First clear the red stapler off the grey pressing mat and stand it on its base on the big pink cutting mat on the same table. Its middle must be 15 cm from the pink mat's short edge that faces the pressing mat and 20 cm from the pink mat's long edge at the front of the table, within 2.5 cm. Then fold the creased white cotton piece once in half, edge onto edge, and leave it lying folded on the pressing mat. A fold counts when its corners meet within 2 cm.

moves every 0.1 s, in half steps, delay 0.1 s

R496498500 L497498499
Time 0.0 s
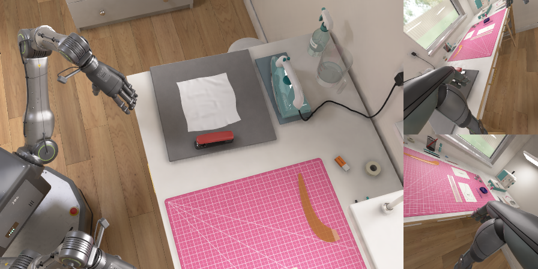C567 R449851288500600500587500452114t518487647i525624648m505625649r485625645l467623622e370860292 L425851435500600500413500549114t518513647i525376648m505376649r485375645l467377622e350846491

L497496499
R497492499e501492502 L497492499e504494500
R497484499e501486502 L497484499e503486501
R497476499e501476502 L496476500e504478500
R496468500e501470502 L496466500e503470501
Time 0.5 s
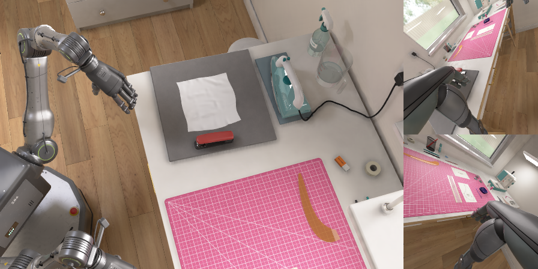C567 R449850288500600500587500452114t518487647i525624648m505625649r485625645l467623622e370859292 L426850435500600500413500549114t518513647i525376648m505376649r485375645l467377622e350845491

R496460500e501462502 L496458500e503462501
R496450500e501452502 L497450499e504452500
R496444500e499444503 L497444499e504446499
R497436499e493432509 L497436499e500440494
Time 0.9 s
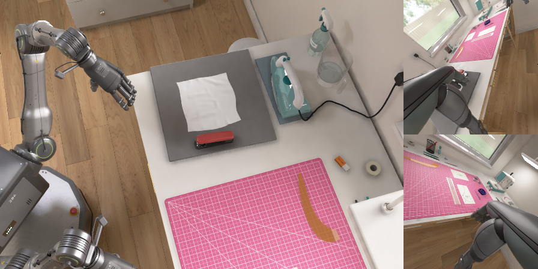C567 R449843288500600500587500452114t518487647i525624648m505625649r485625645l467623622e370853292 L425843435500600500413500549114t518513647i525376648m505376649r485375645l467377622e350839491

R497430499e486420514 L497430499e498434488
R496430500e488422513 L497430499e498436490
R496438500e496436506 L497438499e501440497
R497442499e499442503 L498440501e504444499
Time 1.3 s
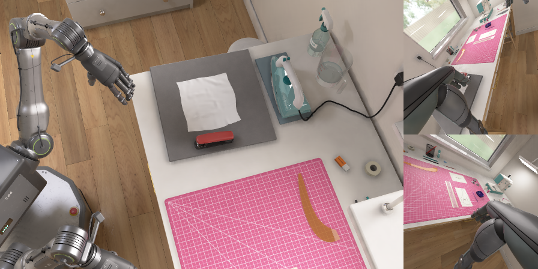C567 R449832288500600500587500452114t518487647i525624648m505625649r485625645l467623622e369841293 L425832435500600500413500549114t518513647i525376648m505376649r485375645l467377622e349829490

R497444499e501444502 L497442499e504444500
R496442500e499442503 L497440499e502444499
R496444500e502448499 L496444500e503446501
R496444500e501446502 L496444500e504446500
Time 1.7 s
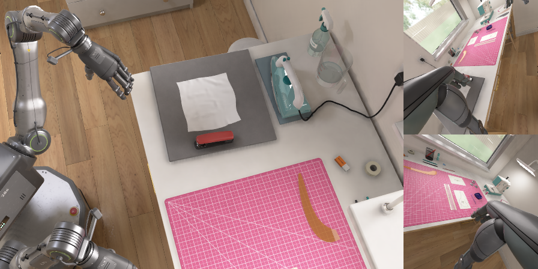C567 R449823288500600500587500452114t518487647i525624648m505625649r485625645l467623622e369831293 L426823435500600500413500549114t518513647i525376648m505376649r485375645l467377622e349819490

R497444499e499442503 L497442499e504446499
R496444500e499444503 L497442499e504446500
R496442500e498440505 L496440500e504444499
R496442500e501444502 L496444500e504446500
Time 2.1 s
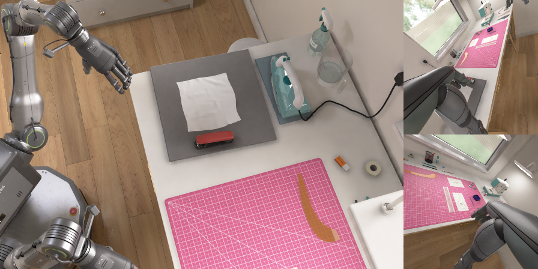C567 R449814288500600500587500452114t518487647i525624648m505625649r485625645l467623622e369822293 L426813435500600500413500549114t518513647i525376648m505376649r485375645l467377622e349810490

R496444500e503448501 L497444499e505446502
R496442500e501444502 L497442499e504444500
R496444500e503446501 L497442499e504444500
R495442498e499440503 L496440500e504442499
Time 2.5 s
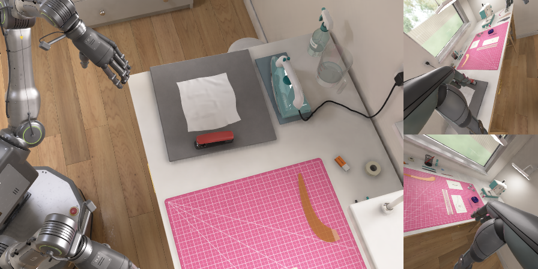C567 R450804289500600500587500452114t518487647i525624648m505625649r485625645l467623622e369813293 L426804435500600500413500549114t518513647i525376648m505376649r485375645l467377622e349801490

R495442498e501444502 L496442500e504444500
R496442500e497440503 L496440500e504444499
R496444500e499442503 L497442499e504444499
R496446500e501446502 L497444499e504446500
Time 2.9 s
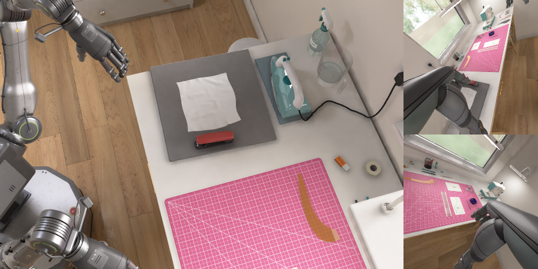C567 R449795288500600500587500452114t518487647i525624648m505625649r485625645l467623622e369804293 L425795435500600500413500549114t518513647i525376648m505376649r485375645l467377622e349792490

R496444500e499444503 L497442499e504446499
R496444500e501446502 L497444499e504446500
R496442500e499442503 L496442500e504446500
R496442500e499442503 L496442500e504444500
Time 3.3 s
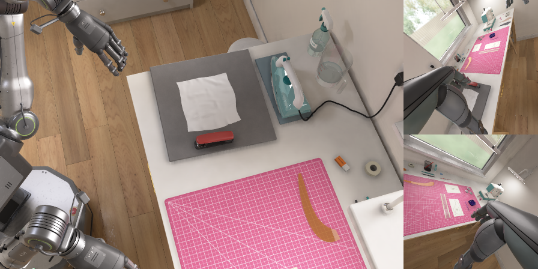C567 R450786288500600500587500452114t518487647i525624648m505625649r485625645l467623622e369795293 L426786435500600500413500549114t518513647i525376648m505376649r485375645l467377622e349782490

R496442500e499442503 L496442500e504444500
R495440498e498438505 L497440499e503442497
R495442498e497440503 L497440499e504444499
R495444498e501444502 L496442500e504444499
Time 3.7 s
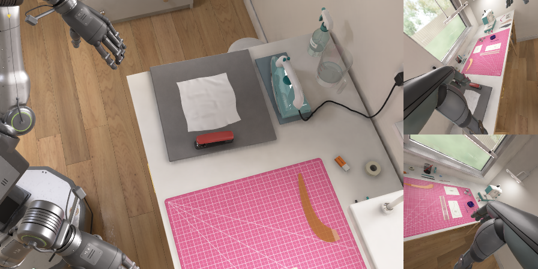C567 R450776288500600500587500452114t518487647i525624648m505625649r485625645l467623622e369785293 L426776435500600500413500549114t518513647i525376648m505376649r485375645l467377622e349773490

R496444500e501446502 L496444500e504446500
R496446500e503446501 L496444500e504446500
R496444500e500444504 L497442499e504444499
R496444500e501444502 L496442500e504444499
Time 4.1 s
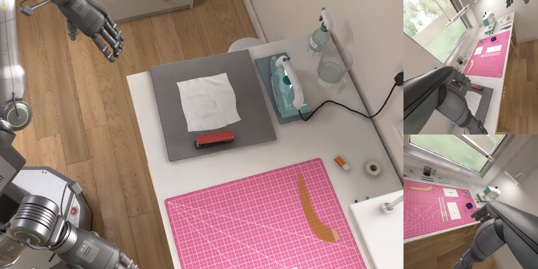C567 R450767288500600500587500452114t518487647i525624648m505625649r485625645l467623622e369776293 L426767435500600500413500549114t518513647i525376648m505376649r485375645l467377622e349764490

R496442500e499442503 L495442498e504444499
R495442498e501444502 L495442498e504444500
R495448498e506452498 L497446499e506448504
R496454500e512464493 L497452499e510454509
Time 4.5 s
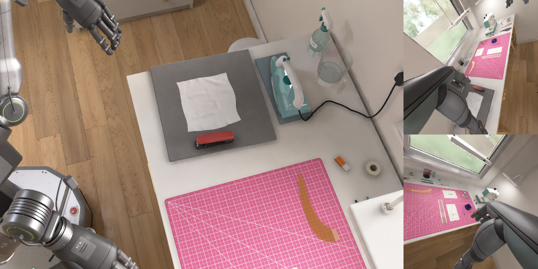C567 R450758288500600500587500452114t518487647i525624648m505625649r485625645l467623622e369767293 L425758435500600500413500549114t518513647i525376648m505376649r485375645l467377622e349755490

R496464500e511472494 L497462499e510462509
R496472500e506474498 L497470499e507472506
R496480500e501480502 L496478500e504480500
R494486500
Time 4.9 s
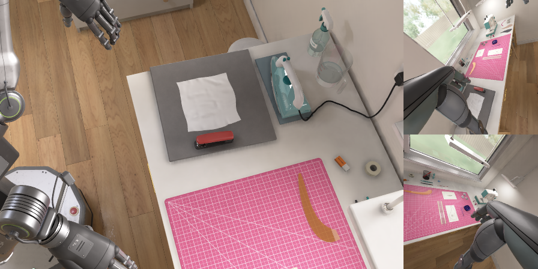C567 R450752288500600500587500452114t518487647i525624648m505625649r485625645l467623622e371762291 L426752435500600500413500549114t518513647i525376648m505376649r485375645l467377622e350748492

hold
hold
hold
R495498498
hold
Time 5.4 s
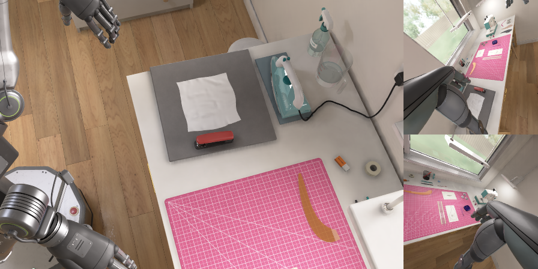C567 R450751289500600500587500452114t518487647i525624648m505625649r485625645l467623622e371760292 L426751435500600500413500549114t518513647i525376648m505376649r485375645l467377622e350746492

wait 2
L498498501
L501500502
L506502504499502498500
L510504509499504498500
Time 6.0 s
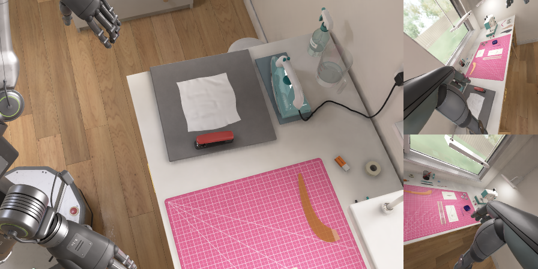C567 R450751288500600500587500452114t518487647i525624648m505625649r485625645l467623622e371760291 L426751435500600500413500549114t518513647i525376648m505376649r485375645l467377622e350747492

L516506513501506497500
L521508516501506497500
L526510518501506497500
L531512521499508498500
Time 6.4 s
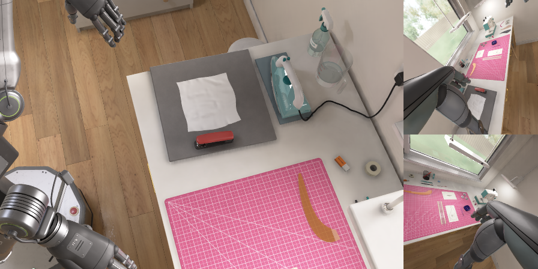C567 R450751288500600500587500452114t518487647i525624648m505625649r485625645l467623622e370760291 L429753437501600500414501551114t518513647i525376648m505376649r485375645l467377622e353749494

L534516524499508496500
L539520526500510496500
L545524528500510496500
L549528529500512496500
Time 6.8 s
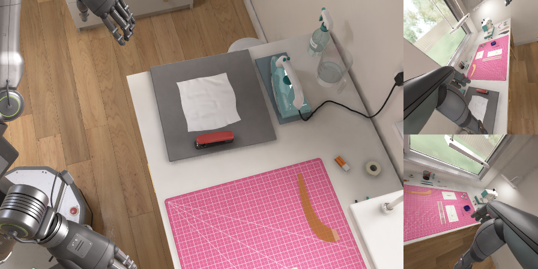C567 R450751288500600500587500452114t518487647i525624648m505625649r485625645l467623622e370760291 L436756441503600499417503556114t518513647i525376648m505376649r485375645l467377622e360754497

L553532529500512496500
L557538528500512496500
L562542528500512496500
L565546527502514495500
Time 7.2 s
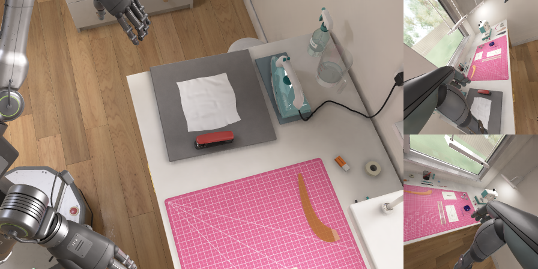C567 R450751288500600500587500452114t518487647i525624648m505625649r485625645l467623622e371760291 L446762446505600499421505561114t518513647i525376648m505376649r485375645l467377622e369761501

L569552526502514495500
L572556522502514495500
L573562518500514496500
L574568515500514496500
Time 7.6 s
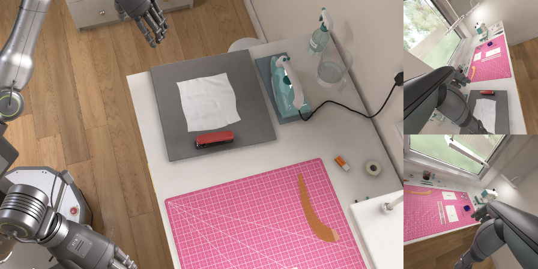C567 R450751288500600500587500452114t518487647i525624648m505625649r485625645l467623622e371760291 L458771451507600499426506567114t518513647i525376648m505376649r485375645l467377622e380771503

L575572513500516496500
L577578508502516495500
L576582504502516495500
L574586498503516497500
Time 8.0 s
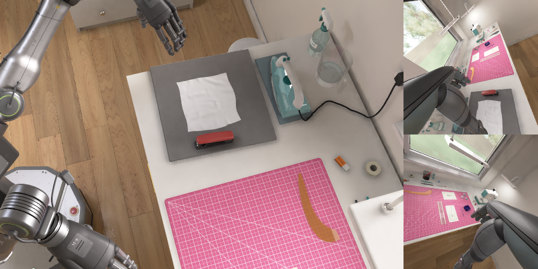C567 R450751289500600500587500452114t518487647i525624648m505625649r485625645l467623622e371760291 L472783453509600498433508574114t518513647i525376648m505376649r485375645l467377622e393783504

L572590493503516497500
L574594486503516497500
L572596480503516497500
L568596475503516497500
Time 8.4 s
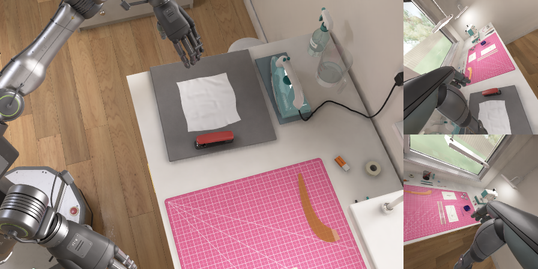C567 R450751288500600500587500452114t518487647i525624648m505625649r485625645l467623622e371760291 L485798452510599498440507580114t518513647i525376648m505376649r485375645l467377622e405796501

L564596470503516497500
L560598465504516499500
L558598460504516499500
L554598455504516499500
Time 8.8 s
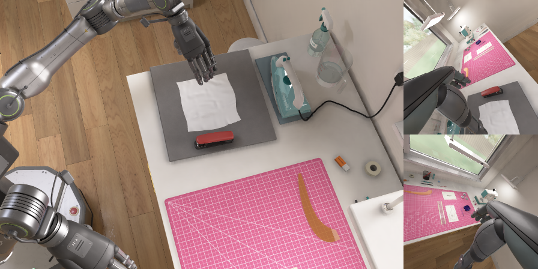C567 R450751288500600500587500452114t518487647i525624648m505625649r485625645l467623622e371760291 L496815447511599499448507585114t518513647i525376648m505376649r485375645l467377622e415810496

L548596450504516499500
L543594448504516499500
L538590446504516499500
L533586445504516499500
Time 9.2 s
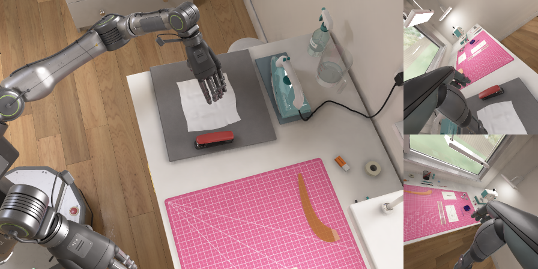C567 R450751288500600500587500452114t518487647i525624648m505625649r485625645l467623622e371760291 L505831439510599500456505590114t518513647i525376648m505376649r485375645l467377622e424823488

L531582444504516499500
L526578444502516499500
L522574443502514499500
L516568445503514501500
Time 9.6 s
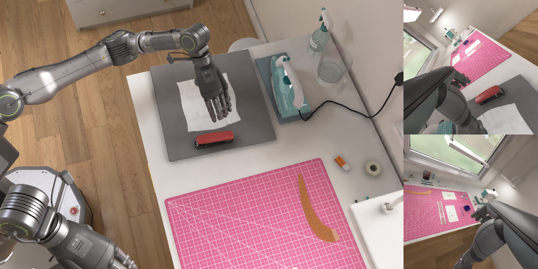C567 R450751288500600500587500452114t518487647i525624648m505625649r485625645l467623622e371760291 L511845430510599500465504593114t518513647i525376648m505376649r485375645l467377622e431834479

L513562448504512500500
L510556452502512499500
L509552454502512499500
L506546457502510499500
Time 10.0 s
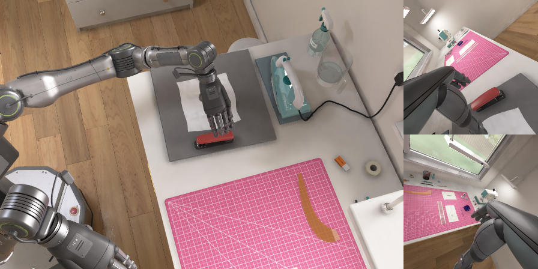C567 R450751288500600500587500452114t518487647i525624648m505625649r485625645l467623622e371760291 L513856421510599501471502596114t518513647i525376648m505376649r485375645l467377622e434842471

L503538463502508499500
L501532468502508499500
L500524472
L499518479502504499500
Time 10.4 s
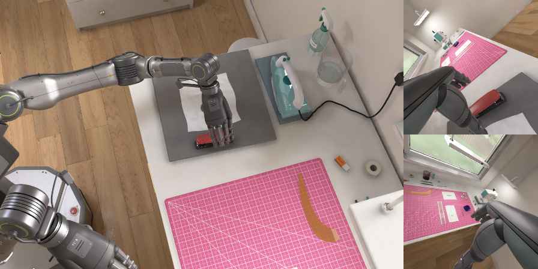C567 R450751288500600500587500452114t518487647i525624648m505625649r485625645l467623622e371760291 L514863415510599502476501597114t518513647i525376648m505376649r485375645l467377622e436847465

L499512485
L498506490500502500500
hold
hold
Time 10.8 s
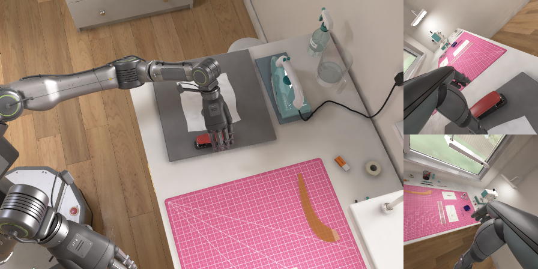C567 R450751288500600500587500452114t518487647i525624648m505625649r485625645l467623622e371760291 L515866413510599502478500598114t518513647i525376648m505376649r485375645l467377622e437849463

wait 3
L496496500
L494494500
hold
L494494500
hold
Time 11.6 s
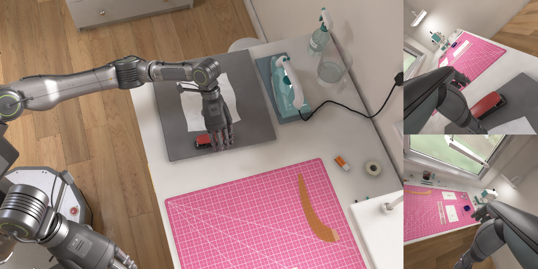C567 R450751288500600500587500452114t518487647i525624648m505625649r485625645l467623622e371760291 L515866413510599502478500598114t518513647i525376648m505376649r485375645l467377622e437849463

hold
L497498499
L497502499t500497501i500504501m500504500r500504500l500503501
L497508499t500493501i500507501m500507500r500507500l500505503
L498516501t500490501i500509500m500510500r500510500l500507504
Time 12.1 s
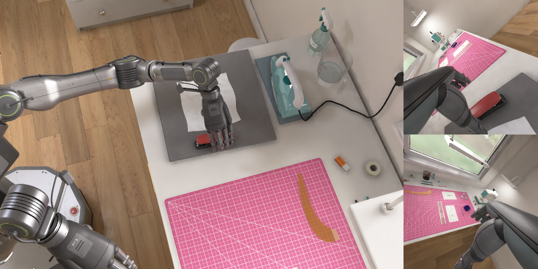C567 R450751288500600500587500452114t518487647i525624648m505625649r485625645l467623622e371760291 L514866413510599502478500598114t518511647i525379649m505378649r485377645l467379623e437849463

L498524501t500489500i500509500m500510500r500510500l500506503
L500530500t500490500i500510500m500511500r500510500l500506503
L502536499t500497500i500502500m500501500r500506500l500505502
L502540499t500487501i500508501m500504500r500505500l500504501
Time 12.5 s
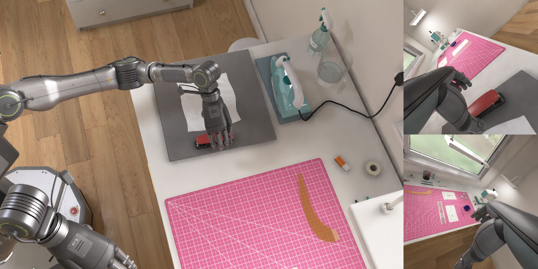C567 R450751288500600500587500452114t518487647i525624648m505625649r485625645l467623622e371760291 L515870413510599502478500598088t518497648i525392649m505391649r485390645l467388628e436851463

L502540499t500498500i500501500r500502500
L500540500t500497500i500501500m500502500
L500538500t500487499i500507500m500505500
L500536500t500502499i500500499m500501500
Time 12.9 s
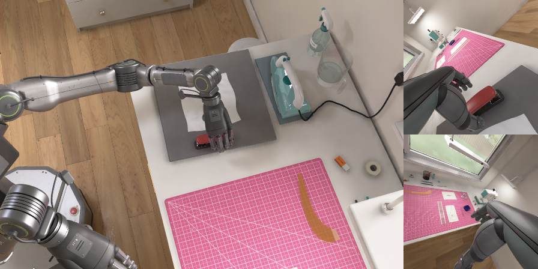C567 R450751288500600500587500452114t518487647i525624648m505625649r485625645l467623622e371760291 L516877413510600502478500598081t518492649i525394650m505393649r485393645l467392629e435855463

L500530500t500496500i500502500m500503500
L500522500t500509500i500496500m500499500l500502501
L499516498i500498500
L497508499
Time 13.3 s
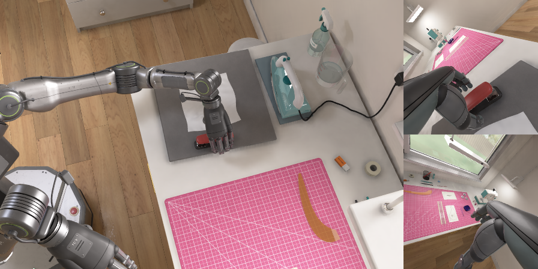C567 R450751288500600500587500452114t518487647i525624648m505625649r485625645l467623622e371760291 L516883413510600502478500598078t518491648i525395650m505395649r485393645l467393629e434857462

Ll500499500
Ll500499500
Ll500498500
hold
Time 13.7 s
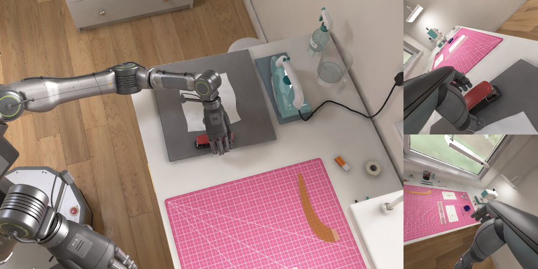C567 R450751288500600500587500452114t518487647i525624648m505625649r485625645l467623622e371760291 L516884413510599502478500598082t518494648i525394649m505394649r485393645l467392629e434858462

hold
L497498499t500498500i500503500m500503500r500503500l500503500
Lt500497500i500504500m500505500r500505500l500505500
Lt500497500i500504500m500505500r500505500l499503500
Lt500497500i500504500m500505500r500505500l499499499
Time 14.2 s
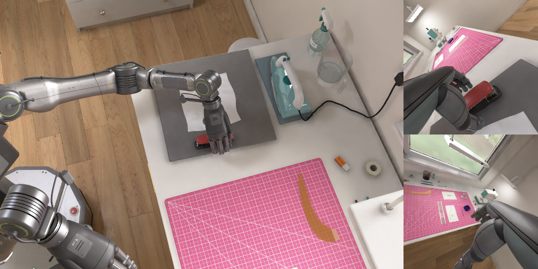C567 R450751288500600500587500452114t518487647i525624648m505625649r485625645l467623622e371760291 L516884413510599502478500598077t518492648i525397649m505398649r485397645l469400632e434858462

Lt500497500i500504500m500505500r500505500l499496498
Lt500497500i500505500m500505500r500505500l499496498
Lt500496500i500505500m500505500r500505500l499491498
Lt500496500i500505500m500505500r500505500
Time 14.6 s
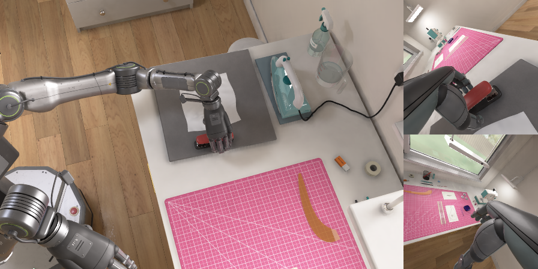C567 R450751288500600500587500452114t518487647i525624648m505625649r485625645l467623622e371760291 L516884413510599502478500598068t518489648i525403649m505404649r485403645l469401632e434858462

Lt500496500i500505500m500505500r500505500
Lt500496500i500505500m500505500r500505500
Lt500496500i500505500m500505500r500505500
Lt500496500i500505500m500505500r500505500
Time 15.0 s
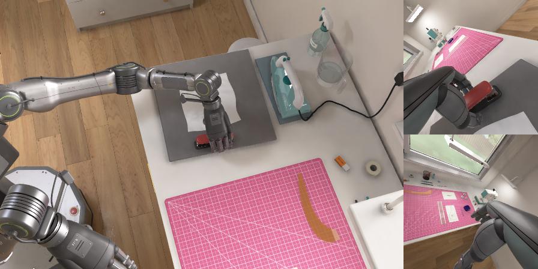C567 R450751288500600500587500452114t518487647i525624648m505625649r485625645l467623622e371760291 L516884413510599502478500598056t518484648i525409649m505411649r485409645l468395630e434858462

Lt500496500i500506500m500505500r500505500
Lt500495500i500506500m500505500r500505500
Lt500495500i500506500m500505500r500505500
Lt500495500i500506500m500505500r500505500
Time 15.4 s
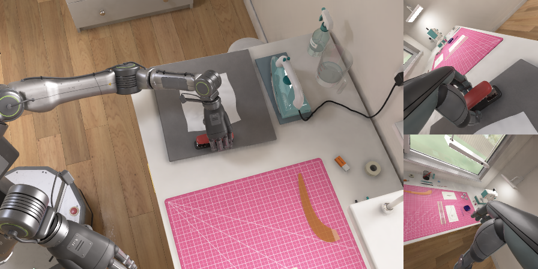C567 R450751288500600500587500452114t518487647i525624648m505625649r485625645l467623622e371760291 L516884413510599502478500598044t518479648i525416649m505417649r485416645l468395630e434858462

Lt500495500i500506500m500505500r500505500
Lt499495500i500506500m500505500r500505500
Lt499495500i500506500m500505500r500505500
Lt500495500i500506500m500505500r500505500
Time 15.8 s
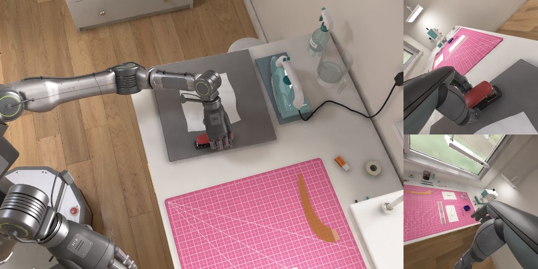C567 R450751288500600500587500452114t518487647i525624648m505625649r485625645l467623622e371760291 L516884413510599502478500598031t518473648i525424649m505424649r486422645l468395630e434858462

Lt500495500i500506500m500505500r499500500
Lt500494500i500506500m500505500
Lt500499500i500506500m500505500
Li500502499m500502499
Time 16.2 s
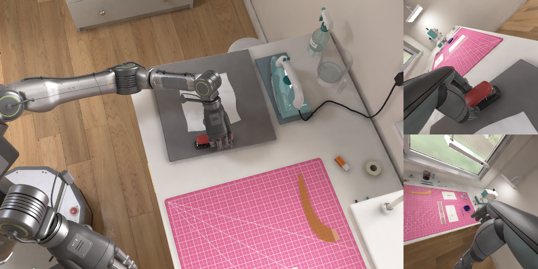C567 R450751288500600500587500452114t518487647i525624648m505625649r485625645l467623622e371760291 L516884413510599502478500598021t518468649i525430650m505429650r485422645l468394630e434858462

Lt501488497i500507497m500502498r500502499
Lt502477494i499511496m500504498r501503499l500499500
Lt503470490i499515494m500506497r501504499
Lt502474491m500507497
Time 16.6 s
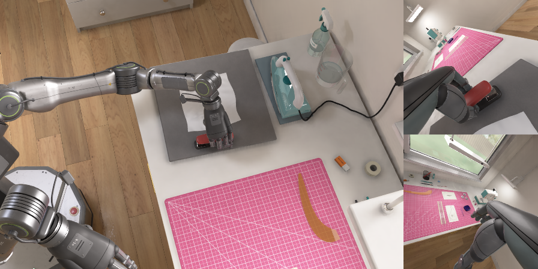C567 R450751288500600500587500452114t518487647i525624648m505625649r485625645l467623622e371760291 L516884413510600502478500598016t518465648i525431649m505430649r485423645l467394630e434858462

Lt502477492i499516494
Lm500507497r500505499l500501500
hold
L496492501
L498488501l500501500
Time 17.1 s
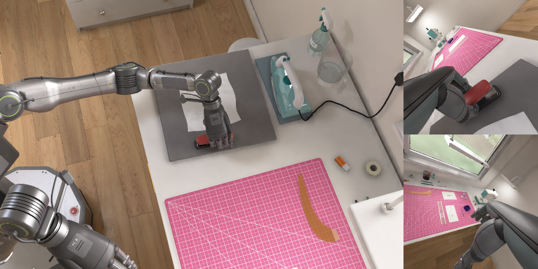C567 R450751288500600500587500452114t518487647i525624648m505625649r485625645l467623622e371760291 L516884413510600502478500598015t519463647i525431649m505431649r485423645l467395630e434858462

L496482501
L496476500
L496472500
L497468499
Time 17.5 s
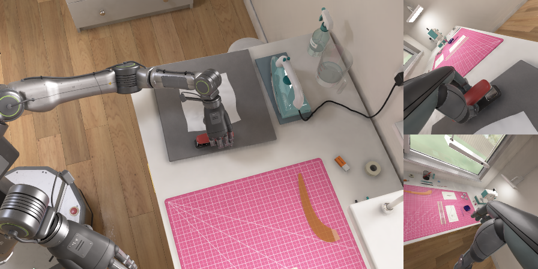C567 R450751288500600500587500452114t518487647i525624648m505625649r485625645l467623622e371760291 L516882413510600502478500598015t519463647i525431649m505431649r485424645l467396630e434857462

L497466499t500478493r501505498l500501500
L497464499
L496466500
L496470500
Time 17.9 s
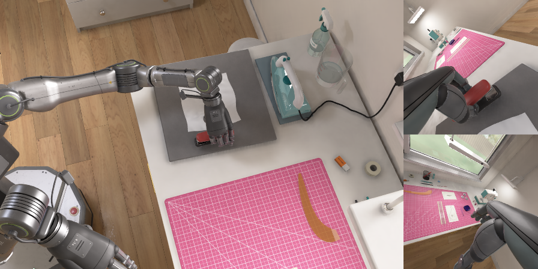C567 R450751288500600500587500452114t518487647i525624648m505625649r485625645l467623622e371760291 L516877413510600502478500598015t519464647i525431649m505431649r485424644l467397630e435855462

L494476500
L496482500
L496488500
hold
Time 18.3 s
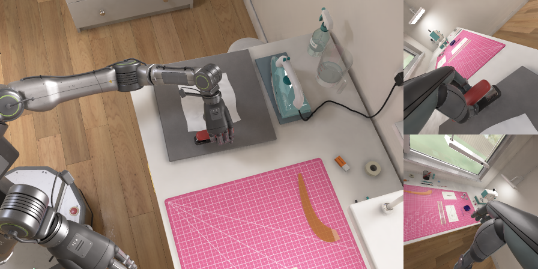C567 R450751288500600500587500452114t518487647i525624648m505625649r485625645l467623622e371760291 L516874413510599502478500598015t519464647i525431649m505431649r485424644l467397630e436853462

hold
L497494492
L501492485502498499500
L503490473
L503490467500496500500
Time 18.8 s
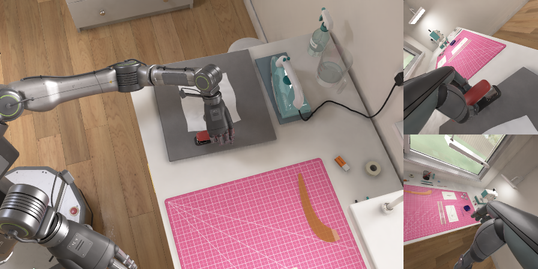C567 R450751289500600500587500452114t518487647i525624648m505625649r485625645l467623622e371760291 L516874412510600502478500597013t518463647i525433649m505431648r486425644l467397630e436853461

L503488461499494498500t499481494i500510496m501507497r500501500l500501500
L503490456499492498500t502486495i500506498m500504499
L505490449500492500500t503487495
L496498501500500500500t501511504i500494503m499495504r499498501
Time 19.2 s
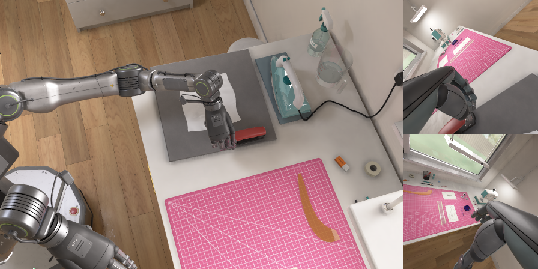C567 R450751288500600500587500452114t518487647i525624648m505625649r485625645l467623622e371760291 L518872406510599502474500597000t518451644i525440647m505438646r486428643l467398630e438854457

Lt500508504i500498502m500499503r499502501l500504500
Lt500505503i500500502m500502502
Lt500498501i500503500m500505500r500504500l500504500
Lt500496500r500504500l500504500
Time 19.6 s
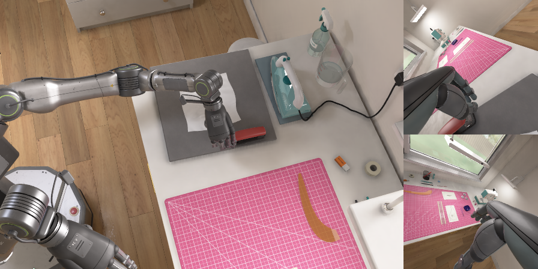C567 R450751289500600500587500452114t518487647i525624648m505625649r485625645l467623622e371760291 L517873407510599502475500597003t518458648i525437650m505437649r485429644l467402630e438854457

Lt500498500i500498500m500496500l499511501
L500494500t500503500i500491500m500491500r500499500l501521500
L503492501501500497500t500507500i500488500m500488500r500494500l500515500
L506490504t500510500i500488500m500489500r500491500l501506499
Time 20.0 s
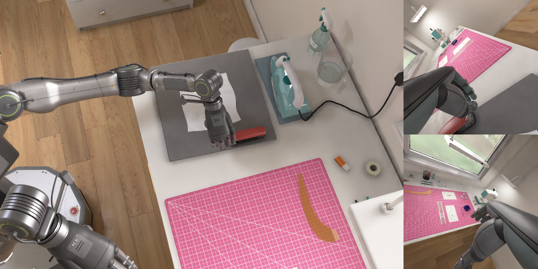C567 R450751288500600500587500452114t518487647i525624648m505625649r485625645l467623622e371760291 L518872407510599502475500597006t518457648i525434649m505433649r485431644l467419631e438854457

L511488507500500496500t500511500i500489500m500489500r500489500l500495499
L514486508500498496500t500511500i500489500m500489500r500489500l500491500
L516486509502498493500t500511500i500489500m500489500r500489500l500490500
L521486509502498493500t500511500i500489500m500489500r500490500l500490500
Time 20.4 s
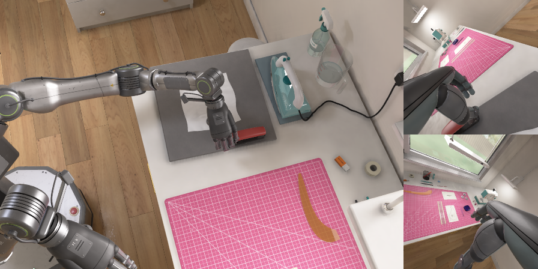C567 R450751288500600500587500452114t518487647i525624648m505625649r485625645l467623622e371760291 L520871408512599503475500597034t518470648i525419649m505418649r485417644l467415630e439852457

L523486511504500492500t500511500i500489500m500490500r500490500l500490500
L526488514504500492500t500511500i500489500m500490500r500489500l500489500
L528490513504500492500t500511500i500489500m500489500r500489500l501490500
L532494512503498490500l501496500
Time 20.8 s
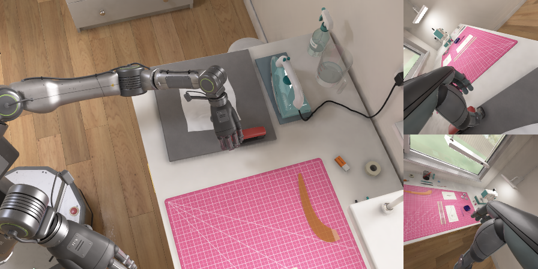C567 R450751288500600500587500452114t518487647i525624648m505625649r485625645l467623622e371760291 L525869410516599504474500597062t518484648i525404649m504405649r485404644l467401630e440850455

L536496510503498490500l500497500
L539500513503498490500
L542502516503498490500
L542504516503498490500
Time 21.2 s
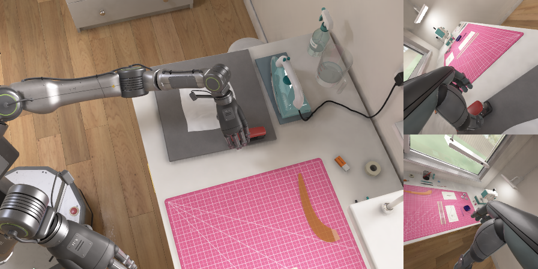C567 R450751288500600500587500452114t518487647i525624648m505625649r485625645l467623622e371760291 L531869412520598506473500596073t518489648i525399649m504399649r485399644l467396630e442848453

L540506515503498490500
L537508514
L533510514502500493500
L528512511
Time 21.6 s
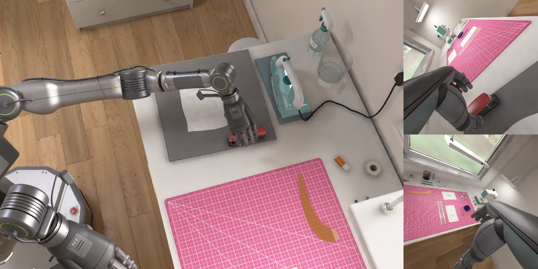C567 R450751288500600500587500452114t518487647i525624648m505625649r485625645l467623622e371760291 L539871415524597507473500596073t518489648i525399649m504399649r485398644l467396630e444845449

L525514510
L520518508
L515524507
L510528503
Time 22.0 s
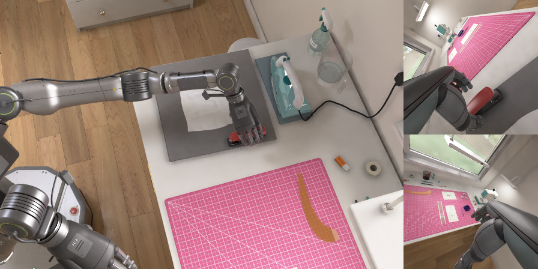C567 R450751288500600500587500452114t518487647i525624648m505625649r485625645l467623622e371760291 L544874417525596507473500596073t518489648i525399649m504399649r485398644l467396630e445841445

L507530502
L502528499
L500522500501498497500
L498514501
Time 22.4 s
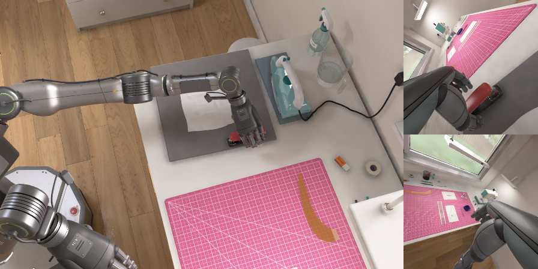C567 R450751288500600500587500452114t518487647i525624648m505625649r485625645l467623622e371760291 L546879417526596507473500596073t518489648i525399649m504399649r485398644l467396630e446841442

hold
L496500500
hold
hold
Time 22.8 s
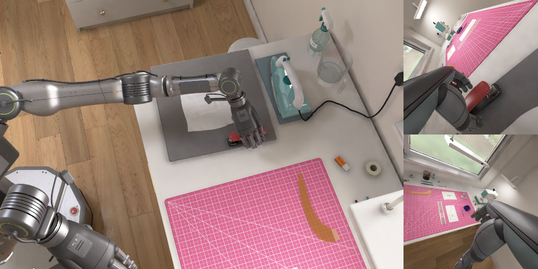C567 R450751288500600500587500452114t518487647i525624648m505625649r485625645l467623622e371760291 L546881418526596508472500596073t518489648i525399649m504399649r485398644l467396630e446842442

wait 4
L493494498
hold
hold
hold
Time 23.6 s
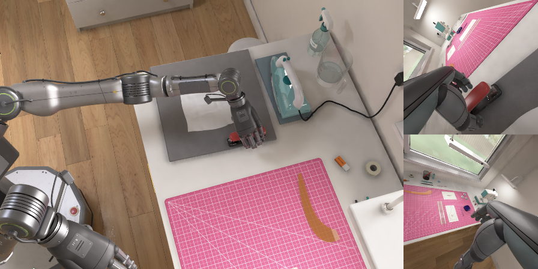C567 R450751288500600500587500452114t518487647i525624648m505625649r485625645l467623622e371760291 L546881417526596508472500596073t518489648i525399649m504399649r485398644l467396630e446843443

Lt500499500i500501500m500501500r500501500
Lt500495500i500505500m500504500r500504500l500503500
Lt500492500i500508500m500508500r500508500l500507500
Lt500489500i500510500m500510500r500510500l500509500
Lt500489500i500511500m500511500r500511500l500510500
Lt500490500i500511500m500511500r500511500l500510500
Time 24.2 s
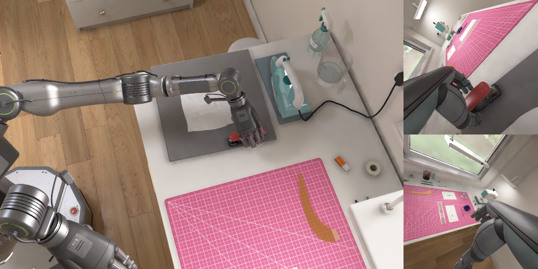C567 R450751288500600500587500452114t518487647i525624648m505625649r485625645l467623622e371760291 L546881417526596508472500596057t518482648i525407649m505406649r485406644l467403630e446843443

Lt500491500i500511500m500510500r500511500l500510500
Lt500491500i500506500m500505500r500505500l500510500
Lt500497500i500504500m500505500r500505500l500504500
Lt500501500i500501500m500501500r500504500l500505500
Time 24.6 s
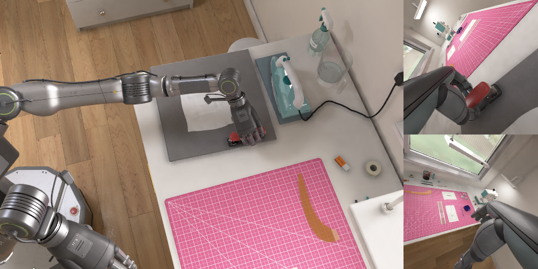C567 R450751288500600500587500452114t518487647i525624648m505625649r485625645l467623622e371760291 L546881417526596508472500596033t518470648i525419649m505418649r485419644l467416630e446843443

Lt500496498i500503499m500502499r500505500
Lt501491498i500504499m500502499
Lt501488498i500505499m500503499
Li500505499
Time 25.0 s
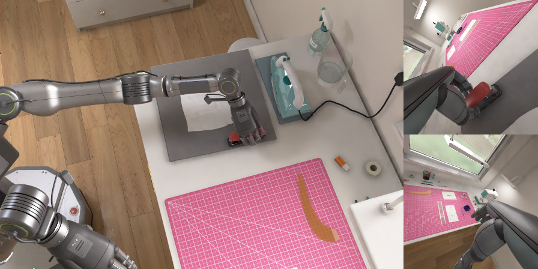C567 R450751288500600500587500452114t518487647i525624648m505625649r485625645l467623622e371760291 L546881417526596508472500596031t518469648i525421649m504419649r485424645l467421630e446843443

Lt501489498i500507499m500505499r500502500l501502499
hold
Ll500502500
Lr501502499
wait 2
L496494500
L494492500
L494488500
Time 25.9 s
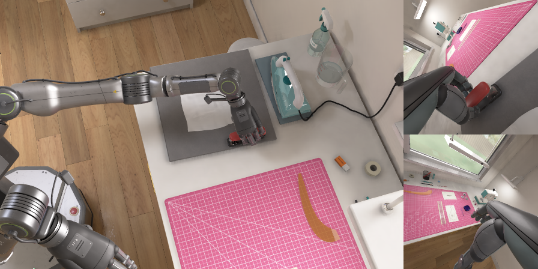C567 R450751288500600500587500452114t518487647i525624648m505625649r485625645l467623622e371760291 L546881417526596508472500596030t518469648i525421649m504420649r485425644l467424630e446843443

L493482498
L495478498r499500500
L494476496
L495476498
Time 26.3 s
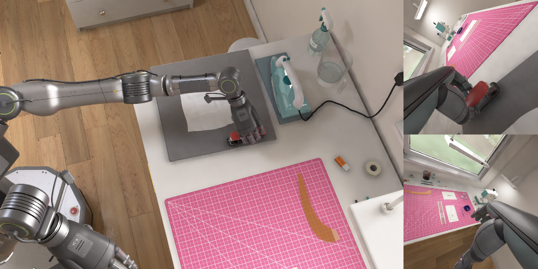C567 R450751289500600500587500452114t518487647i525624648m505625649r485625645l467623622e371760291 L546879417526596508472500596030t519468648i525422649m504420649r485425644l467424630e446842443

L495476498
L495478498
L494482496t499488497i499506499m501507498r501501500l500502500
L494484496
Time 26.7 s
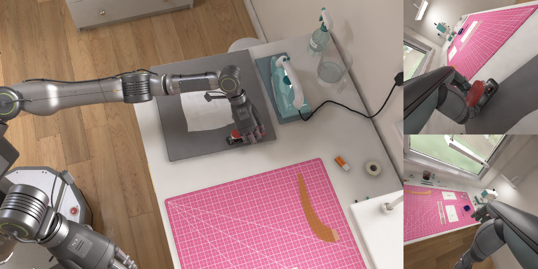C567 R450751288500600500587500452114t518487647i525624648m505625649r485625645l467623622e371760291 L546876417526596508472500596028t519468648i525424649m504419650r485425644l467424630e446840443

hold
L495490498
hold
hold
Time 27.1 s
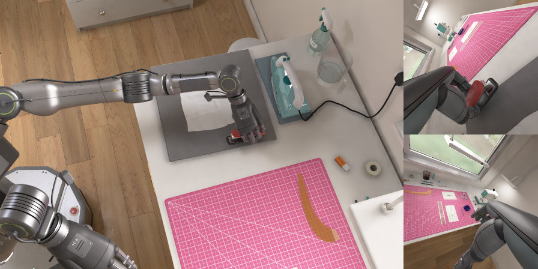C567 R450751288500600500587500452114t518487647i525624648m505625649r485625645l467623622e371760291 L546875417526596508472500596028t519468648i525424649m505420650r486426644l467426630e446840442

L494490496
L493486492
L491482486t498489498i500504499
L489482481
L487484475
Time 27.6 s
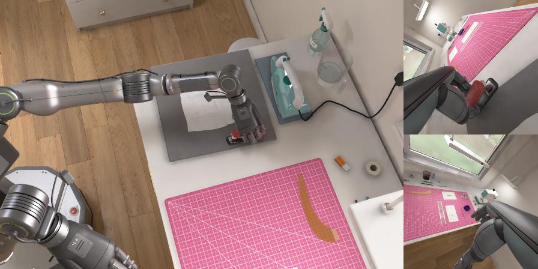C567 R450751288500600500587500452114t518487647i525624648m505625649r485625645l467623622e371760291 L546874416526596508472500596028t519468648i525424649m505420650r486426644l467426630e446840442

L486488469t498490497m500506498
L485490465t498491498i500503499
L486492462t498493498i500502499
L485492461
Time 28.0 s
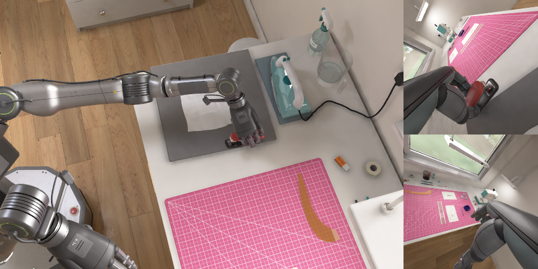C567 R450751288500600500587500452114t518487647i525624648m505625649r485625645l467623622e371760291 L544872411526596508472500596028t518468648i525424649m504419650r486426644l467426630e446842442

L487492458t499492498
L487494454t499489498i500503500m501507498
L488494451t499488497i500504499
L486494452t499488497
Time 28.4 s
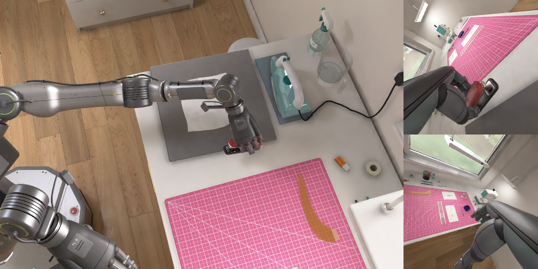C567 R450751288500600500587500452114t518487647i525624648m505625649r485625645l467623622e371760291 L543872405526596508472500596028t518468648i525424649m505419650r486426644l467426630e446844439

L485492452t499489498m500507498
L486494456t499491497i500503499
L487494458
L489494464t499491498i500502500
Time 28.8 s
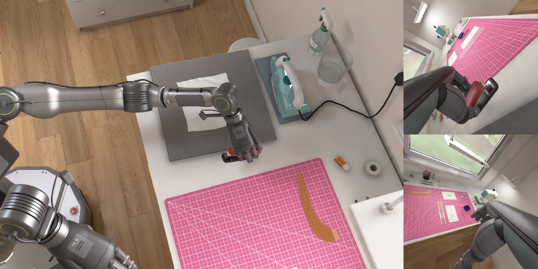C567 R450751288500600500587500452114t518487647i525624648m505625649r485625645l467623622e371760291 L541872397526596508472500596028t518468648i525424649m505419650r486426644l467426630e446846436

L490494467t499489498i499503499m501508497
L491494476t499488498i499504499
L491494480
Lt499489497i500503499m500508497
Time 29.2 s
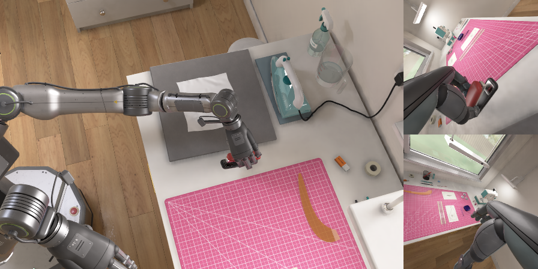C567 R450751288500600500587500452114t518487647i525624648m505625649r485625645l467623622e371760291 L540872391526596508472500596028t518468648i525425649m505419650r486426644l467426630e446848433

Lt499490497m500507497
Lt499491498i500502500m500507498
Lt499490498
Lt500489497i500503499m500508497
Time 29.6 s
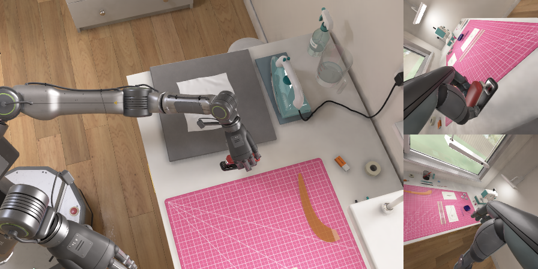C567 R450751288500600500587500452114t518487647i525624648m505625649r485625645l467623622e371760291 L540872390526596508472500596028t518468648i525424649m505419650r486426644l467426630e446848433

Li500504499
L494496496t499491498i500503499m501507497
L494496489t499490498m501508497
L491496482501502497500t499489497i500504499
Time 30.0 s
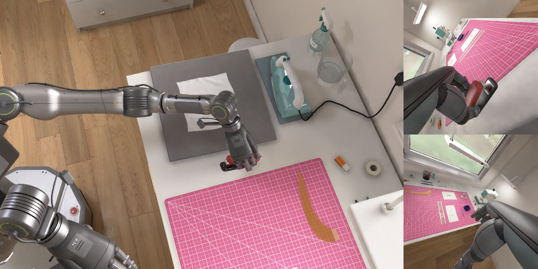C567 R450751288500600500587500452114t518487647i525624648m505625649r485625645l467623622e371760291 L540872390526596508472500596028t518468648i525424649m504420650r486426644l467426630e446848433

L489496476t499488497
L487496471500500496500
L485496465500500496500i499503499
L483496459500500494500
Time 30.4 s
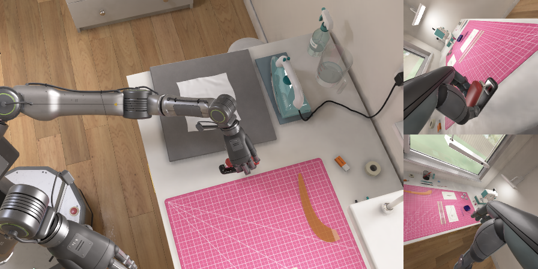C567 R450751288500600500587500452114t518487647i525624648m505625649r485625645l467623622e371760291 L539872387527596508473500596028t518468648i525425649m505420650r486426644l467426630e446850431

L481496454502500493500
L481498447502500493500
L483498442502500493500
L484498438502500493500
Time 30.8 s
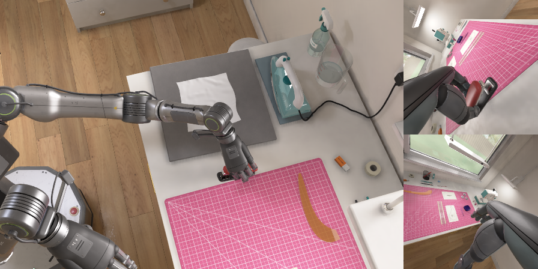C567 R450751288500600500587500452114t518487647i525624648m505625649r485625645l467623622e371760291 L537872379531595509473500596028t518467648i525425649m505420650r486426644l467426630e445854429

L483498436502500493500
L482498434503500490500
L482500434503500490500
L482502434503502490500
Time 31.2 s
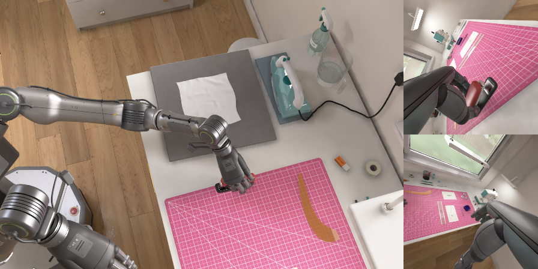C567 R450751288500600500587500452114t518487647i525624648m505625649r485625645l467623622e371760291 L535872369534593510472500596028t518467648i525425649m505420650r486426644l467426630e445857423

L481502432501500491500
L481502430501500491500
L480502433502500493500
L480502435504500492500
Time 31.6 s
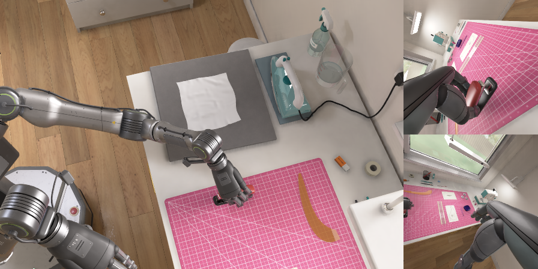C567 R450751288500600500587500452114t518487647i525624648m505625649r485625645l467623622e371760291 L533873358539591511473500596028t518467648i525425649m505420650r486426644l467426630e443861415

L481502437504500492500
L484502438503500490500
L485502442
L484502446502502493500
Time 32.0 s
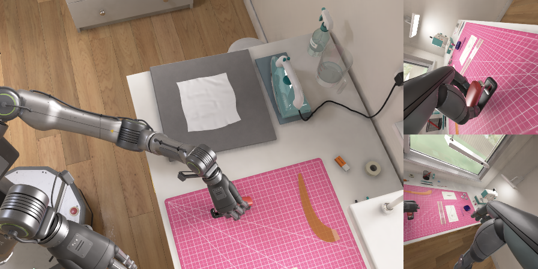C567 R450751288500600500587500452114t518487647i525624648m505625649r485625645l467623622e371760292 L530875348543589513472500596028t518467648i525425649m505420650r486426644l467426630e442864407

L486500452502502493500
L487500458
L487498464500500494500
L486500469500500496500
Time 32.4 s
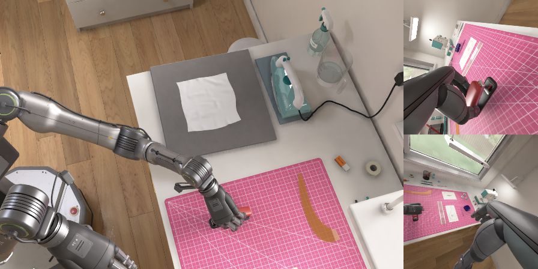C567 R450751288500600500587500452114t518487647i525624648m505625649r485625645l467623622e371760292 L529875339546588513473500596028t518467648i525425649m505420650r486426644l467426630e440866401

L487500475
L489500483501500497500
hold
hold
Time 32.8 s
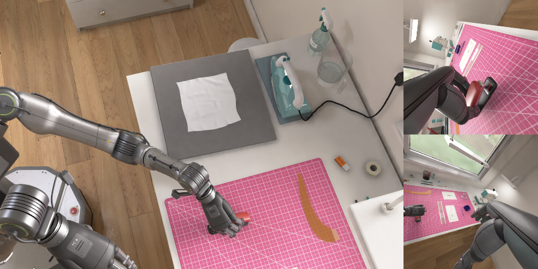C567 R450751288500600500587500452114t518487647i525624648m505625649r485625645l467623622e371760292 L527876335548587513473500596028t518467648i525425649m505420650r486426644l467426630e439868397

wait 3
L497496499
L498496501
hold
hold
L498496501
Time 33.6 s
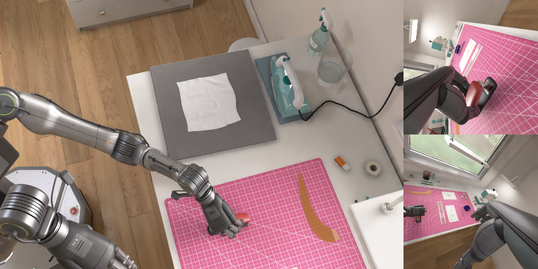C567 R450751288500600500587500452114t518487647i525624648m505625649r485625645l467623622e370760292 L527876335548587513473500596028t518467648i525425649m505420650r486426644l467426630e439868397

L498500501m500509497
L499504503
L499506503
L501508502
L501508502
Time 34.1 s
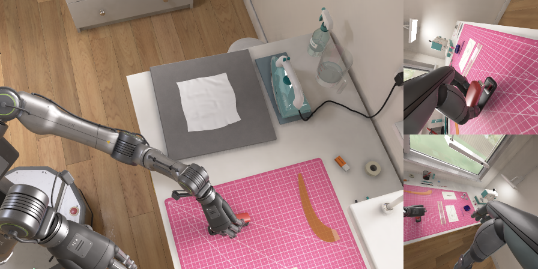C567 R450751288500600500587500452114t518487647i525624648m505625649r485625645l467623622e371760292 L528877335548587513473500596028t518467648i525425649m504420650r486426644l467426630e438868397

L499508503
L496508501
L494508502
L496506501
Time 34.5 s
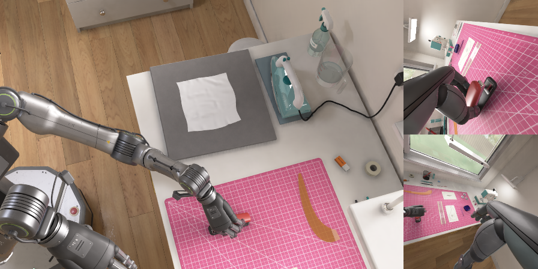C567 R450751288500600500587500452114t518487647i525624648m505625649r485625645l467623622e371760292 L528879336548587513473500596028t518467648i525425649m504420650r486426644l467426630e438869398

L496506501
L497506499
L495508498
L496508500
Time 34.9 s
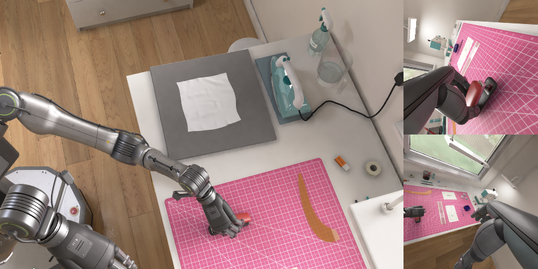C567 R450751288500600500587500452114t518487647i525624648m505625649r485625645l467623622e371760292 L528881336548587513473500596028t518467648i525425649m504420650r486426644l467426630e438870398

L496508501
L498510501
L498508501
hold
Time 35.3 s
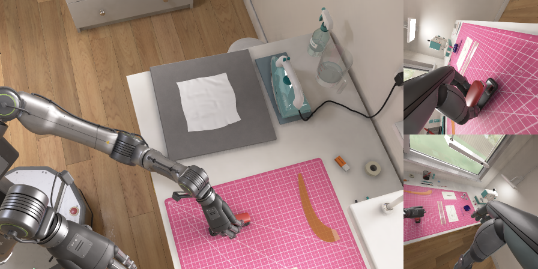C567 R450751288500600500587500452114t518487647i525624648m505625649r485625645l467623622e371760292 L528883336548586513473500596027t518467648i525424649m504420649r486426644l467426630e437871398

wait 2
L496500500t499494499i500501500m500504499
L495498498t500501500i500500501m500501500
Li500499500m500499500r500499500l500499500
hold
Lt500501500i500499499m500499500r500498500l500498500
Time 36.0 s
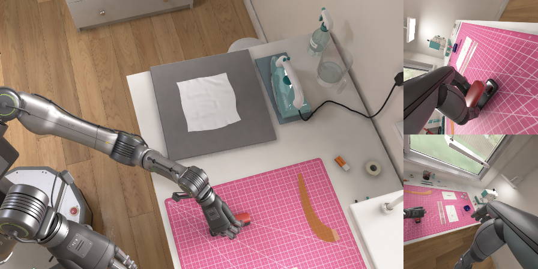C567 R450751288500600500587500452114t518487647i525624648m505625649r485625645l467623622e371760292 L528884335548587514473500596031t518469648i525423649m504418649r485425644l467425630e437872398

L496496500i500499500r500498500l500498500
Lt500505500i500494500m500496500r500495500l500495500
Lt500507500i500488500m501492499r500488500l501489500
Lt500510500i500487500m501488499r500488500l500483500
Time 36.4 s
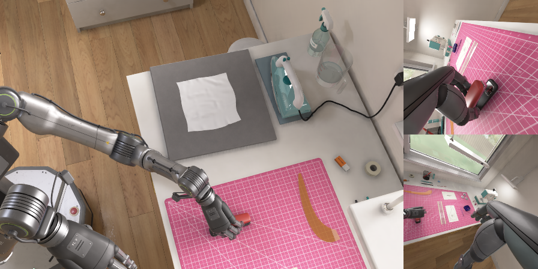C567 R450751288500600500587500452114t518487647i525624648m505625649r485625645l467623622e371760292 L528884335548587514473500596037t518472648i525419649m504415650r485421644l467421630e437872398

Lt500510500i500485500m501489500r500487500l500483500
Li500493500m500495500r500491500
Lt500504500r500494500
L495492498i500501500
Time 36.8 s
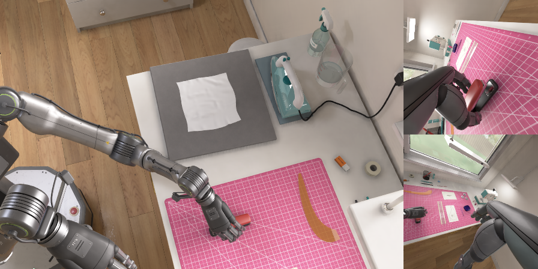C567 R450751288500600500587500452114t518487647i525624648m505625649r485625645l467623622e371760292 L528884335548587513473500596061t518483648i525404649m505404649r485406644l467402630e437872398

L492484496
L488472496499500503500
L486460497
L484450497499500503500
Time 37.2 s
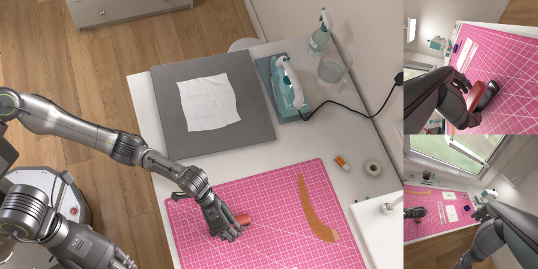C567 R450751288500600500587500452114t518487647i525624648m505625649r485625645l467623622e370760292 L527881335548587513473500596062t518484648i525405649m505404649r485404644l467402630e437871398

L481444501500500504500
L479444506500498504500
L478446515498496507500
L478452521498494507500
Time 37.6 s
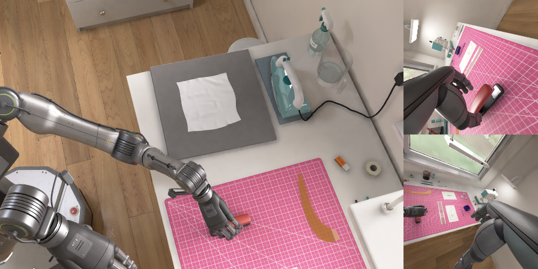C567 R450751288500600500587500452114t518487647i525624648m505625649r485625645l467623622e370760292 L524873335546588513473500596062t518484648i525405649m505404649r485404644l467402630e439868398

L484456527498492507500
L491460533498488507500
L495464538498486507500
L495472538498486507500
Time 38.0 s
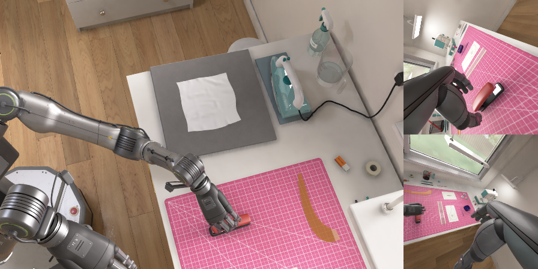C567 R450751288500600500587500452114t518487647i525624648m505625649r485625645l467623622e370760292 L522866340541590514468500595062t518484648i525405649m505404649r485404644l467402630e441865401

L495478534498488505500
L496486525
L497492514499496503500
hold
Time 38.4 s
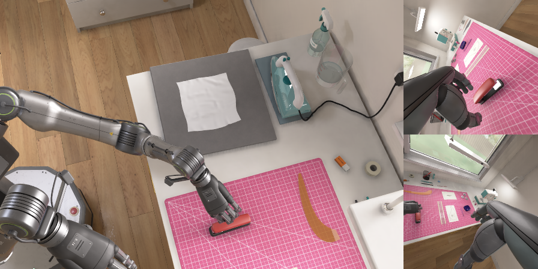C567 R450751289500600500587500452114t518487647i525624648m505625649r485625645l467623622e370760292 L521863345538591515462500593062t518484648i525405649m505404649r485404644l467402630e442863404

L499496503500498500500
hold
hold
L496496508500498500500t500498500i500501500m500501500r500501500
L497494514501496502500t500495500i500505500m500505500r500505500l500504500
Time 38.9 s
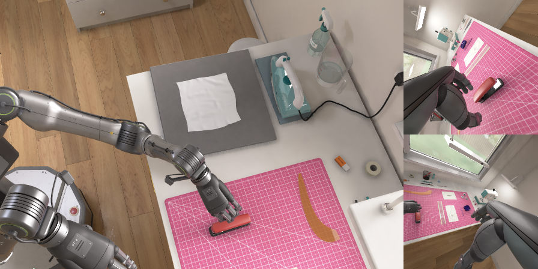C567 R450751288500600500587500452114t518487647i525624648m505625649r485625645l467623622e371760292 L522863346537591515461500592061t518484648i525405649m505404649r485404644l467402630e442862405

L498494522499492503500t500492500i500508500m500508500r500508500l500507500
L499494526499490503500t500490500i500510500m500510500r500510500l500510500
L497494533499488503500t500499500i500501500m500502500r500505500l500506500
L497494537499486503500t500496500i500502500m500501500r500505500l500505500
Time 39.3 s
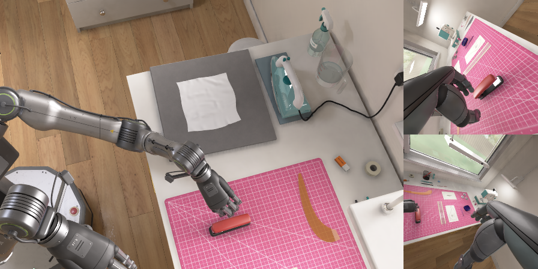C567 R450751288500600500587500452114t518487647i525624648m505625649r485625645l467623622e371760292 L522863350535592517457500590043t518475648i525414649m505414649r485414644l467411630e443862407

L498492546498484505500t500501500i500501500m500501500r500501500l501501500
L498494552498482505500t500496500i500505500m500505500r500503500l501503500
L498494558498480505500t500496500i500504500
L500496564498480505500i500501500m500500499r500501500
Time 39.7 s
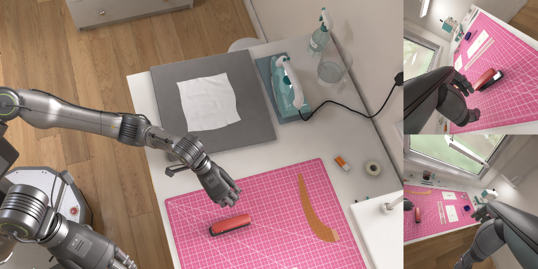C567 R450751288500600500587500452114t518487647i525624648m505625649r485625645l467623622e371760292 L521862358532593518449500586040t518473648i525416649m505416649r485417644l468414630e443862412

L501496566498478505500t500491498i500504499m500501499
L501496568496476506500t500499500i500501500m500500501
L500496570496474506500t500497500i500502500m500502501
L502496574496474506500t500504501i500499501m500500501
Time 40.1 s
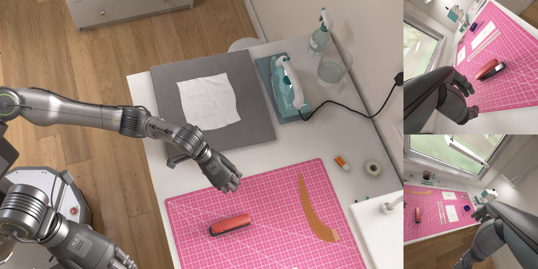C567 R450751288500600500587500452114t518487647i525624648m505625649r485625645l467623622e371760292 L522862369526594520438500579032t518468647i525419649m505417649r485417644l468415630e443862420

L501492578496474506500m500501500
L503492582494472507500
L503494589494470507500t500501500
L503496590494470507500
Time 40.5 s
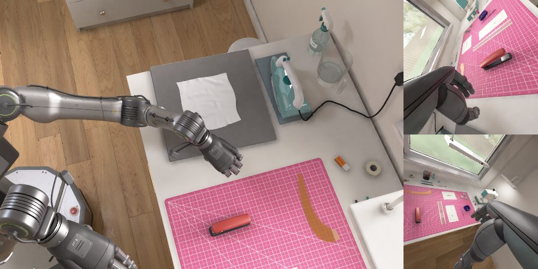C567 R450751288500600500587500452114t518487647i525624648m505625649r485625645l467623622e371760292 L522862382519596521427500568035t518470648i525418650m505418649r485417644l468415630e443861430

L503496590493468505500
L505496590493468505500
L506496592493468505500
L507496593491468505500
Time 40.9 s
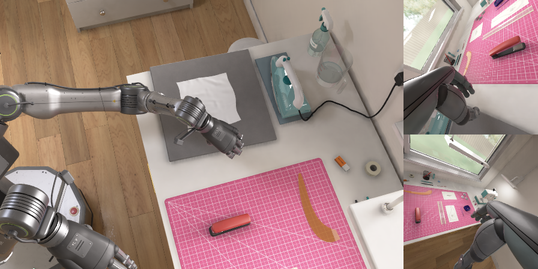C567 R450751288500600500587500452114t518487647i525624648m505625649r485625645l467623622e371760291 L523862397513597520416500554035t518470648i525418650m505418649r485417644l468415630e442859441

L507498593491468503500
L507500593490466502500
L511504594490466502500
L515506593490466502500
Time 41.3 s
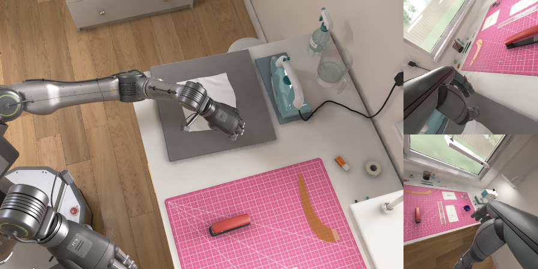C567 R450751288500600500587500452114t518487647i525624648m505625649r485625645l467623622e371760291 L525862412507598516407501537035t518470648i525418650m505418649r485417644l468415630e439856452

L517510592491466503500
L517512592490466502500
L516518590490468502500
L515522588490468502500
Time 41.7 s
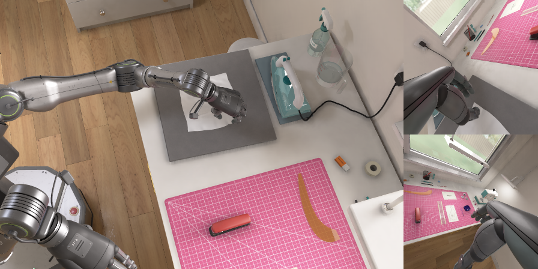C567 R450751288500600500587500452114t518487647i525624648m505625649r485625645l467623622e371760291 L528864428503599511402501518035t518470648i525418650m505418649r485417644l468415630e436853461

L513524582492470501500
L512524579494470500500
L507524572493472498500
L503524567493476498500
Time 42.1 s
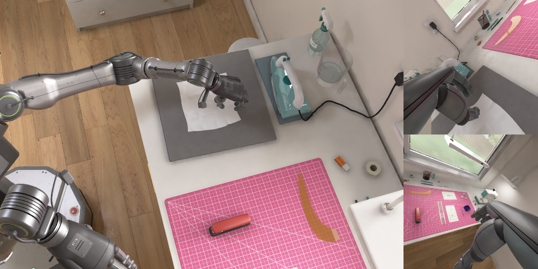C567 R450751288500600500587500452114t518487647i525624648m505625649r485625645l467623622e371760291 L530869441500600506400500501035t518470648i525418650m505418649r485417644l468415630e433851468

L499524562496478500500
L497522556496480500500
L497522550497482499500
L497522544497484499500
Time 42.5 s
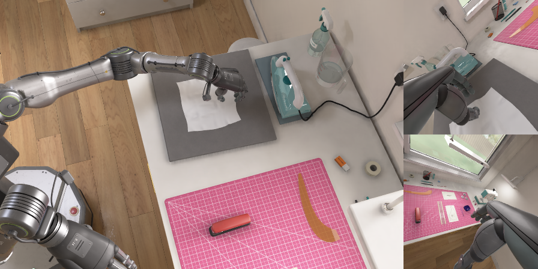C567 R450751288500600500587500452114t518487647i525624648m505625649r485625645l467623622e371760291 L531873451500600502401500488035t518470648i525418650m505418649r485417644l468415630e430851474

L497528537497486499500
L497532531497488499500
L493536528497490499500
L492534524499492498500
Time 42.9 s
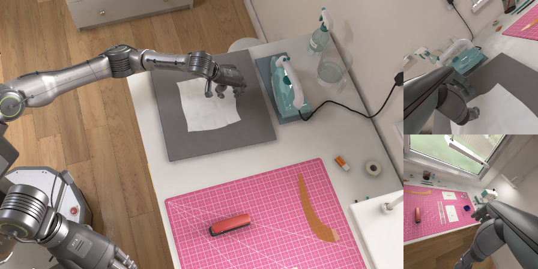C567 R450751288500600500587500452114t518487647i525624648m505625649r485625645l467623622e371760291 L531878457500600501402500480035t518470648i525418650m505418649r485417644l468415630e428852477

L491528521499492498500
L493522515
L495512510
hold
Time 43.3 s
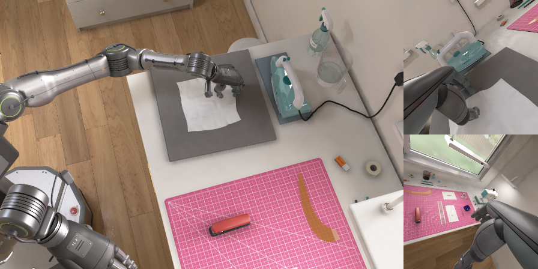C567 R450751288500600500587500452114t518487647i525624648m505625649r485625645l467623622e371760291 L530884461501600500403501477035t518470648i525418650m505418649r485417644l468415630e425854479

L496500501
hold
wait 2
L497500499
L496506501
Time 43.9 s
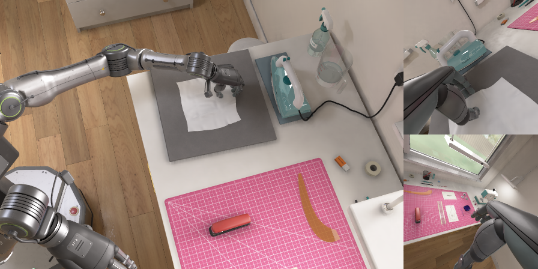C567 R450751288500600500587500452114t518487647i525624648m505625649r485625645l467623622e371760291 L530884461501600500403501476035t518470648i525418650m505418649r485417644l468415630e425855480

L496510501
L496510501
L497510499
L497508499
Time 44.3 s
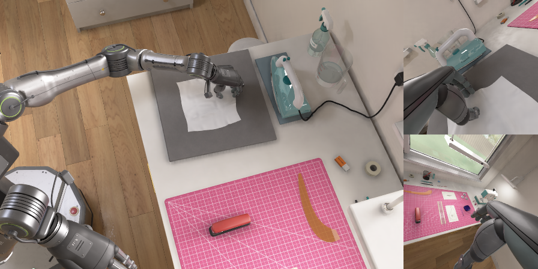C567 R450751288500600500587500452114t518487647i525624648m505625649r485625645l467623622e371760291 L530886462501600500403501476035t518470648i525418650m505418649r485417644l468415630e425856480

L496508500
L496506500
L496504500
L497502499
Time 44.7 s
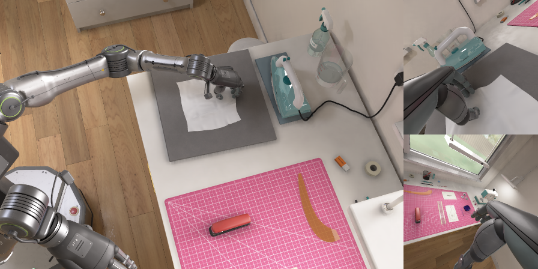C567 R450751288500600500587500452114t518487647i525624648m505625649r485625645l467623622e371760291 L530888462501600500403501476035t518470648i525418650m505418649r485417644l468415630e424856480

L496502501
hold
L496500500
L496502500
Li500500499
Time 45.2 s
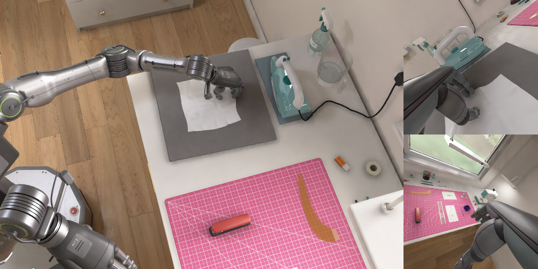C567 R450751288500600500587500452114t518487647i525624648m505625649r485625645l467623622e371760291 L530889462501600500403501476035t518470648i525418650m505418649r485417644l468415630e424857480

L497504499
hold
L497498499
hold
hold
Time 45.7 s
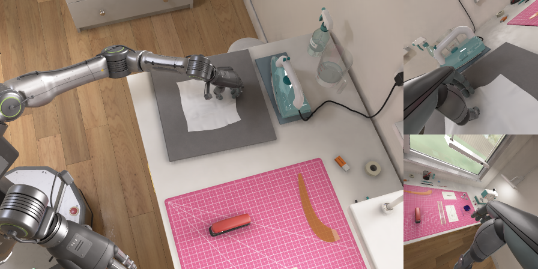C567 R449751288500600500587500452114t518487647i525624648m505625649r485625645l467623622e371760291 L530889462501600500403501476034t518470648i525418649m505418649r485417644l468415630e424857480

hold
hold
Lt500501500
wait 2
L496500500
L496502500
hold
L497504499t500501501
hold
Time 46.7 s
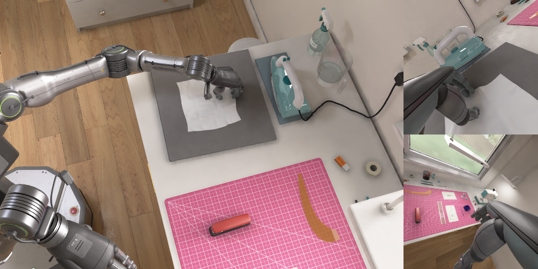C567 R450751288500600500587500452114t518487647i525624648m505625649r485625645l467623622e371760291 L530889462501600500403501476034t518470648i525418649m505418649r485417644l468415630e424857480

Lm500501500
hold
Lt500502500
hold
hold
Lm500499500
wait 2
Lt500499500m500503500r500502500l500502500
Lt500496500i500503500m500505500r500504500l500505500
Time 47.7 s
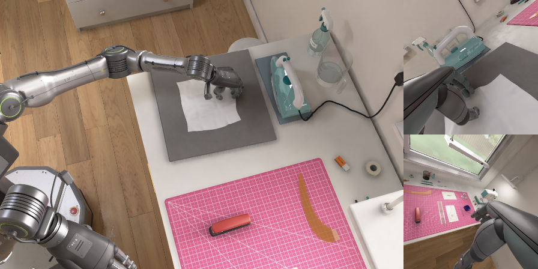C567 R449751288500600500587500452114t518487647i525624648m505625649r485625645l467623622e371760291 L530889461500600500403500476034t518470648i525418649m505418649r485417644l468415630e424857479

Lm500505500r500504500
Lt500495500i500503501m500505500r500504500l500505500
L498504501t500495500i500503501m500505500r500504500l500505500
Li500504500m500505500r500504500l500506500
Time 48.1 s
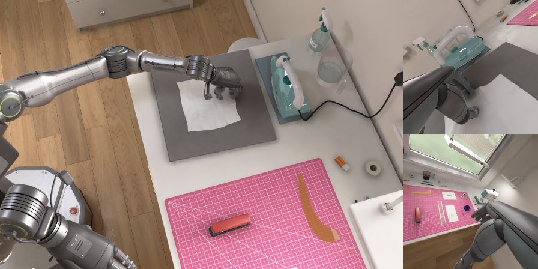C567 R449751288500600500587500452114t518487647i525624648m505625649r485625645l467623622e371760291 L530889461500600500403500476028t518468648i525421649m505424649r485422644l467421630e424857479

Lt500495500i500506500m500505500r500504500l500506500
Lt500495500i500506500m500505500r500504500l500506500
Lt500494500i500506500m500505500r500504500l500506500
Lt500494500i500502499m500505500r500504500l500506500
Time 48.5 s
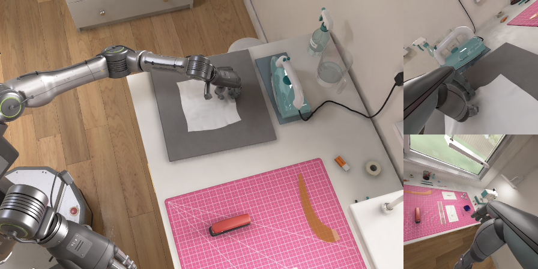C567 R449751288500600500587500452114t518487647i525624648m505625649r485625645l467623622e371760291 L530889462501600500403501476018t518463648i525424650m505430649r485427644l467428630e424857480

Lt500494500m500505500r500504500l500506500
Lt500494500m500505500r500504500l500506499
Lt500494500m500506500r500504500l500506499
L498504501t500493499m500506499r500504500
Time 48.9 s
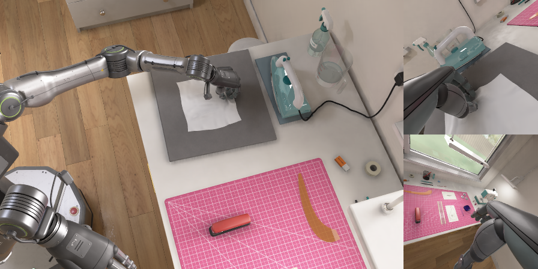C567 R449751288500600500587500452114t518487647i525624648m505625649r485625645l467623622e371760291 L530889461501600500403501476008t518457649i525426649m505436649r485432644l467436630e424857480

Lt500492499m500505499r500504500
Lt500491499m500503500r500504500
Lr500505500
Lt501487496i500505499m500503499r500503500l500497500
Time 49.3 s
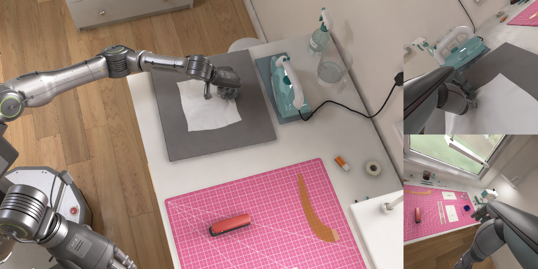C567 R449751288500600500587500452114t518487647i525624648m505625649r485625645l467623622e370760291 L530889461500600500403500477002t518454649i525426649m505441649r485437645l467440629e424857480

Lt502475490i499512497m501507496l500498500
Lt504465483i499517494m501510494
Lm501510495
hold
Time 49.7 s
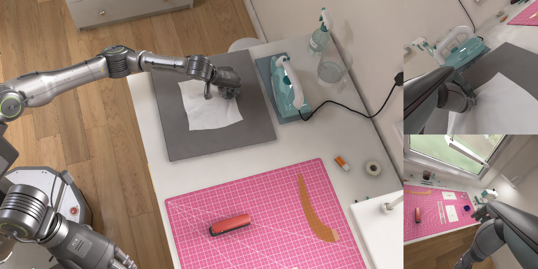C567 R450751288500600500587500452114t518487647i525624648m505625649r485625645l467623622e370760291 L530889462501600500403501477000t520447648i524432648m505442649r485440645l467438629e424857480

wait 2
L497500499
L497496499
L496492501
L496488501
L496482500500498500500
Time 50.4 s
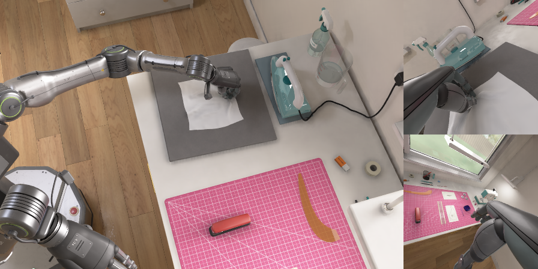C567 R450751288500600500587500452114t518487647i525624648m505625649r485625645l467623622e370760291 L530889462500600500403501476000t520446647i525431648m504444649r485440645l467438629e424857480

L496478500
L496474500
L496474500
L494474500
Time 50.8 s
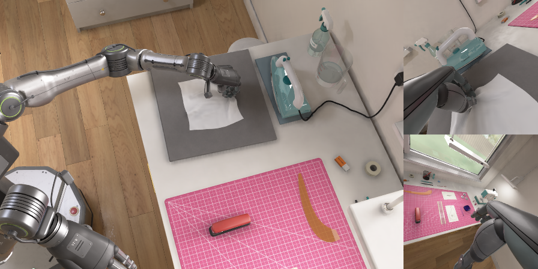C567 R450751288500600500587500452114t518487647i525624648m505625649r485625645l467623622e371760291 L530886462500600500403500476000t520446647i525431648m504444648r485440645l467438629e424856480

L493476498
L493478498
L493480498498500501500
L494484500
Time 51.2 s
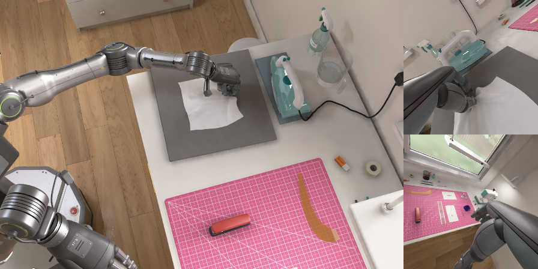C567 R450751288500600500587500452114t518487647i525624648m505625649r485625645l467623622e371760291 L529883462500600500403500476000t520446647i525431648m504444648r485440645l467438629e424854481

L496488500
hold
L497494499
hold
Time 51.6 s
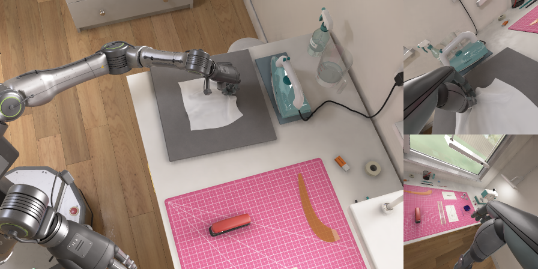C567 R450751288500600500587500452114t518487647i525624648m505625649r485625645l467623622e371760291 L529881462500600499403500476000t520446647i525431648m504444648r485440645l467438629e425853481

hold
L493496498501500497500
L490496495
L485498495502500495500
L483500495502500493500
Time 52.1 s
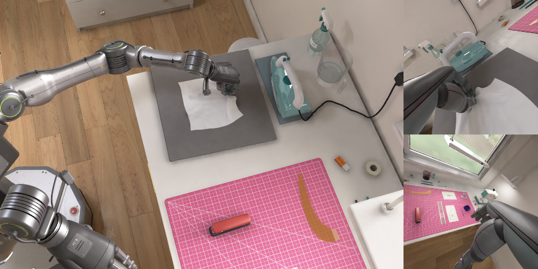C567 R450751288500600500587500452114t518487647i525624648m505625649r485625645l467623622e371760291 L528881461501600500403501476000t520446647i525431648m504444648r485440645l467438629e424853482

L480502497503500490500
L478504498503500490500
L475504494502500489500
L474504493502500489500
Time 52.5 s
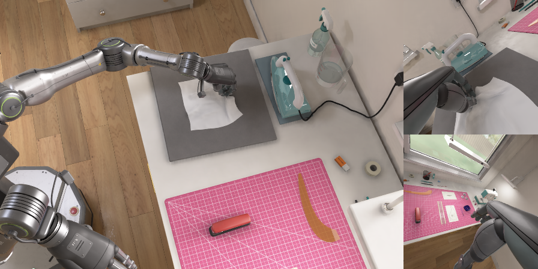C567 R450751288500600500587500452114t518487647i525624648m505625649r485625645l467623622e370760291 L526882461506600501403506476000t520446647i525431648m504444648r485440645l467438629e421854485

L471504491503500486500
L471504491503500486500
L471502491503500486500
L471502491502500489500
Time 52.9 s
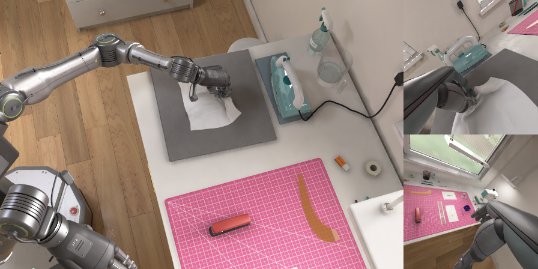C567 R450751288500600500587500452114t518487647i525624648m505625649r485625645l467623622e370760291 L522883460514599503404514476000t520446647i525431648m504444648r485440645l467438629e416855491

L471502491502500489500
L474502493502500489500
L476502494503500490500
L479500495501500491500
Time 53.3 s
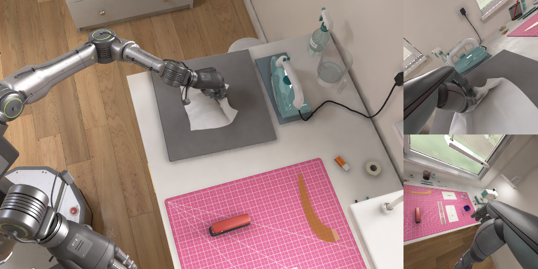C567 R450751288500600500587500452114t518487647i525624648m505625649r485625645l467623622e370760291 L518884459521598505405521476000t520446647i525431648m504444648r485440645l467438629e411855495

L483498495502500493500
L486498497
L490498497501500497500
hold
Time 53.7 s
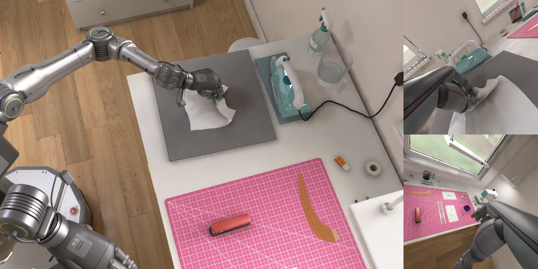C567 R450751288500600500587500452114t518487647i525624648m505625649r485625645l467623622e370760291 L516884458524597506406525476000t520446647i525431648m504444648r485440645l467438629e408855497

hold
hold
L500498500499500503500
L503498501500500504500
L508500504498500507500
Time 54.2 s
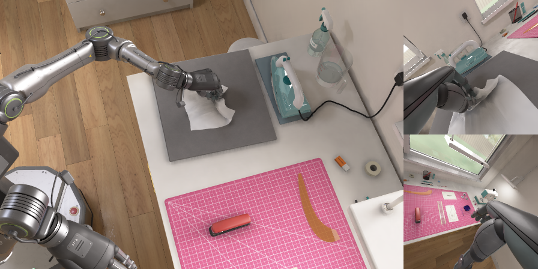C567 R450751288500600500587500452114t518487647i525624648m505625649r485625645l467623622e371760291 L516884458524597506406525476000t520446647i525431648m504444648r485440645l467438629e408855498

L512502504497500510500
L515506505496500512500
L517506505497500514500
L515504505497500514500
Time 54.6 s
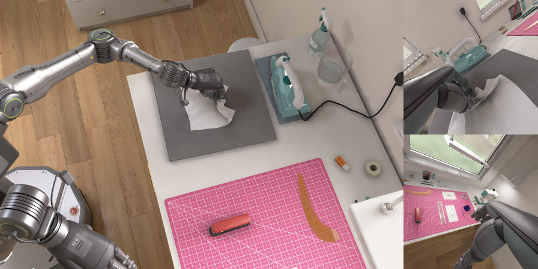C567 R450751288500600500587500452114t518487647i525624648m505625649r485625645l467623622e371760291 L518885458519598504405520476000t520446647i525431648m504444648r485440645l467438629e410856495

L514502503497500514500
L510502503498500511500
L507500502497500510500
hold
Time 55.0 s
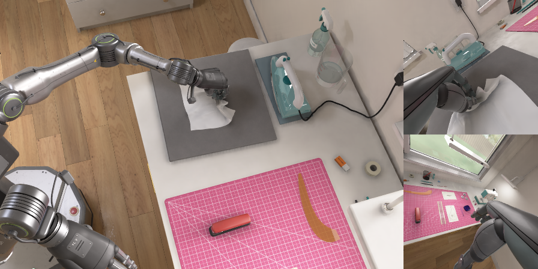C567 R450751288500600500587500452114t518487647i525624648m505625649r485625645l467623622e371760291 L520886459511599502404511476000t520446647i525431648m504444648r485440645l467438629e414856491

hold
Lt502471486
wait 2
L500498500501500502500t501476488i500511496m501504497r499498500l500498501
L504498500500500504500t499496496i500501499m500491500r499491501l498491502
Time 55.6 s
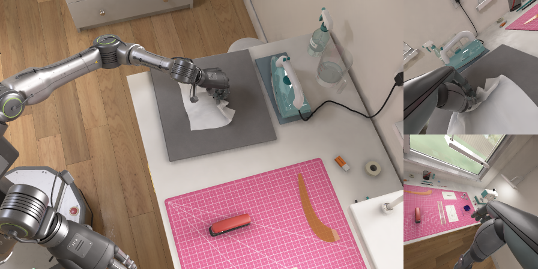C567 R450751288500600500587500452114t518487647i525624648m505625649r485625645l467623622e371760291 L521887459508600502403508475000t520445647i525431648m504444648r485440645l467438629e416856490

L507498502498500505500t498520501i500489501m500482501r499477502l499484501
L507496502498500507500t497528501i500486501m500478501r501482500l500482500
L507496502498500507500t498528502i500486501m500484500r501490499
L509496501498500507500t499513500i500494500m500487500r501493499l501491499
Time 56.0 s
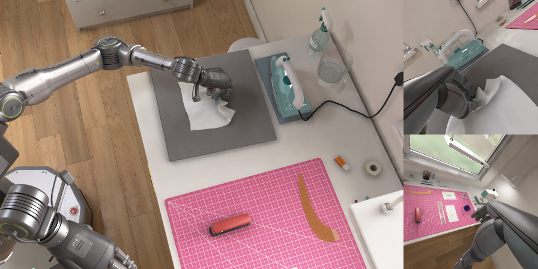C567 R450751288500600500587500452114t518487647i525624648m505625649r485625645l467623622e371760291 L522887460505600501403505475018t518461648i525421649m505428649r485421646l466423631e417856488

L510496503498500507500i500499500r500495500l501494499
L507496502
L503496503500500504500m500499500
hold
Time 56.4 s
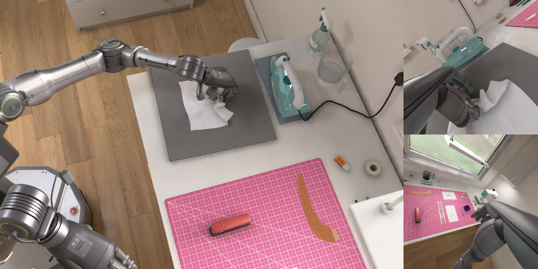C567 R450751288500600500587500452114t518487647i525624648m505625649r485625645l467623622e371760291 L524887460501600500403501475041t518474648i525415649m505415649r485415645l467413630e420856485

hold
hold
hold
L497490499
L497482499
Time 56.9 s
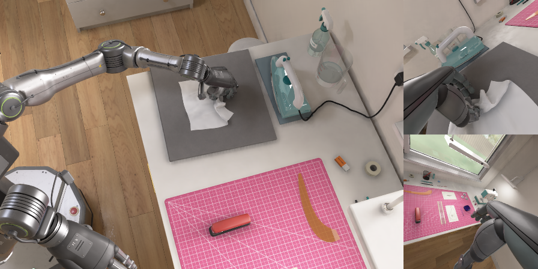C567 R450751288500600500587500452114t518487647i525624648m505625649r485625645l467623622e371760291 L524887460500600500403500475041t517474648i525416649m505415649r485415645l467413630e421856484

L497472499
L499466498
L500462496
L503460490
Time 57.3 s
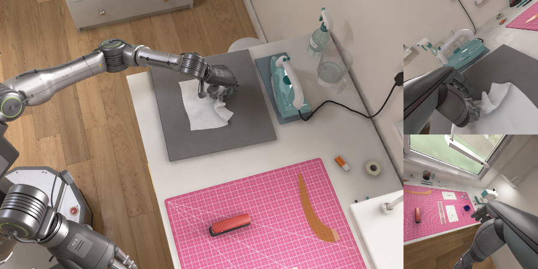C567 R450751288500600500587500452114t518487647i525624648m505625649r485625645l467623622e371760291 L524883460500600500403500476041t517474648i525416649m505415649r485415645l467413630e421854484

L505462485
L509464479
L510466475
L511468472
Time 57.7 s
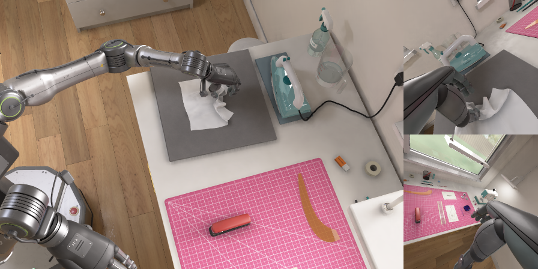C567 R450751288500600500587500452114t518487647i525624648m505625649r485625645l467623622e371760291 L526877458500600500403500475041t517474648i525416649m505415649r485415645l467413630e424852482

L510474475
L508482480
L503490486
hold
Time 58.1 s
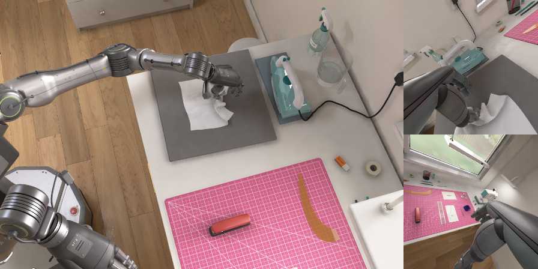C567 R450751288500600500587500452114t518487647i525624648m505625649r485625645l467623622e371760291 L528874454500600500403500475041t517474648i525416649m505415649r485415645l467413630e427851478

hold
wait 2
Lt500504502i499494502m500505498r500501499
Lt500515503i497481503m501520485r500515492l502507499
Lt501525502i495471501m502531463r502532472l506527488
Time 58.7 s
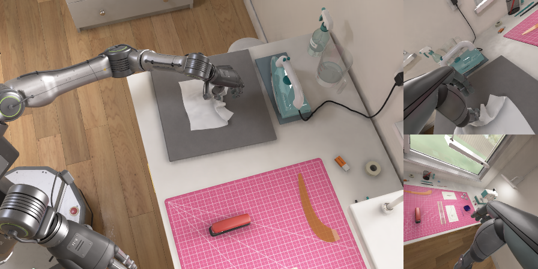C567 R450751288500600500587500452114t518487647i525624648m505625649r485625645l467623622e371760291 L528873453500600500403500475042t517475648i525414650m505416648r485415645l467413630e428852477

Lt500532498i494473498m502526453r503534449l508538467
Lt501524496i496480496m502511464r505518447l505529452
Lt500513497m501502478r501505469l503512457
Lr500499487l501502480
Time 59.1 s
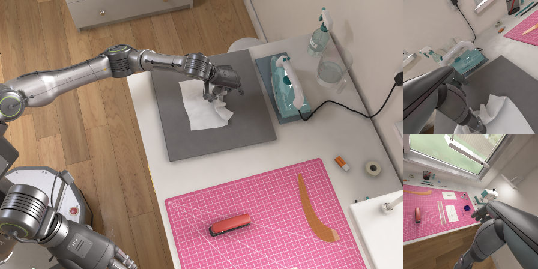C567 R450751288500600500587500452114t518487647i525624648m505625649r485625645l467623622e371760291 L528874453500600500403500475076t518509648i519380649m507449599r489453593l474452595e428852477

Lm500500495r499500495l501501493
Lt500497501i500502501l501499496
L497496497t500493501i499505501
L497496492t500490501i499508501l500499498
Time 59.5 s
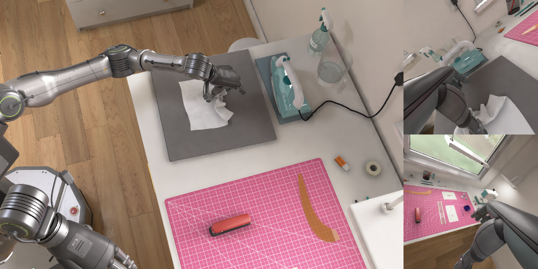C567 R450751288500600500587500452114t518487647i525624648m505625649r485625645l467623622e371760291 L528874453500600500403500475082t518512647i518377648m507448589r488452579l475454573e428852477

L501498487t500490500i500509500
L505500483t500490500i500510500
L506502481t500490500i500510500
L509504478t500490500i500510500
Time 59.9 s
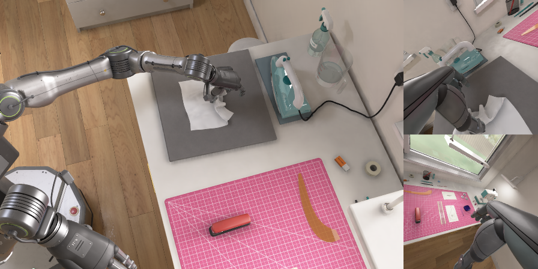C567 R450751288500600500587500452114t518487647i525624648m505625649r485625645l467623622e371760291 L529874452500600500403500475062t518499648i518389649m507448589r488453578l475453571e429852475

L508506476t500489500i500510500
L511508477t500490500i500510500
L509512479t500490500i500511500
L510514481t500491500i500511500
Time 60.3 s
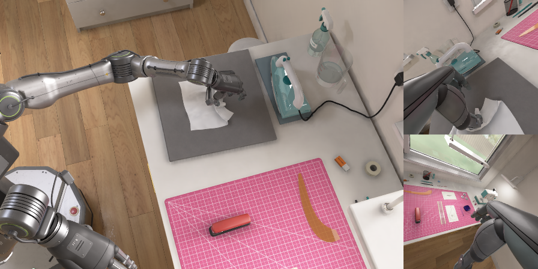C567 R450751288500600500587500452114t518487647i525624648m505625649r485625645l467623622e371760291 L530875448500600500403500475043t518486648i518402649m507448589r488453578l475453571e431854471

L509514484t500491500i500511500
L505518485t500490500i500511500
L504520488t500490500i500511500
L502520489t500490500i500505500
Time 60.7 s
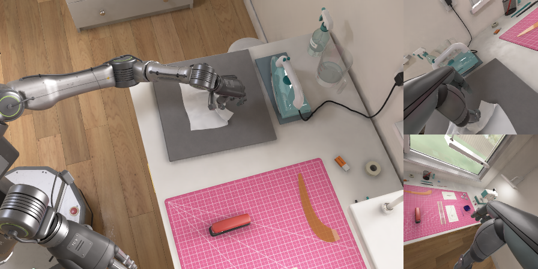C567 R450751288500600500587500452114t518487647i525624648m505625649r485625645l467623622e371760291 L532878445500600500403500476024t518474648i518416649m507449589r488453578l475453571e432856468

L501520491t500496500i500504500
L499520492t500500499
L498516494t501495498i501508498m500500498r500499499l500500499
L497512497t500499500i500501500m500499500r500499500l501500500
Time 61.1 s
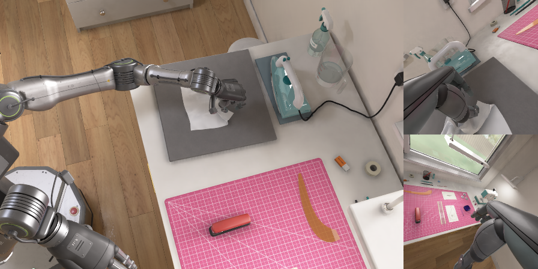C567 R450751288500600500587500452114t518487647i525624648m505625649r485625645l467623622e371760291 L533882444500600500403500475013t518467648i518423649m507449589r488453578l475453571e432858466

L497506499t500498500i500503499m500499500
Lt500493498i500507498m500500498r500500498l500500498
Lt500500501i500498500m500500501r500500501l500500501
Li499496501m500500501r500500501l500500501
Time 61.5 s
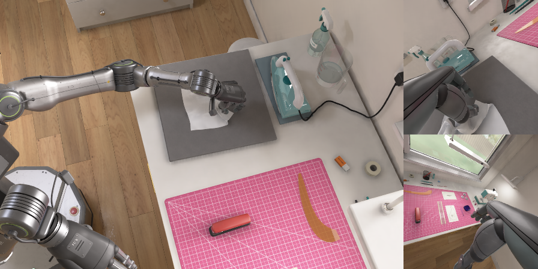C567 R450751288500600500587500452114t518487647i525624648m505625649r485625645l467623622e371760291 L533884443500600500403500475007t518463647i519428648m508448588r488452578l475453570e432860466

Lt500504501
Lt500501500
L496498500
L493502498
L493506498499502498500
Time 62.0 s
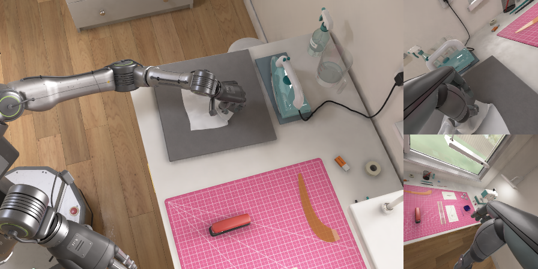C567 R450751288500600500587500452114t518487647i525624648m505625649r485625645l467623622e371760291 L533884444500600500403500475011t518465648i518425649m508448589r488452579l475453571e432860466

L495508498
L496510500
L498510501500500500500
L498510501
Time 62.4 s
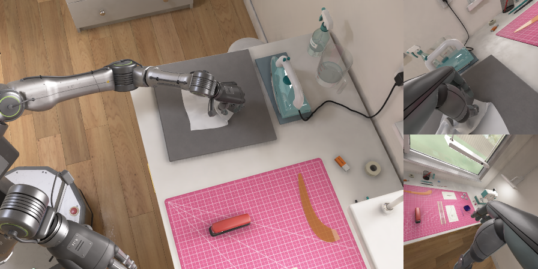C567 R450751288500600500587500452114t518487647i525624648m505625649r485625645l467623622e371760291 L533886443501600499403500476011t518465648i518425649m508448589r488452579l475453571e431861467

L497508499
L497506499
L495504498
hold
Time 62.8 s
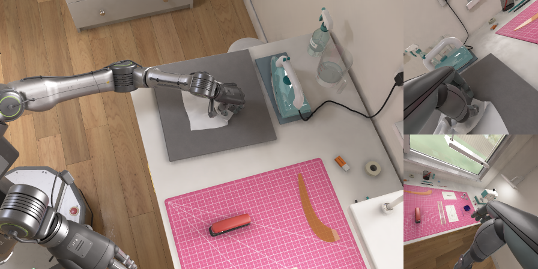C567 R450751288500600500587500452114t518487647i525624648m505625649r485625645l467623622e371760291 L533888443500600500403500476011t518465648i518425649m508448589r488452579l475453571e431862466

L495500498
hold
L497500499
hold
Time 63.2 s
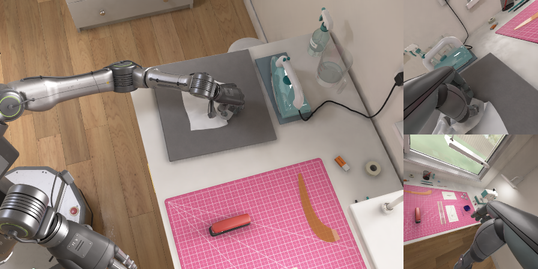C567 R450751288500600500587500452114t518487647i525624648m505625649r485625645l467623622e371760291 L533889443500600500403500476010t518465648i518425649m508448589r488452579l475453571e430862466

L498502501
L498504501
hold
L497498499
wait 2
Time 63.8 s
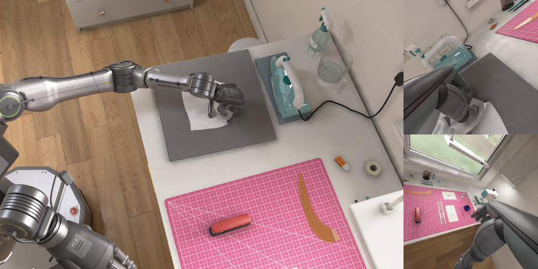C567 R449751288500600500587500452114t518487647i525624648m505625649r485625645l467623622e371760291 L533889443500600499403500476011t518465648i518425649m508448589r488452579l475453571e431862466

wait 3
L498498501
L498500501
hold
L498502501
hold
hold
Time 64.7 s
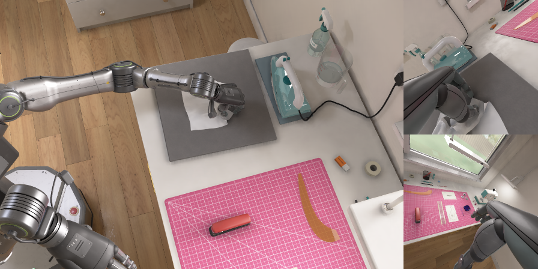C567 R449751288500600500587500452114t518487647i525624648m505625649r485625645l467623622e371760291 L533889443500600499403500476011t518465648i518425649m508448589r488452579l475453571e431862466

Lt499500500
L497502499
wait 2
Lt500497500i500501500
Lt500495500i500504500
hold
L498504501t500494499i500504500
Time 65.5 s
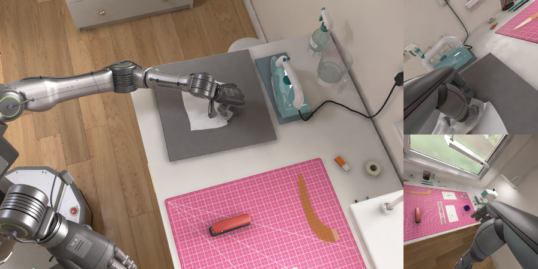C567 R449751288500600500587500452114t518487647i525624648m505625649r485625645l467623622e371760291 L533889443500600499403500476008t518463648i518427649m508448589r488452579l475453571e431862466

Lt500494500i500504501
L498502501i500504501
Lt500496500i501505500
L496504500t500495500i501507500
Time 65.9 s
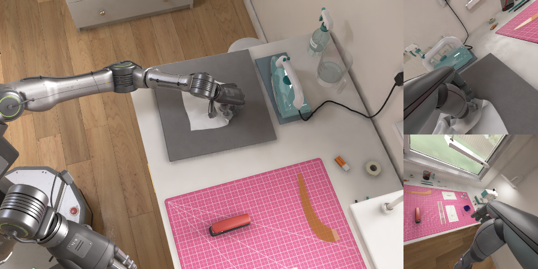C567 R450751288500600500587500452114t518487647i525624648m505625649r485625645l467623622e371760291 L533889443501600500403501476000t518457648i519431650m508448589r488452579l475453571e431862466

Lt500495500i501508499
Lt500495500i501508499
Lt500495500i501509498
L496502500t500495500
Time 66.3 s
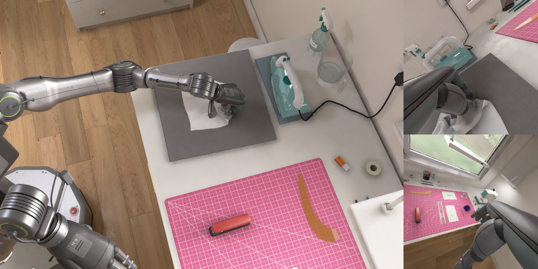C567 R450751288500600500587500452114t518487647i525624648m505625649r485625645l467623622e371760291 L533889443501600500403501476000t518452648i520437650m508448589r488452579l475453571e430862466

Lt500493499i500503499
Lt502485494i503516494m500500498r500500498l500500498
Lt503474488i505528488m500500496r500500496l501500497
Lt504467484i507535483
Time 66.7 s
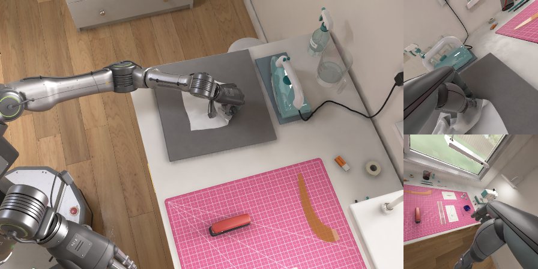C567 R449751288500600500587500452114t518487647i525624648m505625649r485625645l467623622e371760291 L533889443500600499403500476000t518450648i520438650m508448587r488452578l474453570e431862466

Lm500500496r500500496l501499497
Lt504468485m500500496r500500497l501499497
Lm500500496r500500497l501499497
L498498501t505467485m500500496r500499497l500500497
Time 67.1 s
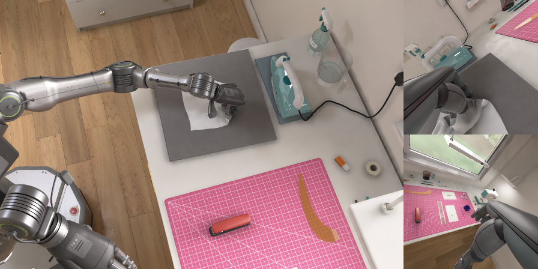C567 R450751288500600500587500452114t518487647i525624648m505625649r485625645l467623622e370760291 L533889443500600499403500476000t517450648i520439649m508448582r488452573l475452566e431862466

L498494501m500500496r500499497l500500497
L497488499r500499497
L494482496m500500497r500499497l500499498
L492478495502500499500i507533483m500499497l500499498
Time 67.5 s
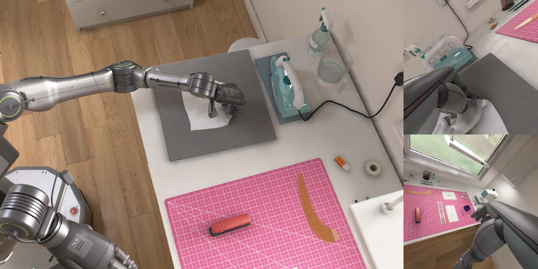C567 R450751288500600500587500452114t518487647i525624648m505625649r485625645l467623622e371760291 L533888443500600499403500476000t517450648i520439649m508448577r489451569l475452563e431862466

L491476493t505467484r499499498
L491478493r499499498l500499499
L489478493501498497500t502495498i501504498m500500501r499499500l500499500
L486482492500498496500t502494498i501505498m500501505r500500504l501501503
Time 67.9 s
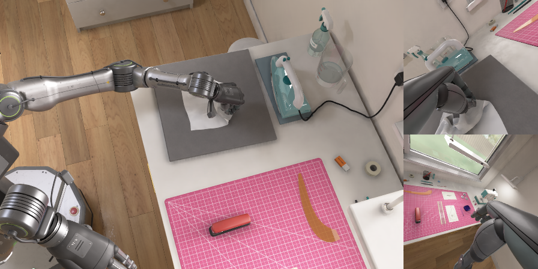C567 R450751288500600500587500452114t518487647i525624648m505625649r485625645l467623622e371760291 L532885442500600500403501476000t517450648i520439649m508447575r488450567l474451561e431861466

L484484491502496493500t503480492i504520492m500501505l501502504
L483488489502496493500t505467485i507534484m500500502r500500501l501501501
L485490488502496493500t504468486i506532485m500499498r500499498l500499498
L486494490502498493500t504478492i504522491l500499498
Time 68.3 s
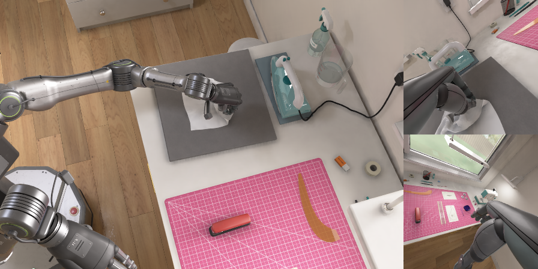C567 R450751288500600500587500452114t518487647i525624648m505625649r485625645l467623622e371760291 L530883441504600501404504474000t516450648i520439649m508447579r488450570l474452564e430862468

L486496492500498496500t502498500i500501500m500501501r500501501l501500502
L490496495501498497500t502499500i499500500m500501506r500502505l501502505
L494496496t502496499i500503499m500501507r500502507l501502506
Lt503484494i503516494m500500504r500500503l500501502
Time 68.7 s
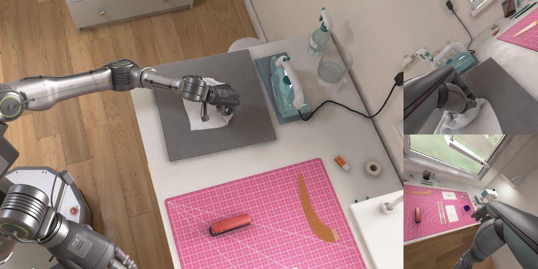C567 R450751288500600500587500452114t518487647i525624648m505625649r485625645l467623622e371760291 L529883440507600502404507473000t516451649i519437650m508448582r488451572l475453566e429863469

Lt503483494i503517494m500500499r500499499l500499499
Lt503480492i503520492m500500497r500499497
Lt503481493m500500497r500499497l501499498
Lt501494498i497506498m500500499r500500499
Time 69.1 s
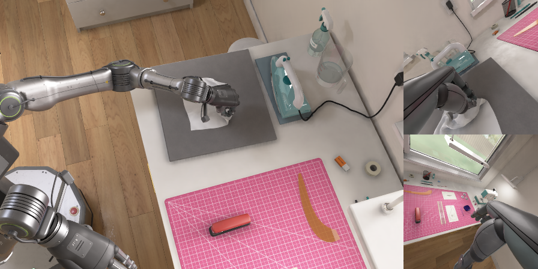C567 R450751288500600500587500452114t518487647i525624648m505625649r485625645l467623622e370760291 L529883440507600502404507473000t517448648i528441649m508448582r488451573l474452566e429863468

Lt502505502i491494502m500500502r500501501l500500501
Lm500500504r500501504l500501503
Lm500500505r500501505l500501504
Lt511481492i503519491m499500500r500500501l501500500
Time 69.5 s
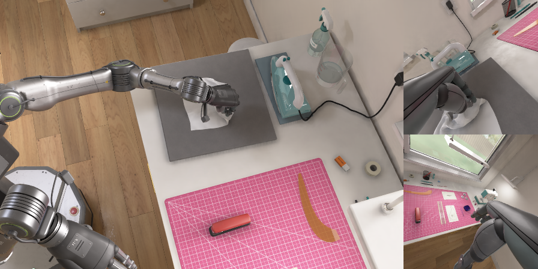C567 R450751288500600500587500452114t518487647i525624648m505625649r485625645l467623622e371760291 L529883440507600502404507473000t509445646i521443648m508448584r488452574l474453567e429863468

Lt511479491i503521490m500500496r500500497l501499497
Lt511481492i503519491m500500496
Lt511484494i503516493m501500496r500500497l500500497
Lt510486494i502514493m500500496r500499497l500499497
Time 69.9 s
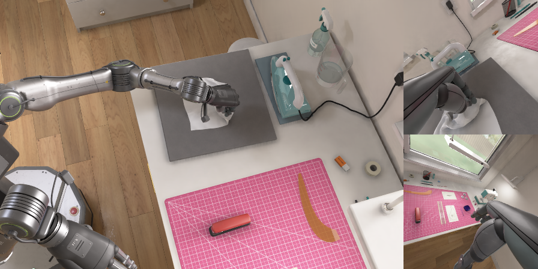C567 R450751288500600500587500452114t518487647i525624648m505625649r485625645l467623622e371760291 L529883440507600502404507473000t509442645i522447647m507448582r488452573l475452565e429863468

Lt509507503i498493502m500500499r500499500l500500501
Lm500501504r500500503l500501503
Lt512478491i504520490
Lt512473488i505526487m500500499r499499499l500500499
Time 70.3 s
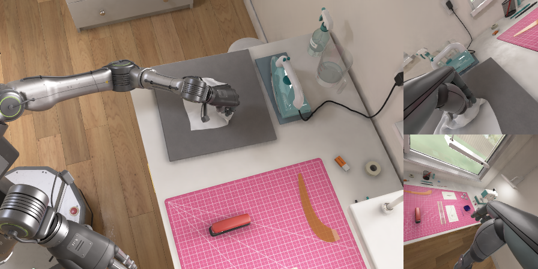C567 R450751288500600500587500452114t518487647i525624648m505625649r485625645l467623622e371760291 L529883440507600502404507473000t509445645i521445647m508448582r489451573l474453566e429863468

Lt512478490i504520489m500500498r499500498
L498496501499500503500t510497498i500501498m500500501r500500501l501500501
L499498503498502505500t506519504i496477505m500500503r500501505l501502503
L500498504497502510500t505521504i495469506r500501506l501502504
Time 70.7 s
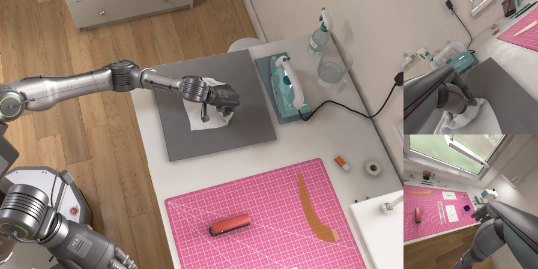C567 R450751288500600500587500452114t518487647i525624648m505625649r485625645l467623622e371760291 L529883440506600502404506473000t510440643i523454643m508448583r488451573l474453566e429863468

L503500508496502512500t505524505i496471507m500500503
L503500509497502514500t506520504i497477505m500500503l500500502
L504498511495502517500t505509502
L502498510495502517500m500500502l500499501
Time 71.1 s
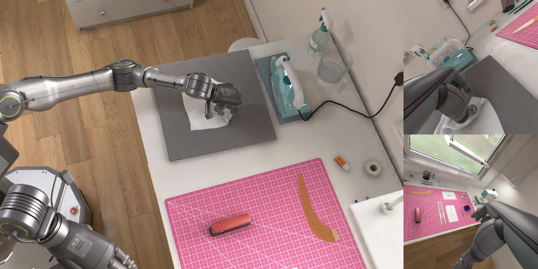C567 R450751288500600500587500452114t518487647i525624648m505625649r485625645l467623622e371760291 L529883441499600500403499474011t514465648i519424649m508448587r488452578l475454570e431861467

L502498510495502517500m500501501
L503498509495502517500t501500500
L503498509495502517500
L502498506497502514500
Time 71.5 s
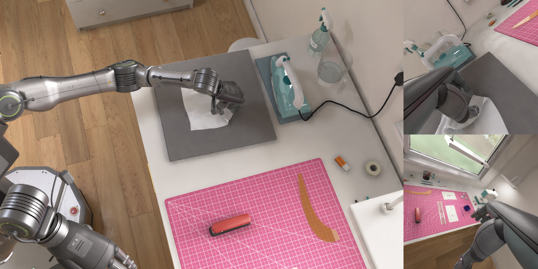C567 R450751288500600500587500452114t518487647i525624648m505625649r485625645l467623622e371760291 L530884443489599497404488475014t518467648i518422649m508448589r488452578l474454571e434857464

L500500504496502512500
L500498504497502510500
L500498504
hold
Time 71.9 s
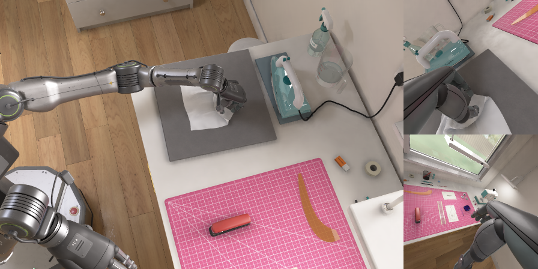C567 R450751288500600500587500452114t518487647i525624648m505625649r485625645l467623622e371760291 L530884443481598495405480477014t518467648i518422649m508448589r488452578l474454571e436854461

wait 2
L496498500
L497502499
L497504497
L497508497
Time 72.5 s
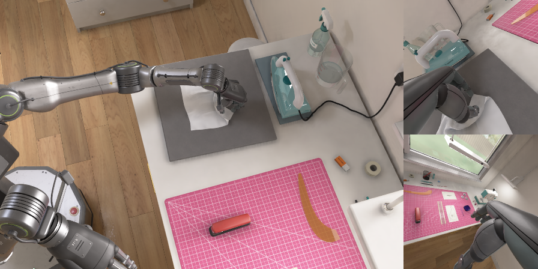C567 R450751288500600500587500452114t518487647i525624648m505625649r485625645l467623622e371760291 L530884444481598495405480477014t518467648i518422649m508448589r488452578l474454571e437854460

L497508497
L497506499
L497504499500500500500
L496504500
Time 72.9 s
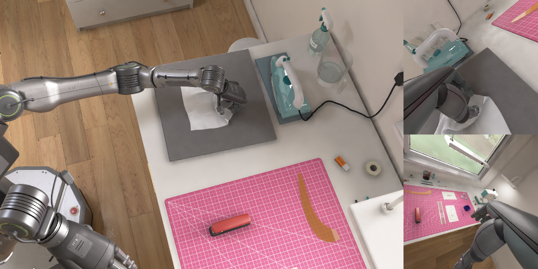C567 R450751288500600500587500452114t518487647i525624648m505625649r485625645l467623622e371760291 L531886443481598495405480477014t518467648i518422649m508448589r488452578l474454571e437855460

L496504500
hold
L498500501
L498500501
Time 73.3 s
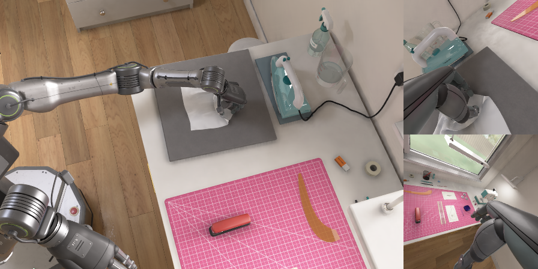C567 R450751288500600500587500452114t518487647i525624648m505625649r485625645l467623622e371760291 L530887443480598495405480477014t518467648i518422649m508448589r488452578l474454571e436855460

L496502500
L496502500
L497502499i499499500
L497496499
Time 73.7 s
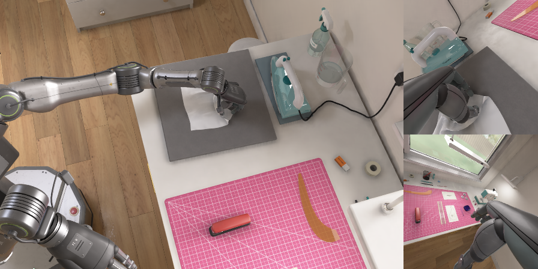C567 R450751288500600500587500452114t518487647i525624648m505625649r485625645l467623622e371760291 L531888443481598495405480477013t518467648i518423649m508448589r488452578l474454571e436855460

Li499498500
hold
hold
Li500497501
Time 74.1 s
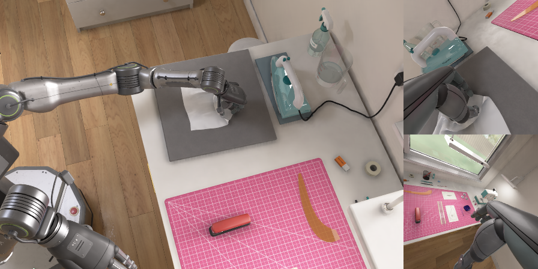C567 R450751288500600500587500452114t518487647i525624648m505625649r485625645l467623622e371760291 L531888443480598495405480477014t518467648i518422649m508448589r488452578l474454571e436855460

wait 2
L498500501i499498500
L500500500
L504500499
L506498498
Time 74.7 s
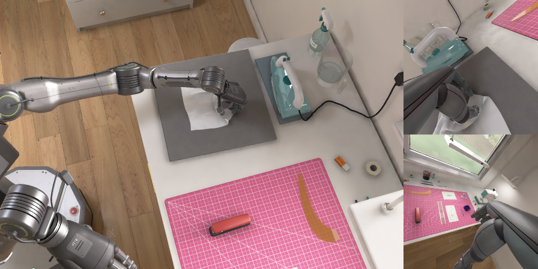C567 R450751288500600500587500452114t518487647i525624648m505625649r485625645l467623622e371760291 L531888443480598495405480477014t518467648i518422649m508448588r488452578l474454571e437855460

L506500498
L506500498501500497500
L506500498
L506500498500500496500
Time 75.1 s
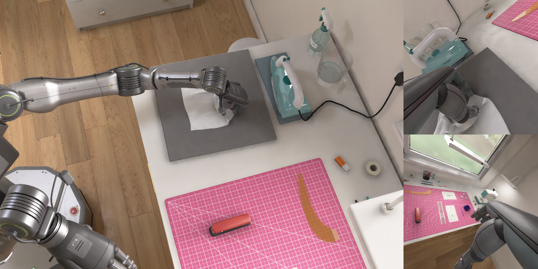C567 R450751288500600500587500452114t518487647i525624648m505625649r485625645l467623622e371760291 L532888443481598495405480477013t518467648i518422649m508448588r488452578l474454571e437855458

L506500498500500496500
L506500498502498495500
L503500497502498493500
L503500497502500493500i500496501
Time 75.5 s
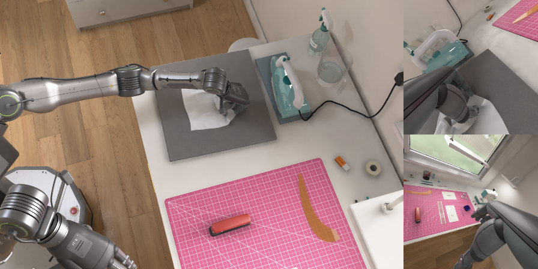C567 R450751288500600500587500452114t518487647i525624648m505625649r485625645l467623622e371760291 L534888443483598496404483476014t518467648i518422649m508448588r488452578l474454571e437855458

L501500497501500491500
L501500497503500490500
L499502498
L497502499502500493500
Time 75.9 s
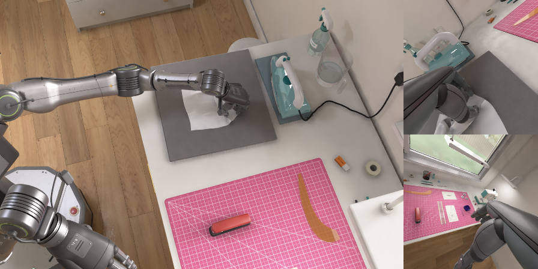C567 R450751288500600500587500452114t518487647i525624648m505625649r485625645l467623622e371760291 L535888443488599497404488476014t518467648i518422649m508448588r488452578l474454571e436857459

L497500499502500493500i499496501
hold
hold
Li499497501
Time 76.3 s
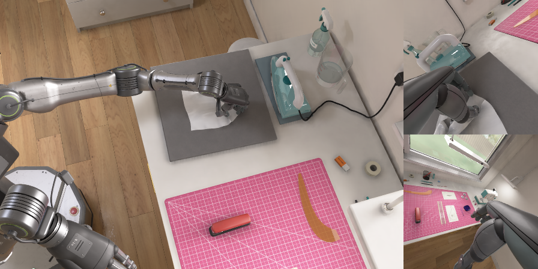C567 R450751288500600500587500452114t518487647i525624648m505625649r485625645l467623622e371760291 L535888443491600498403491476014t518467648i518421649m508448588r488452578l474454571e435858460

L498502501
hold
Li499497500
L496502500500500500500
hold
L496500500
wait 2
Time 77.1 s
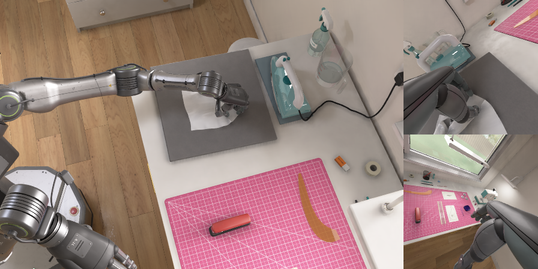C567 R450751288500600500587500452114t518487647i525624648m505625649r485625645l467623622e371760291 L535888443492600498403492476014t518467648i518421649m508448588r488452578l474454571e435859460

L496500501500500500500
L496502500501500497500
L494504500502500495500
L494504500502500493500i500497500
L494504500502500493500
L494502500502500493500
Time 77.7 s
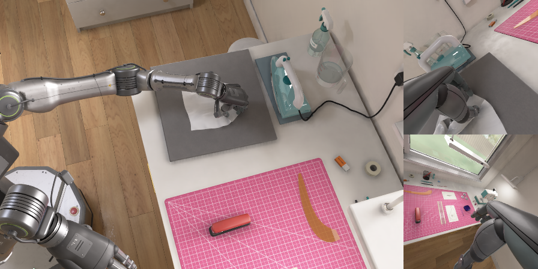C567 R450751288500600500587500452114t518487647i525624648m505625649r485625645l467623622e371760291 L535888443495600499403495476014t518467648i518421649m508448588r488452578l474454571e434860461

L496502500502500493500
L496502500
Li500498501
Li499498501
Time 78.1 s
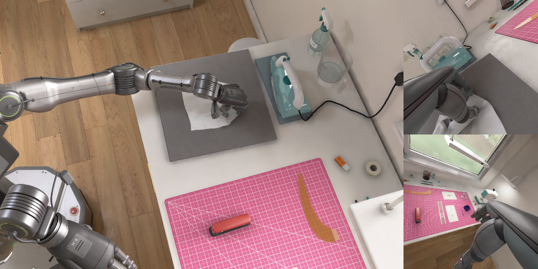C567 R450751288500600500587500452114t518487647i525624648m505625649r485625645l467623622e371760291 L535889443499600500403499476014t518467648i518421649m508448588r488452578l474454571e432861463

Li499499501
hold
L496504501t500501499
hold
Lt500501500i500499500
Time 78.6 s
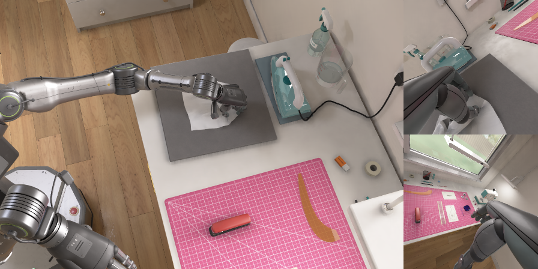C567 R449751288500600500587500452114t518487647i525624648m505625649r485625645l467623622e371760291 L535889443499600500403499476014t518467648i518421650m508449588r488452578l474454571e432862463

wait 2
L496504500500500500500t500499500
L496504500501500497500
L494504500502500495500
L494504500502500495500
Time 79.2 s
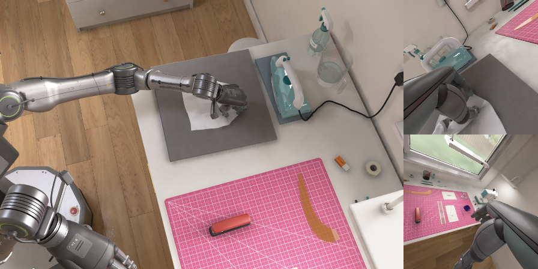C567 R450751288500600500587500452114t518487647i525624648m505625649r485625645l467623622e371760291 L535889443500600500403500476015t518467648i518421649m508449588r488452578l474454571e432862464

L496504500500500496500
Li500501500
hold
hold
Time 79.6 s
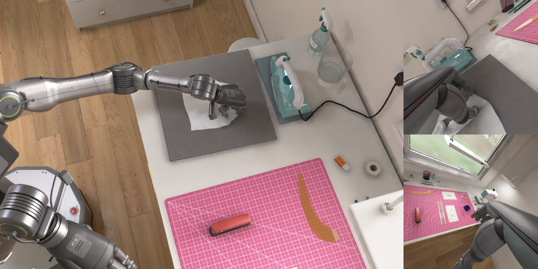C567 R449751288500600500587500452114t518487647i525624648m505625649r485625645l467623622e371760291 L535889442502600500403502476014t518467648i518421650m508449588r488452578l474454571e431863465

Lt500501501
hold
hold
L496504501
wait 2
Lt500496500i500505500
Lt500494500i500506500
Li500507500
L498502501t500493500i501507500
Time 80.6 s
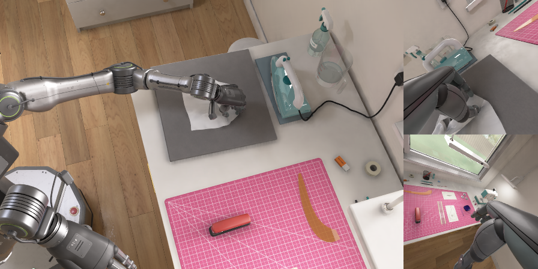C567 R449751288500600500587500452114t518487647i525624648m505625649r485625645l467623622e370760291 L534888442502600500403502476011t518465649i518425650m508449588r488452578l474454571e431863465

Lt500493499i501507499
Lt500498499i501507500
Li500506500
Li500505500
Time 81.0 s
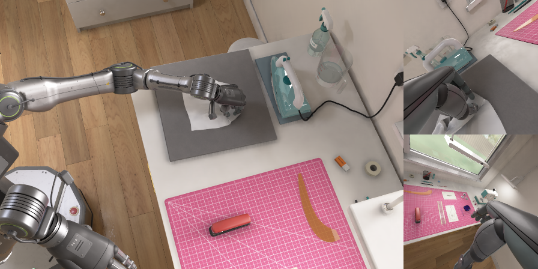C567 R450751288500600500587500452114t518487647i525624648m505625649r485625645l467623622e370760291 L534888443502600500403502476002t518461649i519433650m508449588r488452578l474454571e431863465

Li501507499
Li501506498
L497502499t501495499m500500499
Lt501489498i501506498m500500497r500500497l501499497
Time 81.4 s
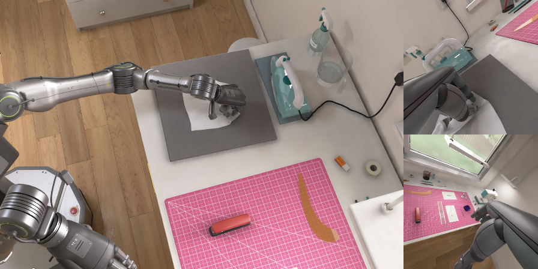C567 R450751288500600500587500452114t518487647i525624648m505625649r485625645l467623622e370760291 L535889443502600500403502476000t518462648i520443648m508449588r488452578l474454571e431863465

Lt501486497i501505498m500500496r500500496
L498502501i501505498m500500496l501499497
Lt501488497i501507497m500500496r500500497l501499497
Lm500500496r500500497
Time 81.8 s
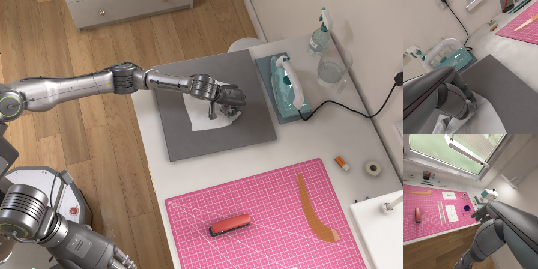C567 R449751288500600500587500452114t518487647i525624648m505625649r485625645l467623622e371760291 L534889442502600500403502476000t517457648i521444648m508448584r488452575l475453568e431863465

Lm500500496r500500497l500500497
Lm500500496r500499497l500500497
Lm500500496r500499497
Lm500500497r500499497l500499497
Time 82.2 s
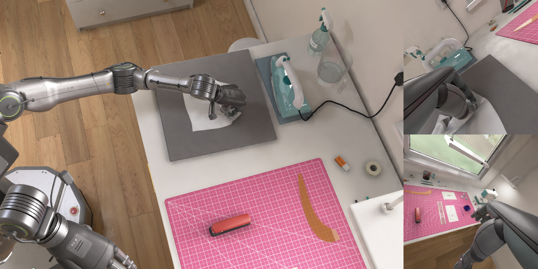C567 R449751288500600500587500452114t518487647i525624648m505625649r485625645l467623622e371760291 L535889442502600500403502476000t517457648i521444648m508448579r488452571l475452564e431863465

Lm500499498r500499497
Lm500499498
Lm500498498r499499498l500499499
L498498501501500502500m500499499r499498499
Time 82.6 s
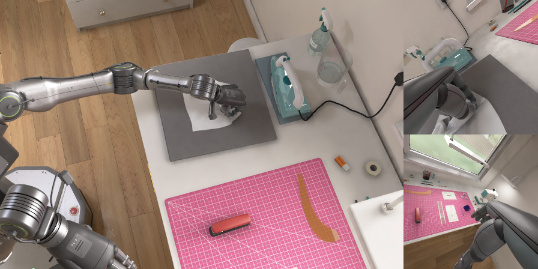C567 R449751288500600500587500452114t518487647i525624648m505625649r485625645l467623622e371760291 L535889442502600500403502476000t517457648i521444648m508447575r488451568l474451561e431863465

L498496501500498504500
L498494501
hold
hold
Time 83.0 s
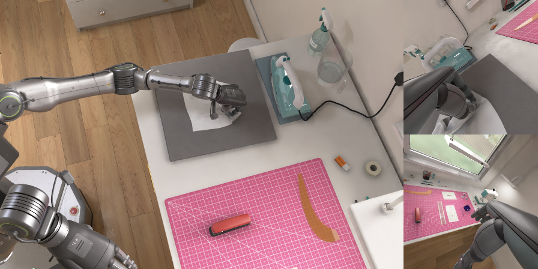C567 R450751288500600500587500452114t518487647i525624648m505625649r485625645l467623622e370760291 L535889443500600500403500476000t517456648i521444648m508446574r488449567l474450560e432862464

hold
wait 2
Lt501491497i501507497m500500501l500500501
L497496499t501498499i499496500m500501505r500502503l501502504
L497494499501500502500t501507500i498484501m500502509r500502508l502504505
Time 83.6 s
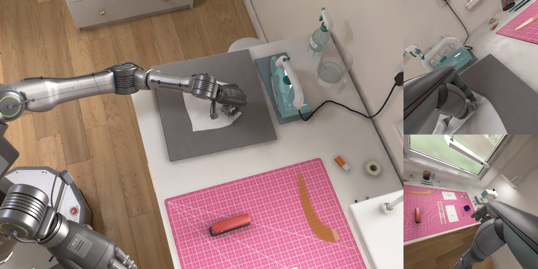C567 R450751288500600500587500452114t518487647i525624648m505625649r485625645l467623622e371760291 L535888443500600500403500475000t517456648i521444648m508446575r488449567l474450561e432862464

L497492499500500504500t501511500i498479501m500500508r500502510l501503508
L497490497t500510501i498483501m500500503
L497490497500500504500m500500503r500501504
L495490498500500504500m500500503l501500502
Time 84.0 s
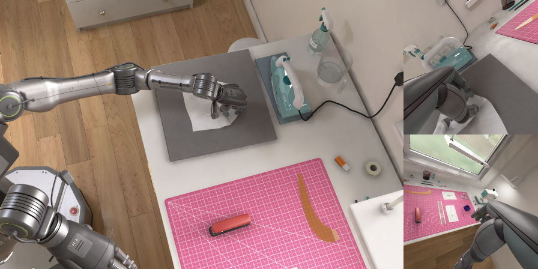C567 R450751288500600500587500452114t518487647i525624648m505625649r485625645l467623622e371760291 L535888442499600500403499475012t518465648i519424649m508447584r488452577l474454569e433861463

L496492500
L496492500499500503500m500500502
L498492501499500503500m500500502
hold
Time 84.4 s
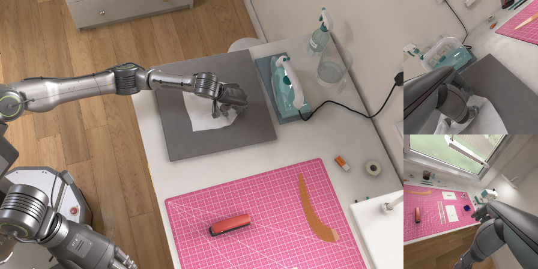C567 R450751288500600500587500452114t518487647i525624648m505625649r485625645l467623622e371760291 L534887442496600500403496475015t518467648i518421649m508448587r488453578l475454571e433860463

hold
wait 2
L496498500
L496500500498502501500
L497502499
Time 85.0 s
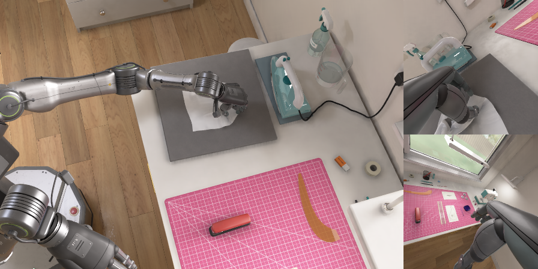C567 R450751288500600500587500452114t518487647i525624648m505625649r485625645l467623622e371760291 L534887442495600499403495476015t518467648i518421649m508448588r488453578l475454571e434859462

L498502501
hold
L497500499
L496502500
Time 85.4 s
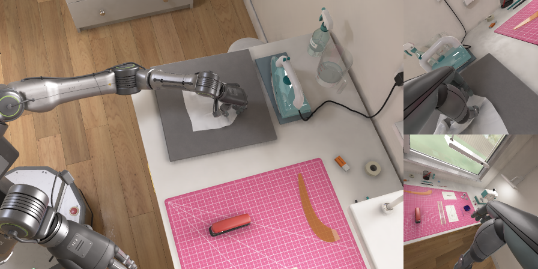C567 R450751288500600500587500452114t518487647i525624648m505625649r485625645l467623622e371760291 L534887442495600498403495476015t518467648i518421649m508448588r488453578l475454571e434859462

hold
L497502499
hold
L499502498
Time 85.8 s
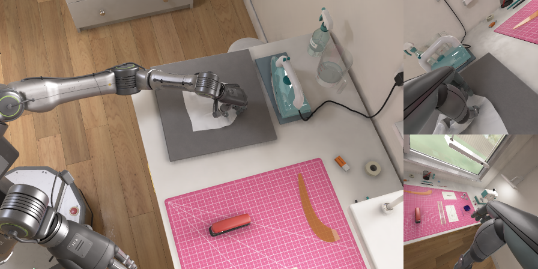C567 R450751288500600500587500452114t518487647i525624648m505625649r485625645l467623622e371760291 L534888442495600498403495476015t518467648i518421649m508448588r488453578l475454571e433860462

hold
L498502501
hold
hold
L497498499
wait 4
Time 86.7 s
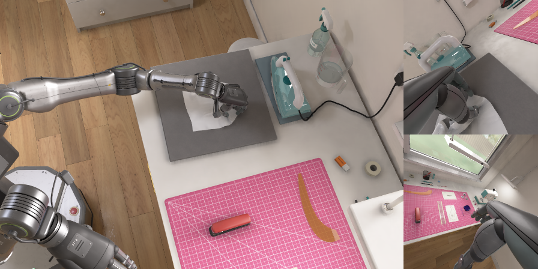C567 R450751288500600500587500452114t518487647i525624648m505625649r485625645l467623622e371760291 L535888442495600498403495476014t518467648i518422649m508448588r488453578l475454571e434860462

hold
L496498500i499499501
L496500500501500497500
Li499498501
L496502500502498495500i500498500
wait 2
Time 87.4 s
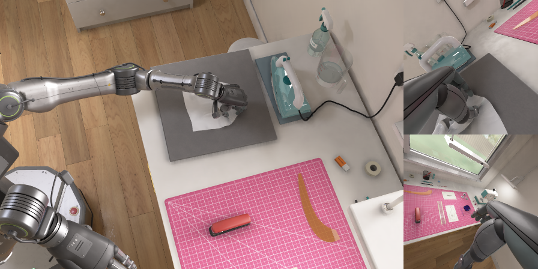C567 R450751288500600500587500452114t518487647i525624648m505625649r485625645l467623622e371760291 L535888442497600499403497476014t518467648i518422650m508448588r488453578l475454571e433861463

L496502500499500498500
hold
L496504501
L498504501500500500500
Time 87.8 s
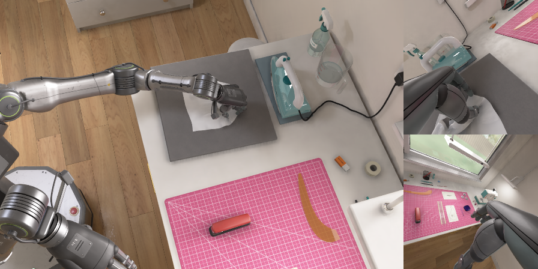C567 R450751288500600500587500452114t518487647i525624648m505625649r485625645l467623622e371760291 L535889442498600499403498476015t518467648i518422649m508448588r488453578l475454571e432861463

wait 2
Li499497500
hold
L496502500t500499500i499498501
L494502500501500502500t500495500i500503501
L491502499t500494500
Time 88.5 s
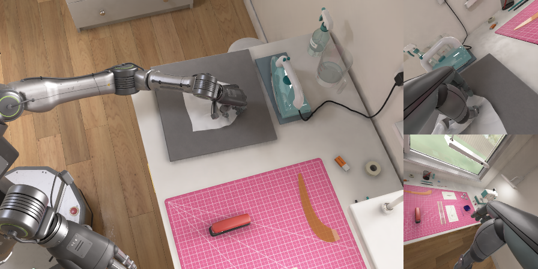C567 R450751288500600500587500452114t518487647i525624648m505625649r485625645l467623622e371760291 L535889442499600499403499476014t518467648i518422649m508448588r488453578l475454571e432862463

L491504499501500504500t500495500i501506500
L489504498t501497499i501507498
L489506498t501493498i502512497m500501497r500499498l500499498
L491504499499500503500t501490497i502513496m500500496r500500496l501500497
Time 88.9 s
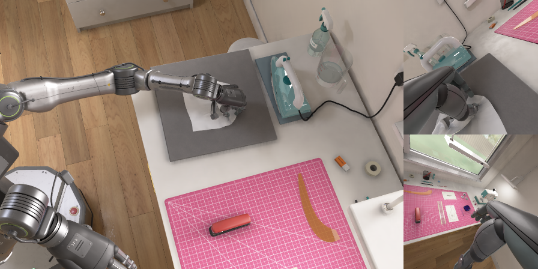C567 R450751288500600500587500452114t518487647i525624648m505625649r485625645l467623622e371760291 L534889442498600500403498476005t518460648i518427649m508448588r488453578l475454571e432862463

Lm500500496l501499497
Lm500500496r500500496l501499497
Li500501500m500500496r500500497l501499497
Lm500500496r500500497l500500497
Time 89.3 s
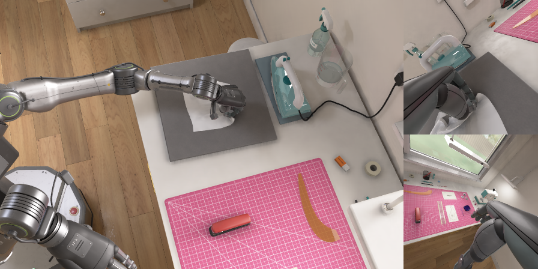C567 R450751288500600500587500452114t518487647i525624648m505625649r485625645l467623622e371760291 L533889442497600499403497476000t519453646i520437646m508448583r488452574l475453566e432862464

Lt500499500m500500496r500499497l500500497
Lt500500501i500499501m500500496r500499497
Lt500502501i500497501r500499497l500499498
Li499497501r500499498
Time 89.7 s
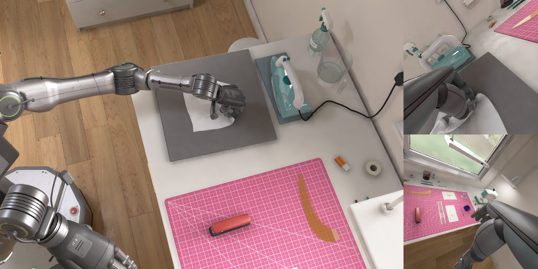C567 R450751288500600500587500452114t518487647i525624648m505625649r485625645l467623622e370760291 L533889442497600499403497476000t519453646i520437647m508448577r488452570l475452563e432862464

Lt499503501i499497501m500500502r500499500l500499501
Li499497502m499500503r500499502l501500503
Lt499503501i499496502m499500505r500500504l501501503
Lt500503501m500500504r500501504l501501503
Lm500500504r500501503l500501503
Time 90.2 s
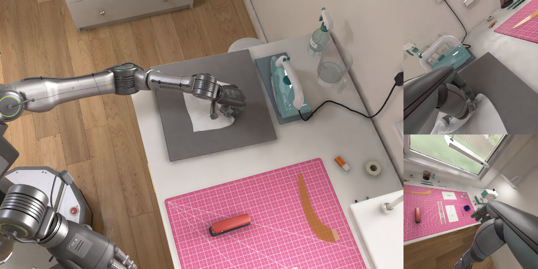C567 R449751288500600500587500452114t518487647i525624648m505625649r485625645l467623622e371760291 L533889442497600499403497476000t518455647i520436648m507448580r488451571l475452565e432862464

Lm500500503r500501503
Lm500500503l500500502
Lt500499500i500498501
Lt500495499i500502500m500500499r499499500l501500500
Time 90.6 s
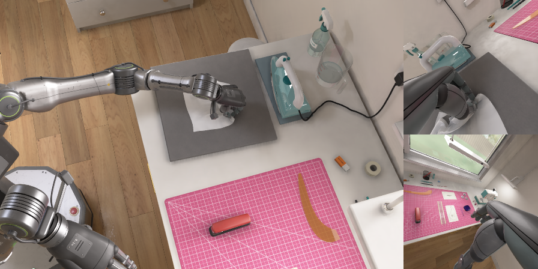C567 R450751288500600500587500452114t518487647i525624648m505625649r485625645l467623622e371760291 L533889442497600499403497476000t518457647i520436648m508448585r489452575l474453568e432862464

Lt501491497i501505498m500500496r500500497l501499497
Li501506498
Lm500500496r500500497l500499497
Lt500496499m500500496r500499497l500500497
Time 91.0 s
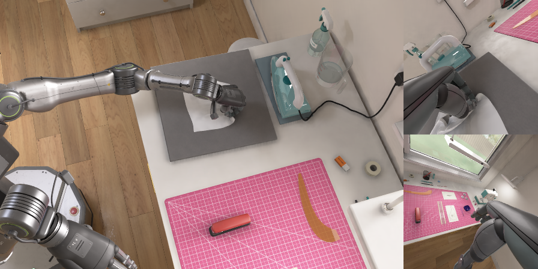C567 R450751288500600500587500452114t518487647i525624648m505625649r485625645l467623622e371760291 L533889442497600499403497476000t519451646i520438647m508448582r489452573l475452566e432862464

Lr500499497l500499497
L495496498m500500497r500499497
L493494498m500500497r499499497l500499498
L491488499m500499497l500499498
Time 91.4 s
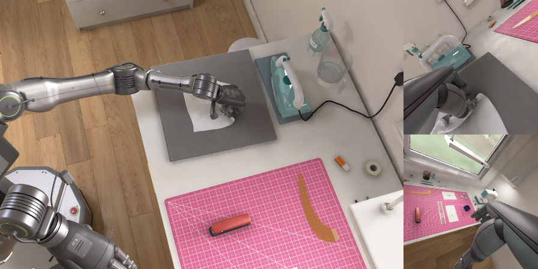C567 R450751288500600500587500452114t518487647i525624648m505625649r485625645l467623622e371760291 L533889442497600499403497476000t518451646i520438648m508447577r489451569l474451562e432862464

L489482500r499499498
L489476498r500498499
L487474499m500500499r500498499
L488476496
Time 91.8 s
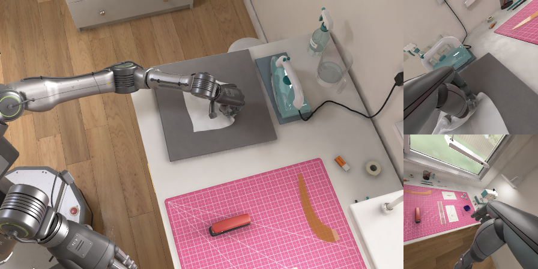C567 R450751288500600500587500452114t518487647i525624648m505625649r485625645l467623622e371760291 L532887442497600499403497476000t518452646i520438648m508446575r488449567l474450561e432861465

L488478496
L500502500t500502502i499498502m500502514r500504512l501503510
Lt500500502i500499502
Lt500499501i500502501r500502509
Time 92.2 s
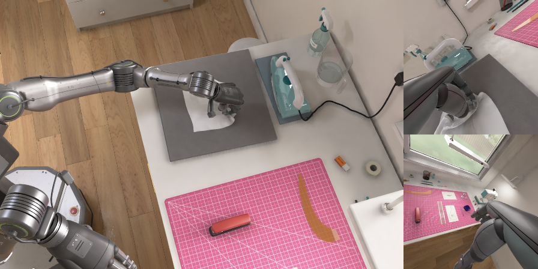C567 R450751288500600500587500452114t518487647i525624648m505625649r485625645l467623622e371760291 L531885442497600499403497476000t518453647i519436649m508449583r488452573l475453566e432860465

Lt500499500i500502500
Lt501494498i501507498m500500499r500499499
L493494498t501490497i502510497m500500496r500500496l500500497
L491490499500500496500t501489496i502511496l501500497
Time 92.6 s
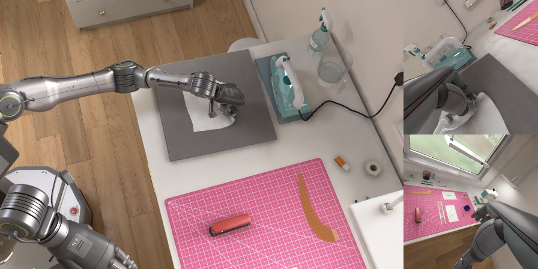C567 R450751288500600500587500452114t518487647i525624648m505625649r485625645l467623622e371760291 L532886442497600499403497476000t518452648i520438650m508449588r488452578l475453570e432861465

L489486500t501490497m500500496r500500496l501499497
L487482499502500493500t501490497m500500496r500500497l501499497
L486480497502500493500m500500496r500500497
L486480497502500493500m500500496r500499497l500500497
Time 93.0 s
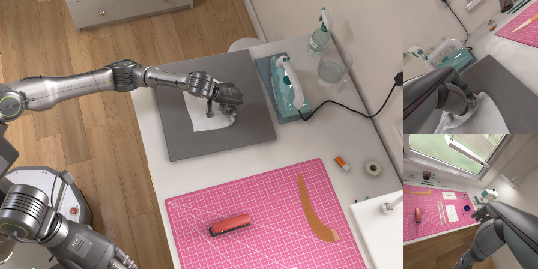C567 R450751288500600500587500452114t518487647i525624648m505625649r485625645l467623622e371760291 L530884442500600500403500476000t518451648i520439649m508448582r488452573l475452566e431861467

L489482498m500500496r500499497l500500497
L491488499m500500496r500499497l500499497
L493492498499500498500r500499497l500499497
L496496500m500499498
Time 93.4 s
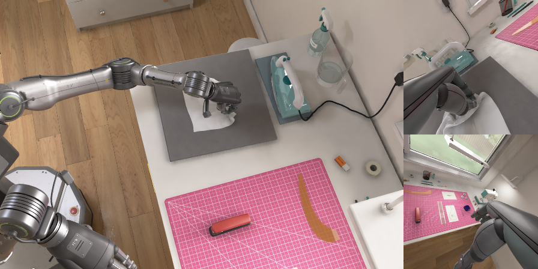C567 R450751288500600500587500452114t518487647i525624648m505625649r485625645l467623622e371760291 L529882441502600501403502476000t518451648i520439649m508448577r488451569l474451562e430861469

Lr499499498l500499499
Lm500498498r499498499
hold
L498496501499500503500t501495498i501505498m500500501r500500501l501501501
L500496500498500507500t500507499i499492500m500502508r500502505l500501502
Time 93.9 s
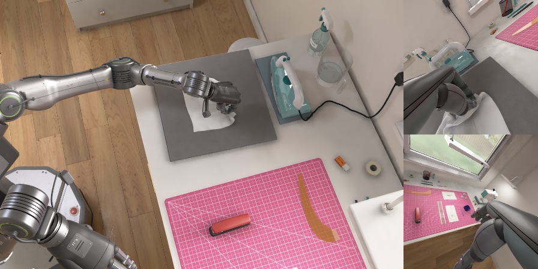C567 R450751288500600500587500452114t518487647i525624648m505625649r485625645l467623622e371760291 L529882441503600500403503476000t518451648i520438649m508446574r488449567l474450561e429861469

L503496501498500511500t500517500i498482501m500501508r500502509l501502505
L503498501497500514500t500518501i498483500m499501510r500501506l501502509
L505498502497500514500t500512501i499488500l501502507
L506500504497500514500m500501504r500500502
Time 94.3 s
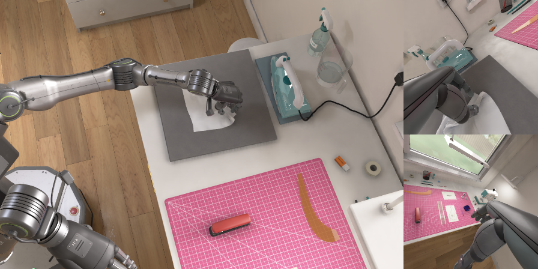C567 R450751288500600500587500452114t518487647i525624648m505625649r485625645l467623622e371760291 L530882442496600499403496476014t518467648i518422650m507448585r488452575l475453568e431859467

L506500504498500511500m500500502r500500502
L503502503499500509500r500500502l500500501
L500506500r500500502
L496512501
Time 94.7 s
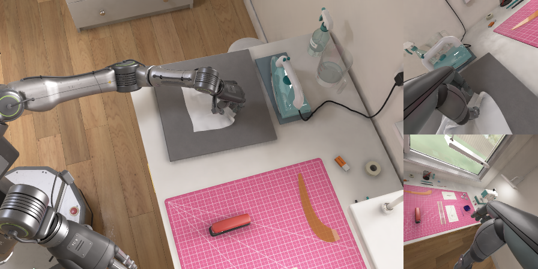C567 R450751288500600500587500452114t518487647i525624648m505625649r485625645l467623622e371760291 L531883442489599497404489476018t518470648i518419649m507449588r488452577l474454571e434857463

L496514500500500500500
L496514501
hold
hold
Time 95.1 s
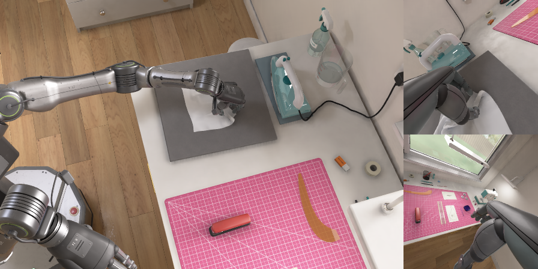C567 R450751288500600500587500452114t518487647i525624648m505625649r485625645l467623622e371760291 L531886443489599497404488476018t518470648i518419649m507448588r488452578l474454571e434858463

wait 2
L497498499
hold
L497500499
L497502499
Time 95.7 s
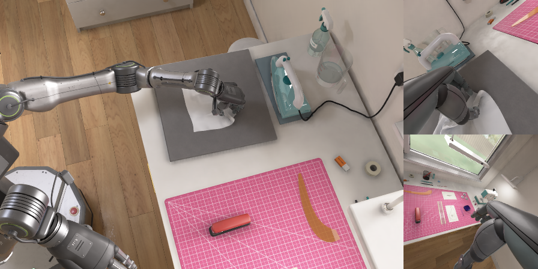C567 R450751288500600500587500452114t518487647i525624648m505625649r485625645l467623622e371760291 L531886443489599497404488476018t518470648i518419649m507448588r488452578l474454571e434858463

L497502499
L496502500
L496502500
hold
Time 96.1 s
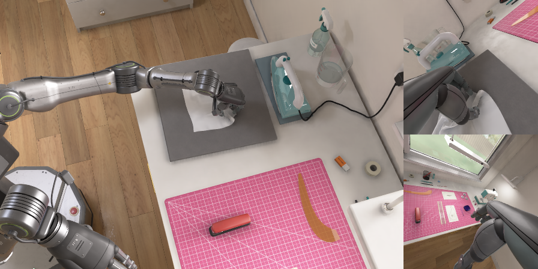C567 R450751288500600500587500452114t518487647i525624648m505625649r485625645l467623622e371760291 L531887443489599497404488476018t518470648i518419649m507448588r488452578l474454571e434858463

L497502499
hold
L496502500
L496500500
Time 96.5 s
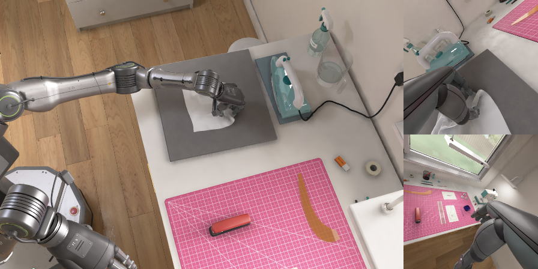C567 R450751288500600500587500452114t518487647i525624648m505625649r485625645l467623622e371760291 L531888442489599497404488476018t518470648i518419649m507448588r488452578l474454571e434859463

L497500499
L497502499i499500500
hold
L497498499
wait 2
Li500499500
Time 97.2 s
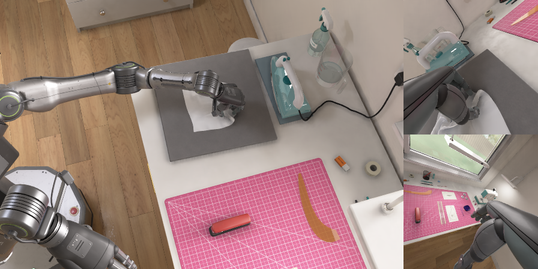C567 R450751288500600500587500452114t518487647i525624648m505625649r485625645l467623622e371760291 L531888442489599497404489476018t518470648i518419649m507448588r488452578l474454571e434859463

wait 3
L496500500499500498500
L496502500500500496500
L493502498502500493500i499498500
L493504498503500490500
L493504498503500490500
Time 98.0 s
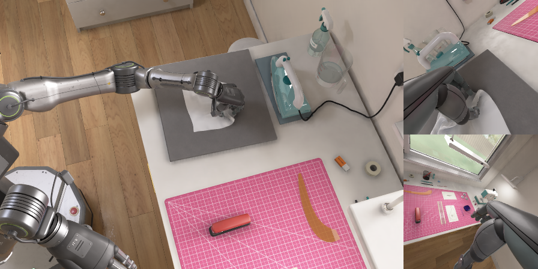C567 R450751288500600500587500452114t518487647i525624648m505625649r485625645l467623622e371760291 L531888442491600497403491476018t518470648i518419649m507448588r488452578l474454571e433860464

L496504500503500490500
L496504500
L496502500500500496500
L496502500
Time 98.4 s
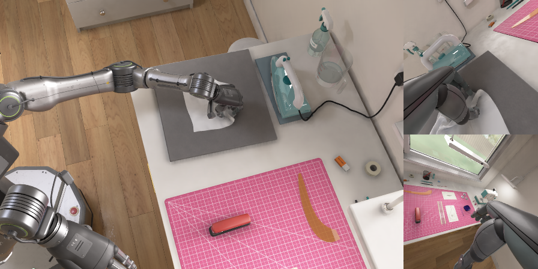C567 R449751288500600500587500452114t518487647i525624648m505625649r485625645l467623622e370760291 L530889442497600499403496476018t518470648i518419649m507448589r488452578l474454571e431862466

L496504500
hold
hold
Lt500496500i500501501
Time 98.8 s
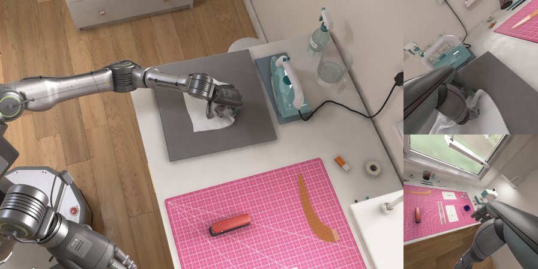C567 R449751288500600500587500452114t518487647i525624648m505625649r485625645l467623622e371760291 L530889442498600499403498476018t518470648i518419649m507448589r488452578l474454571e430862467

L496504500t500494500i500504501
L493504498500500504500t500494500i500504500
L491506499t500495500i501507500
L490506497t500495500i501508500
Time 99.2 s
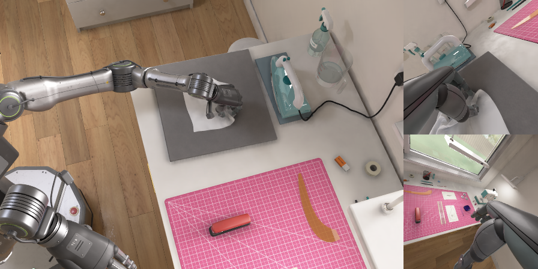C567 R450751288500600500587500452114t518487647i525624648m505625649r485625645l467623622e371760291 L530888442498600499403498476012t518464648i518420650m507449588r488452578l474454571e430862467

L489506498500500504500t500495500
L489506498t500495500i501510499
Lt500495500i501511499
L491504499500502504500t500495500i501510499
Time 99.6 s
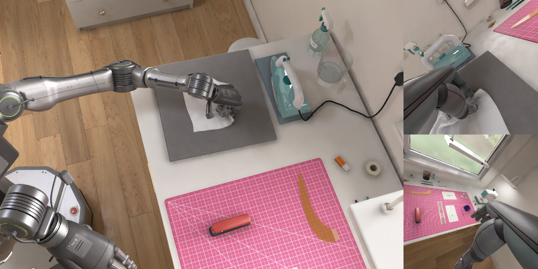C567 R449751288500600500587500452114t518487647i525624648m505625649r485625645l467623622e371760291 L529888442497600499403497476003t518458648i518426650m507448588r488452578l474454571e430862467

L493504498t500495500i501509499
Lt500495500i502509499
L495504498499500503500t499495500i501508499
Lt499494500i501509498
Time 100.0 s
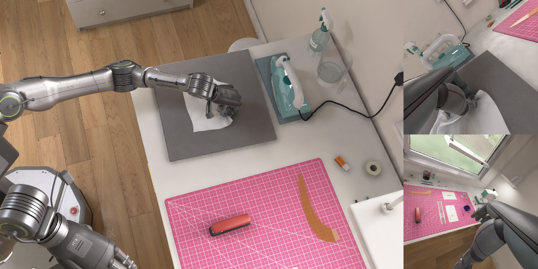C567 R450751288500600500587500452114t518487647i525624648m505625649r485625645l467623622e371760291 L529888442496600499403496477000t518452649i519434651m507448588r488452578l474454571e430862467

Lt500494499i501506498
L496504500t501493497i502509497m500500499l501500499
Lt501488496i502513496m500500496r500500497l501500497
Lt501487495i502516495
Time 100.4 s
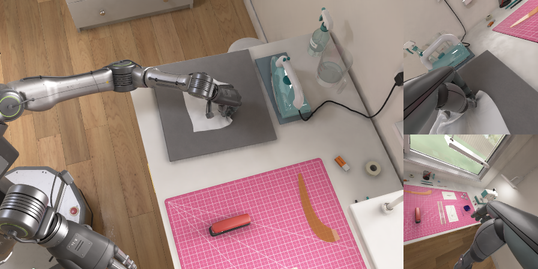C567 R449751288500600500587500452114t518487647i525624648m505625649r485625645l467623622e371760291 L529888442495600499403495476000t518452649i520435650m507448588r488452578l475454571e430862467

Lm500500496r500500496l501499497
Lm500500496r500500497l501499497
Lm500500496r500500497l501499497
Lm500500496r500499497l500500497
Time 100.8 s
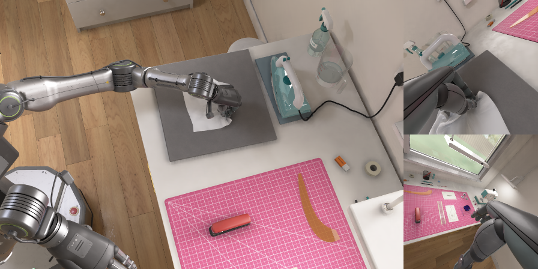C567 R450751288500600500587500452114t518487647i525624648m505625649r485625645l467623622e370760291 L529889442495600499403495476000t517452649i519437650m507448582r488452573l475453566e430862467

Lm500500496r500499497l500500497
Lm500500496r500499497
Lr500499497l500499497
L496500500m500499498r499499497
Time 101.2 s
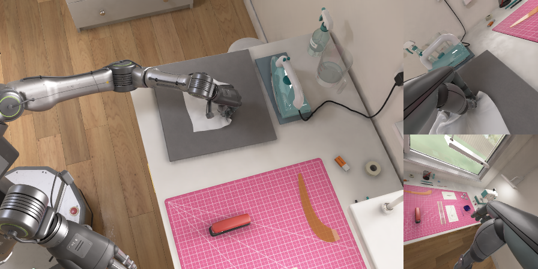C567 R450751288500600500587500452114t518487647i525624648m505625649r485625645l467623622e371760291 L529889442495600499403495476000t517452649i519437650m507448577r488451570l475453563e430862467

L496496500m500499498
L493488498m500498498r499499498l500499499
L491482499501500497500r500498499
L488476496502498495500
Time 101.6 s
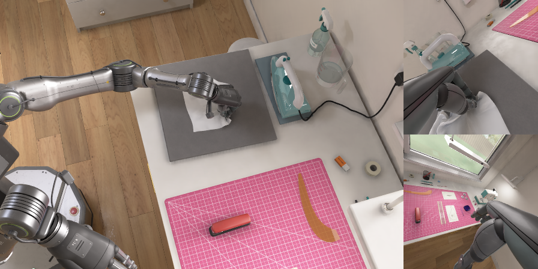C567 R450751288500600500587500452114t518487647i525624648m505625649r485625645l467623622e370760291 L529888442495600499403495476000t517450648i520440649m507446575r488450567l474451561e430862467

L485476495503498490500l500499500
L481476494502500489500i502511496
L477478496502500489500t503487496
L480484497
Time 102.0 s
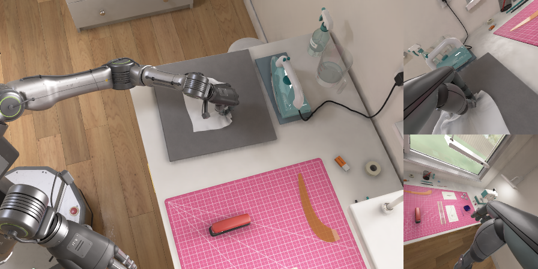C567 R450751288500600500587500452114t518487647i525624648m505625649r485625645l467623622e370760291 L527885441500600500403500476000t516451648i520439649m507446574r488449567l474450561e429862469

L487490499500500496500
Lt503492498i501507498m500501502r500501502l501501502
Lm500501504r500502503l501502503
L497496499i501506498m500501505r500502504l501502503
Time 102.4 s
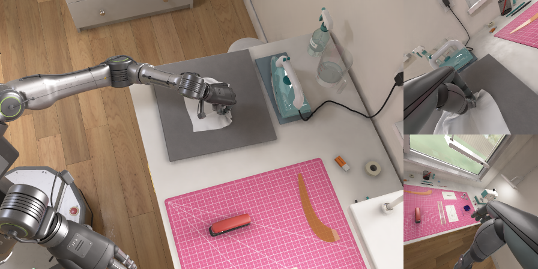C567 R450751288500600500587500452114t518487647i525624648m505625649r485625645l467623622e370760291 L525884441503600501403503476000t516451648i520438650m507447575r488449568l474451562e427862472

Lt502493498i501506498m500501505r500501503l501501503
Lm500501504r500501503
Lt502492498i501508498
Lt502492497m501500500r500500501
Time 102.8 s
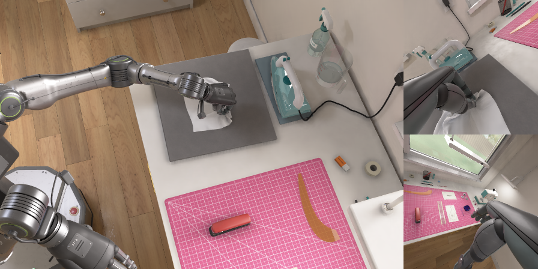C567 R450751288500600500587500452114t518487647i525624648m505625649r485625645l467623622e371760291 L525884441503600500403503476000t516451648i520438650m507448581r488451572l474452565e427862472

Lt502493498i501507498m500500499r500500499
Lt502498500i500501500m500500502r500500501l500500502
Lt502497499m500500504r500501503l500501503
Lt502496499i500502500m500500505r500501504l501501504
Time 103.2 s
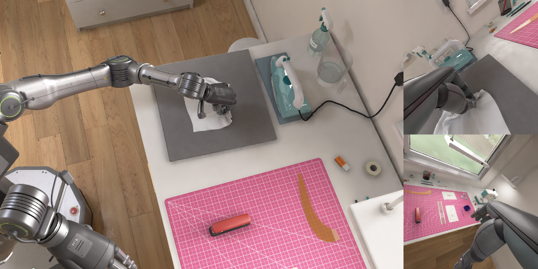C567 R450751288500600500587500452114t518487647i525624648m505625649r485625645l467623622e371760291 L525884441503600500403503476000t516452649i520438650m508448583r488451573l474452566e427862472

Lr500500504l501501503
Lt502492498i501507498m500500501r500500501l501500501
Lt502490497i501510497m500500497r500499497l500499498
Lt502491497i501509497m500500496l501500497
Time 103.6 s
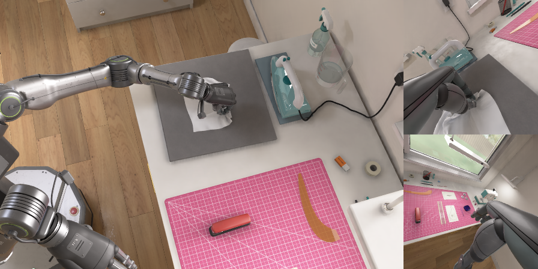C567 R450751288500600500587500452114t518487647i525624648m505625649r485625645l467623622e371760291 L525884441503600500403503476000t516451648i520437650m508448586r488452577l475453569e427862472

Lt502494498i501506498m500500496r500500497l500500497
Lt502498499i500501500m499500500r499500500l500500499
Lm500500503r500500502l500500502
Li500499500m500500504r500500504l500500503
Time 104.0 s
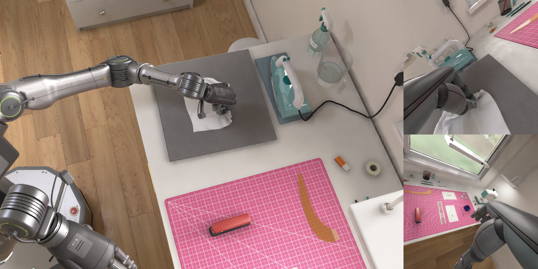C567 R450751288500600500587500452114t518487647i525624648m505625649r485625645l467623622e371760291 L525884441503600500403503476000t516453649i520439649m507448583r488452574l474453567e427862472

Lt502493498i501504499
Lt502492498r500500501
Lt501493498i500503499
Lt502492498i501505498m500500499r500500499l501500499
Lt502493498i501505498r500500498
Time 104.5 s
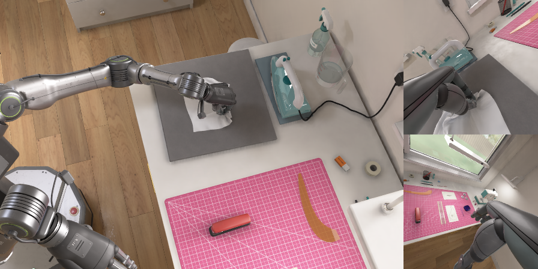C567 R450751288500600500587500452114t518487647i525624648m505625649r485625645l467623622e371760291 L525884441503600500403503476000t516452648i520439650m507448586r488452577l474453569e427862472

Lt502496499i500501500r500500499
Lt501496499i499499500m500500501r500500501l500500501
Lm500500502r500500502
Lt501494499i500502500
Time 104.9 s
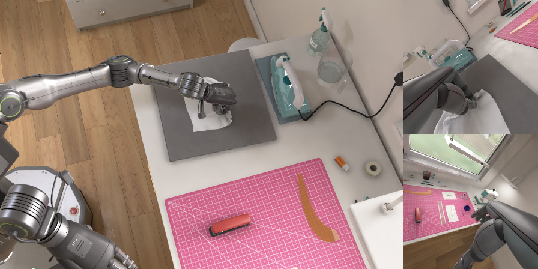C567 R450751288500600500587500452114t518487647i525624648m505625649r485625645l467623622e371760291 L525884441503600500403503476000t516453649i520439649m507448586r488452576l475453569e427862472

Lt502496499i500499500l500500501
Lt502495499i500501500m500500501r500500501
Lt502490497i501509497m500500498r500500498l501500498
Lt502489496i502512496m500500496r500500496l501499497
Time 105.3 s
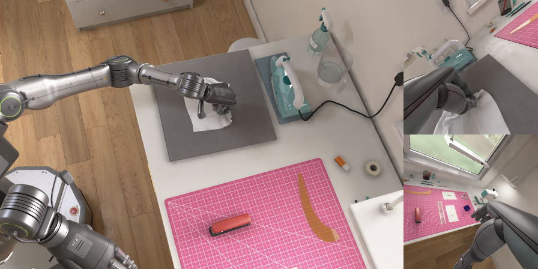C567 R450751288500600500587500452114t518487647i525624648m505625649r485625645l467623622e371760291 L525884441503600500403503476000t517451648i519437650m507448587r488452578l474453570e427862472

Lt502491497i502509497
Lt502491497i502509497m500500496r500500497l500500497
Lt502489497i501511497m500500496r500500497l500500497
Lm500500496r500500497
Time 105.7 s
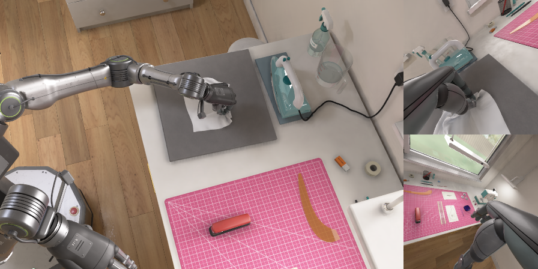C567 R450751288500600500587500452114t518487647i525624648m505625649r485625645l467623622e371760291 L525884441503600500403503476000t517451648i520438650m507448582r489452573l475453566e427862472

Lt502491497i501509497m500500496r500499497l500499497
Lt502498499i500501500m500499500r499499500l500499500
Lm500500504r499500503l500501503
Lt502496499m500500507r500501506l501501505
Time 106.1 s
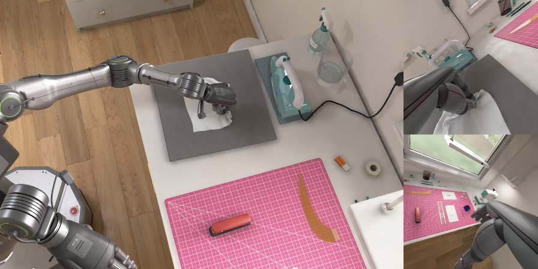C567 R450751288500600500587500452114t518487647i525624648m505625649r485625645l467623622e371760291 L525884441503600500403503476000t516453649i520439649m507448579r488451571l474452564e427862472

Lt502493498i501504499l501501504
Lt502492498i501505498r500500502
Lm500501500l501500500
Lt502488497i501510497m500500497r500499497l500499498
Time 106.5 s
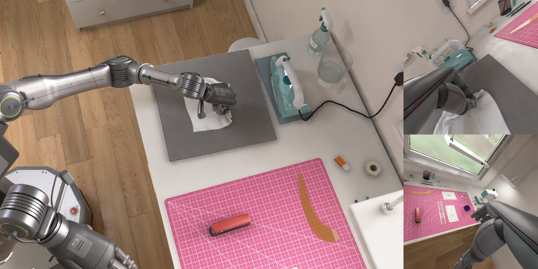C567 R450751288500600500587500452114t518487647i525624648m505625649r485625645l467623622e371760291 L525884441503600500403503476000t517452648i520438650m507448585r488452576l475453569e427862472

Lt502487496i502512496m500500496l500500497
L497496499t502489497i502511497m500500496r500500497l500500497
L499492498501504502500t502493498i501508498m500500496r500500497l500499497
L502490499500506506500t502494498i501506498m500499498r500499498
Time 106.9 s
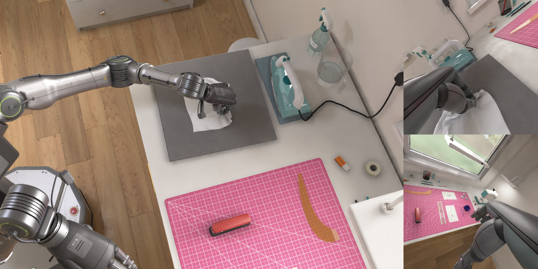C567 R450751288500600500587500452114t518487647i525624648m505625649r485625645l467623622e371760291 L525883441503600500403503476000t516451649i520439650m507448581r488451573l475453565e427862472

L507486502499510509500t502497499i500502500m500500503r500500502l501500502
L510484505498512511500t502492498i501507498
L512482504498516511500m500500502r500500501l500501502
L512480504498516511500t502494498i501505498
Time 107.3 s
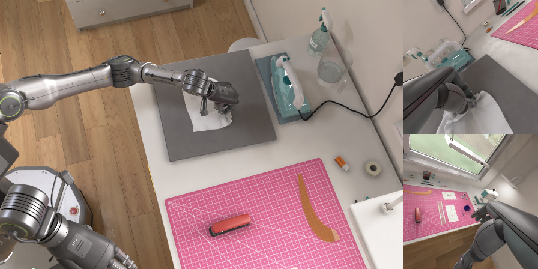C567 R450751288500600500587500452114t518487647i525624648m505625649r485625645l467623622e371760291 L527882441497600500402497482000t517451649i520438650m507448583r489451574l475452567e429860471

L510482503498514511500t501496499i500503499m500500501r500500501l500500501
L507484502498510507500t501498499i500501500m500500503r500501503l501500502
L503490501500506504500m500500504r500501504l501501503
Lt501496499i500501500m500500504
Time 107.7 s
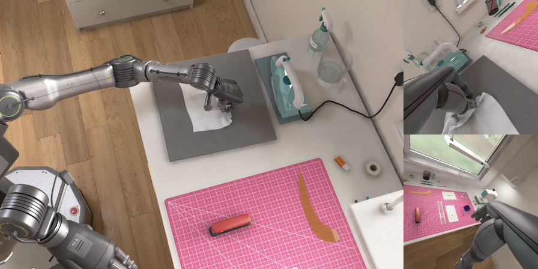C567 R450751288500600500587500452114t518487647i525624648m505625649r485625645l467623622e371760291 L528880442491600499401491489000t517452649i520438650m507448584r489452575l475453568e432856468

Lt502490497i502509497m500501500r499500500l500500499
Lm500500496r500500497l500499497
Lt501497499i500501500m500500497r500499497l500499498
Lt501497499m500500501r500499500l500500501
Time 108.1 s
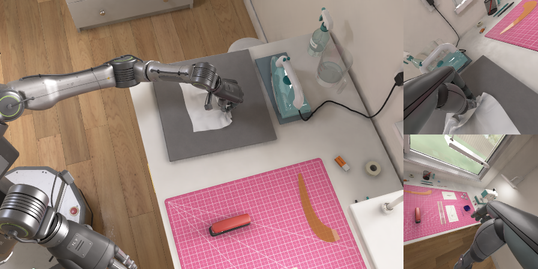C567 R450751288500600500587500452114t518487647i525624648m505625649r485625645l467623622e371760291 L528879442491600499401491490000t517452649i521440649m507448584r488452575l475453567e433855467

Lm500500503r500500503l500501502
Lt501495499i500502499m500500503l500500502
Lt501498500i500497501m500500504l501500501
Lt501514503i499484504m499501517r500502509l501501503
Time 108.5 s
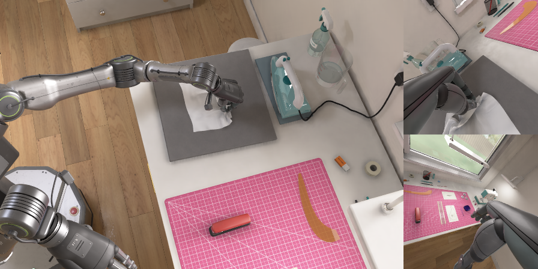C567 R450751288500600500587500452114t518487647i525624648m505625649r485625645l467623622e371760291 L529879442491600499401491490000t517453649i520439649m507448587r488452577l474453569e433855467

Lt500528503i499459503m498483543r499499534l502504520
Lt501551500i502449500m497446556r496461562l498484550
Lt501541497i503460497m498431540r495432556l492443554
Lt501531495i504479497m500446516r498435528l490427530
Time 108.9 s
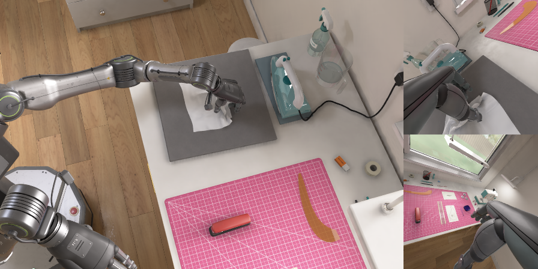C567 R450751288500600500587500452114t518487647i525624648m505625649r485625645l467623622e371760291 L529879442491600499401491490068t518491651i520396653m505415643r486434632l475449610e433855467

Li504486497m500478502r501464504l494449504
Li503490497m500492499r501484498l499475492
Lt500498500i501495498m500499499r500497499l500499500
Lt500493501i500501500m500503500r500504499l501508503
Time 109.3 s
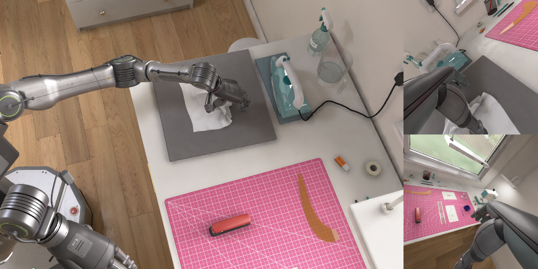C567 R450751288500600500587500452114t518487647i525624648m505625649r485625645l467623622e371760291 L529879442491600499401491490114t518512647i525380650m505377649r485380645l467381625e433855467

L496494501499498503500t500490500i500504499m500508500r500509500l500508504
L496494501498498507500t500490500i501505499m500510500r500510500l500507503
L496494501499498509500t500490500i501505498m500511500r500510500l500507502
L498494501500500511500t500490500i500506499m500511500r500511500l501510501
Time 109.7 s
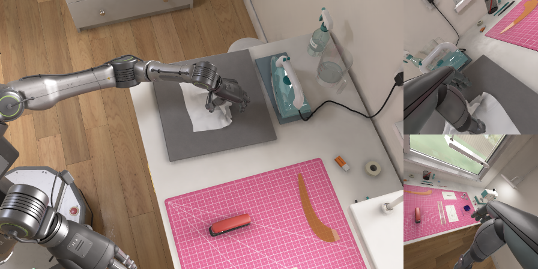C567 R450751288500600500587500452114t518487647i525624648m505625649r485625645l467623622e371760291 L528879442488599499401488489095t518500648i525388650m505386649r485390645l467392629e433854467

L498494501500498511500t500489500i500508500m500511500r500511500l500510500
L499494503498498511500t500489500i500510500m500510500r500511500l500509500
L498496501498498511500t500489500i500511500m500510500r500510500l500509500
L496498501498498511500t500490500i500511500m500511500r500510500l500510500
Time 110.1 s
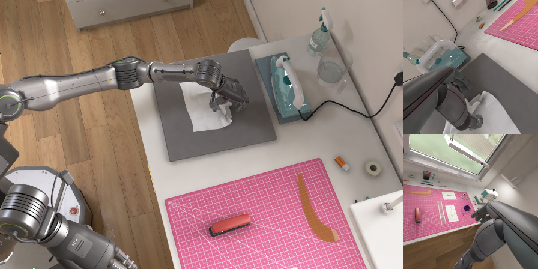C567 R450751288500600500587500452114t518487647i525624648m505625649r485625645l467623622e371760291 L528879443482598498402482489069t518486648i525398649m505400649r485404645l467405630e436852464

L496498501499498509500t500490500i500510500m500511500r500511500l500504500
L496498501500500506500t500491500i500510500m500511500r500505500l500504500
L498498501500500504500t500492500i500511500m500505500r500505500l500503500
L497502499t500497500i500505500m500505500
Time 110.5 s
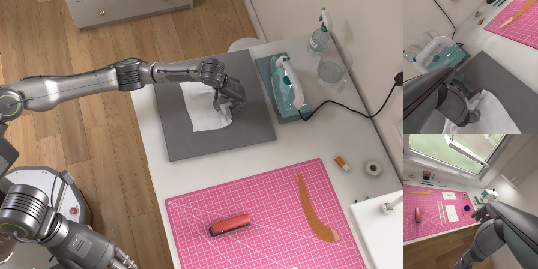C567 R450751288500600500587500452114t518487647i525624648m505625649r485625645l467623622e371760291 L528879443477597497404476488044t518474648i525412649m505414649r485415645l467413630e437850461

L497506499t500497500i500505500m500504500
L496510500t500496499m500502499
L496514500t500501500i500501500m500501500
L496514500t500499500i500501500
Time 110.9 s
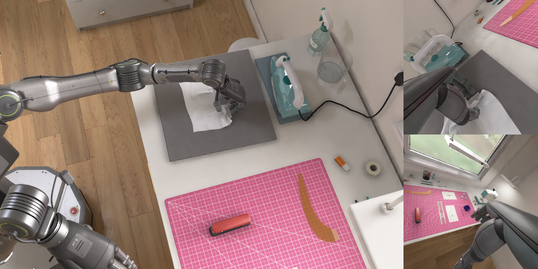C567 R450751288500600500587500452114t518487647i525624648m505625649r485625645l467623622e371760291 L528881443476597496404476488034t518470648i525418649m505418649r485418645l467415630e438851460

L496514500t500492499i500505499m500503500
L496510500t500499500i500501500m500501500
L496508500i500499500
L496504500
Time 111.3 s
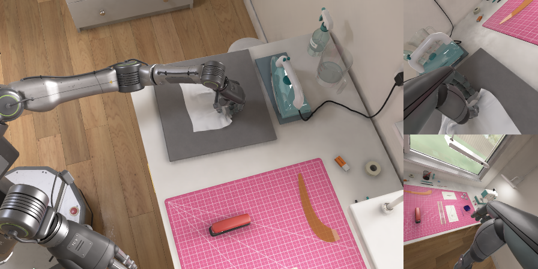C567 R450751288500600500587500452114t518487647i525624648m505625649r485625645l467623622e371760291 L528883443476597496404476488029t518467647i525421649m505419649r485418645l467415630e437852461

hold
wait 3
L496498500
L493500498
L493502498
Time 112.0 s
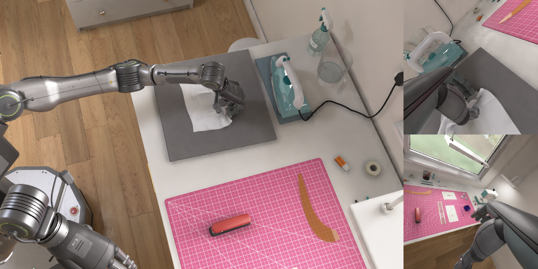C567 R450751288500600500587500452114t518487647i525624648m505625649r485625645l467623622e371760291 L528884443476597496404476488033t518469648i525419649m505419649r485418645l467415630e437853461

L493504498
hold
L495502498
L497502499
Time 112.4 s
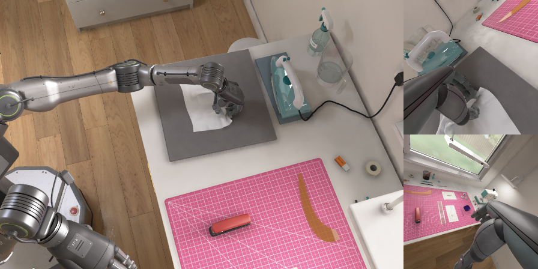C567 R450751288500600500587500452114t518487647i525624648m505625649r485625645l467623622e371760291 L527885443476597496404476488033t518469648i525419649m505419649r485418645l467415630e436854461

L497504499
L496504500
L495504498
L495504498
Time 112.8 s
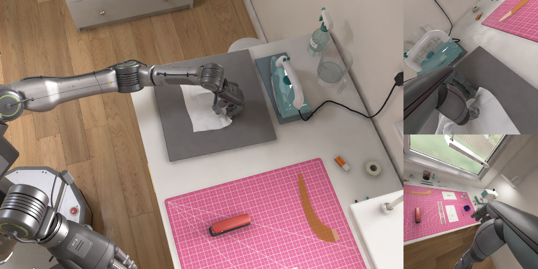C567 R450751288500600500587500452114t518487647i525624648m505625649r485625645l467623622e371760291 L527886443476597496404476488033t518469648i525419649m505419649r485418645l467415630e436854461

L496502500
L496502500
L496502500
L496504500
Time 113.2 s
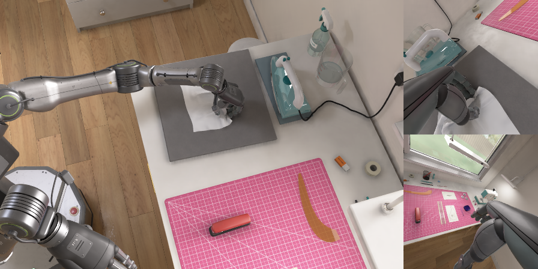C567 R450751288500600500587500452114t518487647i525624648m505625649r485625645l467623622e371760291 L527887442476597496404476488033t518469648i525419649m505419649r485418645l467415630e436855462

hold
hold
L496496500
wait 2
Li500499500
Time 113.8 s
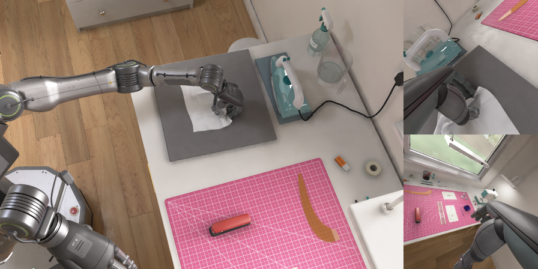C567 R450751288500600500587500452114t518487647i525624648m505625649r485625645l467623622e371760291 L527887442476597496404476488033t518469648i525419649m505419649r485418645l467415630e436855462

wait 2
L496498500
L496500500
L496500500502500499500i500500501
L496502500
hold
L499502498
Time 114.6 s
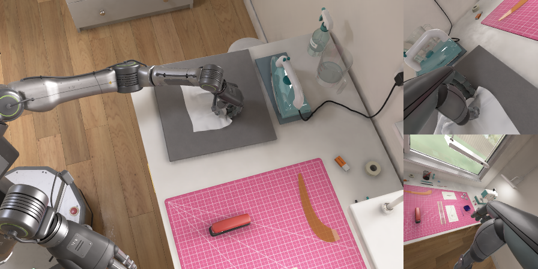C567 R450751288500600500587500452114t518487647i525624648m505625649r485625645l467623622e371760291 L527887442477597497404476488033t518470648i525419650m505419649r485418645l467415630e436855462

L501502497
L505502496i500499500
L509502495
L511502494i500497500
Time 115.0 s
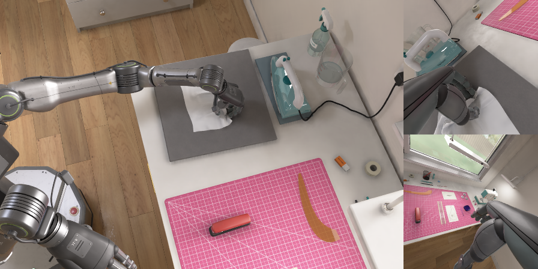C567 R450751288500600500587500452114t518487647i525624648m505625649r485625645l467623622e371760291 L527887442476597497404476488032t518470648i525421649m505419649r485418645l467415630e436855461

L512502493
L514502493i500495501
L516502492i501494501
L516502492i501493501
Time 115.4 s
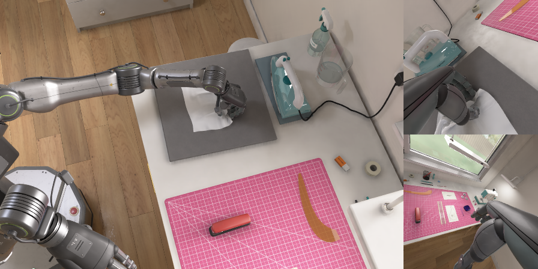C567 R450751288500600500587500452114t518487647i525624648m505625649r485625645l467623622e371760291 L530888442476597497404476488031t518470648i525422648m505419649r485418645l467415630e438854458

L518504491i501492501
L517504494m500498500
L516504492i500492502m500498501
L517504494499502498500i500491502
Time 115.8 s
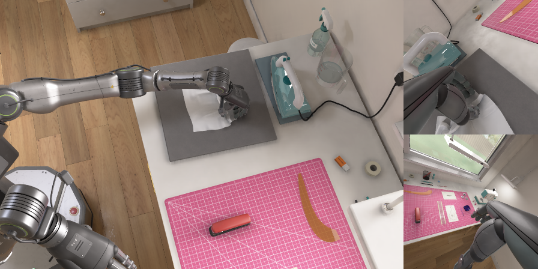C567 R449751288500600500587500452114t518487647i525624648m505625649r485625645l467623622e371760291 L533888441476597497404476488031t518470648i525421648m505420648r485418645l467415630e440852454

L515504494m500498501
L515506494500502496500i501491502
L513506495i501490502m500497501
L511506496500500496500
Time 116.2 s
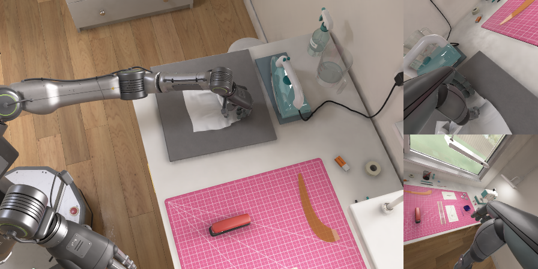C567 R449751288500600500587500452114t518487647i525624648m505625649r485625645l467623622e371760291 L536888440477597497403477489032t518470648i525421648m505419649r485418645l467415630e441851451

L509504497500500496500i501489502
L509504497502502495500
L509504497502502495500m500497501
L507504495500502496500i500489502
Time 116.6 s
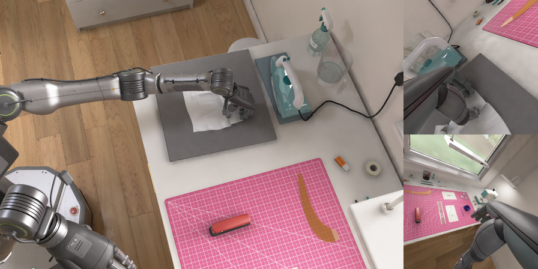C567 R449751288500600500587500452114t518487647i525624648m505625649r485625645l467623622e371760291 L538888440480598498403480489033t518470648i525420649m505418649r485418645l467415630e442851451

L503504497500500496500
L503504497
L502504499m500499500
Lm499500500
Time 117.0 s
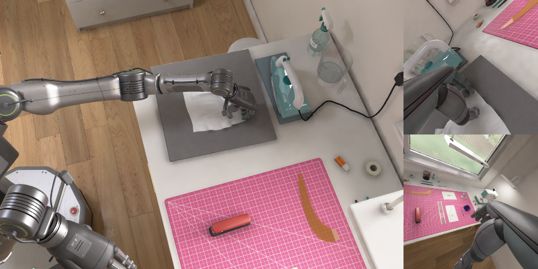C567 R449751288500600500587500452114t518487647i525624648m505625649r485625645l467623622e370760291 L539888439483598498402483490035t518470648i525418650m505417650r485418645l467415630e441851451

L497504499500500500500m500501500
L497504499i501492501
Lm500502499
hold
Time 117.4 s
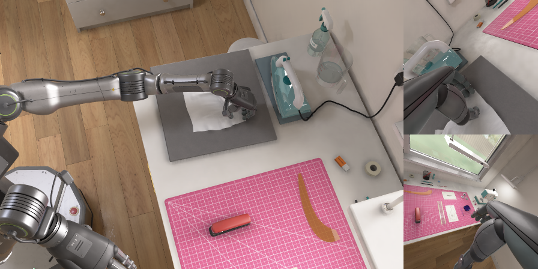C567 R449751288500600500587500452114t518487647i525624648m505625649r485625645l467623622e371760291 L540888439483599498402483490035t518470648i525417650m505417650r485418645l467415630e441851451

L497504499500500500500m500501500
L496504500501500497500i500493501
L496506500502500493500
L494506500502500489500
L494506500501500485500i500494501
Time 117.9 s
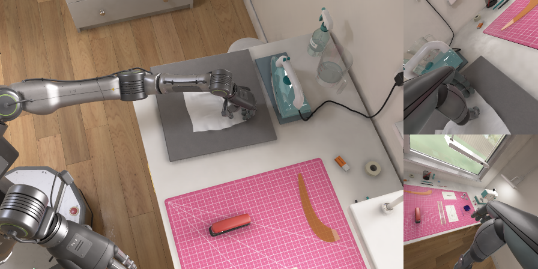C567 R449751288500600500587500452114t518487647i525624648m505625649r485625645l467623622e371760291 L540888439485599498402485490034t518470648i525417649m505418649r485418645l467415630e441852452

L494506500503500484500
L494506500502500482500
L494506500501500485500i501495501
L494506500501500485500
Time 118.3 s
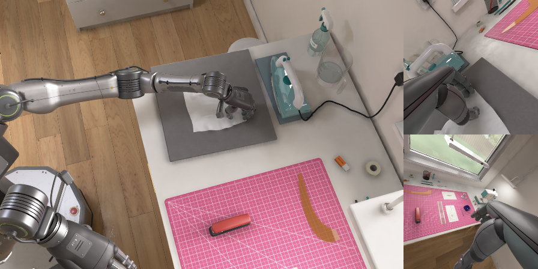C567 R449751288500600500587500452114t518487647i525624648m505625649r485625645l467623622e370760291 L540888439494600500401494490034t518470648i525417650m505419649r485418645l467415630e437857457

L496504500501500487500
L495504498i500496501
L497504499500500494500
L497504499i500499500
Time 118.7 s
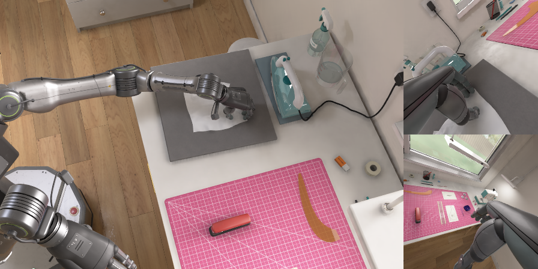C567 R449751288500600500587500452114t518487647i525624648m505625649r485625645l467623622e370760291 L539889439502600500401502490035t518470648i526415650m505419649r485418645l467415630e434861461

L497504499
Lt500501500i500503499
Lt500501501i500504499
hold
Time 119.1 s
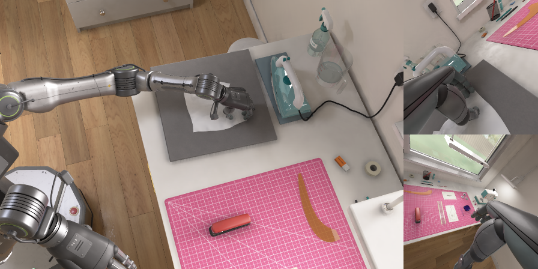C567 R449751288500600500587500452114t518487647i525624648m505625649r485625645l467623622e371760291 L539889439503600500401503490035t518470648i525415650m505419649r485418645l467415630e433861462

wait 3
L497506499500500500500t500502500
L497506499501500502500
L497506499501498504500
L499504498501498504500
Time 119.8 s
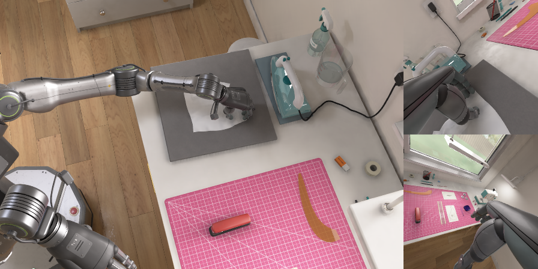C567 R449751288500600500587500452114t518487647i525624648m505625649r485625645l467623622e371760291 L539889439503600500401503490033t518469648i525418649m505419649r485418645l467415630e434861461

L499504498500500504500
L497504499t500503501
L496506500i499500500
L496506500m500499500
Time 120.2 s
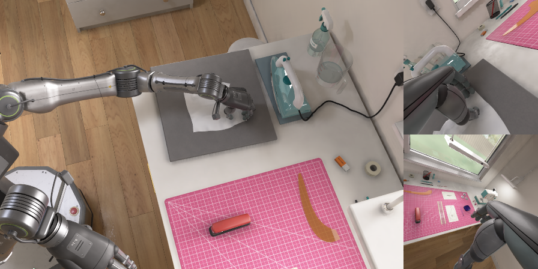C567 R450751288500600500587500452114t518487647i525624648m505625649r485625645l467623622e371760291 L540889439500600500401500490034t518470648i525418649m505419649r485418645l467415630e435860460

hold
hold
L496506500501498502500t500497500i500503500m500504500r500504500l500504500
L494506500501498504500t500495500i500504500m500505500r500506500l500505500
L493506498500498506500t500494500i500505500m500505500r500506500l500505500
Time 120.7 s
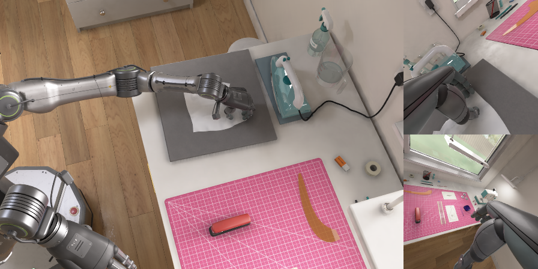C567 R449751288500600500587500452114t518487647i525624648m505625649r485625645l467623622e371760291 L540889439500600500401500490032t518469648i525418649m505420649r485420645l467417630e435860460

Lt500494500i500501500m500505500r500506500l500506500
L491508499500500506500t500495500m500505500r500506500l500506500
Lt500495500m500505500r500506500l501506500
Lt500495500m500505500r500506500l501506500
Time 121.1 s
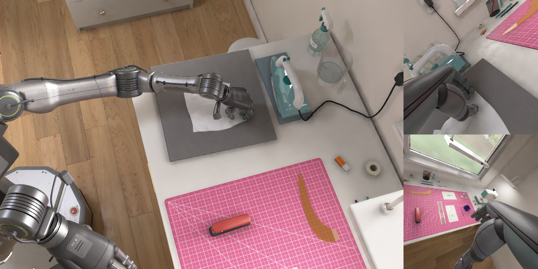C567 R449751288500600500587500452114t518487647i525624648m505625649r485625645l467623622e371760291 L539889439498600500401498489022t518462648i525417650m505427649r485428645l467425630e435859459

Lt500495500i500502500m500505500r500506500l500506500
L494506500t500495500m500505500r500506500l500506500
Lt500495500m500505500r500506500l500506500
Lt500495500m500505500r500506499l500506500
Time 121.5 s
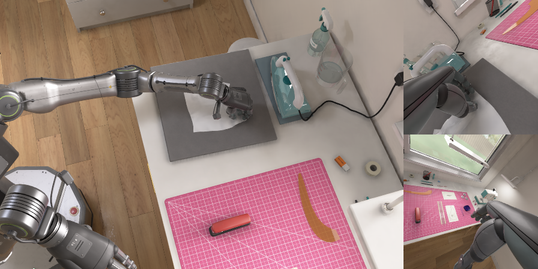C567 R449751288500600500587500452114t518487647i525624648m505625649r485625645l467623622e371760291 L539888439498600500401498489013t518456648i525416650m505433649r485435645l467432630e435859459

Lt500495500m500505500r500506499l500506500
Lt500494500m500505500l500505500
Lt500494500m500506500
Lt500493498i500506499m500502499r500493500l501493500
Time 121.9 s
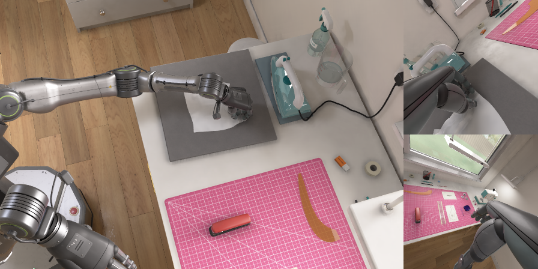C567 R449751288500600500587500452114t518487647i525624648m505625649r485625645l467623622e371760291 L539888439498600500401498489004t518450649i525416650m505439650r485442644l467439630e435859459

Lt502481492i500514497m501505497r500494500l500494500
Lt503471486i499520495m501508495
L495506498t503474487i499517495m501508496
Lt501481490
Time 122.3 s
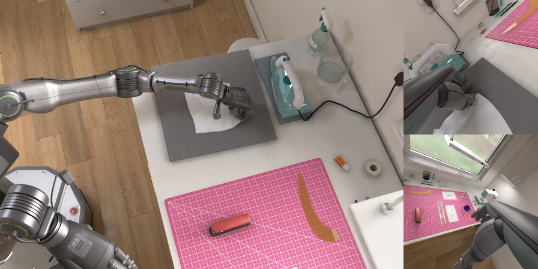C567 R450751288500600500587500452114t518487647i525624648m505625649r485625645l467623622e371760291 L539889439497600500401497489000t520435644i525424648m505444647r485436644l467434630e435859459

hold
hold
L496500500499500503500
L496496500
L495492498498502501500
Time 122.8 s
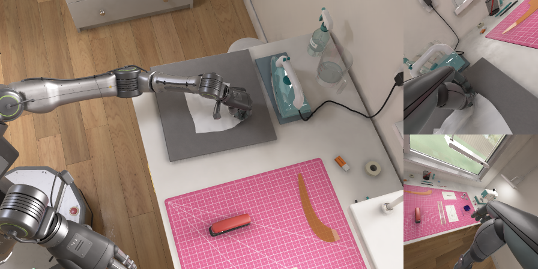C567 R450751288500600500587500452114t518487647i525624648m505625649r485625645l467623622e371760291 L539889439497600500401497489000t520434643i525424648m505445647r485436644l467434630e435859459

L492484496499500498500
L488478496500498496500
L484472497502496493500
L480472497501496491500
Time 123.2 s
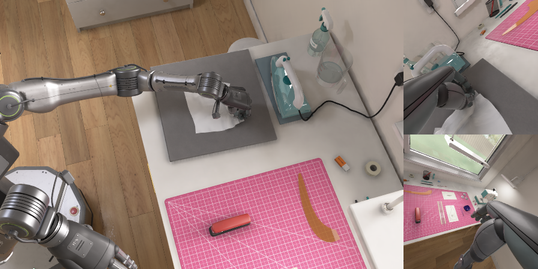C567 R450751288500600500587500452114t518487647i525624648m505625649r485625645l467623622e370760291 L538887439498600499401498489000t520434643i525424648m506445647r485436644l467434630e435859460

L479472495501496491500
L482480496502496493500
hold
hold
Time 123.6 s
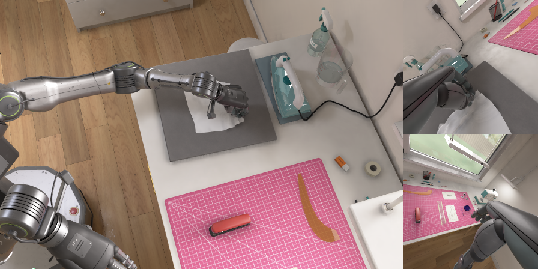C567 R450751288500600500587500452114t518487647i525624648m505625649r485625645l467623622e370760291 L535883438503600501401503487000t520434643i525424648m506445647r485436644l467434630e433860464

hold
L497496499t502485491m500502498
hold
L499496498499500503500t501489493i499512497m500500499r500498501l500498500
L504496499498498507500t499507501i500505499m499489502r500492501l500492500
L508496499498496511500t498528504i500498500m500482502r500487500l500490500
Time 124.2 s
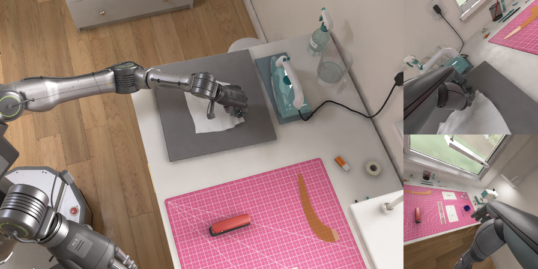C567 R450751288500600500587500452114t518487647i525624648m505625649r485625645l467623622e370760291 L535883438502600501401502486000t520434643i525424648m505445646r485436644l467434630e433860464

L510496498497494514500t498535505i500494501m500477504r501491499l501489500
L512494498495492517500m500486501r500490500l501491500
L512494498496492518500m500491501r500493500l500492500
L510496498498494518500
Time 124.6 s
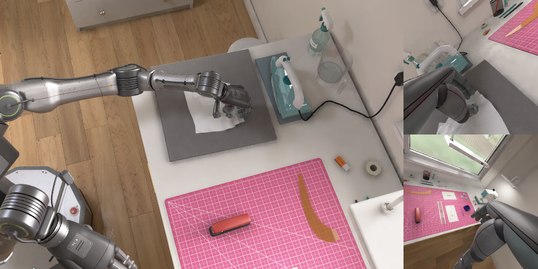C567 R450751288500600500587500452114t518487647i525624648m505625649r485625645l467623622e371760291 L537883438495600498402495484027t518466648i525419649m505423649r486423644l467421630e436857459

L506496498499496513500
L504498499499496509500
L499500498
L497506499
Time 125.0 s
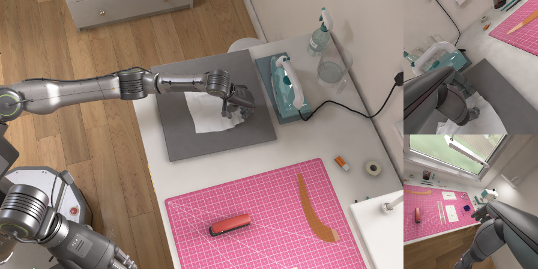C567 R450751288500600500587500452114t518487647i525624648m505625649r485625645l467623622e371760291 L538883438486599496403485481034t518470648i525418649m505419649r485418644l467416630e441852452

L496510500
L496510500500500500500
hold
hold
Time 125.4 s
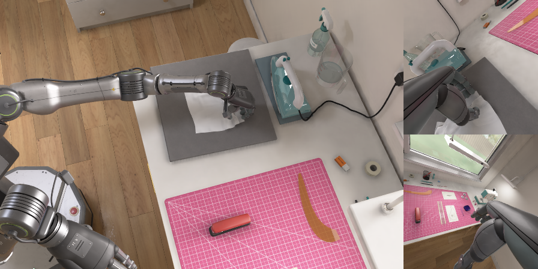C567 R450751288500600500587500452114t518487647i525624648m505625649r485625645l467623622e371760291 L539885438485599496403485480034t518471648i525418649m505419649r485418644l467416630e441852452

hold
hold
L496498500
L496502501
L497504503
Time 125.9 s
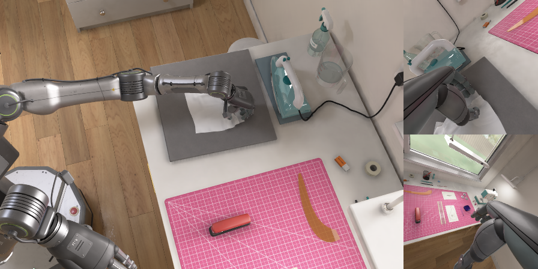C567 R450751288500600500587500452114t518487647i525624648m505625649r485625645l467623622e371760291 L538885438485599496403484480034t518471648i525418649m505419649r485418644l467416630e441853451

L497504503
L496504501
hold
L498502501
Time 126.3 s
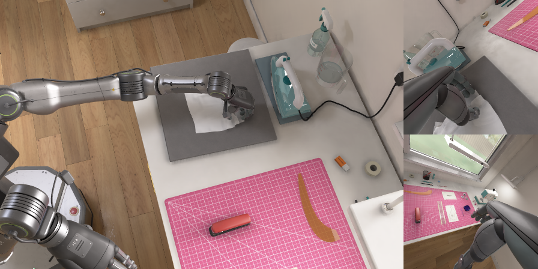C567 R450751288500600500587500452114t518487647i525624648m505625649r485625645l467623622e371760291 L538887438485599496403484480034t518471648i525418649m505419649r485418644l467416630e440853452

L498502501
L496504501
L496504500
L496504500
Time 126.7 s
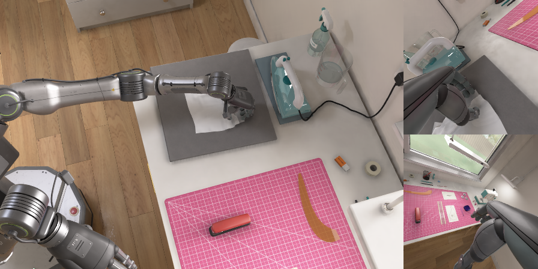C567 R450751288500600500587500452114t518487647i525624648m505625649r485625645l467623622e371760291 L539888439485599496403484480034t518471648i525418649m505419649r485418644l467416630e440853452

L496504500
L496506500
L496496500
hold
hold
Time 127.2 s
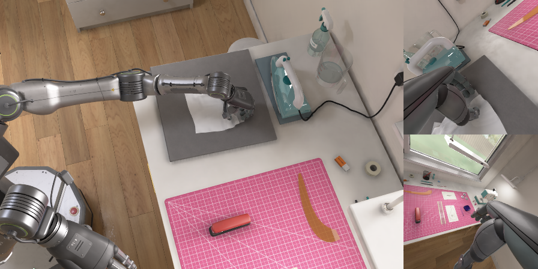C567 R449751288500600500587500452114t518487647i525624648m505625649r485625645l467623622e371760291 L539888439485599496403485480034t518471648i525419649m505419649r485418644l467416630e440854452

Li501500500
hold
hold
L497498499
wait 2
L495500498
Li499499499
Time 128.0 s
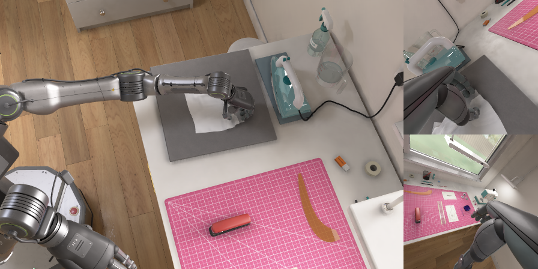C567 R450751288500600500587500452114t518487647i525624648m505625649r485625645l467623622e371760291 L539888439485599496403484480034t518471648i526419649m505419649r485418644l467416630e440854452

hold
L497500499i499499500
L500500500m500499500
L503500501i500500501
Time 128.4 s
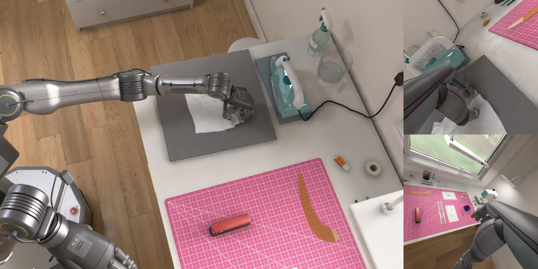C567 R450751288500600500587500452114t518487647i525624648m505625649r485625645l467623622e371760291 L539888438485599496403485480034t518471648i525419649m505419649r485418644l467416630e440854452

L505500502
L509502501
L509502501i501497501
L511502500i501496501m499498500
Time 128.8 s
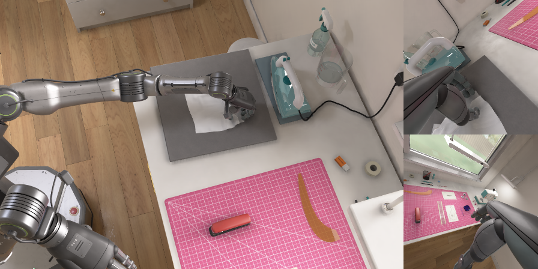C567 R449751288500600500587500452114t518487647i525624648m505625649r485625645l467623622e371760291 L540888439485599496403484480032t518471648i525422649m505419649r485418644l467416630e441853451

L511502502i501495501
L511502502
L509502501i500493501m500498501
L507502502
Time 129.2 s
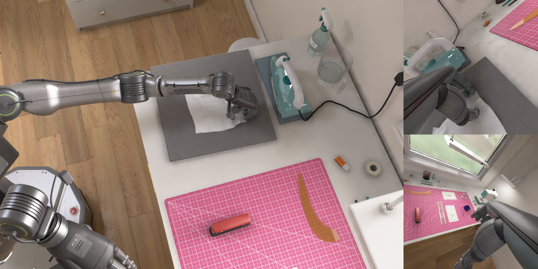C567 R449751288500600500587500452114t518487647i525624648m505625649r485625645l467623622e371760291 L542888439485599496403484480032t518471648i525422648m504419648r485418644l467416630e442851448

Li500492502
L501502502i500492502m500497501
hold
Li501492501
Li501492501
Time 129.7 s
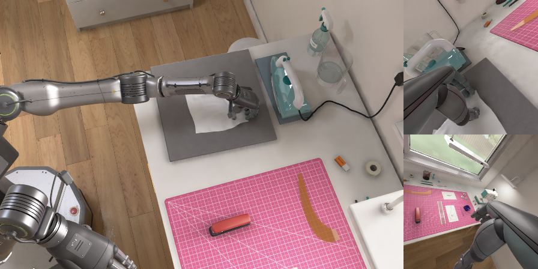C567 R449751288500600500587500452114t518487647i525624648m505625649r485625645l467623622e371760291 L543888439485599496403485480034t518471648i525420649m504418649r485418644l467416630e443850447

Li501491501m501499501
Li500492502
L497498499i500492502
L495490498503498501500
L495482498
L493474498m499501499
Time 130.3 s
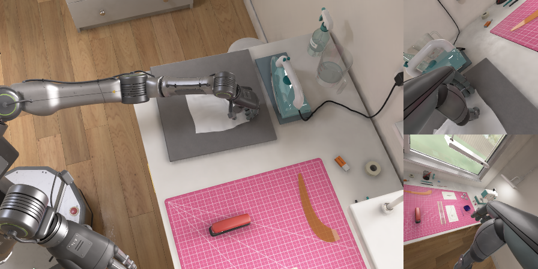C567 R450751288500600500587500452114t518487647i525624648m505625649r485625645l467623622e371760291 L543887439485599497403485480037t518471648i525415650m505417650r485418644l467416630e443850447

L492468501i500499500
L489466504i500505499
L488468509500502500500i500506498
L487472517501504502500i500505499
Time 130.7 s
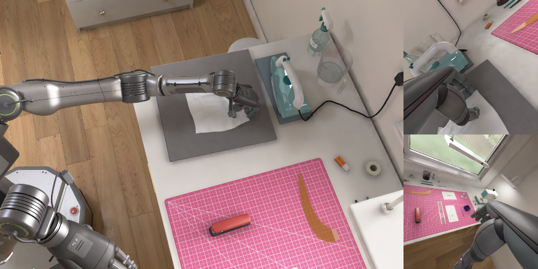C567 R450751288500600500587500452114t518487647i525624648m505625649r485625645l467623622e371760291 L542883439485599497403485479036t518471648i525415650m504418649r485418644l467416630e443848447

L483476528501506502500
L478476538500510500500
L474476550500512500500
L470478558500514500500
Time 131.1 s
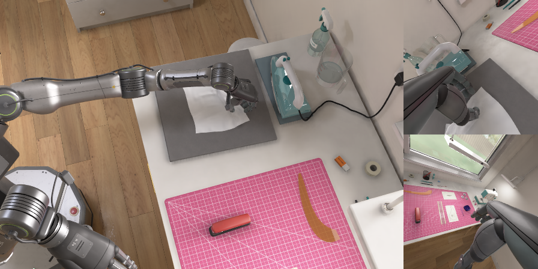C567 R450751288500600500587500452114t518487647i525624648m505625649r485625645l467623622e371760291 L540880444484599498403484483035t518471648i525418649m504418649r485418644l467416630e442847451

L470482562498516501500
L470486562498516501500
L469488560498516501500
L469490560500516500500
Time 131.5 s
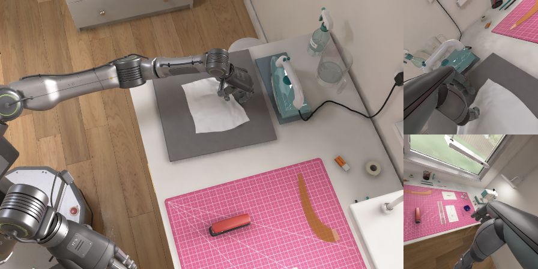C567 R450751288500600500587500452114t518487647i525624648m505625649r485625645l467623622e371760291 L536877454484599499402484492035t518471648i525418649m504418649r485418644l467416630e438846461

L467494561501516502500
L468498563500518504500
L470502562500516504500
L468504559500516504500
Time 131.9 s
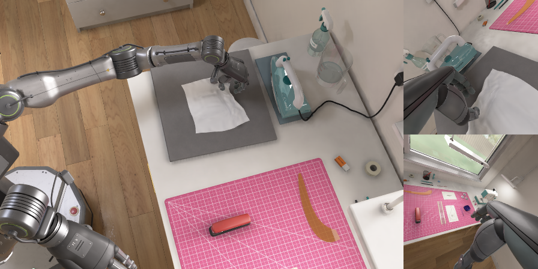C567 R450751288500600500587500452114t518487647i525624648m505625649r485625645l467623622e371760291 L531877464483598501402483502035t518471648i525418649m504418649r485418644l467416630e434844470

L472504551500514504500
L477504541500512504500
L483506528500508504500
L487508517501506502500
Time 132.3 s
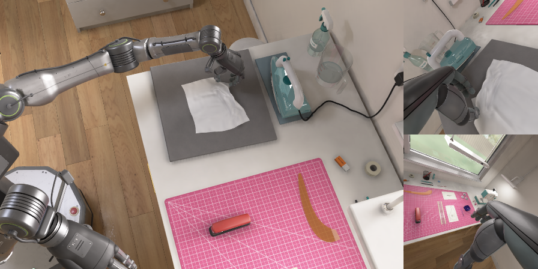C567 R450751289500600500587500452114t518487647i525624648m505625649r485625645l467623622e371760291 L527878473480598502402480510035t518471648i525418649m504418649r485418644l467416630e431842476

L491512510501504502500
L494518507
L494522502
L496522500
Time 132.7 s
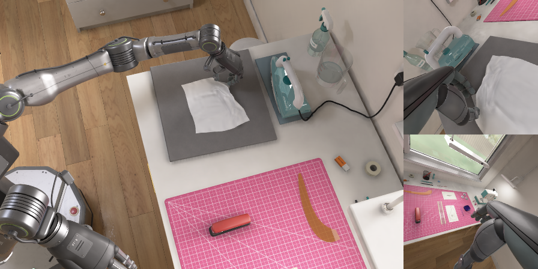C567 R450751288500600500587500452114t518487647i525624648m505625649r485625645l467623622e371760291 L526881475479598503403479512035t518471648i525418649m504418649r485418644l467416630e430842477

L495516498
hold
hold
hold
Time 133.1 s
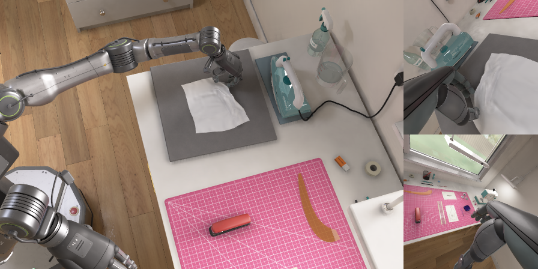C567 R450751288500600500587500452114t518487647i525624648m505625649r485625645l467623622e371760291 L526884475479598503403479512035t518471648i525418649m504418649r485418644l467416630e430844477

L496498500
L496500506
L496500512
L495504517
L495508517
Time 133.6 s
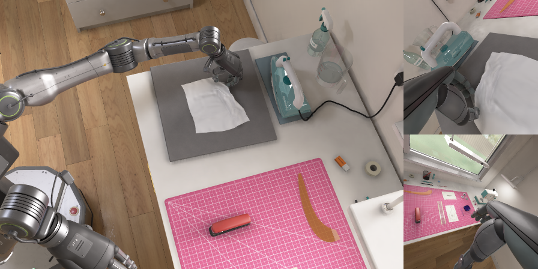C567 R450751288500600500587500452114t518487647i525624648m505625649r485625645l467623622e371760291 L526884476479598503403479512035t518471648i525418649m504418649r485418644l467416630e430844477

L496506512
hold
hold
hold
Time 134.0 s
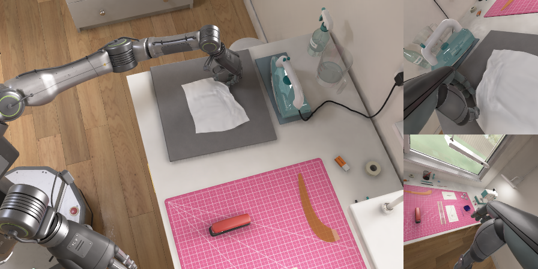C567 R450751288500600500587500452114t518487647i525624648m505625649r485625645l467623622e371760291 L526886478479598503403479512035t518471648i525418649m504418649r485418644l467416630e430844478

hold
L496498500
L496500500
L496502500
L495504498
L496504500
L496502500
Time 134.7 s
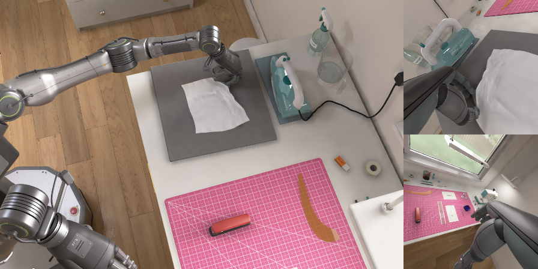C567 R450751288500600500587500452114t518487647i525624648m505625649r485625645l467623622e371760291 L526886478479598503403479512035t518471648i525418649m504418649r485418644l467416630e429844478

L496502500
L497502499
L497502499
L497502499
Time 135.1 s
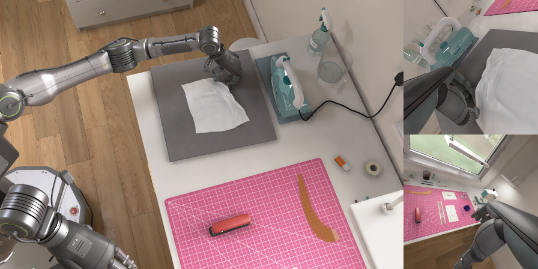C567 R450751288500600500587500452114t518487647i525624648m505625649r485625645l467623622e371760291 L526887478479598503403479512034t518471648i525418649m504418649r485418644l467416630e429845478

L496506500
L496498500
hold
hold
hold
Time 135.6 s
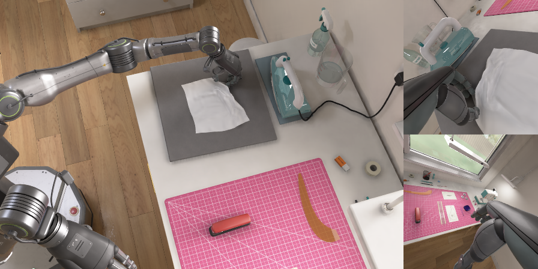C567 R450751288500600500587500452114t518487647i525624648m505625649r485625645l467623622e371760291 L526888478479598503403479512034t518471648i525419649m504418649r485418644l467416630e429845478

hold
Li499498500
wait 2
L496498500499500498500
L496500500
hold
L496500500500498500500i501498501
L496500501
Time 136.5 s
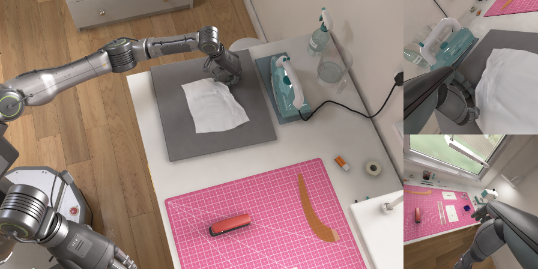C567 R450751288500600500587500452114t518487647i525624648m505625649r485625645l467623622e371760291 L526888478480598502403480512034t518471648i524419649m504418649r485418644l467416630e429845478

L497500503501494502500
L498500505500492500500
L498500507500490500500
L499500509502490499500
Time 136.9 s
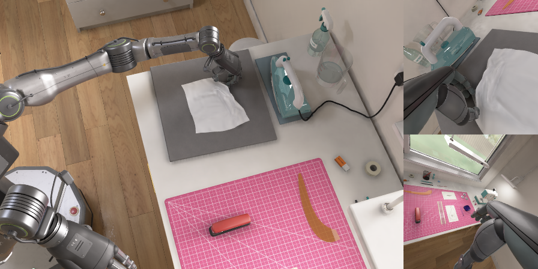C567 R450751288500600500587500452114t518487647i525624648m505625649r485625645l467623622e371760291 L526888478480598502403479510034t518471648i525419649m504418649r485418644l467416630e429845478

L500502511502488499500
L500502513500486500500
L499502513499486498500
L499500515499484498500i499496501
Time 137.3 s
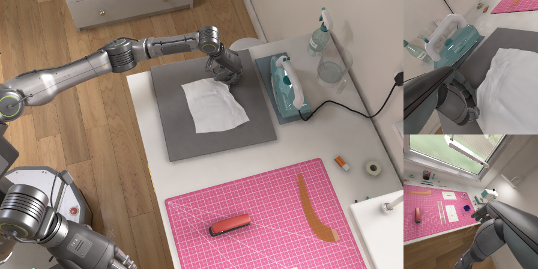C567 R450751288500600500587500452114t518487647i525624648m505625649r485625645l467623622e371760291 L527888480480598501402480504034t518471648i525420649m504418649r485418644l467416630e429845478

L499500515501484497500
L500502517502482499500
L499502515502482499500
L499502515502480499500
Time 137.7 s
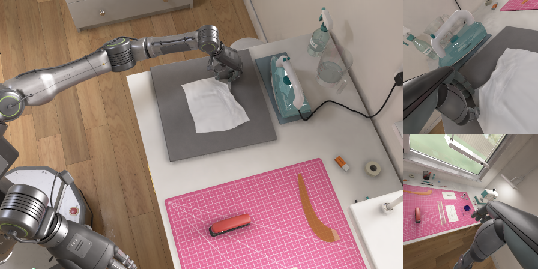C567 R450751288500600500587500452114t518487647i525624648m505625649r485625645l467623622e370760291 L527888482481598499402481495034t518471648i525419649m504418649r485418644l467416630e428845479

L497502516502482499500
L497502516500482500500
L497502516500482500500i500496500
L497502516500482500500
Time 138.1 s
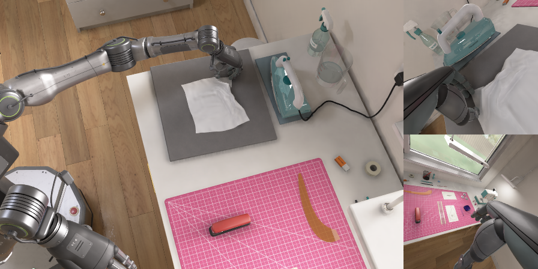C567 R450751288500600500587500452114t518487647i525624648m505625649r485625645l467623622e371760291 L528888484482598497403482485034t518471648i525419649m504418649r485418644l467416630e428845479

L497502514502484499500
L496500512502486499500i500496501
L496500512502488499500
L495500510502488499500
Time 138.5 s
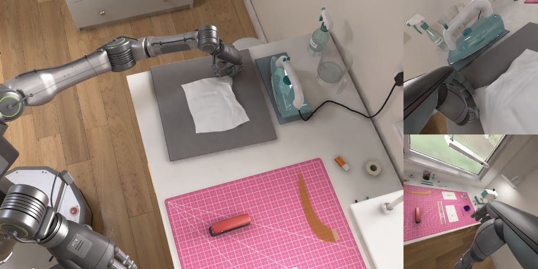C567 R450751288500600500587500452114t518487647i525624648m505625649r485625645l467623622e371760291 L528888486483598495404483476034t518471648i525419649m504418649r485418644l467416630e428845479

L496502508500490500500i500496501
L496502508500492500500
hold
hold
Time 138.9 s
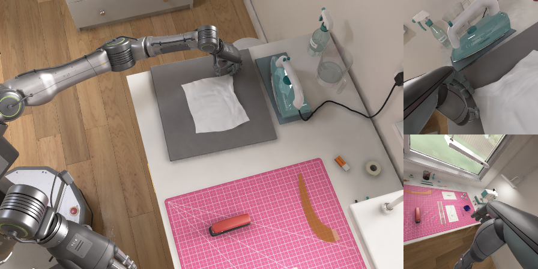C567 R449751288500600500587500452114t518487647i525624648m505625649r485625645l467623622e371760291 L528888487484599494406483471035t518471648i525418649m504418649r485418644l467416630e428845480

hold
L496496501501498502500
L496490500
L497482497501496502500
L495476493
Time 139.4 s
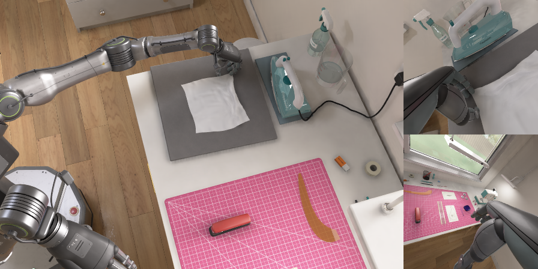C567 R450751288500600500587500452114t518487647i525624648m505625649r485625645l467623622e371760291 L528888488484599494406483470035t518471648i525417649m504418649r485418644l467416630e428845479

L498472488502498499500i500501500
L498472484i500503499
L500476477502504499500i500503499
L502480470500506500500
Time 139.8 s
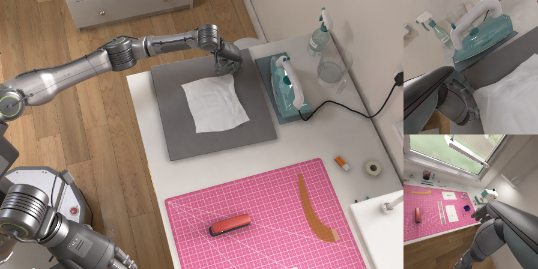C567 R450751288500600500587500452114t518487647i525624648m505625649r485625645l467623622e371760291 L528884486484599495407483469036t518471648i525416650m504418649r485418644l467416630e429844479

L501484461500508500500i500501500
L501486455500508500500
L500486449500508500500
L501488446500506500500
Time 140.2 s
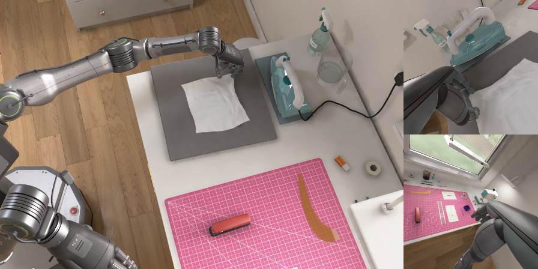C567 R450751288500600500587500452114t518487647i525624648m505625649r485625645l467623622e371760291 L529882481483599496405483472035t518471648i525418649m504418649r485418644l467416630e430844477

L503494444
L505500443500502500500
L505504443
L503506444
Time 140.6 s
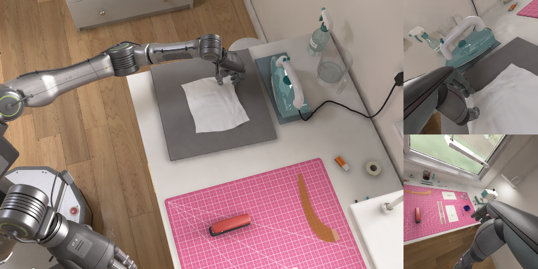C567 R450751288500600500587500452114t518487647i525624648m505625649r485625645l467623622e371760291 L530881472483599496405483475035t518471648i525418649m504418649r485418644l467416630e432846474

L502508452
L501508461
L500510470
L499512479
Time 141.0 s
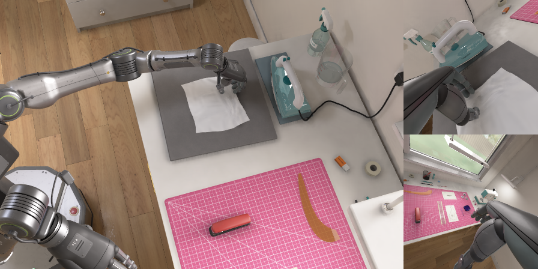C567 R450751288500600500587500452114t518487647i525624648m505625649r485625645l467623622e371760291 L531883464483598496405483475035t518471648i525418649m504418649r485418644l467416630e433849470

L499514485
L499514492
hold
hold
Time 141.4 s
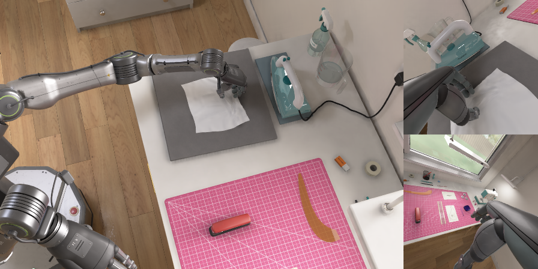C567 R450751288500600500587500452114t518487647i525624648m505625649r485625645l467623622e371760291 L532885461483598496405483475035t518471648i525418649m504418649r485418644l467416630e434850468

L496498500
hold
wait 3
L497498499
L497500499
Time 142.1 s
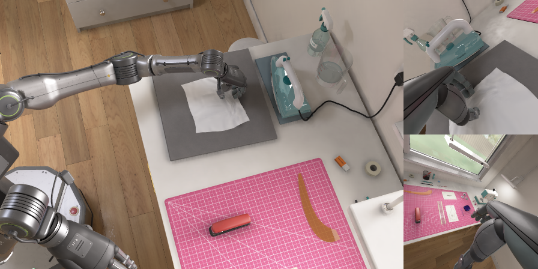C567 R450751288500600500587500452114t518487647i525624648m505625649r485625645l467623622e371760291 L532886461483598496405483475035t518471648i525418649m504418649r485418644l467416630e434851468

L496500500
L496500500
L496500500
L496502500
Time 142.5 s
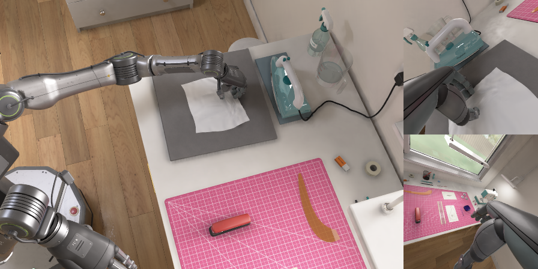C567 R450751288500600500587500452114t518487647i525624648m505625649r485625645l467623622e371760291 L532887461483598496405483475035t518471648i525418649m504418649r485418644l467416630e434851468

L496502500
L497502499
L497502499
hold
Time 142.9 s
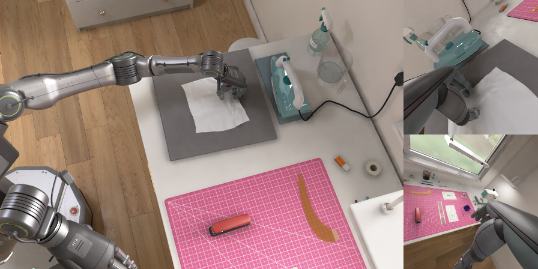C567 R450751288500600500587500452114t518487647i525624648m505625649r485625645l467623622e371760291 L532888461483598496405483475034t518471648i525418649m504418649r485418644l467416630e433852468

L496502500
hold
hold
L496496500
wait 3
Li500499501
L497498499
L497498499500502500500
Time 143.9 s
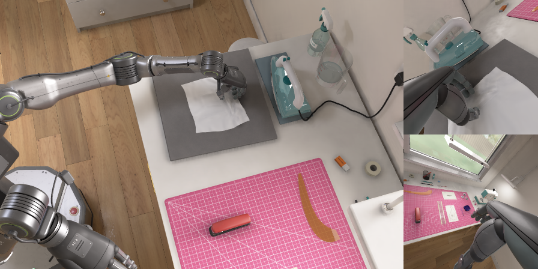C567 R450751288500600500587500452114t518487647i525624648m505625649r485625645l467623622e371760291 L532887461483599496405483475034t518471648i525419649m504418649r485418644l467416630e433852468

L497500499498502501500
L496500500498504501500i501499500
hold
hold
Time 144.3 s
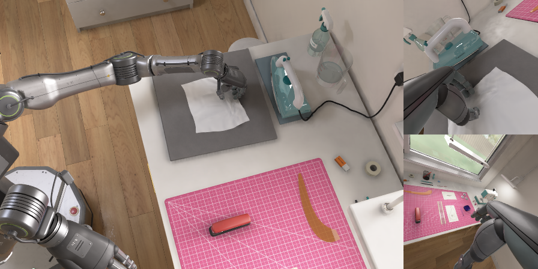C567 R450751288500600500587500452114t518487647i525624648m505625649r485625645l467623622e371760291 L532888461483598496404483476034t518471648i525419649m504418649r485418644l467416630e433851468

L497500499500498500500
L502500499
L504500499
L506500500i500498500
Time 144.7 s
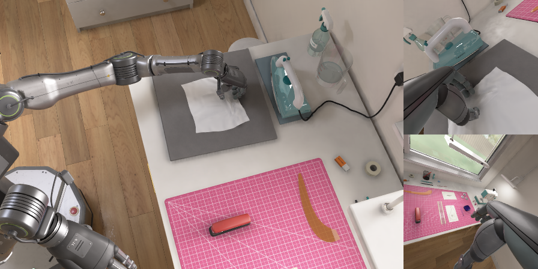C567 R450751288500600500587500452114t518487647i525624648m505625649r485625645l467623622e371760291 L532888461483598496405483476034t518471648i525420649m504418649r485418644l467416630e434851468

L507500502
L510502503i500496500
L510502503
L509502501500502500500i499496501
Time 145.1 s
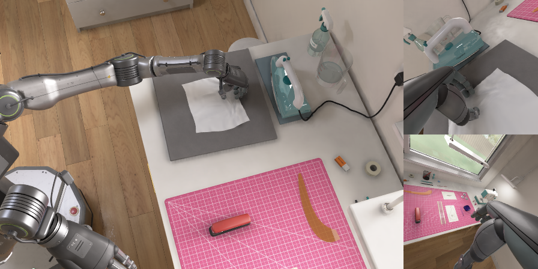C567 R450751288500600500587500452114t518487647i525624648m505625649r485625645l467623622e371760291 L534888461483598496405482476033t518471648i525420648m504419649r485418644l467416630e435851466

L509500501i499495501
L507502502
L504502500i500494502m501499501
L502502499
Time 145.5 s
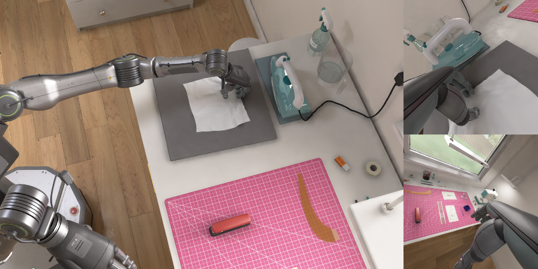C567 R450751288500600500587500452114t518487647i525624648m505625649r485625645l467623622e371760291 L536888462483598496404482477033t518471648i524420648m504419649r485418644l467416630e436849464

Li501493502
hold
Li501492501
L499504498
Li501491501
Lm499498500
L497502499m499498501
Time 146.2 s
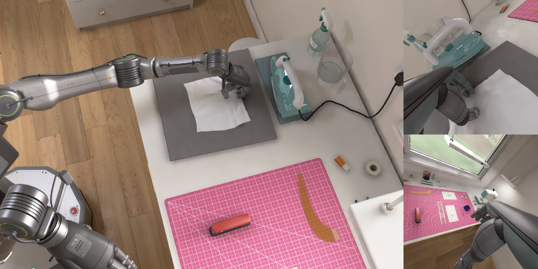C567 R449751288500600500587500452114t518487647i525624648m505625649r485625645l467623622e371760291 L536888462483598496404483477033t518471648i525420649m505419649r485418644l467416630e437849463

L497498499499500498500i500492502
L495492498i500492502
L493484498500500496500
L490476497500500494500m500500499
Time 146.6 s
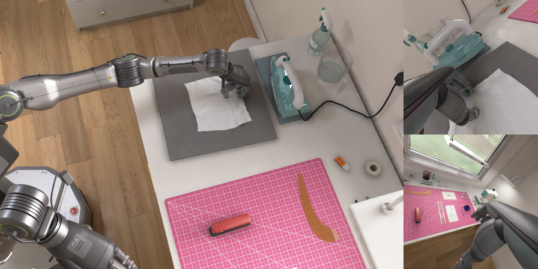C567 R450751288500600500587500452114t518487647i525624648m505625649r485625645l467623622e371760291 L536887462484599496404483477036t518471648i525415650m504418650r485418644l467416630e436849464

L488470496501500491500i500498500m500501499
L485468493501500491500i500505499
L481468490503500490500i500506499
L479472482502500489500i500505499
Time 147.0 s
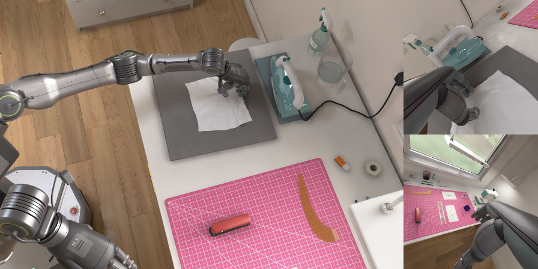C567 R450751288500600500587500452114t518487647i525624648m505625649r485625645l467623622e371760291 L535883461489599497404488477036t518471648i525415650m504418649r485418644l467416630e434850468

L476470475503500486500
L471470468503500484500i500501500
L465472462505500483500i500501500
L460474455504500482500
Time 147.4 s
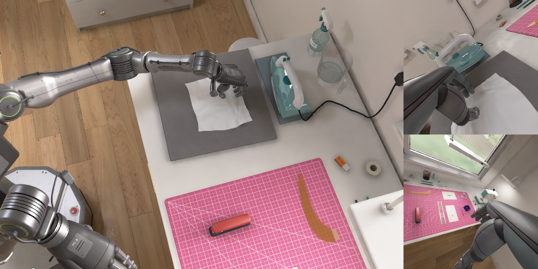C567 R450751288500600500587500452114t518487647i525624648m505625649r485625645l467623622e371760291 L532879457497600499403497476035t518471648i525418649m504418649r485418644l467416630e430852474

L456478450504500482500
L455482448504500482500
L455486446504500482500
L455490448504500482500
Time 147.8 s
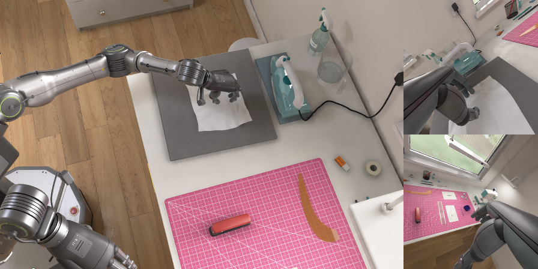C567 R450751288500600500587500452114t518487647i525624648m505625649r485625645l467623622e370760291 L525876450508600502403508476035t518471648i525418649m504418649r485418644l467416630e425855479

L455496446504500482500
L455500446504500482500
L457504446504500482500
L457504446504502482500
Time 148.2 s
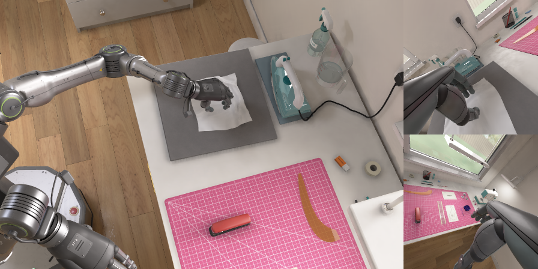C567 R450751288500600500587500452114t518487647i525624648m505625649r485625645l467623622e370760291 L519875441520598505405520476035t518471648i525418649m504418649r485418644l467416630e421860482

L460506449504502482500
L461510452505500483500
L466512459503500484500
L470514464503500486500
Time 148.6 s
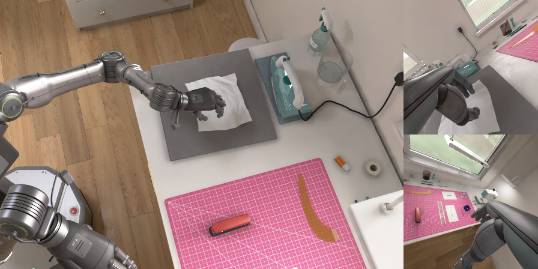C567 R450751288500600500587500452114t518487647i525624648m505625649r485625645l467623622e370760291 L513877433530595507408531477034t518471648i525418649m504418649r485418644l467416630e418868481

L473514474503500486500
L475514479502500489500
L480512486503500490500
L482514492503500490500
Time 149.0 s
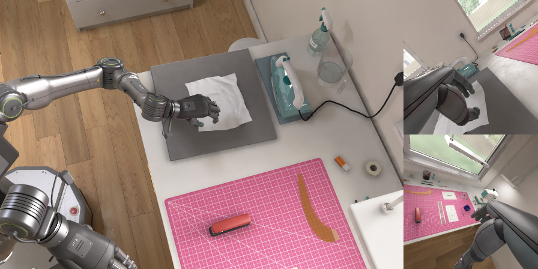C567 R450751288500600500587500452114t518487647i525624648m505625649r485625645l467623622e370760291 L510879428537592509410538478034t518471648i525418649m504418649r485418644l467416630e415875478

L485516495
L490518497502500493500
hold
L496506500
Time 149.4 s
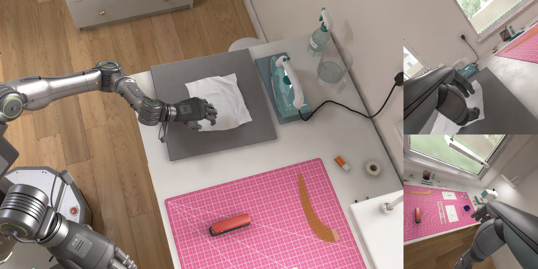C567 R450751288500600500587500452114t518487647i525624648m505625649r485625645l467623622e370760291 L508882428541591510412542478034t518471648i525418649m504418649r485418644l467416630e412880477

hold
hold
L497496499
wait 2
L498500501
L498502501
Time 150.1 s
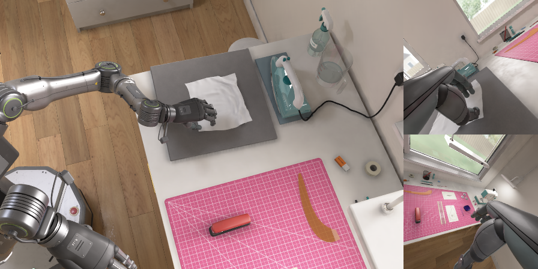C567 R450751288500600500587500452114t518487647i525624648m505625649r485625645l467623622e371760291 L508883428542590510412543478034t518471648i525418649m504418649r485418644l467416630e412881477

L500504500
L500504500
L500504500
L500504500
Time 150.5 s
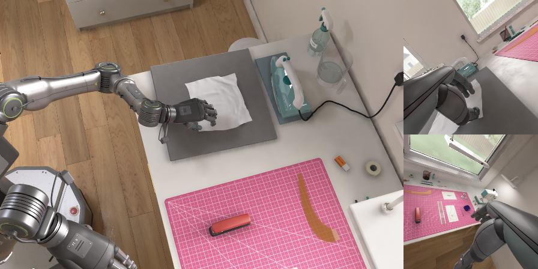C567 R450751288500600500587500452114t518487647i525624648m505625649r485625645l467623622e371760291 L508884428542590510412543478034t518471648i525418649m504418649r485418644l467416630e411882477

L500502500
L500502500
L500502500
L497504499
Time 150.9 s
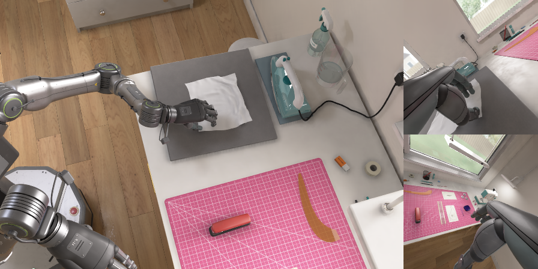C567 R450751288500600500587500452114t518487647i525624648m505625649r485625645l467623622e371760291 L509885428542590510412543478034t518471648i525418649m504418649r485418644l467416630e411883477

L499504498
L499504498
L499504498
L497504499
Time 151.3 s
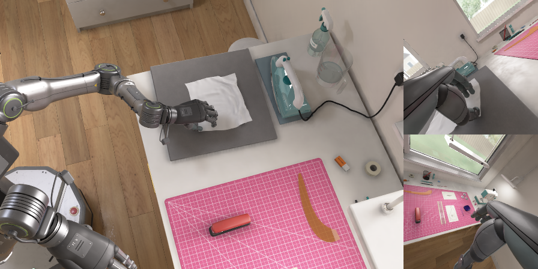C567 R450751288500600500587500452114t518487647i525624648m505625649r485625645l467623622e371760291 L509886428542590510412543478034t518470648i525418649m504418649r485418644l467416630e411883476

L496506500
L498496501
Lt500501501
L500496500
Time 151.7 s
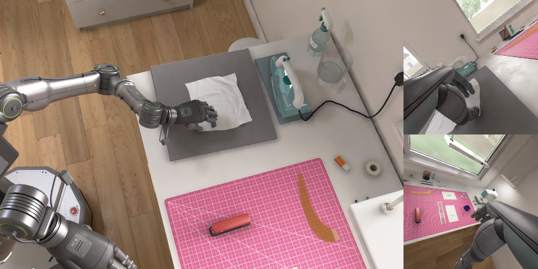C567 R449751288500600500587500452114t518487647i525624648m505625649r485625645l467623622e371760291 L509886428542590510412543478033t518469647i525418649m504418649r485418644l467416630e411884476

Lt500501501
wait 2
Lt500502500
hold
L497500499500500500500
hold
L498500501
hold
L497500503t500503500
L496500508
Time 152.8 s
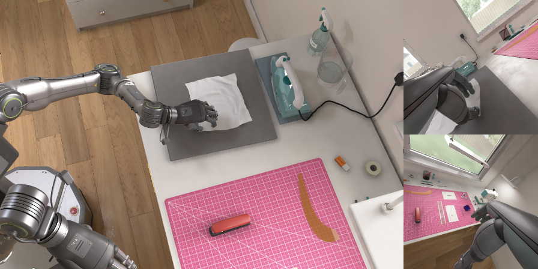C567 R450751288500600500587500452114t518487647i525624648m505625649r485625645l467623622e370760291 L509886428541591510412542478033t518469648i525418649m504418649r485418644l467416630e411883476

L495500510t500503500
L496500512
L494500513
L495500515
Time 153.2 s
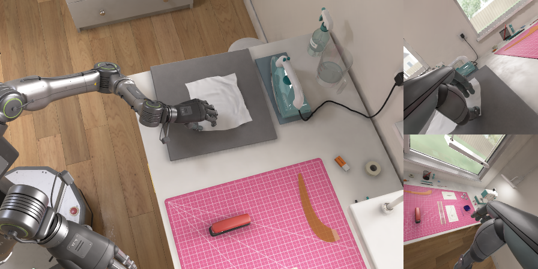C567 R450751288500600500587500452114t518487647i525624648m505625649r485625645l467623622e370760291 L509886429541591510412542478033t519470648i525418649m504418649r485418644l467416630e410882478

L495500517t498503501
L495500517t497504501
L496500518
L496500518
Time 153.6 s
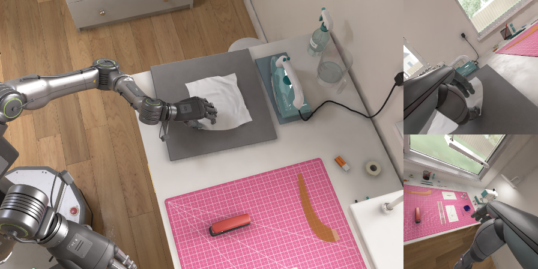C567 R450751288500600500587500452114t518487647i525624648m505625649r485625645l467623622e370760291 L508886431541591510412542478033t519469648i525418649m504418649r485418644l467416630e409881480

L496500518
L495500517t497504500
L495500517
L497500514t496504501
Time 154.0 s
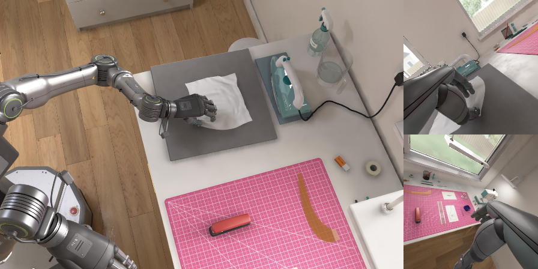C567 R450751288500600500587500452114t518487647i525624648m505625649r485625645l467623622e370760291 L508886434541591510412542478034t519470648i525418649m504418649r485418644l467416630e408878484

L498500511t497504501
L497500510
hold
hold
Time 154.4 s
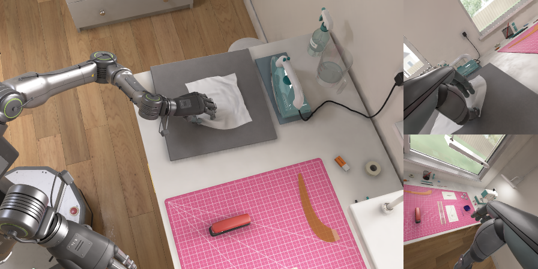C567 R449751288500600500587500452114t518487647i525624648m505625649r485625645l467623622e370760291 L508886436541591509412542478034t518470648i525418649m504418649r485418644l467416630e407877486

L498500505
hold
hold
hold
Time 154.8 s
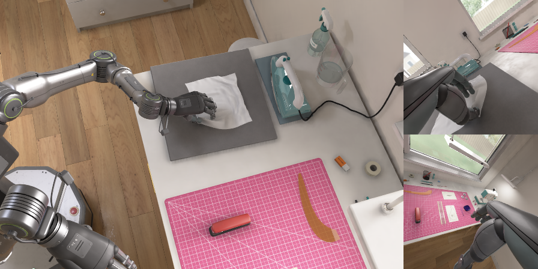C567 R450751288500600500587500452114t518487647i525624648m505625649r485625645l467623622e370760291 L508886436541591509412542478034t518470648i525418649m504418649r485418644l467416630e407876486

L496498501502500499500
L496496500503500497500
L493490498
L490488497504500494500
L485486495504500492500t499502500
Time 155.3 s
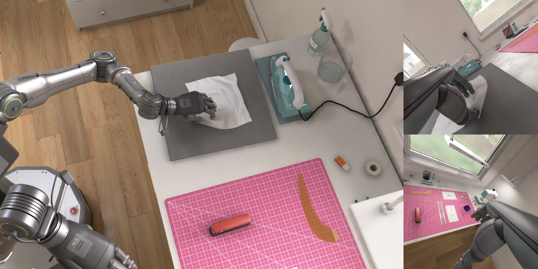C567 R450751288500600500587500452114t518487647i525624648m505625649r485625645l467623622e370760291 L508886436542590510413543478035t516472648i525418649m504418649r485418644l467416630e407877486

L483490494503500490500t501498499
L478490493502502489500t502497499
L475494494502504489500
L469494497504504488500
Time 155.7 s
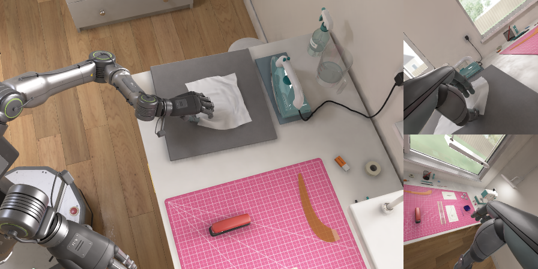C567 R450751288500600500587500452114t518487647i525624648m505625649r485625645l467623622e370760291 L506884436546588512415548479035t517471648i525418649m504418649r485418644l467416630e405878487

L468496501504504488500
L471498502504506488500
L475500507502506489500
L478500510502506489500
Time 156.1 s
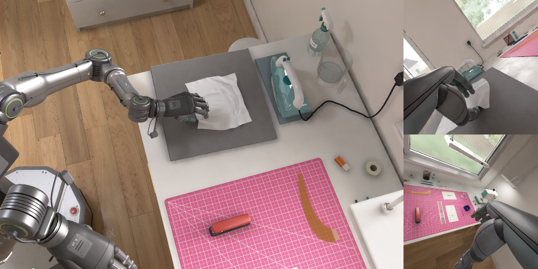C567 R450751288500600500587500452114t518487647i525624648m505625649r485625645l467623622e370760291 L501884436553584512418554483035t517471648i525418649m504418649r485418644l467416630e401879490

L481500513500506489500
L483500513501506491500
L487502511502506493500
L489502510502504493500
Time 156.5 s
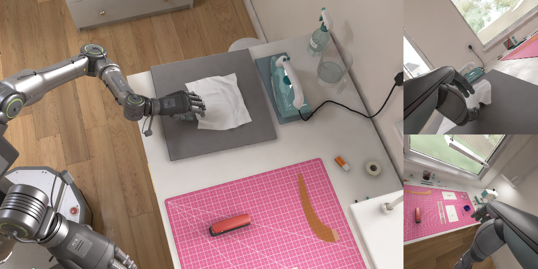C567 R450751288500600500587500452114t518487647i525624648m505625649r485625645l467623622e370760291 L499884437558581511421559486035t517471648i525418649m504418649r485418644l467416630e396878495

L493502509
L494500507500502496500
hold
hold
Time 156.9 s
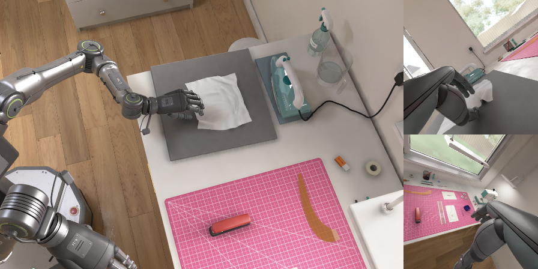C567 R450751288500600500587500452114t518487647i525624648m505625649r485625645l467623622e370760291 L498885439561579510422562488035t517471648i525418649m504418649r485418644l467416630e393877498

L497496499500500500500
L497496499
hold
hold
L496496495
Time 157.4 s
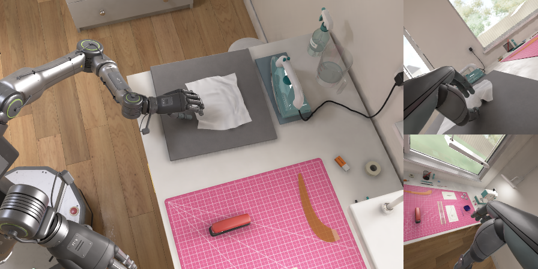C567 R450751288500600500587500452114t518487647i525624648m505625649r485625645l467623622e370760291 L498885439561579510422562488035t517471648i525418649m504418649r485418644l467416630e393876498

L497496491499498503500
L498496484
L501496480500496504500
L505494479
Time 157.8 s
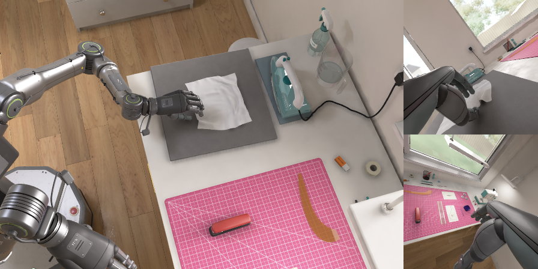C567 R450751288500600500587500452114t518487647i525624648m505625649r485625645l467623622e370760291 L498885437560579510422561487035t517471648i525418649m504418649r485418644l467416630e393878497

L509494478500496504500
L511492479
L515492477
L518494479500498500500
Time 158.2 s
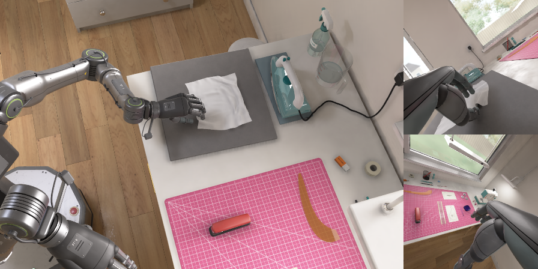C567 R450751288500600500587500452114t518487647i525624648m505625649r485625645l467623622e371760291 L499884434558581511421559486035t517471648i525418649m504418649r485418644l467416630e397882491

L520494478
L522494479
L522494484
L522496490
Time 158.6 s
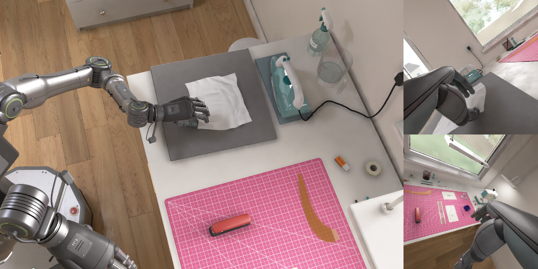C567 R450751288500600500587500452114t518487647i525624648m505625649r485625645l467623622e371760291 L503884431558581512421559485035t517471648i525418649m504418649r485418644l467416630e400885485

L518498496
L515500499
L509498501
hold
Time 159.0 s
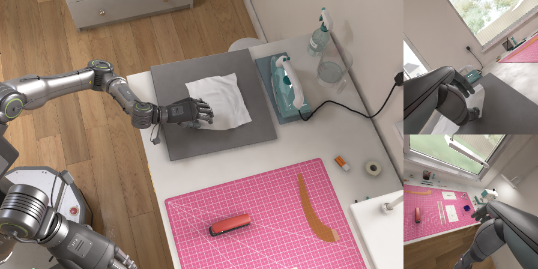C567 R450751288500600500587500452114t518487647i525624648m505625649r485625645l467623622e371760291 L507884430558581512421559485035t517471648i525418649m504418649r485418644l467416630e402887482

hold
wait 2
L497500499
L497502499
hold
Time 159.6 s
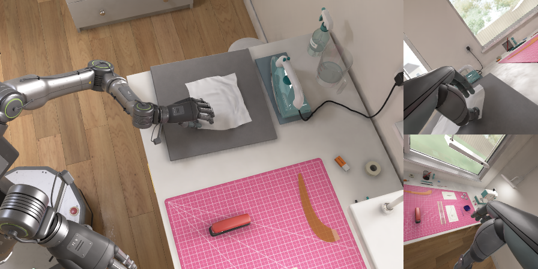C567 R450751288500600500587500452114t518487647i525624648m505625649r485625645l467623622e371760291 L507884430558581512421559485035t517471648i525418649m504418649r485418644l467416630e403887482

L495502498
L495502498
L495502498
L497502497
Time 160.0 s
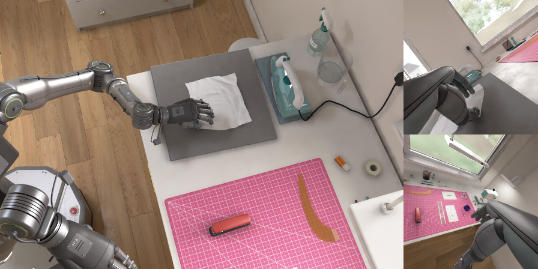C567 R450751288500600500587500452114t518487647i525624648m505625649r485625645l467623622e371760291 L507885430558581512421559485035t517471648i525418649m504418649r485418644l467416630e402887481

L497502499
L497502499
L497504499
L497506499t501500501
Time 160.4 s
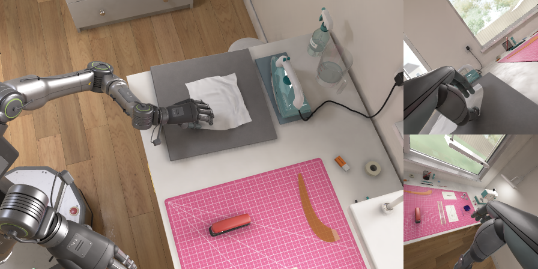C567 R450751288500600500587500452114t518487647i525624648m505625649r485625645l467623622e370760291 L507885429558581512421559485034t517470647i525418649m504418649r485418644l467416630e402888481

L497498499
Lt501502501
Lt501504501
hold
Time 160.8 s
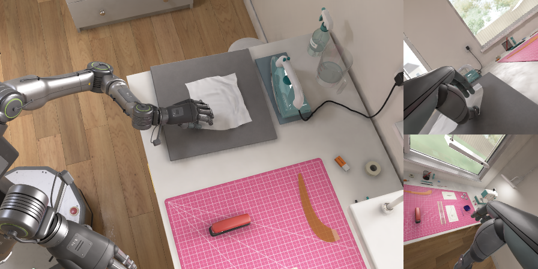C567 R450751288500600500587500452114t518487647i525624648m505625649r485625645l467623622e371760291 L507886429558581512421559485032t518468648i525418649m504418649r485418644l467416630e402888481

Lt501504501
hold
Lt501504501
Lt501505500
L498498501
L498500501
Lt500505501
L498500501500502500500
L499500503
L500500504500504500500
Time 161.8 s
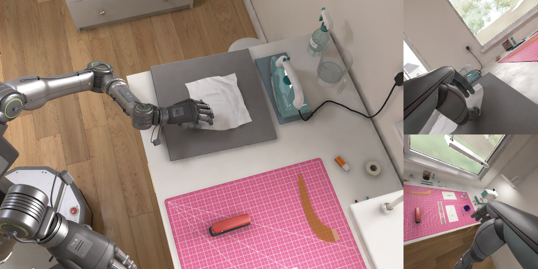C567 R450751288500600500587500452114t518487647i525624648m505625649r485625645l467623622e370760291 L507885429558581511421559485033t518469648i525418649m504418649r485418644l467416630e402888481

L501500508500504500500
L500500511500506500500t499505501
L501500515500508500500
L499500515500510500500
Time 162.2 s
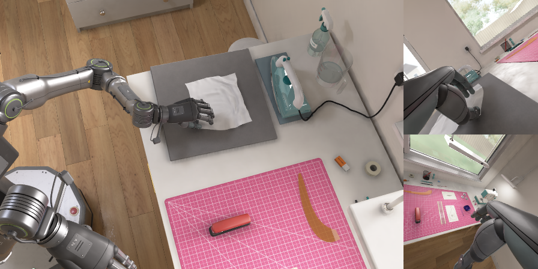C567 R449751288500600500587500452114t518487647i525624648m505625649r485625645l467623622e370760291 L507885430558581510420559487034t520470648i525418649m504418649r485418644l467416630e401886484

L502500516500510500500t497505501
L502500516500512500500
L502500518500512500500
L502500518500512500500t496504500
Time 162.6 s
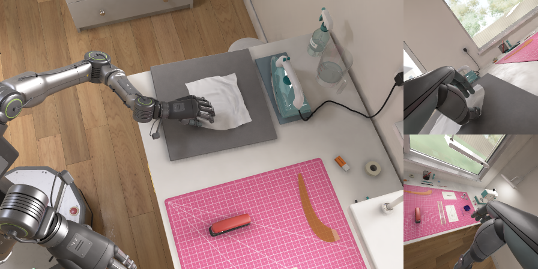C567 R449751288500600500587500452114t518487647i525624648m505625649r485625645l467623622e370760291 L508885432558581506420559491034t520470648i525418649m504418649r485418644l467416630e400881489

L502498518499510498500
L502498516499510498500t496504500
L502498516501510497500
L502498512502510499500
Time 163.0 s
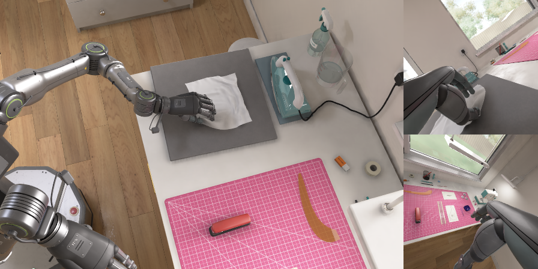C567 R450751288500600500587500452114t518487647i525624648m505625649r485625645l467623622e370760291 L508885435559581502419559496035t517471648i525418649m504418649r485418644l467416630e398875495

L502498512502508499500t498503500
L502498510500506500500
L501498508500506500500t499502500
hold
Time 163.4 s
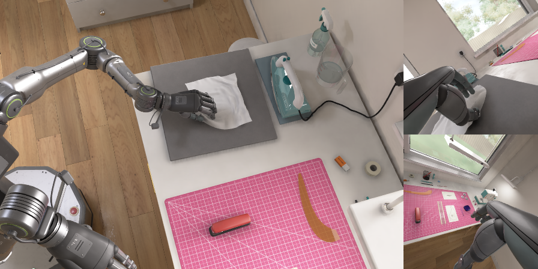C567 R450751288500600500587500452114t518487647i525624648m505625649r485625645l467623622e370760291 L509885437559581500419559500035t517472648i525418649m504418649r485418644l467416630e397871499

hold
Lt500501500
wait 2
L496494501
L496490500t500501501
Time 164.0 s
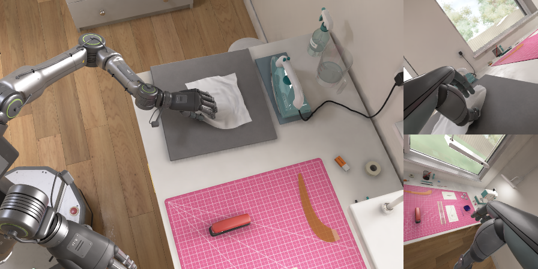C567 R450751288500600500587500452114t518487647i525624648m505625649r485625645l467623622e370760291 L509885437559581499419559502035t517471648i525418649m504418649r485418644l467416630e396869500

L494486500t501500501
L491486499499500498500t501499500
L489486498t501498500
L484488497
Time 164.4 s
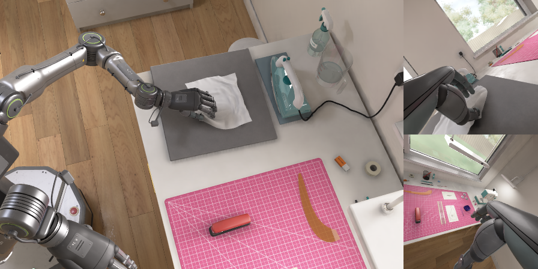C567 R450751288500600500587500452114t518487647i525624648m505625649r485625645l467623622e370760291 L509884437559581499419559502036t517472649i525418649m504418649r485418644l467416630e396868501

L479490495t500499500
L474492493
L473494495
L472494500
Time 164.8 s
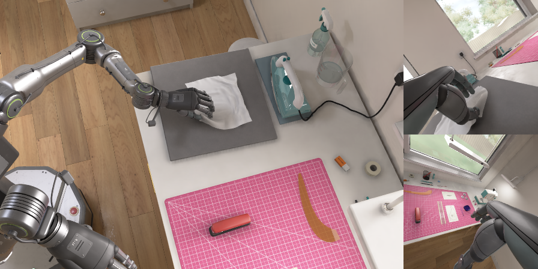C567 R450751288500600500587500452114t518487647i525624648m505625649r485625645l467623622e370760291 L506883437559580499420559502034t518470648i525418649m504418649r485418644l467416630e395866502

L472498504
L472500506
L473502508
L476502511
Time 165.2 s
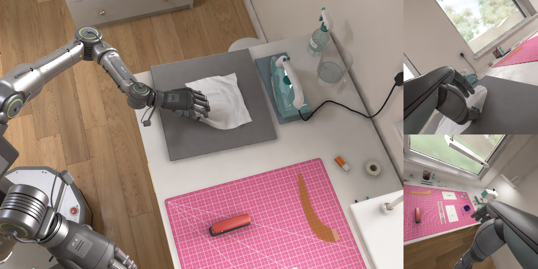C567 R450751288500600500587500452114t518487647i525624648m505625649r485625645l467623622e370760291 L502882437560580499420560502034t518470648i525418649m504418649r485418644l467416630e393864505

L481500511
L486500514
L492500512
L493500511
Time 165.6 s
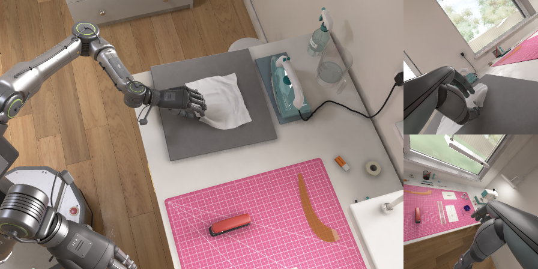C567 R450751288500600500587500452114t518487647i525624648m505625649r485625645l467623622e370760291 L499883439560580499420560502034t518470648i525418649m504418649r485418644l467416630e391860507

hold
hold
hold
hold
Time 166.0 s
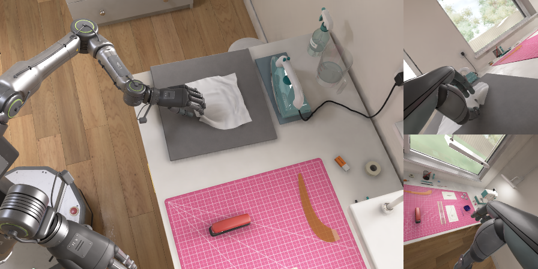C567 R450751288500600500587500452114t518487647i525624648m505625649r485625645l467623622e370760291 L498883440559580499420559502034t518470648i525418649m504418649r485418644l467416630e390859509

L497496499503502501500
L496494500504504500500
L496490500507508502500
L493488498509510501500
L493484498511514502500
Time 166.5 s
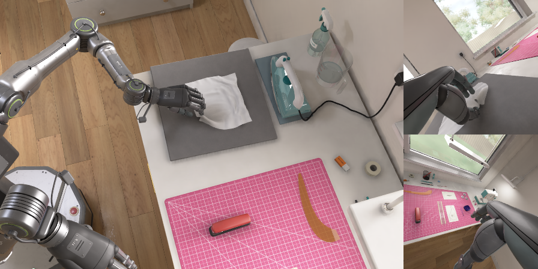C567 R450751288500600500587500452114t518487647i525624648m505625649r485625645l467623622e370760291 L498883440559581499419559506034t518470648i525418649m504418649r485418644l467416630e390857509

L493482498513516501500
L494482500516518503500
L496482500518520502500
L496484500520524503500
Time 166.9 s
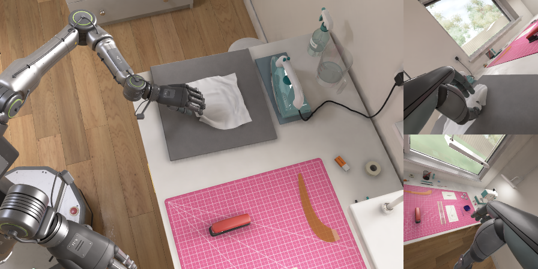C567 R450751288500600500587500452114t518487647i525624648m505625649r485625645l467623622e370760291 L498881440558582500420557518034t518470648i525418649m504418649r485418644l467416630e390849511

L493486498522526502500
L493488498525528504500
L494488496525530504500
L496490495527532505500
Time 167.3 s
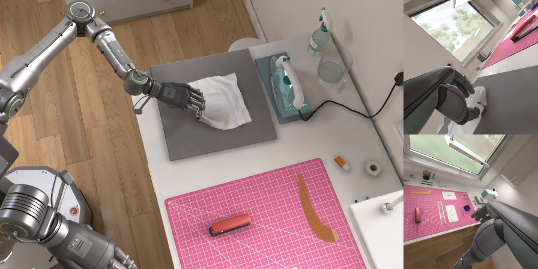C567 R450751288500600500587500452114t518487647i525624648m505625649r485625645l467623622e371760291 L497879440557582503423552537034t518470648i525418649m504418649r485418644l467416630e391839513

L495490493529532504500
L493492494530534506500
L493492494532534505500
L493492494532536505500
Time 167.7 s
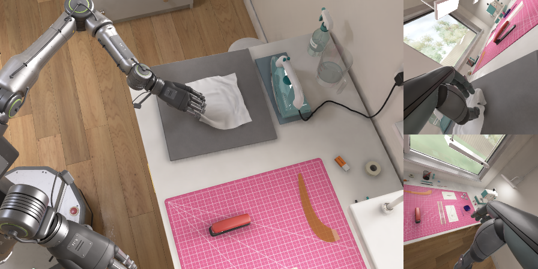C567 R450751288500600500587500452114t518487647i525624648m505625649r485625645l467623622e371760291 L497879439555583507430541559034t518470648i525418649m504418649r485418644l467416630e392830514

L493494492529536504500
L493494494529534504500
L492494495529534504500
L493492494529532504500
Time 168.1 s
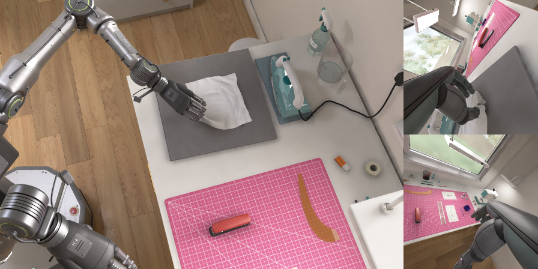C567 R450751288500600500587500452114t518487647i525624648m505625649r485625645l467623622e371760291 L496878438554583510443527577034t518470648i525418649m504418649r485418644l467416630e393826513

L493494494527532505500
L493496494525530504500
L493496494523528504500
L493496494520524503500
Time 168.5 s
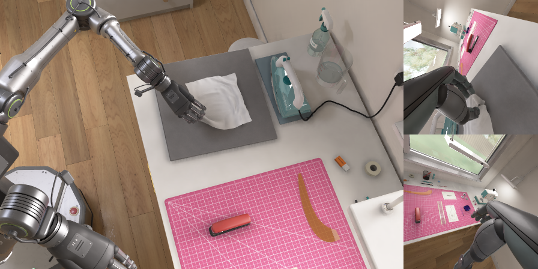C567 R450751288500600500587500452114t518487647i525624648m505625649r485625645l467623622e371760291 L496878437554583514457513590034t518470648i525418649m504418649r485418644l467416630e396826512

L494496496518522502500
L495496498515518501500
L495496498513514501500
hold
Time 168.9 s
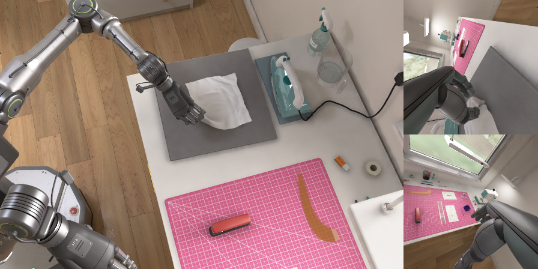C567 R450751288500600500587500452114t518487647i525624648m505625649r485625645l467623622e371760291 L496878437555582516469503595034t518470648i525418649m504418649r485418644l467416630e397828510

hold
L496496500
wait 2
Lt500501500i500498501m500501500
Lt500510501i499487502m500509496r500506497l501501499
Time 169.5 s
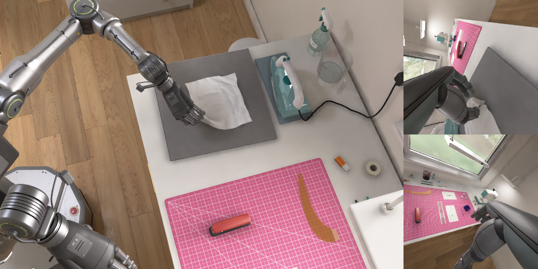C567 R450751288500600500587500452114t518487647i525624648m505625649r485625645l467623622e371760291 L496878437555582516471500596034t518470648i525418649m504418649r485418644l467416630e398829510

Lt500525502i496475502m501526473r501525482l504516494
Lt500532501i494466499m502527454r502532461l508533476
Lt501529498i498472497m499516452r503525446l507534456
Lt501519497i498481496m500505470r502510460l506517452
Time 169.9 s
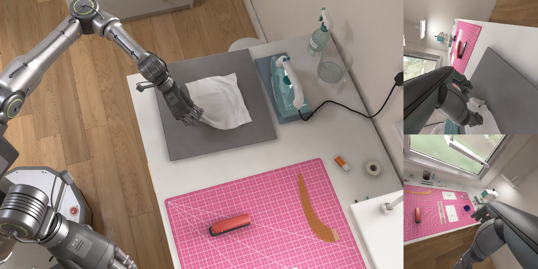C567 R450751288500600500587500452114t518487647i525624648m505625649r485625645l467623622e371760291 L496878437555582516471500596057t518494651i524394652m506443621r487444623l469437622e398829510

Li497493498m501501487r501500477l501503471
Lt500504499m501500495r500498494l500500489
Lm501500497r500499496l500500498
L496496501500502500500t500493501i499503501l500500496
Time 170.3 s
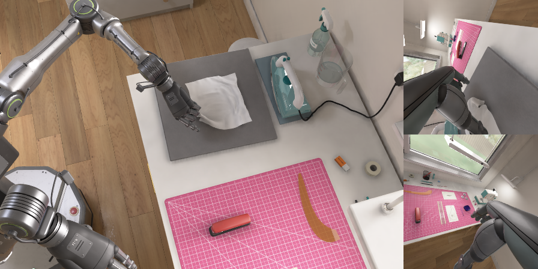C567 R450751288500600500587500452114t518487647i525624648m505625649r485625645l467623622e371760291 L496878437555582516471500596082t519512647i519376648m507448590r489452581l475453575e398829510

L498498501500504500500t499489501i499506501
L498498501500506500500t499487500i499510501
L502498499501508502500t500489500i500510501
L504498500499512503500t500489500i500510500
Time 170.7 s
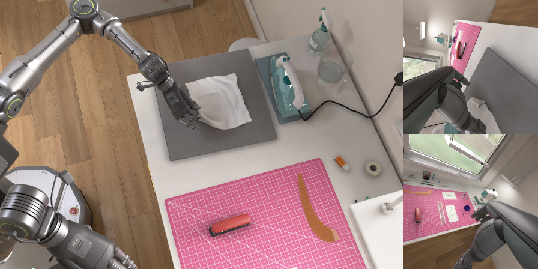C567 R450751288500600500587500452114t518487647i525624648m505625649r485625645l467623622e371760291 L496878437555582515473500596068t518501648i518383649m507448589r489452579l475453571e398829510

L505500502499514503500t500490500i500510500
L506502504499516503500t500489500i500510500
L507504506501516502500t500489500i500510500
L508502504501518502500t500490500i500510500
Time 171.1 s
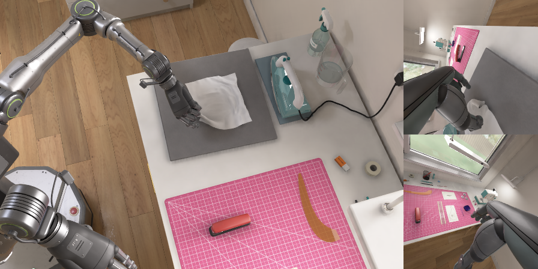C567 R450751288500600500587500452114t518487647i525624648m505625649r485625645l467623622e371760291 L497878437555583511480500598048t518488648i518397649m507448589r489452579l475453571e399831509

L508502504500518504500t500491500i500511500
L508500504500518504500t500491500i500511500
L506500504499518503500t500492500i500511500
L505500502499516503500t500498499i500504499m500500499r500500499l500500499
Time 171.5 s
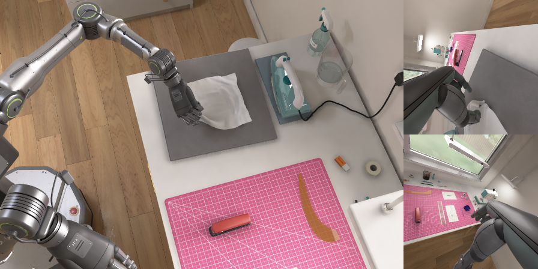C567 R450751288500600500587500452114t518487647i525624648m505625649r485625645l467623622e371760291 L499879437554584506490500600029t518476648i518410649m507448588r489452579l475453571e401835508

L503498503501516502500t500502500i500501500m501500500
L503498503501512502500t500499500i500502500m500500501
L501498502501510502500t500498500i500503500m499500500
L501500502t501493499i501507499m500500496r500499497l500500498
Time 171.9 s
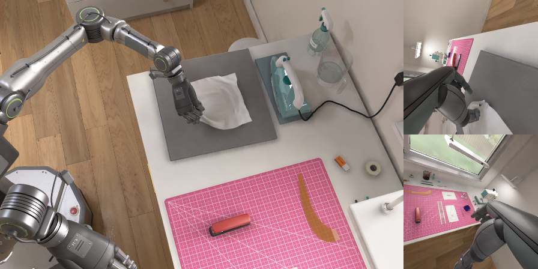C567 R450751288500600500587500452114t518487647i525624648m505625649r485625645l467623622e371760291 L500879437553585500499500600025t518474648i518415649m508448588r489452578l475453571e403838506

L498498501500504500500t500499500i500501500m500499500r500500501l500500501
Lt500498500i500502500m500500501r500500501l501500500
Lt499502501i499498501l500500501
Li499499500
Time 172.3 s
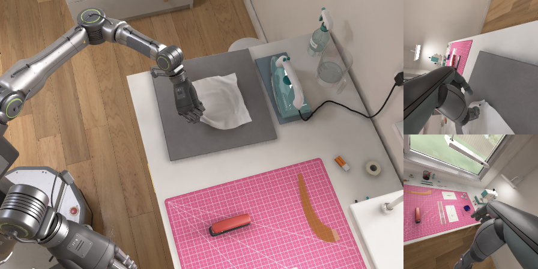C567 R450751288500600500587500452114t518487647i525624648m505625649r485625645l467623622e371760291 L500880438553585499502500600019t518470648i519419649m507448588r489452578l475453570e403839505

Lt500501500
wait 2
L500500500
L502506499
L504512500
L506516500
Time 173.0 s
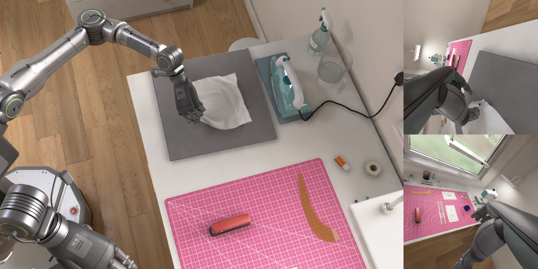C567 R450751288500600500587500452114t518487647i525624648m505625649r485625645l467623622e370760291 L501881438553585499502500600020t518471648i518418649m507448588r489452578l474453571e404840505

L508518499
L510520498
L510520498
L511520500
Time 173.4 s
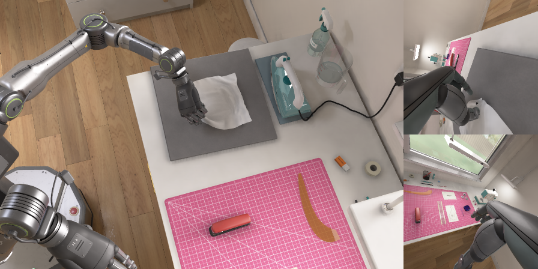C567 R450751288500600500587500452114t518487647i525624648m505625649r485625645l467623622e371760291 L503884438553585499502500600020t518471648i518418649m507448588r489452578l474453571e405844504

L509514501
L506512500
hold
L500502500
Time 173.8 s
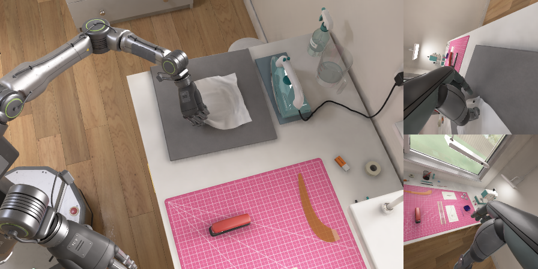C567 R450751288500600500587500452114t518487647i525624648m505625649r485625645l467623622e371760291 L505887438553585499502500600020t518471648i518418649m507448588r489452578l474453571e406848502

hold
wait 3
L497500499
hold
L496502500
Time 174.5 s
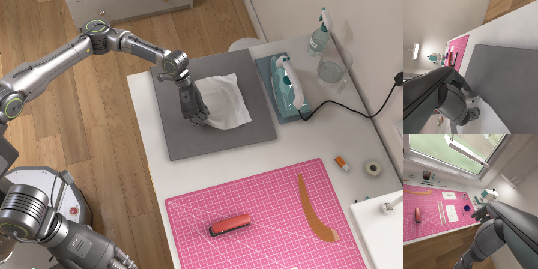C567 R450751288500600500587500452114t518487647i525624648m505625649r485625645l467623622e371760291 L505888438553585499502500600020t518471648i518418649m507448588r489452578l474453571e406849501

L495502498
hold
L495502498
hold
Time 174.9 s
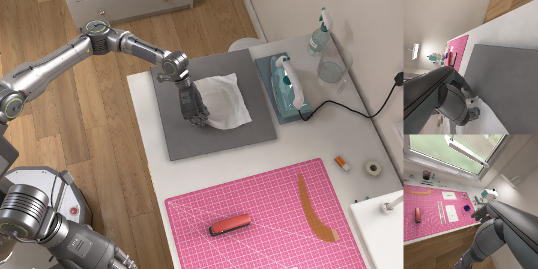C567 R450751288500600500587500452114t518487647i525624648m505625649r485625645l467623622e371760291 L505889438553585499502500600020t518471648i518418649m507448588r489452578l474453571e406850501

L496502500
L496502500
hold
L497496499
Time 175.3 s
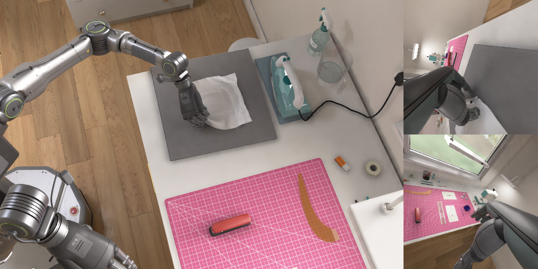C567 R450751288500600500587500452114t518487647i525624648m505625649r485625645l467623622e371760291 L505889437553585499502500600020t518471648i518418649m507448588r489452578l474453571e406850501

hold
hold
hold
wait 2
L498498501t500499500i500501500
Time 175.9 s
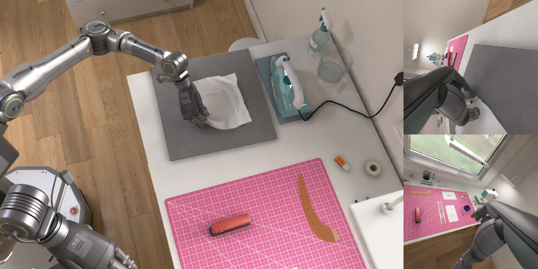C567 R450751288500600500587500452114t518487647i525624648m505625649r485625645l467623622e371760291 L505889437553585499502500600020t518471648i518418649m507448588r489452578l474453571e406850501

L499498503t500495500i500504500
hold
Lt500496500i500505500
Lt500496500i500505500
Lt500496500i500505500
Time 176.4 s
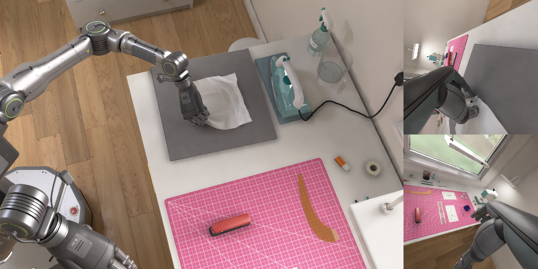C567 R450751288500600500587500452114t518487647i525624648m505625649r485625645l467623622e371760291 L505889438553585499502500600014t518466648i518421649m507448588r489452578l474453571e406850501

Li500506500
L497498499500498500500t500496500i501506500
Lt500496500i501507500
Lt500496500i501507499
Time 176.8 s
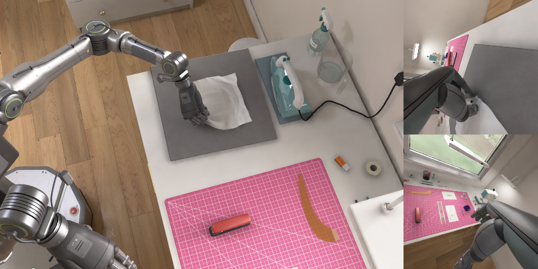C567 R450751288500600500587500452114t518487647i525624648m505625649r485625645l467623622e370760291 L505889438553585499502500600006t518462648i518427650m507448588r489452578l474453571e406850501

L498500501t500496500i501508499
Lt500496500i501507499
Lt500496500i501505500
Lt500496500i501506500
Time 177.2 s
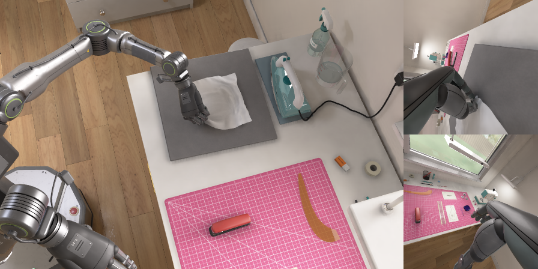C567 R450751288500600500587500452114t518487647i525624648m505625649r485625645l467623622e370760291 L505889437553585499502500600000t518457648i519434650m507448588r489452578l474453571e406850501

Lt500496500i501506499
Lt500496500i501507498
Lt500496500i501507498
Lt500494500
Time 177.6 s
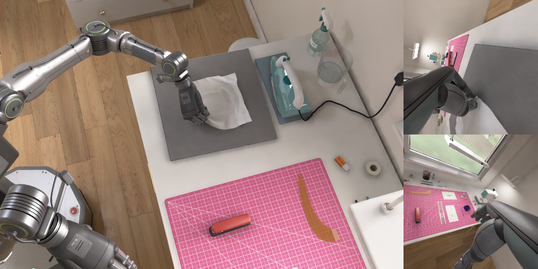C567 R450751288500600500587500452114t518487647i525624648m505625649r485625645l467623622e370760291 L505889437553585499502500600000t518454648i519436650m507448588r489452578l474453571e406850501

Lt500493499
Lt500494498
Lt501492497i502509497m500500497r499500497l501500497
Lm500500496
Lr500500496l501499497
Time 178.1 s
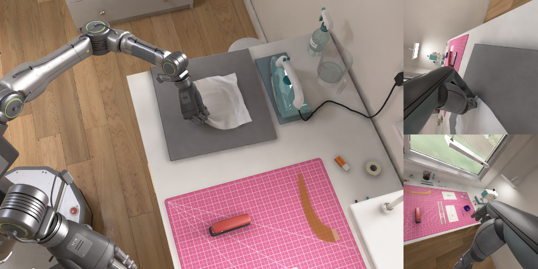C567 R450751288500600500587500452114t518487647i525624648m505625649r485625645l467623622e371760291 L505889438553585499502500600000t518453649i519436650m507448587r488452578l475453570e406850501

Lm500500496r500500497l501499497
Lm500500496r500500497
L496498501r500499497l500500497
L496494501500502500500m500500497l500499498
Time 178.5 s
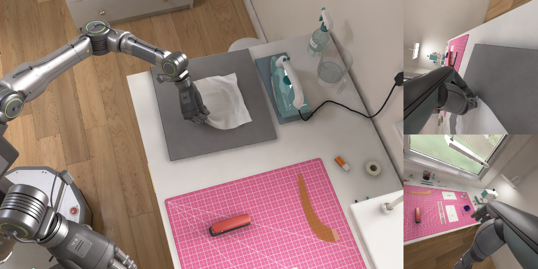C567 R450751288500600500587500452114t518487647i525624648m505625649r485625645l467623622e371760291 L505889438553585499502500600000t518453649i520436650m507448582r488452573l475452566e406850501

L496490501
L498484501r500498499
L499476498t500493498i501508498
L502472499m500500501r500499500l500501501
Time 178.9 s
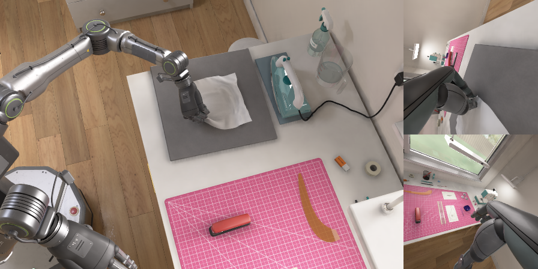C567 R450751289500600500587500452114t518487647i525624648m505625649r485625645l467623622e370760291 L505888438553585498502500600000t518453649i520436650m507448579r488451571l475451564e406849501

L504470499m500500502
L505470502r499501501
L504474500
hold
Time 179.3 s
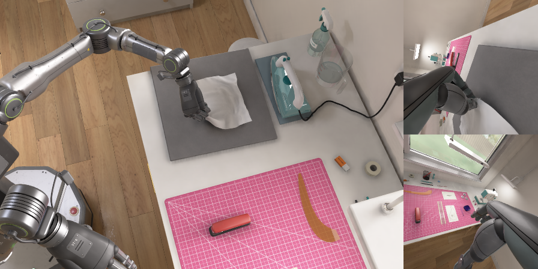C567 R450751288500600500587500452114t518487647i525624648m505625649r485625645l467623622e371760291 L506884438553585498503500600000t518453649i520437650m507448580r488451571l474452565e407847501

hold
hold
hold
L499494498500498500500
L503492497500496500500
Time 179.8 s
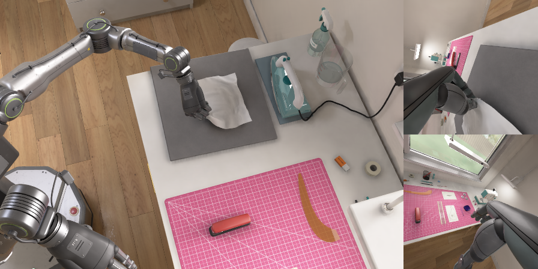C567 R450751288500600500587500452114t518487647i525624648m505625649r485625645l467623622e370760291 L506882438553585498502500600000t518453649i520437650m507448581r488451571l474452565e408846501

L509490495501496502500
L513488495501494502500
L515486494501492504500
L516486492500490504500
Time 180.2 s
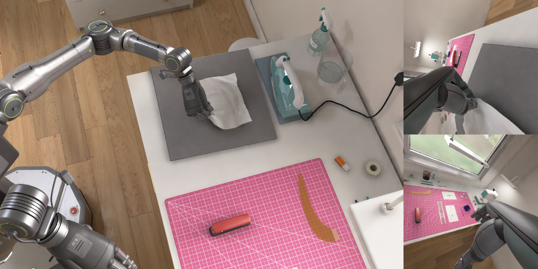C567 R450751288500600500587500452114t518487647i525624648m505625649r485625645l467623622e370760291 L508881437552586500500500600000t518453649i520437650m507448581r488451571l474452565e409847499

L518484491500490504500
L520484491500488504500
L524484491500488504500
L528484490500486506500
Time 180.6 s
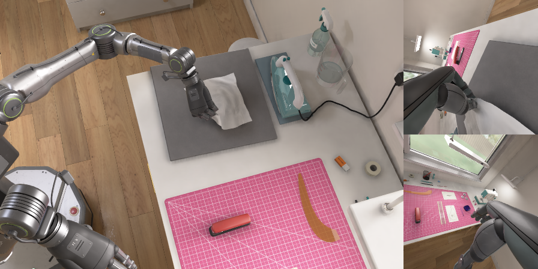C567 R450751288500600500587500452114t518487647i525624648m505625649r485625645l467623622e371760291 L512879436549587503494500600000t518453649i520437650m507448581r488451571l474452565e413849496

L531488491500484506500
L531488493500482506500
L533490496500480506500
L534490500498480507500
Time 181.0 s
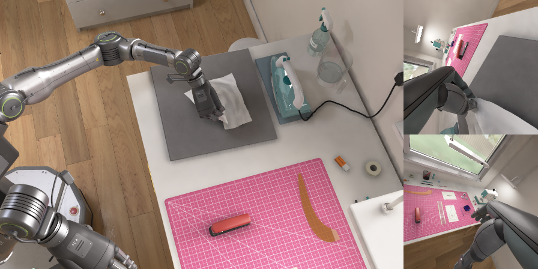C567 R450751288500600500587500452114t518487647i525624648m505625649r485625645l467623622e371760291 L517878435545589507485500599000t518453649i520437650m507448581r488451571l474452565e418851490

L537490501498480507500
L537492501498480507500
L538492499498478507500
L538494499499478509500
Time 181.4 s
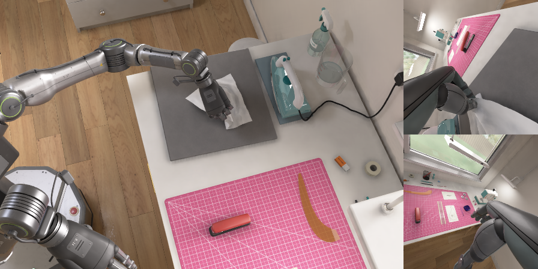C567 R450751288500600500587500452114t518487647i525624648m505625649r485625645l467623622e371760291 L524877436540591511473500596000t518453649i520437650m507448581r488451571l474452565e423852483

L539494501497478510500
L539496503496478508500
L540498504496478508500
L540498504496478508500
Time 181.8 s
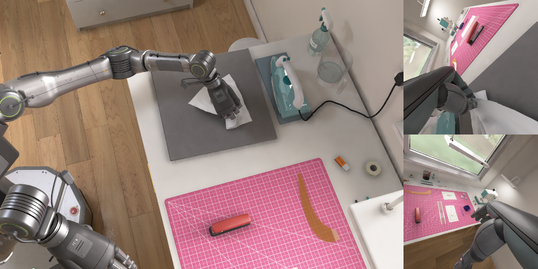C567 R450751288500600500587500452114t518487647i525624648m505625649r485625645l467623622e371760291 L530877436533594513461500592000t518453649i520437650m507448581r488451571l474452565e429852475

L537498503496478508500
L537498503496478508500t500491497i501508497
L535500502496480506500i501509497m500500499r500499499l501499499
L536500504498480505500
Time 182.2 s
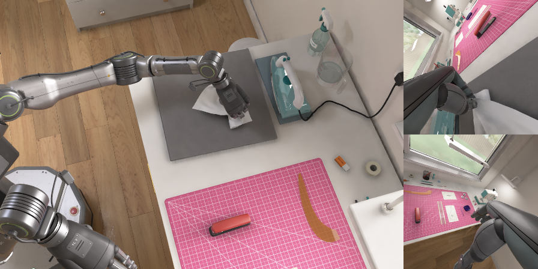C567 R450751288500600500587500452114t518487647i525624648m505625649r485625645l467623622e371760291 L537877437526596514450500587000t518453649i520436650m507448581r488451571l474452565e434851468

L533502503498482505500
L532502501498482505500m500500499
L528504500497484503500
L526504501497486503500
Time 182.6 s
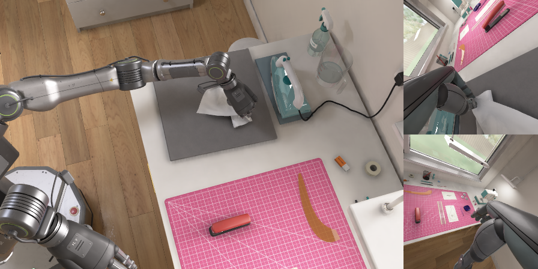C567 R450751288500600500587500452114t518487647i525624648m505625649r485625645l467623622e371760291 L543878438520597515441500581000t518453649i520436650m507448579r488450571l474451564e438848460

L522506502497488503500
L520504501499490503500
L516504503499490503500t500492498i501508498
L511504502498492501500t500493498
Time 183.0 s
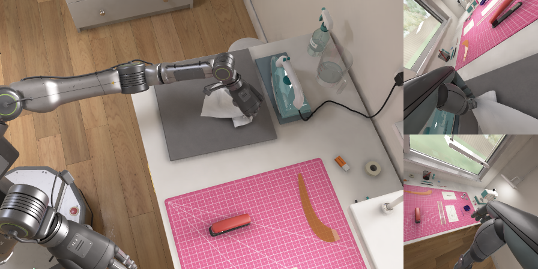C567 R450751288500600500587500452114t518487647i525624648m505625649r485625645l467623622e371760291 L547880438517597514436500577000t518453649i520436650m507448579r488450571l474451564e442844455

L510500503498492501500m500500501r500500501
L505500502l500501501
L502498499500496500500t501491498
L497496499m500500501
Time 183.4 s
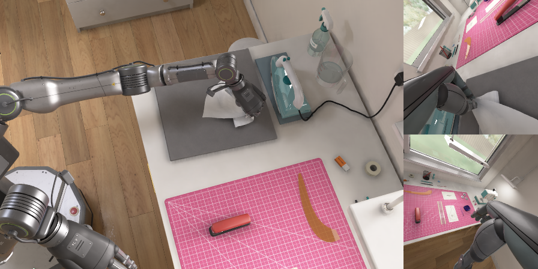C567 R450751288500600500587500452114t518487647i525624648m505625649r485625645l467623622e371760291 L549880439516598514433500574000t518454649i520438650m507448580r488450571l474452565e443842451

hold
Li501507498l501500500
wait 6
L494494500498498501500
L492492501496496501500
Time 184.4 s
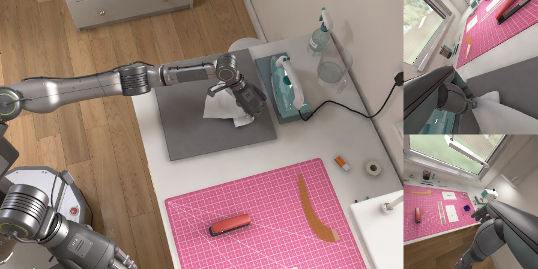C567 R450751288500600500587500452114t518487647i525624648m505625649r485625645l467623622e371760291 L550880439516598514432500574000t518453649i519437650m507448581r488450572l474452565e443842451

L492490501493492505500
L493490498493490505500
L493490498491488505500
L490488497489488506500
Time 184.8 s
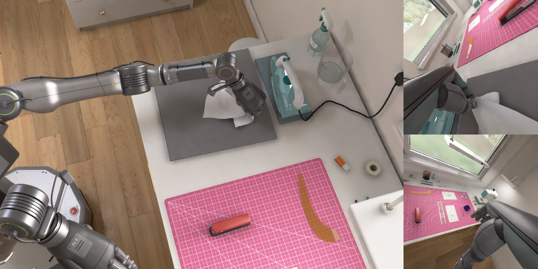C567 R450751288500600500587500452114t518487647i525624648m505625649r485625645l467623622e371760291 L549880439513598512430501571000t518453649i519437650m507448581r488450572l474452565e443841451

L489486498488486507500
L489484498488486509500
L489482498488484509500
L489482500486482509500
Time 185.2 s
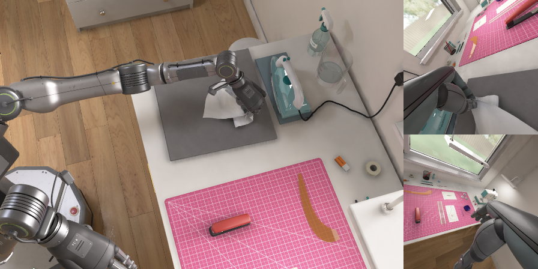C567 R450751288500600500587500452114t518487647i525624648m505625649r485625645l467623622e371760291 L548878438508599506424502566000t518453649i519437650m507448581r488450572l474452565e443840452

L487480499484480510500
L485480501483478511500
L485482499483478511500
L485482499481476513500
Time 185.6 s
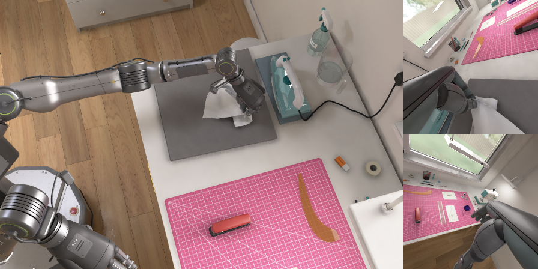C567 R450751288500600500587500452114t518487647i525624648m505625649r485625645l467623622e371760291 L547876438502600499418503557000t518453649i519437650m507448581r488450572l474452565e443839453

L485484499481476513500
L485486499481476513500
L483488500481476511500
L483488500479474512500
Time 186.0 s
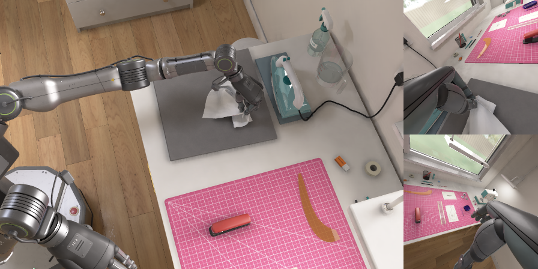C567 R450751288500600500587500452114t518487647i525624648m505625649r485625645l467623622e371760291 L545874438496599488411502545000t518453649i519437650m507448581r488450572l474452565e443839455

L480490499479474512500
L480490497479474512500
L480492497478474510500
L480490497475474507500
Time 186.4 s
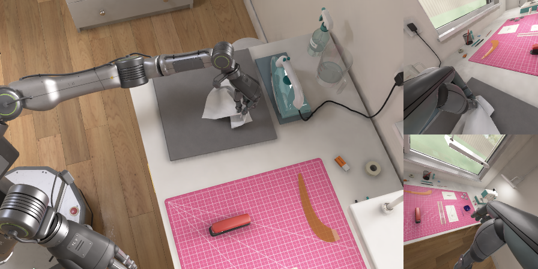C567 R450751288500600500587500452114t518487647i525624648m505625649r485625645l467623622e371760291 L542872437492597475405500531000t518453649i519437650m507448581r488450572l474452565e440841459

L478492498474472505500
L477492500474472503500
L476494498474474503500
L476494498473474501500
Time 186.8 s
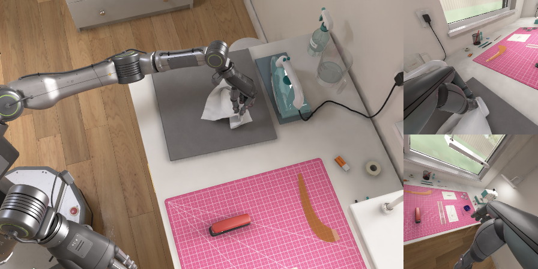C567 R450751288500600500587500452114t518487647i525624648m505625649r485625645l467623622e371760291 L539871436493592461401499516000t518453649i519437650m507448581r488450572l474452565e436845467

L475494496475476501500
L475496496474476499500
L475496496474478499500
L476496498475478496500
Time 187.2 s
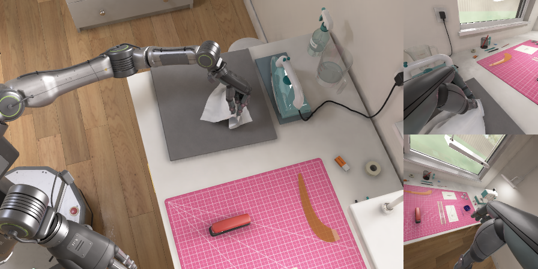C567 R450751288500600500587500452114t518487647i525624648m505625649r485625645l467623622e371760291 L536870435500585448400500501000t518453649i519437650m507448581r488450572l474452565e429850476

L478496498475478496500
L478496498478480498500
L480498497478480498500
L482498496480482497500
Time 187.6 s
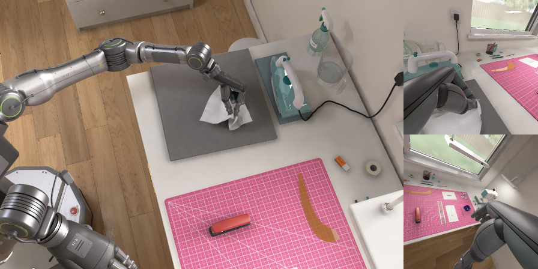C567 R450751288500600500587500452114t518487647i525624648m505625649r485625645l467623622e371760291 L534870434508577437401501488000t518453649i519437650m507448581r488450572l474452565e422852485

L484498497482484496500
L484498497484486497500
L484498497486486497500
L484498497489488498500
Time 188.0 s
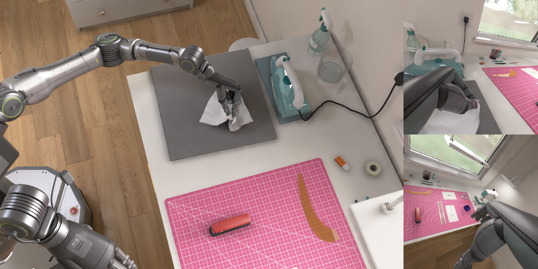C567 R450751288500600500587500452114t518487647i525624648m505625649r485625645l467623622e371760291 L532870434516570430402501478000t518453649i519437650m507448581r488450572l474452565e417853490

L486496497490490497500
L489498498491492499500
L491498499
hold
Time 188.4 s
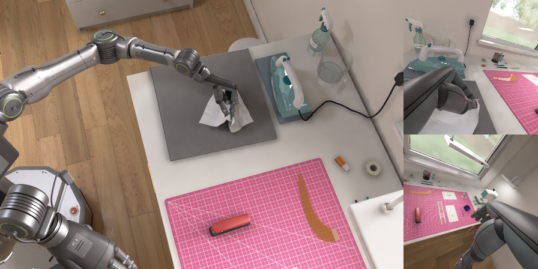C567 R450751288500600500587500452114t518487647i525624648m505625649r485625645l467623622e371760291 L530870433522565427404500472000t518454649i519437650m507448581r488450572l474452565e413853493

hold
hold
hold
hold
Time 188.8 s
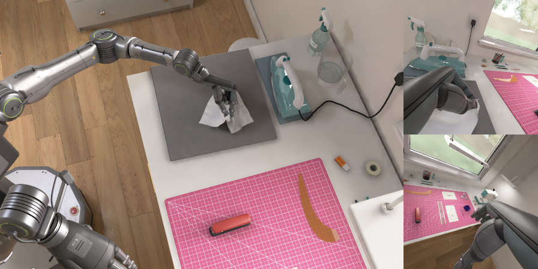C567 R450751288500600500587500452114t518487647i525624648m505625649r485625645l467623622e371760291 L530870433522564427404500471000t518454649i519437650m507448581r488450572l474452565e413853494

hold
L498496501
hold
hold
L497496499499500498500
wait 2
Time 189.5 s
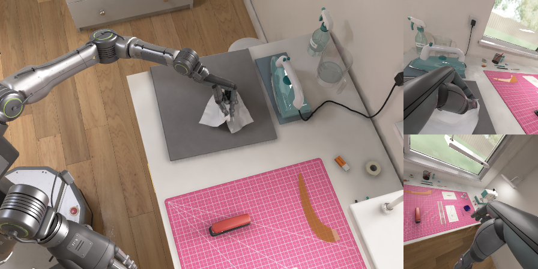C567 R450751288500600500587500452114t518487647i525624648m505625649r485625645l467623622e371760291 L530870433522564427404500471000t518454649i519437650m507448581r488450572l474452565e413853494

hold
L500498500
L505500502
L510500503
L514498503500498500500
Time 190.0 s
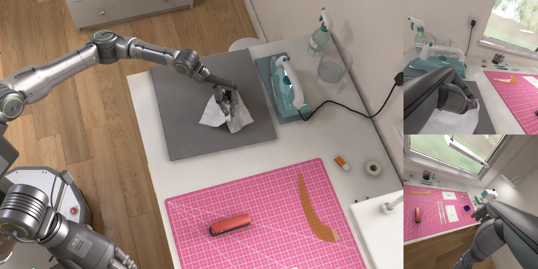C567 R450751288500600500587500452114t518487647i525624648m505625649r485625645l467623622e371760291 L531870433522564426404500471000t518454649i519437650m507448581r488450572l474452565e413854493

L517498505
L518500508501498502500
L521500509503498501500
L522502509503496501500
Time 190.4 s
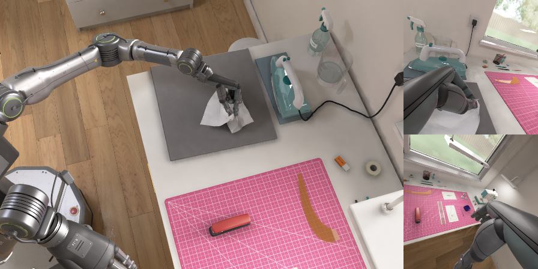C567 R450751288500600500587500452114t518487647i525624648m505625649r485625645l467623622e371760291 L534870435523564427404500470000t518454649i519437650m507448581r488450572l474452565e415855491

L525502510
L526504512501496502500
L526506512501496502500
L527508509503496503500
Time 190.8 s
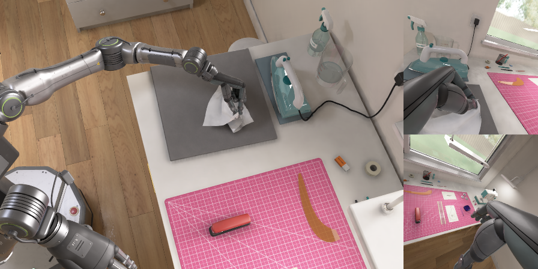C567 R450751288500600500587500452114t518487647i525624648m505625649r485625645l467623622e371760291 L539872437523565428405499469000t518454649i519437650m507448581r488450572l474452565e418855487

L526510507503494503500
L526510507503494503500
L526514507504494505500
L524516506506494504500
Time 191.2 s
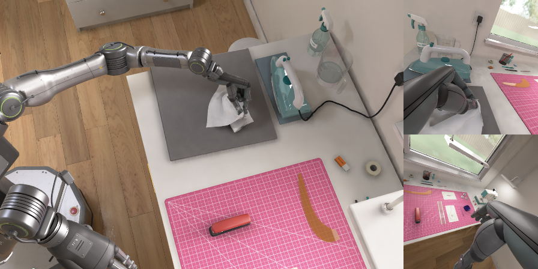C567 R450751288500600500587500452114t518487647i525624648m505625649r485625645l467623622e371760291 L544874438524566429406497466000t518454649i519437650m507448581r488450572l474452565e422856482

L523516504506494504500
L521516505504494505500
L518516504
L515518505503496503500
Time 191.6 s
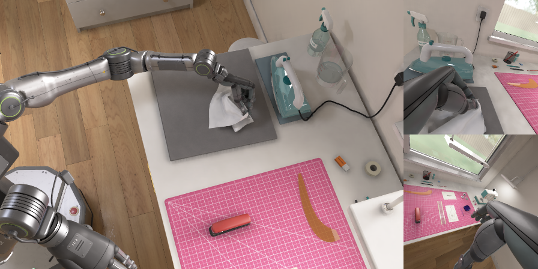C567 R450751288500600500587500452114t518487647i525624648m505625649r485625645l467623622e371760291 L548877439524569431407495464000t518454649i519437650m507448581r488450572l474452565e426857477

L513518506
L510516505503496501500
L510514505501498502500
L510512505501498502500
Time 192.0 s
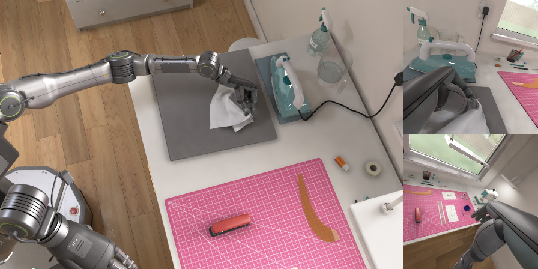C567 R450751288500600500587500452114t518487647i525624648m505625649r485625645l467623622e371760291 L551881440524570432408494462000t518454649i519437650m507448581r488450572l474452565e428857473

L508508504
L505508502
hold
hold
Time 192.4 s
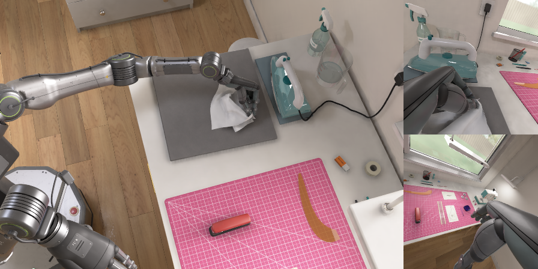C567 R450751288500600500587500452114t518487647i525624648m505625649r485625645l467623622e371760291 L553883441523570433408494462000t518453649i519437650m507448581r488450572l474452565e430857471

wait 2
L496496500501498502500
L496498500
L496500500498498505500
L496502500496498508500
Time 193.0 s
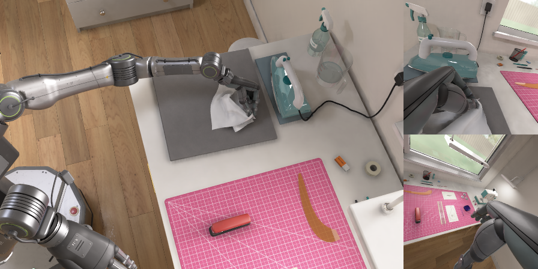C567 R450751288500600500587500452114t518487647i525624648m505625649r485625645l467623622e371760291 L553883441523570433408493461000t518453649i519437650m507448581r488450572l474452565e430857470

L496502500495498510500
L495504498496496512500
L493504498494496513500
L494504500494496513500
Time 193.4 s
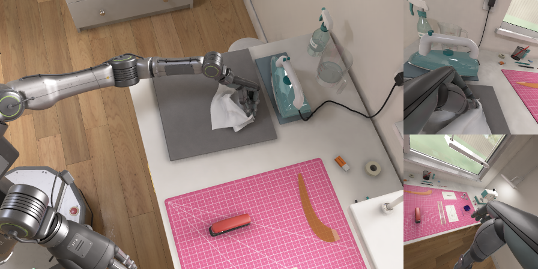C567 R450751288500600500587500452114t518487647i525624648m505625649r485625645l467623622e371760291 L552884441520570431409487460000t518453649i519437650m507448581r488450572l474452565e432856469

L494504502494496513500
L494502502494496513500
L494502500496496512500
hold
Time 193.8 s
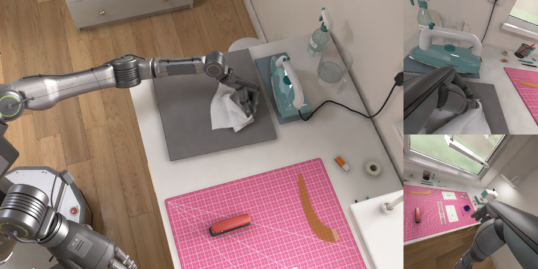C567 R450751288500600500587500452114t518487647i525624648m505625649r485625645l467623622e371760291 L552886441517569429411479459000t518453649i519437650m507448581r488450572l474452565e433854467

L494500500498498505500
L496498500499500503500
L496496500
hold
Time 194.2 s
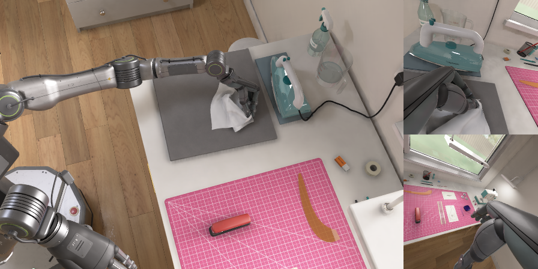C567 R450751288500600500587500452114t518487647i525624648m505625649r485625645l467623622e371760291 L552886441515568428413475458000t518453649i519437650m507448581r488450572l474452565e434853466

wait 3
L496494500
hold
hold
Lt500493497i501506498m500500501r500501501l500500501
Lt500501499i500497500m500500504r500501503l500500502
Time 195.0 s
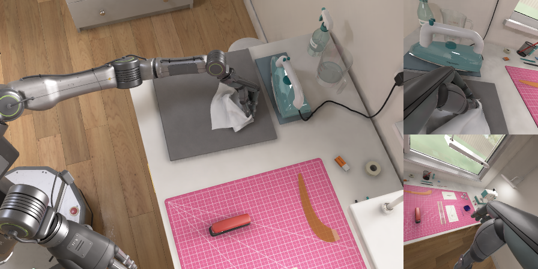C567 R450751288500600500587500452114t518487647i525624648m505625649r485625645l467623622e371760291 L552886441514568428413475458000t518453649i519437650m507448581r488450572l474452565e434853465

Lt500510499i499488500m500500506r500501506l500500503
Lt500511499i499488499m500500506r500501506l500500503
Lt499511499i498485499r500501503
Lt500505500i499491500r500500501l501500502
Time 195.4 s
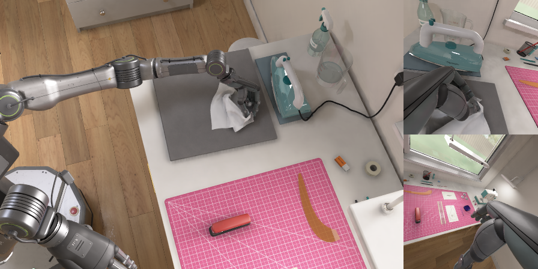C567 R450751288500600500587500452114t518487647i525624648m505625649r485625645l467623622e371760291 L552886441514568428413475458007t518463648i519429649m507448588r488452578l474453569e434853465

Lt500502500
Li500499500l501501501
Ll500501501
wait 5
L496494500
L494492502
L494486507
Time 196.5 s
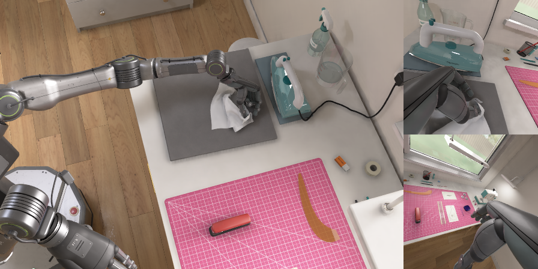C567 R450751288500600500587500452114t518487647i525624648m505625649r485625645l467623622e371760291 L552886441514568428413475458014t518467648i518422649m507448588r488452578l474454571e434853465

L493482511
L492478514
L493474515
L492470518
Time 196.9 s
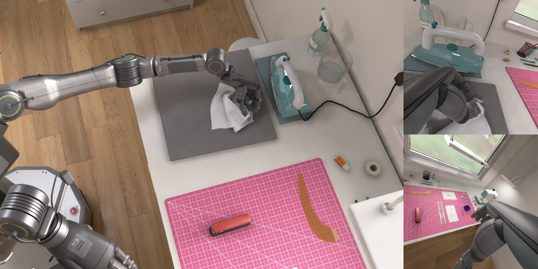C567 R450751288500600500587500452114t518487647i525624648m505625649r485625645l467623622e371760291 L551884443515568428413475458014t518467648i518422649m507448588r488452578l474454571e434852466

L490466519
L491464521
L491464521
L490464519
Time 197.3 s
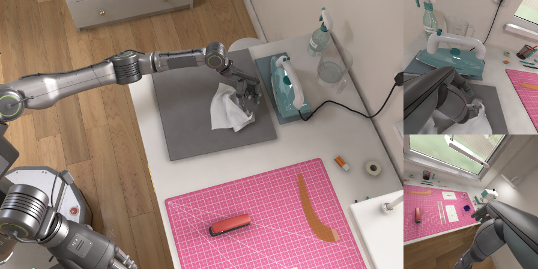C567 R450751288500600500587500452114t518487647i525624648m505625649r485625645l467623622e371760291 L551879446515568428413475458014t518467648i518422649m507448588r488452578l474454571e434849469

L489466517
L491466516
L493470515
L493474511
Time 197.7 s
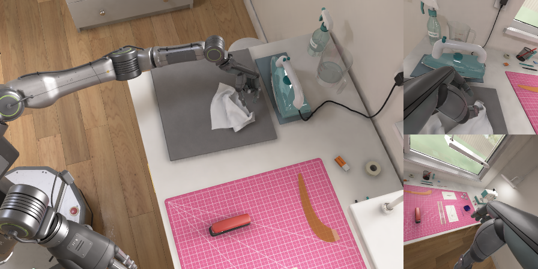C567 R450751288500600500587500452114t518487647i525624648m505625649r485625645l467623622e371760291 L550874449515568428413475458014t518467648i518422649m507448588r488452578l474454571e433846471

L495478508
L496484506
hold
hold
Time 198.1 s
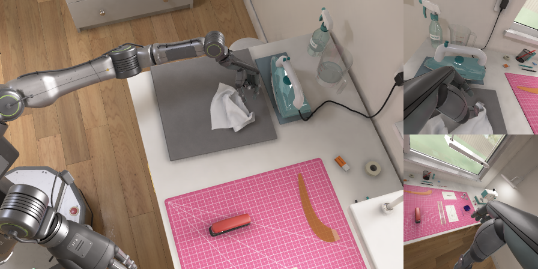C567 R450751288500600500587500452114t518487647i525624648m505625649r485625645l467623622e371760291 L549871451514568428413475458014t518467648i518422649m507448588r488452578l474454571e434844471

hold
L492494501504502499500t500501500i500498500
L487492505506504500500t500503500i500496500
L484492508511508500500i499496500
L481492511513512501500
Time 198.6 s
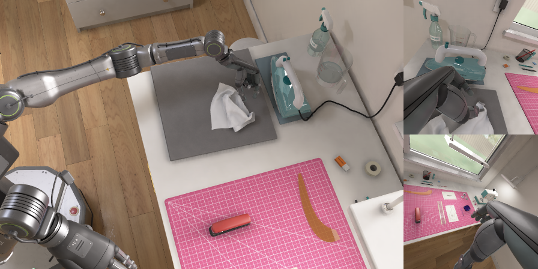C567 R450751288500600500587500452114t518487647i525624648m505625649r485625645l467623622e371760291 L549871452514569429412475459016t518468648i519421649m507448588r488452578l474454571e433844472

L476492511516514503500
L473490514520516501500
L470490517522518502500
L467490521526522501500
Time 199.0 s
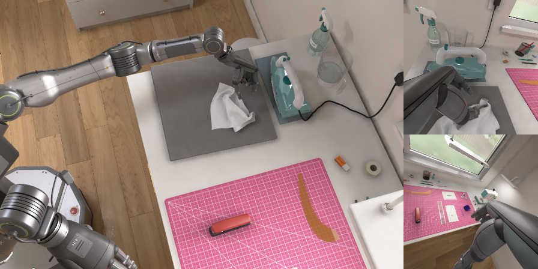C567 R450751288500600500587500452114t518487647i525624648m505625649r485625645l467623622e371760291 L546870454508575435410478463019t518470648i518419649m507448588r488452578l474454571e433842473

L465490521527524503500
L463490522529526504500
L462490525531526503500
L462490525533528503500
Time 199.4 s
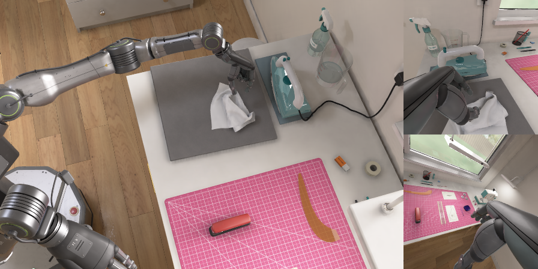C567 R450751288500600500587500452114t518487647i525624648m505625649r485625645l467623622e371760291 L541870458499584446406481472019t518470648i518418649m507448588r488452578l474454571e433840474

L461490527533528503500
L461492527534528505500
L461496527536528504500
L461500527536530504500
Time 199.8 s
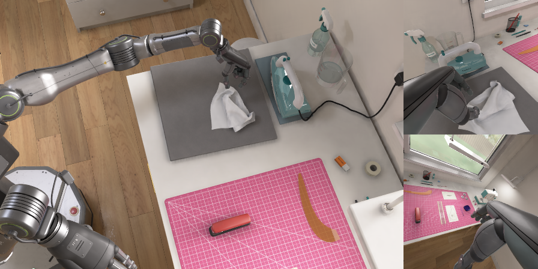C567 R450751288500600500587500452114t518487647i525624648m505625649r485625645l467623622e371760291 L535869463491593464403484484019t518470648i518418649m507448588r488452578l474454571e432839476

L463504526536530504500
L462508525533528503500
L463512522531528503500
L465516519531526503500
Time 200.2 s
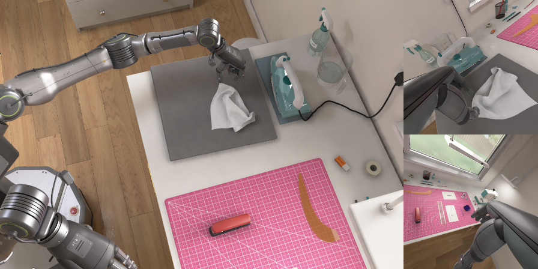C567 R450751288500600500587500452114t518487647i525624648m505625649r485625645l467623622e371760291 L529870469485598486401484497019t518470648i518418649m507448588r488452578l474454571e430839479

L468522518529524504500
L472526517527524503500
L476528515525522504500
L478526515522520502500
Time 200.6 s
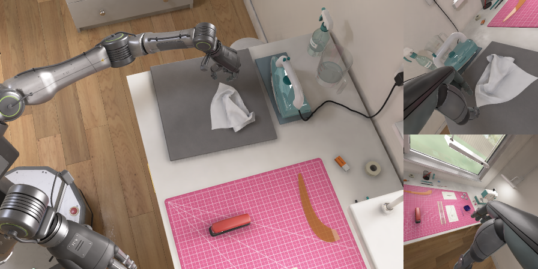C567 R450751288500600500587500452114t518487647i525624648m505625649r485625645l467623622e371760291 L524874473482598505402482508019t518470648i518418649m507448588r488452578l474454571e427841482

L480522514520516501500
L481518513518514502500
L484512510515512501500
L486510507511510502500
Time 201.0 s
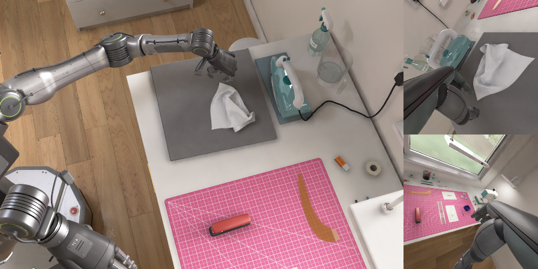C567 R450751288500600500587500452114t518487647i525624648m505625649r485625645l467623622e371760291 L521878476482597519403479516019t518470648i518418649m507448588r488452578l474454571e425844484

hold
hold
hold
hold
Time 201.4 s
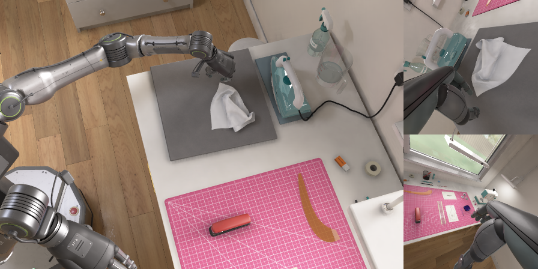C567 R450751288500600500587500452114t518487647i525624648m505625649r485625645l467623622e371760291 L519880478482595524405477519019t518470648i518418649m507448588r488452578l474454571e424845484

L497500497
L496504495
L495506493
L493508492
L493510494
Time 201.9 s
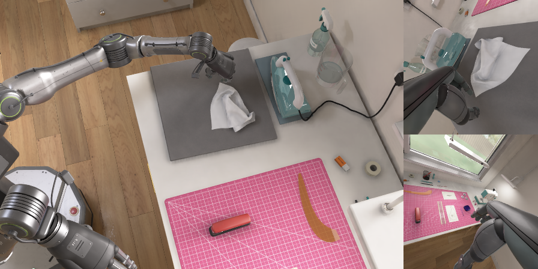C567 R450751288500600500587500452114t518487647i525624648m505625649r485625645l467623622e371760291 L519881477482595524405477519019t518470648i518418649m507448588r488452578l474454571e424846484

L494510496
L496510500
L496512500
L496512500
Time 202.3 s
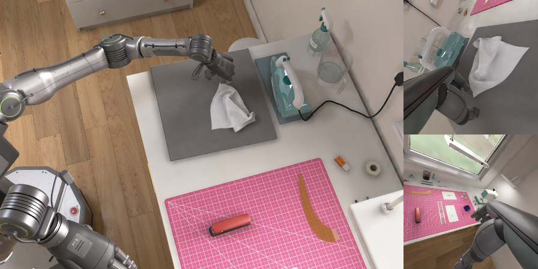C567 R450751288500600500587500452114t518487647i525624648m505625649r485625645l467623622e371760291 L519883476482595524404477519019t518470648i518418649m507448588r488452578l474454571e424847484

L497510499
L497506499
L497504499
L497502497
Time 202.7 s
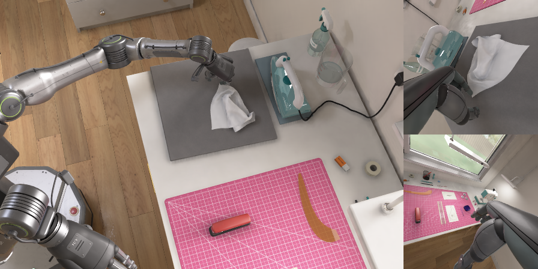C567 R450751288500600500587500452114t518487647i525624648m505625649r485625645l467623622e371760291 L519885476482595524405477519019t518470648i518418649m507448588r488452578l474454571e423848484

L497502497
L497502499
hold
L498502501
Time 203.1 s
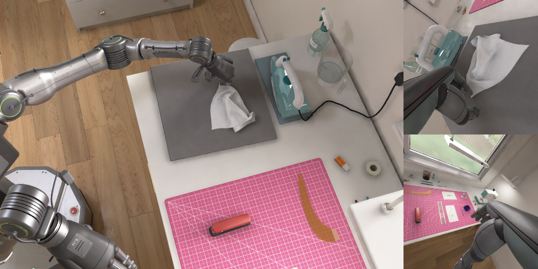C567 R450751288500600500587500452114t518487647i525624648m505625649r485625645l467623622e371760291 L519886476482595524405477519019t518470648i518418649m507448588r488452578l474454571e423849484

L498502501
L496504501
L496504501
L496504501
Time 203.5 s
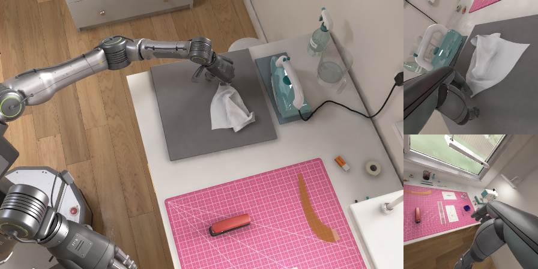C567 R450751288500600500587500452114t518487647i525624648m505625649r485625645l467623622e371760291 L519887476482595524404478519019t518470648i518419649m507448588r488452578l474454571e423849484

L496506500
L496496500
L496496500
hold
hold
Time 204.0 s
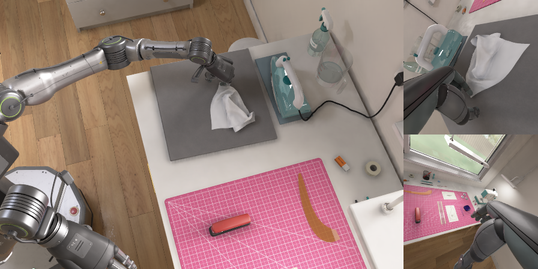C567 R450751288500600500587500452114t518487647i525624648m505625649r485625645l467623622e371760291 L519887476483595524404478519019t518470648i518419649m507448588r488452578l474454571e423849484

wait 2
L496498501
hold
L496500501
hold
L496500501502500499500
L497500503502502499500
L500500504502504499500i500499501
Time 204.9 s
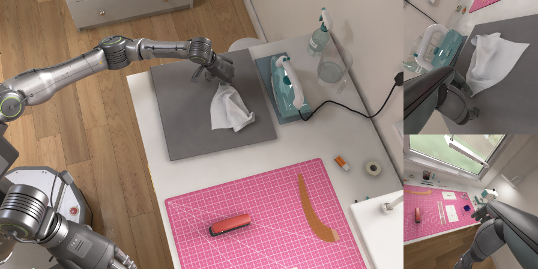C567 R450751288500600500587500452114t518487647i525624648m505625649r485625645l467623622e371760291 L519887477483595524404478519019t518470648i518419649m507448588r488452578l474454571e423849484

L500500506502506499500i500498501
L501500508502508499500
L502500512502510499500
L503500514502512499500i499497500
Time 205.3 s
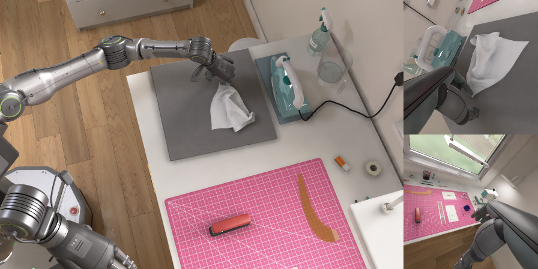C567 R450751288500600500587500452114t518487647i525624648m505625649r485625645l467623622e371760291 L520887478484595526405478523018t518470648i518420649m507448588r488452578l474454571e423849484

L505498513504512499500
L505498513504514500500
L505498513504516500500i499497500
L506498515504516499500i499497500
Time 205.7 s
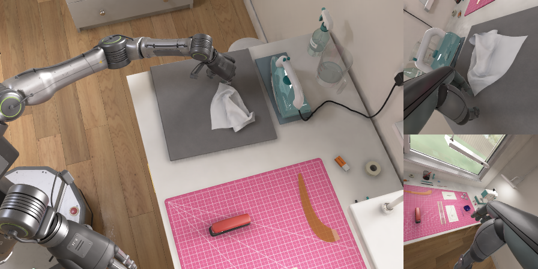C567 R450751288500600500587500452114t518487647i525624648m505625649r485625645l467623622e371760291 L521887480486595529407478529019t518470648i518419649m507448588r488452578l474454571e423848484

L506498515506518498500
L506496517506518498500
L507496514504518499500
L507496514504518499500
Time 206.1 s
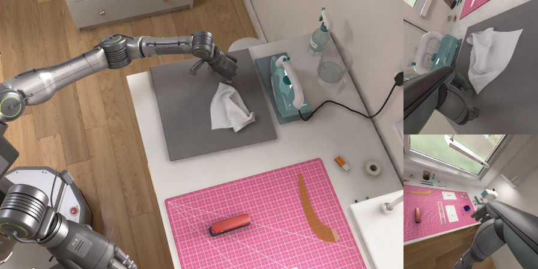C567 R450751288500600500587500452114t518487647i525624648m505625649r485625645l467623622e371760291 L523887483490594532410477538019t518470648i518417649m507448588r488452578l474454571e424848484

L509496514503516497500
L509496512503516497500
L509496512503516497500i500500501
L508498510504516499500
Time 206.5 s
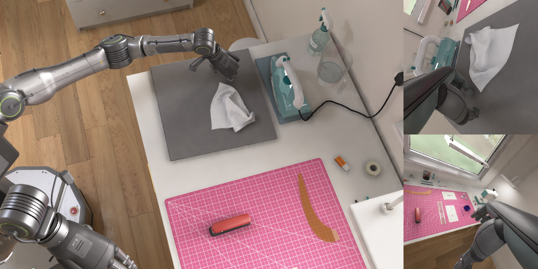C567 R450751288500600500587500452114t518487647i525624648m505625649r485625645l467623622e371760291 L525887485494594535414478546020t518470648i518417649m507448588r488452578l474454571e425847483

L508498510504514499500
L507500508504512499500i500501500
L507500506503510497500
L504500505501510497500
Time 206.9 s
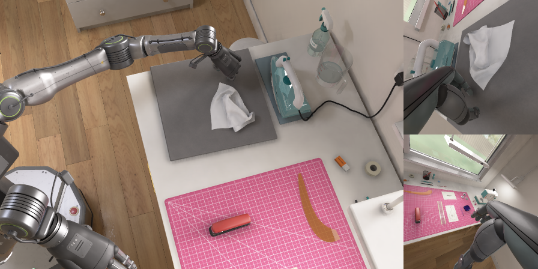C567 R450751288500600500587500452114t518487647i525624648m505625649r485625645l467623622e371760291 L527887487498593537418477553019t518470648i518418650m507448588r488452578l474454571e426846482

L504498505502508499500
Li499499500
Li499499499
hold
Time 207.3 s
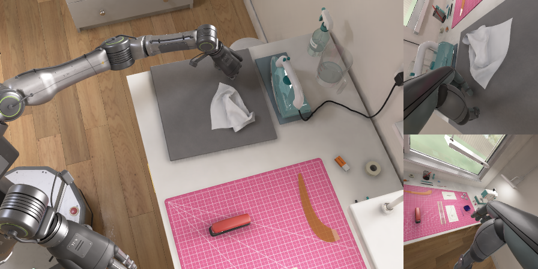C567 R450751288500600500587500452114t518487647i525624648m505625649r485625645l467623622e371760291 L528887488500593537420477556019t518470648i518419650m507448588r488452578l474454571e427845481

hold
hold
L495490498499500498500i500498500
L492484495
L488478490i500500501
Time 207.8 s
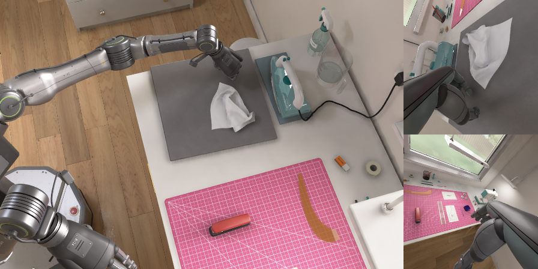C567 R450751288500600500587500452114t518487647i525624648m505625649r485625645l467623622e371760291 L528887488500593537420478556019t518470648i518418649m507448588r488452578l474454571e427845481

L483476489
L483482487500498500500i500501500
L483486487498496501500
L484490487496488501500
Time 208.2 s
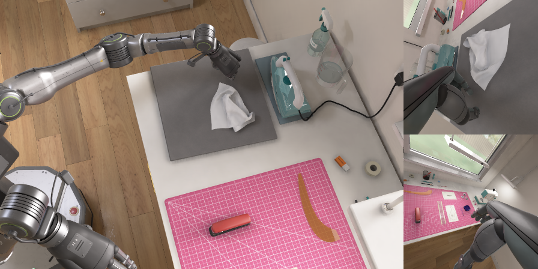C567 R450751288500600500587500452114t518487647i525624648m505625649r485625645l467623622e371760291 L526884486500593537420478556019t518470648i518418649m507448588r488452578l474454571e425845483

L486490486492482503500
L486490484490474502500
L486492484488468502500
L486492486486462503500
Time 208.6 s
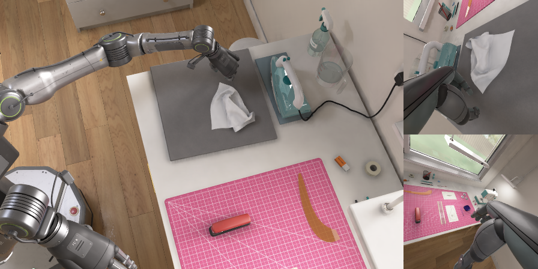C567 R450751288500600500587500452114t518487647i525624648m505625649r485625645l467623622e371760291 L524883483495594533414479547019t518470648i518418649m507448588r488452578l474454571e424845485

L487494488484458504500
L487494488482456504500
L486494486482458502500
L486496486483460500500
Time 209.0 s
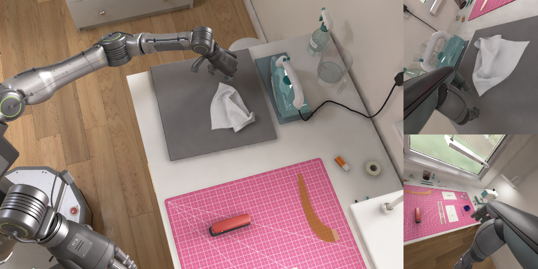C567 R450751288500600500587500452114t518487647i525624648m505625649r485625645l467623622e371760291 L522883481487597522406481528019t518470648i518418649m507448588r488452578l474454571e424845485

L484498485485464499500
L484500487487466499500
L486500486487470499500
L488502490489472500500
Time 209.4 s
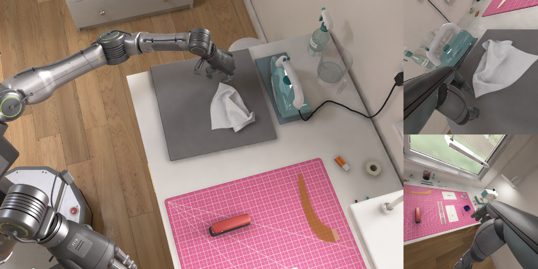C567 R450751288500600500587500452114t518487647i525624648m505625649r485625645l467623622e371760291 L520883478484598511402483509019t518470648i518418649m507448588r488452578l474454571e422845487

L488504492489476500500
L488504492491478499500
L489502493491482499500
L492500495493484498500
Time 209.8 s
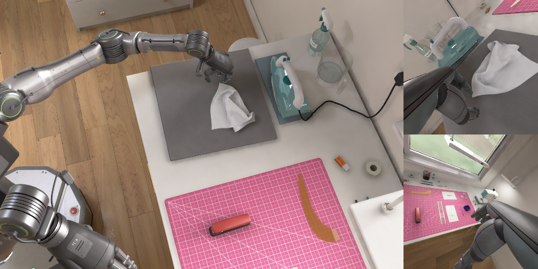C567 R450751288500600500587500452114t518487647i525624648m505625649r485625645l467623622e371760291 L519884476483599502402483496019t518470648i518418649m507448588r488452578l474454571e420846489

L492500496495488498500
hold
L495498498
hold
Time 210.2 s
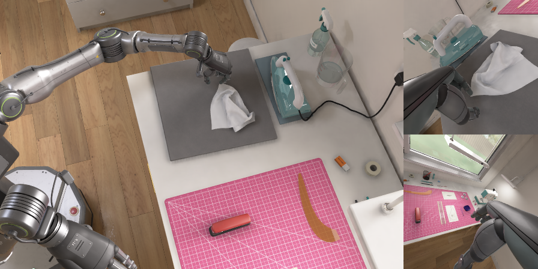C567 R450751288500600500587500452114t518487647i525624648m505625649r485625645l467623622e371760291 L518885475484599499402484490019t518470648i518418649m507448588r488452578l474454571e419846490

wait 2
L496500500
L496504500
L496506500
L498506501
L498504501
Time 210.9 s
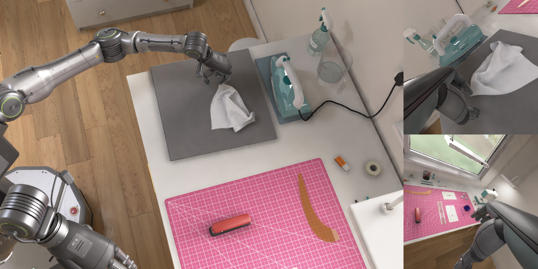C567 R450751288500600500587500452114t518487647i525624648m505625649r485625645l467623622e371760291 L518886475484599498402484490019t518470648i518418649m507448588r488452578l474454571e419847490

L498504501
L498504501
L496504501
L496504501
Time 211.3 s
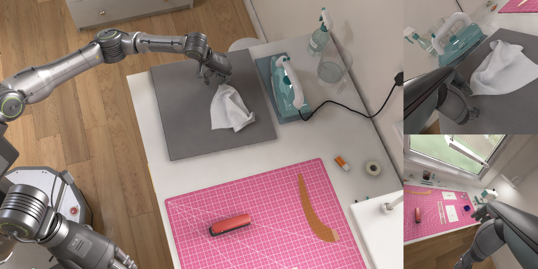C567 R450751288500600500587500452114t518487647i525624648m505625649r485625645l467623622e371760291 L518887475484599498402484490019t518470648i518418649m507448588r488452578l474454571e419847490

L496504500
hold
L496504500
L496506500
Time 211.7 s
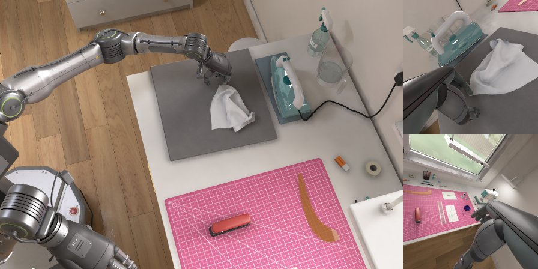C567 R450751288500600500587500452114t518487647i525624648m505625649r485625645l467623622e371760291 L518888476484599498402484490019t518470648i518418649m507448588r488452578l474454571e418848490

L496508500
L497496499
hold
Li500500501
hold
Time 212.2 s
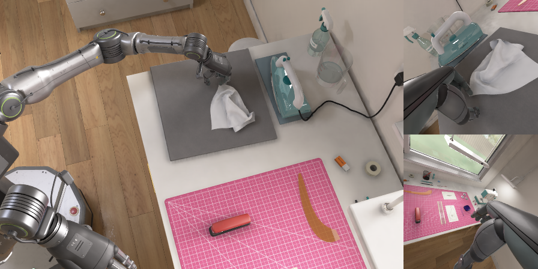C567 R450751288500600500587500452114t518487647i525624648m505625649r485625645l467623622e371760291 L518888476484599498402484490019t518470648i518419649m507448588r488452578l474454571e418848490

L496498500
Li499499500
hold
L496500500
hold
L496500500
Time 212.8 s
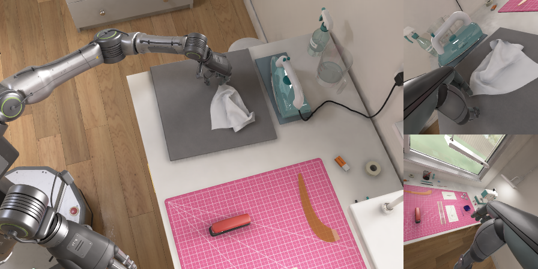C567 R450751288500600500587500452114t518487647i525624648m505625649r485625645l467623622e371760291 L518888475484599498402484490019t518470648i518419649m507448588r488452578l474454571e418848490

hold
L496502500i500499500
L496502501
hold
L499500503
L500502504
L500502506
L501502508
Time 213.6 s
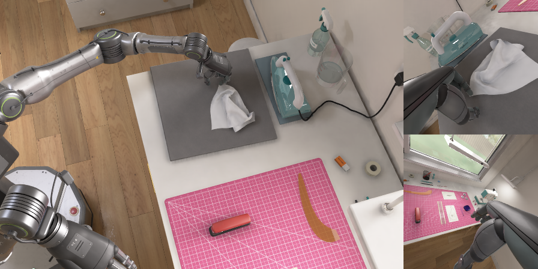C567 R450751288500600500587500452114t518487647i525624648m505625649r485625645l467623622e371760291 L518888476484599498402484490018t518470648i518420649m507448588r488452578l474454571e418848490

L501502508i499497501
L501500508
L501502508i499496501
L501502508i499495501
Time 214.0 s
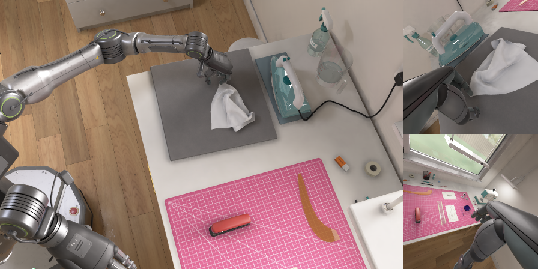C567 R449751288500600500587500452114t518487647i525624648m505625649r485625645l467623622e370760291 L519888477484599498402484490018t518470648i518421649m507448588r488452578l474454571e419848490

L500502506
Li498494501
hold
hold
Li499494501
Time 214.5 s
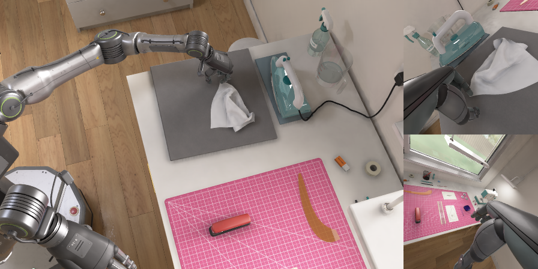C567 R449751288500600500587500452114t518487647i525624648m505625649r485625645l467623622e371760291 L519888478484599498402484490018t518470648i518420649m507448588r488452578l474454571e419847489

hold
L499504503i499493501
L500502504
L500502506
L500504506i498493500
L502504506
L503504508
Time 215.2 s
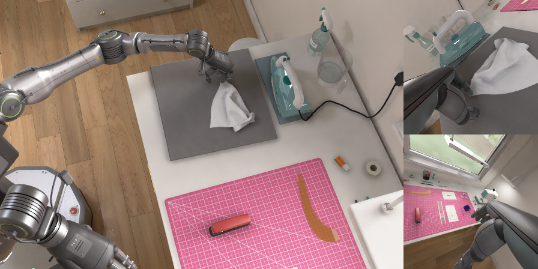C567 R449751288500600500587500452114t518487647i525624648m505625649r485625645l467623622e371760291 L520888478484599498402484490019t518470648i518419649m507448588r488452578l474454571e420847489

L503502508i499493501
L503502509
L503502509
L503504509
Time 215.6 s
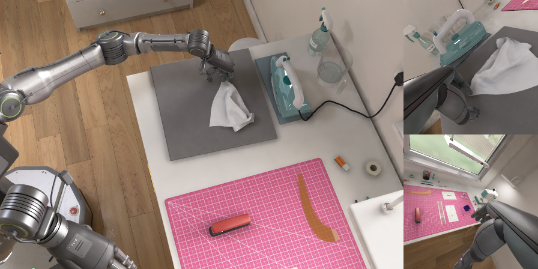C567 R449751288500600500587500452114t518487647i525624648m505625649r485625645l467623622e370760291 L521888480484599498402484490019t518470648i518418649m507448588r488452578l474454571e420847488

L503504509
L505504509
L505504509
L505504509i498494502
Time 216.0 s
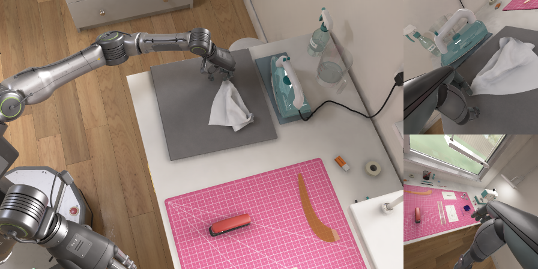C567 R449751288500600500587500452114t518487647i525624648m505625649r485625645l467623622e370760291 L522888481484599498402484490019t518470648i518418649m507448588r488452578l474454571e421847487

L505504509
L505504509
L507506508
L508506510
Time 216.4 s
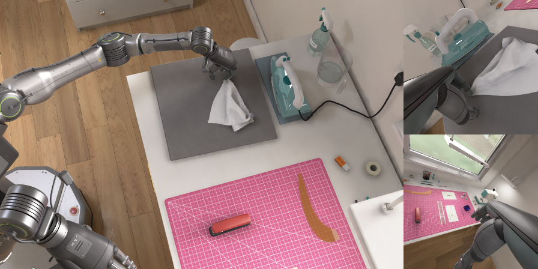C567 R449751288500600500587500452114t518487647i525624648m505625649r485625645l467623622e371760291 L523888482484599498402484491019t518470648i518419650m507448588r488452578l474454571e423847486

L507506508
L507504508i499492500
L507504508
L507504506
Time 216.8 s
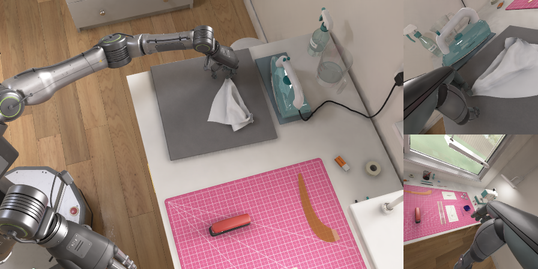C567 R449751288500600500587500452114t518487647i525624648m505625649r485625645l467623622e371760291 L525888483484599498402484490018t518470648i518420649m507448588r488452578l474454571e424846484

L506504504
L505504502
L505504502
L505502502
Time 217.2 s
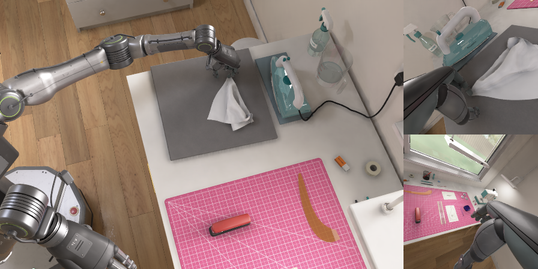C567 R449751288500600500587500452114t518487647i525624648m505625649r485625645l467623622e371760291 L527888484484599498402484490019t518470648i518419649m507448588r488452578l474454571e426846482

L503504503i498492502
L503504501
L501504502
Li499492501
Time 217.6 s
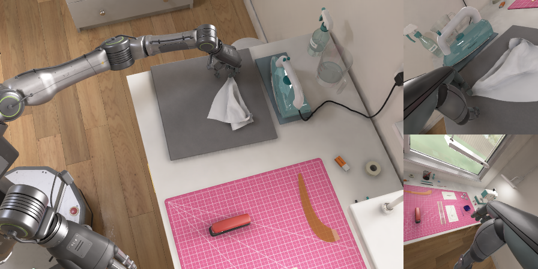C567 R449751288500600500587500452114t518487647i525624648m505625649r485625645l467623622e371760291 L528888485484599498402484490019t518470648i518419649m507448588r488452578l474454571e427845481

hold
hold
hold
L496496501
L496488501
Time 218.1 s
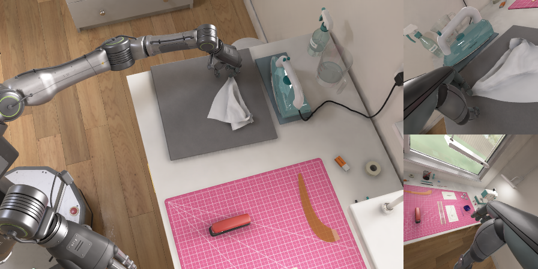C567 R449751288500600500587500452114t518487647i525624648m505625649r485625645l467623622e371760291 L528888485484599498402484490019t518470648i518419649m507448588r488452578l474454571e427845480

L494480502
L494476500i499496500
L495474498i500503499
L494476496500502500500i501506499
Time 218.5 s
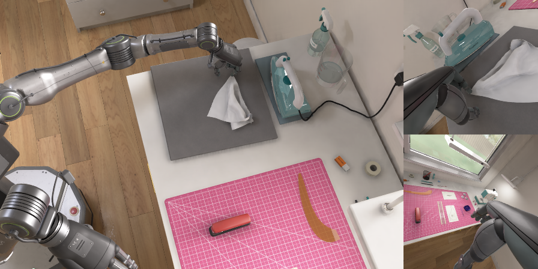C567 R450751289500600500587500452114t518487647i525624648m505625649r485625645l467623622e370760291 L528886485484599498402484490022t518470648i517411650m507448588r488452578l474454571e427844481

L493480494500504500500i501506499
L492480490500508500500
L487482488500510500500
L483482483503514501500
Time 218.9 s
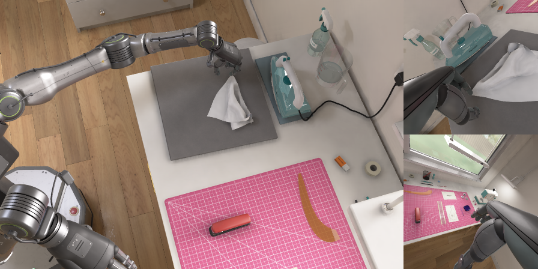C567 R450751288500600500587500452114t518487647i525624648m505625649r485625645l467623622e371760291 L527883484484599499402484493019t518470648i518417649m507448588r488452578l474454571e427843481

L478482476503518501500
L476482468503524501500
L474484463503528501500
L470486458503532501500
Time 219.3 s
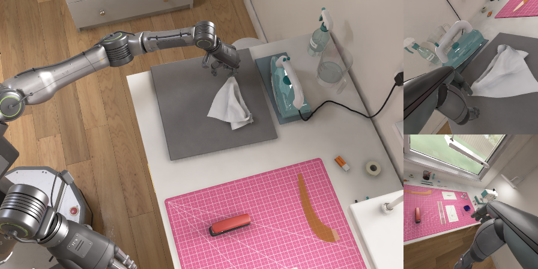C567 R450751288500600500587500452114t518487647i525624648m505625649r485625645l467623622e371760291 L524880480483599502401483504019t518470648i518418649m507448588r488452578l474454571e426842483

L468486454502534499500
L466488455503536501500
L466490455503538501500
L468490454503538501500
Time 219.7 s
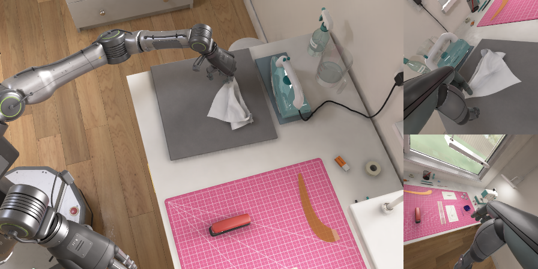C567 R450751288500600500587500452114t518487647i525624648m505625649r485625645l467623622e370760291 L520878473484598508404483522019t518470648i518418649m507448588r488452578l474454571e423843486

L473492457500538500500
L477494461500536500500
L481496465498536501500
L481498465499536503500
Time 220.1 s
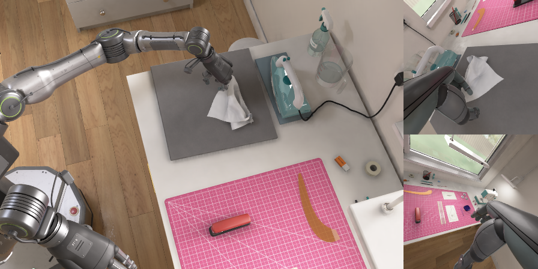C567 R450751288500600500587500452114t518487647i525624648m505625649r485625645l467623622e370760291 L516878467486598512411482542019t518470648i518418649m507448588r488452578l474454571e422843488

L482498464499536503500
L482498464499536503500
L485500465498536501500
L485502465498536501500
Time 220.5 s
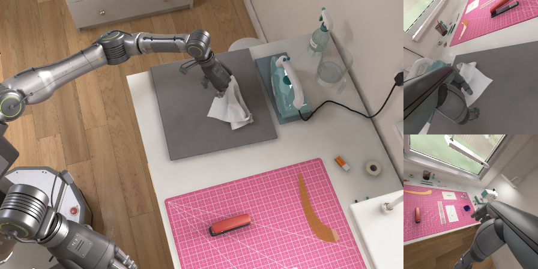C567 R450751288500600500587500452114t518487647i525624648m505625649r485625645l467623622e371760291 L514878461488598514422482560019t518470648i518418649m507448588r488452578l474454571e423844486

L488504466498534501500
L491504469499534503500
L492504471499534503500
L494504472499534503500
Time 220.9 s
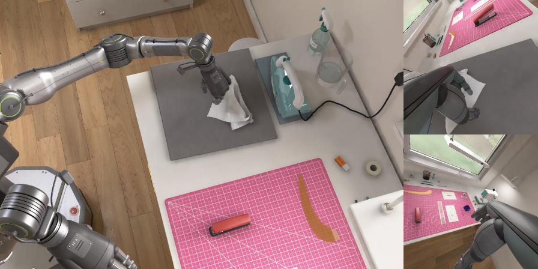C567 R450751288500600500587500452114t518487647i525624648m505625649r485625645l467623622e371760291 L512879456490598516436482575019t518470648i518418649m507448588r488452578l474454571e425846484

L495506474497532503500
L495506476496530501500
L494504479498528501500
L494504479498526501500
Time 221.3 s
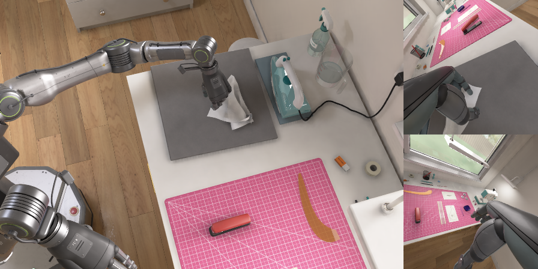C567 R450751288500600500587500452114t518487647i525624648m505625649r485625645l467623622e371760291 L512881452492598516451482585019t518470648i518418649m507448588r488452578l474454571e428847479

L494504479499524503500
L495504481499522503500
L496504484499520503500
L497504486498518501500
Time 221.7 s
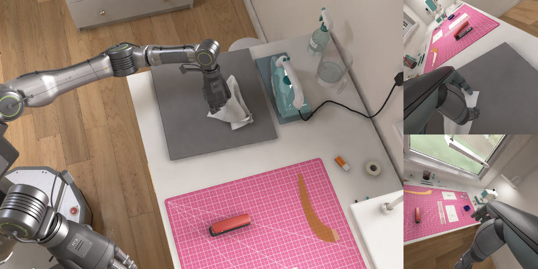C567 R450751288500600500587500452114t518487647i525624648m505625649r485625645l467623622e371760291 L512882448493598516464482591019t518470648i518418649m507448588r488452578l474454571e430848475

L497504491498514501500
L495502493500512500500
L496500495500508500500
hold
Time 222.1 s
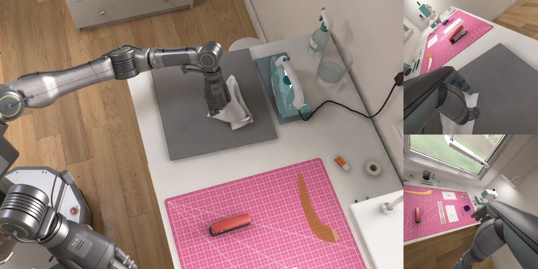C567 R450751288500600500587500452114t518487647i525624648m505625649r485625645l467623622e371760291 L512883447494599516472483594019t518470648i518418649m507448588r488452578l474454571e432848472

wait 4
L497498499
hold
hold
L496498500
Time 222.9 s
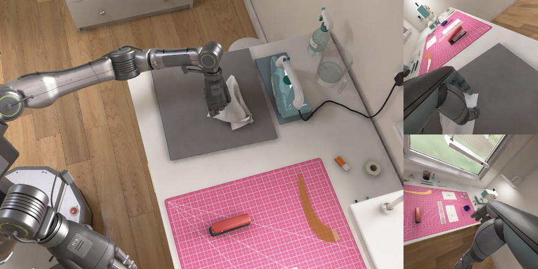C567 R450751288500600500587500452114t518487647i525624648m505625649r485625645l467623622e371760291 L512883447494598516473483595019t518470648i518418649m507448588r488452578l474454571e432848472

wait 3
L496498500
L494502502
L492508503
L491510503
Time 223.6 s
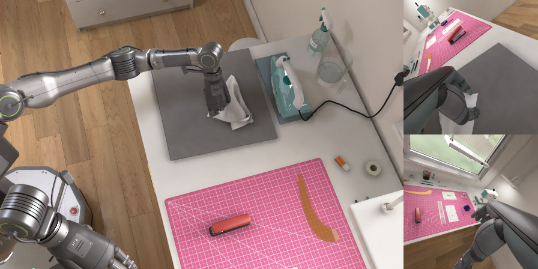C567 R450751288500600500587500452114t518487647i525624648m505625649r485625645l467623622e371760291 L512884447494598516473483595019t518470648i518418649m507448588r488452578l474454571e432848472

L491510503
L491508503
L492506501
L494506500
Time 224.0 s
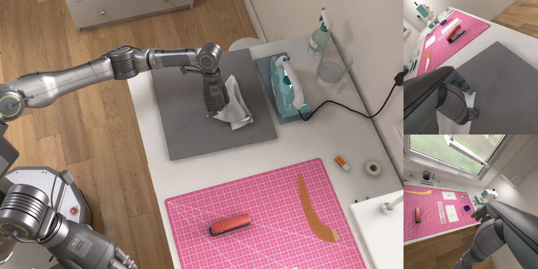C567 R450751288500600500587500452114t518487647i525624648m505625649r485625645l467623622e371760291 L511886447494598516473483595019t518470648i518418649m507448588r488452578l474454571e431850473

L494504500
L494504500
L496502500
L496502500
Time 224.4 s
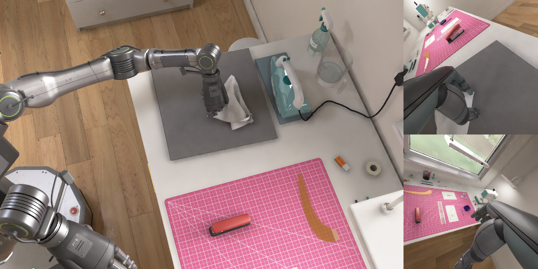C567 R450751288500600500587500452114t518487647i525624648m505625649r485625645l467623622e371760291 L510887448494598516473483595019t518470648i518418649m507448588r488452578l474454571e430850474

L497502499
L497502499
L497502499
L497504499
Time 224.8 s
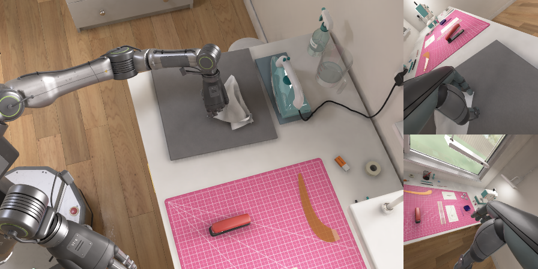C567 R450751288500600500587500452114t518487647i525624648m505625649r485625645l467623622e371760291 L511888447494599516473483595019t518470648i518418649m507448588r488452578l474454571e430851474

L496506500
L496498500
Li499500501
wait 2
Li499499500
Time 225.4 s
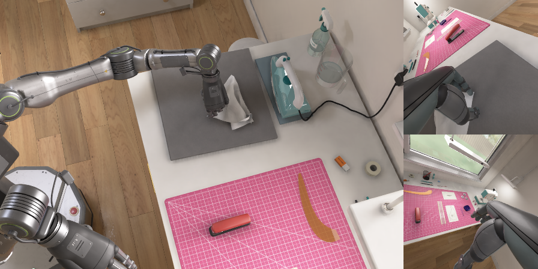C567 R450751288500600500587500452114t518487647i525624648m505625649r485625645l467623622e371760291 L510888447494599516473483595018t518470648i518419650m507448588r488452578l474454571e430851474

hold
hold
hold
L496500501
hold
L496502501i500499500
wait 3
L499502503
hold
L500502504
L500502506
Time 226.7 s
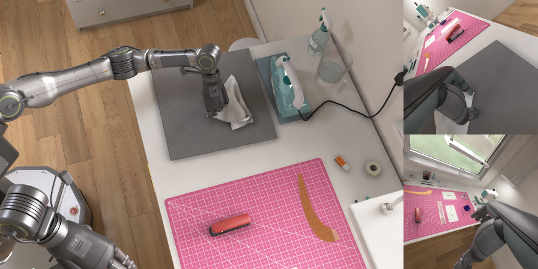C567 R449751288500600500587500452114t518487647i525624648m505625649r485625645l467623622e371760291 L511888447494599516473483595019t518470648i518419649m507448588r488452578l474454571e430851474

L501500508
L503500508
L503502508i499499500
L503502508
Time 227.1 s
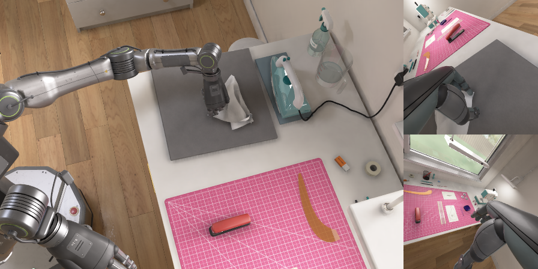C567 R450751288500600500587500452114t518487647i525624648m505625649r485625645l467623622e371760291 L511888449494599516473483595019t518470648i518419649m507448588r488452578l474454571e431850473

L503500508
L503500509
L503500509
L503502509
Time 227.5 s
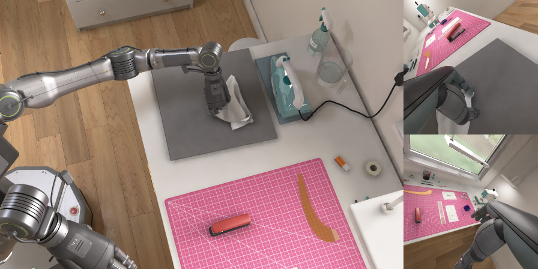C567 R450751288500600500587500452114t518487647i525624648m505625649r485625645l467623622e371760291 L512888450494599516473483595019t518470648i518419649m507448588r488452578l474454571e431850473

L503500509
L504500511
L506500511
L506500511
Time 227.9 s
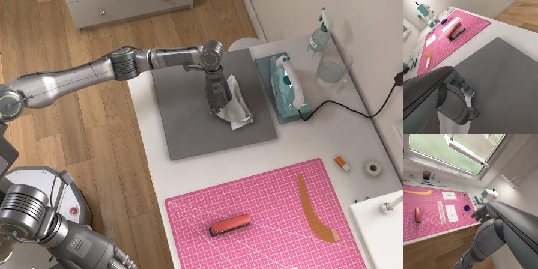C567 R450751288500600500587500452114t518487647i525624648m505625649r485625645l467623622e371760291 L514888451494599516473483595019t518470648i518419649m507448588r488452578l474454571e432849472

L506500511
L504502511
L504500511
L503500509
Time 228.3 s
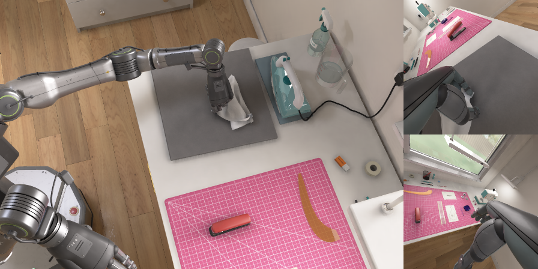C567 R450751288500600500587500452114t518487647i525624648m505625649r485625645l467623622e371760291 L515888453494599516473483595019t518470648i518419649m507448588r488452578l474454571e433847470

L503500509
L503500509
L503500509
L503500509
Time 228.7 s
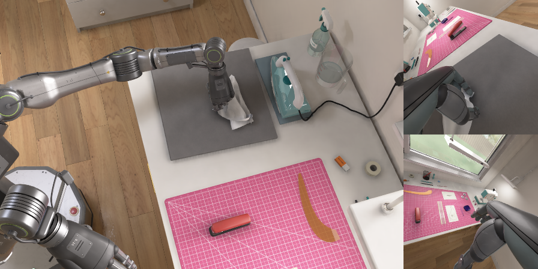C567 R450751288500600500587500452114t518487647i525624648m505625649r485625645l467623622e371760291 L516888455494599516473483595019t518470648i518418649m507448588r488452578l474454571e434846469

L503500508
L503500508
L503502508i500499501
hold
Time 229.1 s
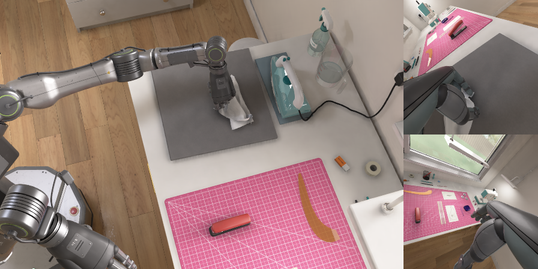C567 R450751288500600500587500452114t518487647i525624648m505625649r485625645l467623622e371760291 L517888456494599516473483595019t518470648i518419649m507448588r488452578l474454571e435845468

L500500506
hold
L500502504i499499500
hold
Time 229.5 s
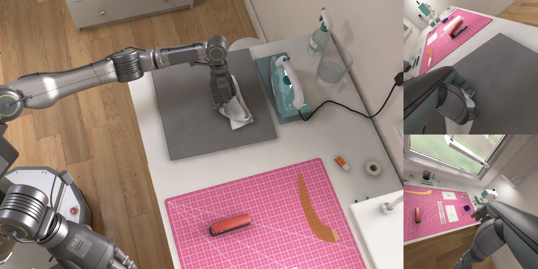C567 R450751288500600500587500452114t518487647i525624648m505625649r485625645l467623622e371760291 L518888456494599516473483595019t518470648i518418650m507448588r488452578l474454571e436844467

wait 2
L496496501t500501500i499498500
L496490501i499498499
L496482501
L496474500
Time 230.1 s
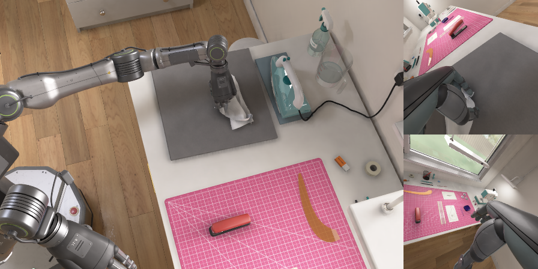C567 R450751288500600500587500452114t518487647i525624648m505625649r485625645l467623622e371760291 L518887457494599516473483595020t518471648i518417649m507448588r488452578l474454571e436844467

L493472498i500501500
L493474498499502498500
L493480498500504496500
L495482498499508492500
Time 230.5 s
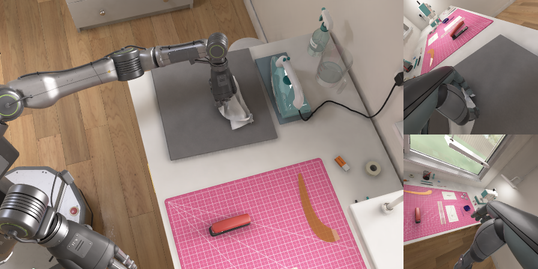C567 R450751288500600500587500452114t518487647i525624648m505625649r485625645l467623622e371760291 L518884457494599516473483595020t518471648i518417649m507448588r488452578l474454571e436842467

L494482496500514487500
L492482496498520484500
L492484495496524478500
L492486496497528475500
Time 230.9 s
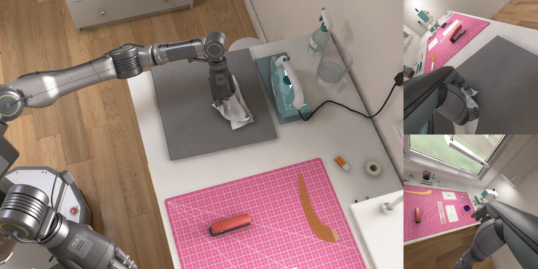C567 R450751288500600500587500452114t518487647i525624648m505625649r485625645l467623622e371760291 L518881456502599516479485596020t518471648i518417649m507448588r488452578l474454571e435843470

L490492497495528474500
L490494497495530476500
L491496499494528477500
L493498498494530477500
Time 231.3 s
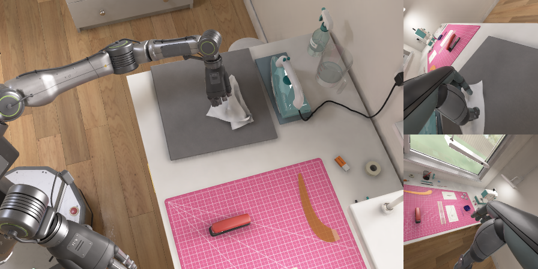C567 R450751288500600500587500452114t518487647i525624648m505625649r485625645l467623622e371760291 L518880456518598513492488599020t518471648i518417649m507448588r488452578l474454571e430844477

L494498500492528479500
L494498502491530480500
L494498502491530480500
L494502502491528480500
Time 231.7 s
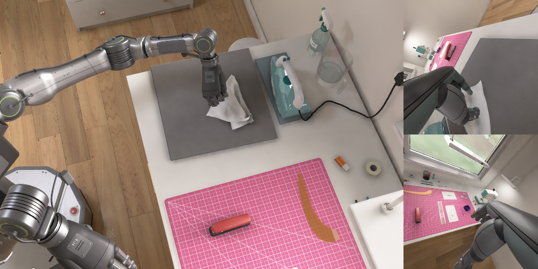C567 R450751288500600500587500452114t518487647i525624648m505625649r485625645l467623622e371760291 L518880455531595505508492599020t518471648i518417649m507448588r488452578l474454571e427845481

L494502502489528481500
L494500502489526483500
L494498502490526484500
L494498502491524486500
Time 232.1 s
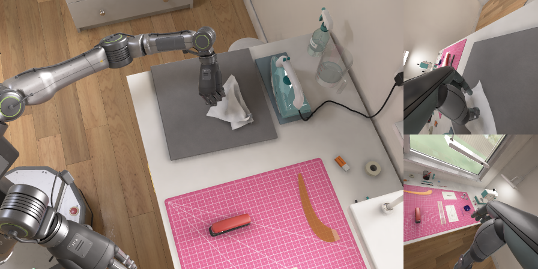C567 R450751288500600500587500452114t518487647i525624648m505625649r485625645l467623622e371760291 L518880455541591493524497597020t518471648i518417649m507448588r488452578l474454571e425845484

L494498502491520488500
L496498500494518489500
L496498500495514491500
L496498500495512493500
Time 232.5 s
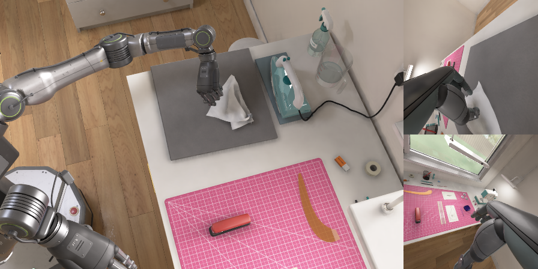C567 R450751288500600500587500452114t518487647i525624648m505625649r485625645l467623622e371760291 L518880455546587483536499593020t518471648i518417649m507448588r488452578l474454571e425845484

L494498500496508495500
hold
hold
hold
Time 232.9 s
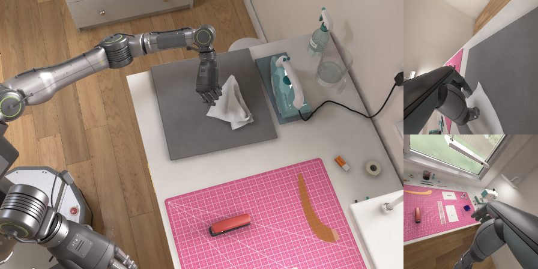C567 R450751288500600500587500452114t518487647i525624648m505625649r485625645l467623622e371760291 L518880455548585478541500591020t518471648i518417649m507448588r488452578l474454571e425846483

hold
L494496496504500500500
L493496494506502500500
L492498490511504500500
L491498486513504501500
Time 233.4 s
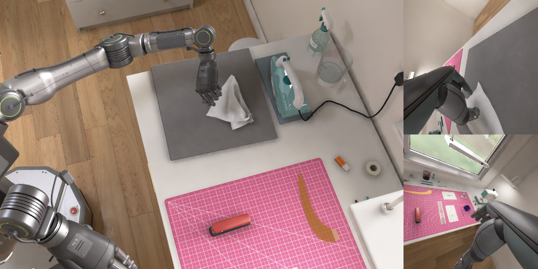C567 R450751288500600500587500452114t518487647i525624648m505625649r485625645l467623622e371760291 L518880455548585480541499591020t518471648i518417649m507448588r488452578l474454571e425846483

L489500481513506501500
L488504479513506501500
L486508480511504502500
L487512481
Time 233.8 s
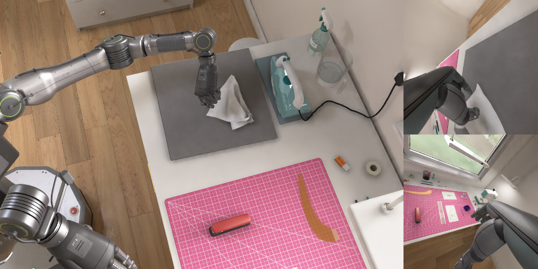C567 R450751288500600500587500452114t518487647i525624648m505625649r485625645l467623622e371760291 L517881453547587485544492590020t518471648i518417649m507448588r488452578l474454571e426846482

L488516485504502500500
L491520486
L491518488
L492514490
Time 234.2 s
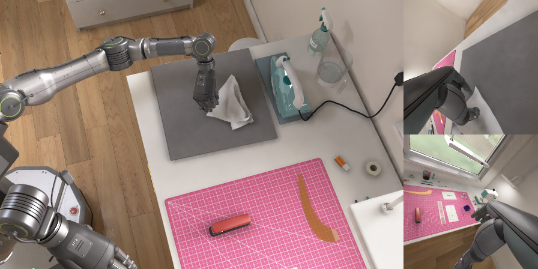C567 R450751288500600500587500452114t518487647i525624648m505625649r485625645l467623622e371760291 L515884450546588487545489589020t518471648i518417649m507448588r488452578l474454571e425849482

L493508494
hold
hold
hold
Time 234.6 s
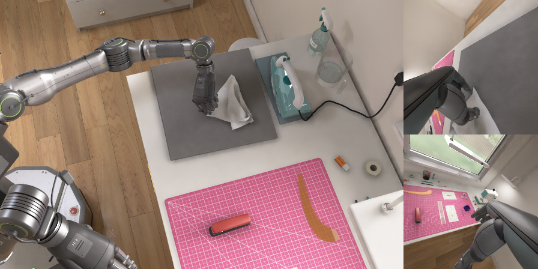C567 R450751288500600500587500452114t518487647i525624648m505625649r485625645l467623622e371760291 L515886449546588487545489589020t518471648i518417649m507448588r488452578l474454571e424850482

hold
L495500498500494500500
L492502496500490500500
L490502497500490500500
L492502496
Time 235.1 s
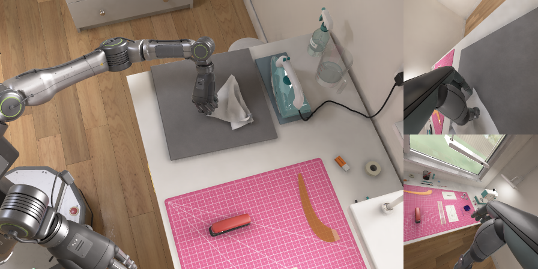C567 R450751288500600500587500452114t518487647i525624648m505625649r485625645l467623622e371760291 L514887449546588488543489590020t518471648i518417649m507448588r488452578l474454571e424851483

L493502498
L496502500
L496502500
L496504500
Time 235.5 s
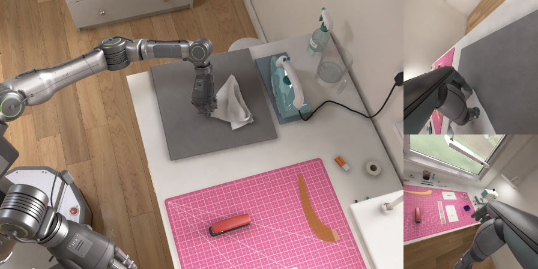C567 R450751288500600500587500452114t518487647i525624648m505625649r485625645l467623622e371760291 L514888449546588489541490591020t518471648i518417649m507448588r488452578l474454571e422851485

L496504500
L496504501
L498506501
L497498499i500499501
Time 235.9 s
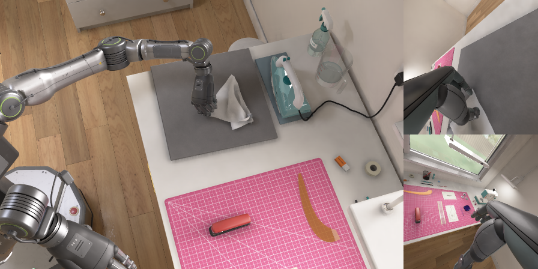C567 R449751288500600500587500452114t518487647i525624648m505625649r485625645l467623622e371760291 L514888449547588489541490591020t518471648i517418649m507448588r488452578l474454571e422851485

hold
Li501499501
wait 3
Li500498500
L498500501
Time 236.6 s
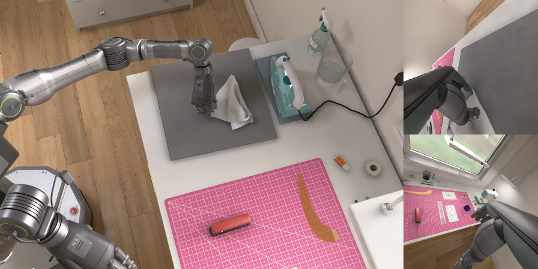C567 R450751288500600500587500452114t518487647i525624648m505625649r485625645l467623622e371760291 L514888448546588489541490591020t518471648i518418649m507448588r488452578l474454571e422851485

hold
hold
L497502499i499498500
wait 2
L498500501
L501500502
L501500504i500498501
L502500506
L502502506
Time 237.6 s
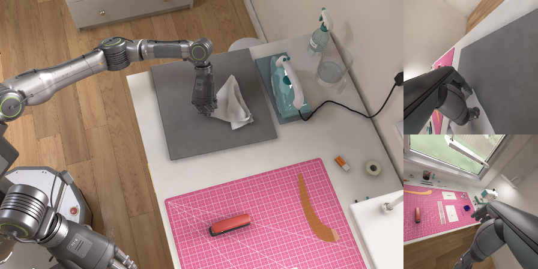C567 R450751288500600500587500452114t518487647i525624648m505625649r485625645l467623622e371760291 L514888449546588489541490591021t518471648i518417649m507448588r488452578l474454571e423851484

L503502508
L501502508i500501500
L501502508i500502500
L501502508i500503499
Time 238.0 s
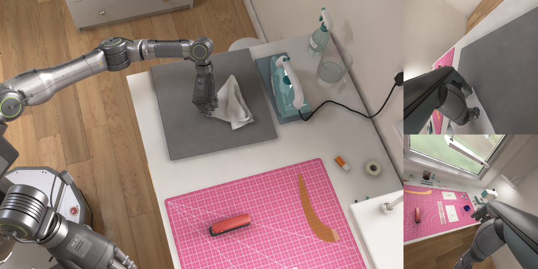C567 R449751288500600500587500452114t518487647i525624648m505625649r485625645l467623622e371760291 L515888450546588488541490591022t518471648i517415650m507448588r488452578l474454571e423851484

L501500508i501504499
hold
Li501503500
hold
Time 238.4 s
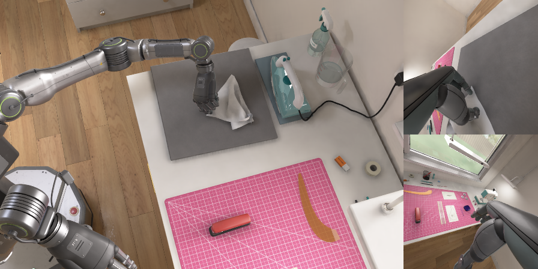C567 R450751288500600500587500452114t518487647i525624648m505625649r485625645l467623622e370760291 L515888451546588489541490591021t518471648i518417649m507448588r488452578l474454571e423851483

L496500501
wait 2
L498494501
L498488501
L497486499502498499500
L495484498503498501500i499500500
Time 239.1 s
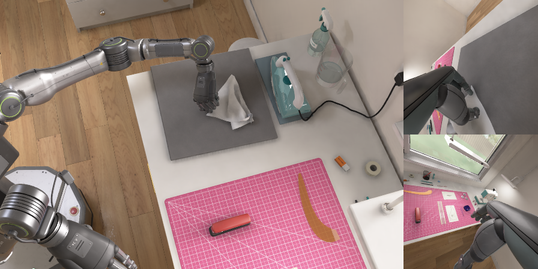C567 R450751289500600500587500452114t518487647i525624648m505625649r485625645l467623622e371760291 L516888451546588489541490591020t518471648i519419649m507448588r488452578l474454571e424850483

L494486496503494503500i499499500
L494488496504492505500
L492490495505484509500
L490490495507480512500
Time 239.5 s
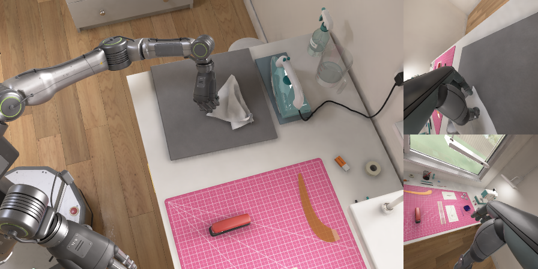C567 R450751288500600500587500452114t518487647i525624648m505625649r485625645l467623622e371760291 L515886451545589492538489592020t518471648i518418649m507448588r488452578l474454571e424850484

L489490493508472516500
L489492493509468518500
L490494491509466520500
L491494488510466522500
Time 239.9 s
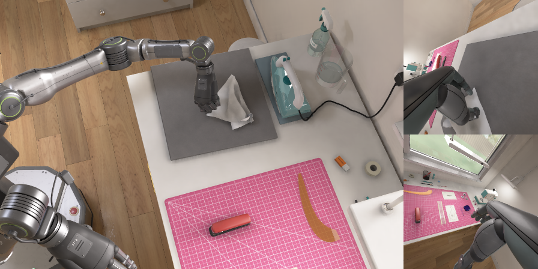C567 R450751288500600500587500452114t518487647i525624648m505625649r485625645l467623622e371760291 L513885451537593503524487596020t518471648i518418649m507448588r488452578l474454571e424849483

L491496488508468523500
L491496488506468521500
L494498489505470519500
L493498494503472520500
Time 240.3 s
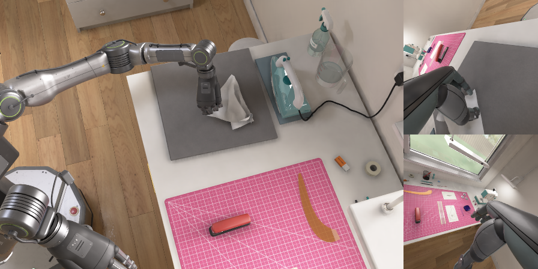C567 R450751288500600500587500452114t518487647i525624648m505625649r485625645l467623622e371760291 L512885449523596513507485599020t518471648i518418649m507448588r488452578l474454571e426850480

L494498496502474518500
L494496496502474518500
L496496495502476516500
L496496495502478516500
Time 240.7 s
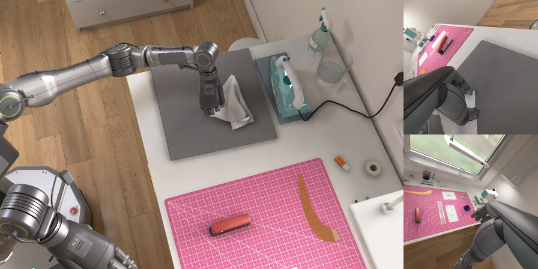C567 R450751288500600500587500452114t518487647i525624648m505625649r485625645l467623622e371760291 L511886449510598517494484598020t518471648i518418649m507448588r488452578l474454571e429850477

L497496497501480515500
L497498497500482513500
L495498498501486508500
L495498498500490506500
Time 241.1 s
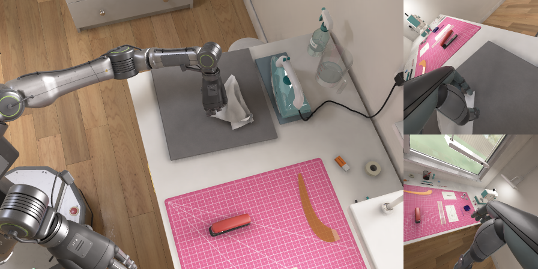C567 R450751288500600500587500452114t518487647i525624648m505625649r485625645l467623622e371760291 L511886448499598518484483597020t518471648i518418649m507448588r488452578l474454571e431849474

hold
L496498500
hold
hold
L497498499
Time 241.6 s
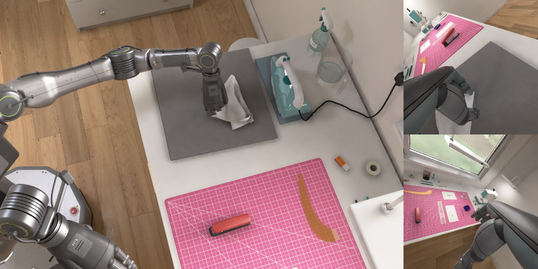C567 R450751288500600500587500452114t518487647i525624648m505625649r485625645l467623622e371760291 L510886448497598518481482597020t518471648i518418649m507448588r488452578l474454571e431849473

L497502499
L497504499
L497504499
L496504501
hold
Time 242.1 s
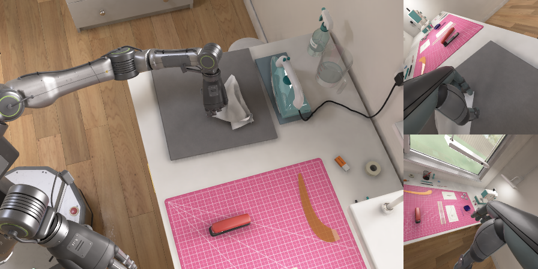C567 R450751288500600500587500452114t518487647i525624648m505625649r485625645l467623622e371760291 L510887448497598518481482597020t518471648i518418649m507448588r488452578l474454571e431850473

L496502500
L496502500
L496504500
L496504500
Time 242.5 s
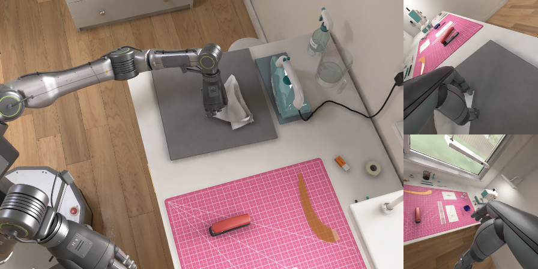C567 R450751288500600500587500452114t518487647i525624648m505625649r485625645l467623622e371760291 L510887448497598518481482597020t518471648i518418649m507448588r488452578l474454571e431850473

L496506500i500499500
L496498500
hold
hold
Li500498500
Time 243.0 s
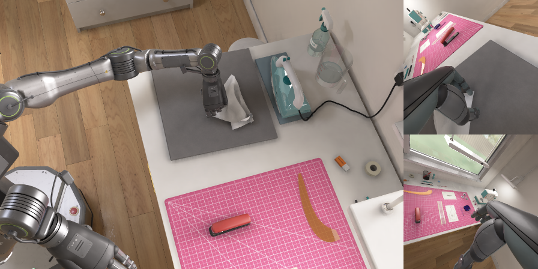C567 R450751288500600500587500452114t518487647i525624648m505625649r485625645l467623622e371760291 L510888448497598517481482597020t518471648i518418649m507448588r488452578l474454571e431850473

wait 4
L496500501i499498501
hold
hold
hold
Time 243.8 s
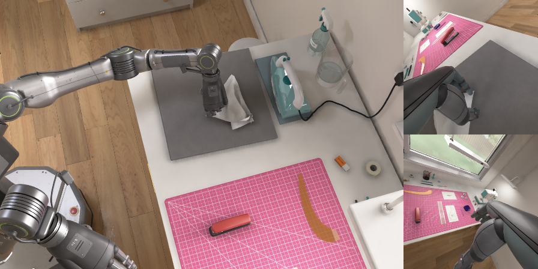C567 R449751288500600500587500452114t518487647i525624648m505625649r485625645l467623622e371760291 L510888448497598517481482597020t518471648i518417649m507448588r488452578l474454571e431850473

hold
L498502501
Li500499500
L499502503
L500502504
L500500506
L502500506
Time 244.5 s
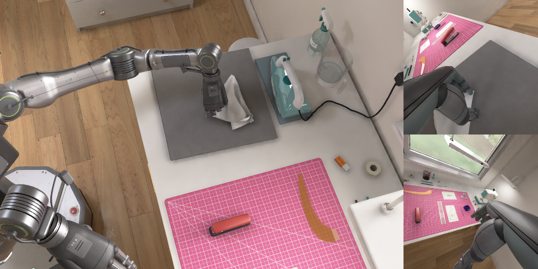C567 R450751288500600500587500452114t518487647i525624648m505625649r485625645l467623622e370760291 L510888449497598517481483597020t518471648i518417649m507448588r488452578l474454571e431850473

L503500508
L503502508
L503500509i499500500
L503500509
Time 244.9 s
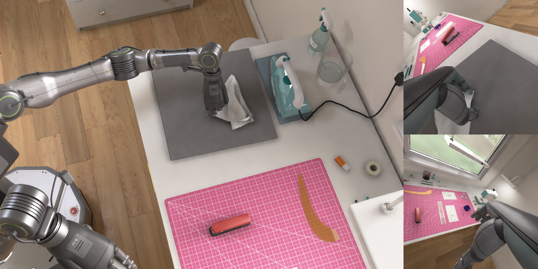C567 R450751288500600500587500452114t518487647i525624648m505625649r485625645l467623622e371760291 L511888450497598517481483597021t518471648i518417649m507448588r488452578l474454571e432850472

L503500509
L503500509
L503500509
L504500511
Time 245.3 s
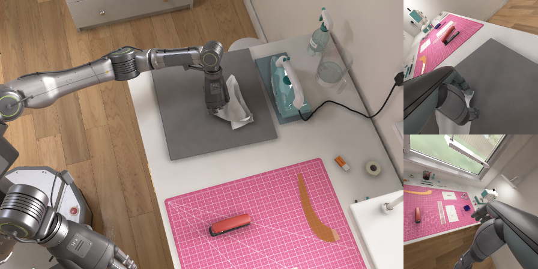C567 R450751288500600500587500452114t518487647i525624648m505625649r485625645l467623622e371760291 L512888451497598517482483597020t518471648i518417649m507448588r488452578l474454571e432849472

L504500511
L504500511
L504500511i499501500
L504500511
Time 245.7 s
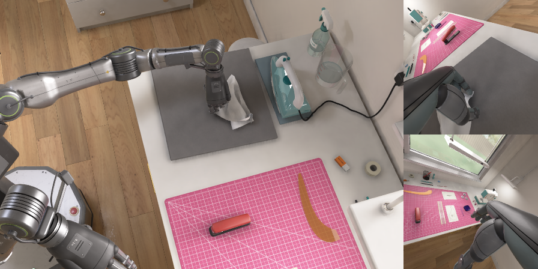C567 R450751288500600500587500452114t518487647i525624648m505625649r485625645l467623622e371760291 L513888453497598517482483597020t518471648i518417649m507448588r488452578l474454571e433848471

L506500511i500501500
L504498511
L504500511
L504500511
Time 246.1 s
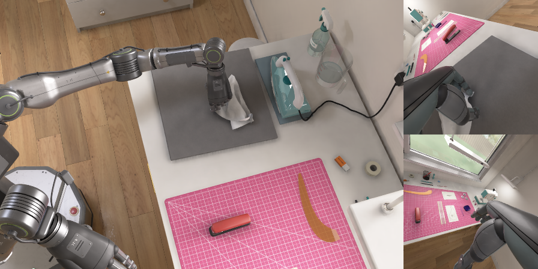C567 R450751288500600500587500452114t518487647i525624648m505625649r485625645l467623622e371760291 L514888455497598517481483597020t518471648i518418649m507448588r488452578l474454571e434846469

L503498509
L503498508
L503500508
L503500508
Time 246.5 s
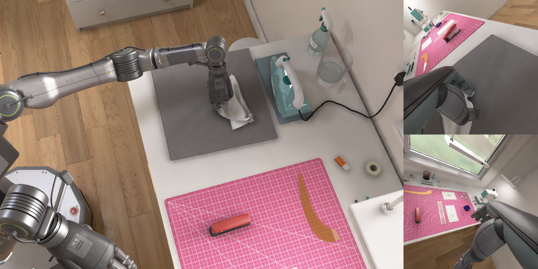C567 R450751288500600500587500452114t518487647i525624648m505625649r485625645l467623622e371760291 L516888456496598517481482597020t518471648i518418649m507448588r488452578l474454571e435845468

L501500508i499500500
L501500508
L500500506
L500500506
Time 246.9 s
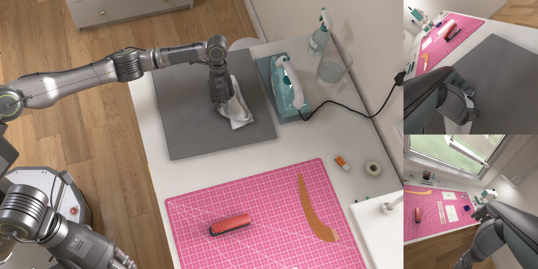C567 R450751288500600500587500452114t518487647i525624648m505625649r485625645l467623622e371760291 L516888457497598517482483597020t518471648i518418649m507448588r488452578l474454571e436844467

L500500504i500499501
hold
hold
hold
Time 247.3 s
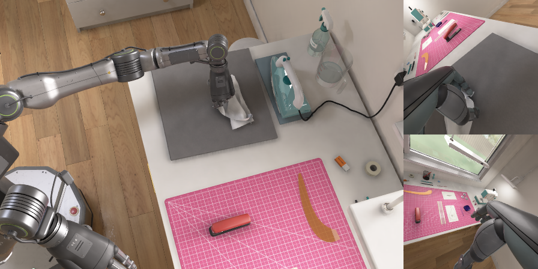C567 R450751288500600500587500452114t518487647i525624648m505625649r485625645l467623622e371760291 L517887458497598517482482597020t518471648i518418650m507448588r488452578l474454571e437843467

hold
Li499499500
L498500501501504497500i499499499
L498500501502508495500
L498500501501512491500
L496498501502514489500
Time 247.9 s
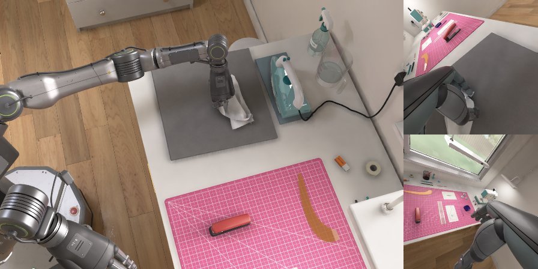C567 R450751288500600500587500452114t518487647i525624648m505625649r485625645l467623622e371760291 L517888458498598517483482597020t518471648i518418649m507448588r488452578l474454571e437843466

L496498501501516487500
L496498501501520487500
L496500500501522485500
L496500500500524483500
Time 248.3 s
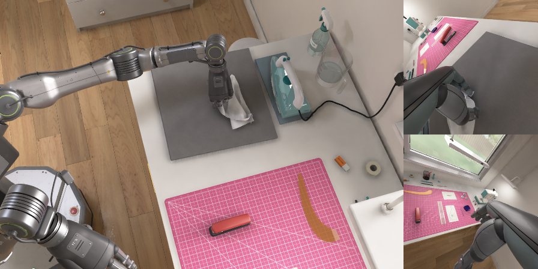C567 R450751288500600500587500452114t518487647i525624648m505625649r485625645l467623622e370760291 L518888458506598518491483598020t518471648i518417649m507448588r488452578l474454571e435845469

L496500501499526481500i500499501
L496500501499528479500i500499501
L497500503497528480500
L497502503497528480500
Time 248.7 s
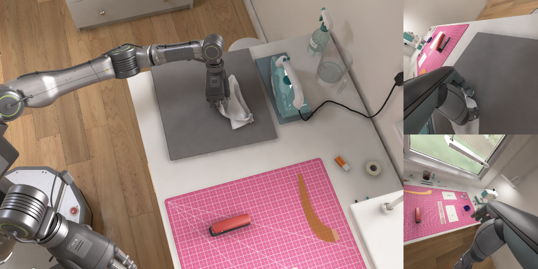C567 R450751288500600500587500452114t518487647i525624648m505625649r485625645l467623622e371760291 L518888458518597516504483599020t518471648i518418649m507448588r488452578l474454571e432846473

L497502503495528481500
L498502501493528481500
L499502503493528481500
L499500503493526481500
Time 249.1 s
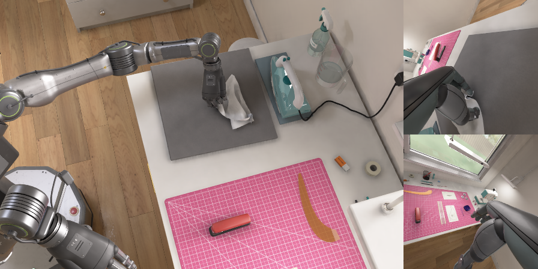C567 R450751288500600500587500452114t518487647i525624648m505625649r485625645l467623622e371760291 L519888458531595509518485597020t518471648i518418649m507448588r488452578l474454571e430847477

L499500503494526483500
L499500503493524486500
L498500501492522490500
L500498500493518494500
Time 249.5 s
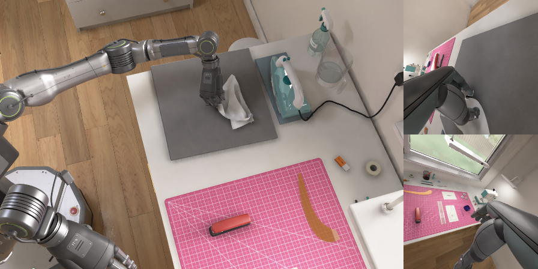C567 R450751288500600500587500452114t518487647i525624648m505625649r485625645l467623622e371760291 L519888459541591500531487594020t518471648i518418649m507448588r488452578l474454571e428847478

L500498500497514497500
L499498498497512499500i500499500
L497498499500510500500
L497498499
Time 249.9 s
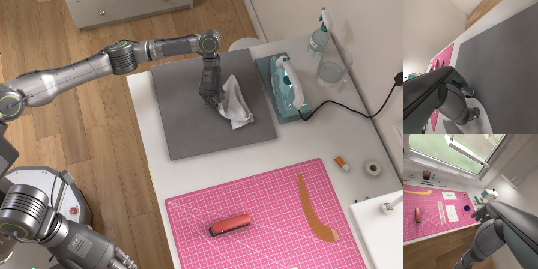C567 R450751288500600500587500452114t518487647i525624648m505625649r485625645l467623622e371760291 L520888458542590493539489591020t518471648i518417649m507448588r488452578l474454571e430846476

hold
hold
L496498500500500500500
hold
hold
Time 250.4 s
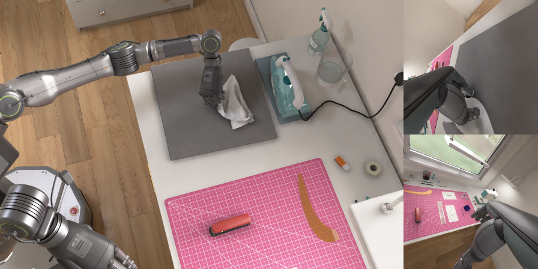C567 R450751288500600500587500452114t518487647i525624648m505625649r485625645l467623622e371760291 L520888458542590491542489590020t518471648i518417649m507448588r488452578l474454571e431846475

hold
L497500499499502498500
L497500499498504494500
L499500498497506492500
L499498498497506491500
L500498496496508489500
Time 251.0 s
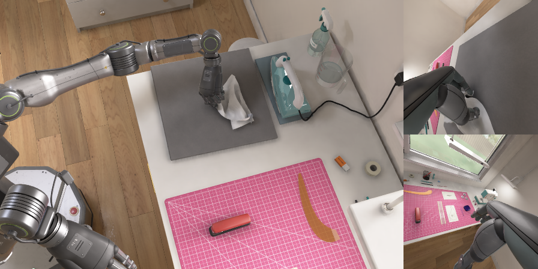C567 R450751288500600500587500452114t518487647i525624648m505625649r485625645l467623622e371760291 L520888458543589490543489589020t518471648i518417649m507448588r488452578l474454571e431846475

L500498496496508489500
L500498496496510489500
L500498496497510491500i499500500
L502498495498508494500
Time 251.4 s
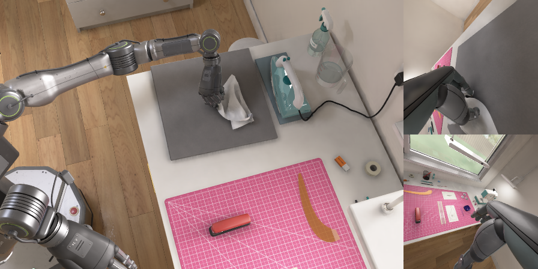C567 R450751288500600500587500452114t518487647i525624648m505625649r485625645l467623622e371760291 L521888458548587485547489588020t518471648i518417649m507448588r488452578l474454571e430846476

L502496495499508498500
L500496496500506500500
L500496494500506500500
L500498494500504500500
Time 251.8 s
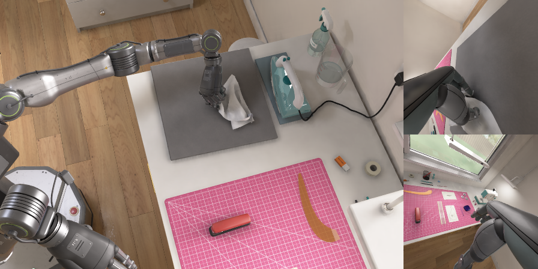C567 R450751288500600500587500452114t518487647i525624648m505625649r485625645l467623622e371760291 L522888457549585482551489585020t518471648i517417649m507448588r488452578l474454571e432845474

L499498496500504500500i501500500
hold
hold
hold
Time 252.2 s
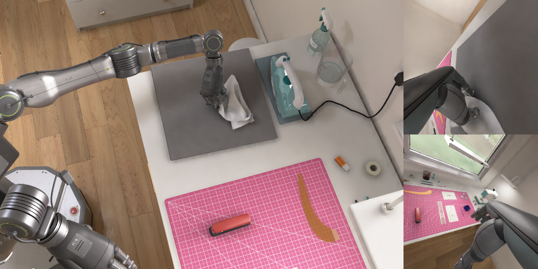C567 R450751288500600500587500452114t518487647i525624648m505625649r485625645l467623622e371760291 L523888456548585480553489584020t518471648i518417649m507448588r488452578l474454571e433844472

hold
Lt500499500i499501500
L494498496t500496500i499504500
L493500494t500495500i500505500
L493498492t500495500i500506500
L490498491t500495500i501506500
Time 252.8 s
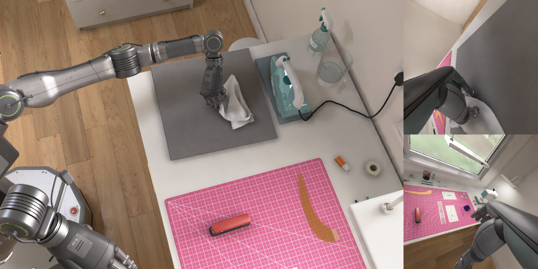C567 R450751288500600500587500452114t518487647i525624648m505625649r485625645l467623622e371760291 L523888456548585480553489584016t518467648i518420649m507448588r488452578l474454571e433844472

L490498491t500496500i501506500
L490500491t500496500i501506500
L490500491t500496500i501506500
L490500491t500496500i501506500
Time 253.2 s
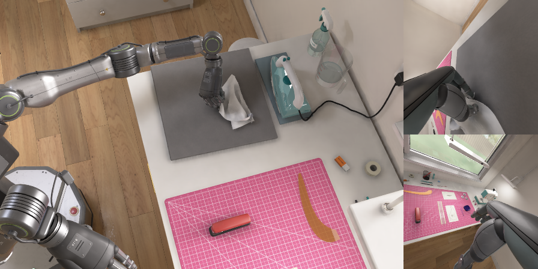C567 R450751288500600500587500452114t518487647i525624648m505625649r485625645l467623622e371760291 L522888455548585481553489584007t518462648i519427650m507448588r488452578l474454571e432846473

L490500491t500495500i501506500
L491500493t500495500i501506500
L492500495t500495500i501506500
Lt500495500i501506499
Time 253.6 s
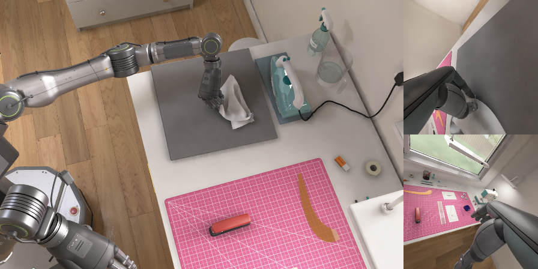C567 R450751288500600500587500452114t518487647i525624648m505625649r485625645l467623622e371760291 L521888453548585480553489584000t518457648i519434650m507448588r488452578l474454571e431847474

L495500498t500495500i501506499
Lt500494499i501506498
Lt500493499
L496500500t500495498i500504499
Lt501492497i501507498m500500497r500500497l501500498
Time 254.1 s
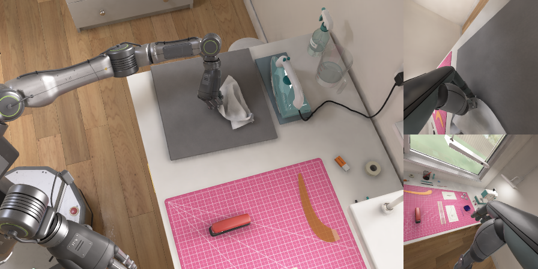C567 R450751288500600500587500452114t518487647i525624648m505625649r485625645l467623622e371760291 L521888453548585480553489584000t518453649i520437650m507448588r488452578l474454571e431848475

Li501508498m500500496l501499497
Lm500500496r500500496
Lm500500496r500500497l500500497
Lt500490498m500500496r500500497l500500497
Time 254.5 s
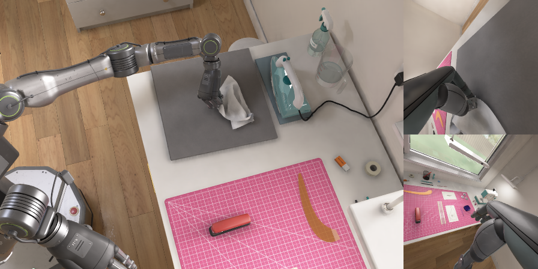C567 R450751288500600500587500452114t518487647i525624648m505625649r485625645l467623622e371760291 L521889453548585480553489584000t518454649i520439650m507448584r488452575l475453568e431848475

Lm500500496r500499497
Ll500499498
Lt501489497i501508498r500499498
Lr500499498
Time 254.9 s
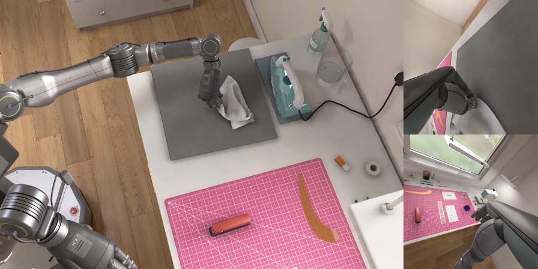C567 R450751288500600500587500452114t518487647i525624648m505625649r485625645l467623622e371760291 L521889453548585480553489584000t518454649i520438650m507448580r488451572l474452565e431848475

L496496500
L497494499
L497490499
L497484499
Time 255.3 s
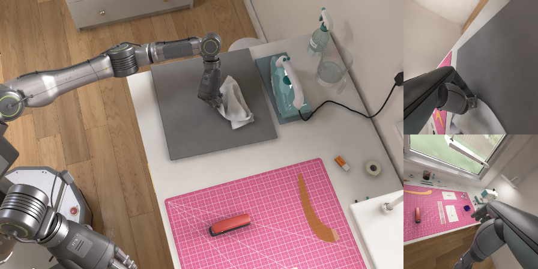C567 R450751288500600500587500452114t518487647i525624648m505625649r485625645l467623622e371760291 L521888453548585481553489584000t518452649i519437650m507448579r488451570l474452564e431847475

L497480499t501492498i502508498
L497478499m500500501r500500501
L499480498l501500501
L500480500
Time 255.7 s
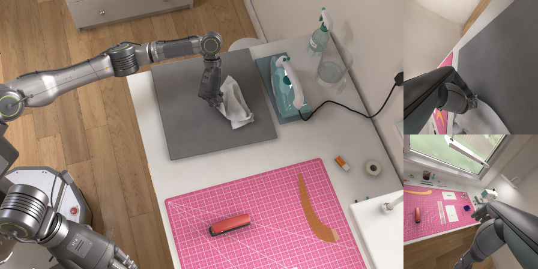C567 R450751288500600500587500452114t518487647i525624648m505625649r485625645l467623622e371760291 L521886453548585481553489584000t518453649i520437650m507448580r488451570l474452564e431846474

L500480500i500507498r500500501
L498482501m500500501
L496484500
L496486500
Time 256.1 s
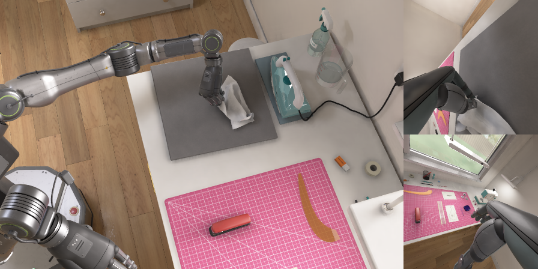C567 R450751288500600500587500452114t518487647i525624648m505625649r485625645l467623622e371760291 L522883453548585481553489584000t518453649i519437650m507448581r489451572l475452565e432845474

hold
hold
hold
L496496500502496499500
L496494500503494501500
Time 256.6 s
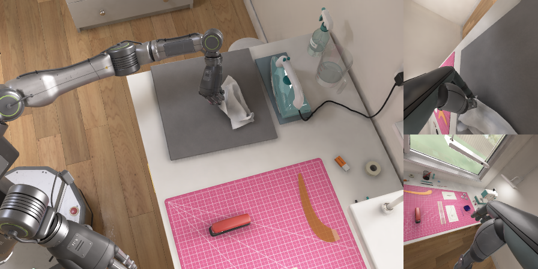C567 R450751288500600500587500452114t518487647i525624648m505625649r485625645l467623622e371760291 L522882453548585481553489584000t518453649i519437650m507448581r489451572l475452565e432844474

L496494500501490502500
L497492499501488504500
L497492499501486504500
L497492499501484504500
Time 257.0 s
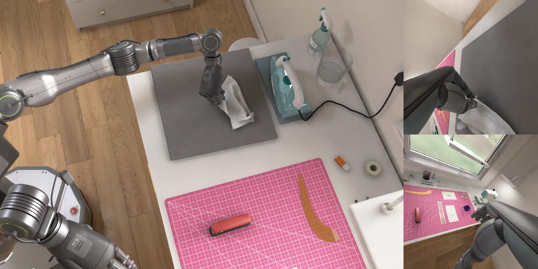C567 R450751288500600500587500452114t518487647i525624648m505625649r485625645l467623622e371760291 L522882453548586484549489586000t518453649i519437650m507448581r489451572l475452565e431844475

L498492501502482506500
L498490501502480506500
L498488501502480506500
L498488501502478506500
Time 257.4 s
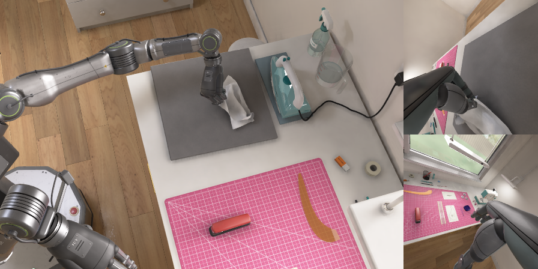C567 R450751288500600500587500452114t518487647i525624648m505625649r485625645l467623622e371760291 L522881454547588489541489591000t518453649i519437650m507448581r489451572l475452565e431844476

L498490501503476508500
L499490503503474508500
L499490503501474508500
L501490504501472508500
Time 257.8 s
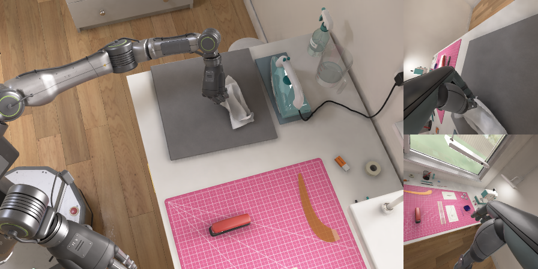C567 R450751288500600500587500452114t518487647i525624648m505625649r485625645l467623622e371760291 L522880455544590497529489595000t518453649i519437650m507448581r489451572l475452565e430845478

L501490504502470510500
L501488504502470510500
L501488504500468511500
L502486506499468509500
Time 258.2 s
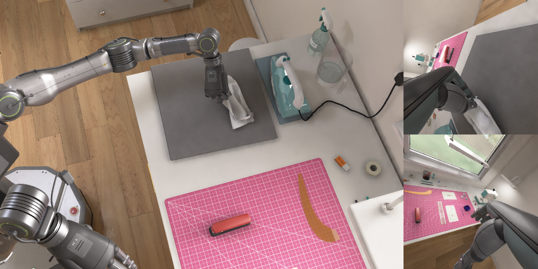C567 R450751288500600500587500452114t518487647i525624648m505625649r485625645l467623622e371760291 L523879456538592504513490599000t518453649i519437650m507448581r489451572l475452565e429844478

L502488506498466511500
L504488505498466511500
L505488507496464512500
L505488507495464510500
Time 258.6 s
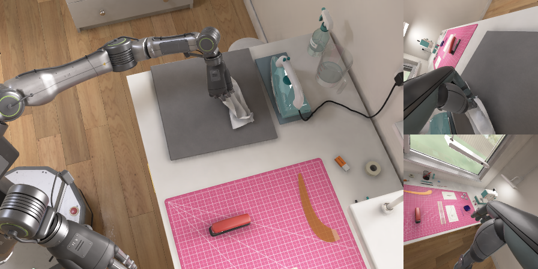C567 R450751288500600500587500452114t518487647i525624648m505625649r485625645l467623622e371760291 L524878457530595510495491599000t518453649i519437650m507448581r489451572l475452565e429843478

L505490509493464511500
L506490511493464511500
L506492511492464512500
L506492511490464512500
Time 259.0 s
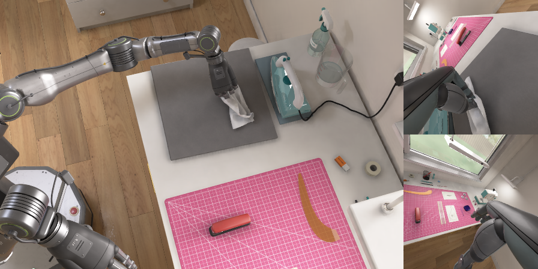C567 R450751288500600500587500452114t518487647i525624648m505625649r485625645l467623622e371760291 L525877459521597512475493597000t518453649i519437650m507448581r489451572l475452565e430842478

L504494511487464511500
L503494514487462511500
L504494518485462512500
L505492519485462512500
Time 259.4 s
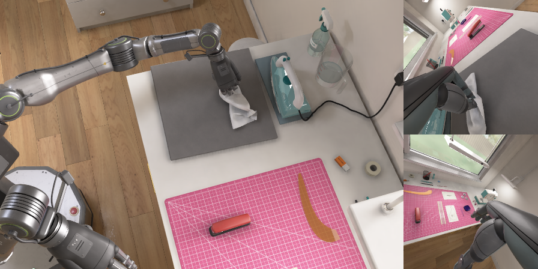C567 R450751288500600500587500452114t518487647i525624648m505625649r485625645l467623622e371760291 L526876461512599509456497590000t518453649i519437650m507448581r489451572l475452565e430841477

L506492517485462512500
L506492515485462512500
L506492515483462511500
L504494518483462511500
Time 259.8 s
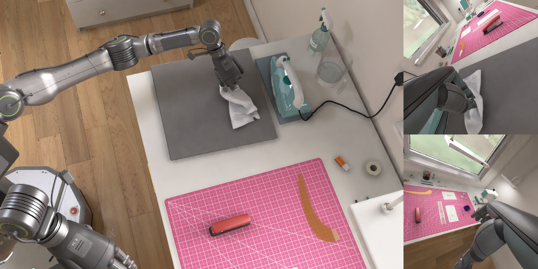C567 R450751288500600500587500452114t518487647i525624648m505625649r485625645l467623622e371760291 L527876463503600502437500578000t518453649i519437650m507448581r489451572l475452565e430840478

L505496519483462511500
L505496519483460511500
L505496519483462511500
L504496518484462508500
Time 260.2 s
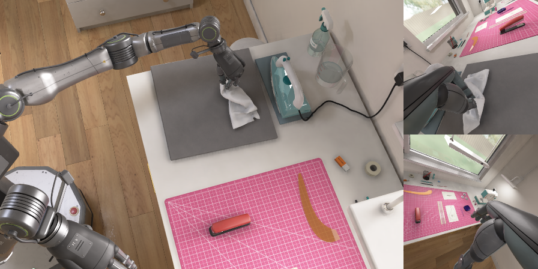C567 R450751288500600500587500452114t518487647i525624648m505625649r485625645l467623622e371760291 L528875466497600491422503562000t518453649i519437650m507448581r489451572l475452565e430839478

L502496518484462508500
L501496519484462508500
L501496519484464508500
L500498517483464506500
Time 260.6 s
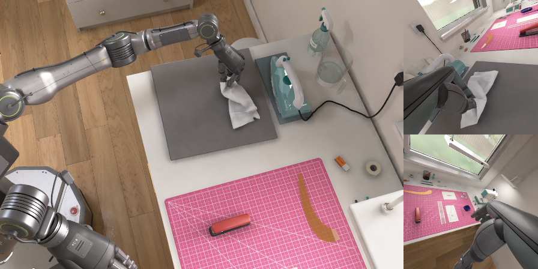C567 R450751288500600500587500452114t518487647i525624648m505625649r485625645l467623622e371760291 L529875469494598481410503543000t518453649i519437650m507448581r489451572l475452565e428839481

L501498515483466506500
L501496515485466506500
L502496516485466506500
L502498516485468506500
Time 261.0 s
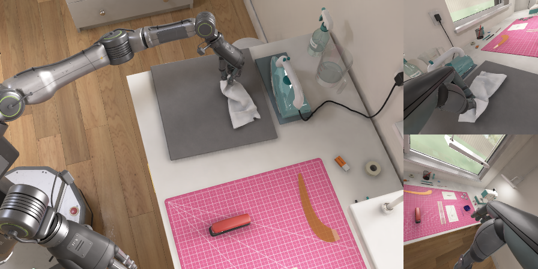C567 R450751288500600500587500452114t518487647i525624648m505625649r485625645l467623622e371760291 L530875471495595470403502524000t518453649i519437650m507448581r489451572l475452565e426840484

L499500515484468504500
L499500513484470504500
L499500513484472504500
L499500513482472504500
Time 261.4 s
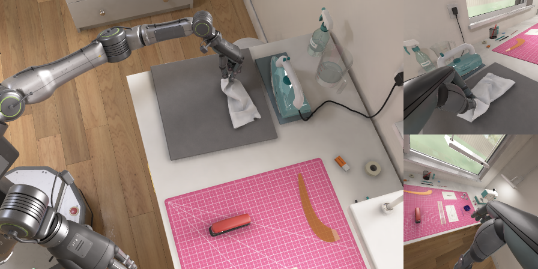C567 R450751288500600500587500452114t518487647i525624648m505625649r485625645l467623622e371760291 L531875473498592461400501505000t518453649i519437650m507448581r489451572l475452565e423841487

L499500513484474504500
L498500511484474502500
L496500512485476501500
L495500510485476501500
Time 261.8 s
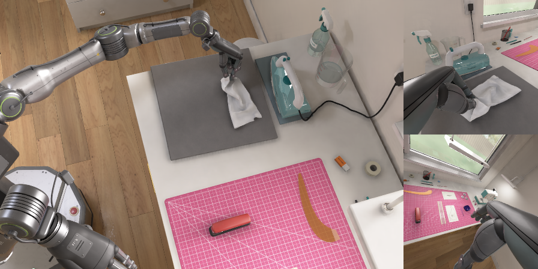C567 R450751288500600500587500452114t518487647i525624648m505625649r485625645l467623622e371760291 L532876475503588453401498490000t518453649i519437650m507448581r489451572l475452565e420841490

L495502510486478503500
L496502508486480503500
L496502508488480502500
L496500506490482502500
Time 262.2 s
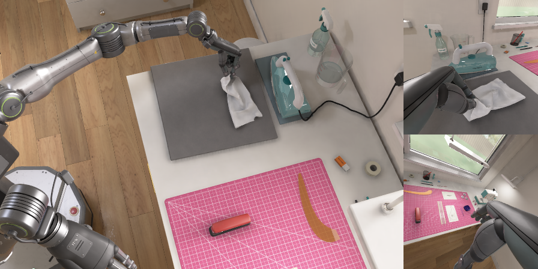C567 R450751288500600500587500452114t518487647i525624648m505625649r485625645l467623622e371760291 L532876477508584447403495478000t519453649i519437650m507448581r489451572l475452565e417842493

L495500508490482502500
L494500507492486501500
L496502506492486501500
L497502503494488500500
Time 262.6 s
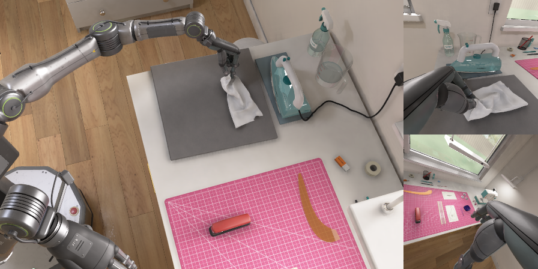C567 R450751288500600500587500452114t518487647i525624648m505625649r485625645l467623622e371760291 L532877478513581443405492468000t519453649i519437650m507448581r489451572l475452565e415842495

L497500503494490500500
L497498503494492500500
L495498504496494501500
L496496501498496501500
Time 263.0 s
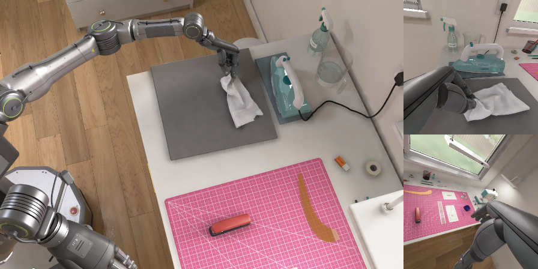C567 R450751288500600500587500452114t518487647i525624648m505625649r485625645l467623622e371760291 L532877479516579441408491463000t519453649i519437650m507448581r489451572l475452565e414843496

L496496500
hold
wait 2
L496496501
L495496504
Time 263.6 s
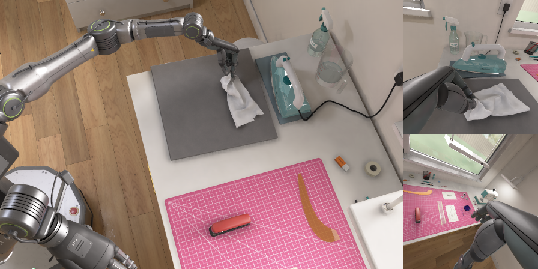C567 R450751288500600500587500452114t518487647i525624648m505625649r485625645l467623622e371760291 L532877479517578440408490461000t519453649i519437650m507448581r489451572l475452565e413843497

L496498506497498499500
L494498507497496499500
L493500511496496500500
L492502512496496500500
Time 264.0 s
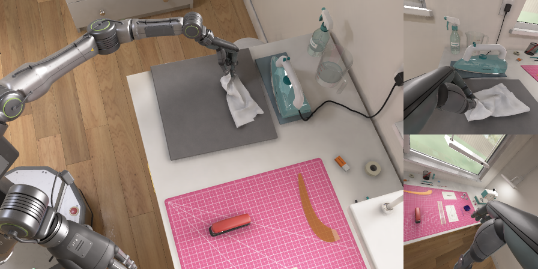C567 R450751288500600500587500452114t518487647i525624648m505625649r485625645l467623622e371760291 L532877480518578439409490460000t519453649i519437650m507448581r489451572l475452565e413843497

L492502514496496500500
L492502514496494500500
L492502512
L490504512496494500500
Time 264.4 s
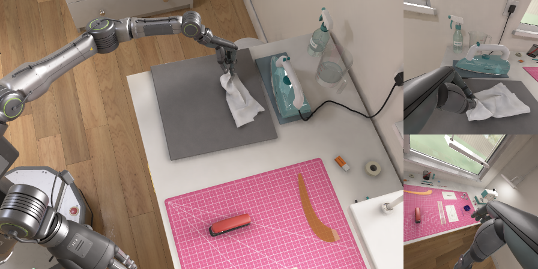C567 R450751288500600500587500452114t518487647i525624648m505625649r485625645l467623622e371760291 L532878482519576438410489458000t519453649i519437650m507448581r489451572l475452565e412843498

L489504510496494500500
L489506510496494500500
L489504510496494501500
L490504512496494501500
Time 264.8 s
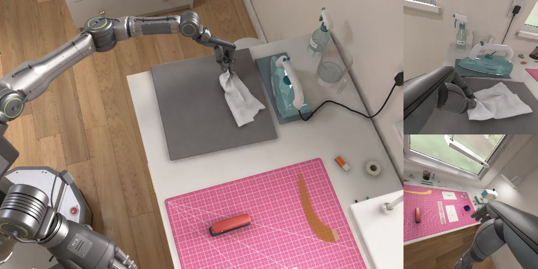C567 R450751288500600500587500452114t518487647i525624648m505625649r485625645l467623622e371760291 L531880484521574437411488456000t519453649i519437650m507448581r489451572l475452565e410843500

L490504512496494500500
L489506510496494500500
L487506511496494500500
L486508509496492500500
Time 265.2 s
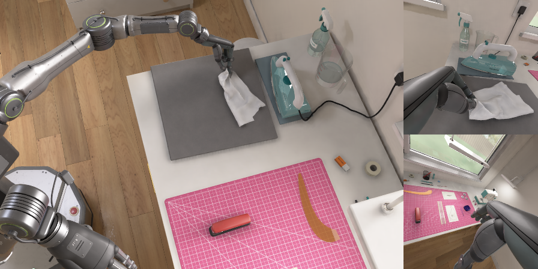C567 R450751288500600500587500452114t518487647i525624648m505625649r485625645l467623622e371760291 L530881486523573436413486453000t519453649i519437650m507448581r489451572l475452565e408843501

L488508509496492500500
L490508508496494500500
L490508508496494500500
L490510508496494501500
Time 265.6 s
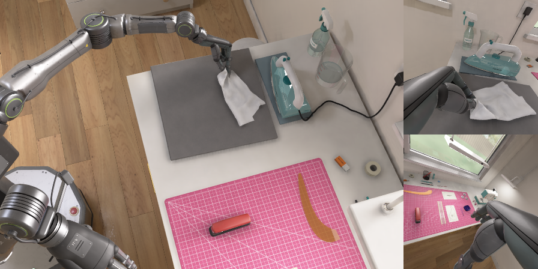C567 R450751288500600500587500452114t518487647i525624648m505625649r485625645l467623622e371760291 L528883488526571435415485450000t519453649i519437650m507448581r489451572l475452565e406843503

L490510508496494501500
L493506505
L494504502497496499500
L494502502
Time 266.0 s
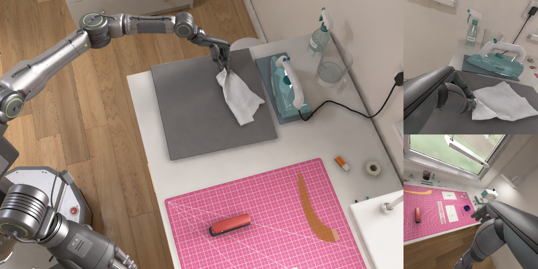C567 R450751288500600500587500452114t518487647i525624648m505625649r485625645l467623622e371760291 L528885489527570434416483448000t519453649i519437650m507448581r489451572l475452565e404843504

L494502502500496500500
L496500501500498500500
hold
hold
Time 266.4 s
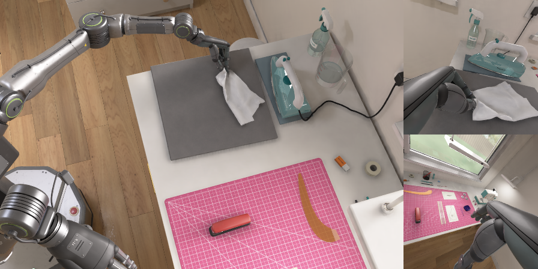C567 R450751288500600500587500452114t518487647i525624648m505625649r485625645l467623622e371760291 L528885489528570434417483446000t519453649i519437650m507448581r489451572l475452565e404843504

hold
L495494498
hold
L492492496
L490494495
L489494493
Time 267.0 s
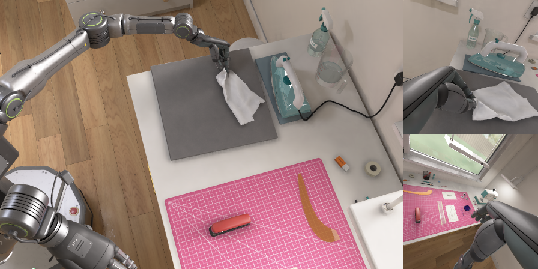C567 R450751288500600500587500452114t518487647i525624648m505625649r485625645l467623622e371760291 L527885489528570434417483447000t519453649i519437650m507448581r489451572l475452565e404843504

L488494492
L486494492
L484494491
L483496489
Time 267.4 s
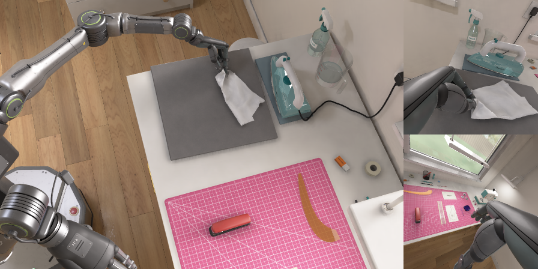C567 R450751288500600500587500452114t518487647i525624648m505625649r485625645l467623622e371760291 L526885488529570434417483446000t519453649i519437650m507448581r489451572l475452565e402842506

L485494488
L485496488
L485494488
L484496491
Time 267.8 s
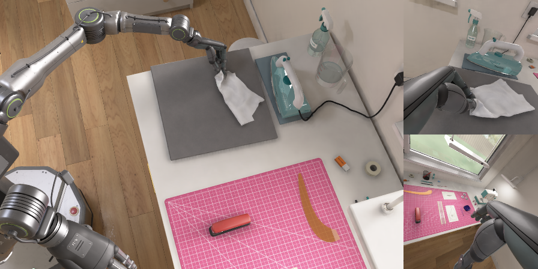C567 R450751288500600500587500452114t518487647i525624648m505625649r485625645l467623622e371760291 L524885486529570434417483446000t519453649i519437650m507448581r489451572l475452565e400841508

L484494491
L486494490
L484494491
L484496491
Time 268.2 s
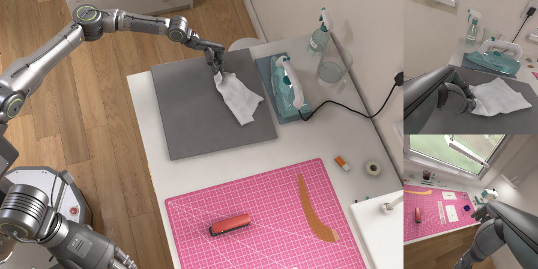C567 R450751288500600500587500452114t518487647i525624648m505625649r485625645l467623622e370760291 L522884485529570434417483446000t519453649i519437650m507448581r489451572l475452565e398839509

L484496491
L485498488
L485498488
L485498488
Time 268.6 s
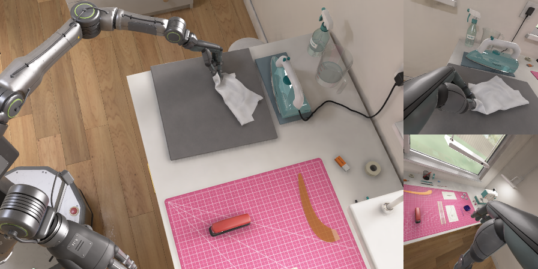C567 R450751288500600500587500452114t518487647i525624648m505625649r485625645l467623622e370760291 L520884483529570434417483446000t519453649i519437650m507448581r489451572l475452565e396837510

L485498488
L486496490
L486498490
L488500492
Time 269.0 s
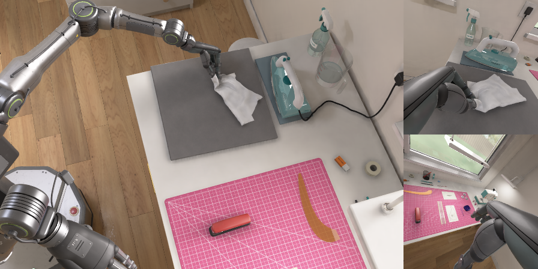C567 R450751288500600500587500452114t518487647i525624648m505625649r485625645l467623622e370760291 L518885481529570434417483446000t519453649i519437650m507448581r489451572l475452565e395835511

L490500491
L493498492
hold
L495496498
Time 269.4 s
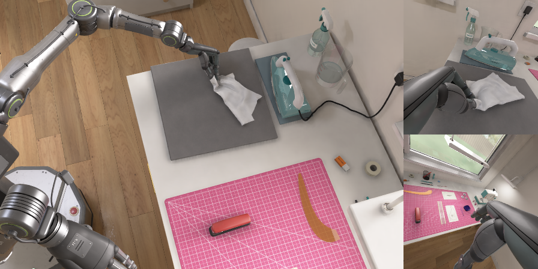C567 R450751288500600500587500452114t518487647i525624648m505625649r485625645l467623622e371760291 L517885480529570434417483446000t519453649i519437650m507448581r489451572l475452565e394834512

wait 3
L496498501
L499498503
L503498503
L506496504
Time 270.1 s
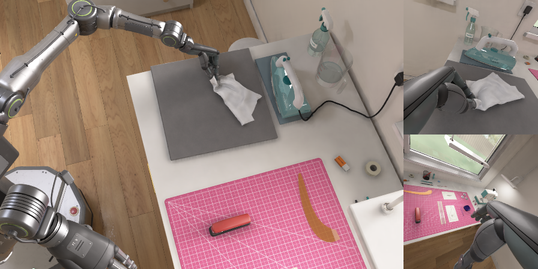C567 R450751288500600500587500452114t518487647i525624648m505625649r485625645l467623622e371760291 L517885480528570434417483447000t519453649i519437650m507448581r489451572l475452565e394834512

L508498504
L508498504
L508500505
L511498507
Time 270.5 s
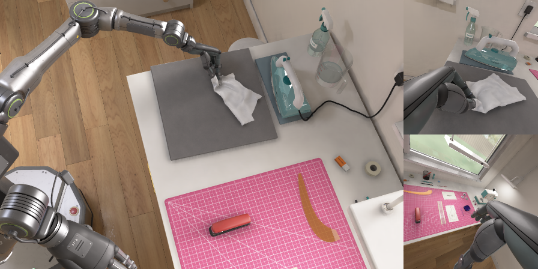C567 R450751288500600500587500452114t518487647i525624648m505625649r485625645l467623622e371760291 L519886481528570434417483447000t519453649i519437650m507448581r489451572l475452565e396836511

L510496505
L508498505
L508498504
L506498504
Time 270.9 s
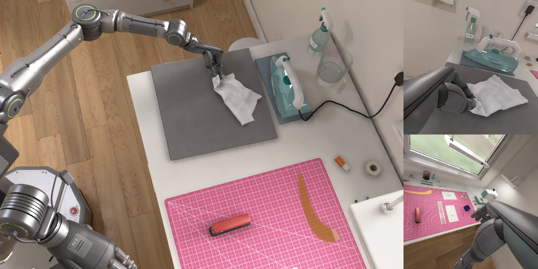C567 R450751288500600500587500452114t518487647i525624648m505625649r485625645l467623622e371760291 L521886482528570434417483447000t519453649i519437650m507448581r489451572l475452565e397839510

hold
hold
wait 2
Lt500494498i501505499r499500501l500500501
Lt500503499i500496500m500500503r499500502l500500502
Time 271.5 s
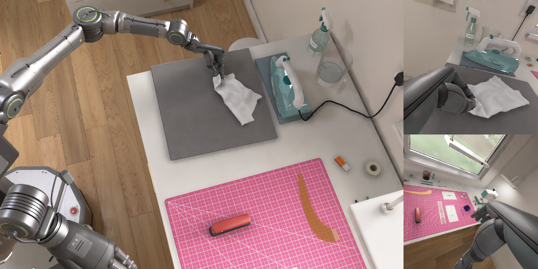C567 R450751288500600500587500452114t518487647i525624648m505625649r485625645l467623622e371760291 L522886483528570434417483447000t519453649i519437650m507448581r489451572l475452565e398840509

Lt499514499i498483501m500500506r500501506l501502504
Lt499516499i498480501m500500507l500501504
Li498482499r500501504l500501503
Li500494498l500500502
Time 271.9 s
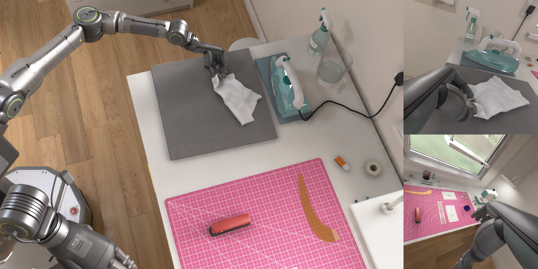C567 R450751288500600500587500452114t518487647i525624648m505625649r485625645l467623622e371760291 L522886483528570434417483447014t518467648i518422651m507448588r488452577l474453570e398840509

hold
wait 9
L496494500
L494492502
L494486507
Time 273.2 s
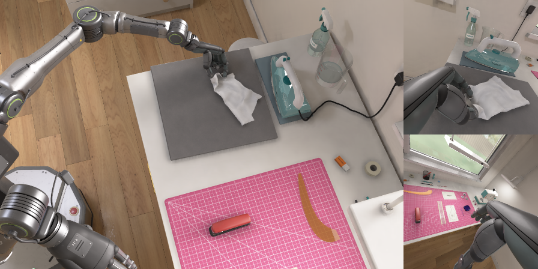C567 R450751288500600500587500452114t518487647i525624648m505625649r485625645l467623622e371760291 L522886483528570434417483447019t518470648i518419649m507448589r488452578l474453571e398840509

L492482512
L491478516
L488474519
L488472519
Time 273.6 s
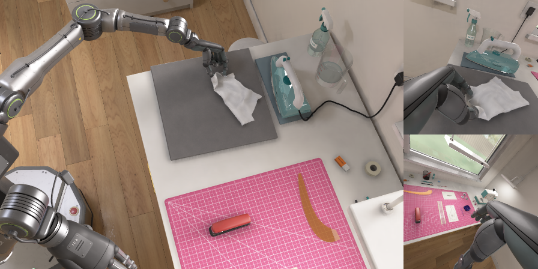C567 R450751288500600500587500452114t518487647i525624648m505625649r485625645l467623622e371760291 L522884484529570434417483446019t518470648i518419649m507448589r488452578l474453571e398838509

L488468519
L487466517
L490464519
L489464517
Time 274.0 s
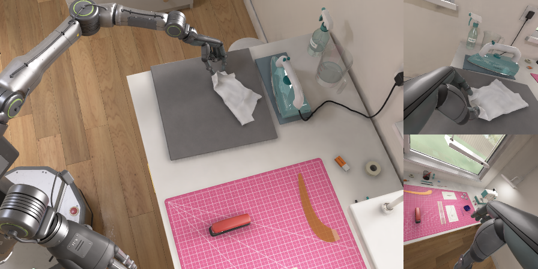C567 R450751288500600500587500452114t518487647i525624648m505625649r485625645l467623622e371760291 L520880487529570434417483446019t518470648i518419649m507448589r488452578l474453571e396832511

L490462514
L490464512
L489466510
L490470508
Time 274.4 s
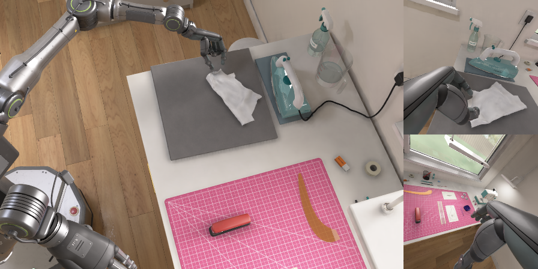C567 R450751288500600500587500452114t518487647i525624648m505625649r485625645l467623622e371760291 L519874490529570434417483446019t518470648i518419649m507448589r488452578l474453571e395826512

L489476506
L491480505
hold
hold
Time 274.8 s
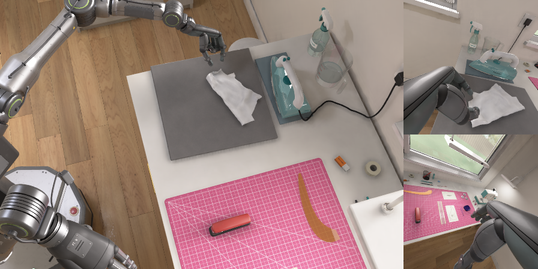C567 R450751288500600500587500452114t518487647i525624648m505625649r485625645l467623622e371760291 L518871491528570434417483446019t518470648i518419649m507448589r488452578l474453571e395821512

hold
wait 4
L494494500
hold
hold
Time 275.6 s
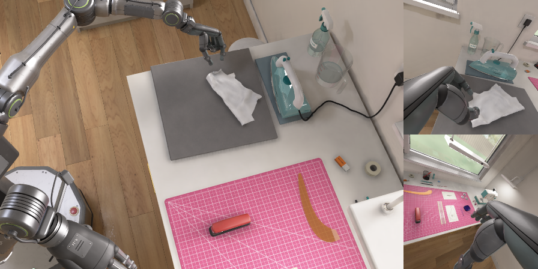C567 R450751288500600500587500452114t518487647i525624648m505625649r485625645l467623622e371760291 L518870492528570434417483447019t518470648i518419649m507448589r488452578l474453571e395821512

hold
L498496494503500501500
L502496489503502503500
L508496480506502504500
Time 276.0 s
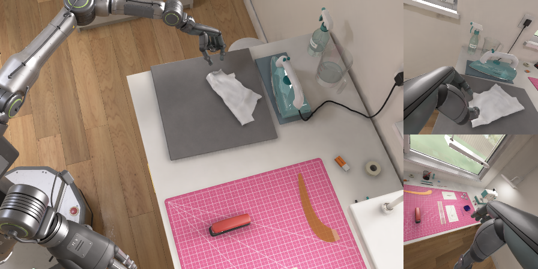C567 R450751288500600500587500452114t518487647i525624648m505625649r485625645l467623622e371760291 L518870492528570434417483446019t518470648i518419649m507448589r488452578l474453571e395821512

L512496474508504505500
L514496469512504508500
L515496467514504510500
L517496460517504511500
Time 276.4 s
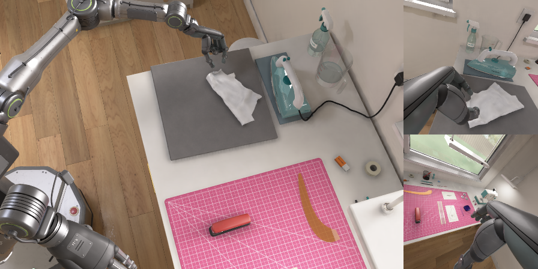C567 R450751288500600500587500452114t518487647i525624648m505625649r485625645l467623622e371760291 L520870488525574437417483447019t518470648i518419649m507448589r488452578l474453571e398825510

L518494457519506510500
L523494451519506512500
L526494448519506512500
L528496443520506514500
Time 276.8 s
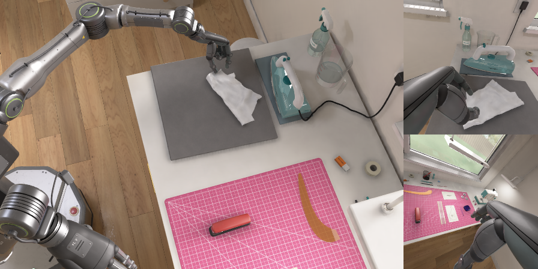C567 R450751288500600500587500452114t518487647i525624648m505625649r485625645l467623622e371760291 L524870482518581444416482448019t518470648i518419649m507448589r488452578l474453571e406832505

L530498442522506513500
L529498440523508515500
L531500440523508515500
L530500438523508515500
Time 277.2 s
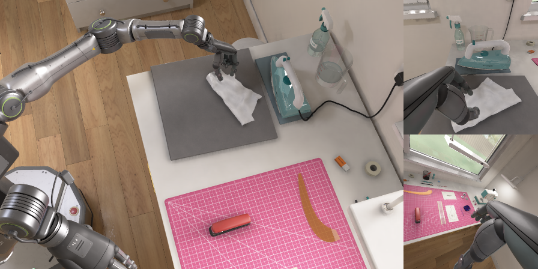C567 R450751288500600500587500452114t518487647i525624648m505625649r485625645l467623622e371760291 L529871473509588453416482449019t518470648i518419649m507448589r488452578l474453571e417839494

L532504435524508514500
L530508436524508513500
L528512436522508513500
L525516442522506513500
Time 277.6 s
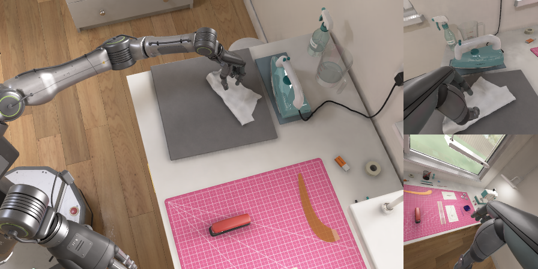C567 R450751288500600500587500452114t518487647i525624648m505625649r485625645l467623622e371760291 L534872464499594465415481451019t518470648i518419649m507448589r488452578l474453571e430843478

L524518444521506511500
L523520447519506512500
L524520449519506510500
L523520451516506509500
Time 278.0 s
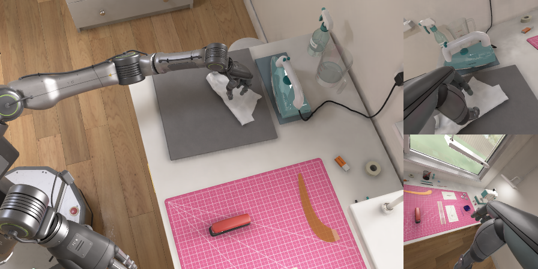C567 R450751288500600500587500452114t518487647i525624648m505625649r485625645l467623622e371760291 L538875455491597476415480451019t518470648i518419649m507448589r488452578l474453571e438844462

L519520454515506507500
L516518462514504508500
L511514466513504506500
L507508474510504505500
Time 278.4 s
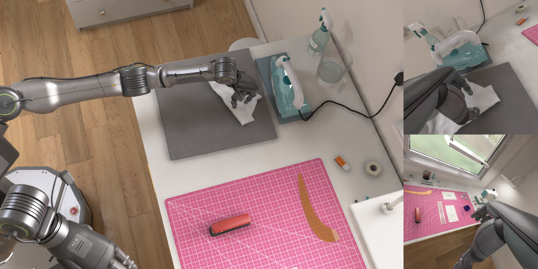C567 R450751288500600500587500452114t518487647i525624648m505625649r485625645l467623622e371760291 L542879448485598484414479452019t518470648i518419649m507448589r488452578l474453571e444842449

L505506479
L501502487504502500500
L497500492
L495498498502500499500
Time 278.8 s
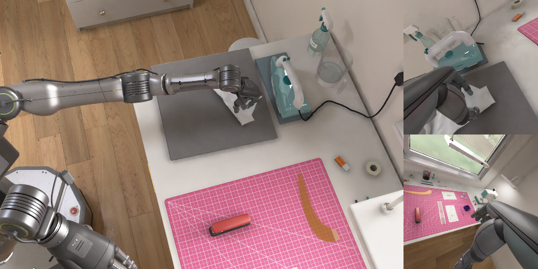C567 R450751288500600500587500452114t518487647i525624648m505625649r485625645l467623622e371760291 L544881444482598489414479453019t518470648i518419649m507448589r488452578l474453571e446840443

hold
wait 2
L496500500
L496504500
L496510500
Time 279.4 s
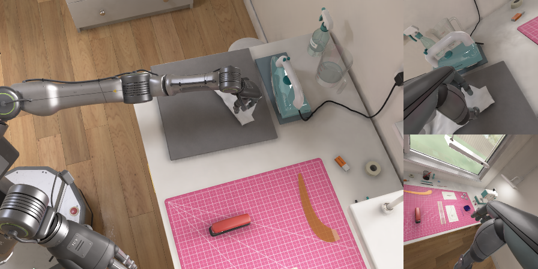C567 R450751288500600500587500452114t518487647i525624648m505625649r485625645l467623622e371760291 L544881444482598490414480453019t518470648i518419649m507448589r488452578l474453571e446841442

L496512500
L496512500
L496510500
L496508500
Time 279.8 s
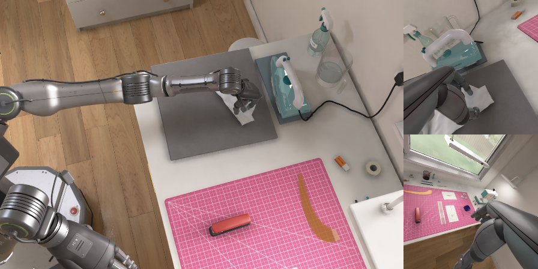C567 R450751288500600500587500452114t518487647i525624648m505625649r485625645l467623622e371760291 L544884444482598490414480453019t518470648i518419649m507448589r488452578l474453571e446842442

L495504498
L495502498
L495502498
L495502498
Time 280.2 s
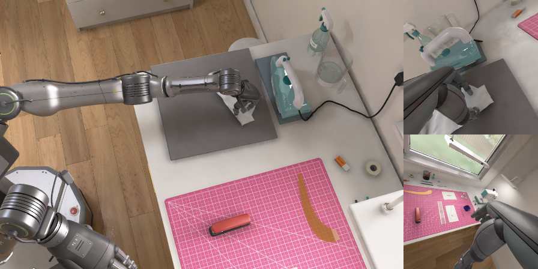C567 R450751288500600500587500452114t518487647i525624648m505625649r485625645l467623622e371760291 L544885444482598490414480453019t518470648i518419649m507448589r488452578l474453571e446843442

L495504498
L493502498
L493502498
L493502498
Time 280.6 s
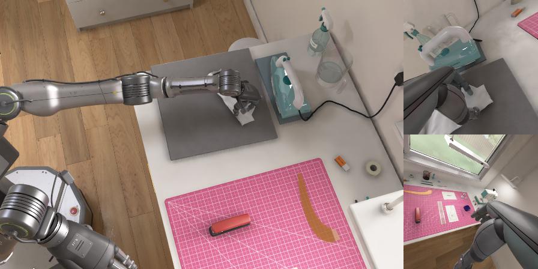C567 R450751288500600500587500452114t518487647i525624648m505625649r485625645l467623622e371760291 L544886444482598490414480453019t518470648i518419649m507448589r488452578l474453571e446843442

L495502498
L495504498
hold
L496502500
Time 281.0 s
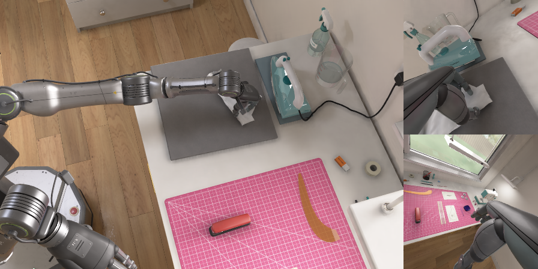C567 R450751288500600500587500452114t518487647i525624648m505625649r485625645l467623622e371760291 L544887444482598490414480453019t518470648i518419649m507448589r488452578l474453571e446844442

Li499499500
hold
L496496500
hold
hold
Li499498501
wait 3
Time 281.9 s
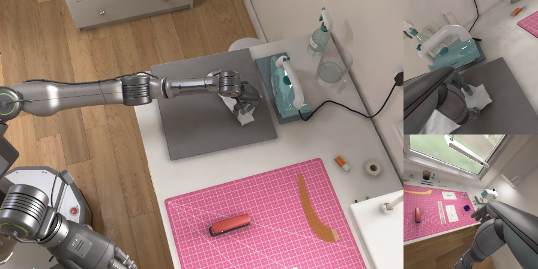C567 R450751288500600500587500452114t518487647i525624648m505625649r485625645l467623622e371760291 L544887444483598490414480453019t518470648i518419650m507448589r488452578l474453571e446844442

L496500500i500498500
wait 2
L495498498
L492498496
hold
L492500495
L492500495
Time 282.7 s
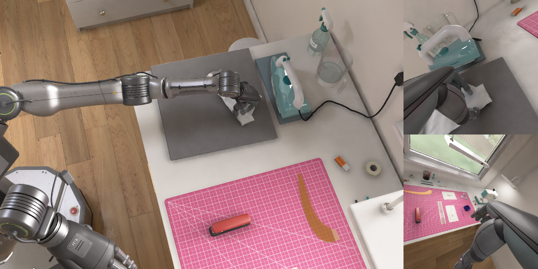C567 R450751288500600500587500452114t518487647i525624648m505625649r485625645l467623622e371760291 L544887444483598490414480453020t518470648i518418649m507448589r488452578l474453571e445844442

L489498493
L488498492
L488498492
L488498492i500501500
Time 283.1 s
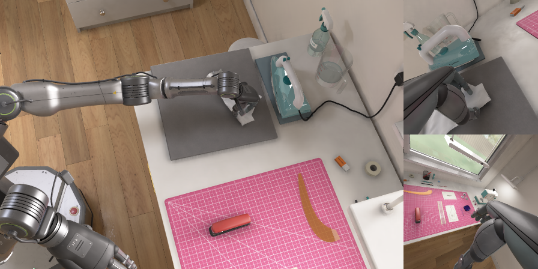C567 R450751288500600500587500452114t518487647i525624648m505625649r485625645l467623622e371760291 L543887443483598490414480453020t518470648i518417650m507448589r488452578l474453571e445846443

L488498492
L488498492
L488498492
L488498492i500501500
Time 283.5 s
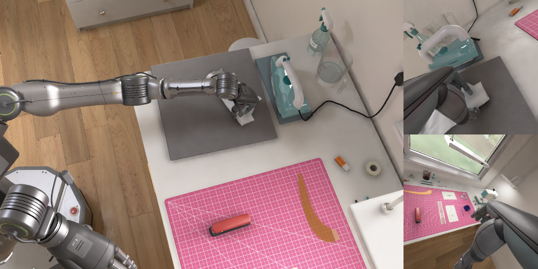C567 R450751288500600500587500452114t518487647i525624648m505625649r485625645l467623622e371760291 L542887442483598490414480453020t518470648i518417650m507448589r488452578l474453571e444847444

hold
Li500502499
hold
hold
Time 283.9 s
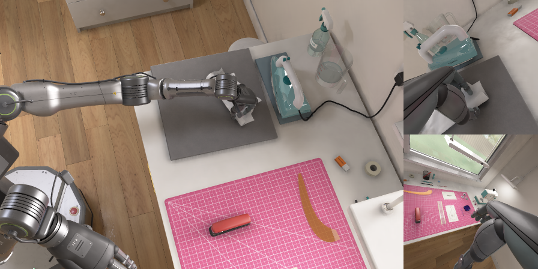C567 R450751288500600500587500452114t518487647i525624648m505625649r485625645l467623622e371760291 L541887441483598490414480453019t518470648i518419649m507448589r488452578l474453571e444848444

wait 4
L496498500i499499501
hold
L493500498500502500500
hold
L490500497500504500500
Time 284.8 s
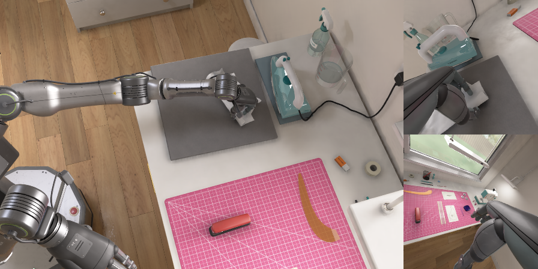C567 R450751288500600500587500452114t518487647i525624648m505625649r485625645l467623622e371760291 L541887441483598490414480453019t518470648i518419649m507448589r488452578l474453571e444848444

L490500495500506500500
L487500494501508502500
L487500494501510502500
L486500492501510502500
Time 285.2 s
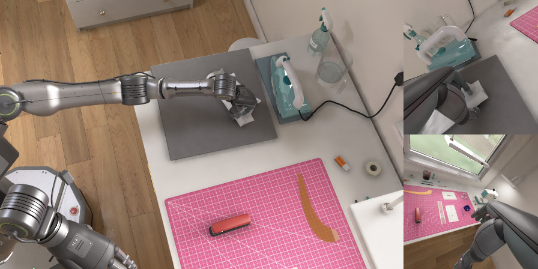C567 R450751288500600500587500452114t518487647i525624648m505625649r485625645l467623622e371760291 L540887440482598491412480456020t518470648i517418650m507448589r488452578l474453571e443850446

L486498492498510501500
L485498493498512501500
L485498493498512501500i500501499
L484498491500512500500
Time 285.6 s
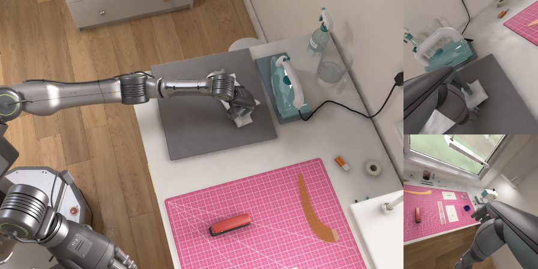C567 R450751288500600500587500452114t518487647i525624648m505625649r485625645l467623622e371760291 L539887439482598492410480462020t518470648i517418650m507448589r488452578l474453571e442851447

L484498491500512500500i501501500
L486496490500512500500
L486496492499512503500
L486496492499512503500
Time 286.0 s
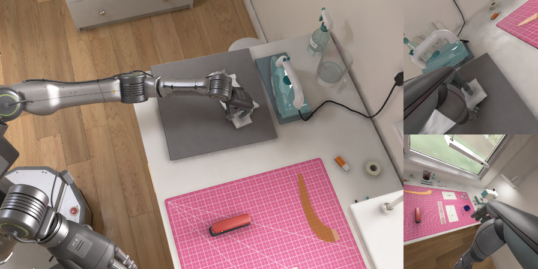C567 R450751288500600500587500452114t518487647i525624648m505625649r485625645l467623622e371760291 L537887438481598493407480468019t518470648i518419649m507448589r488452578l474453571e441853449

L487498494500510500500
L487498494500510500500
L487498494500508500500
L487498494500508500500
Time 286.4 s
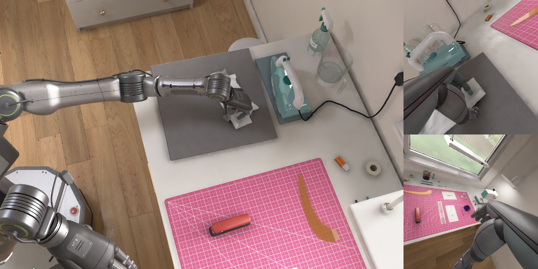C567 R450751288500600500587500452114t518487647i525624648m505625649r485625645l467623622e371760291 L535887437480598494406480474019t518470648i518419649m507448589r488452578l474453571e440854451

L490496495500506500500i499500500
L492498496498506501500i499500499
hold
L495498498
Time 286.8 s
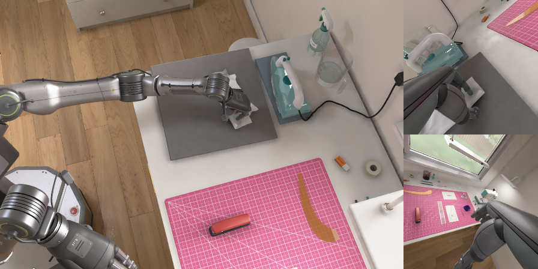C567 R450751288500600500587500452114t518487647i525624648m505625649r485625645l467623622e370760291 L534887436480598495405479478019t518470648i518419649m507448589r488452578l474453571e440855452

Li500500501
hold
Li500500501
hold
L497496499
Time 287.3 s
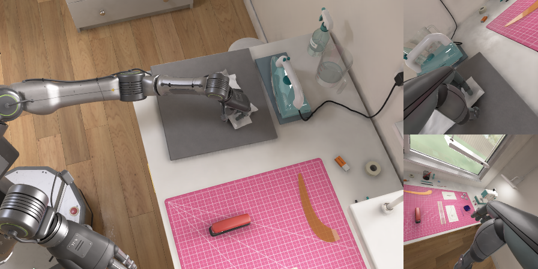C567 R450751288500600500587500452114t518487647i525624648m505625649r485625645l467623622e371760291 L534887436480598495405479478019t518470648i518419650m507448589r488452578l474453571e440854452

L497492499
L496488500
L496482500
L497478499
L498478501502498499500
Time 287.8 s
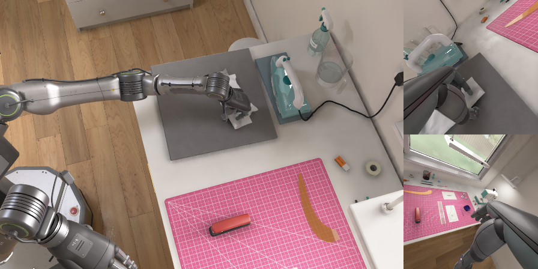C567 R450751288500600500587500452114t518487647i525624648m505625649r485625645l467623622e371760291 L534886436480598495405479478019t518470648i518419650m507448589r488452578l474453571e440854452

L501480502502494499500
L503484503502490499500
L508486504500486500500
L510490505500482500500
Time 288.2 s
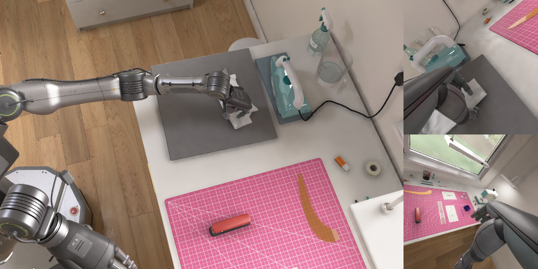C567 R450751288500600500587500452114t518487647i525624648m505625649r485625645l467623622e371760291 L535883436480598495406479474019t518470648i518419650m507448589r488452578l474453571e441852451

L515492507500482500500
L517494506
L520496508502492499500
L519500510
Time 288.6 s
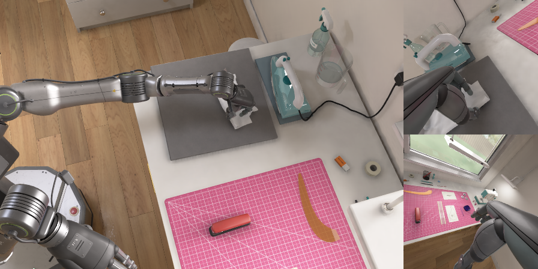C567 R450751288500600500587500452114t518487647i525624648m505625649r485625645l467623622e371760291 L538882438480598492408479466019t518470648i518419650m507448589r488452578l474453571e443849448

L519502510
L514504510
L509502507
hold
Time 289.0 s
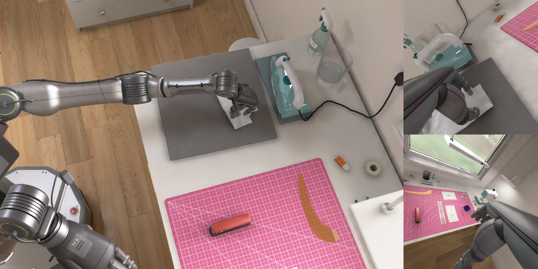C567 R450751288500600500587500452114t518487647i525624648m505625649r485625645l467623622e371760291 L541883439480598493409479465019t518470648i518419650m507448589r488452578l474453571e445846444

hold
hold
L497496499499500498500
hold
hold
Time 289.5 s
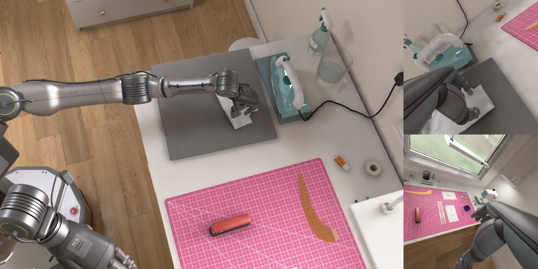C567 R450751288500600500587500452114t518487647i525624648m505625649r485625645l467623622e371760291 L542884440481598493409479465019t518470648i518419650m507448589r488452578l474453571e445845444

L496500500
L494504500
L494508500
L494510500
L496508500
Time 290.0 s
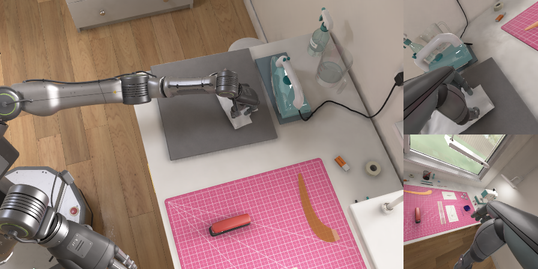C567 R450751288500600500587500452114t518487647i525624648m505625649r485625645l467623622e371760291 L542885440481598493409479465019t518470648i518419650m507448589r488452578l474453571e445846444

L496506500
L497504497
L497502497
L497502497
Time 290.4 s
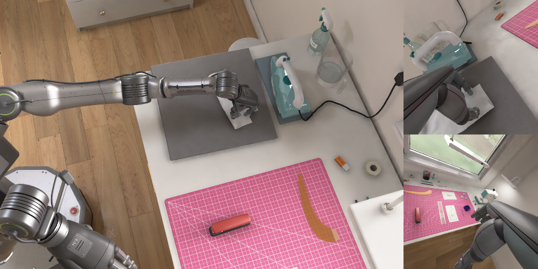C567 R450751288500600500587500452114t518487647i525624648m505625649r485625645l467623622e371760291 L542886440481598493409479465019t518470648i518419650m507448589r488452578l474453571e444847444

L496500500
L496502500
L496502500
L496504500
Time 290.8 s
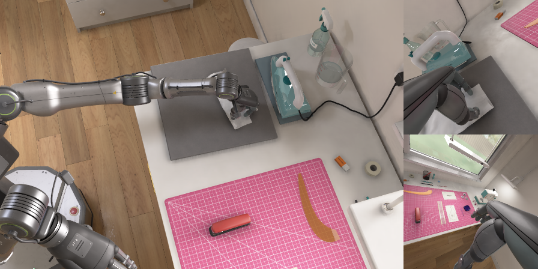C567 R450751288500600500587500452114t518487647i525624648m505625649r485625645l467623622e371760291 L542887440481598493409479465019t518470648i518419650m507448589r488452578l474453571e444847444

L496506500i500500499
L496496500
hold
Li499499500
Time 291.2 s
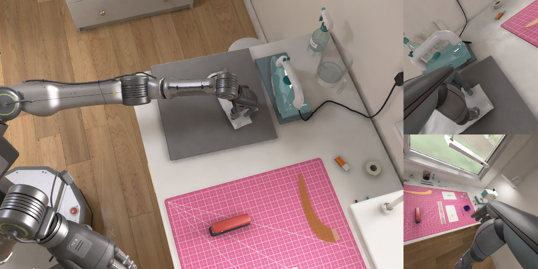C567 R450751288500600500587500452114t518487647i525624648m505625649r485625645l467623622e371760291 L542887440481598493408480465019t518470648i518419649m507448589r488452578l474453571e444847444

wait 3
L496496500
L496498500
L496500500
L494500500
L493500498i500500501
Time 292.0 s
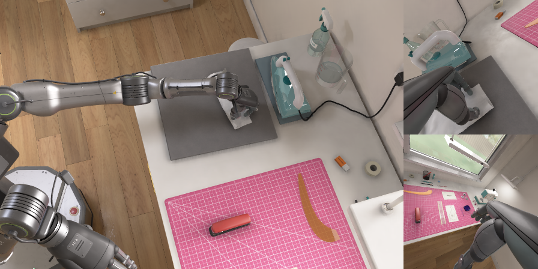C567 R450751288500600500587500452114t518487647i525624648m505625649r485625645l467623622e371760291 L542887440481598493409479465019t518470648i518419649m507448589r488452578l474453571e444847444

L493502498
L493502498500502500500
L494502496500504500500
L494500496501506502500
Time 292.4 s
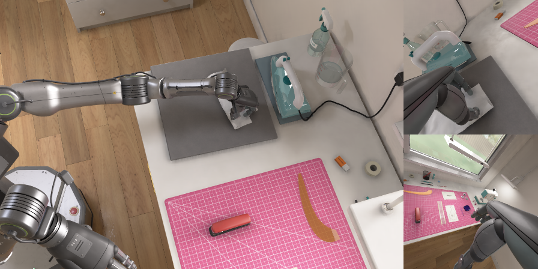C567 R450751288500600500587500452114t518487647i525624648m505625649r485625645l467623622e371760291 L542887440481598493408480466019t518470648i518419650m507448589r488452578l474453571e444848445

L492500495501506502500
L491500493499506503500
L490500491498508501500
L490500491498510501500
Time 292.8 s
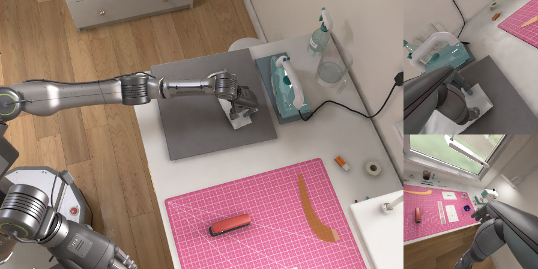C567 R450751288500600500587500452114t518487647i525624648m505625649r485625645l467623622e371760291 L541887439481598494407480469019t518470648i518418650m507448589r488452578l474453571e444848445

L490500491500510500500i500500499
L489498493500510500500
L489498493500510500500
L488498492498512501500
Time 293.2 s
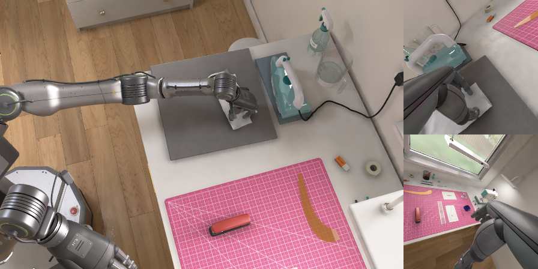C567 R450751288500600500587500452114t518487647i525624648m505625649r485625645l467623622e371760291 L540887438481598495406480474019t518470648i518419649m507448589r488452578l474453571e443849446

L488498492498512501500
L488496492498512501500
L488496492500512500500
L488498492500512500500i500499501
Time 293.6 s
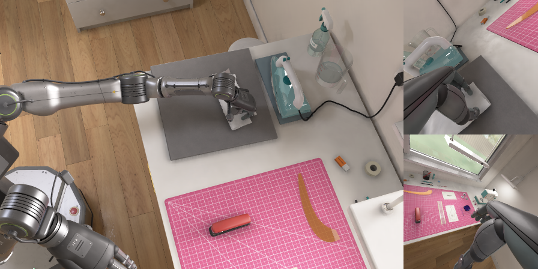C567 R450751288500600500587500452114t518487647i525624648m505625649r485625645l467623622e371760291 L539887437480598496404480481019t518470648i518419649m507448589r488452578l474453571e443850447

L488498492500512500500
L488498492500512500500
L488500492500512500500
L488500492500512500500
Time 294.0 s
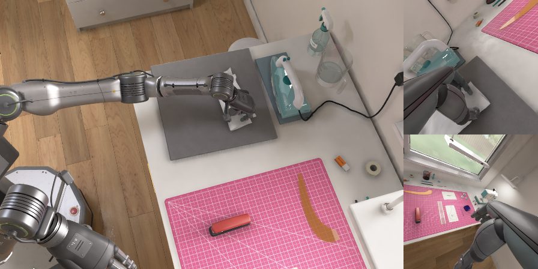C567 R450751288500600500587500452114t518487647i525624648m505625649r485625645l467623622e371760291 L538887435480598497403480487020t518470648i518418650m507448589r488452578l474453571e442852449

L486498492499512503500i500501500
L486498492499510503500
L486498492501510502500
L489498493500510500500
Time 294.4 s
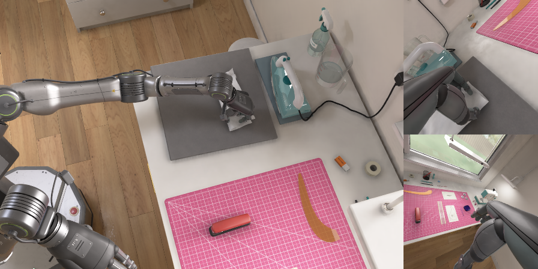C567 R450751288500600500587500452114t518487647i525624648m505625649r485625645l467623622e371760291 L536887434479598499402479494020t518470648i518418650m507448589r488452578l474453571e441852450

L489498493500510500500
L490498495498508501500
L490498495498508501500
L492498495500508500500
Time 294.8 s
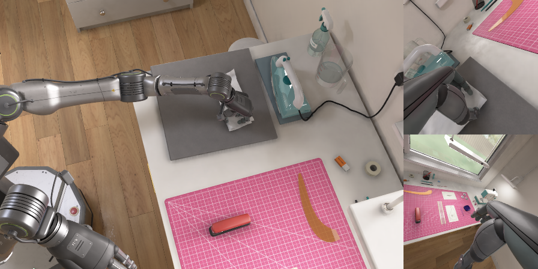C567 R450751288500600500587500452114t518487647i525624648m505625649r485625645l467623622e371760291 L535887434479598500402479499019t518470648i518418650m507448589r488452578l474453571e441853451

L492498495i500501499
L492498495500506500500
hold
hold
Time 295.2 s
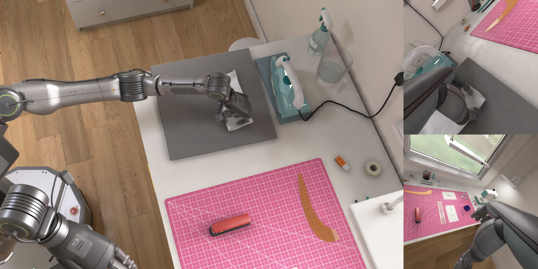C567 R450751288500600500587500452114t518487647i525624648m505625649r485625645l467623622e371760291 L534887433479598501402479503019t518470648i518419649m507448589r488452578l474453571e440854451

hold
L496496500
hold
L496490500
L496482500
L496474501
L496472501
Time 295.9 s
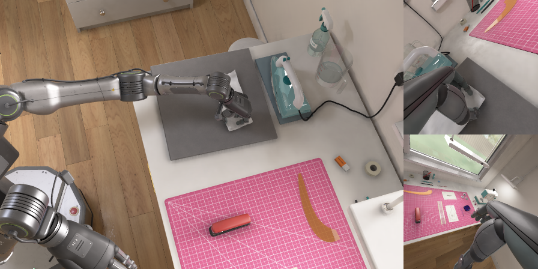C567 R450751288500600500587500452114t518487647i525624648m505625649r485625645l467623622e371760291 L534887433479598501402479503019t518470648i518419649m507448589r488452578l474453571e440853452

L496474501
L496476501500498500500
L495478504500496500500
L494478507500492500500
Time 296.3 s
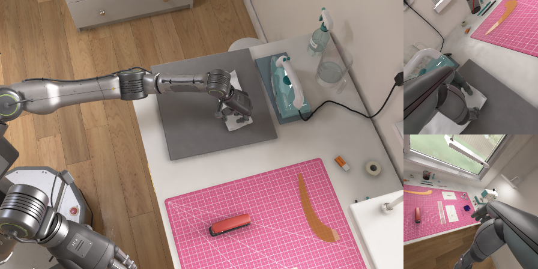C567 R450751288500600500587500452114t518487647i525624648m505625649r485625645l467623622e371760291 L534883433479598500402479503019t518470648i518419649m507448589r488452578l474453571e441852452

L492480514500488500500
L491480521500484500500
L491482527500478500500
L490482529500474500500
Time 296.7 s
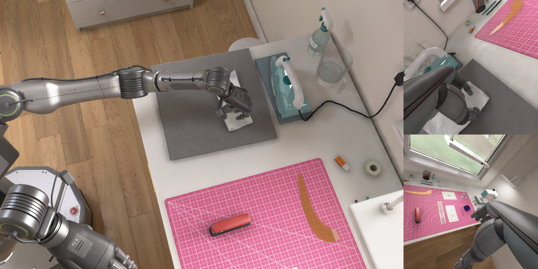C567 R450751288500600500587500452114t518487647i525624648m505625649r485625645l467623622e371760291 L533880435479598499402479497019t518470648i518419649m507448589r488452578l474453571e441850453

L487484535500468500500
L485484540500464500500
L484484544500462500500
L483484547500460500500
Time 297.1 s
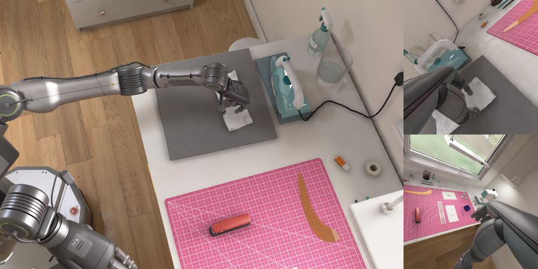C567 R450751288500600500587500452114t518487647i525624648m505625649r485625645l467623622e371760291 L532878440480598495404479480019t518470648i518419649m507448589r488452578l474453571e440850457

L486488548500458500500
L488490549502456499500
L491494546502458499500
L492496541500460500500
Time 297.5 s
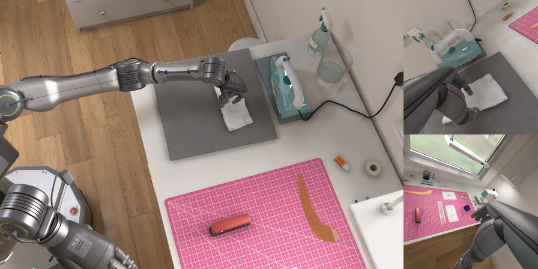C567 R450751288500600500587500452114t518487647i525624648m505625649r485625645l467623622e371760291 L530876448482598491411479458019t518470648i518419649m507448589r488452578l474453571e438849460

L492498541501462502500
L491496540500464500500
L493496539502466499500
L493498539502466499500
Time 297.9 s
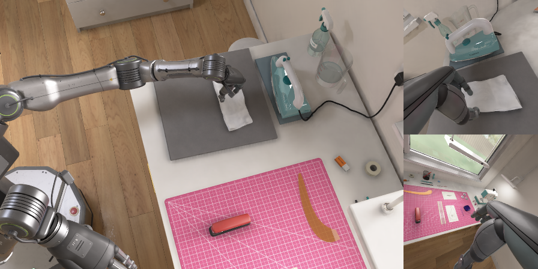C567 R450751288500600500587500452114t518487647i525624648m505625649r485625645l467623622e371760291 L530876455484598487423479440019t518470648i518419649m507448589r488452578l474453571e438848461

L493498539500464500500
L495498538500464500500
L495496538500466500500
L494498536500468500500
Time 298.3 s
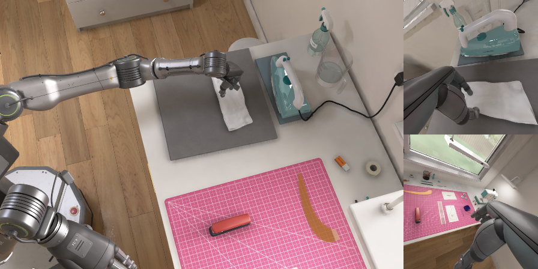C567 R450751288500600500587500452114t518487647i525624648m505625649r485625645l467623622e371760291 L529876462487598484437479425019t518470648i518419649m507448589r488452578l474453571e438846462

L493498534502468499500
L493500532502470499500
L494500530502470499500
L496500529500472500500
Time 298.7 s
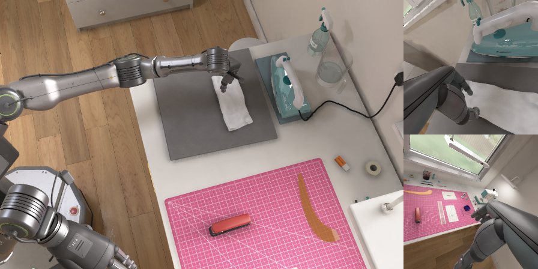C567 R450751288500600500587500452114t518487647i525624648m505625649r485625645l467623622e371760291 L529876468490598482452479415019t518470648i518419649m507448589r488452578l474453571e439845461

L496500525500474500500
L498502522501476502500
L496502518503478501500
L494500519502480499500
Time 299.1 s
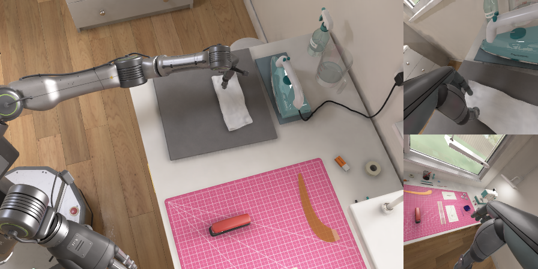C567 R450751288500600500587500452114t518487647i525624648m505625649r485625645l467623622e371760291 L529877472493598480466479409019t518470648i518419649m507448589r488452578l474453571e440842460

L494500517502482499500
L495500517500484500500
L497498514500486500500
L495498510500490500500
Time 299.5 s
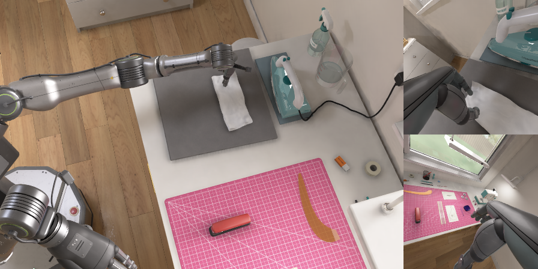C567 R450751288500600500587500452114t518487647i525624648m505625649r485625645l467623622e371760291 L529878475495598480476479405019t518470648i518419649m507448589r488452578l474453571e441841458

L494496507
L495496504502496499500
hold
hold
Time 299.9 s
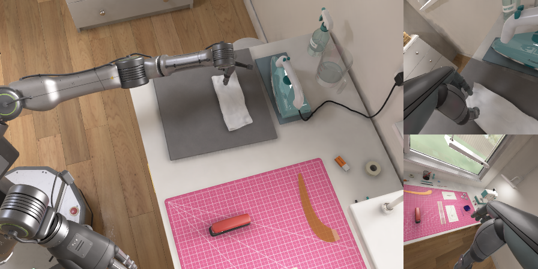C567 R450751288500600500587500452114t518487647i525624648m505625649r485625645l467623622e371760291 L529878477496598480480479404019t518470648i518419649m507448589r488452578l474453571e441839458

hold
hold
hold
L494496502499502498500
L492494507498504494500
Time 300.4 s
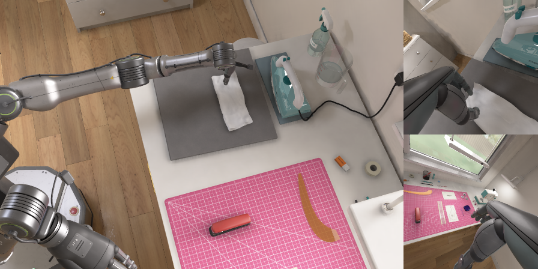C567 R450751288500600500587500452114t518487647i525624648m505625649r485625645l467623622e371760291 L529878477496598480481480404019t518470648i518419649m507448589r488452578l474453571e442839457

L488490513497508492500
L485488518497510491500
L484488521498512488500
L482486521497512486500
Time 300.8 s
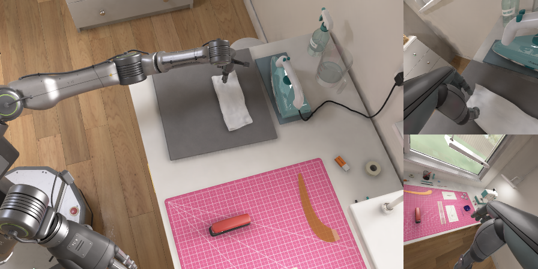C567 R450751288500600500587500452114t518487647i525624648m505625649r485625645l467623622e371760291 L528877479499598479476479405019t518470648i518419649m507448589r488452578l474453571e439841462

L479488525494514485500
L477486530494516483500
L474486533491518482500
L475486535491520482500
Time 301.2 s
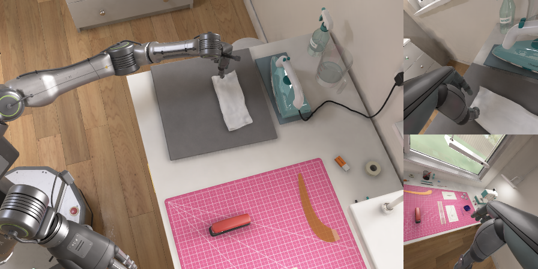C567 R450751288500600500587500452114t518487647i525624648m505625649r485625645l467623622e371760291 L526876483506597477466480408019t518470648i518419649m507448589r488452578l474453571e432844474

L477486536491522480500
L478488538490522478500
L478490540490522478500
L479492542490522478500
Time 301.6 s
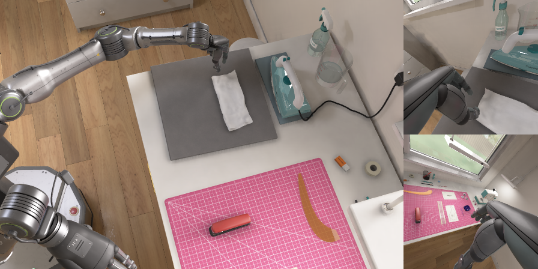C567 R450751288500600500587500452114t518487647i525624648m505625649r485625645l467623622e371760291 L523874489513595471453480414019t518470648i518419649m507448589r488452578l474453571e421841489

L480494544487524477500
L480494544485524478500
L480494544485522478500
L480496544484522478500
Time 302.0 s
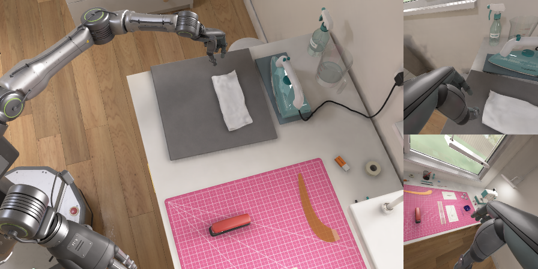C567 R450751288500600500587500452114t518487647i525624648m505625649r485625645l467623622e371760291 L521874496520591463440481423019t518470648i518419649m507448589r488452578l474453571e409834502

L482498543484520480500
L485500542484520480500
L487500541485518482500
L487502541484518485500
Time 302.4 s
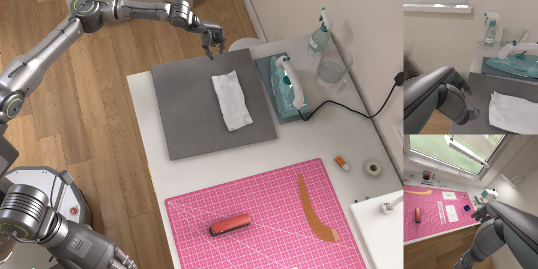C567 R450751288500600500587500452114t518487647i525624648m505625649r485625645l467623622e370760291 L519874502524584452429482432019t518470648i518419649m507448589r488452578l474453571e400826509

L489502538484516487500
L491502533484514487500
L493500528487512488500
L496500523490510489500
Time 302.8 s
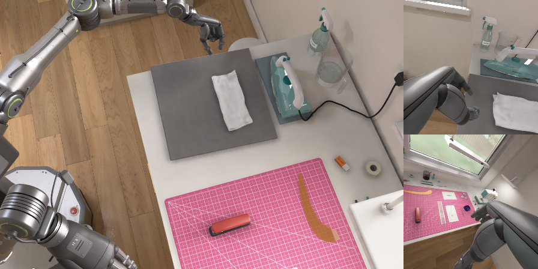C567 R450751288500600500587500452114t518487647i525624648m505625649r485625645l467623622e371760291 L518875507525578442421482441019t518470648i518419649m507448589r488452578l474453571e397825510

L496500518493510492500
L494500513493508494500
L494500507
L494500502497502497500
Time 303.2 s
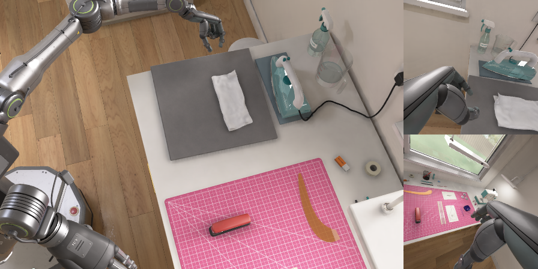C567 R450751288500600500587500452114t518487647i525624648m505625649r485625645l467623622e371760291 L518875510525574437417483446019t518470648i518419649m507448589r488452578l474453571e398828510

hold
L496496500
hold
hold
L495494493503500501500
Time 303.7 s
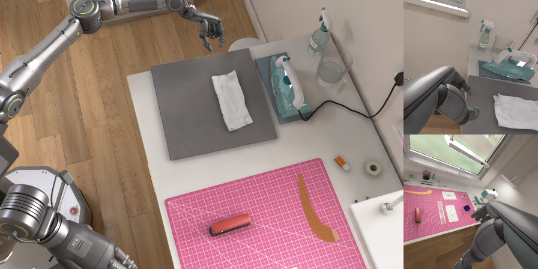C567 R450751288500600500587500452114t518487647i525624648m505625649r485625645l467623622e371760291 L518875511525573437417483447019t518470648i518419649m507448589r488452578l474453571e398829510

L498492488
L499488481505500502500
L501488474508502504500
L503486467508502505500
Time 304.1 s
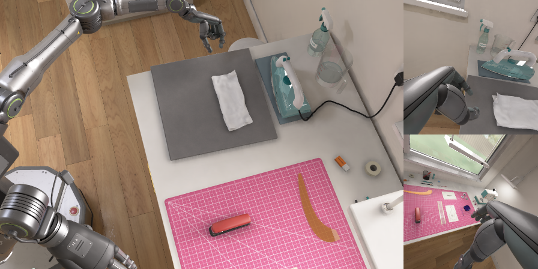C567 R450751288500600500587500452114t518487647i525624648m505625649r485625645l467623622e371760291 L518875509525574438417483447019t518470648i518419649m507448589r488452578l474453571e398829510

L504488464511502507500
L504490460514502508500
L505492456514504510500
L506492453517504511500
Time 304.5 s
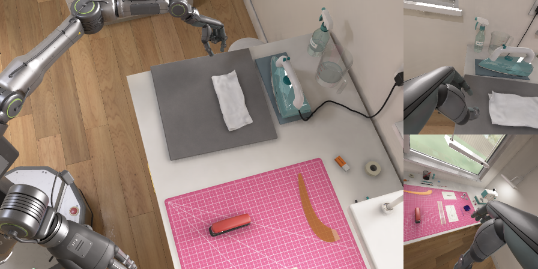C567 R450751288500600500587500452114t518487647i525624648m505625649r485625645l467623622e371760291 L519874503521579443417483447019t518470648i518419649m507448589r488452578l474453571e400828509

L508492452517504511500
L510490452519504512500
L511490453519504512500
L512490453522504513500
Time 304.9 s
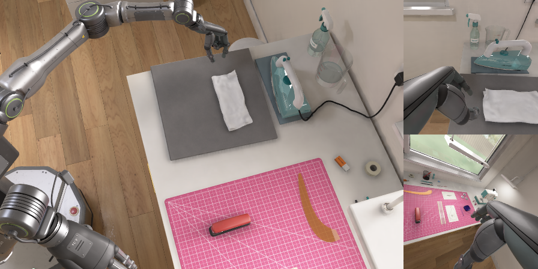C567 R450751288500600500587500452114t518487647i525624648m505625649r485625645l467623622e371760291 L521873496514586450417482447019t518470648i518419649m507448589r488452578l474453571e404830506

L514492452522504513500
L514494450525506516500
L512498451528506517500
L514502450530508519500
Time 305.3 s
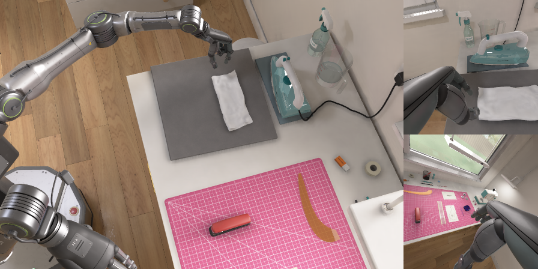C567 R450751288500600500587500452114t518487647i525624648m505625649r485625645l467623622e371760291 L523873489505592462417482447019t518470648i518419649m507448589r488452578l474453571e412835499

L515506454530508519500
L516508458528506517500
L515508467525504516500
L514510474519504512500
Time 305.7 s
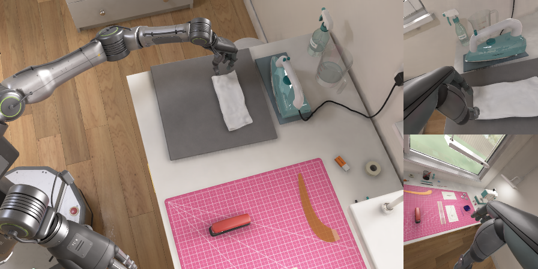C567 R450751288500600500587500452114t518487647i525624648m505625649r485625645l467623622e371760291 L526875482494597477417483447019t518470648i518419649m507448589r488452578l474453571e423840488

L512512481514504508500
L513516489
L514520497
L513522500
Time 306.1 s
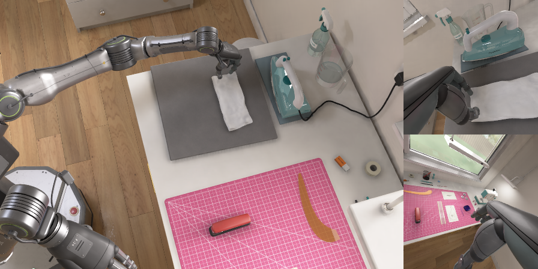C567 R450751288500600500587500452114t518487647i525624648m505625649r485625645l467623622e371760291 L529877480489598484417482447019t518470648i518419649m507448589r488452578l474453571e429843479

L508520505
L503512503
L501504502
hold
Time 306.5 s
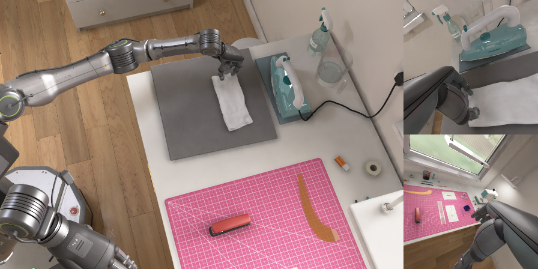C567 R450751288500600500587500452114t518487647i525624648m505625649r485625645l467623622e371760291 L531881480489598485417482447019t518470648i518419649m507448589r488452578l474453571e430844476

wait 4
L497498499
hold
hold
hold
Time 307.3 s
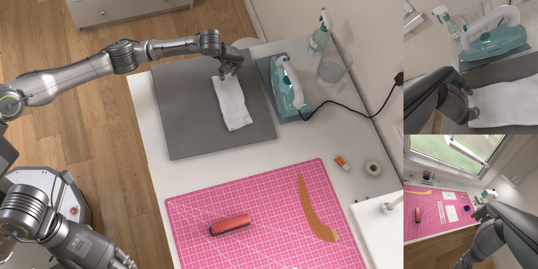C567 R450751288500600500587500452114t518487647i525624648m505625649r485625645l467623622e371760291 L531881480489598485417483447019t518470648i518419649m507448589r488452578l474453571e431844476

hold
L499500503
L501502504
L502506506
L505506507
L503506508
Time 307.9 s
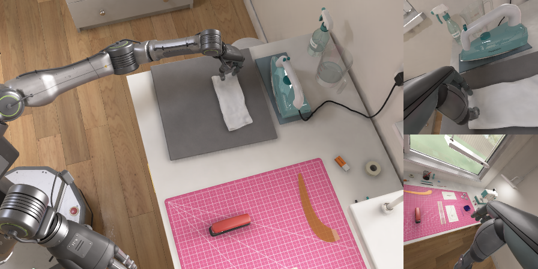C567 R450751288500600500587500452114t518487647i525624648m505625649r485625645l467623622e371760291 L532882481489598485417482447019t518470648i518419649m507448589r488452578l474453571e431844475

L503506509
L503506508
L504506505
L503506503
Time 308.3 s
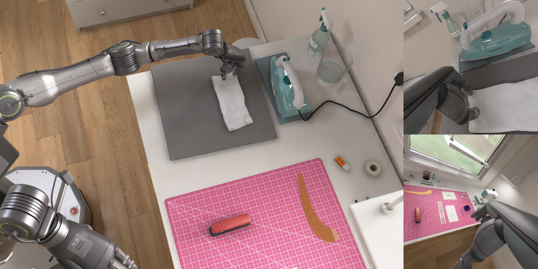C567 R450751288500600500587500452114t518487647i525624648m505625649r485625645l467623622e371760291 L533883482489598485417482447019t518470648i518419649m507448589r488452578l474453571e432844474

L503506503
L502508506
L501508504
L501506504
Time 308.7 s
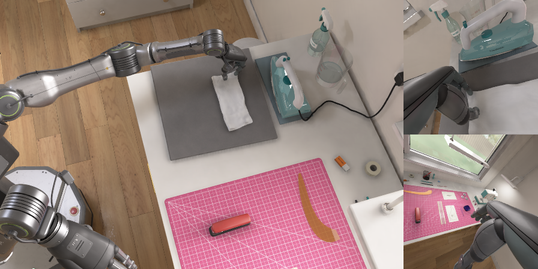C567 R450751288500600500587500452114t518487647i525624648m505625649r485625645l467623622e371760291 L534885483489598485417482447019t518470648i518419649m507448589r488452578l474453571e433844472

L501504502
L498502501
L498504501
hold
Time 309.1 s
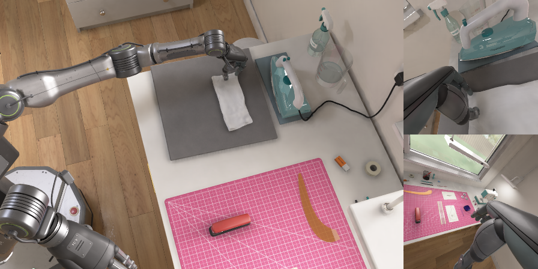C567 R450751288500600500587500452114t518487647i525624648m505625649r485625645l467623622e371760291 L535887484489598485417482447019t518470648i518419649m507448589r488452578l474453571e434844471

L497504499
L496502500
L495504498
L495502498
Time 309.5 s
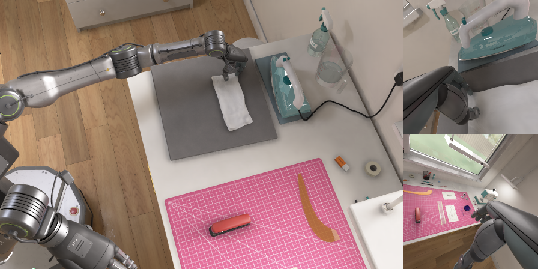C567 R450751288500600500587500452114t518487647i525624648m505625649r485625645l467623622e371760291 L535888484489598485417483447019t518470648i518419649m507448589r488452578l474453571e434844471

L495504498i499499501
L497506497
L496498500
Li500498501
L496498500
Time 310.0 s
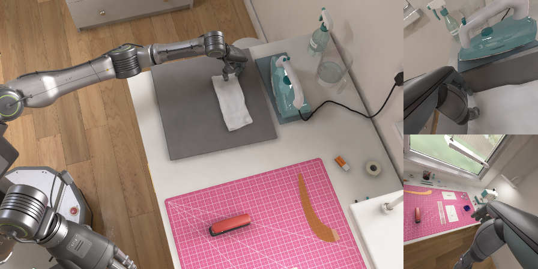C567 R449751288500600500587500452114t518487647i525624648m505625649r485625645l467623622e371760291 L535888484490598485417483447019t518470648i518420649m507448589r488452578l474453571e434844471

Li500497501
hold
Li499497500
Li499497500
hold
Li499497500
hold
Li499496501
Li499496501
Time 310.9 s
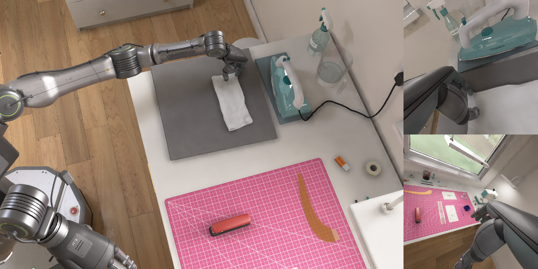C567 R450751288500600500587500452114t518487647i525624648m505625649r485625645l467623622e371760291 L535888484489598485417483447019t518470648i518419649m507448589r488452578l474453571e434844471

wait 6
Li500496500
hold
hold
hold
hold
hold
Li499497501
hold
hold
L496494500
L496490500
L496484500
L496478500
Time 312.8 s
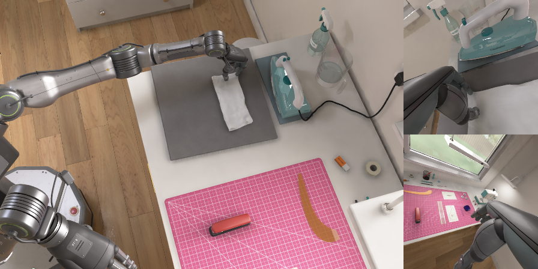C567 R450751288500600500587500452114t518487647i525624648m505625649r485625645l467623622e371760291 L535887484489598485417483447021t518470648i518416650m507448589r488452578l474453571e434844471

L494472500i500502500
L490470502499498498500
L489470504497498497500
L487472511494498496500i500502499
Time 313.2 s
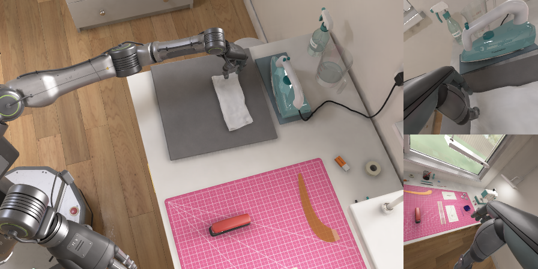C567 R450751288500600500587500452114t518487647i525624648m505625649r485625645l467623622e371760291 L535883484490598485417483447020t518470648i518417650m507448589r488452578l474453571e434842472

L485470516492498496500
L480470522492498495500
L477474525489496493500
L478478527488496492500
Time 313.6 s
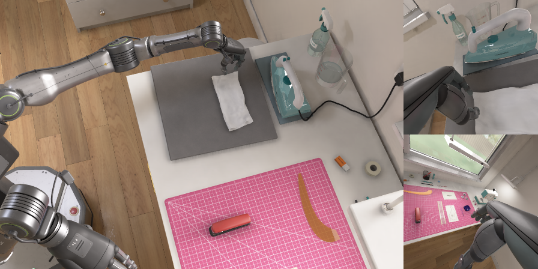C567 R450751288500600500587500452114t518487647i525624648m505625649r485625645l467623622e371760291 L533879487492598481417483447019t518470648i518419649m507448589r488452578l474453571e431841476

L477482525486496492500
L477486525486498492500
L477490524486498492500
L479490525486498490500
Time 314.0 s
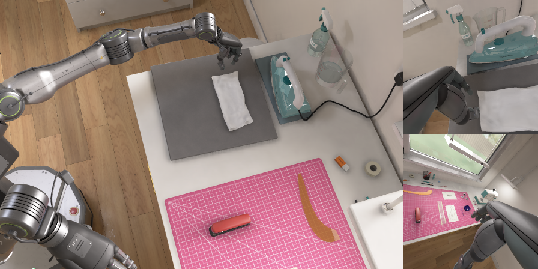C567 R450751288500600500587500452114t518487647i525624648m505625649r485625645l467623622e370760291 L530877491497596473417483446019t518470648i518419649m507448589r488452578l474453571e426839483

L479492525486496490500
L480490527485496488500
L479492525485496488500
L479492525485498488500
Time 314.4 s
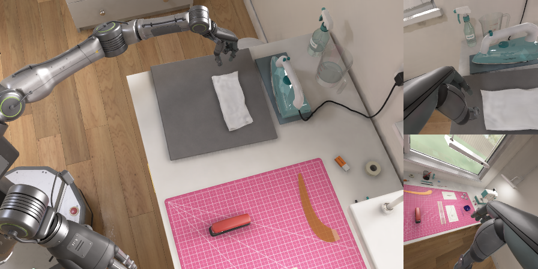C567 R450751288500600500587500452114t518487647i525624648m505625649r485625645l467623622e371760291 L528876495503594466417483446019t518470648i518419649m507448589r488452578l474453571e420838491

L480494522484498491500
L480494522484496491500
L482496520486496490500
L483496517488496492500
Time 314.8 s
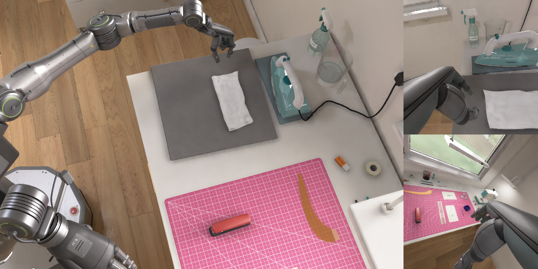C567 R450751288500600500587500452114t518487647i525624648m505625649r485625645l467623622e371760291 L526875498509590458417483446019t518470648i518419649m507448589r488452578l474453571e414836497

L484496514488498492500
L488494513489498493500
L489494510492498495500
L490496508492498496500
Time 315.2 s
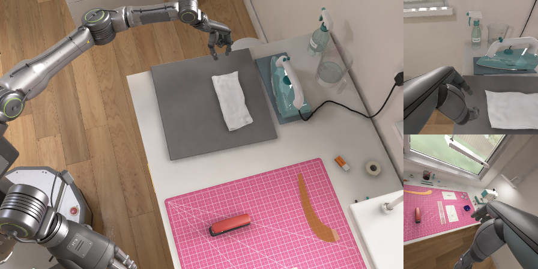C567 R450751288500600500587500452114t518487647i525624648m505625649r485625645l467623622e371760291 L524875501513587452417483446019t518470648i518419649m507448589r488452578l474453571e410834501

hold
hold
L494496500499500498500
hold
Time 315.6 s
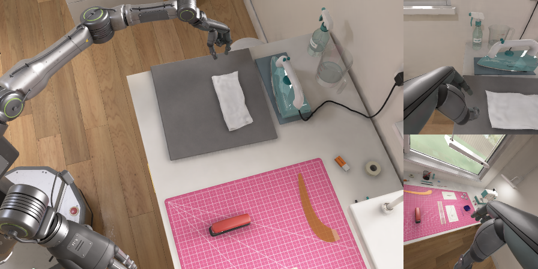C567 R450751288500600500587500452114t518487647i525624648m505625649r485625645l467623622e371760291 L523875501515585450418482446019t518470648i518419649m507448589r488452578l474453571e408833502

hold
hold
L499496496503498501500
L499496492505496502500
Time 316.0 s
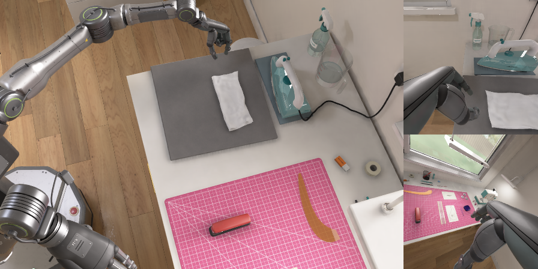C567 R450751288500600500587500452114t518487647i525624648m505625649r485625645l467623622e371760291 L523875501515585450418483446019t518470648i518419649m507448589r488452578l474453571e408833503

L500496483507494506500
L501496478509492507500
L502496471512492508500
L505496468514490510500
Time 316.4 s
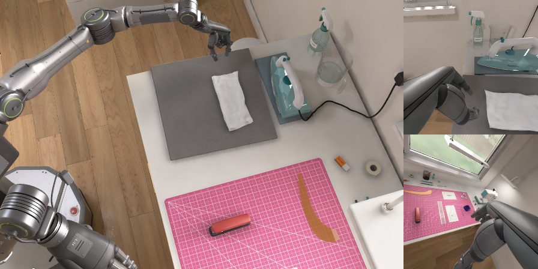C567 R450751288500600500587500452114t518487647i525624648m505625649r485625645l467623622e371760291 L524875499514588454420482443019t518470648i518419649m507448589r488452578l474453571e409834502

L508496463516488513500
L509498460516484513500
L509498456516484515500
L510500452516484515500
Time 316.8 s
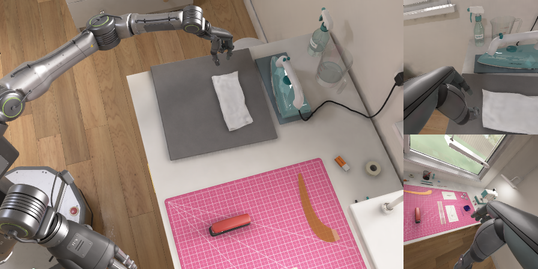C567 R450751288500600500587500452114t518487647i525624648m505625649r485625645l467623622e371760291 L526875494510592462426482435019t518470648i518419649m507448589r488452578l474453571e414836497

L509498450515482518500
L510500452515482518500
L510502452513482519500
L509508454513482519500
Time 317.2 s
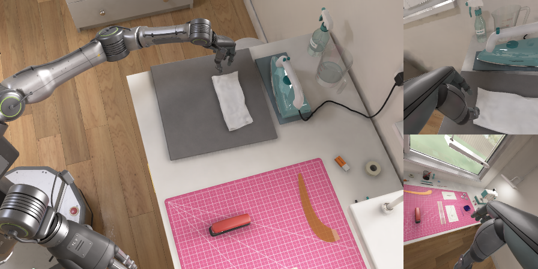C567 R450751288500600500587500452114t518487647i525624648m505625649r485625645l467623622e371760291 L528876487505596471435481427019t518470648i518419649m507448589r488452578l474453571e422841488

L509512456513482517500
L509514460511482517500
L508512465510484516500
L509512467509484514500
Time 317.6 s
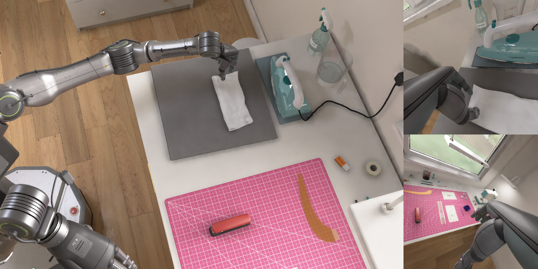C567 R450751288500600500587500452114t518487647i525624648m505625649r485625645l467623622e371760291 L529878480498597477445480419019t518470648i518419649m507448589r488452578l474453571e431844476

L508512469509486512500
L505510473506488511500
L502508478505490509500
L502506482
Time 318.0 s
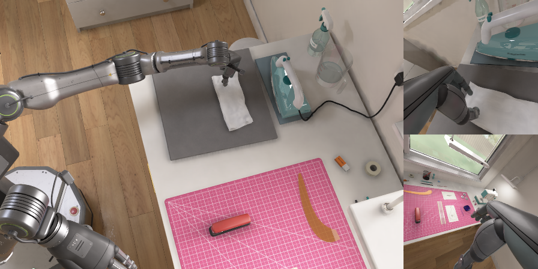C567 R450751288500600500587500452114t518487647i525624648m505625649r485625645l467623622e371760291 L531880476493598481453479414019t518470648i518419649m507448589r488452578l474453571e437844465

L498502490503496503500
L498500494501498502500
hold
hold
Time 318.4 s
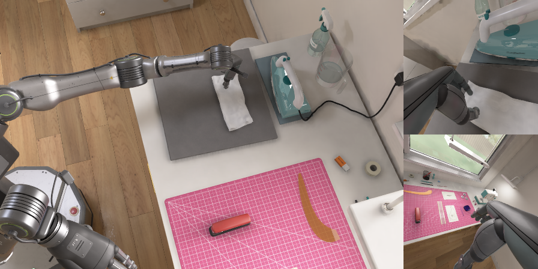C567 R450751288500600500587500452114t518487647i525624648m505625649r485625645l467623622e371760291 L532881474491598482455480413019t518470648i518419649m507448589r488452578l474453571e440843460

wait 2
L496498500
L496504500
L496510500
L497514497
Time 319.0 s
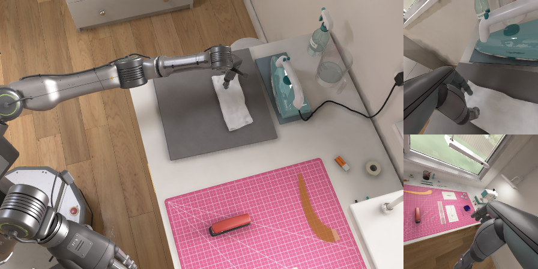C567 R450751288500600500587500452114t518487647i525624648m505625649r485625645l467623622e371760291 L532882474491598482455479413019t518470648i518419649m507448589r488452578l474453571e440843460

L497512499
L496510500
L496508500
L496506500
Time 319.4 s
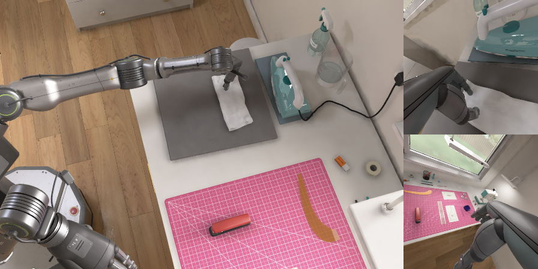C567 R450751288500600500587500452114t518487647i525624648m505625649r485625645l467623622e371760291 L532884474491598482455479413019t518470648i518419649m507448589r488452578l474453571e440844460

L496504500
L496504500
L496504500
L496504500
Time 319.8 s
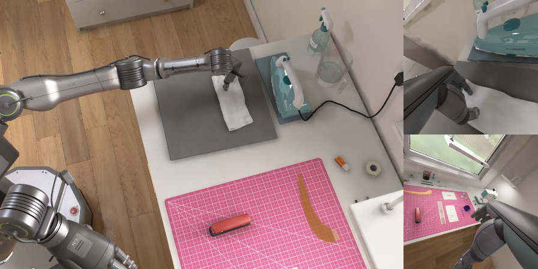C567 R450751288500600500587500452114t518487647i525624648m505625649r485625645l467623622e371760291 L532886474491598482455479413019t518470648i518419649m507448589r488452578l474453571e439845460

L496504500
L495504498
L496502500
L496502500
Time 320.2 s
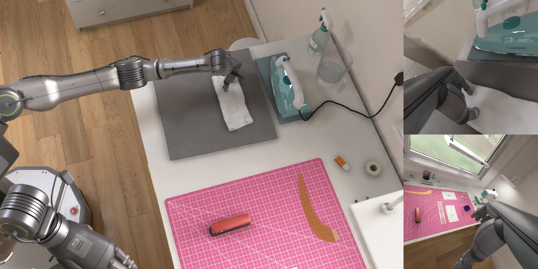C567 R450751288500600500587500452114t518487647i525624648m505625649r485625645l467623622e371760291 L532887474491598482455479413019t518470648i518419649m507448589r488452578l474453571e439846460

L497502499
L497504499
L496496500
L495496498i500498501
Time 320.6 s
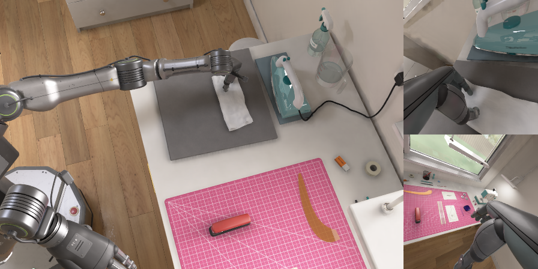C567 R449751288500600500587500452114t518487647i525624648m505625649r485625645l467623622e371760291 L532888474491598482455480413019t518470648i518420649m507448589r488452578l474453571e439846459

hold
hold
hold
Li499499500
L497498499
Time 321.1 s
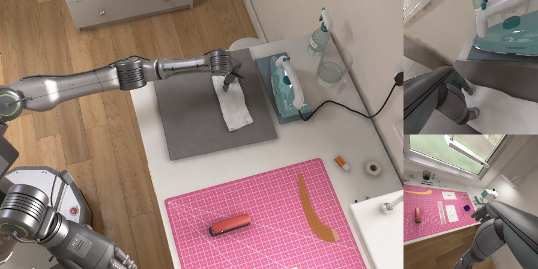C567 R450751288500600500587500452114t518487647i525624648m505625649r485625645l467623622e371760291 L532887474491598482455480413019t518470648i518419649m507448589r488452578l474453571e439846460

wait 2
L496500500
hold
L495498498
L492498496
Li500498501
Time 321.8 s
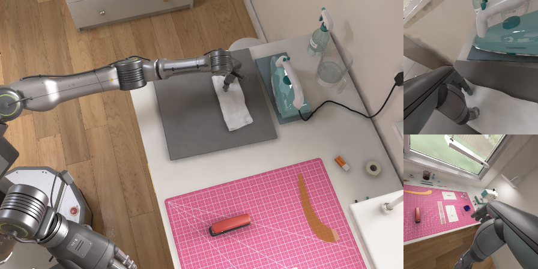C567 R450751288500600500587500452114t518487647i525624648m505625649r485625645l467623622e371760291 L532887474491598482455480413019t518470648i518419649m507448589r488452578l474453571e439846459

L490500495
L490500495i500499500
L487500494
L487498494
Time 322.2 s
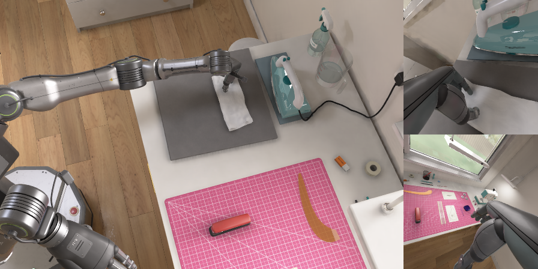C567 R450751288500600500587500452114t518487647i525624648m505625649r485625645l467623622e371760291 L531887473491598482455480413020t518470648i518417650m507448589r488452578l474453571e439847460

L487498494i499501500
L489498493
L490498495
hold
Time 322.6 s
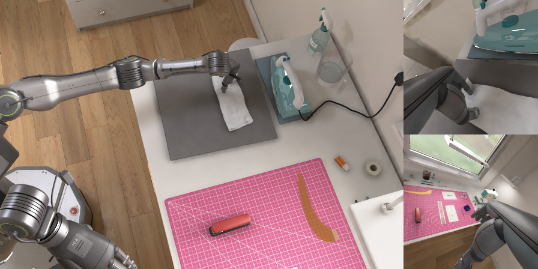C567 R450751288500600500587500452114t518487647i525624648m505625649r485625645l467623622e371760291 L530887472491598482455480413020t518470648i518418650m507448589r488452578l474453571e438848462

hold
Li500501500
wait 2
L497494499i500501499
L497490499
L497482499
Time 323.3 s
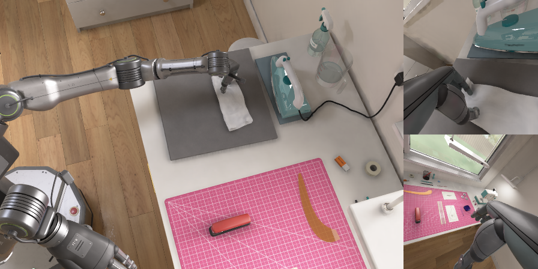C567 R450751288500600500587500452114t518487647i525624648m505625649r485625645l467623622e371760291 L530887472491598482455480413019t518470648i518418649m507448589r488452578l474453571e438848462

L496474500
L496470500i500499501
L494470502
L492472503499502498500
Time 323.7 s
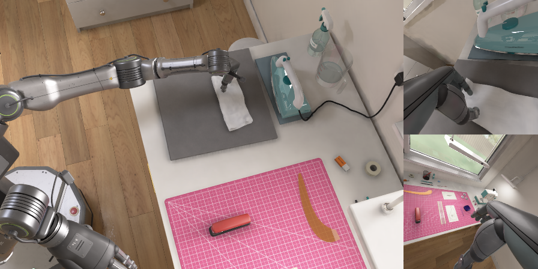C567 R450751288500600500587500452114t518487647i525624648m505625649r485625645l467623622e371760291 L530884472491598482455479413019t518470648i518419649m507448589r488452578l474453571e438847462

L491474505
L490476508499504496500
L489478510498504494500
L487480511500506494500
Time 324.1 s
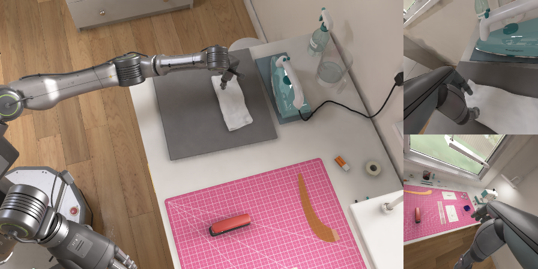C567 R450751288500600500587500452114t518487647i525624648m505625649r485625645l467623622e371760291 L529881473491598481454480414020t518470648i518418650m507448589r488452578l474453571e437845464

L487484511500506494500
L488488509499506496500
L490490508499504496500
L491494505
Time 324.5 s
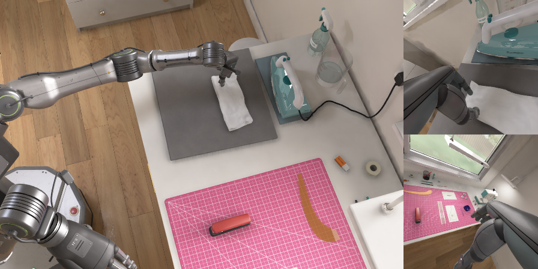C567 R450751288500600500587500452114t518487647i525624648m505625649r485625645l467623622e371760291 L528878475494598481451481415020t518470648i518418650m507448589r488452578l474453571e435846469

hold
hold
hold
L495494504499502498500t500503500i500498500
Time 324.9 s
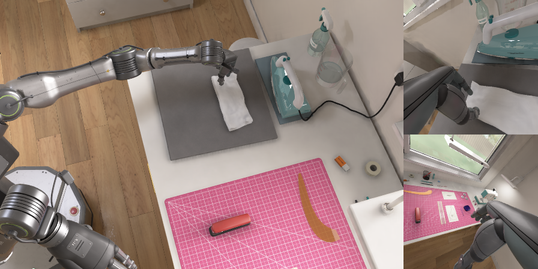C567 R450751288500600500587500452114t518487647i525624648m505625649r485625645l467623622e371760291 L527878476495598481450481416020t518470648i518418650m507448589r488452578l474453571e434846470

L495492508497502497500t500506500i500494500
L493490515496504495500t500509500i500491500
L493488522495504491500t500510500i499490500
L493486528494506489500t500511500i499490500
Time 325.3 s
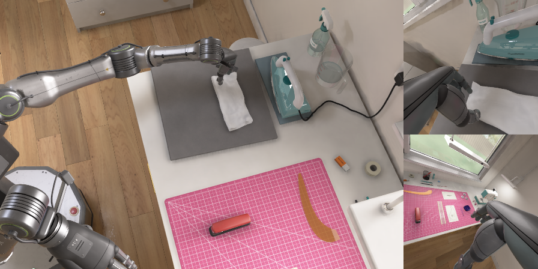C567 R450751288500600500587500452114t518487647i525624648m505625649r485625645l467623622e371760291 L527877477496598480448481417031t518478648i518410650m507448589r488452578l474453571e433845472

L492484531491506488500t500511500i500489500
L490482538491508486500t500511500i500489500
L486482543491508486500t500511500i500489500
L483482547488510485500t500511500i500490500
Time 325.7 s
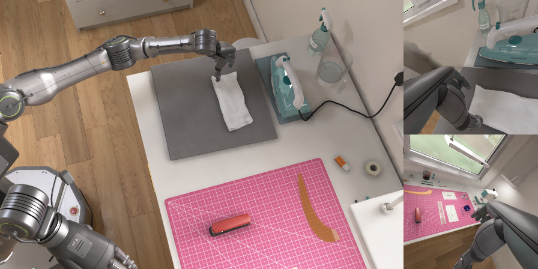C567 R450751288500600500587500452114t518487647i525624648m505625649r485625645l467623622e371760291 L527875482502597476444481420051t517491648i518396650m507448589r488452578l474453571e428843480

L483482547487510483500t500511500i500490500
L481482546485510482500t500511499i500490499
L481482546484510480500t500511499i500490498
L479484548484512480500t501509499i501492498
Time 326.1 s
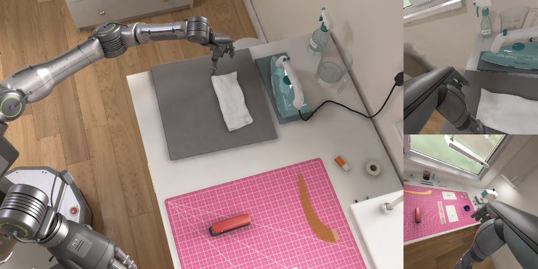C567 R450751288500600500587500452114t518487647i525624648m505625649r485625645l467623622e371760291 L525873490509595468437481425072t517506648i517383649m507448589r488452578l474453571e420839491

L478486551482512481500
L479486553482512481500
L477488553482512481500t500501500i500499500
L478490551482512481500
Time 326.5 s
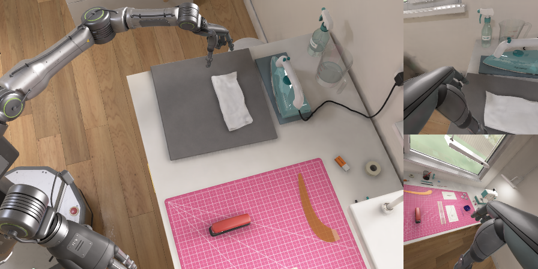C567 R450751288500600500587500452114t518487647i525624648m505625649r485625645l467623622e371760291 L522871498516590459430481431083t518513647i518376648m507448589r488452578l474453571e410832501

L479492546482510481500
L480492544483510483500
L480494544483510483500
L480494539484510485500
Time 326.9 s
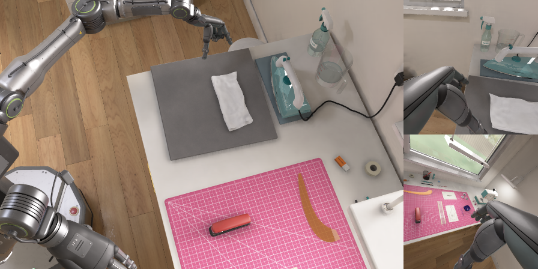C567 R450751288500600500587500452114t518487647i525624648m505625649r485625645l467623622e370760291 L520870505521583449424481438084t518513647i518376648m507448589r488452578l474453571e402826508

L482496537484508487500
L483496530485506488500
L484494525488506490500
L486494520490504491500
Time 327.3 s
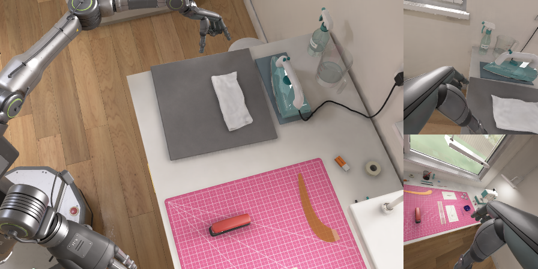C567 R450751288500600500587500452114t518487647i525624648m505625649r485625645l467623622e370760291 L518870510525577441420482443084t518513647i518376648m507448589r488452578l474453571e398824510

L487494516493504494500
L488494509
hold
L494496502499500498500
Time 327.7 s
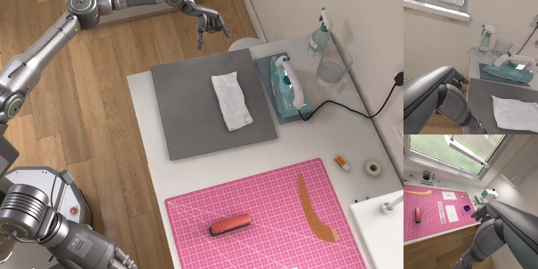C567 R450751288500600500587500452114t518487647i525624648m505625649r485625645l467623622e371760291 L516869513526573437418482446084t518513647i518376648m507448589r488452578l474453571e397824511

L496496500
hold
hold
L494492500
L494486500501500497500
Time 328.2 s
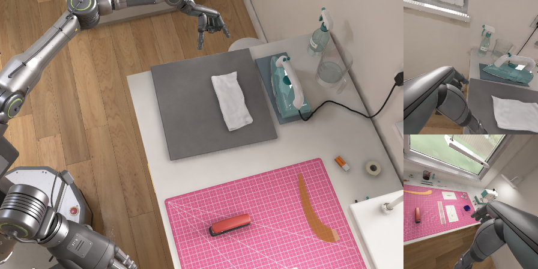C567 R450751288500600500587500452114t518487647i525624648m505625649r485625645l467623622e371760291 L517869513526573437418483446084t518513647i518376648m507448589r488452578l474453571e397824511

L492478503500500496500
L491472503502500493500
L491466505502500493500
L492462507504500492500
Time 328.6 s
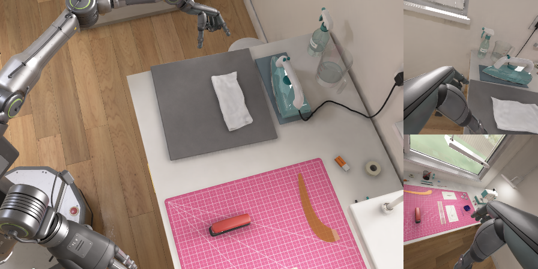C567 R450751288500600500587500452114t518487647i525624648m505625649r485625645l467623622e371760291 L516867513528573437417484446084t518513647i518376648m507448589r488452578l474453571e396821511

L490456508503500490500
L489454506503500490500
L488454507502500489500
L486454507502500489500
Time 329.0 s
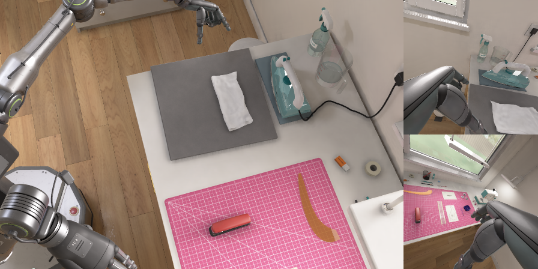C567 R450751288500600500587500452114t518487647i525624648m505625649r485625645l467623622e371760291 L516861515531572438417489446084t518513647i518376648m507448589r488452578l474453571e394814512

L486456507502500489500
L486456509503500490500
L488460509504500492500
L490466508504500492500
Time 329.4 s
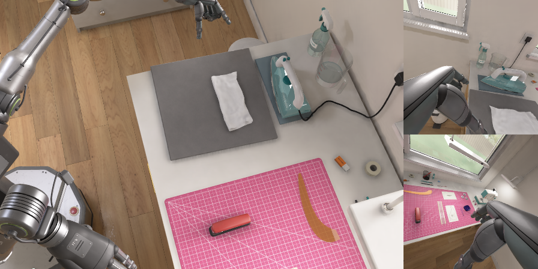C567 R450751288500600500587500452114t518487647i525624648m505625649r485625645l467623622e371760291 L516854517535571439416495446084t518513647i518376648m507448589r488452578l474453571e392804511

L491472505
L492478503500500496500
L492482501
hold
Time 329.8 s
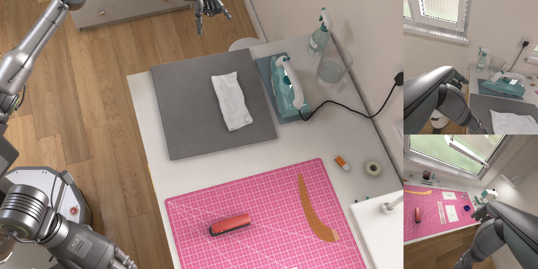C567 R450751288500600500587500452114t518487647i525624648m505625649r485625645l467623622e371760291 L516849518538571440416499446084t518513647i518376648m507448589r488452578l474453571e393799509

hold
hold
hold
hold
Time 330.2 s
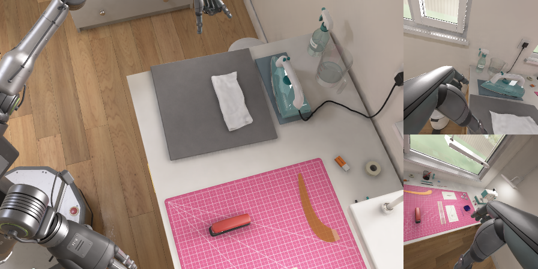C567 R450751288500600500587500452114t518487647i525624648m505625649r485625645l467623622e371760291 L516848518538571440416499446084t518513647i518376648m507448589r488452578l474453571e393799509

hold
hold
hold
hold
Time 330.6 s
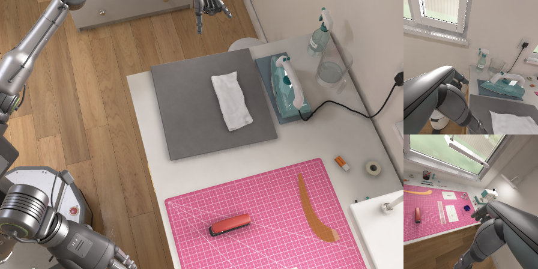C567 R450751288500600500587500452114t518487647i525624648m505625649r485625645l467623622e371760291 L516848519538571440416499446084t518513647i518376648m507448589r488452578l474453571e393799509

hold
hold
hold
hold
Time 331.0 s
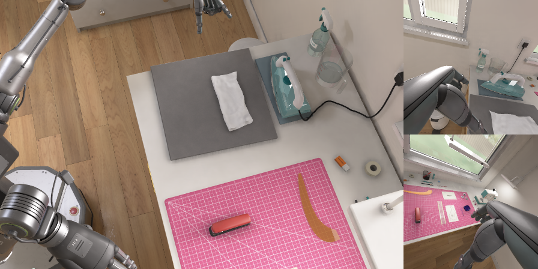C567 R450751288500600500587500452114t518487647i525624648m505625649r485625645l467623622e371760291 L516848519538571440416499446084t518513647i518376648m507448589r488452578l474453571e393799509

done
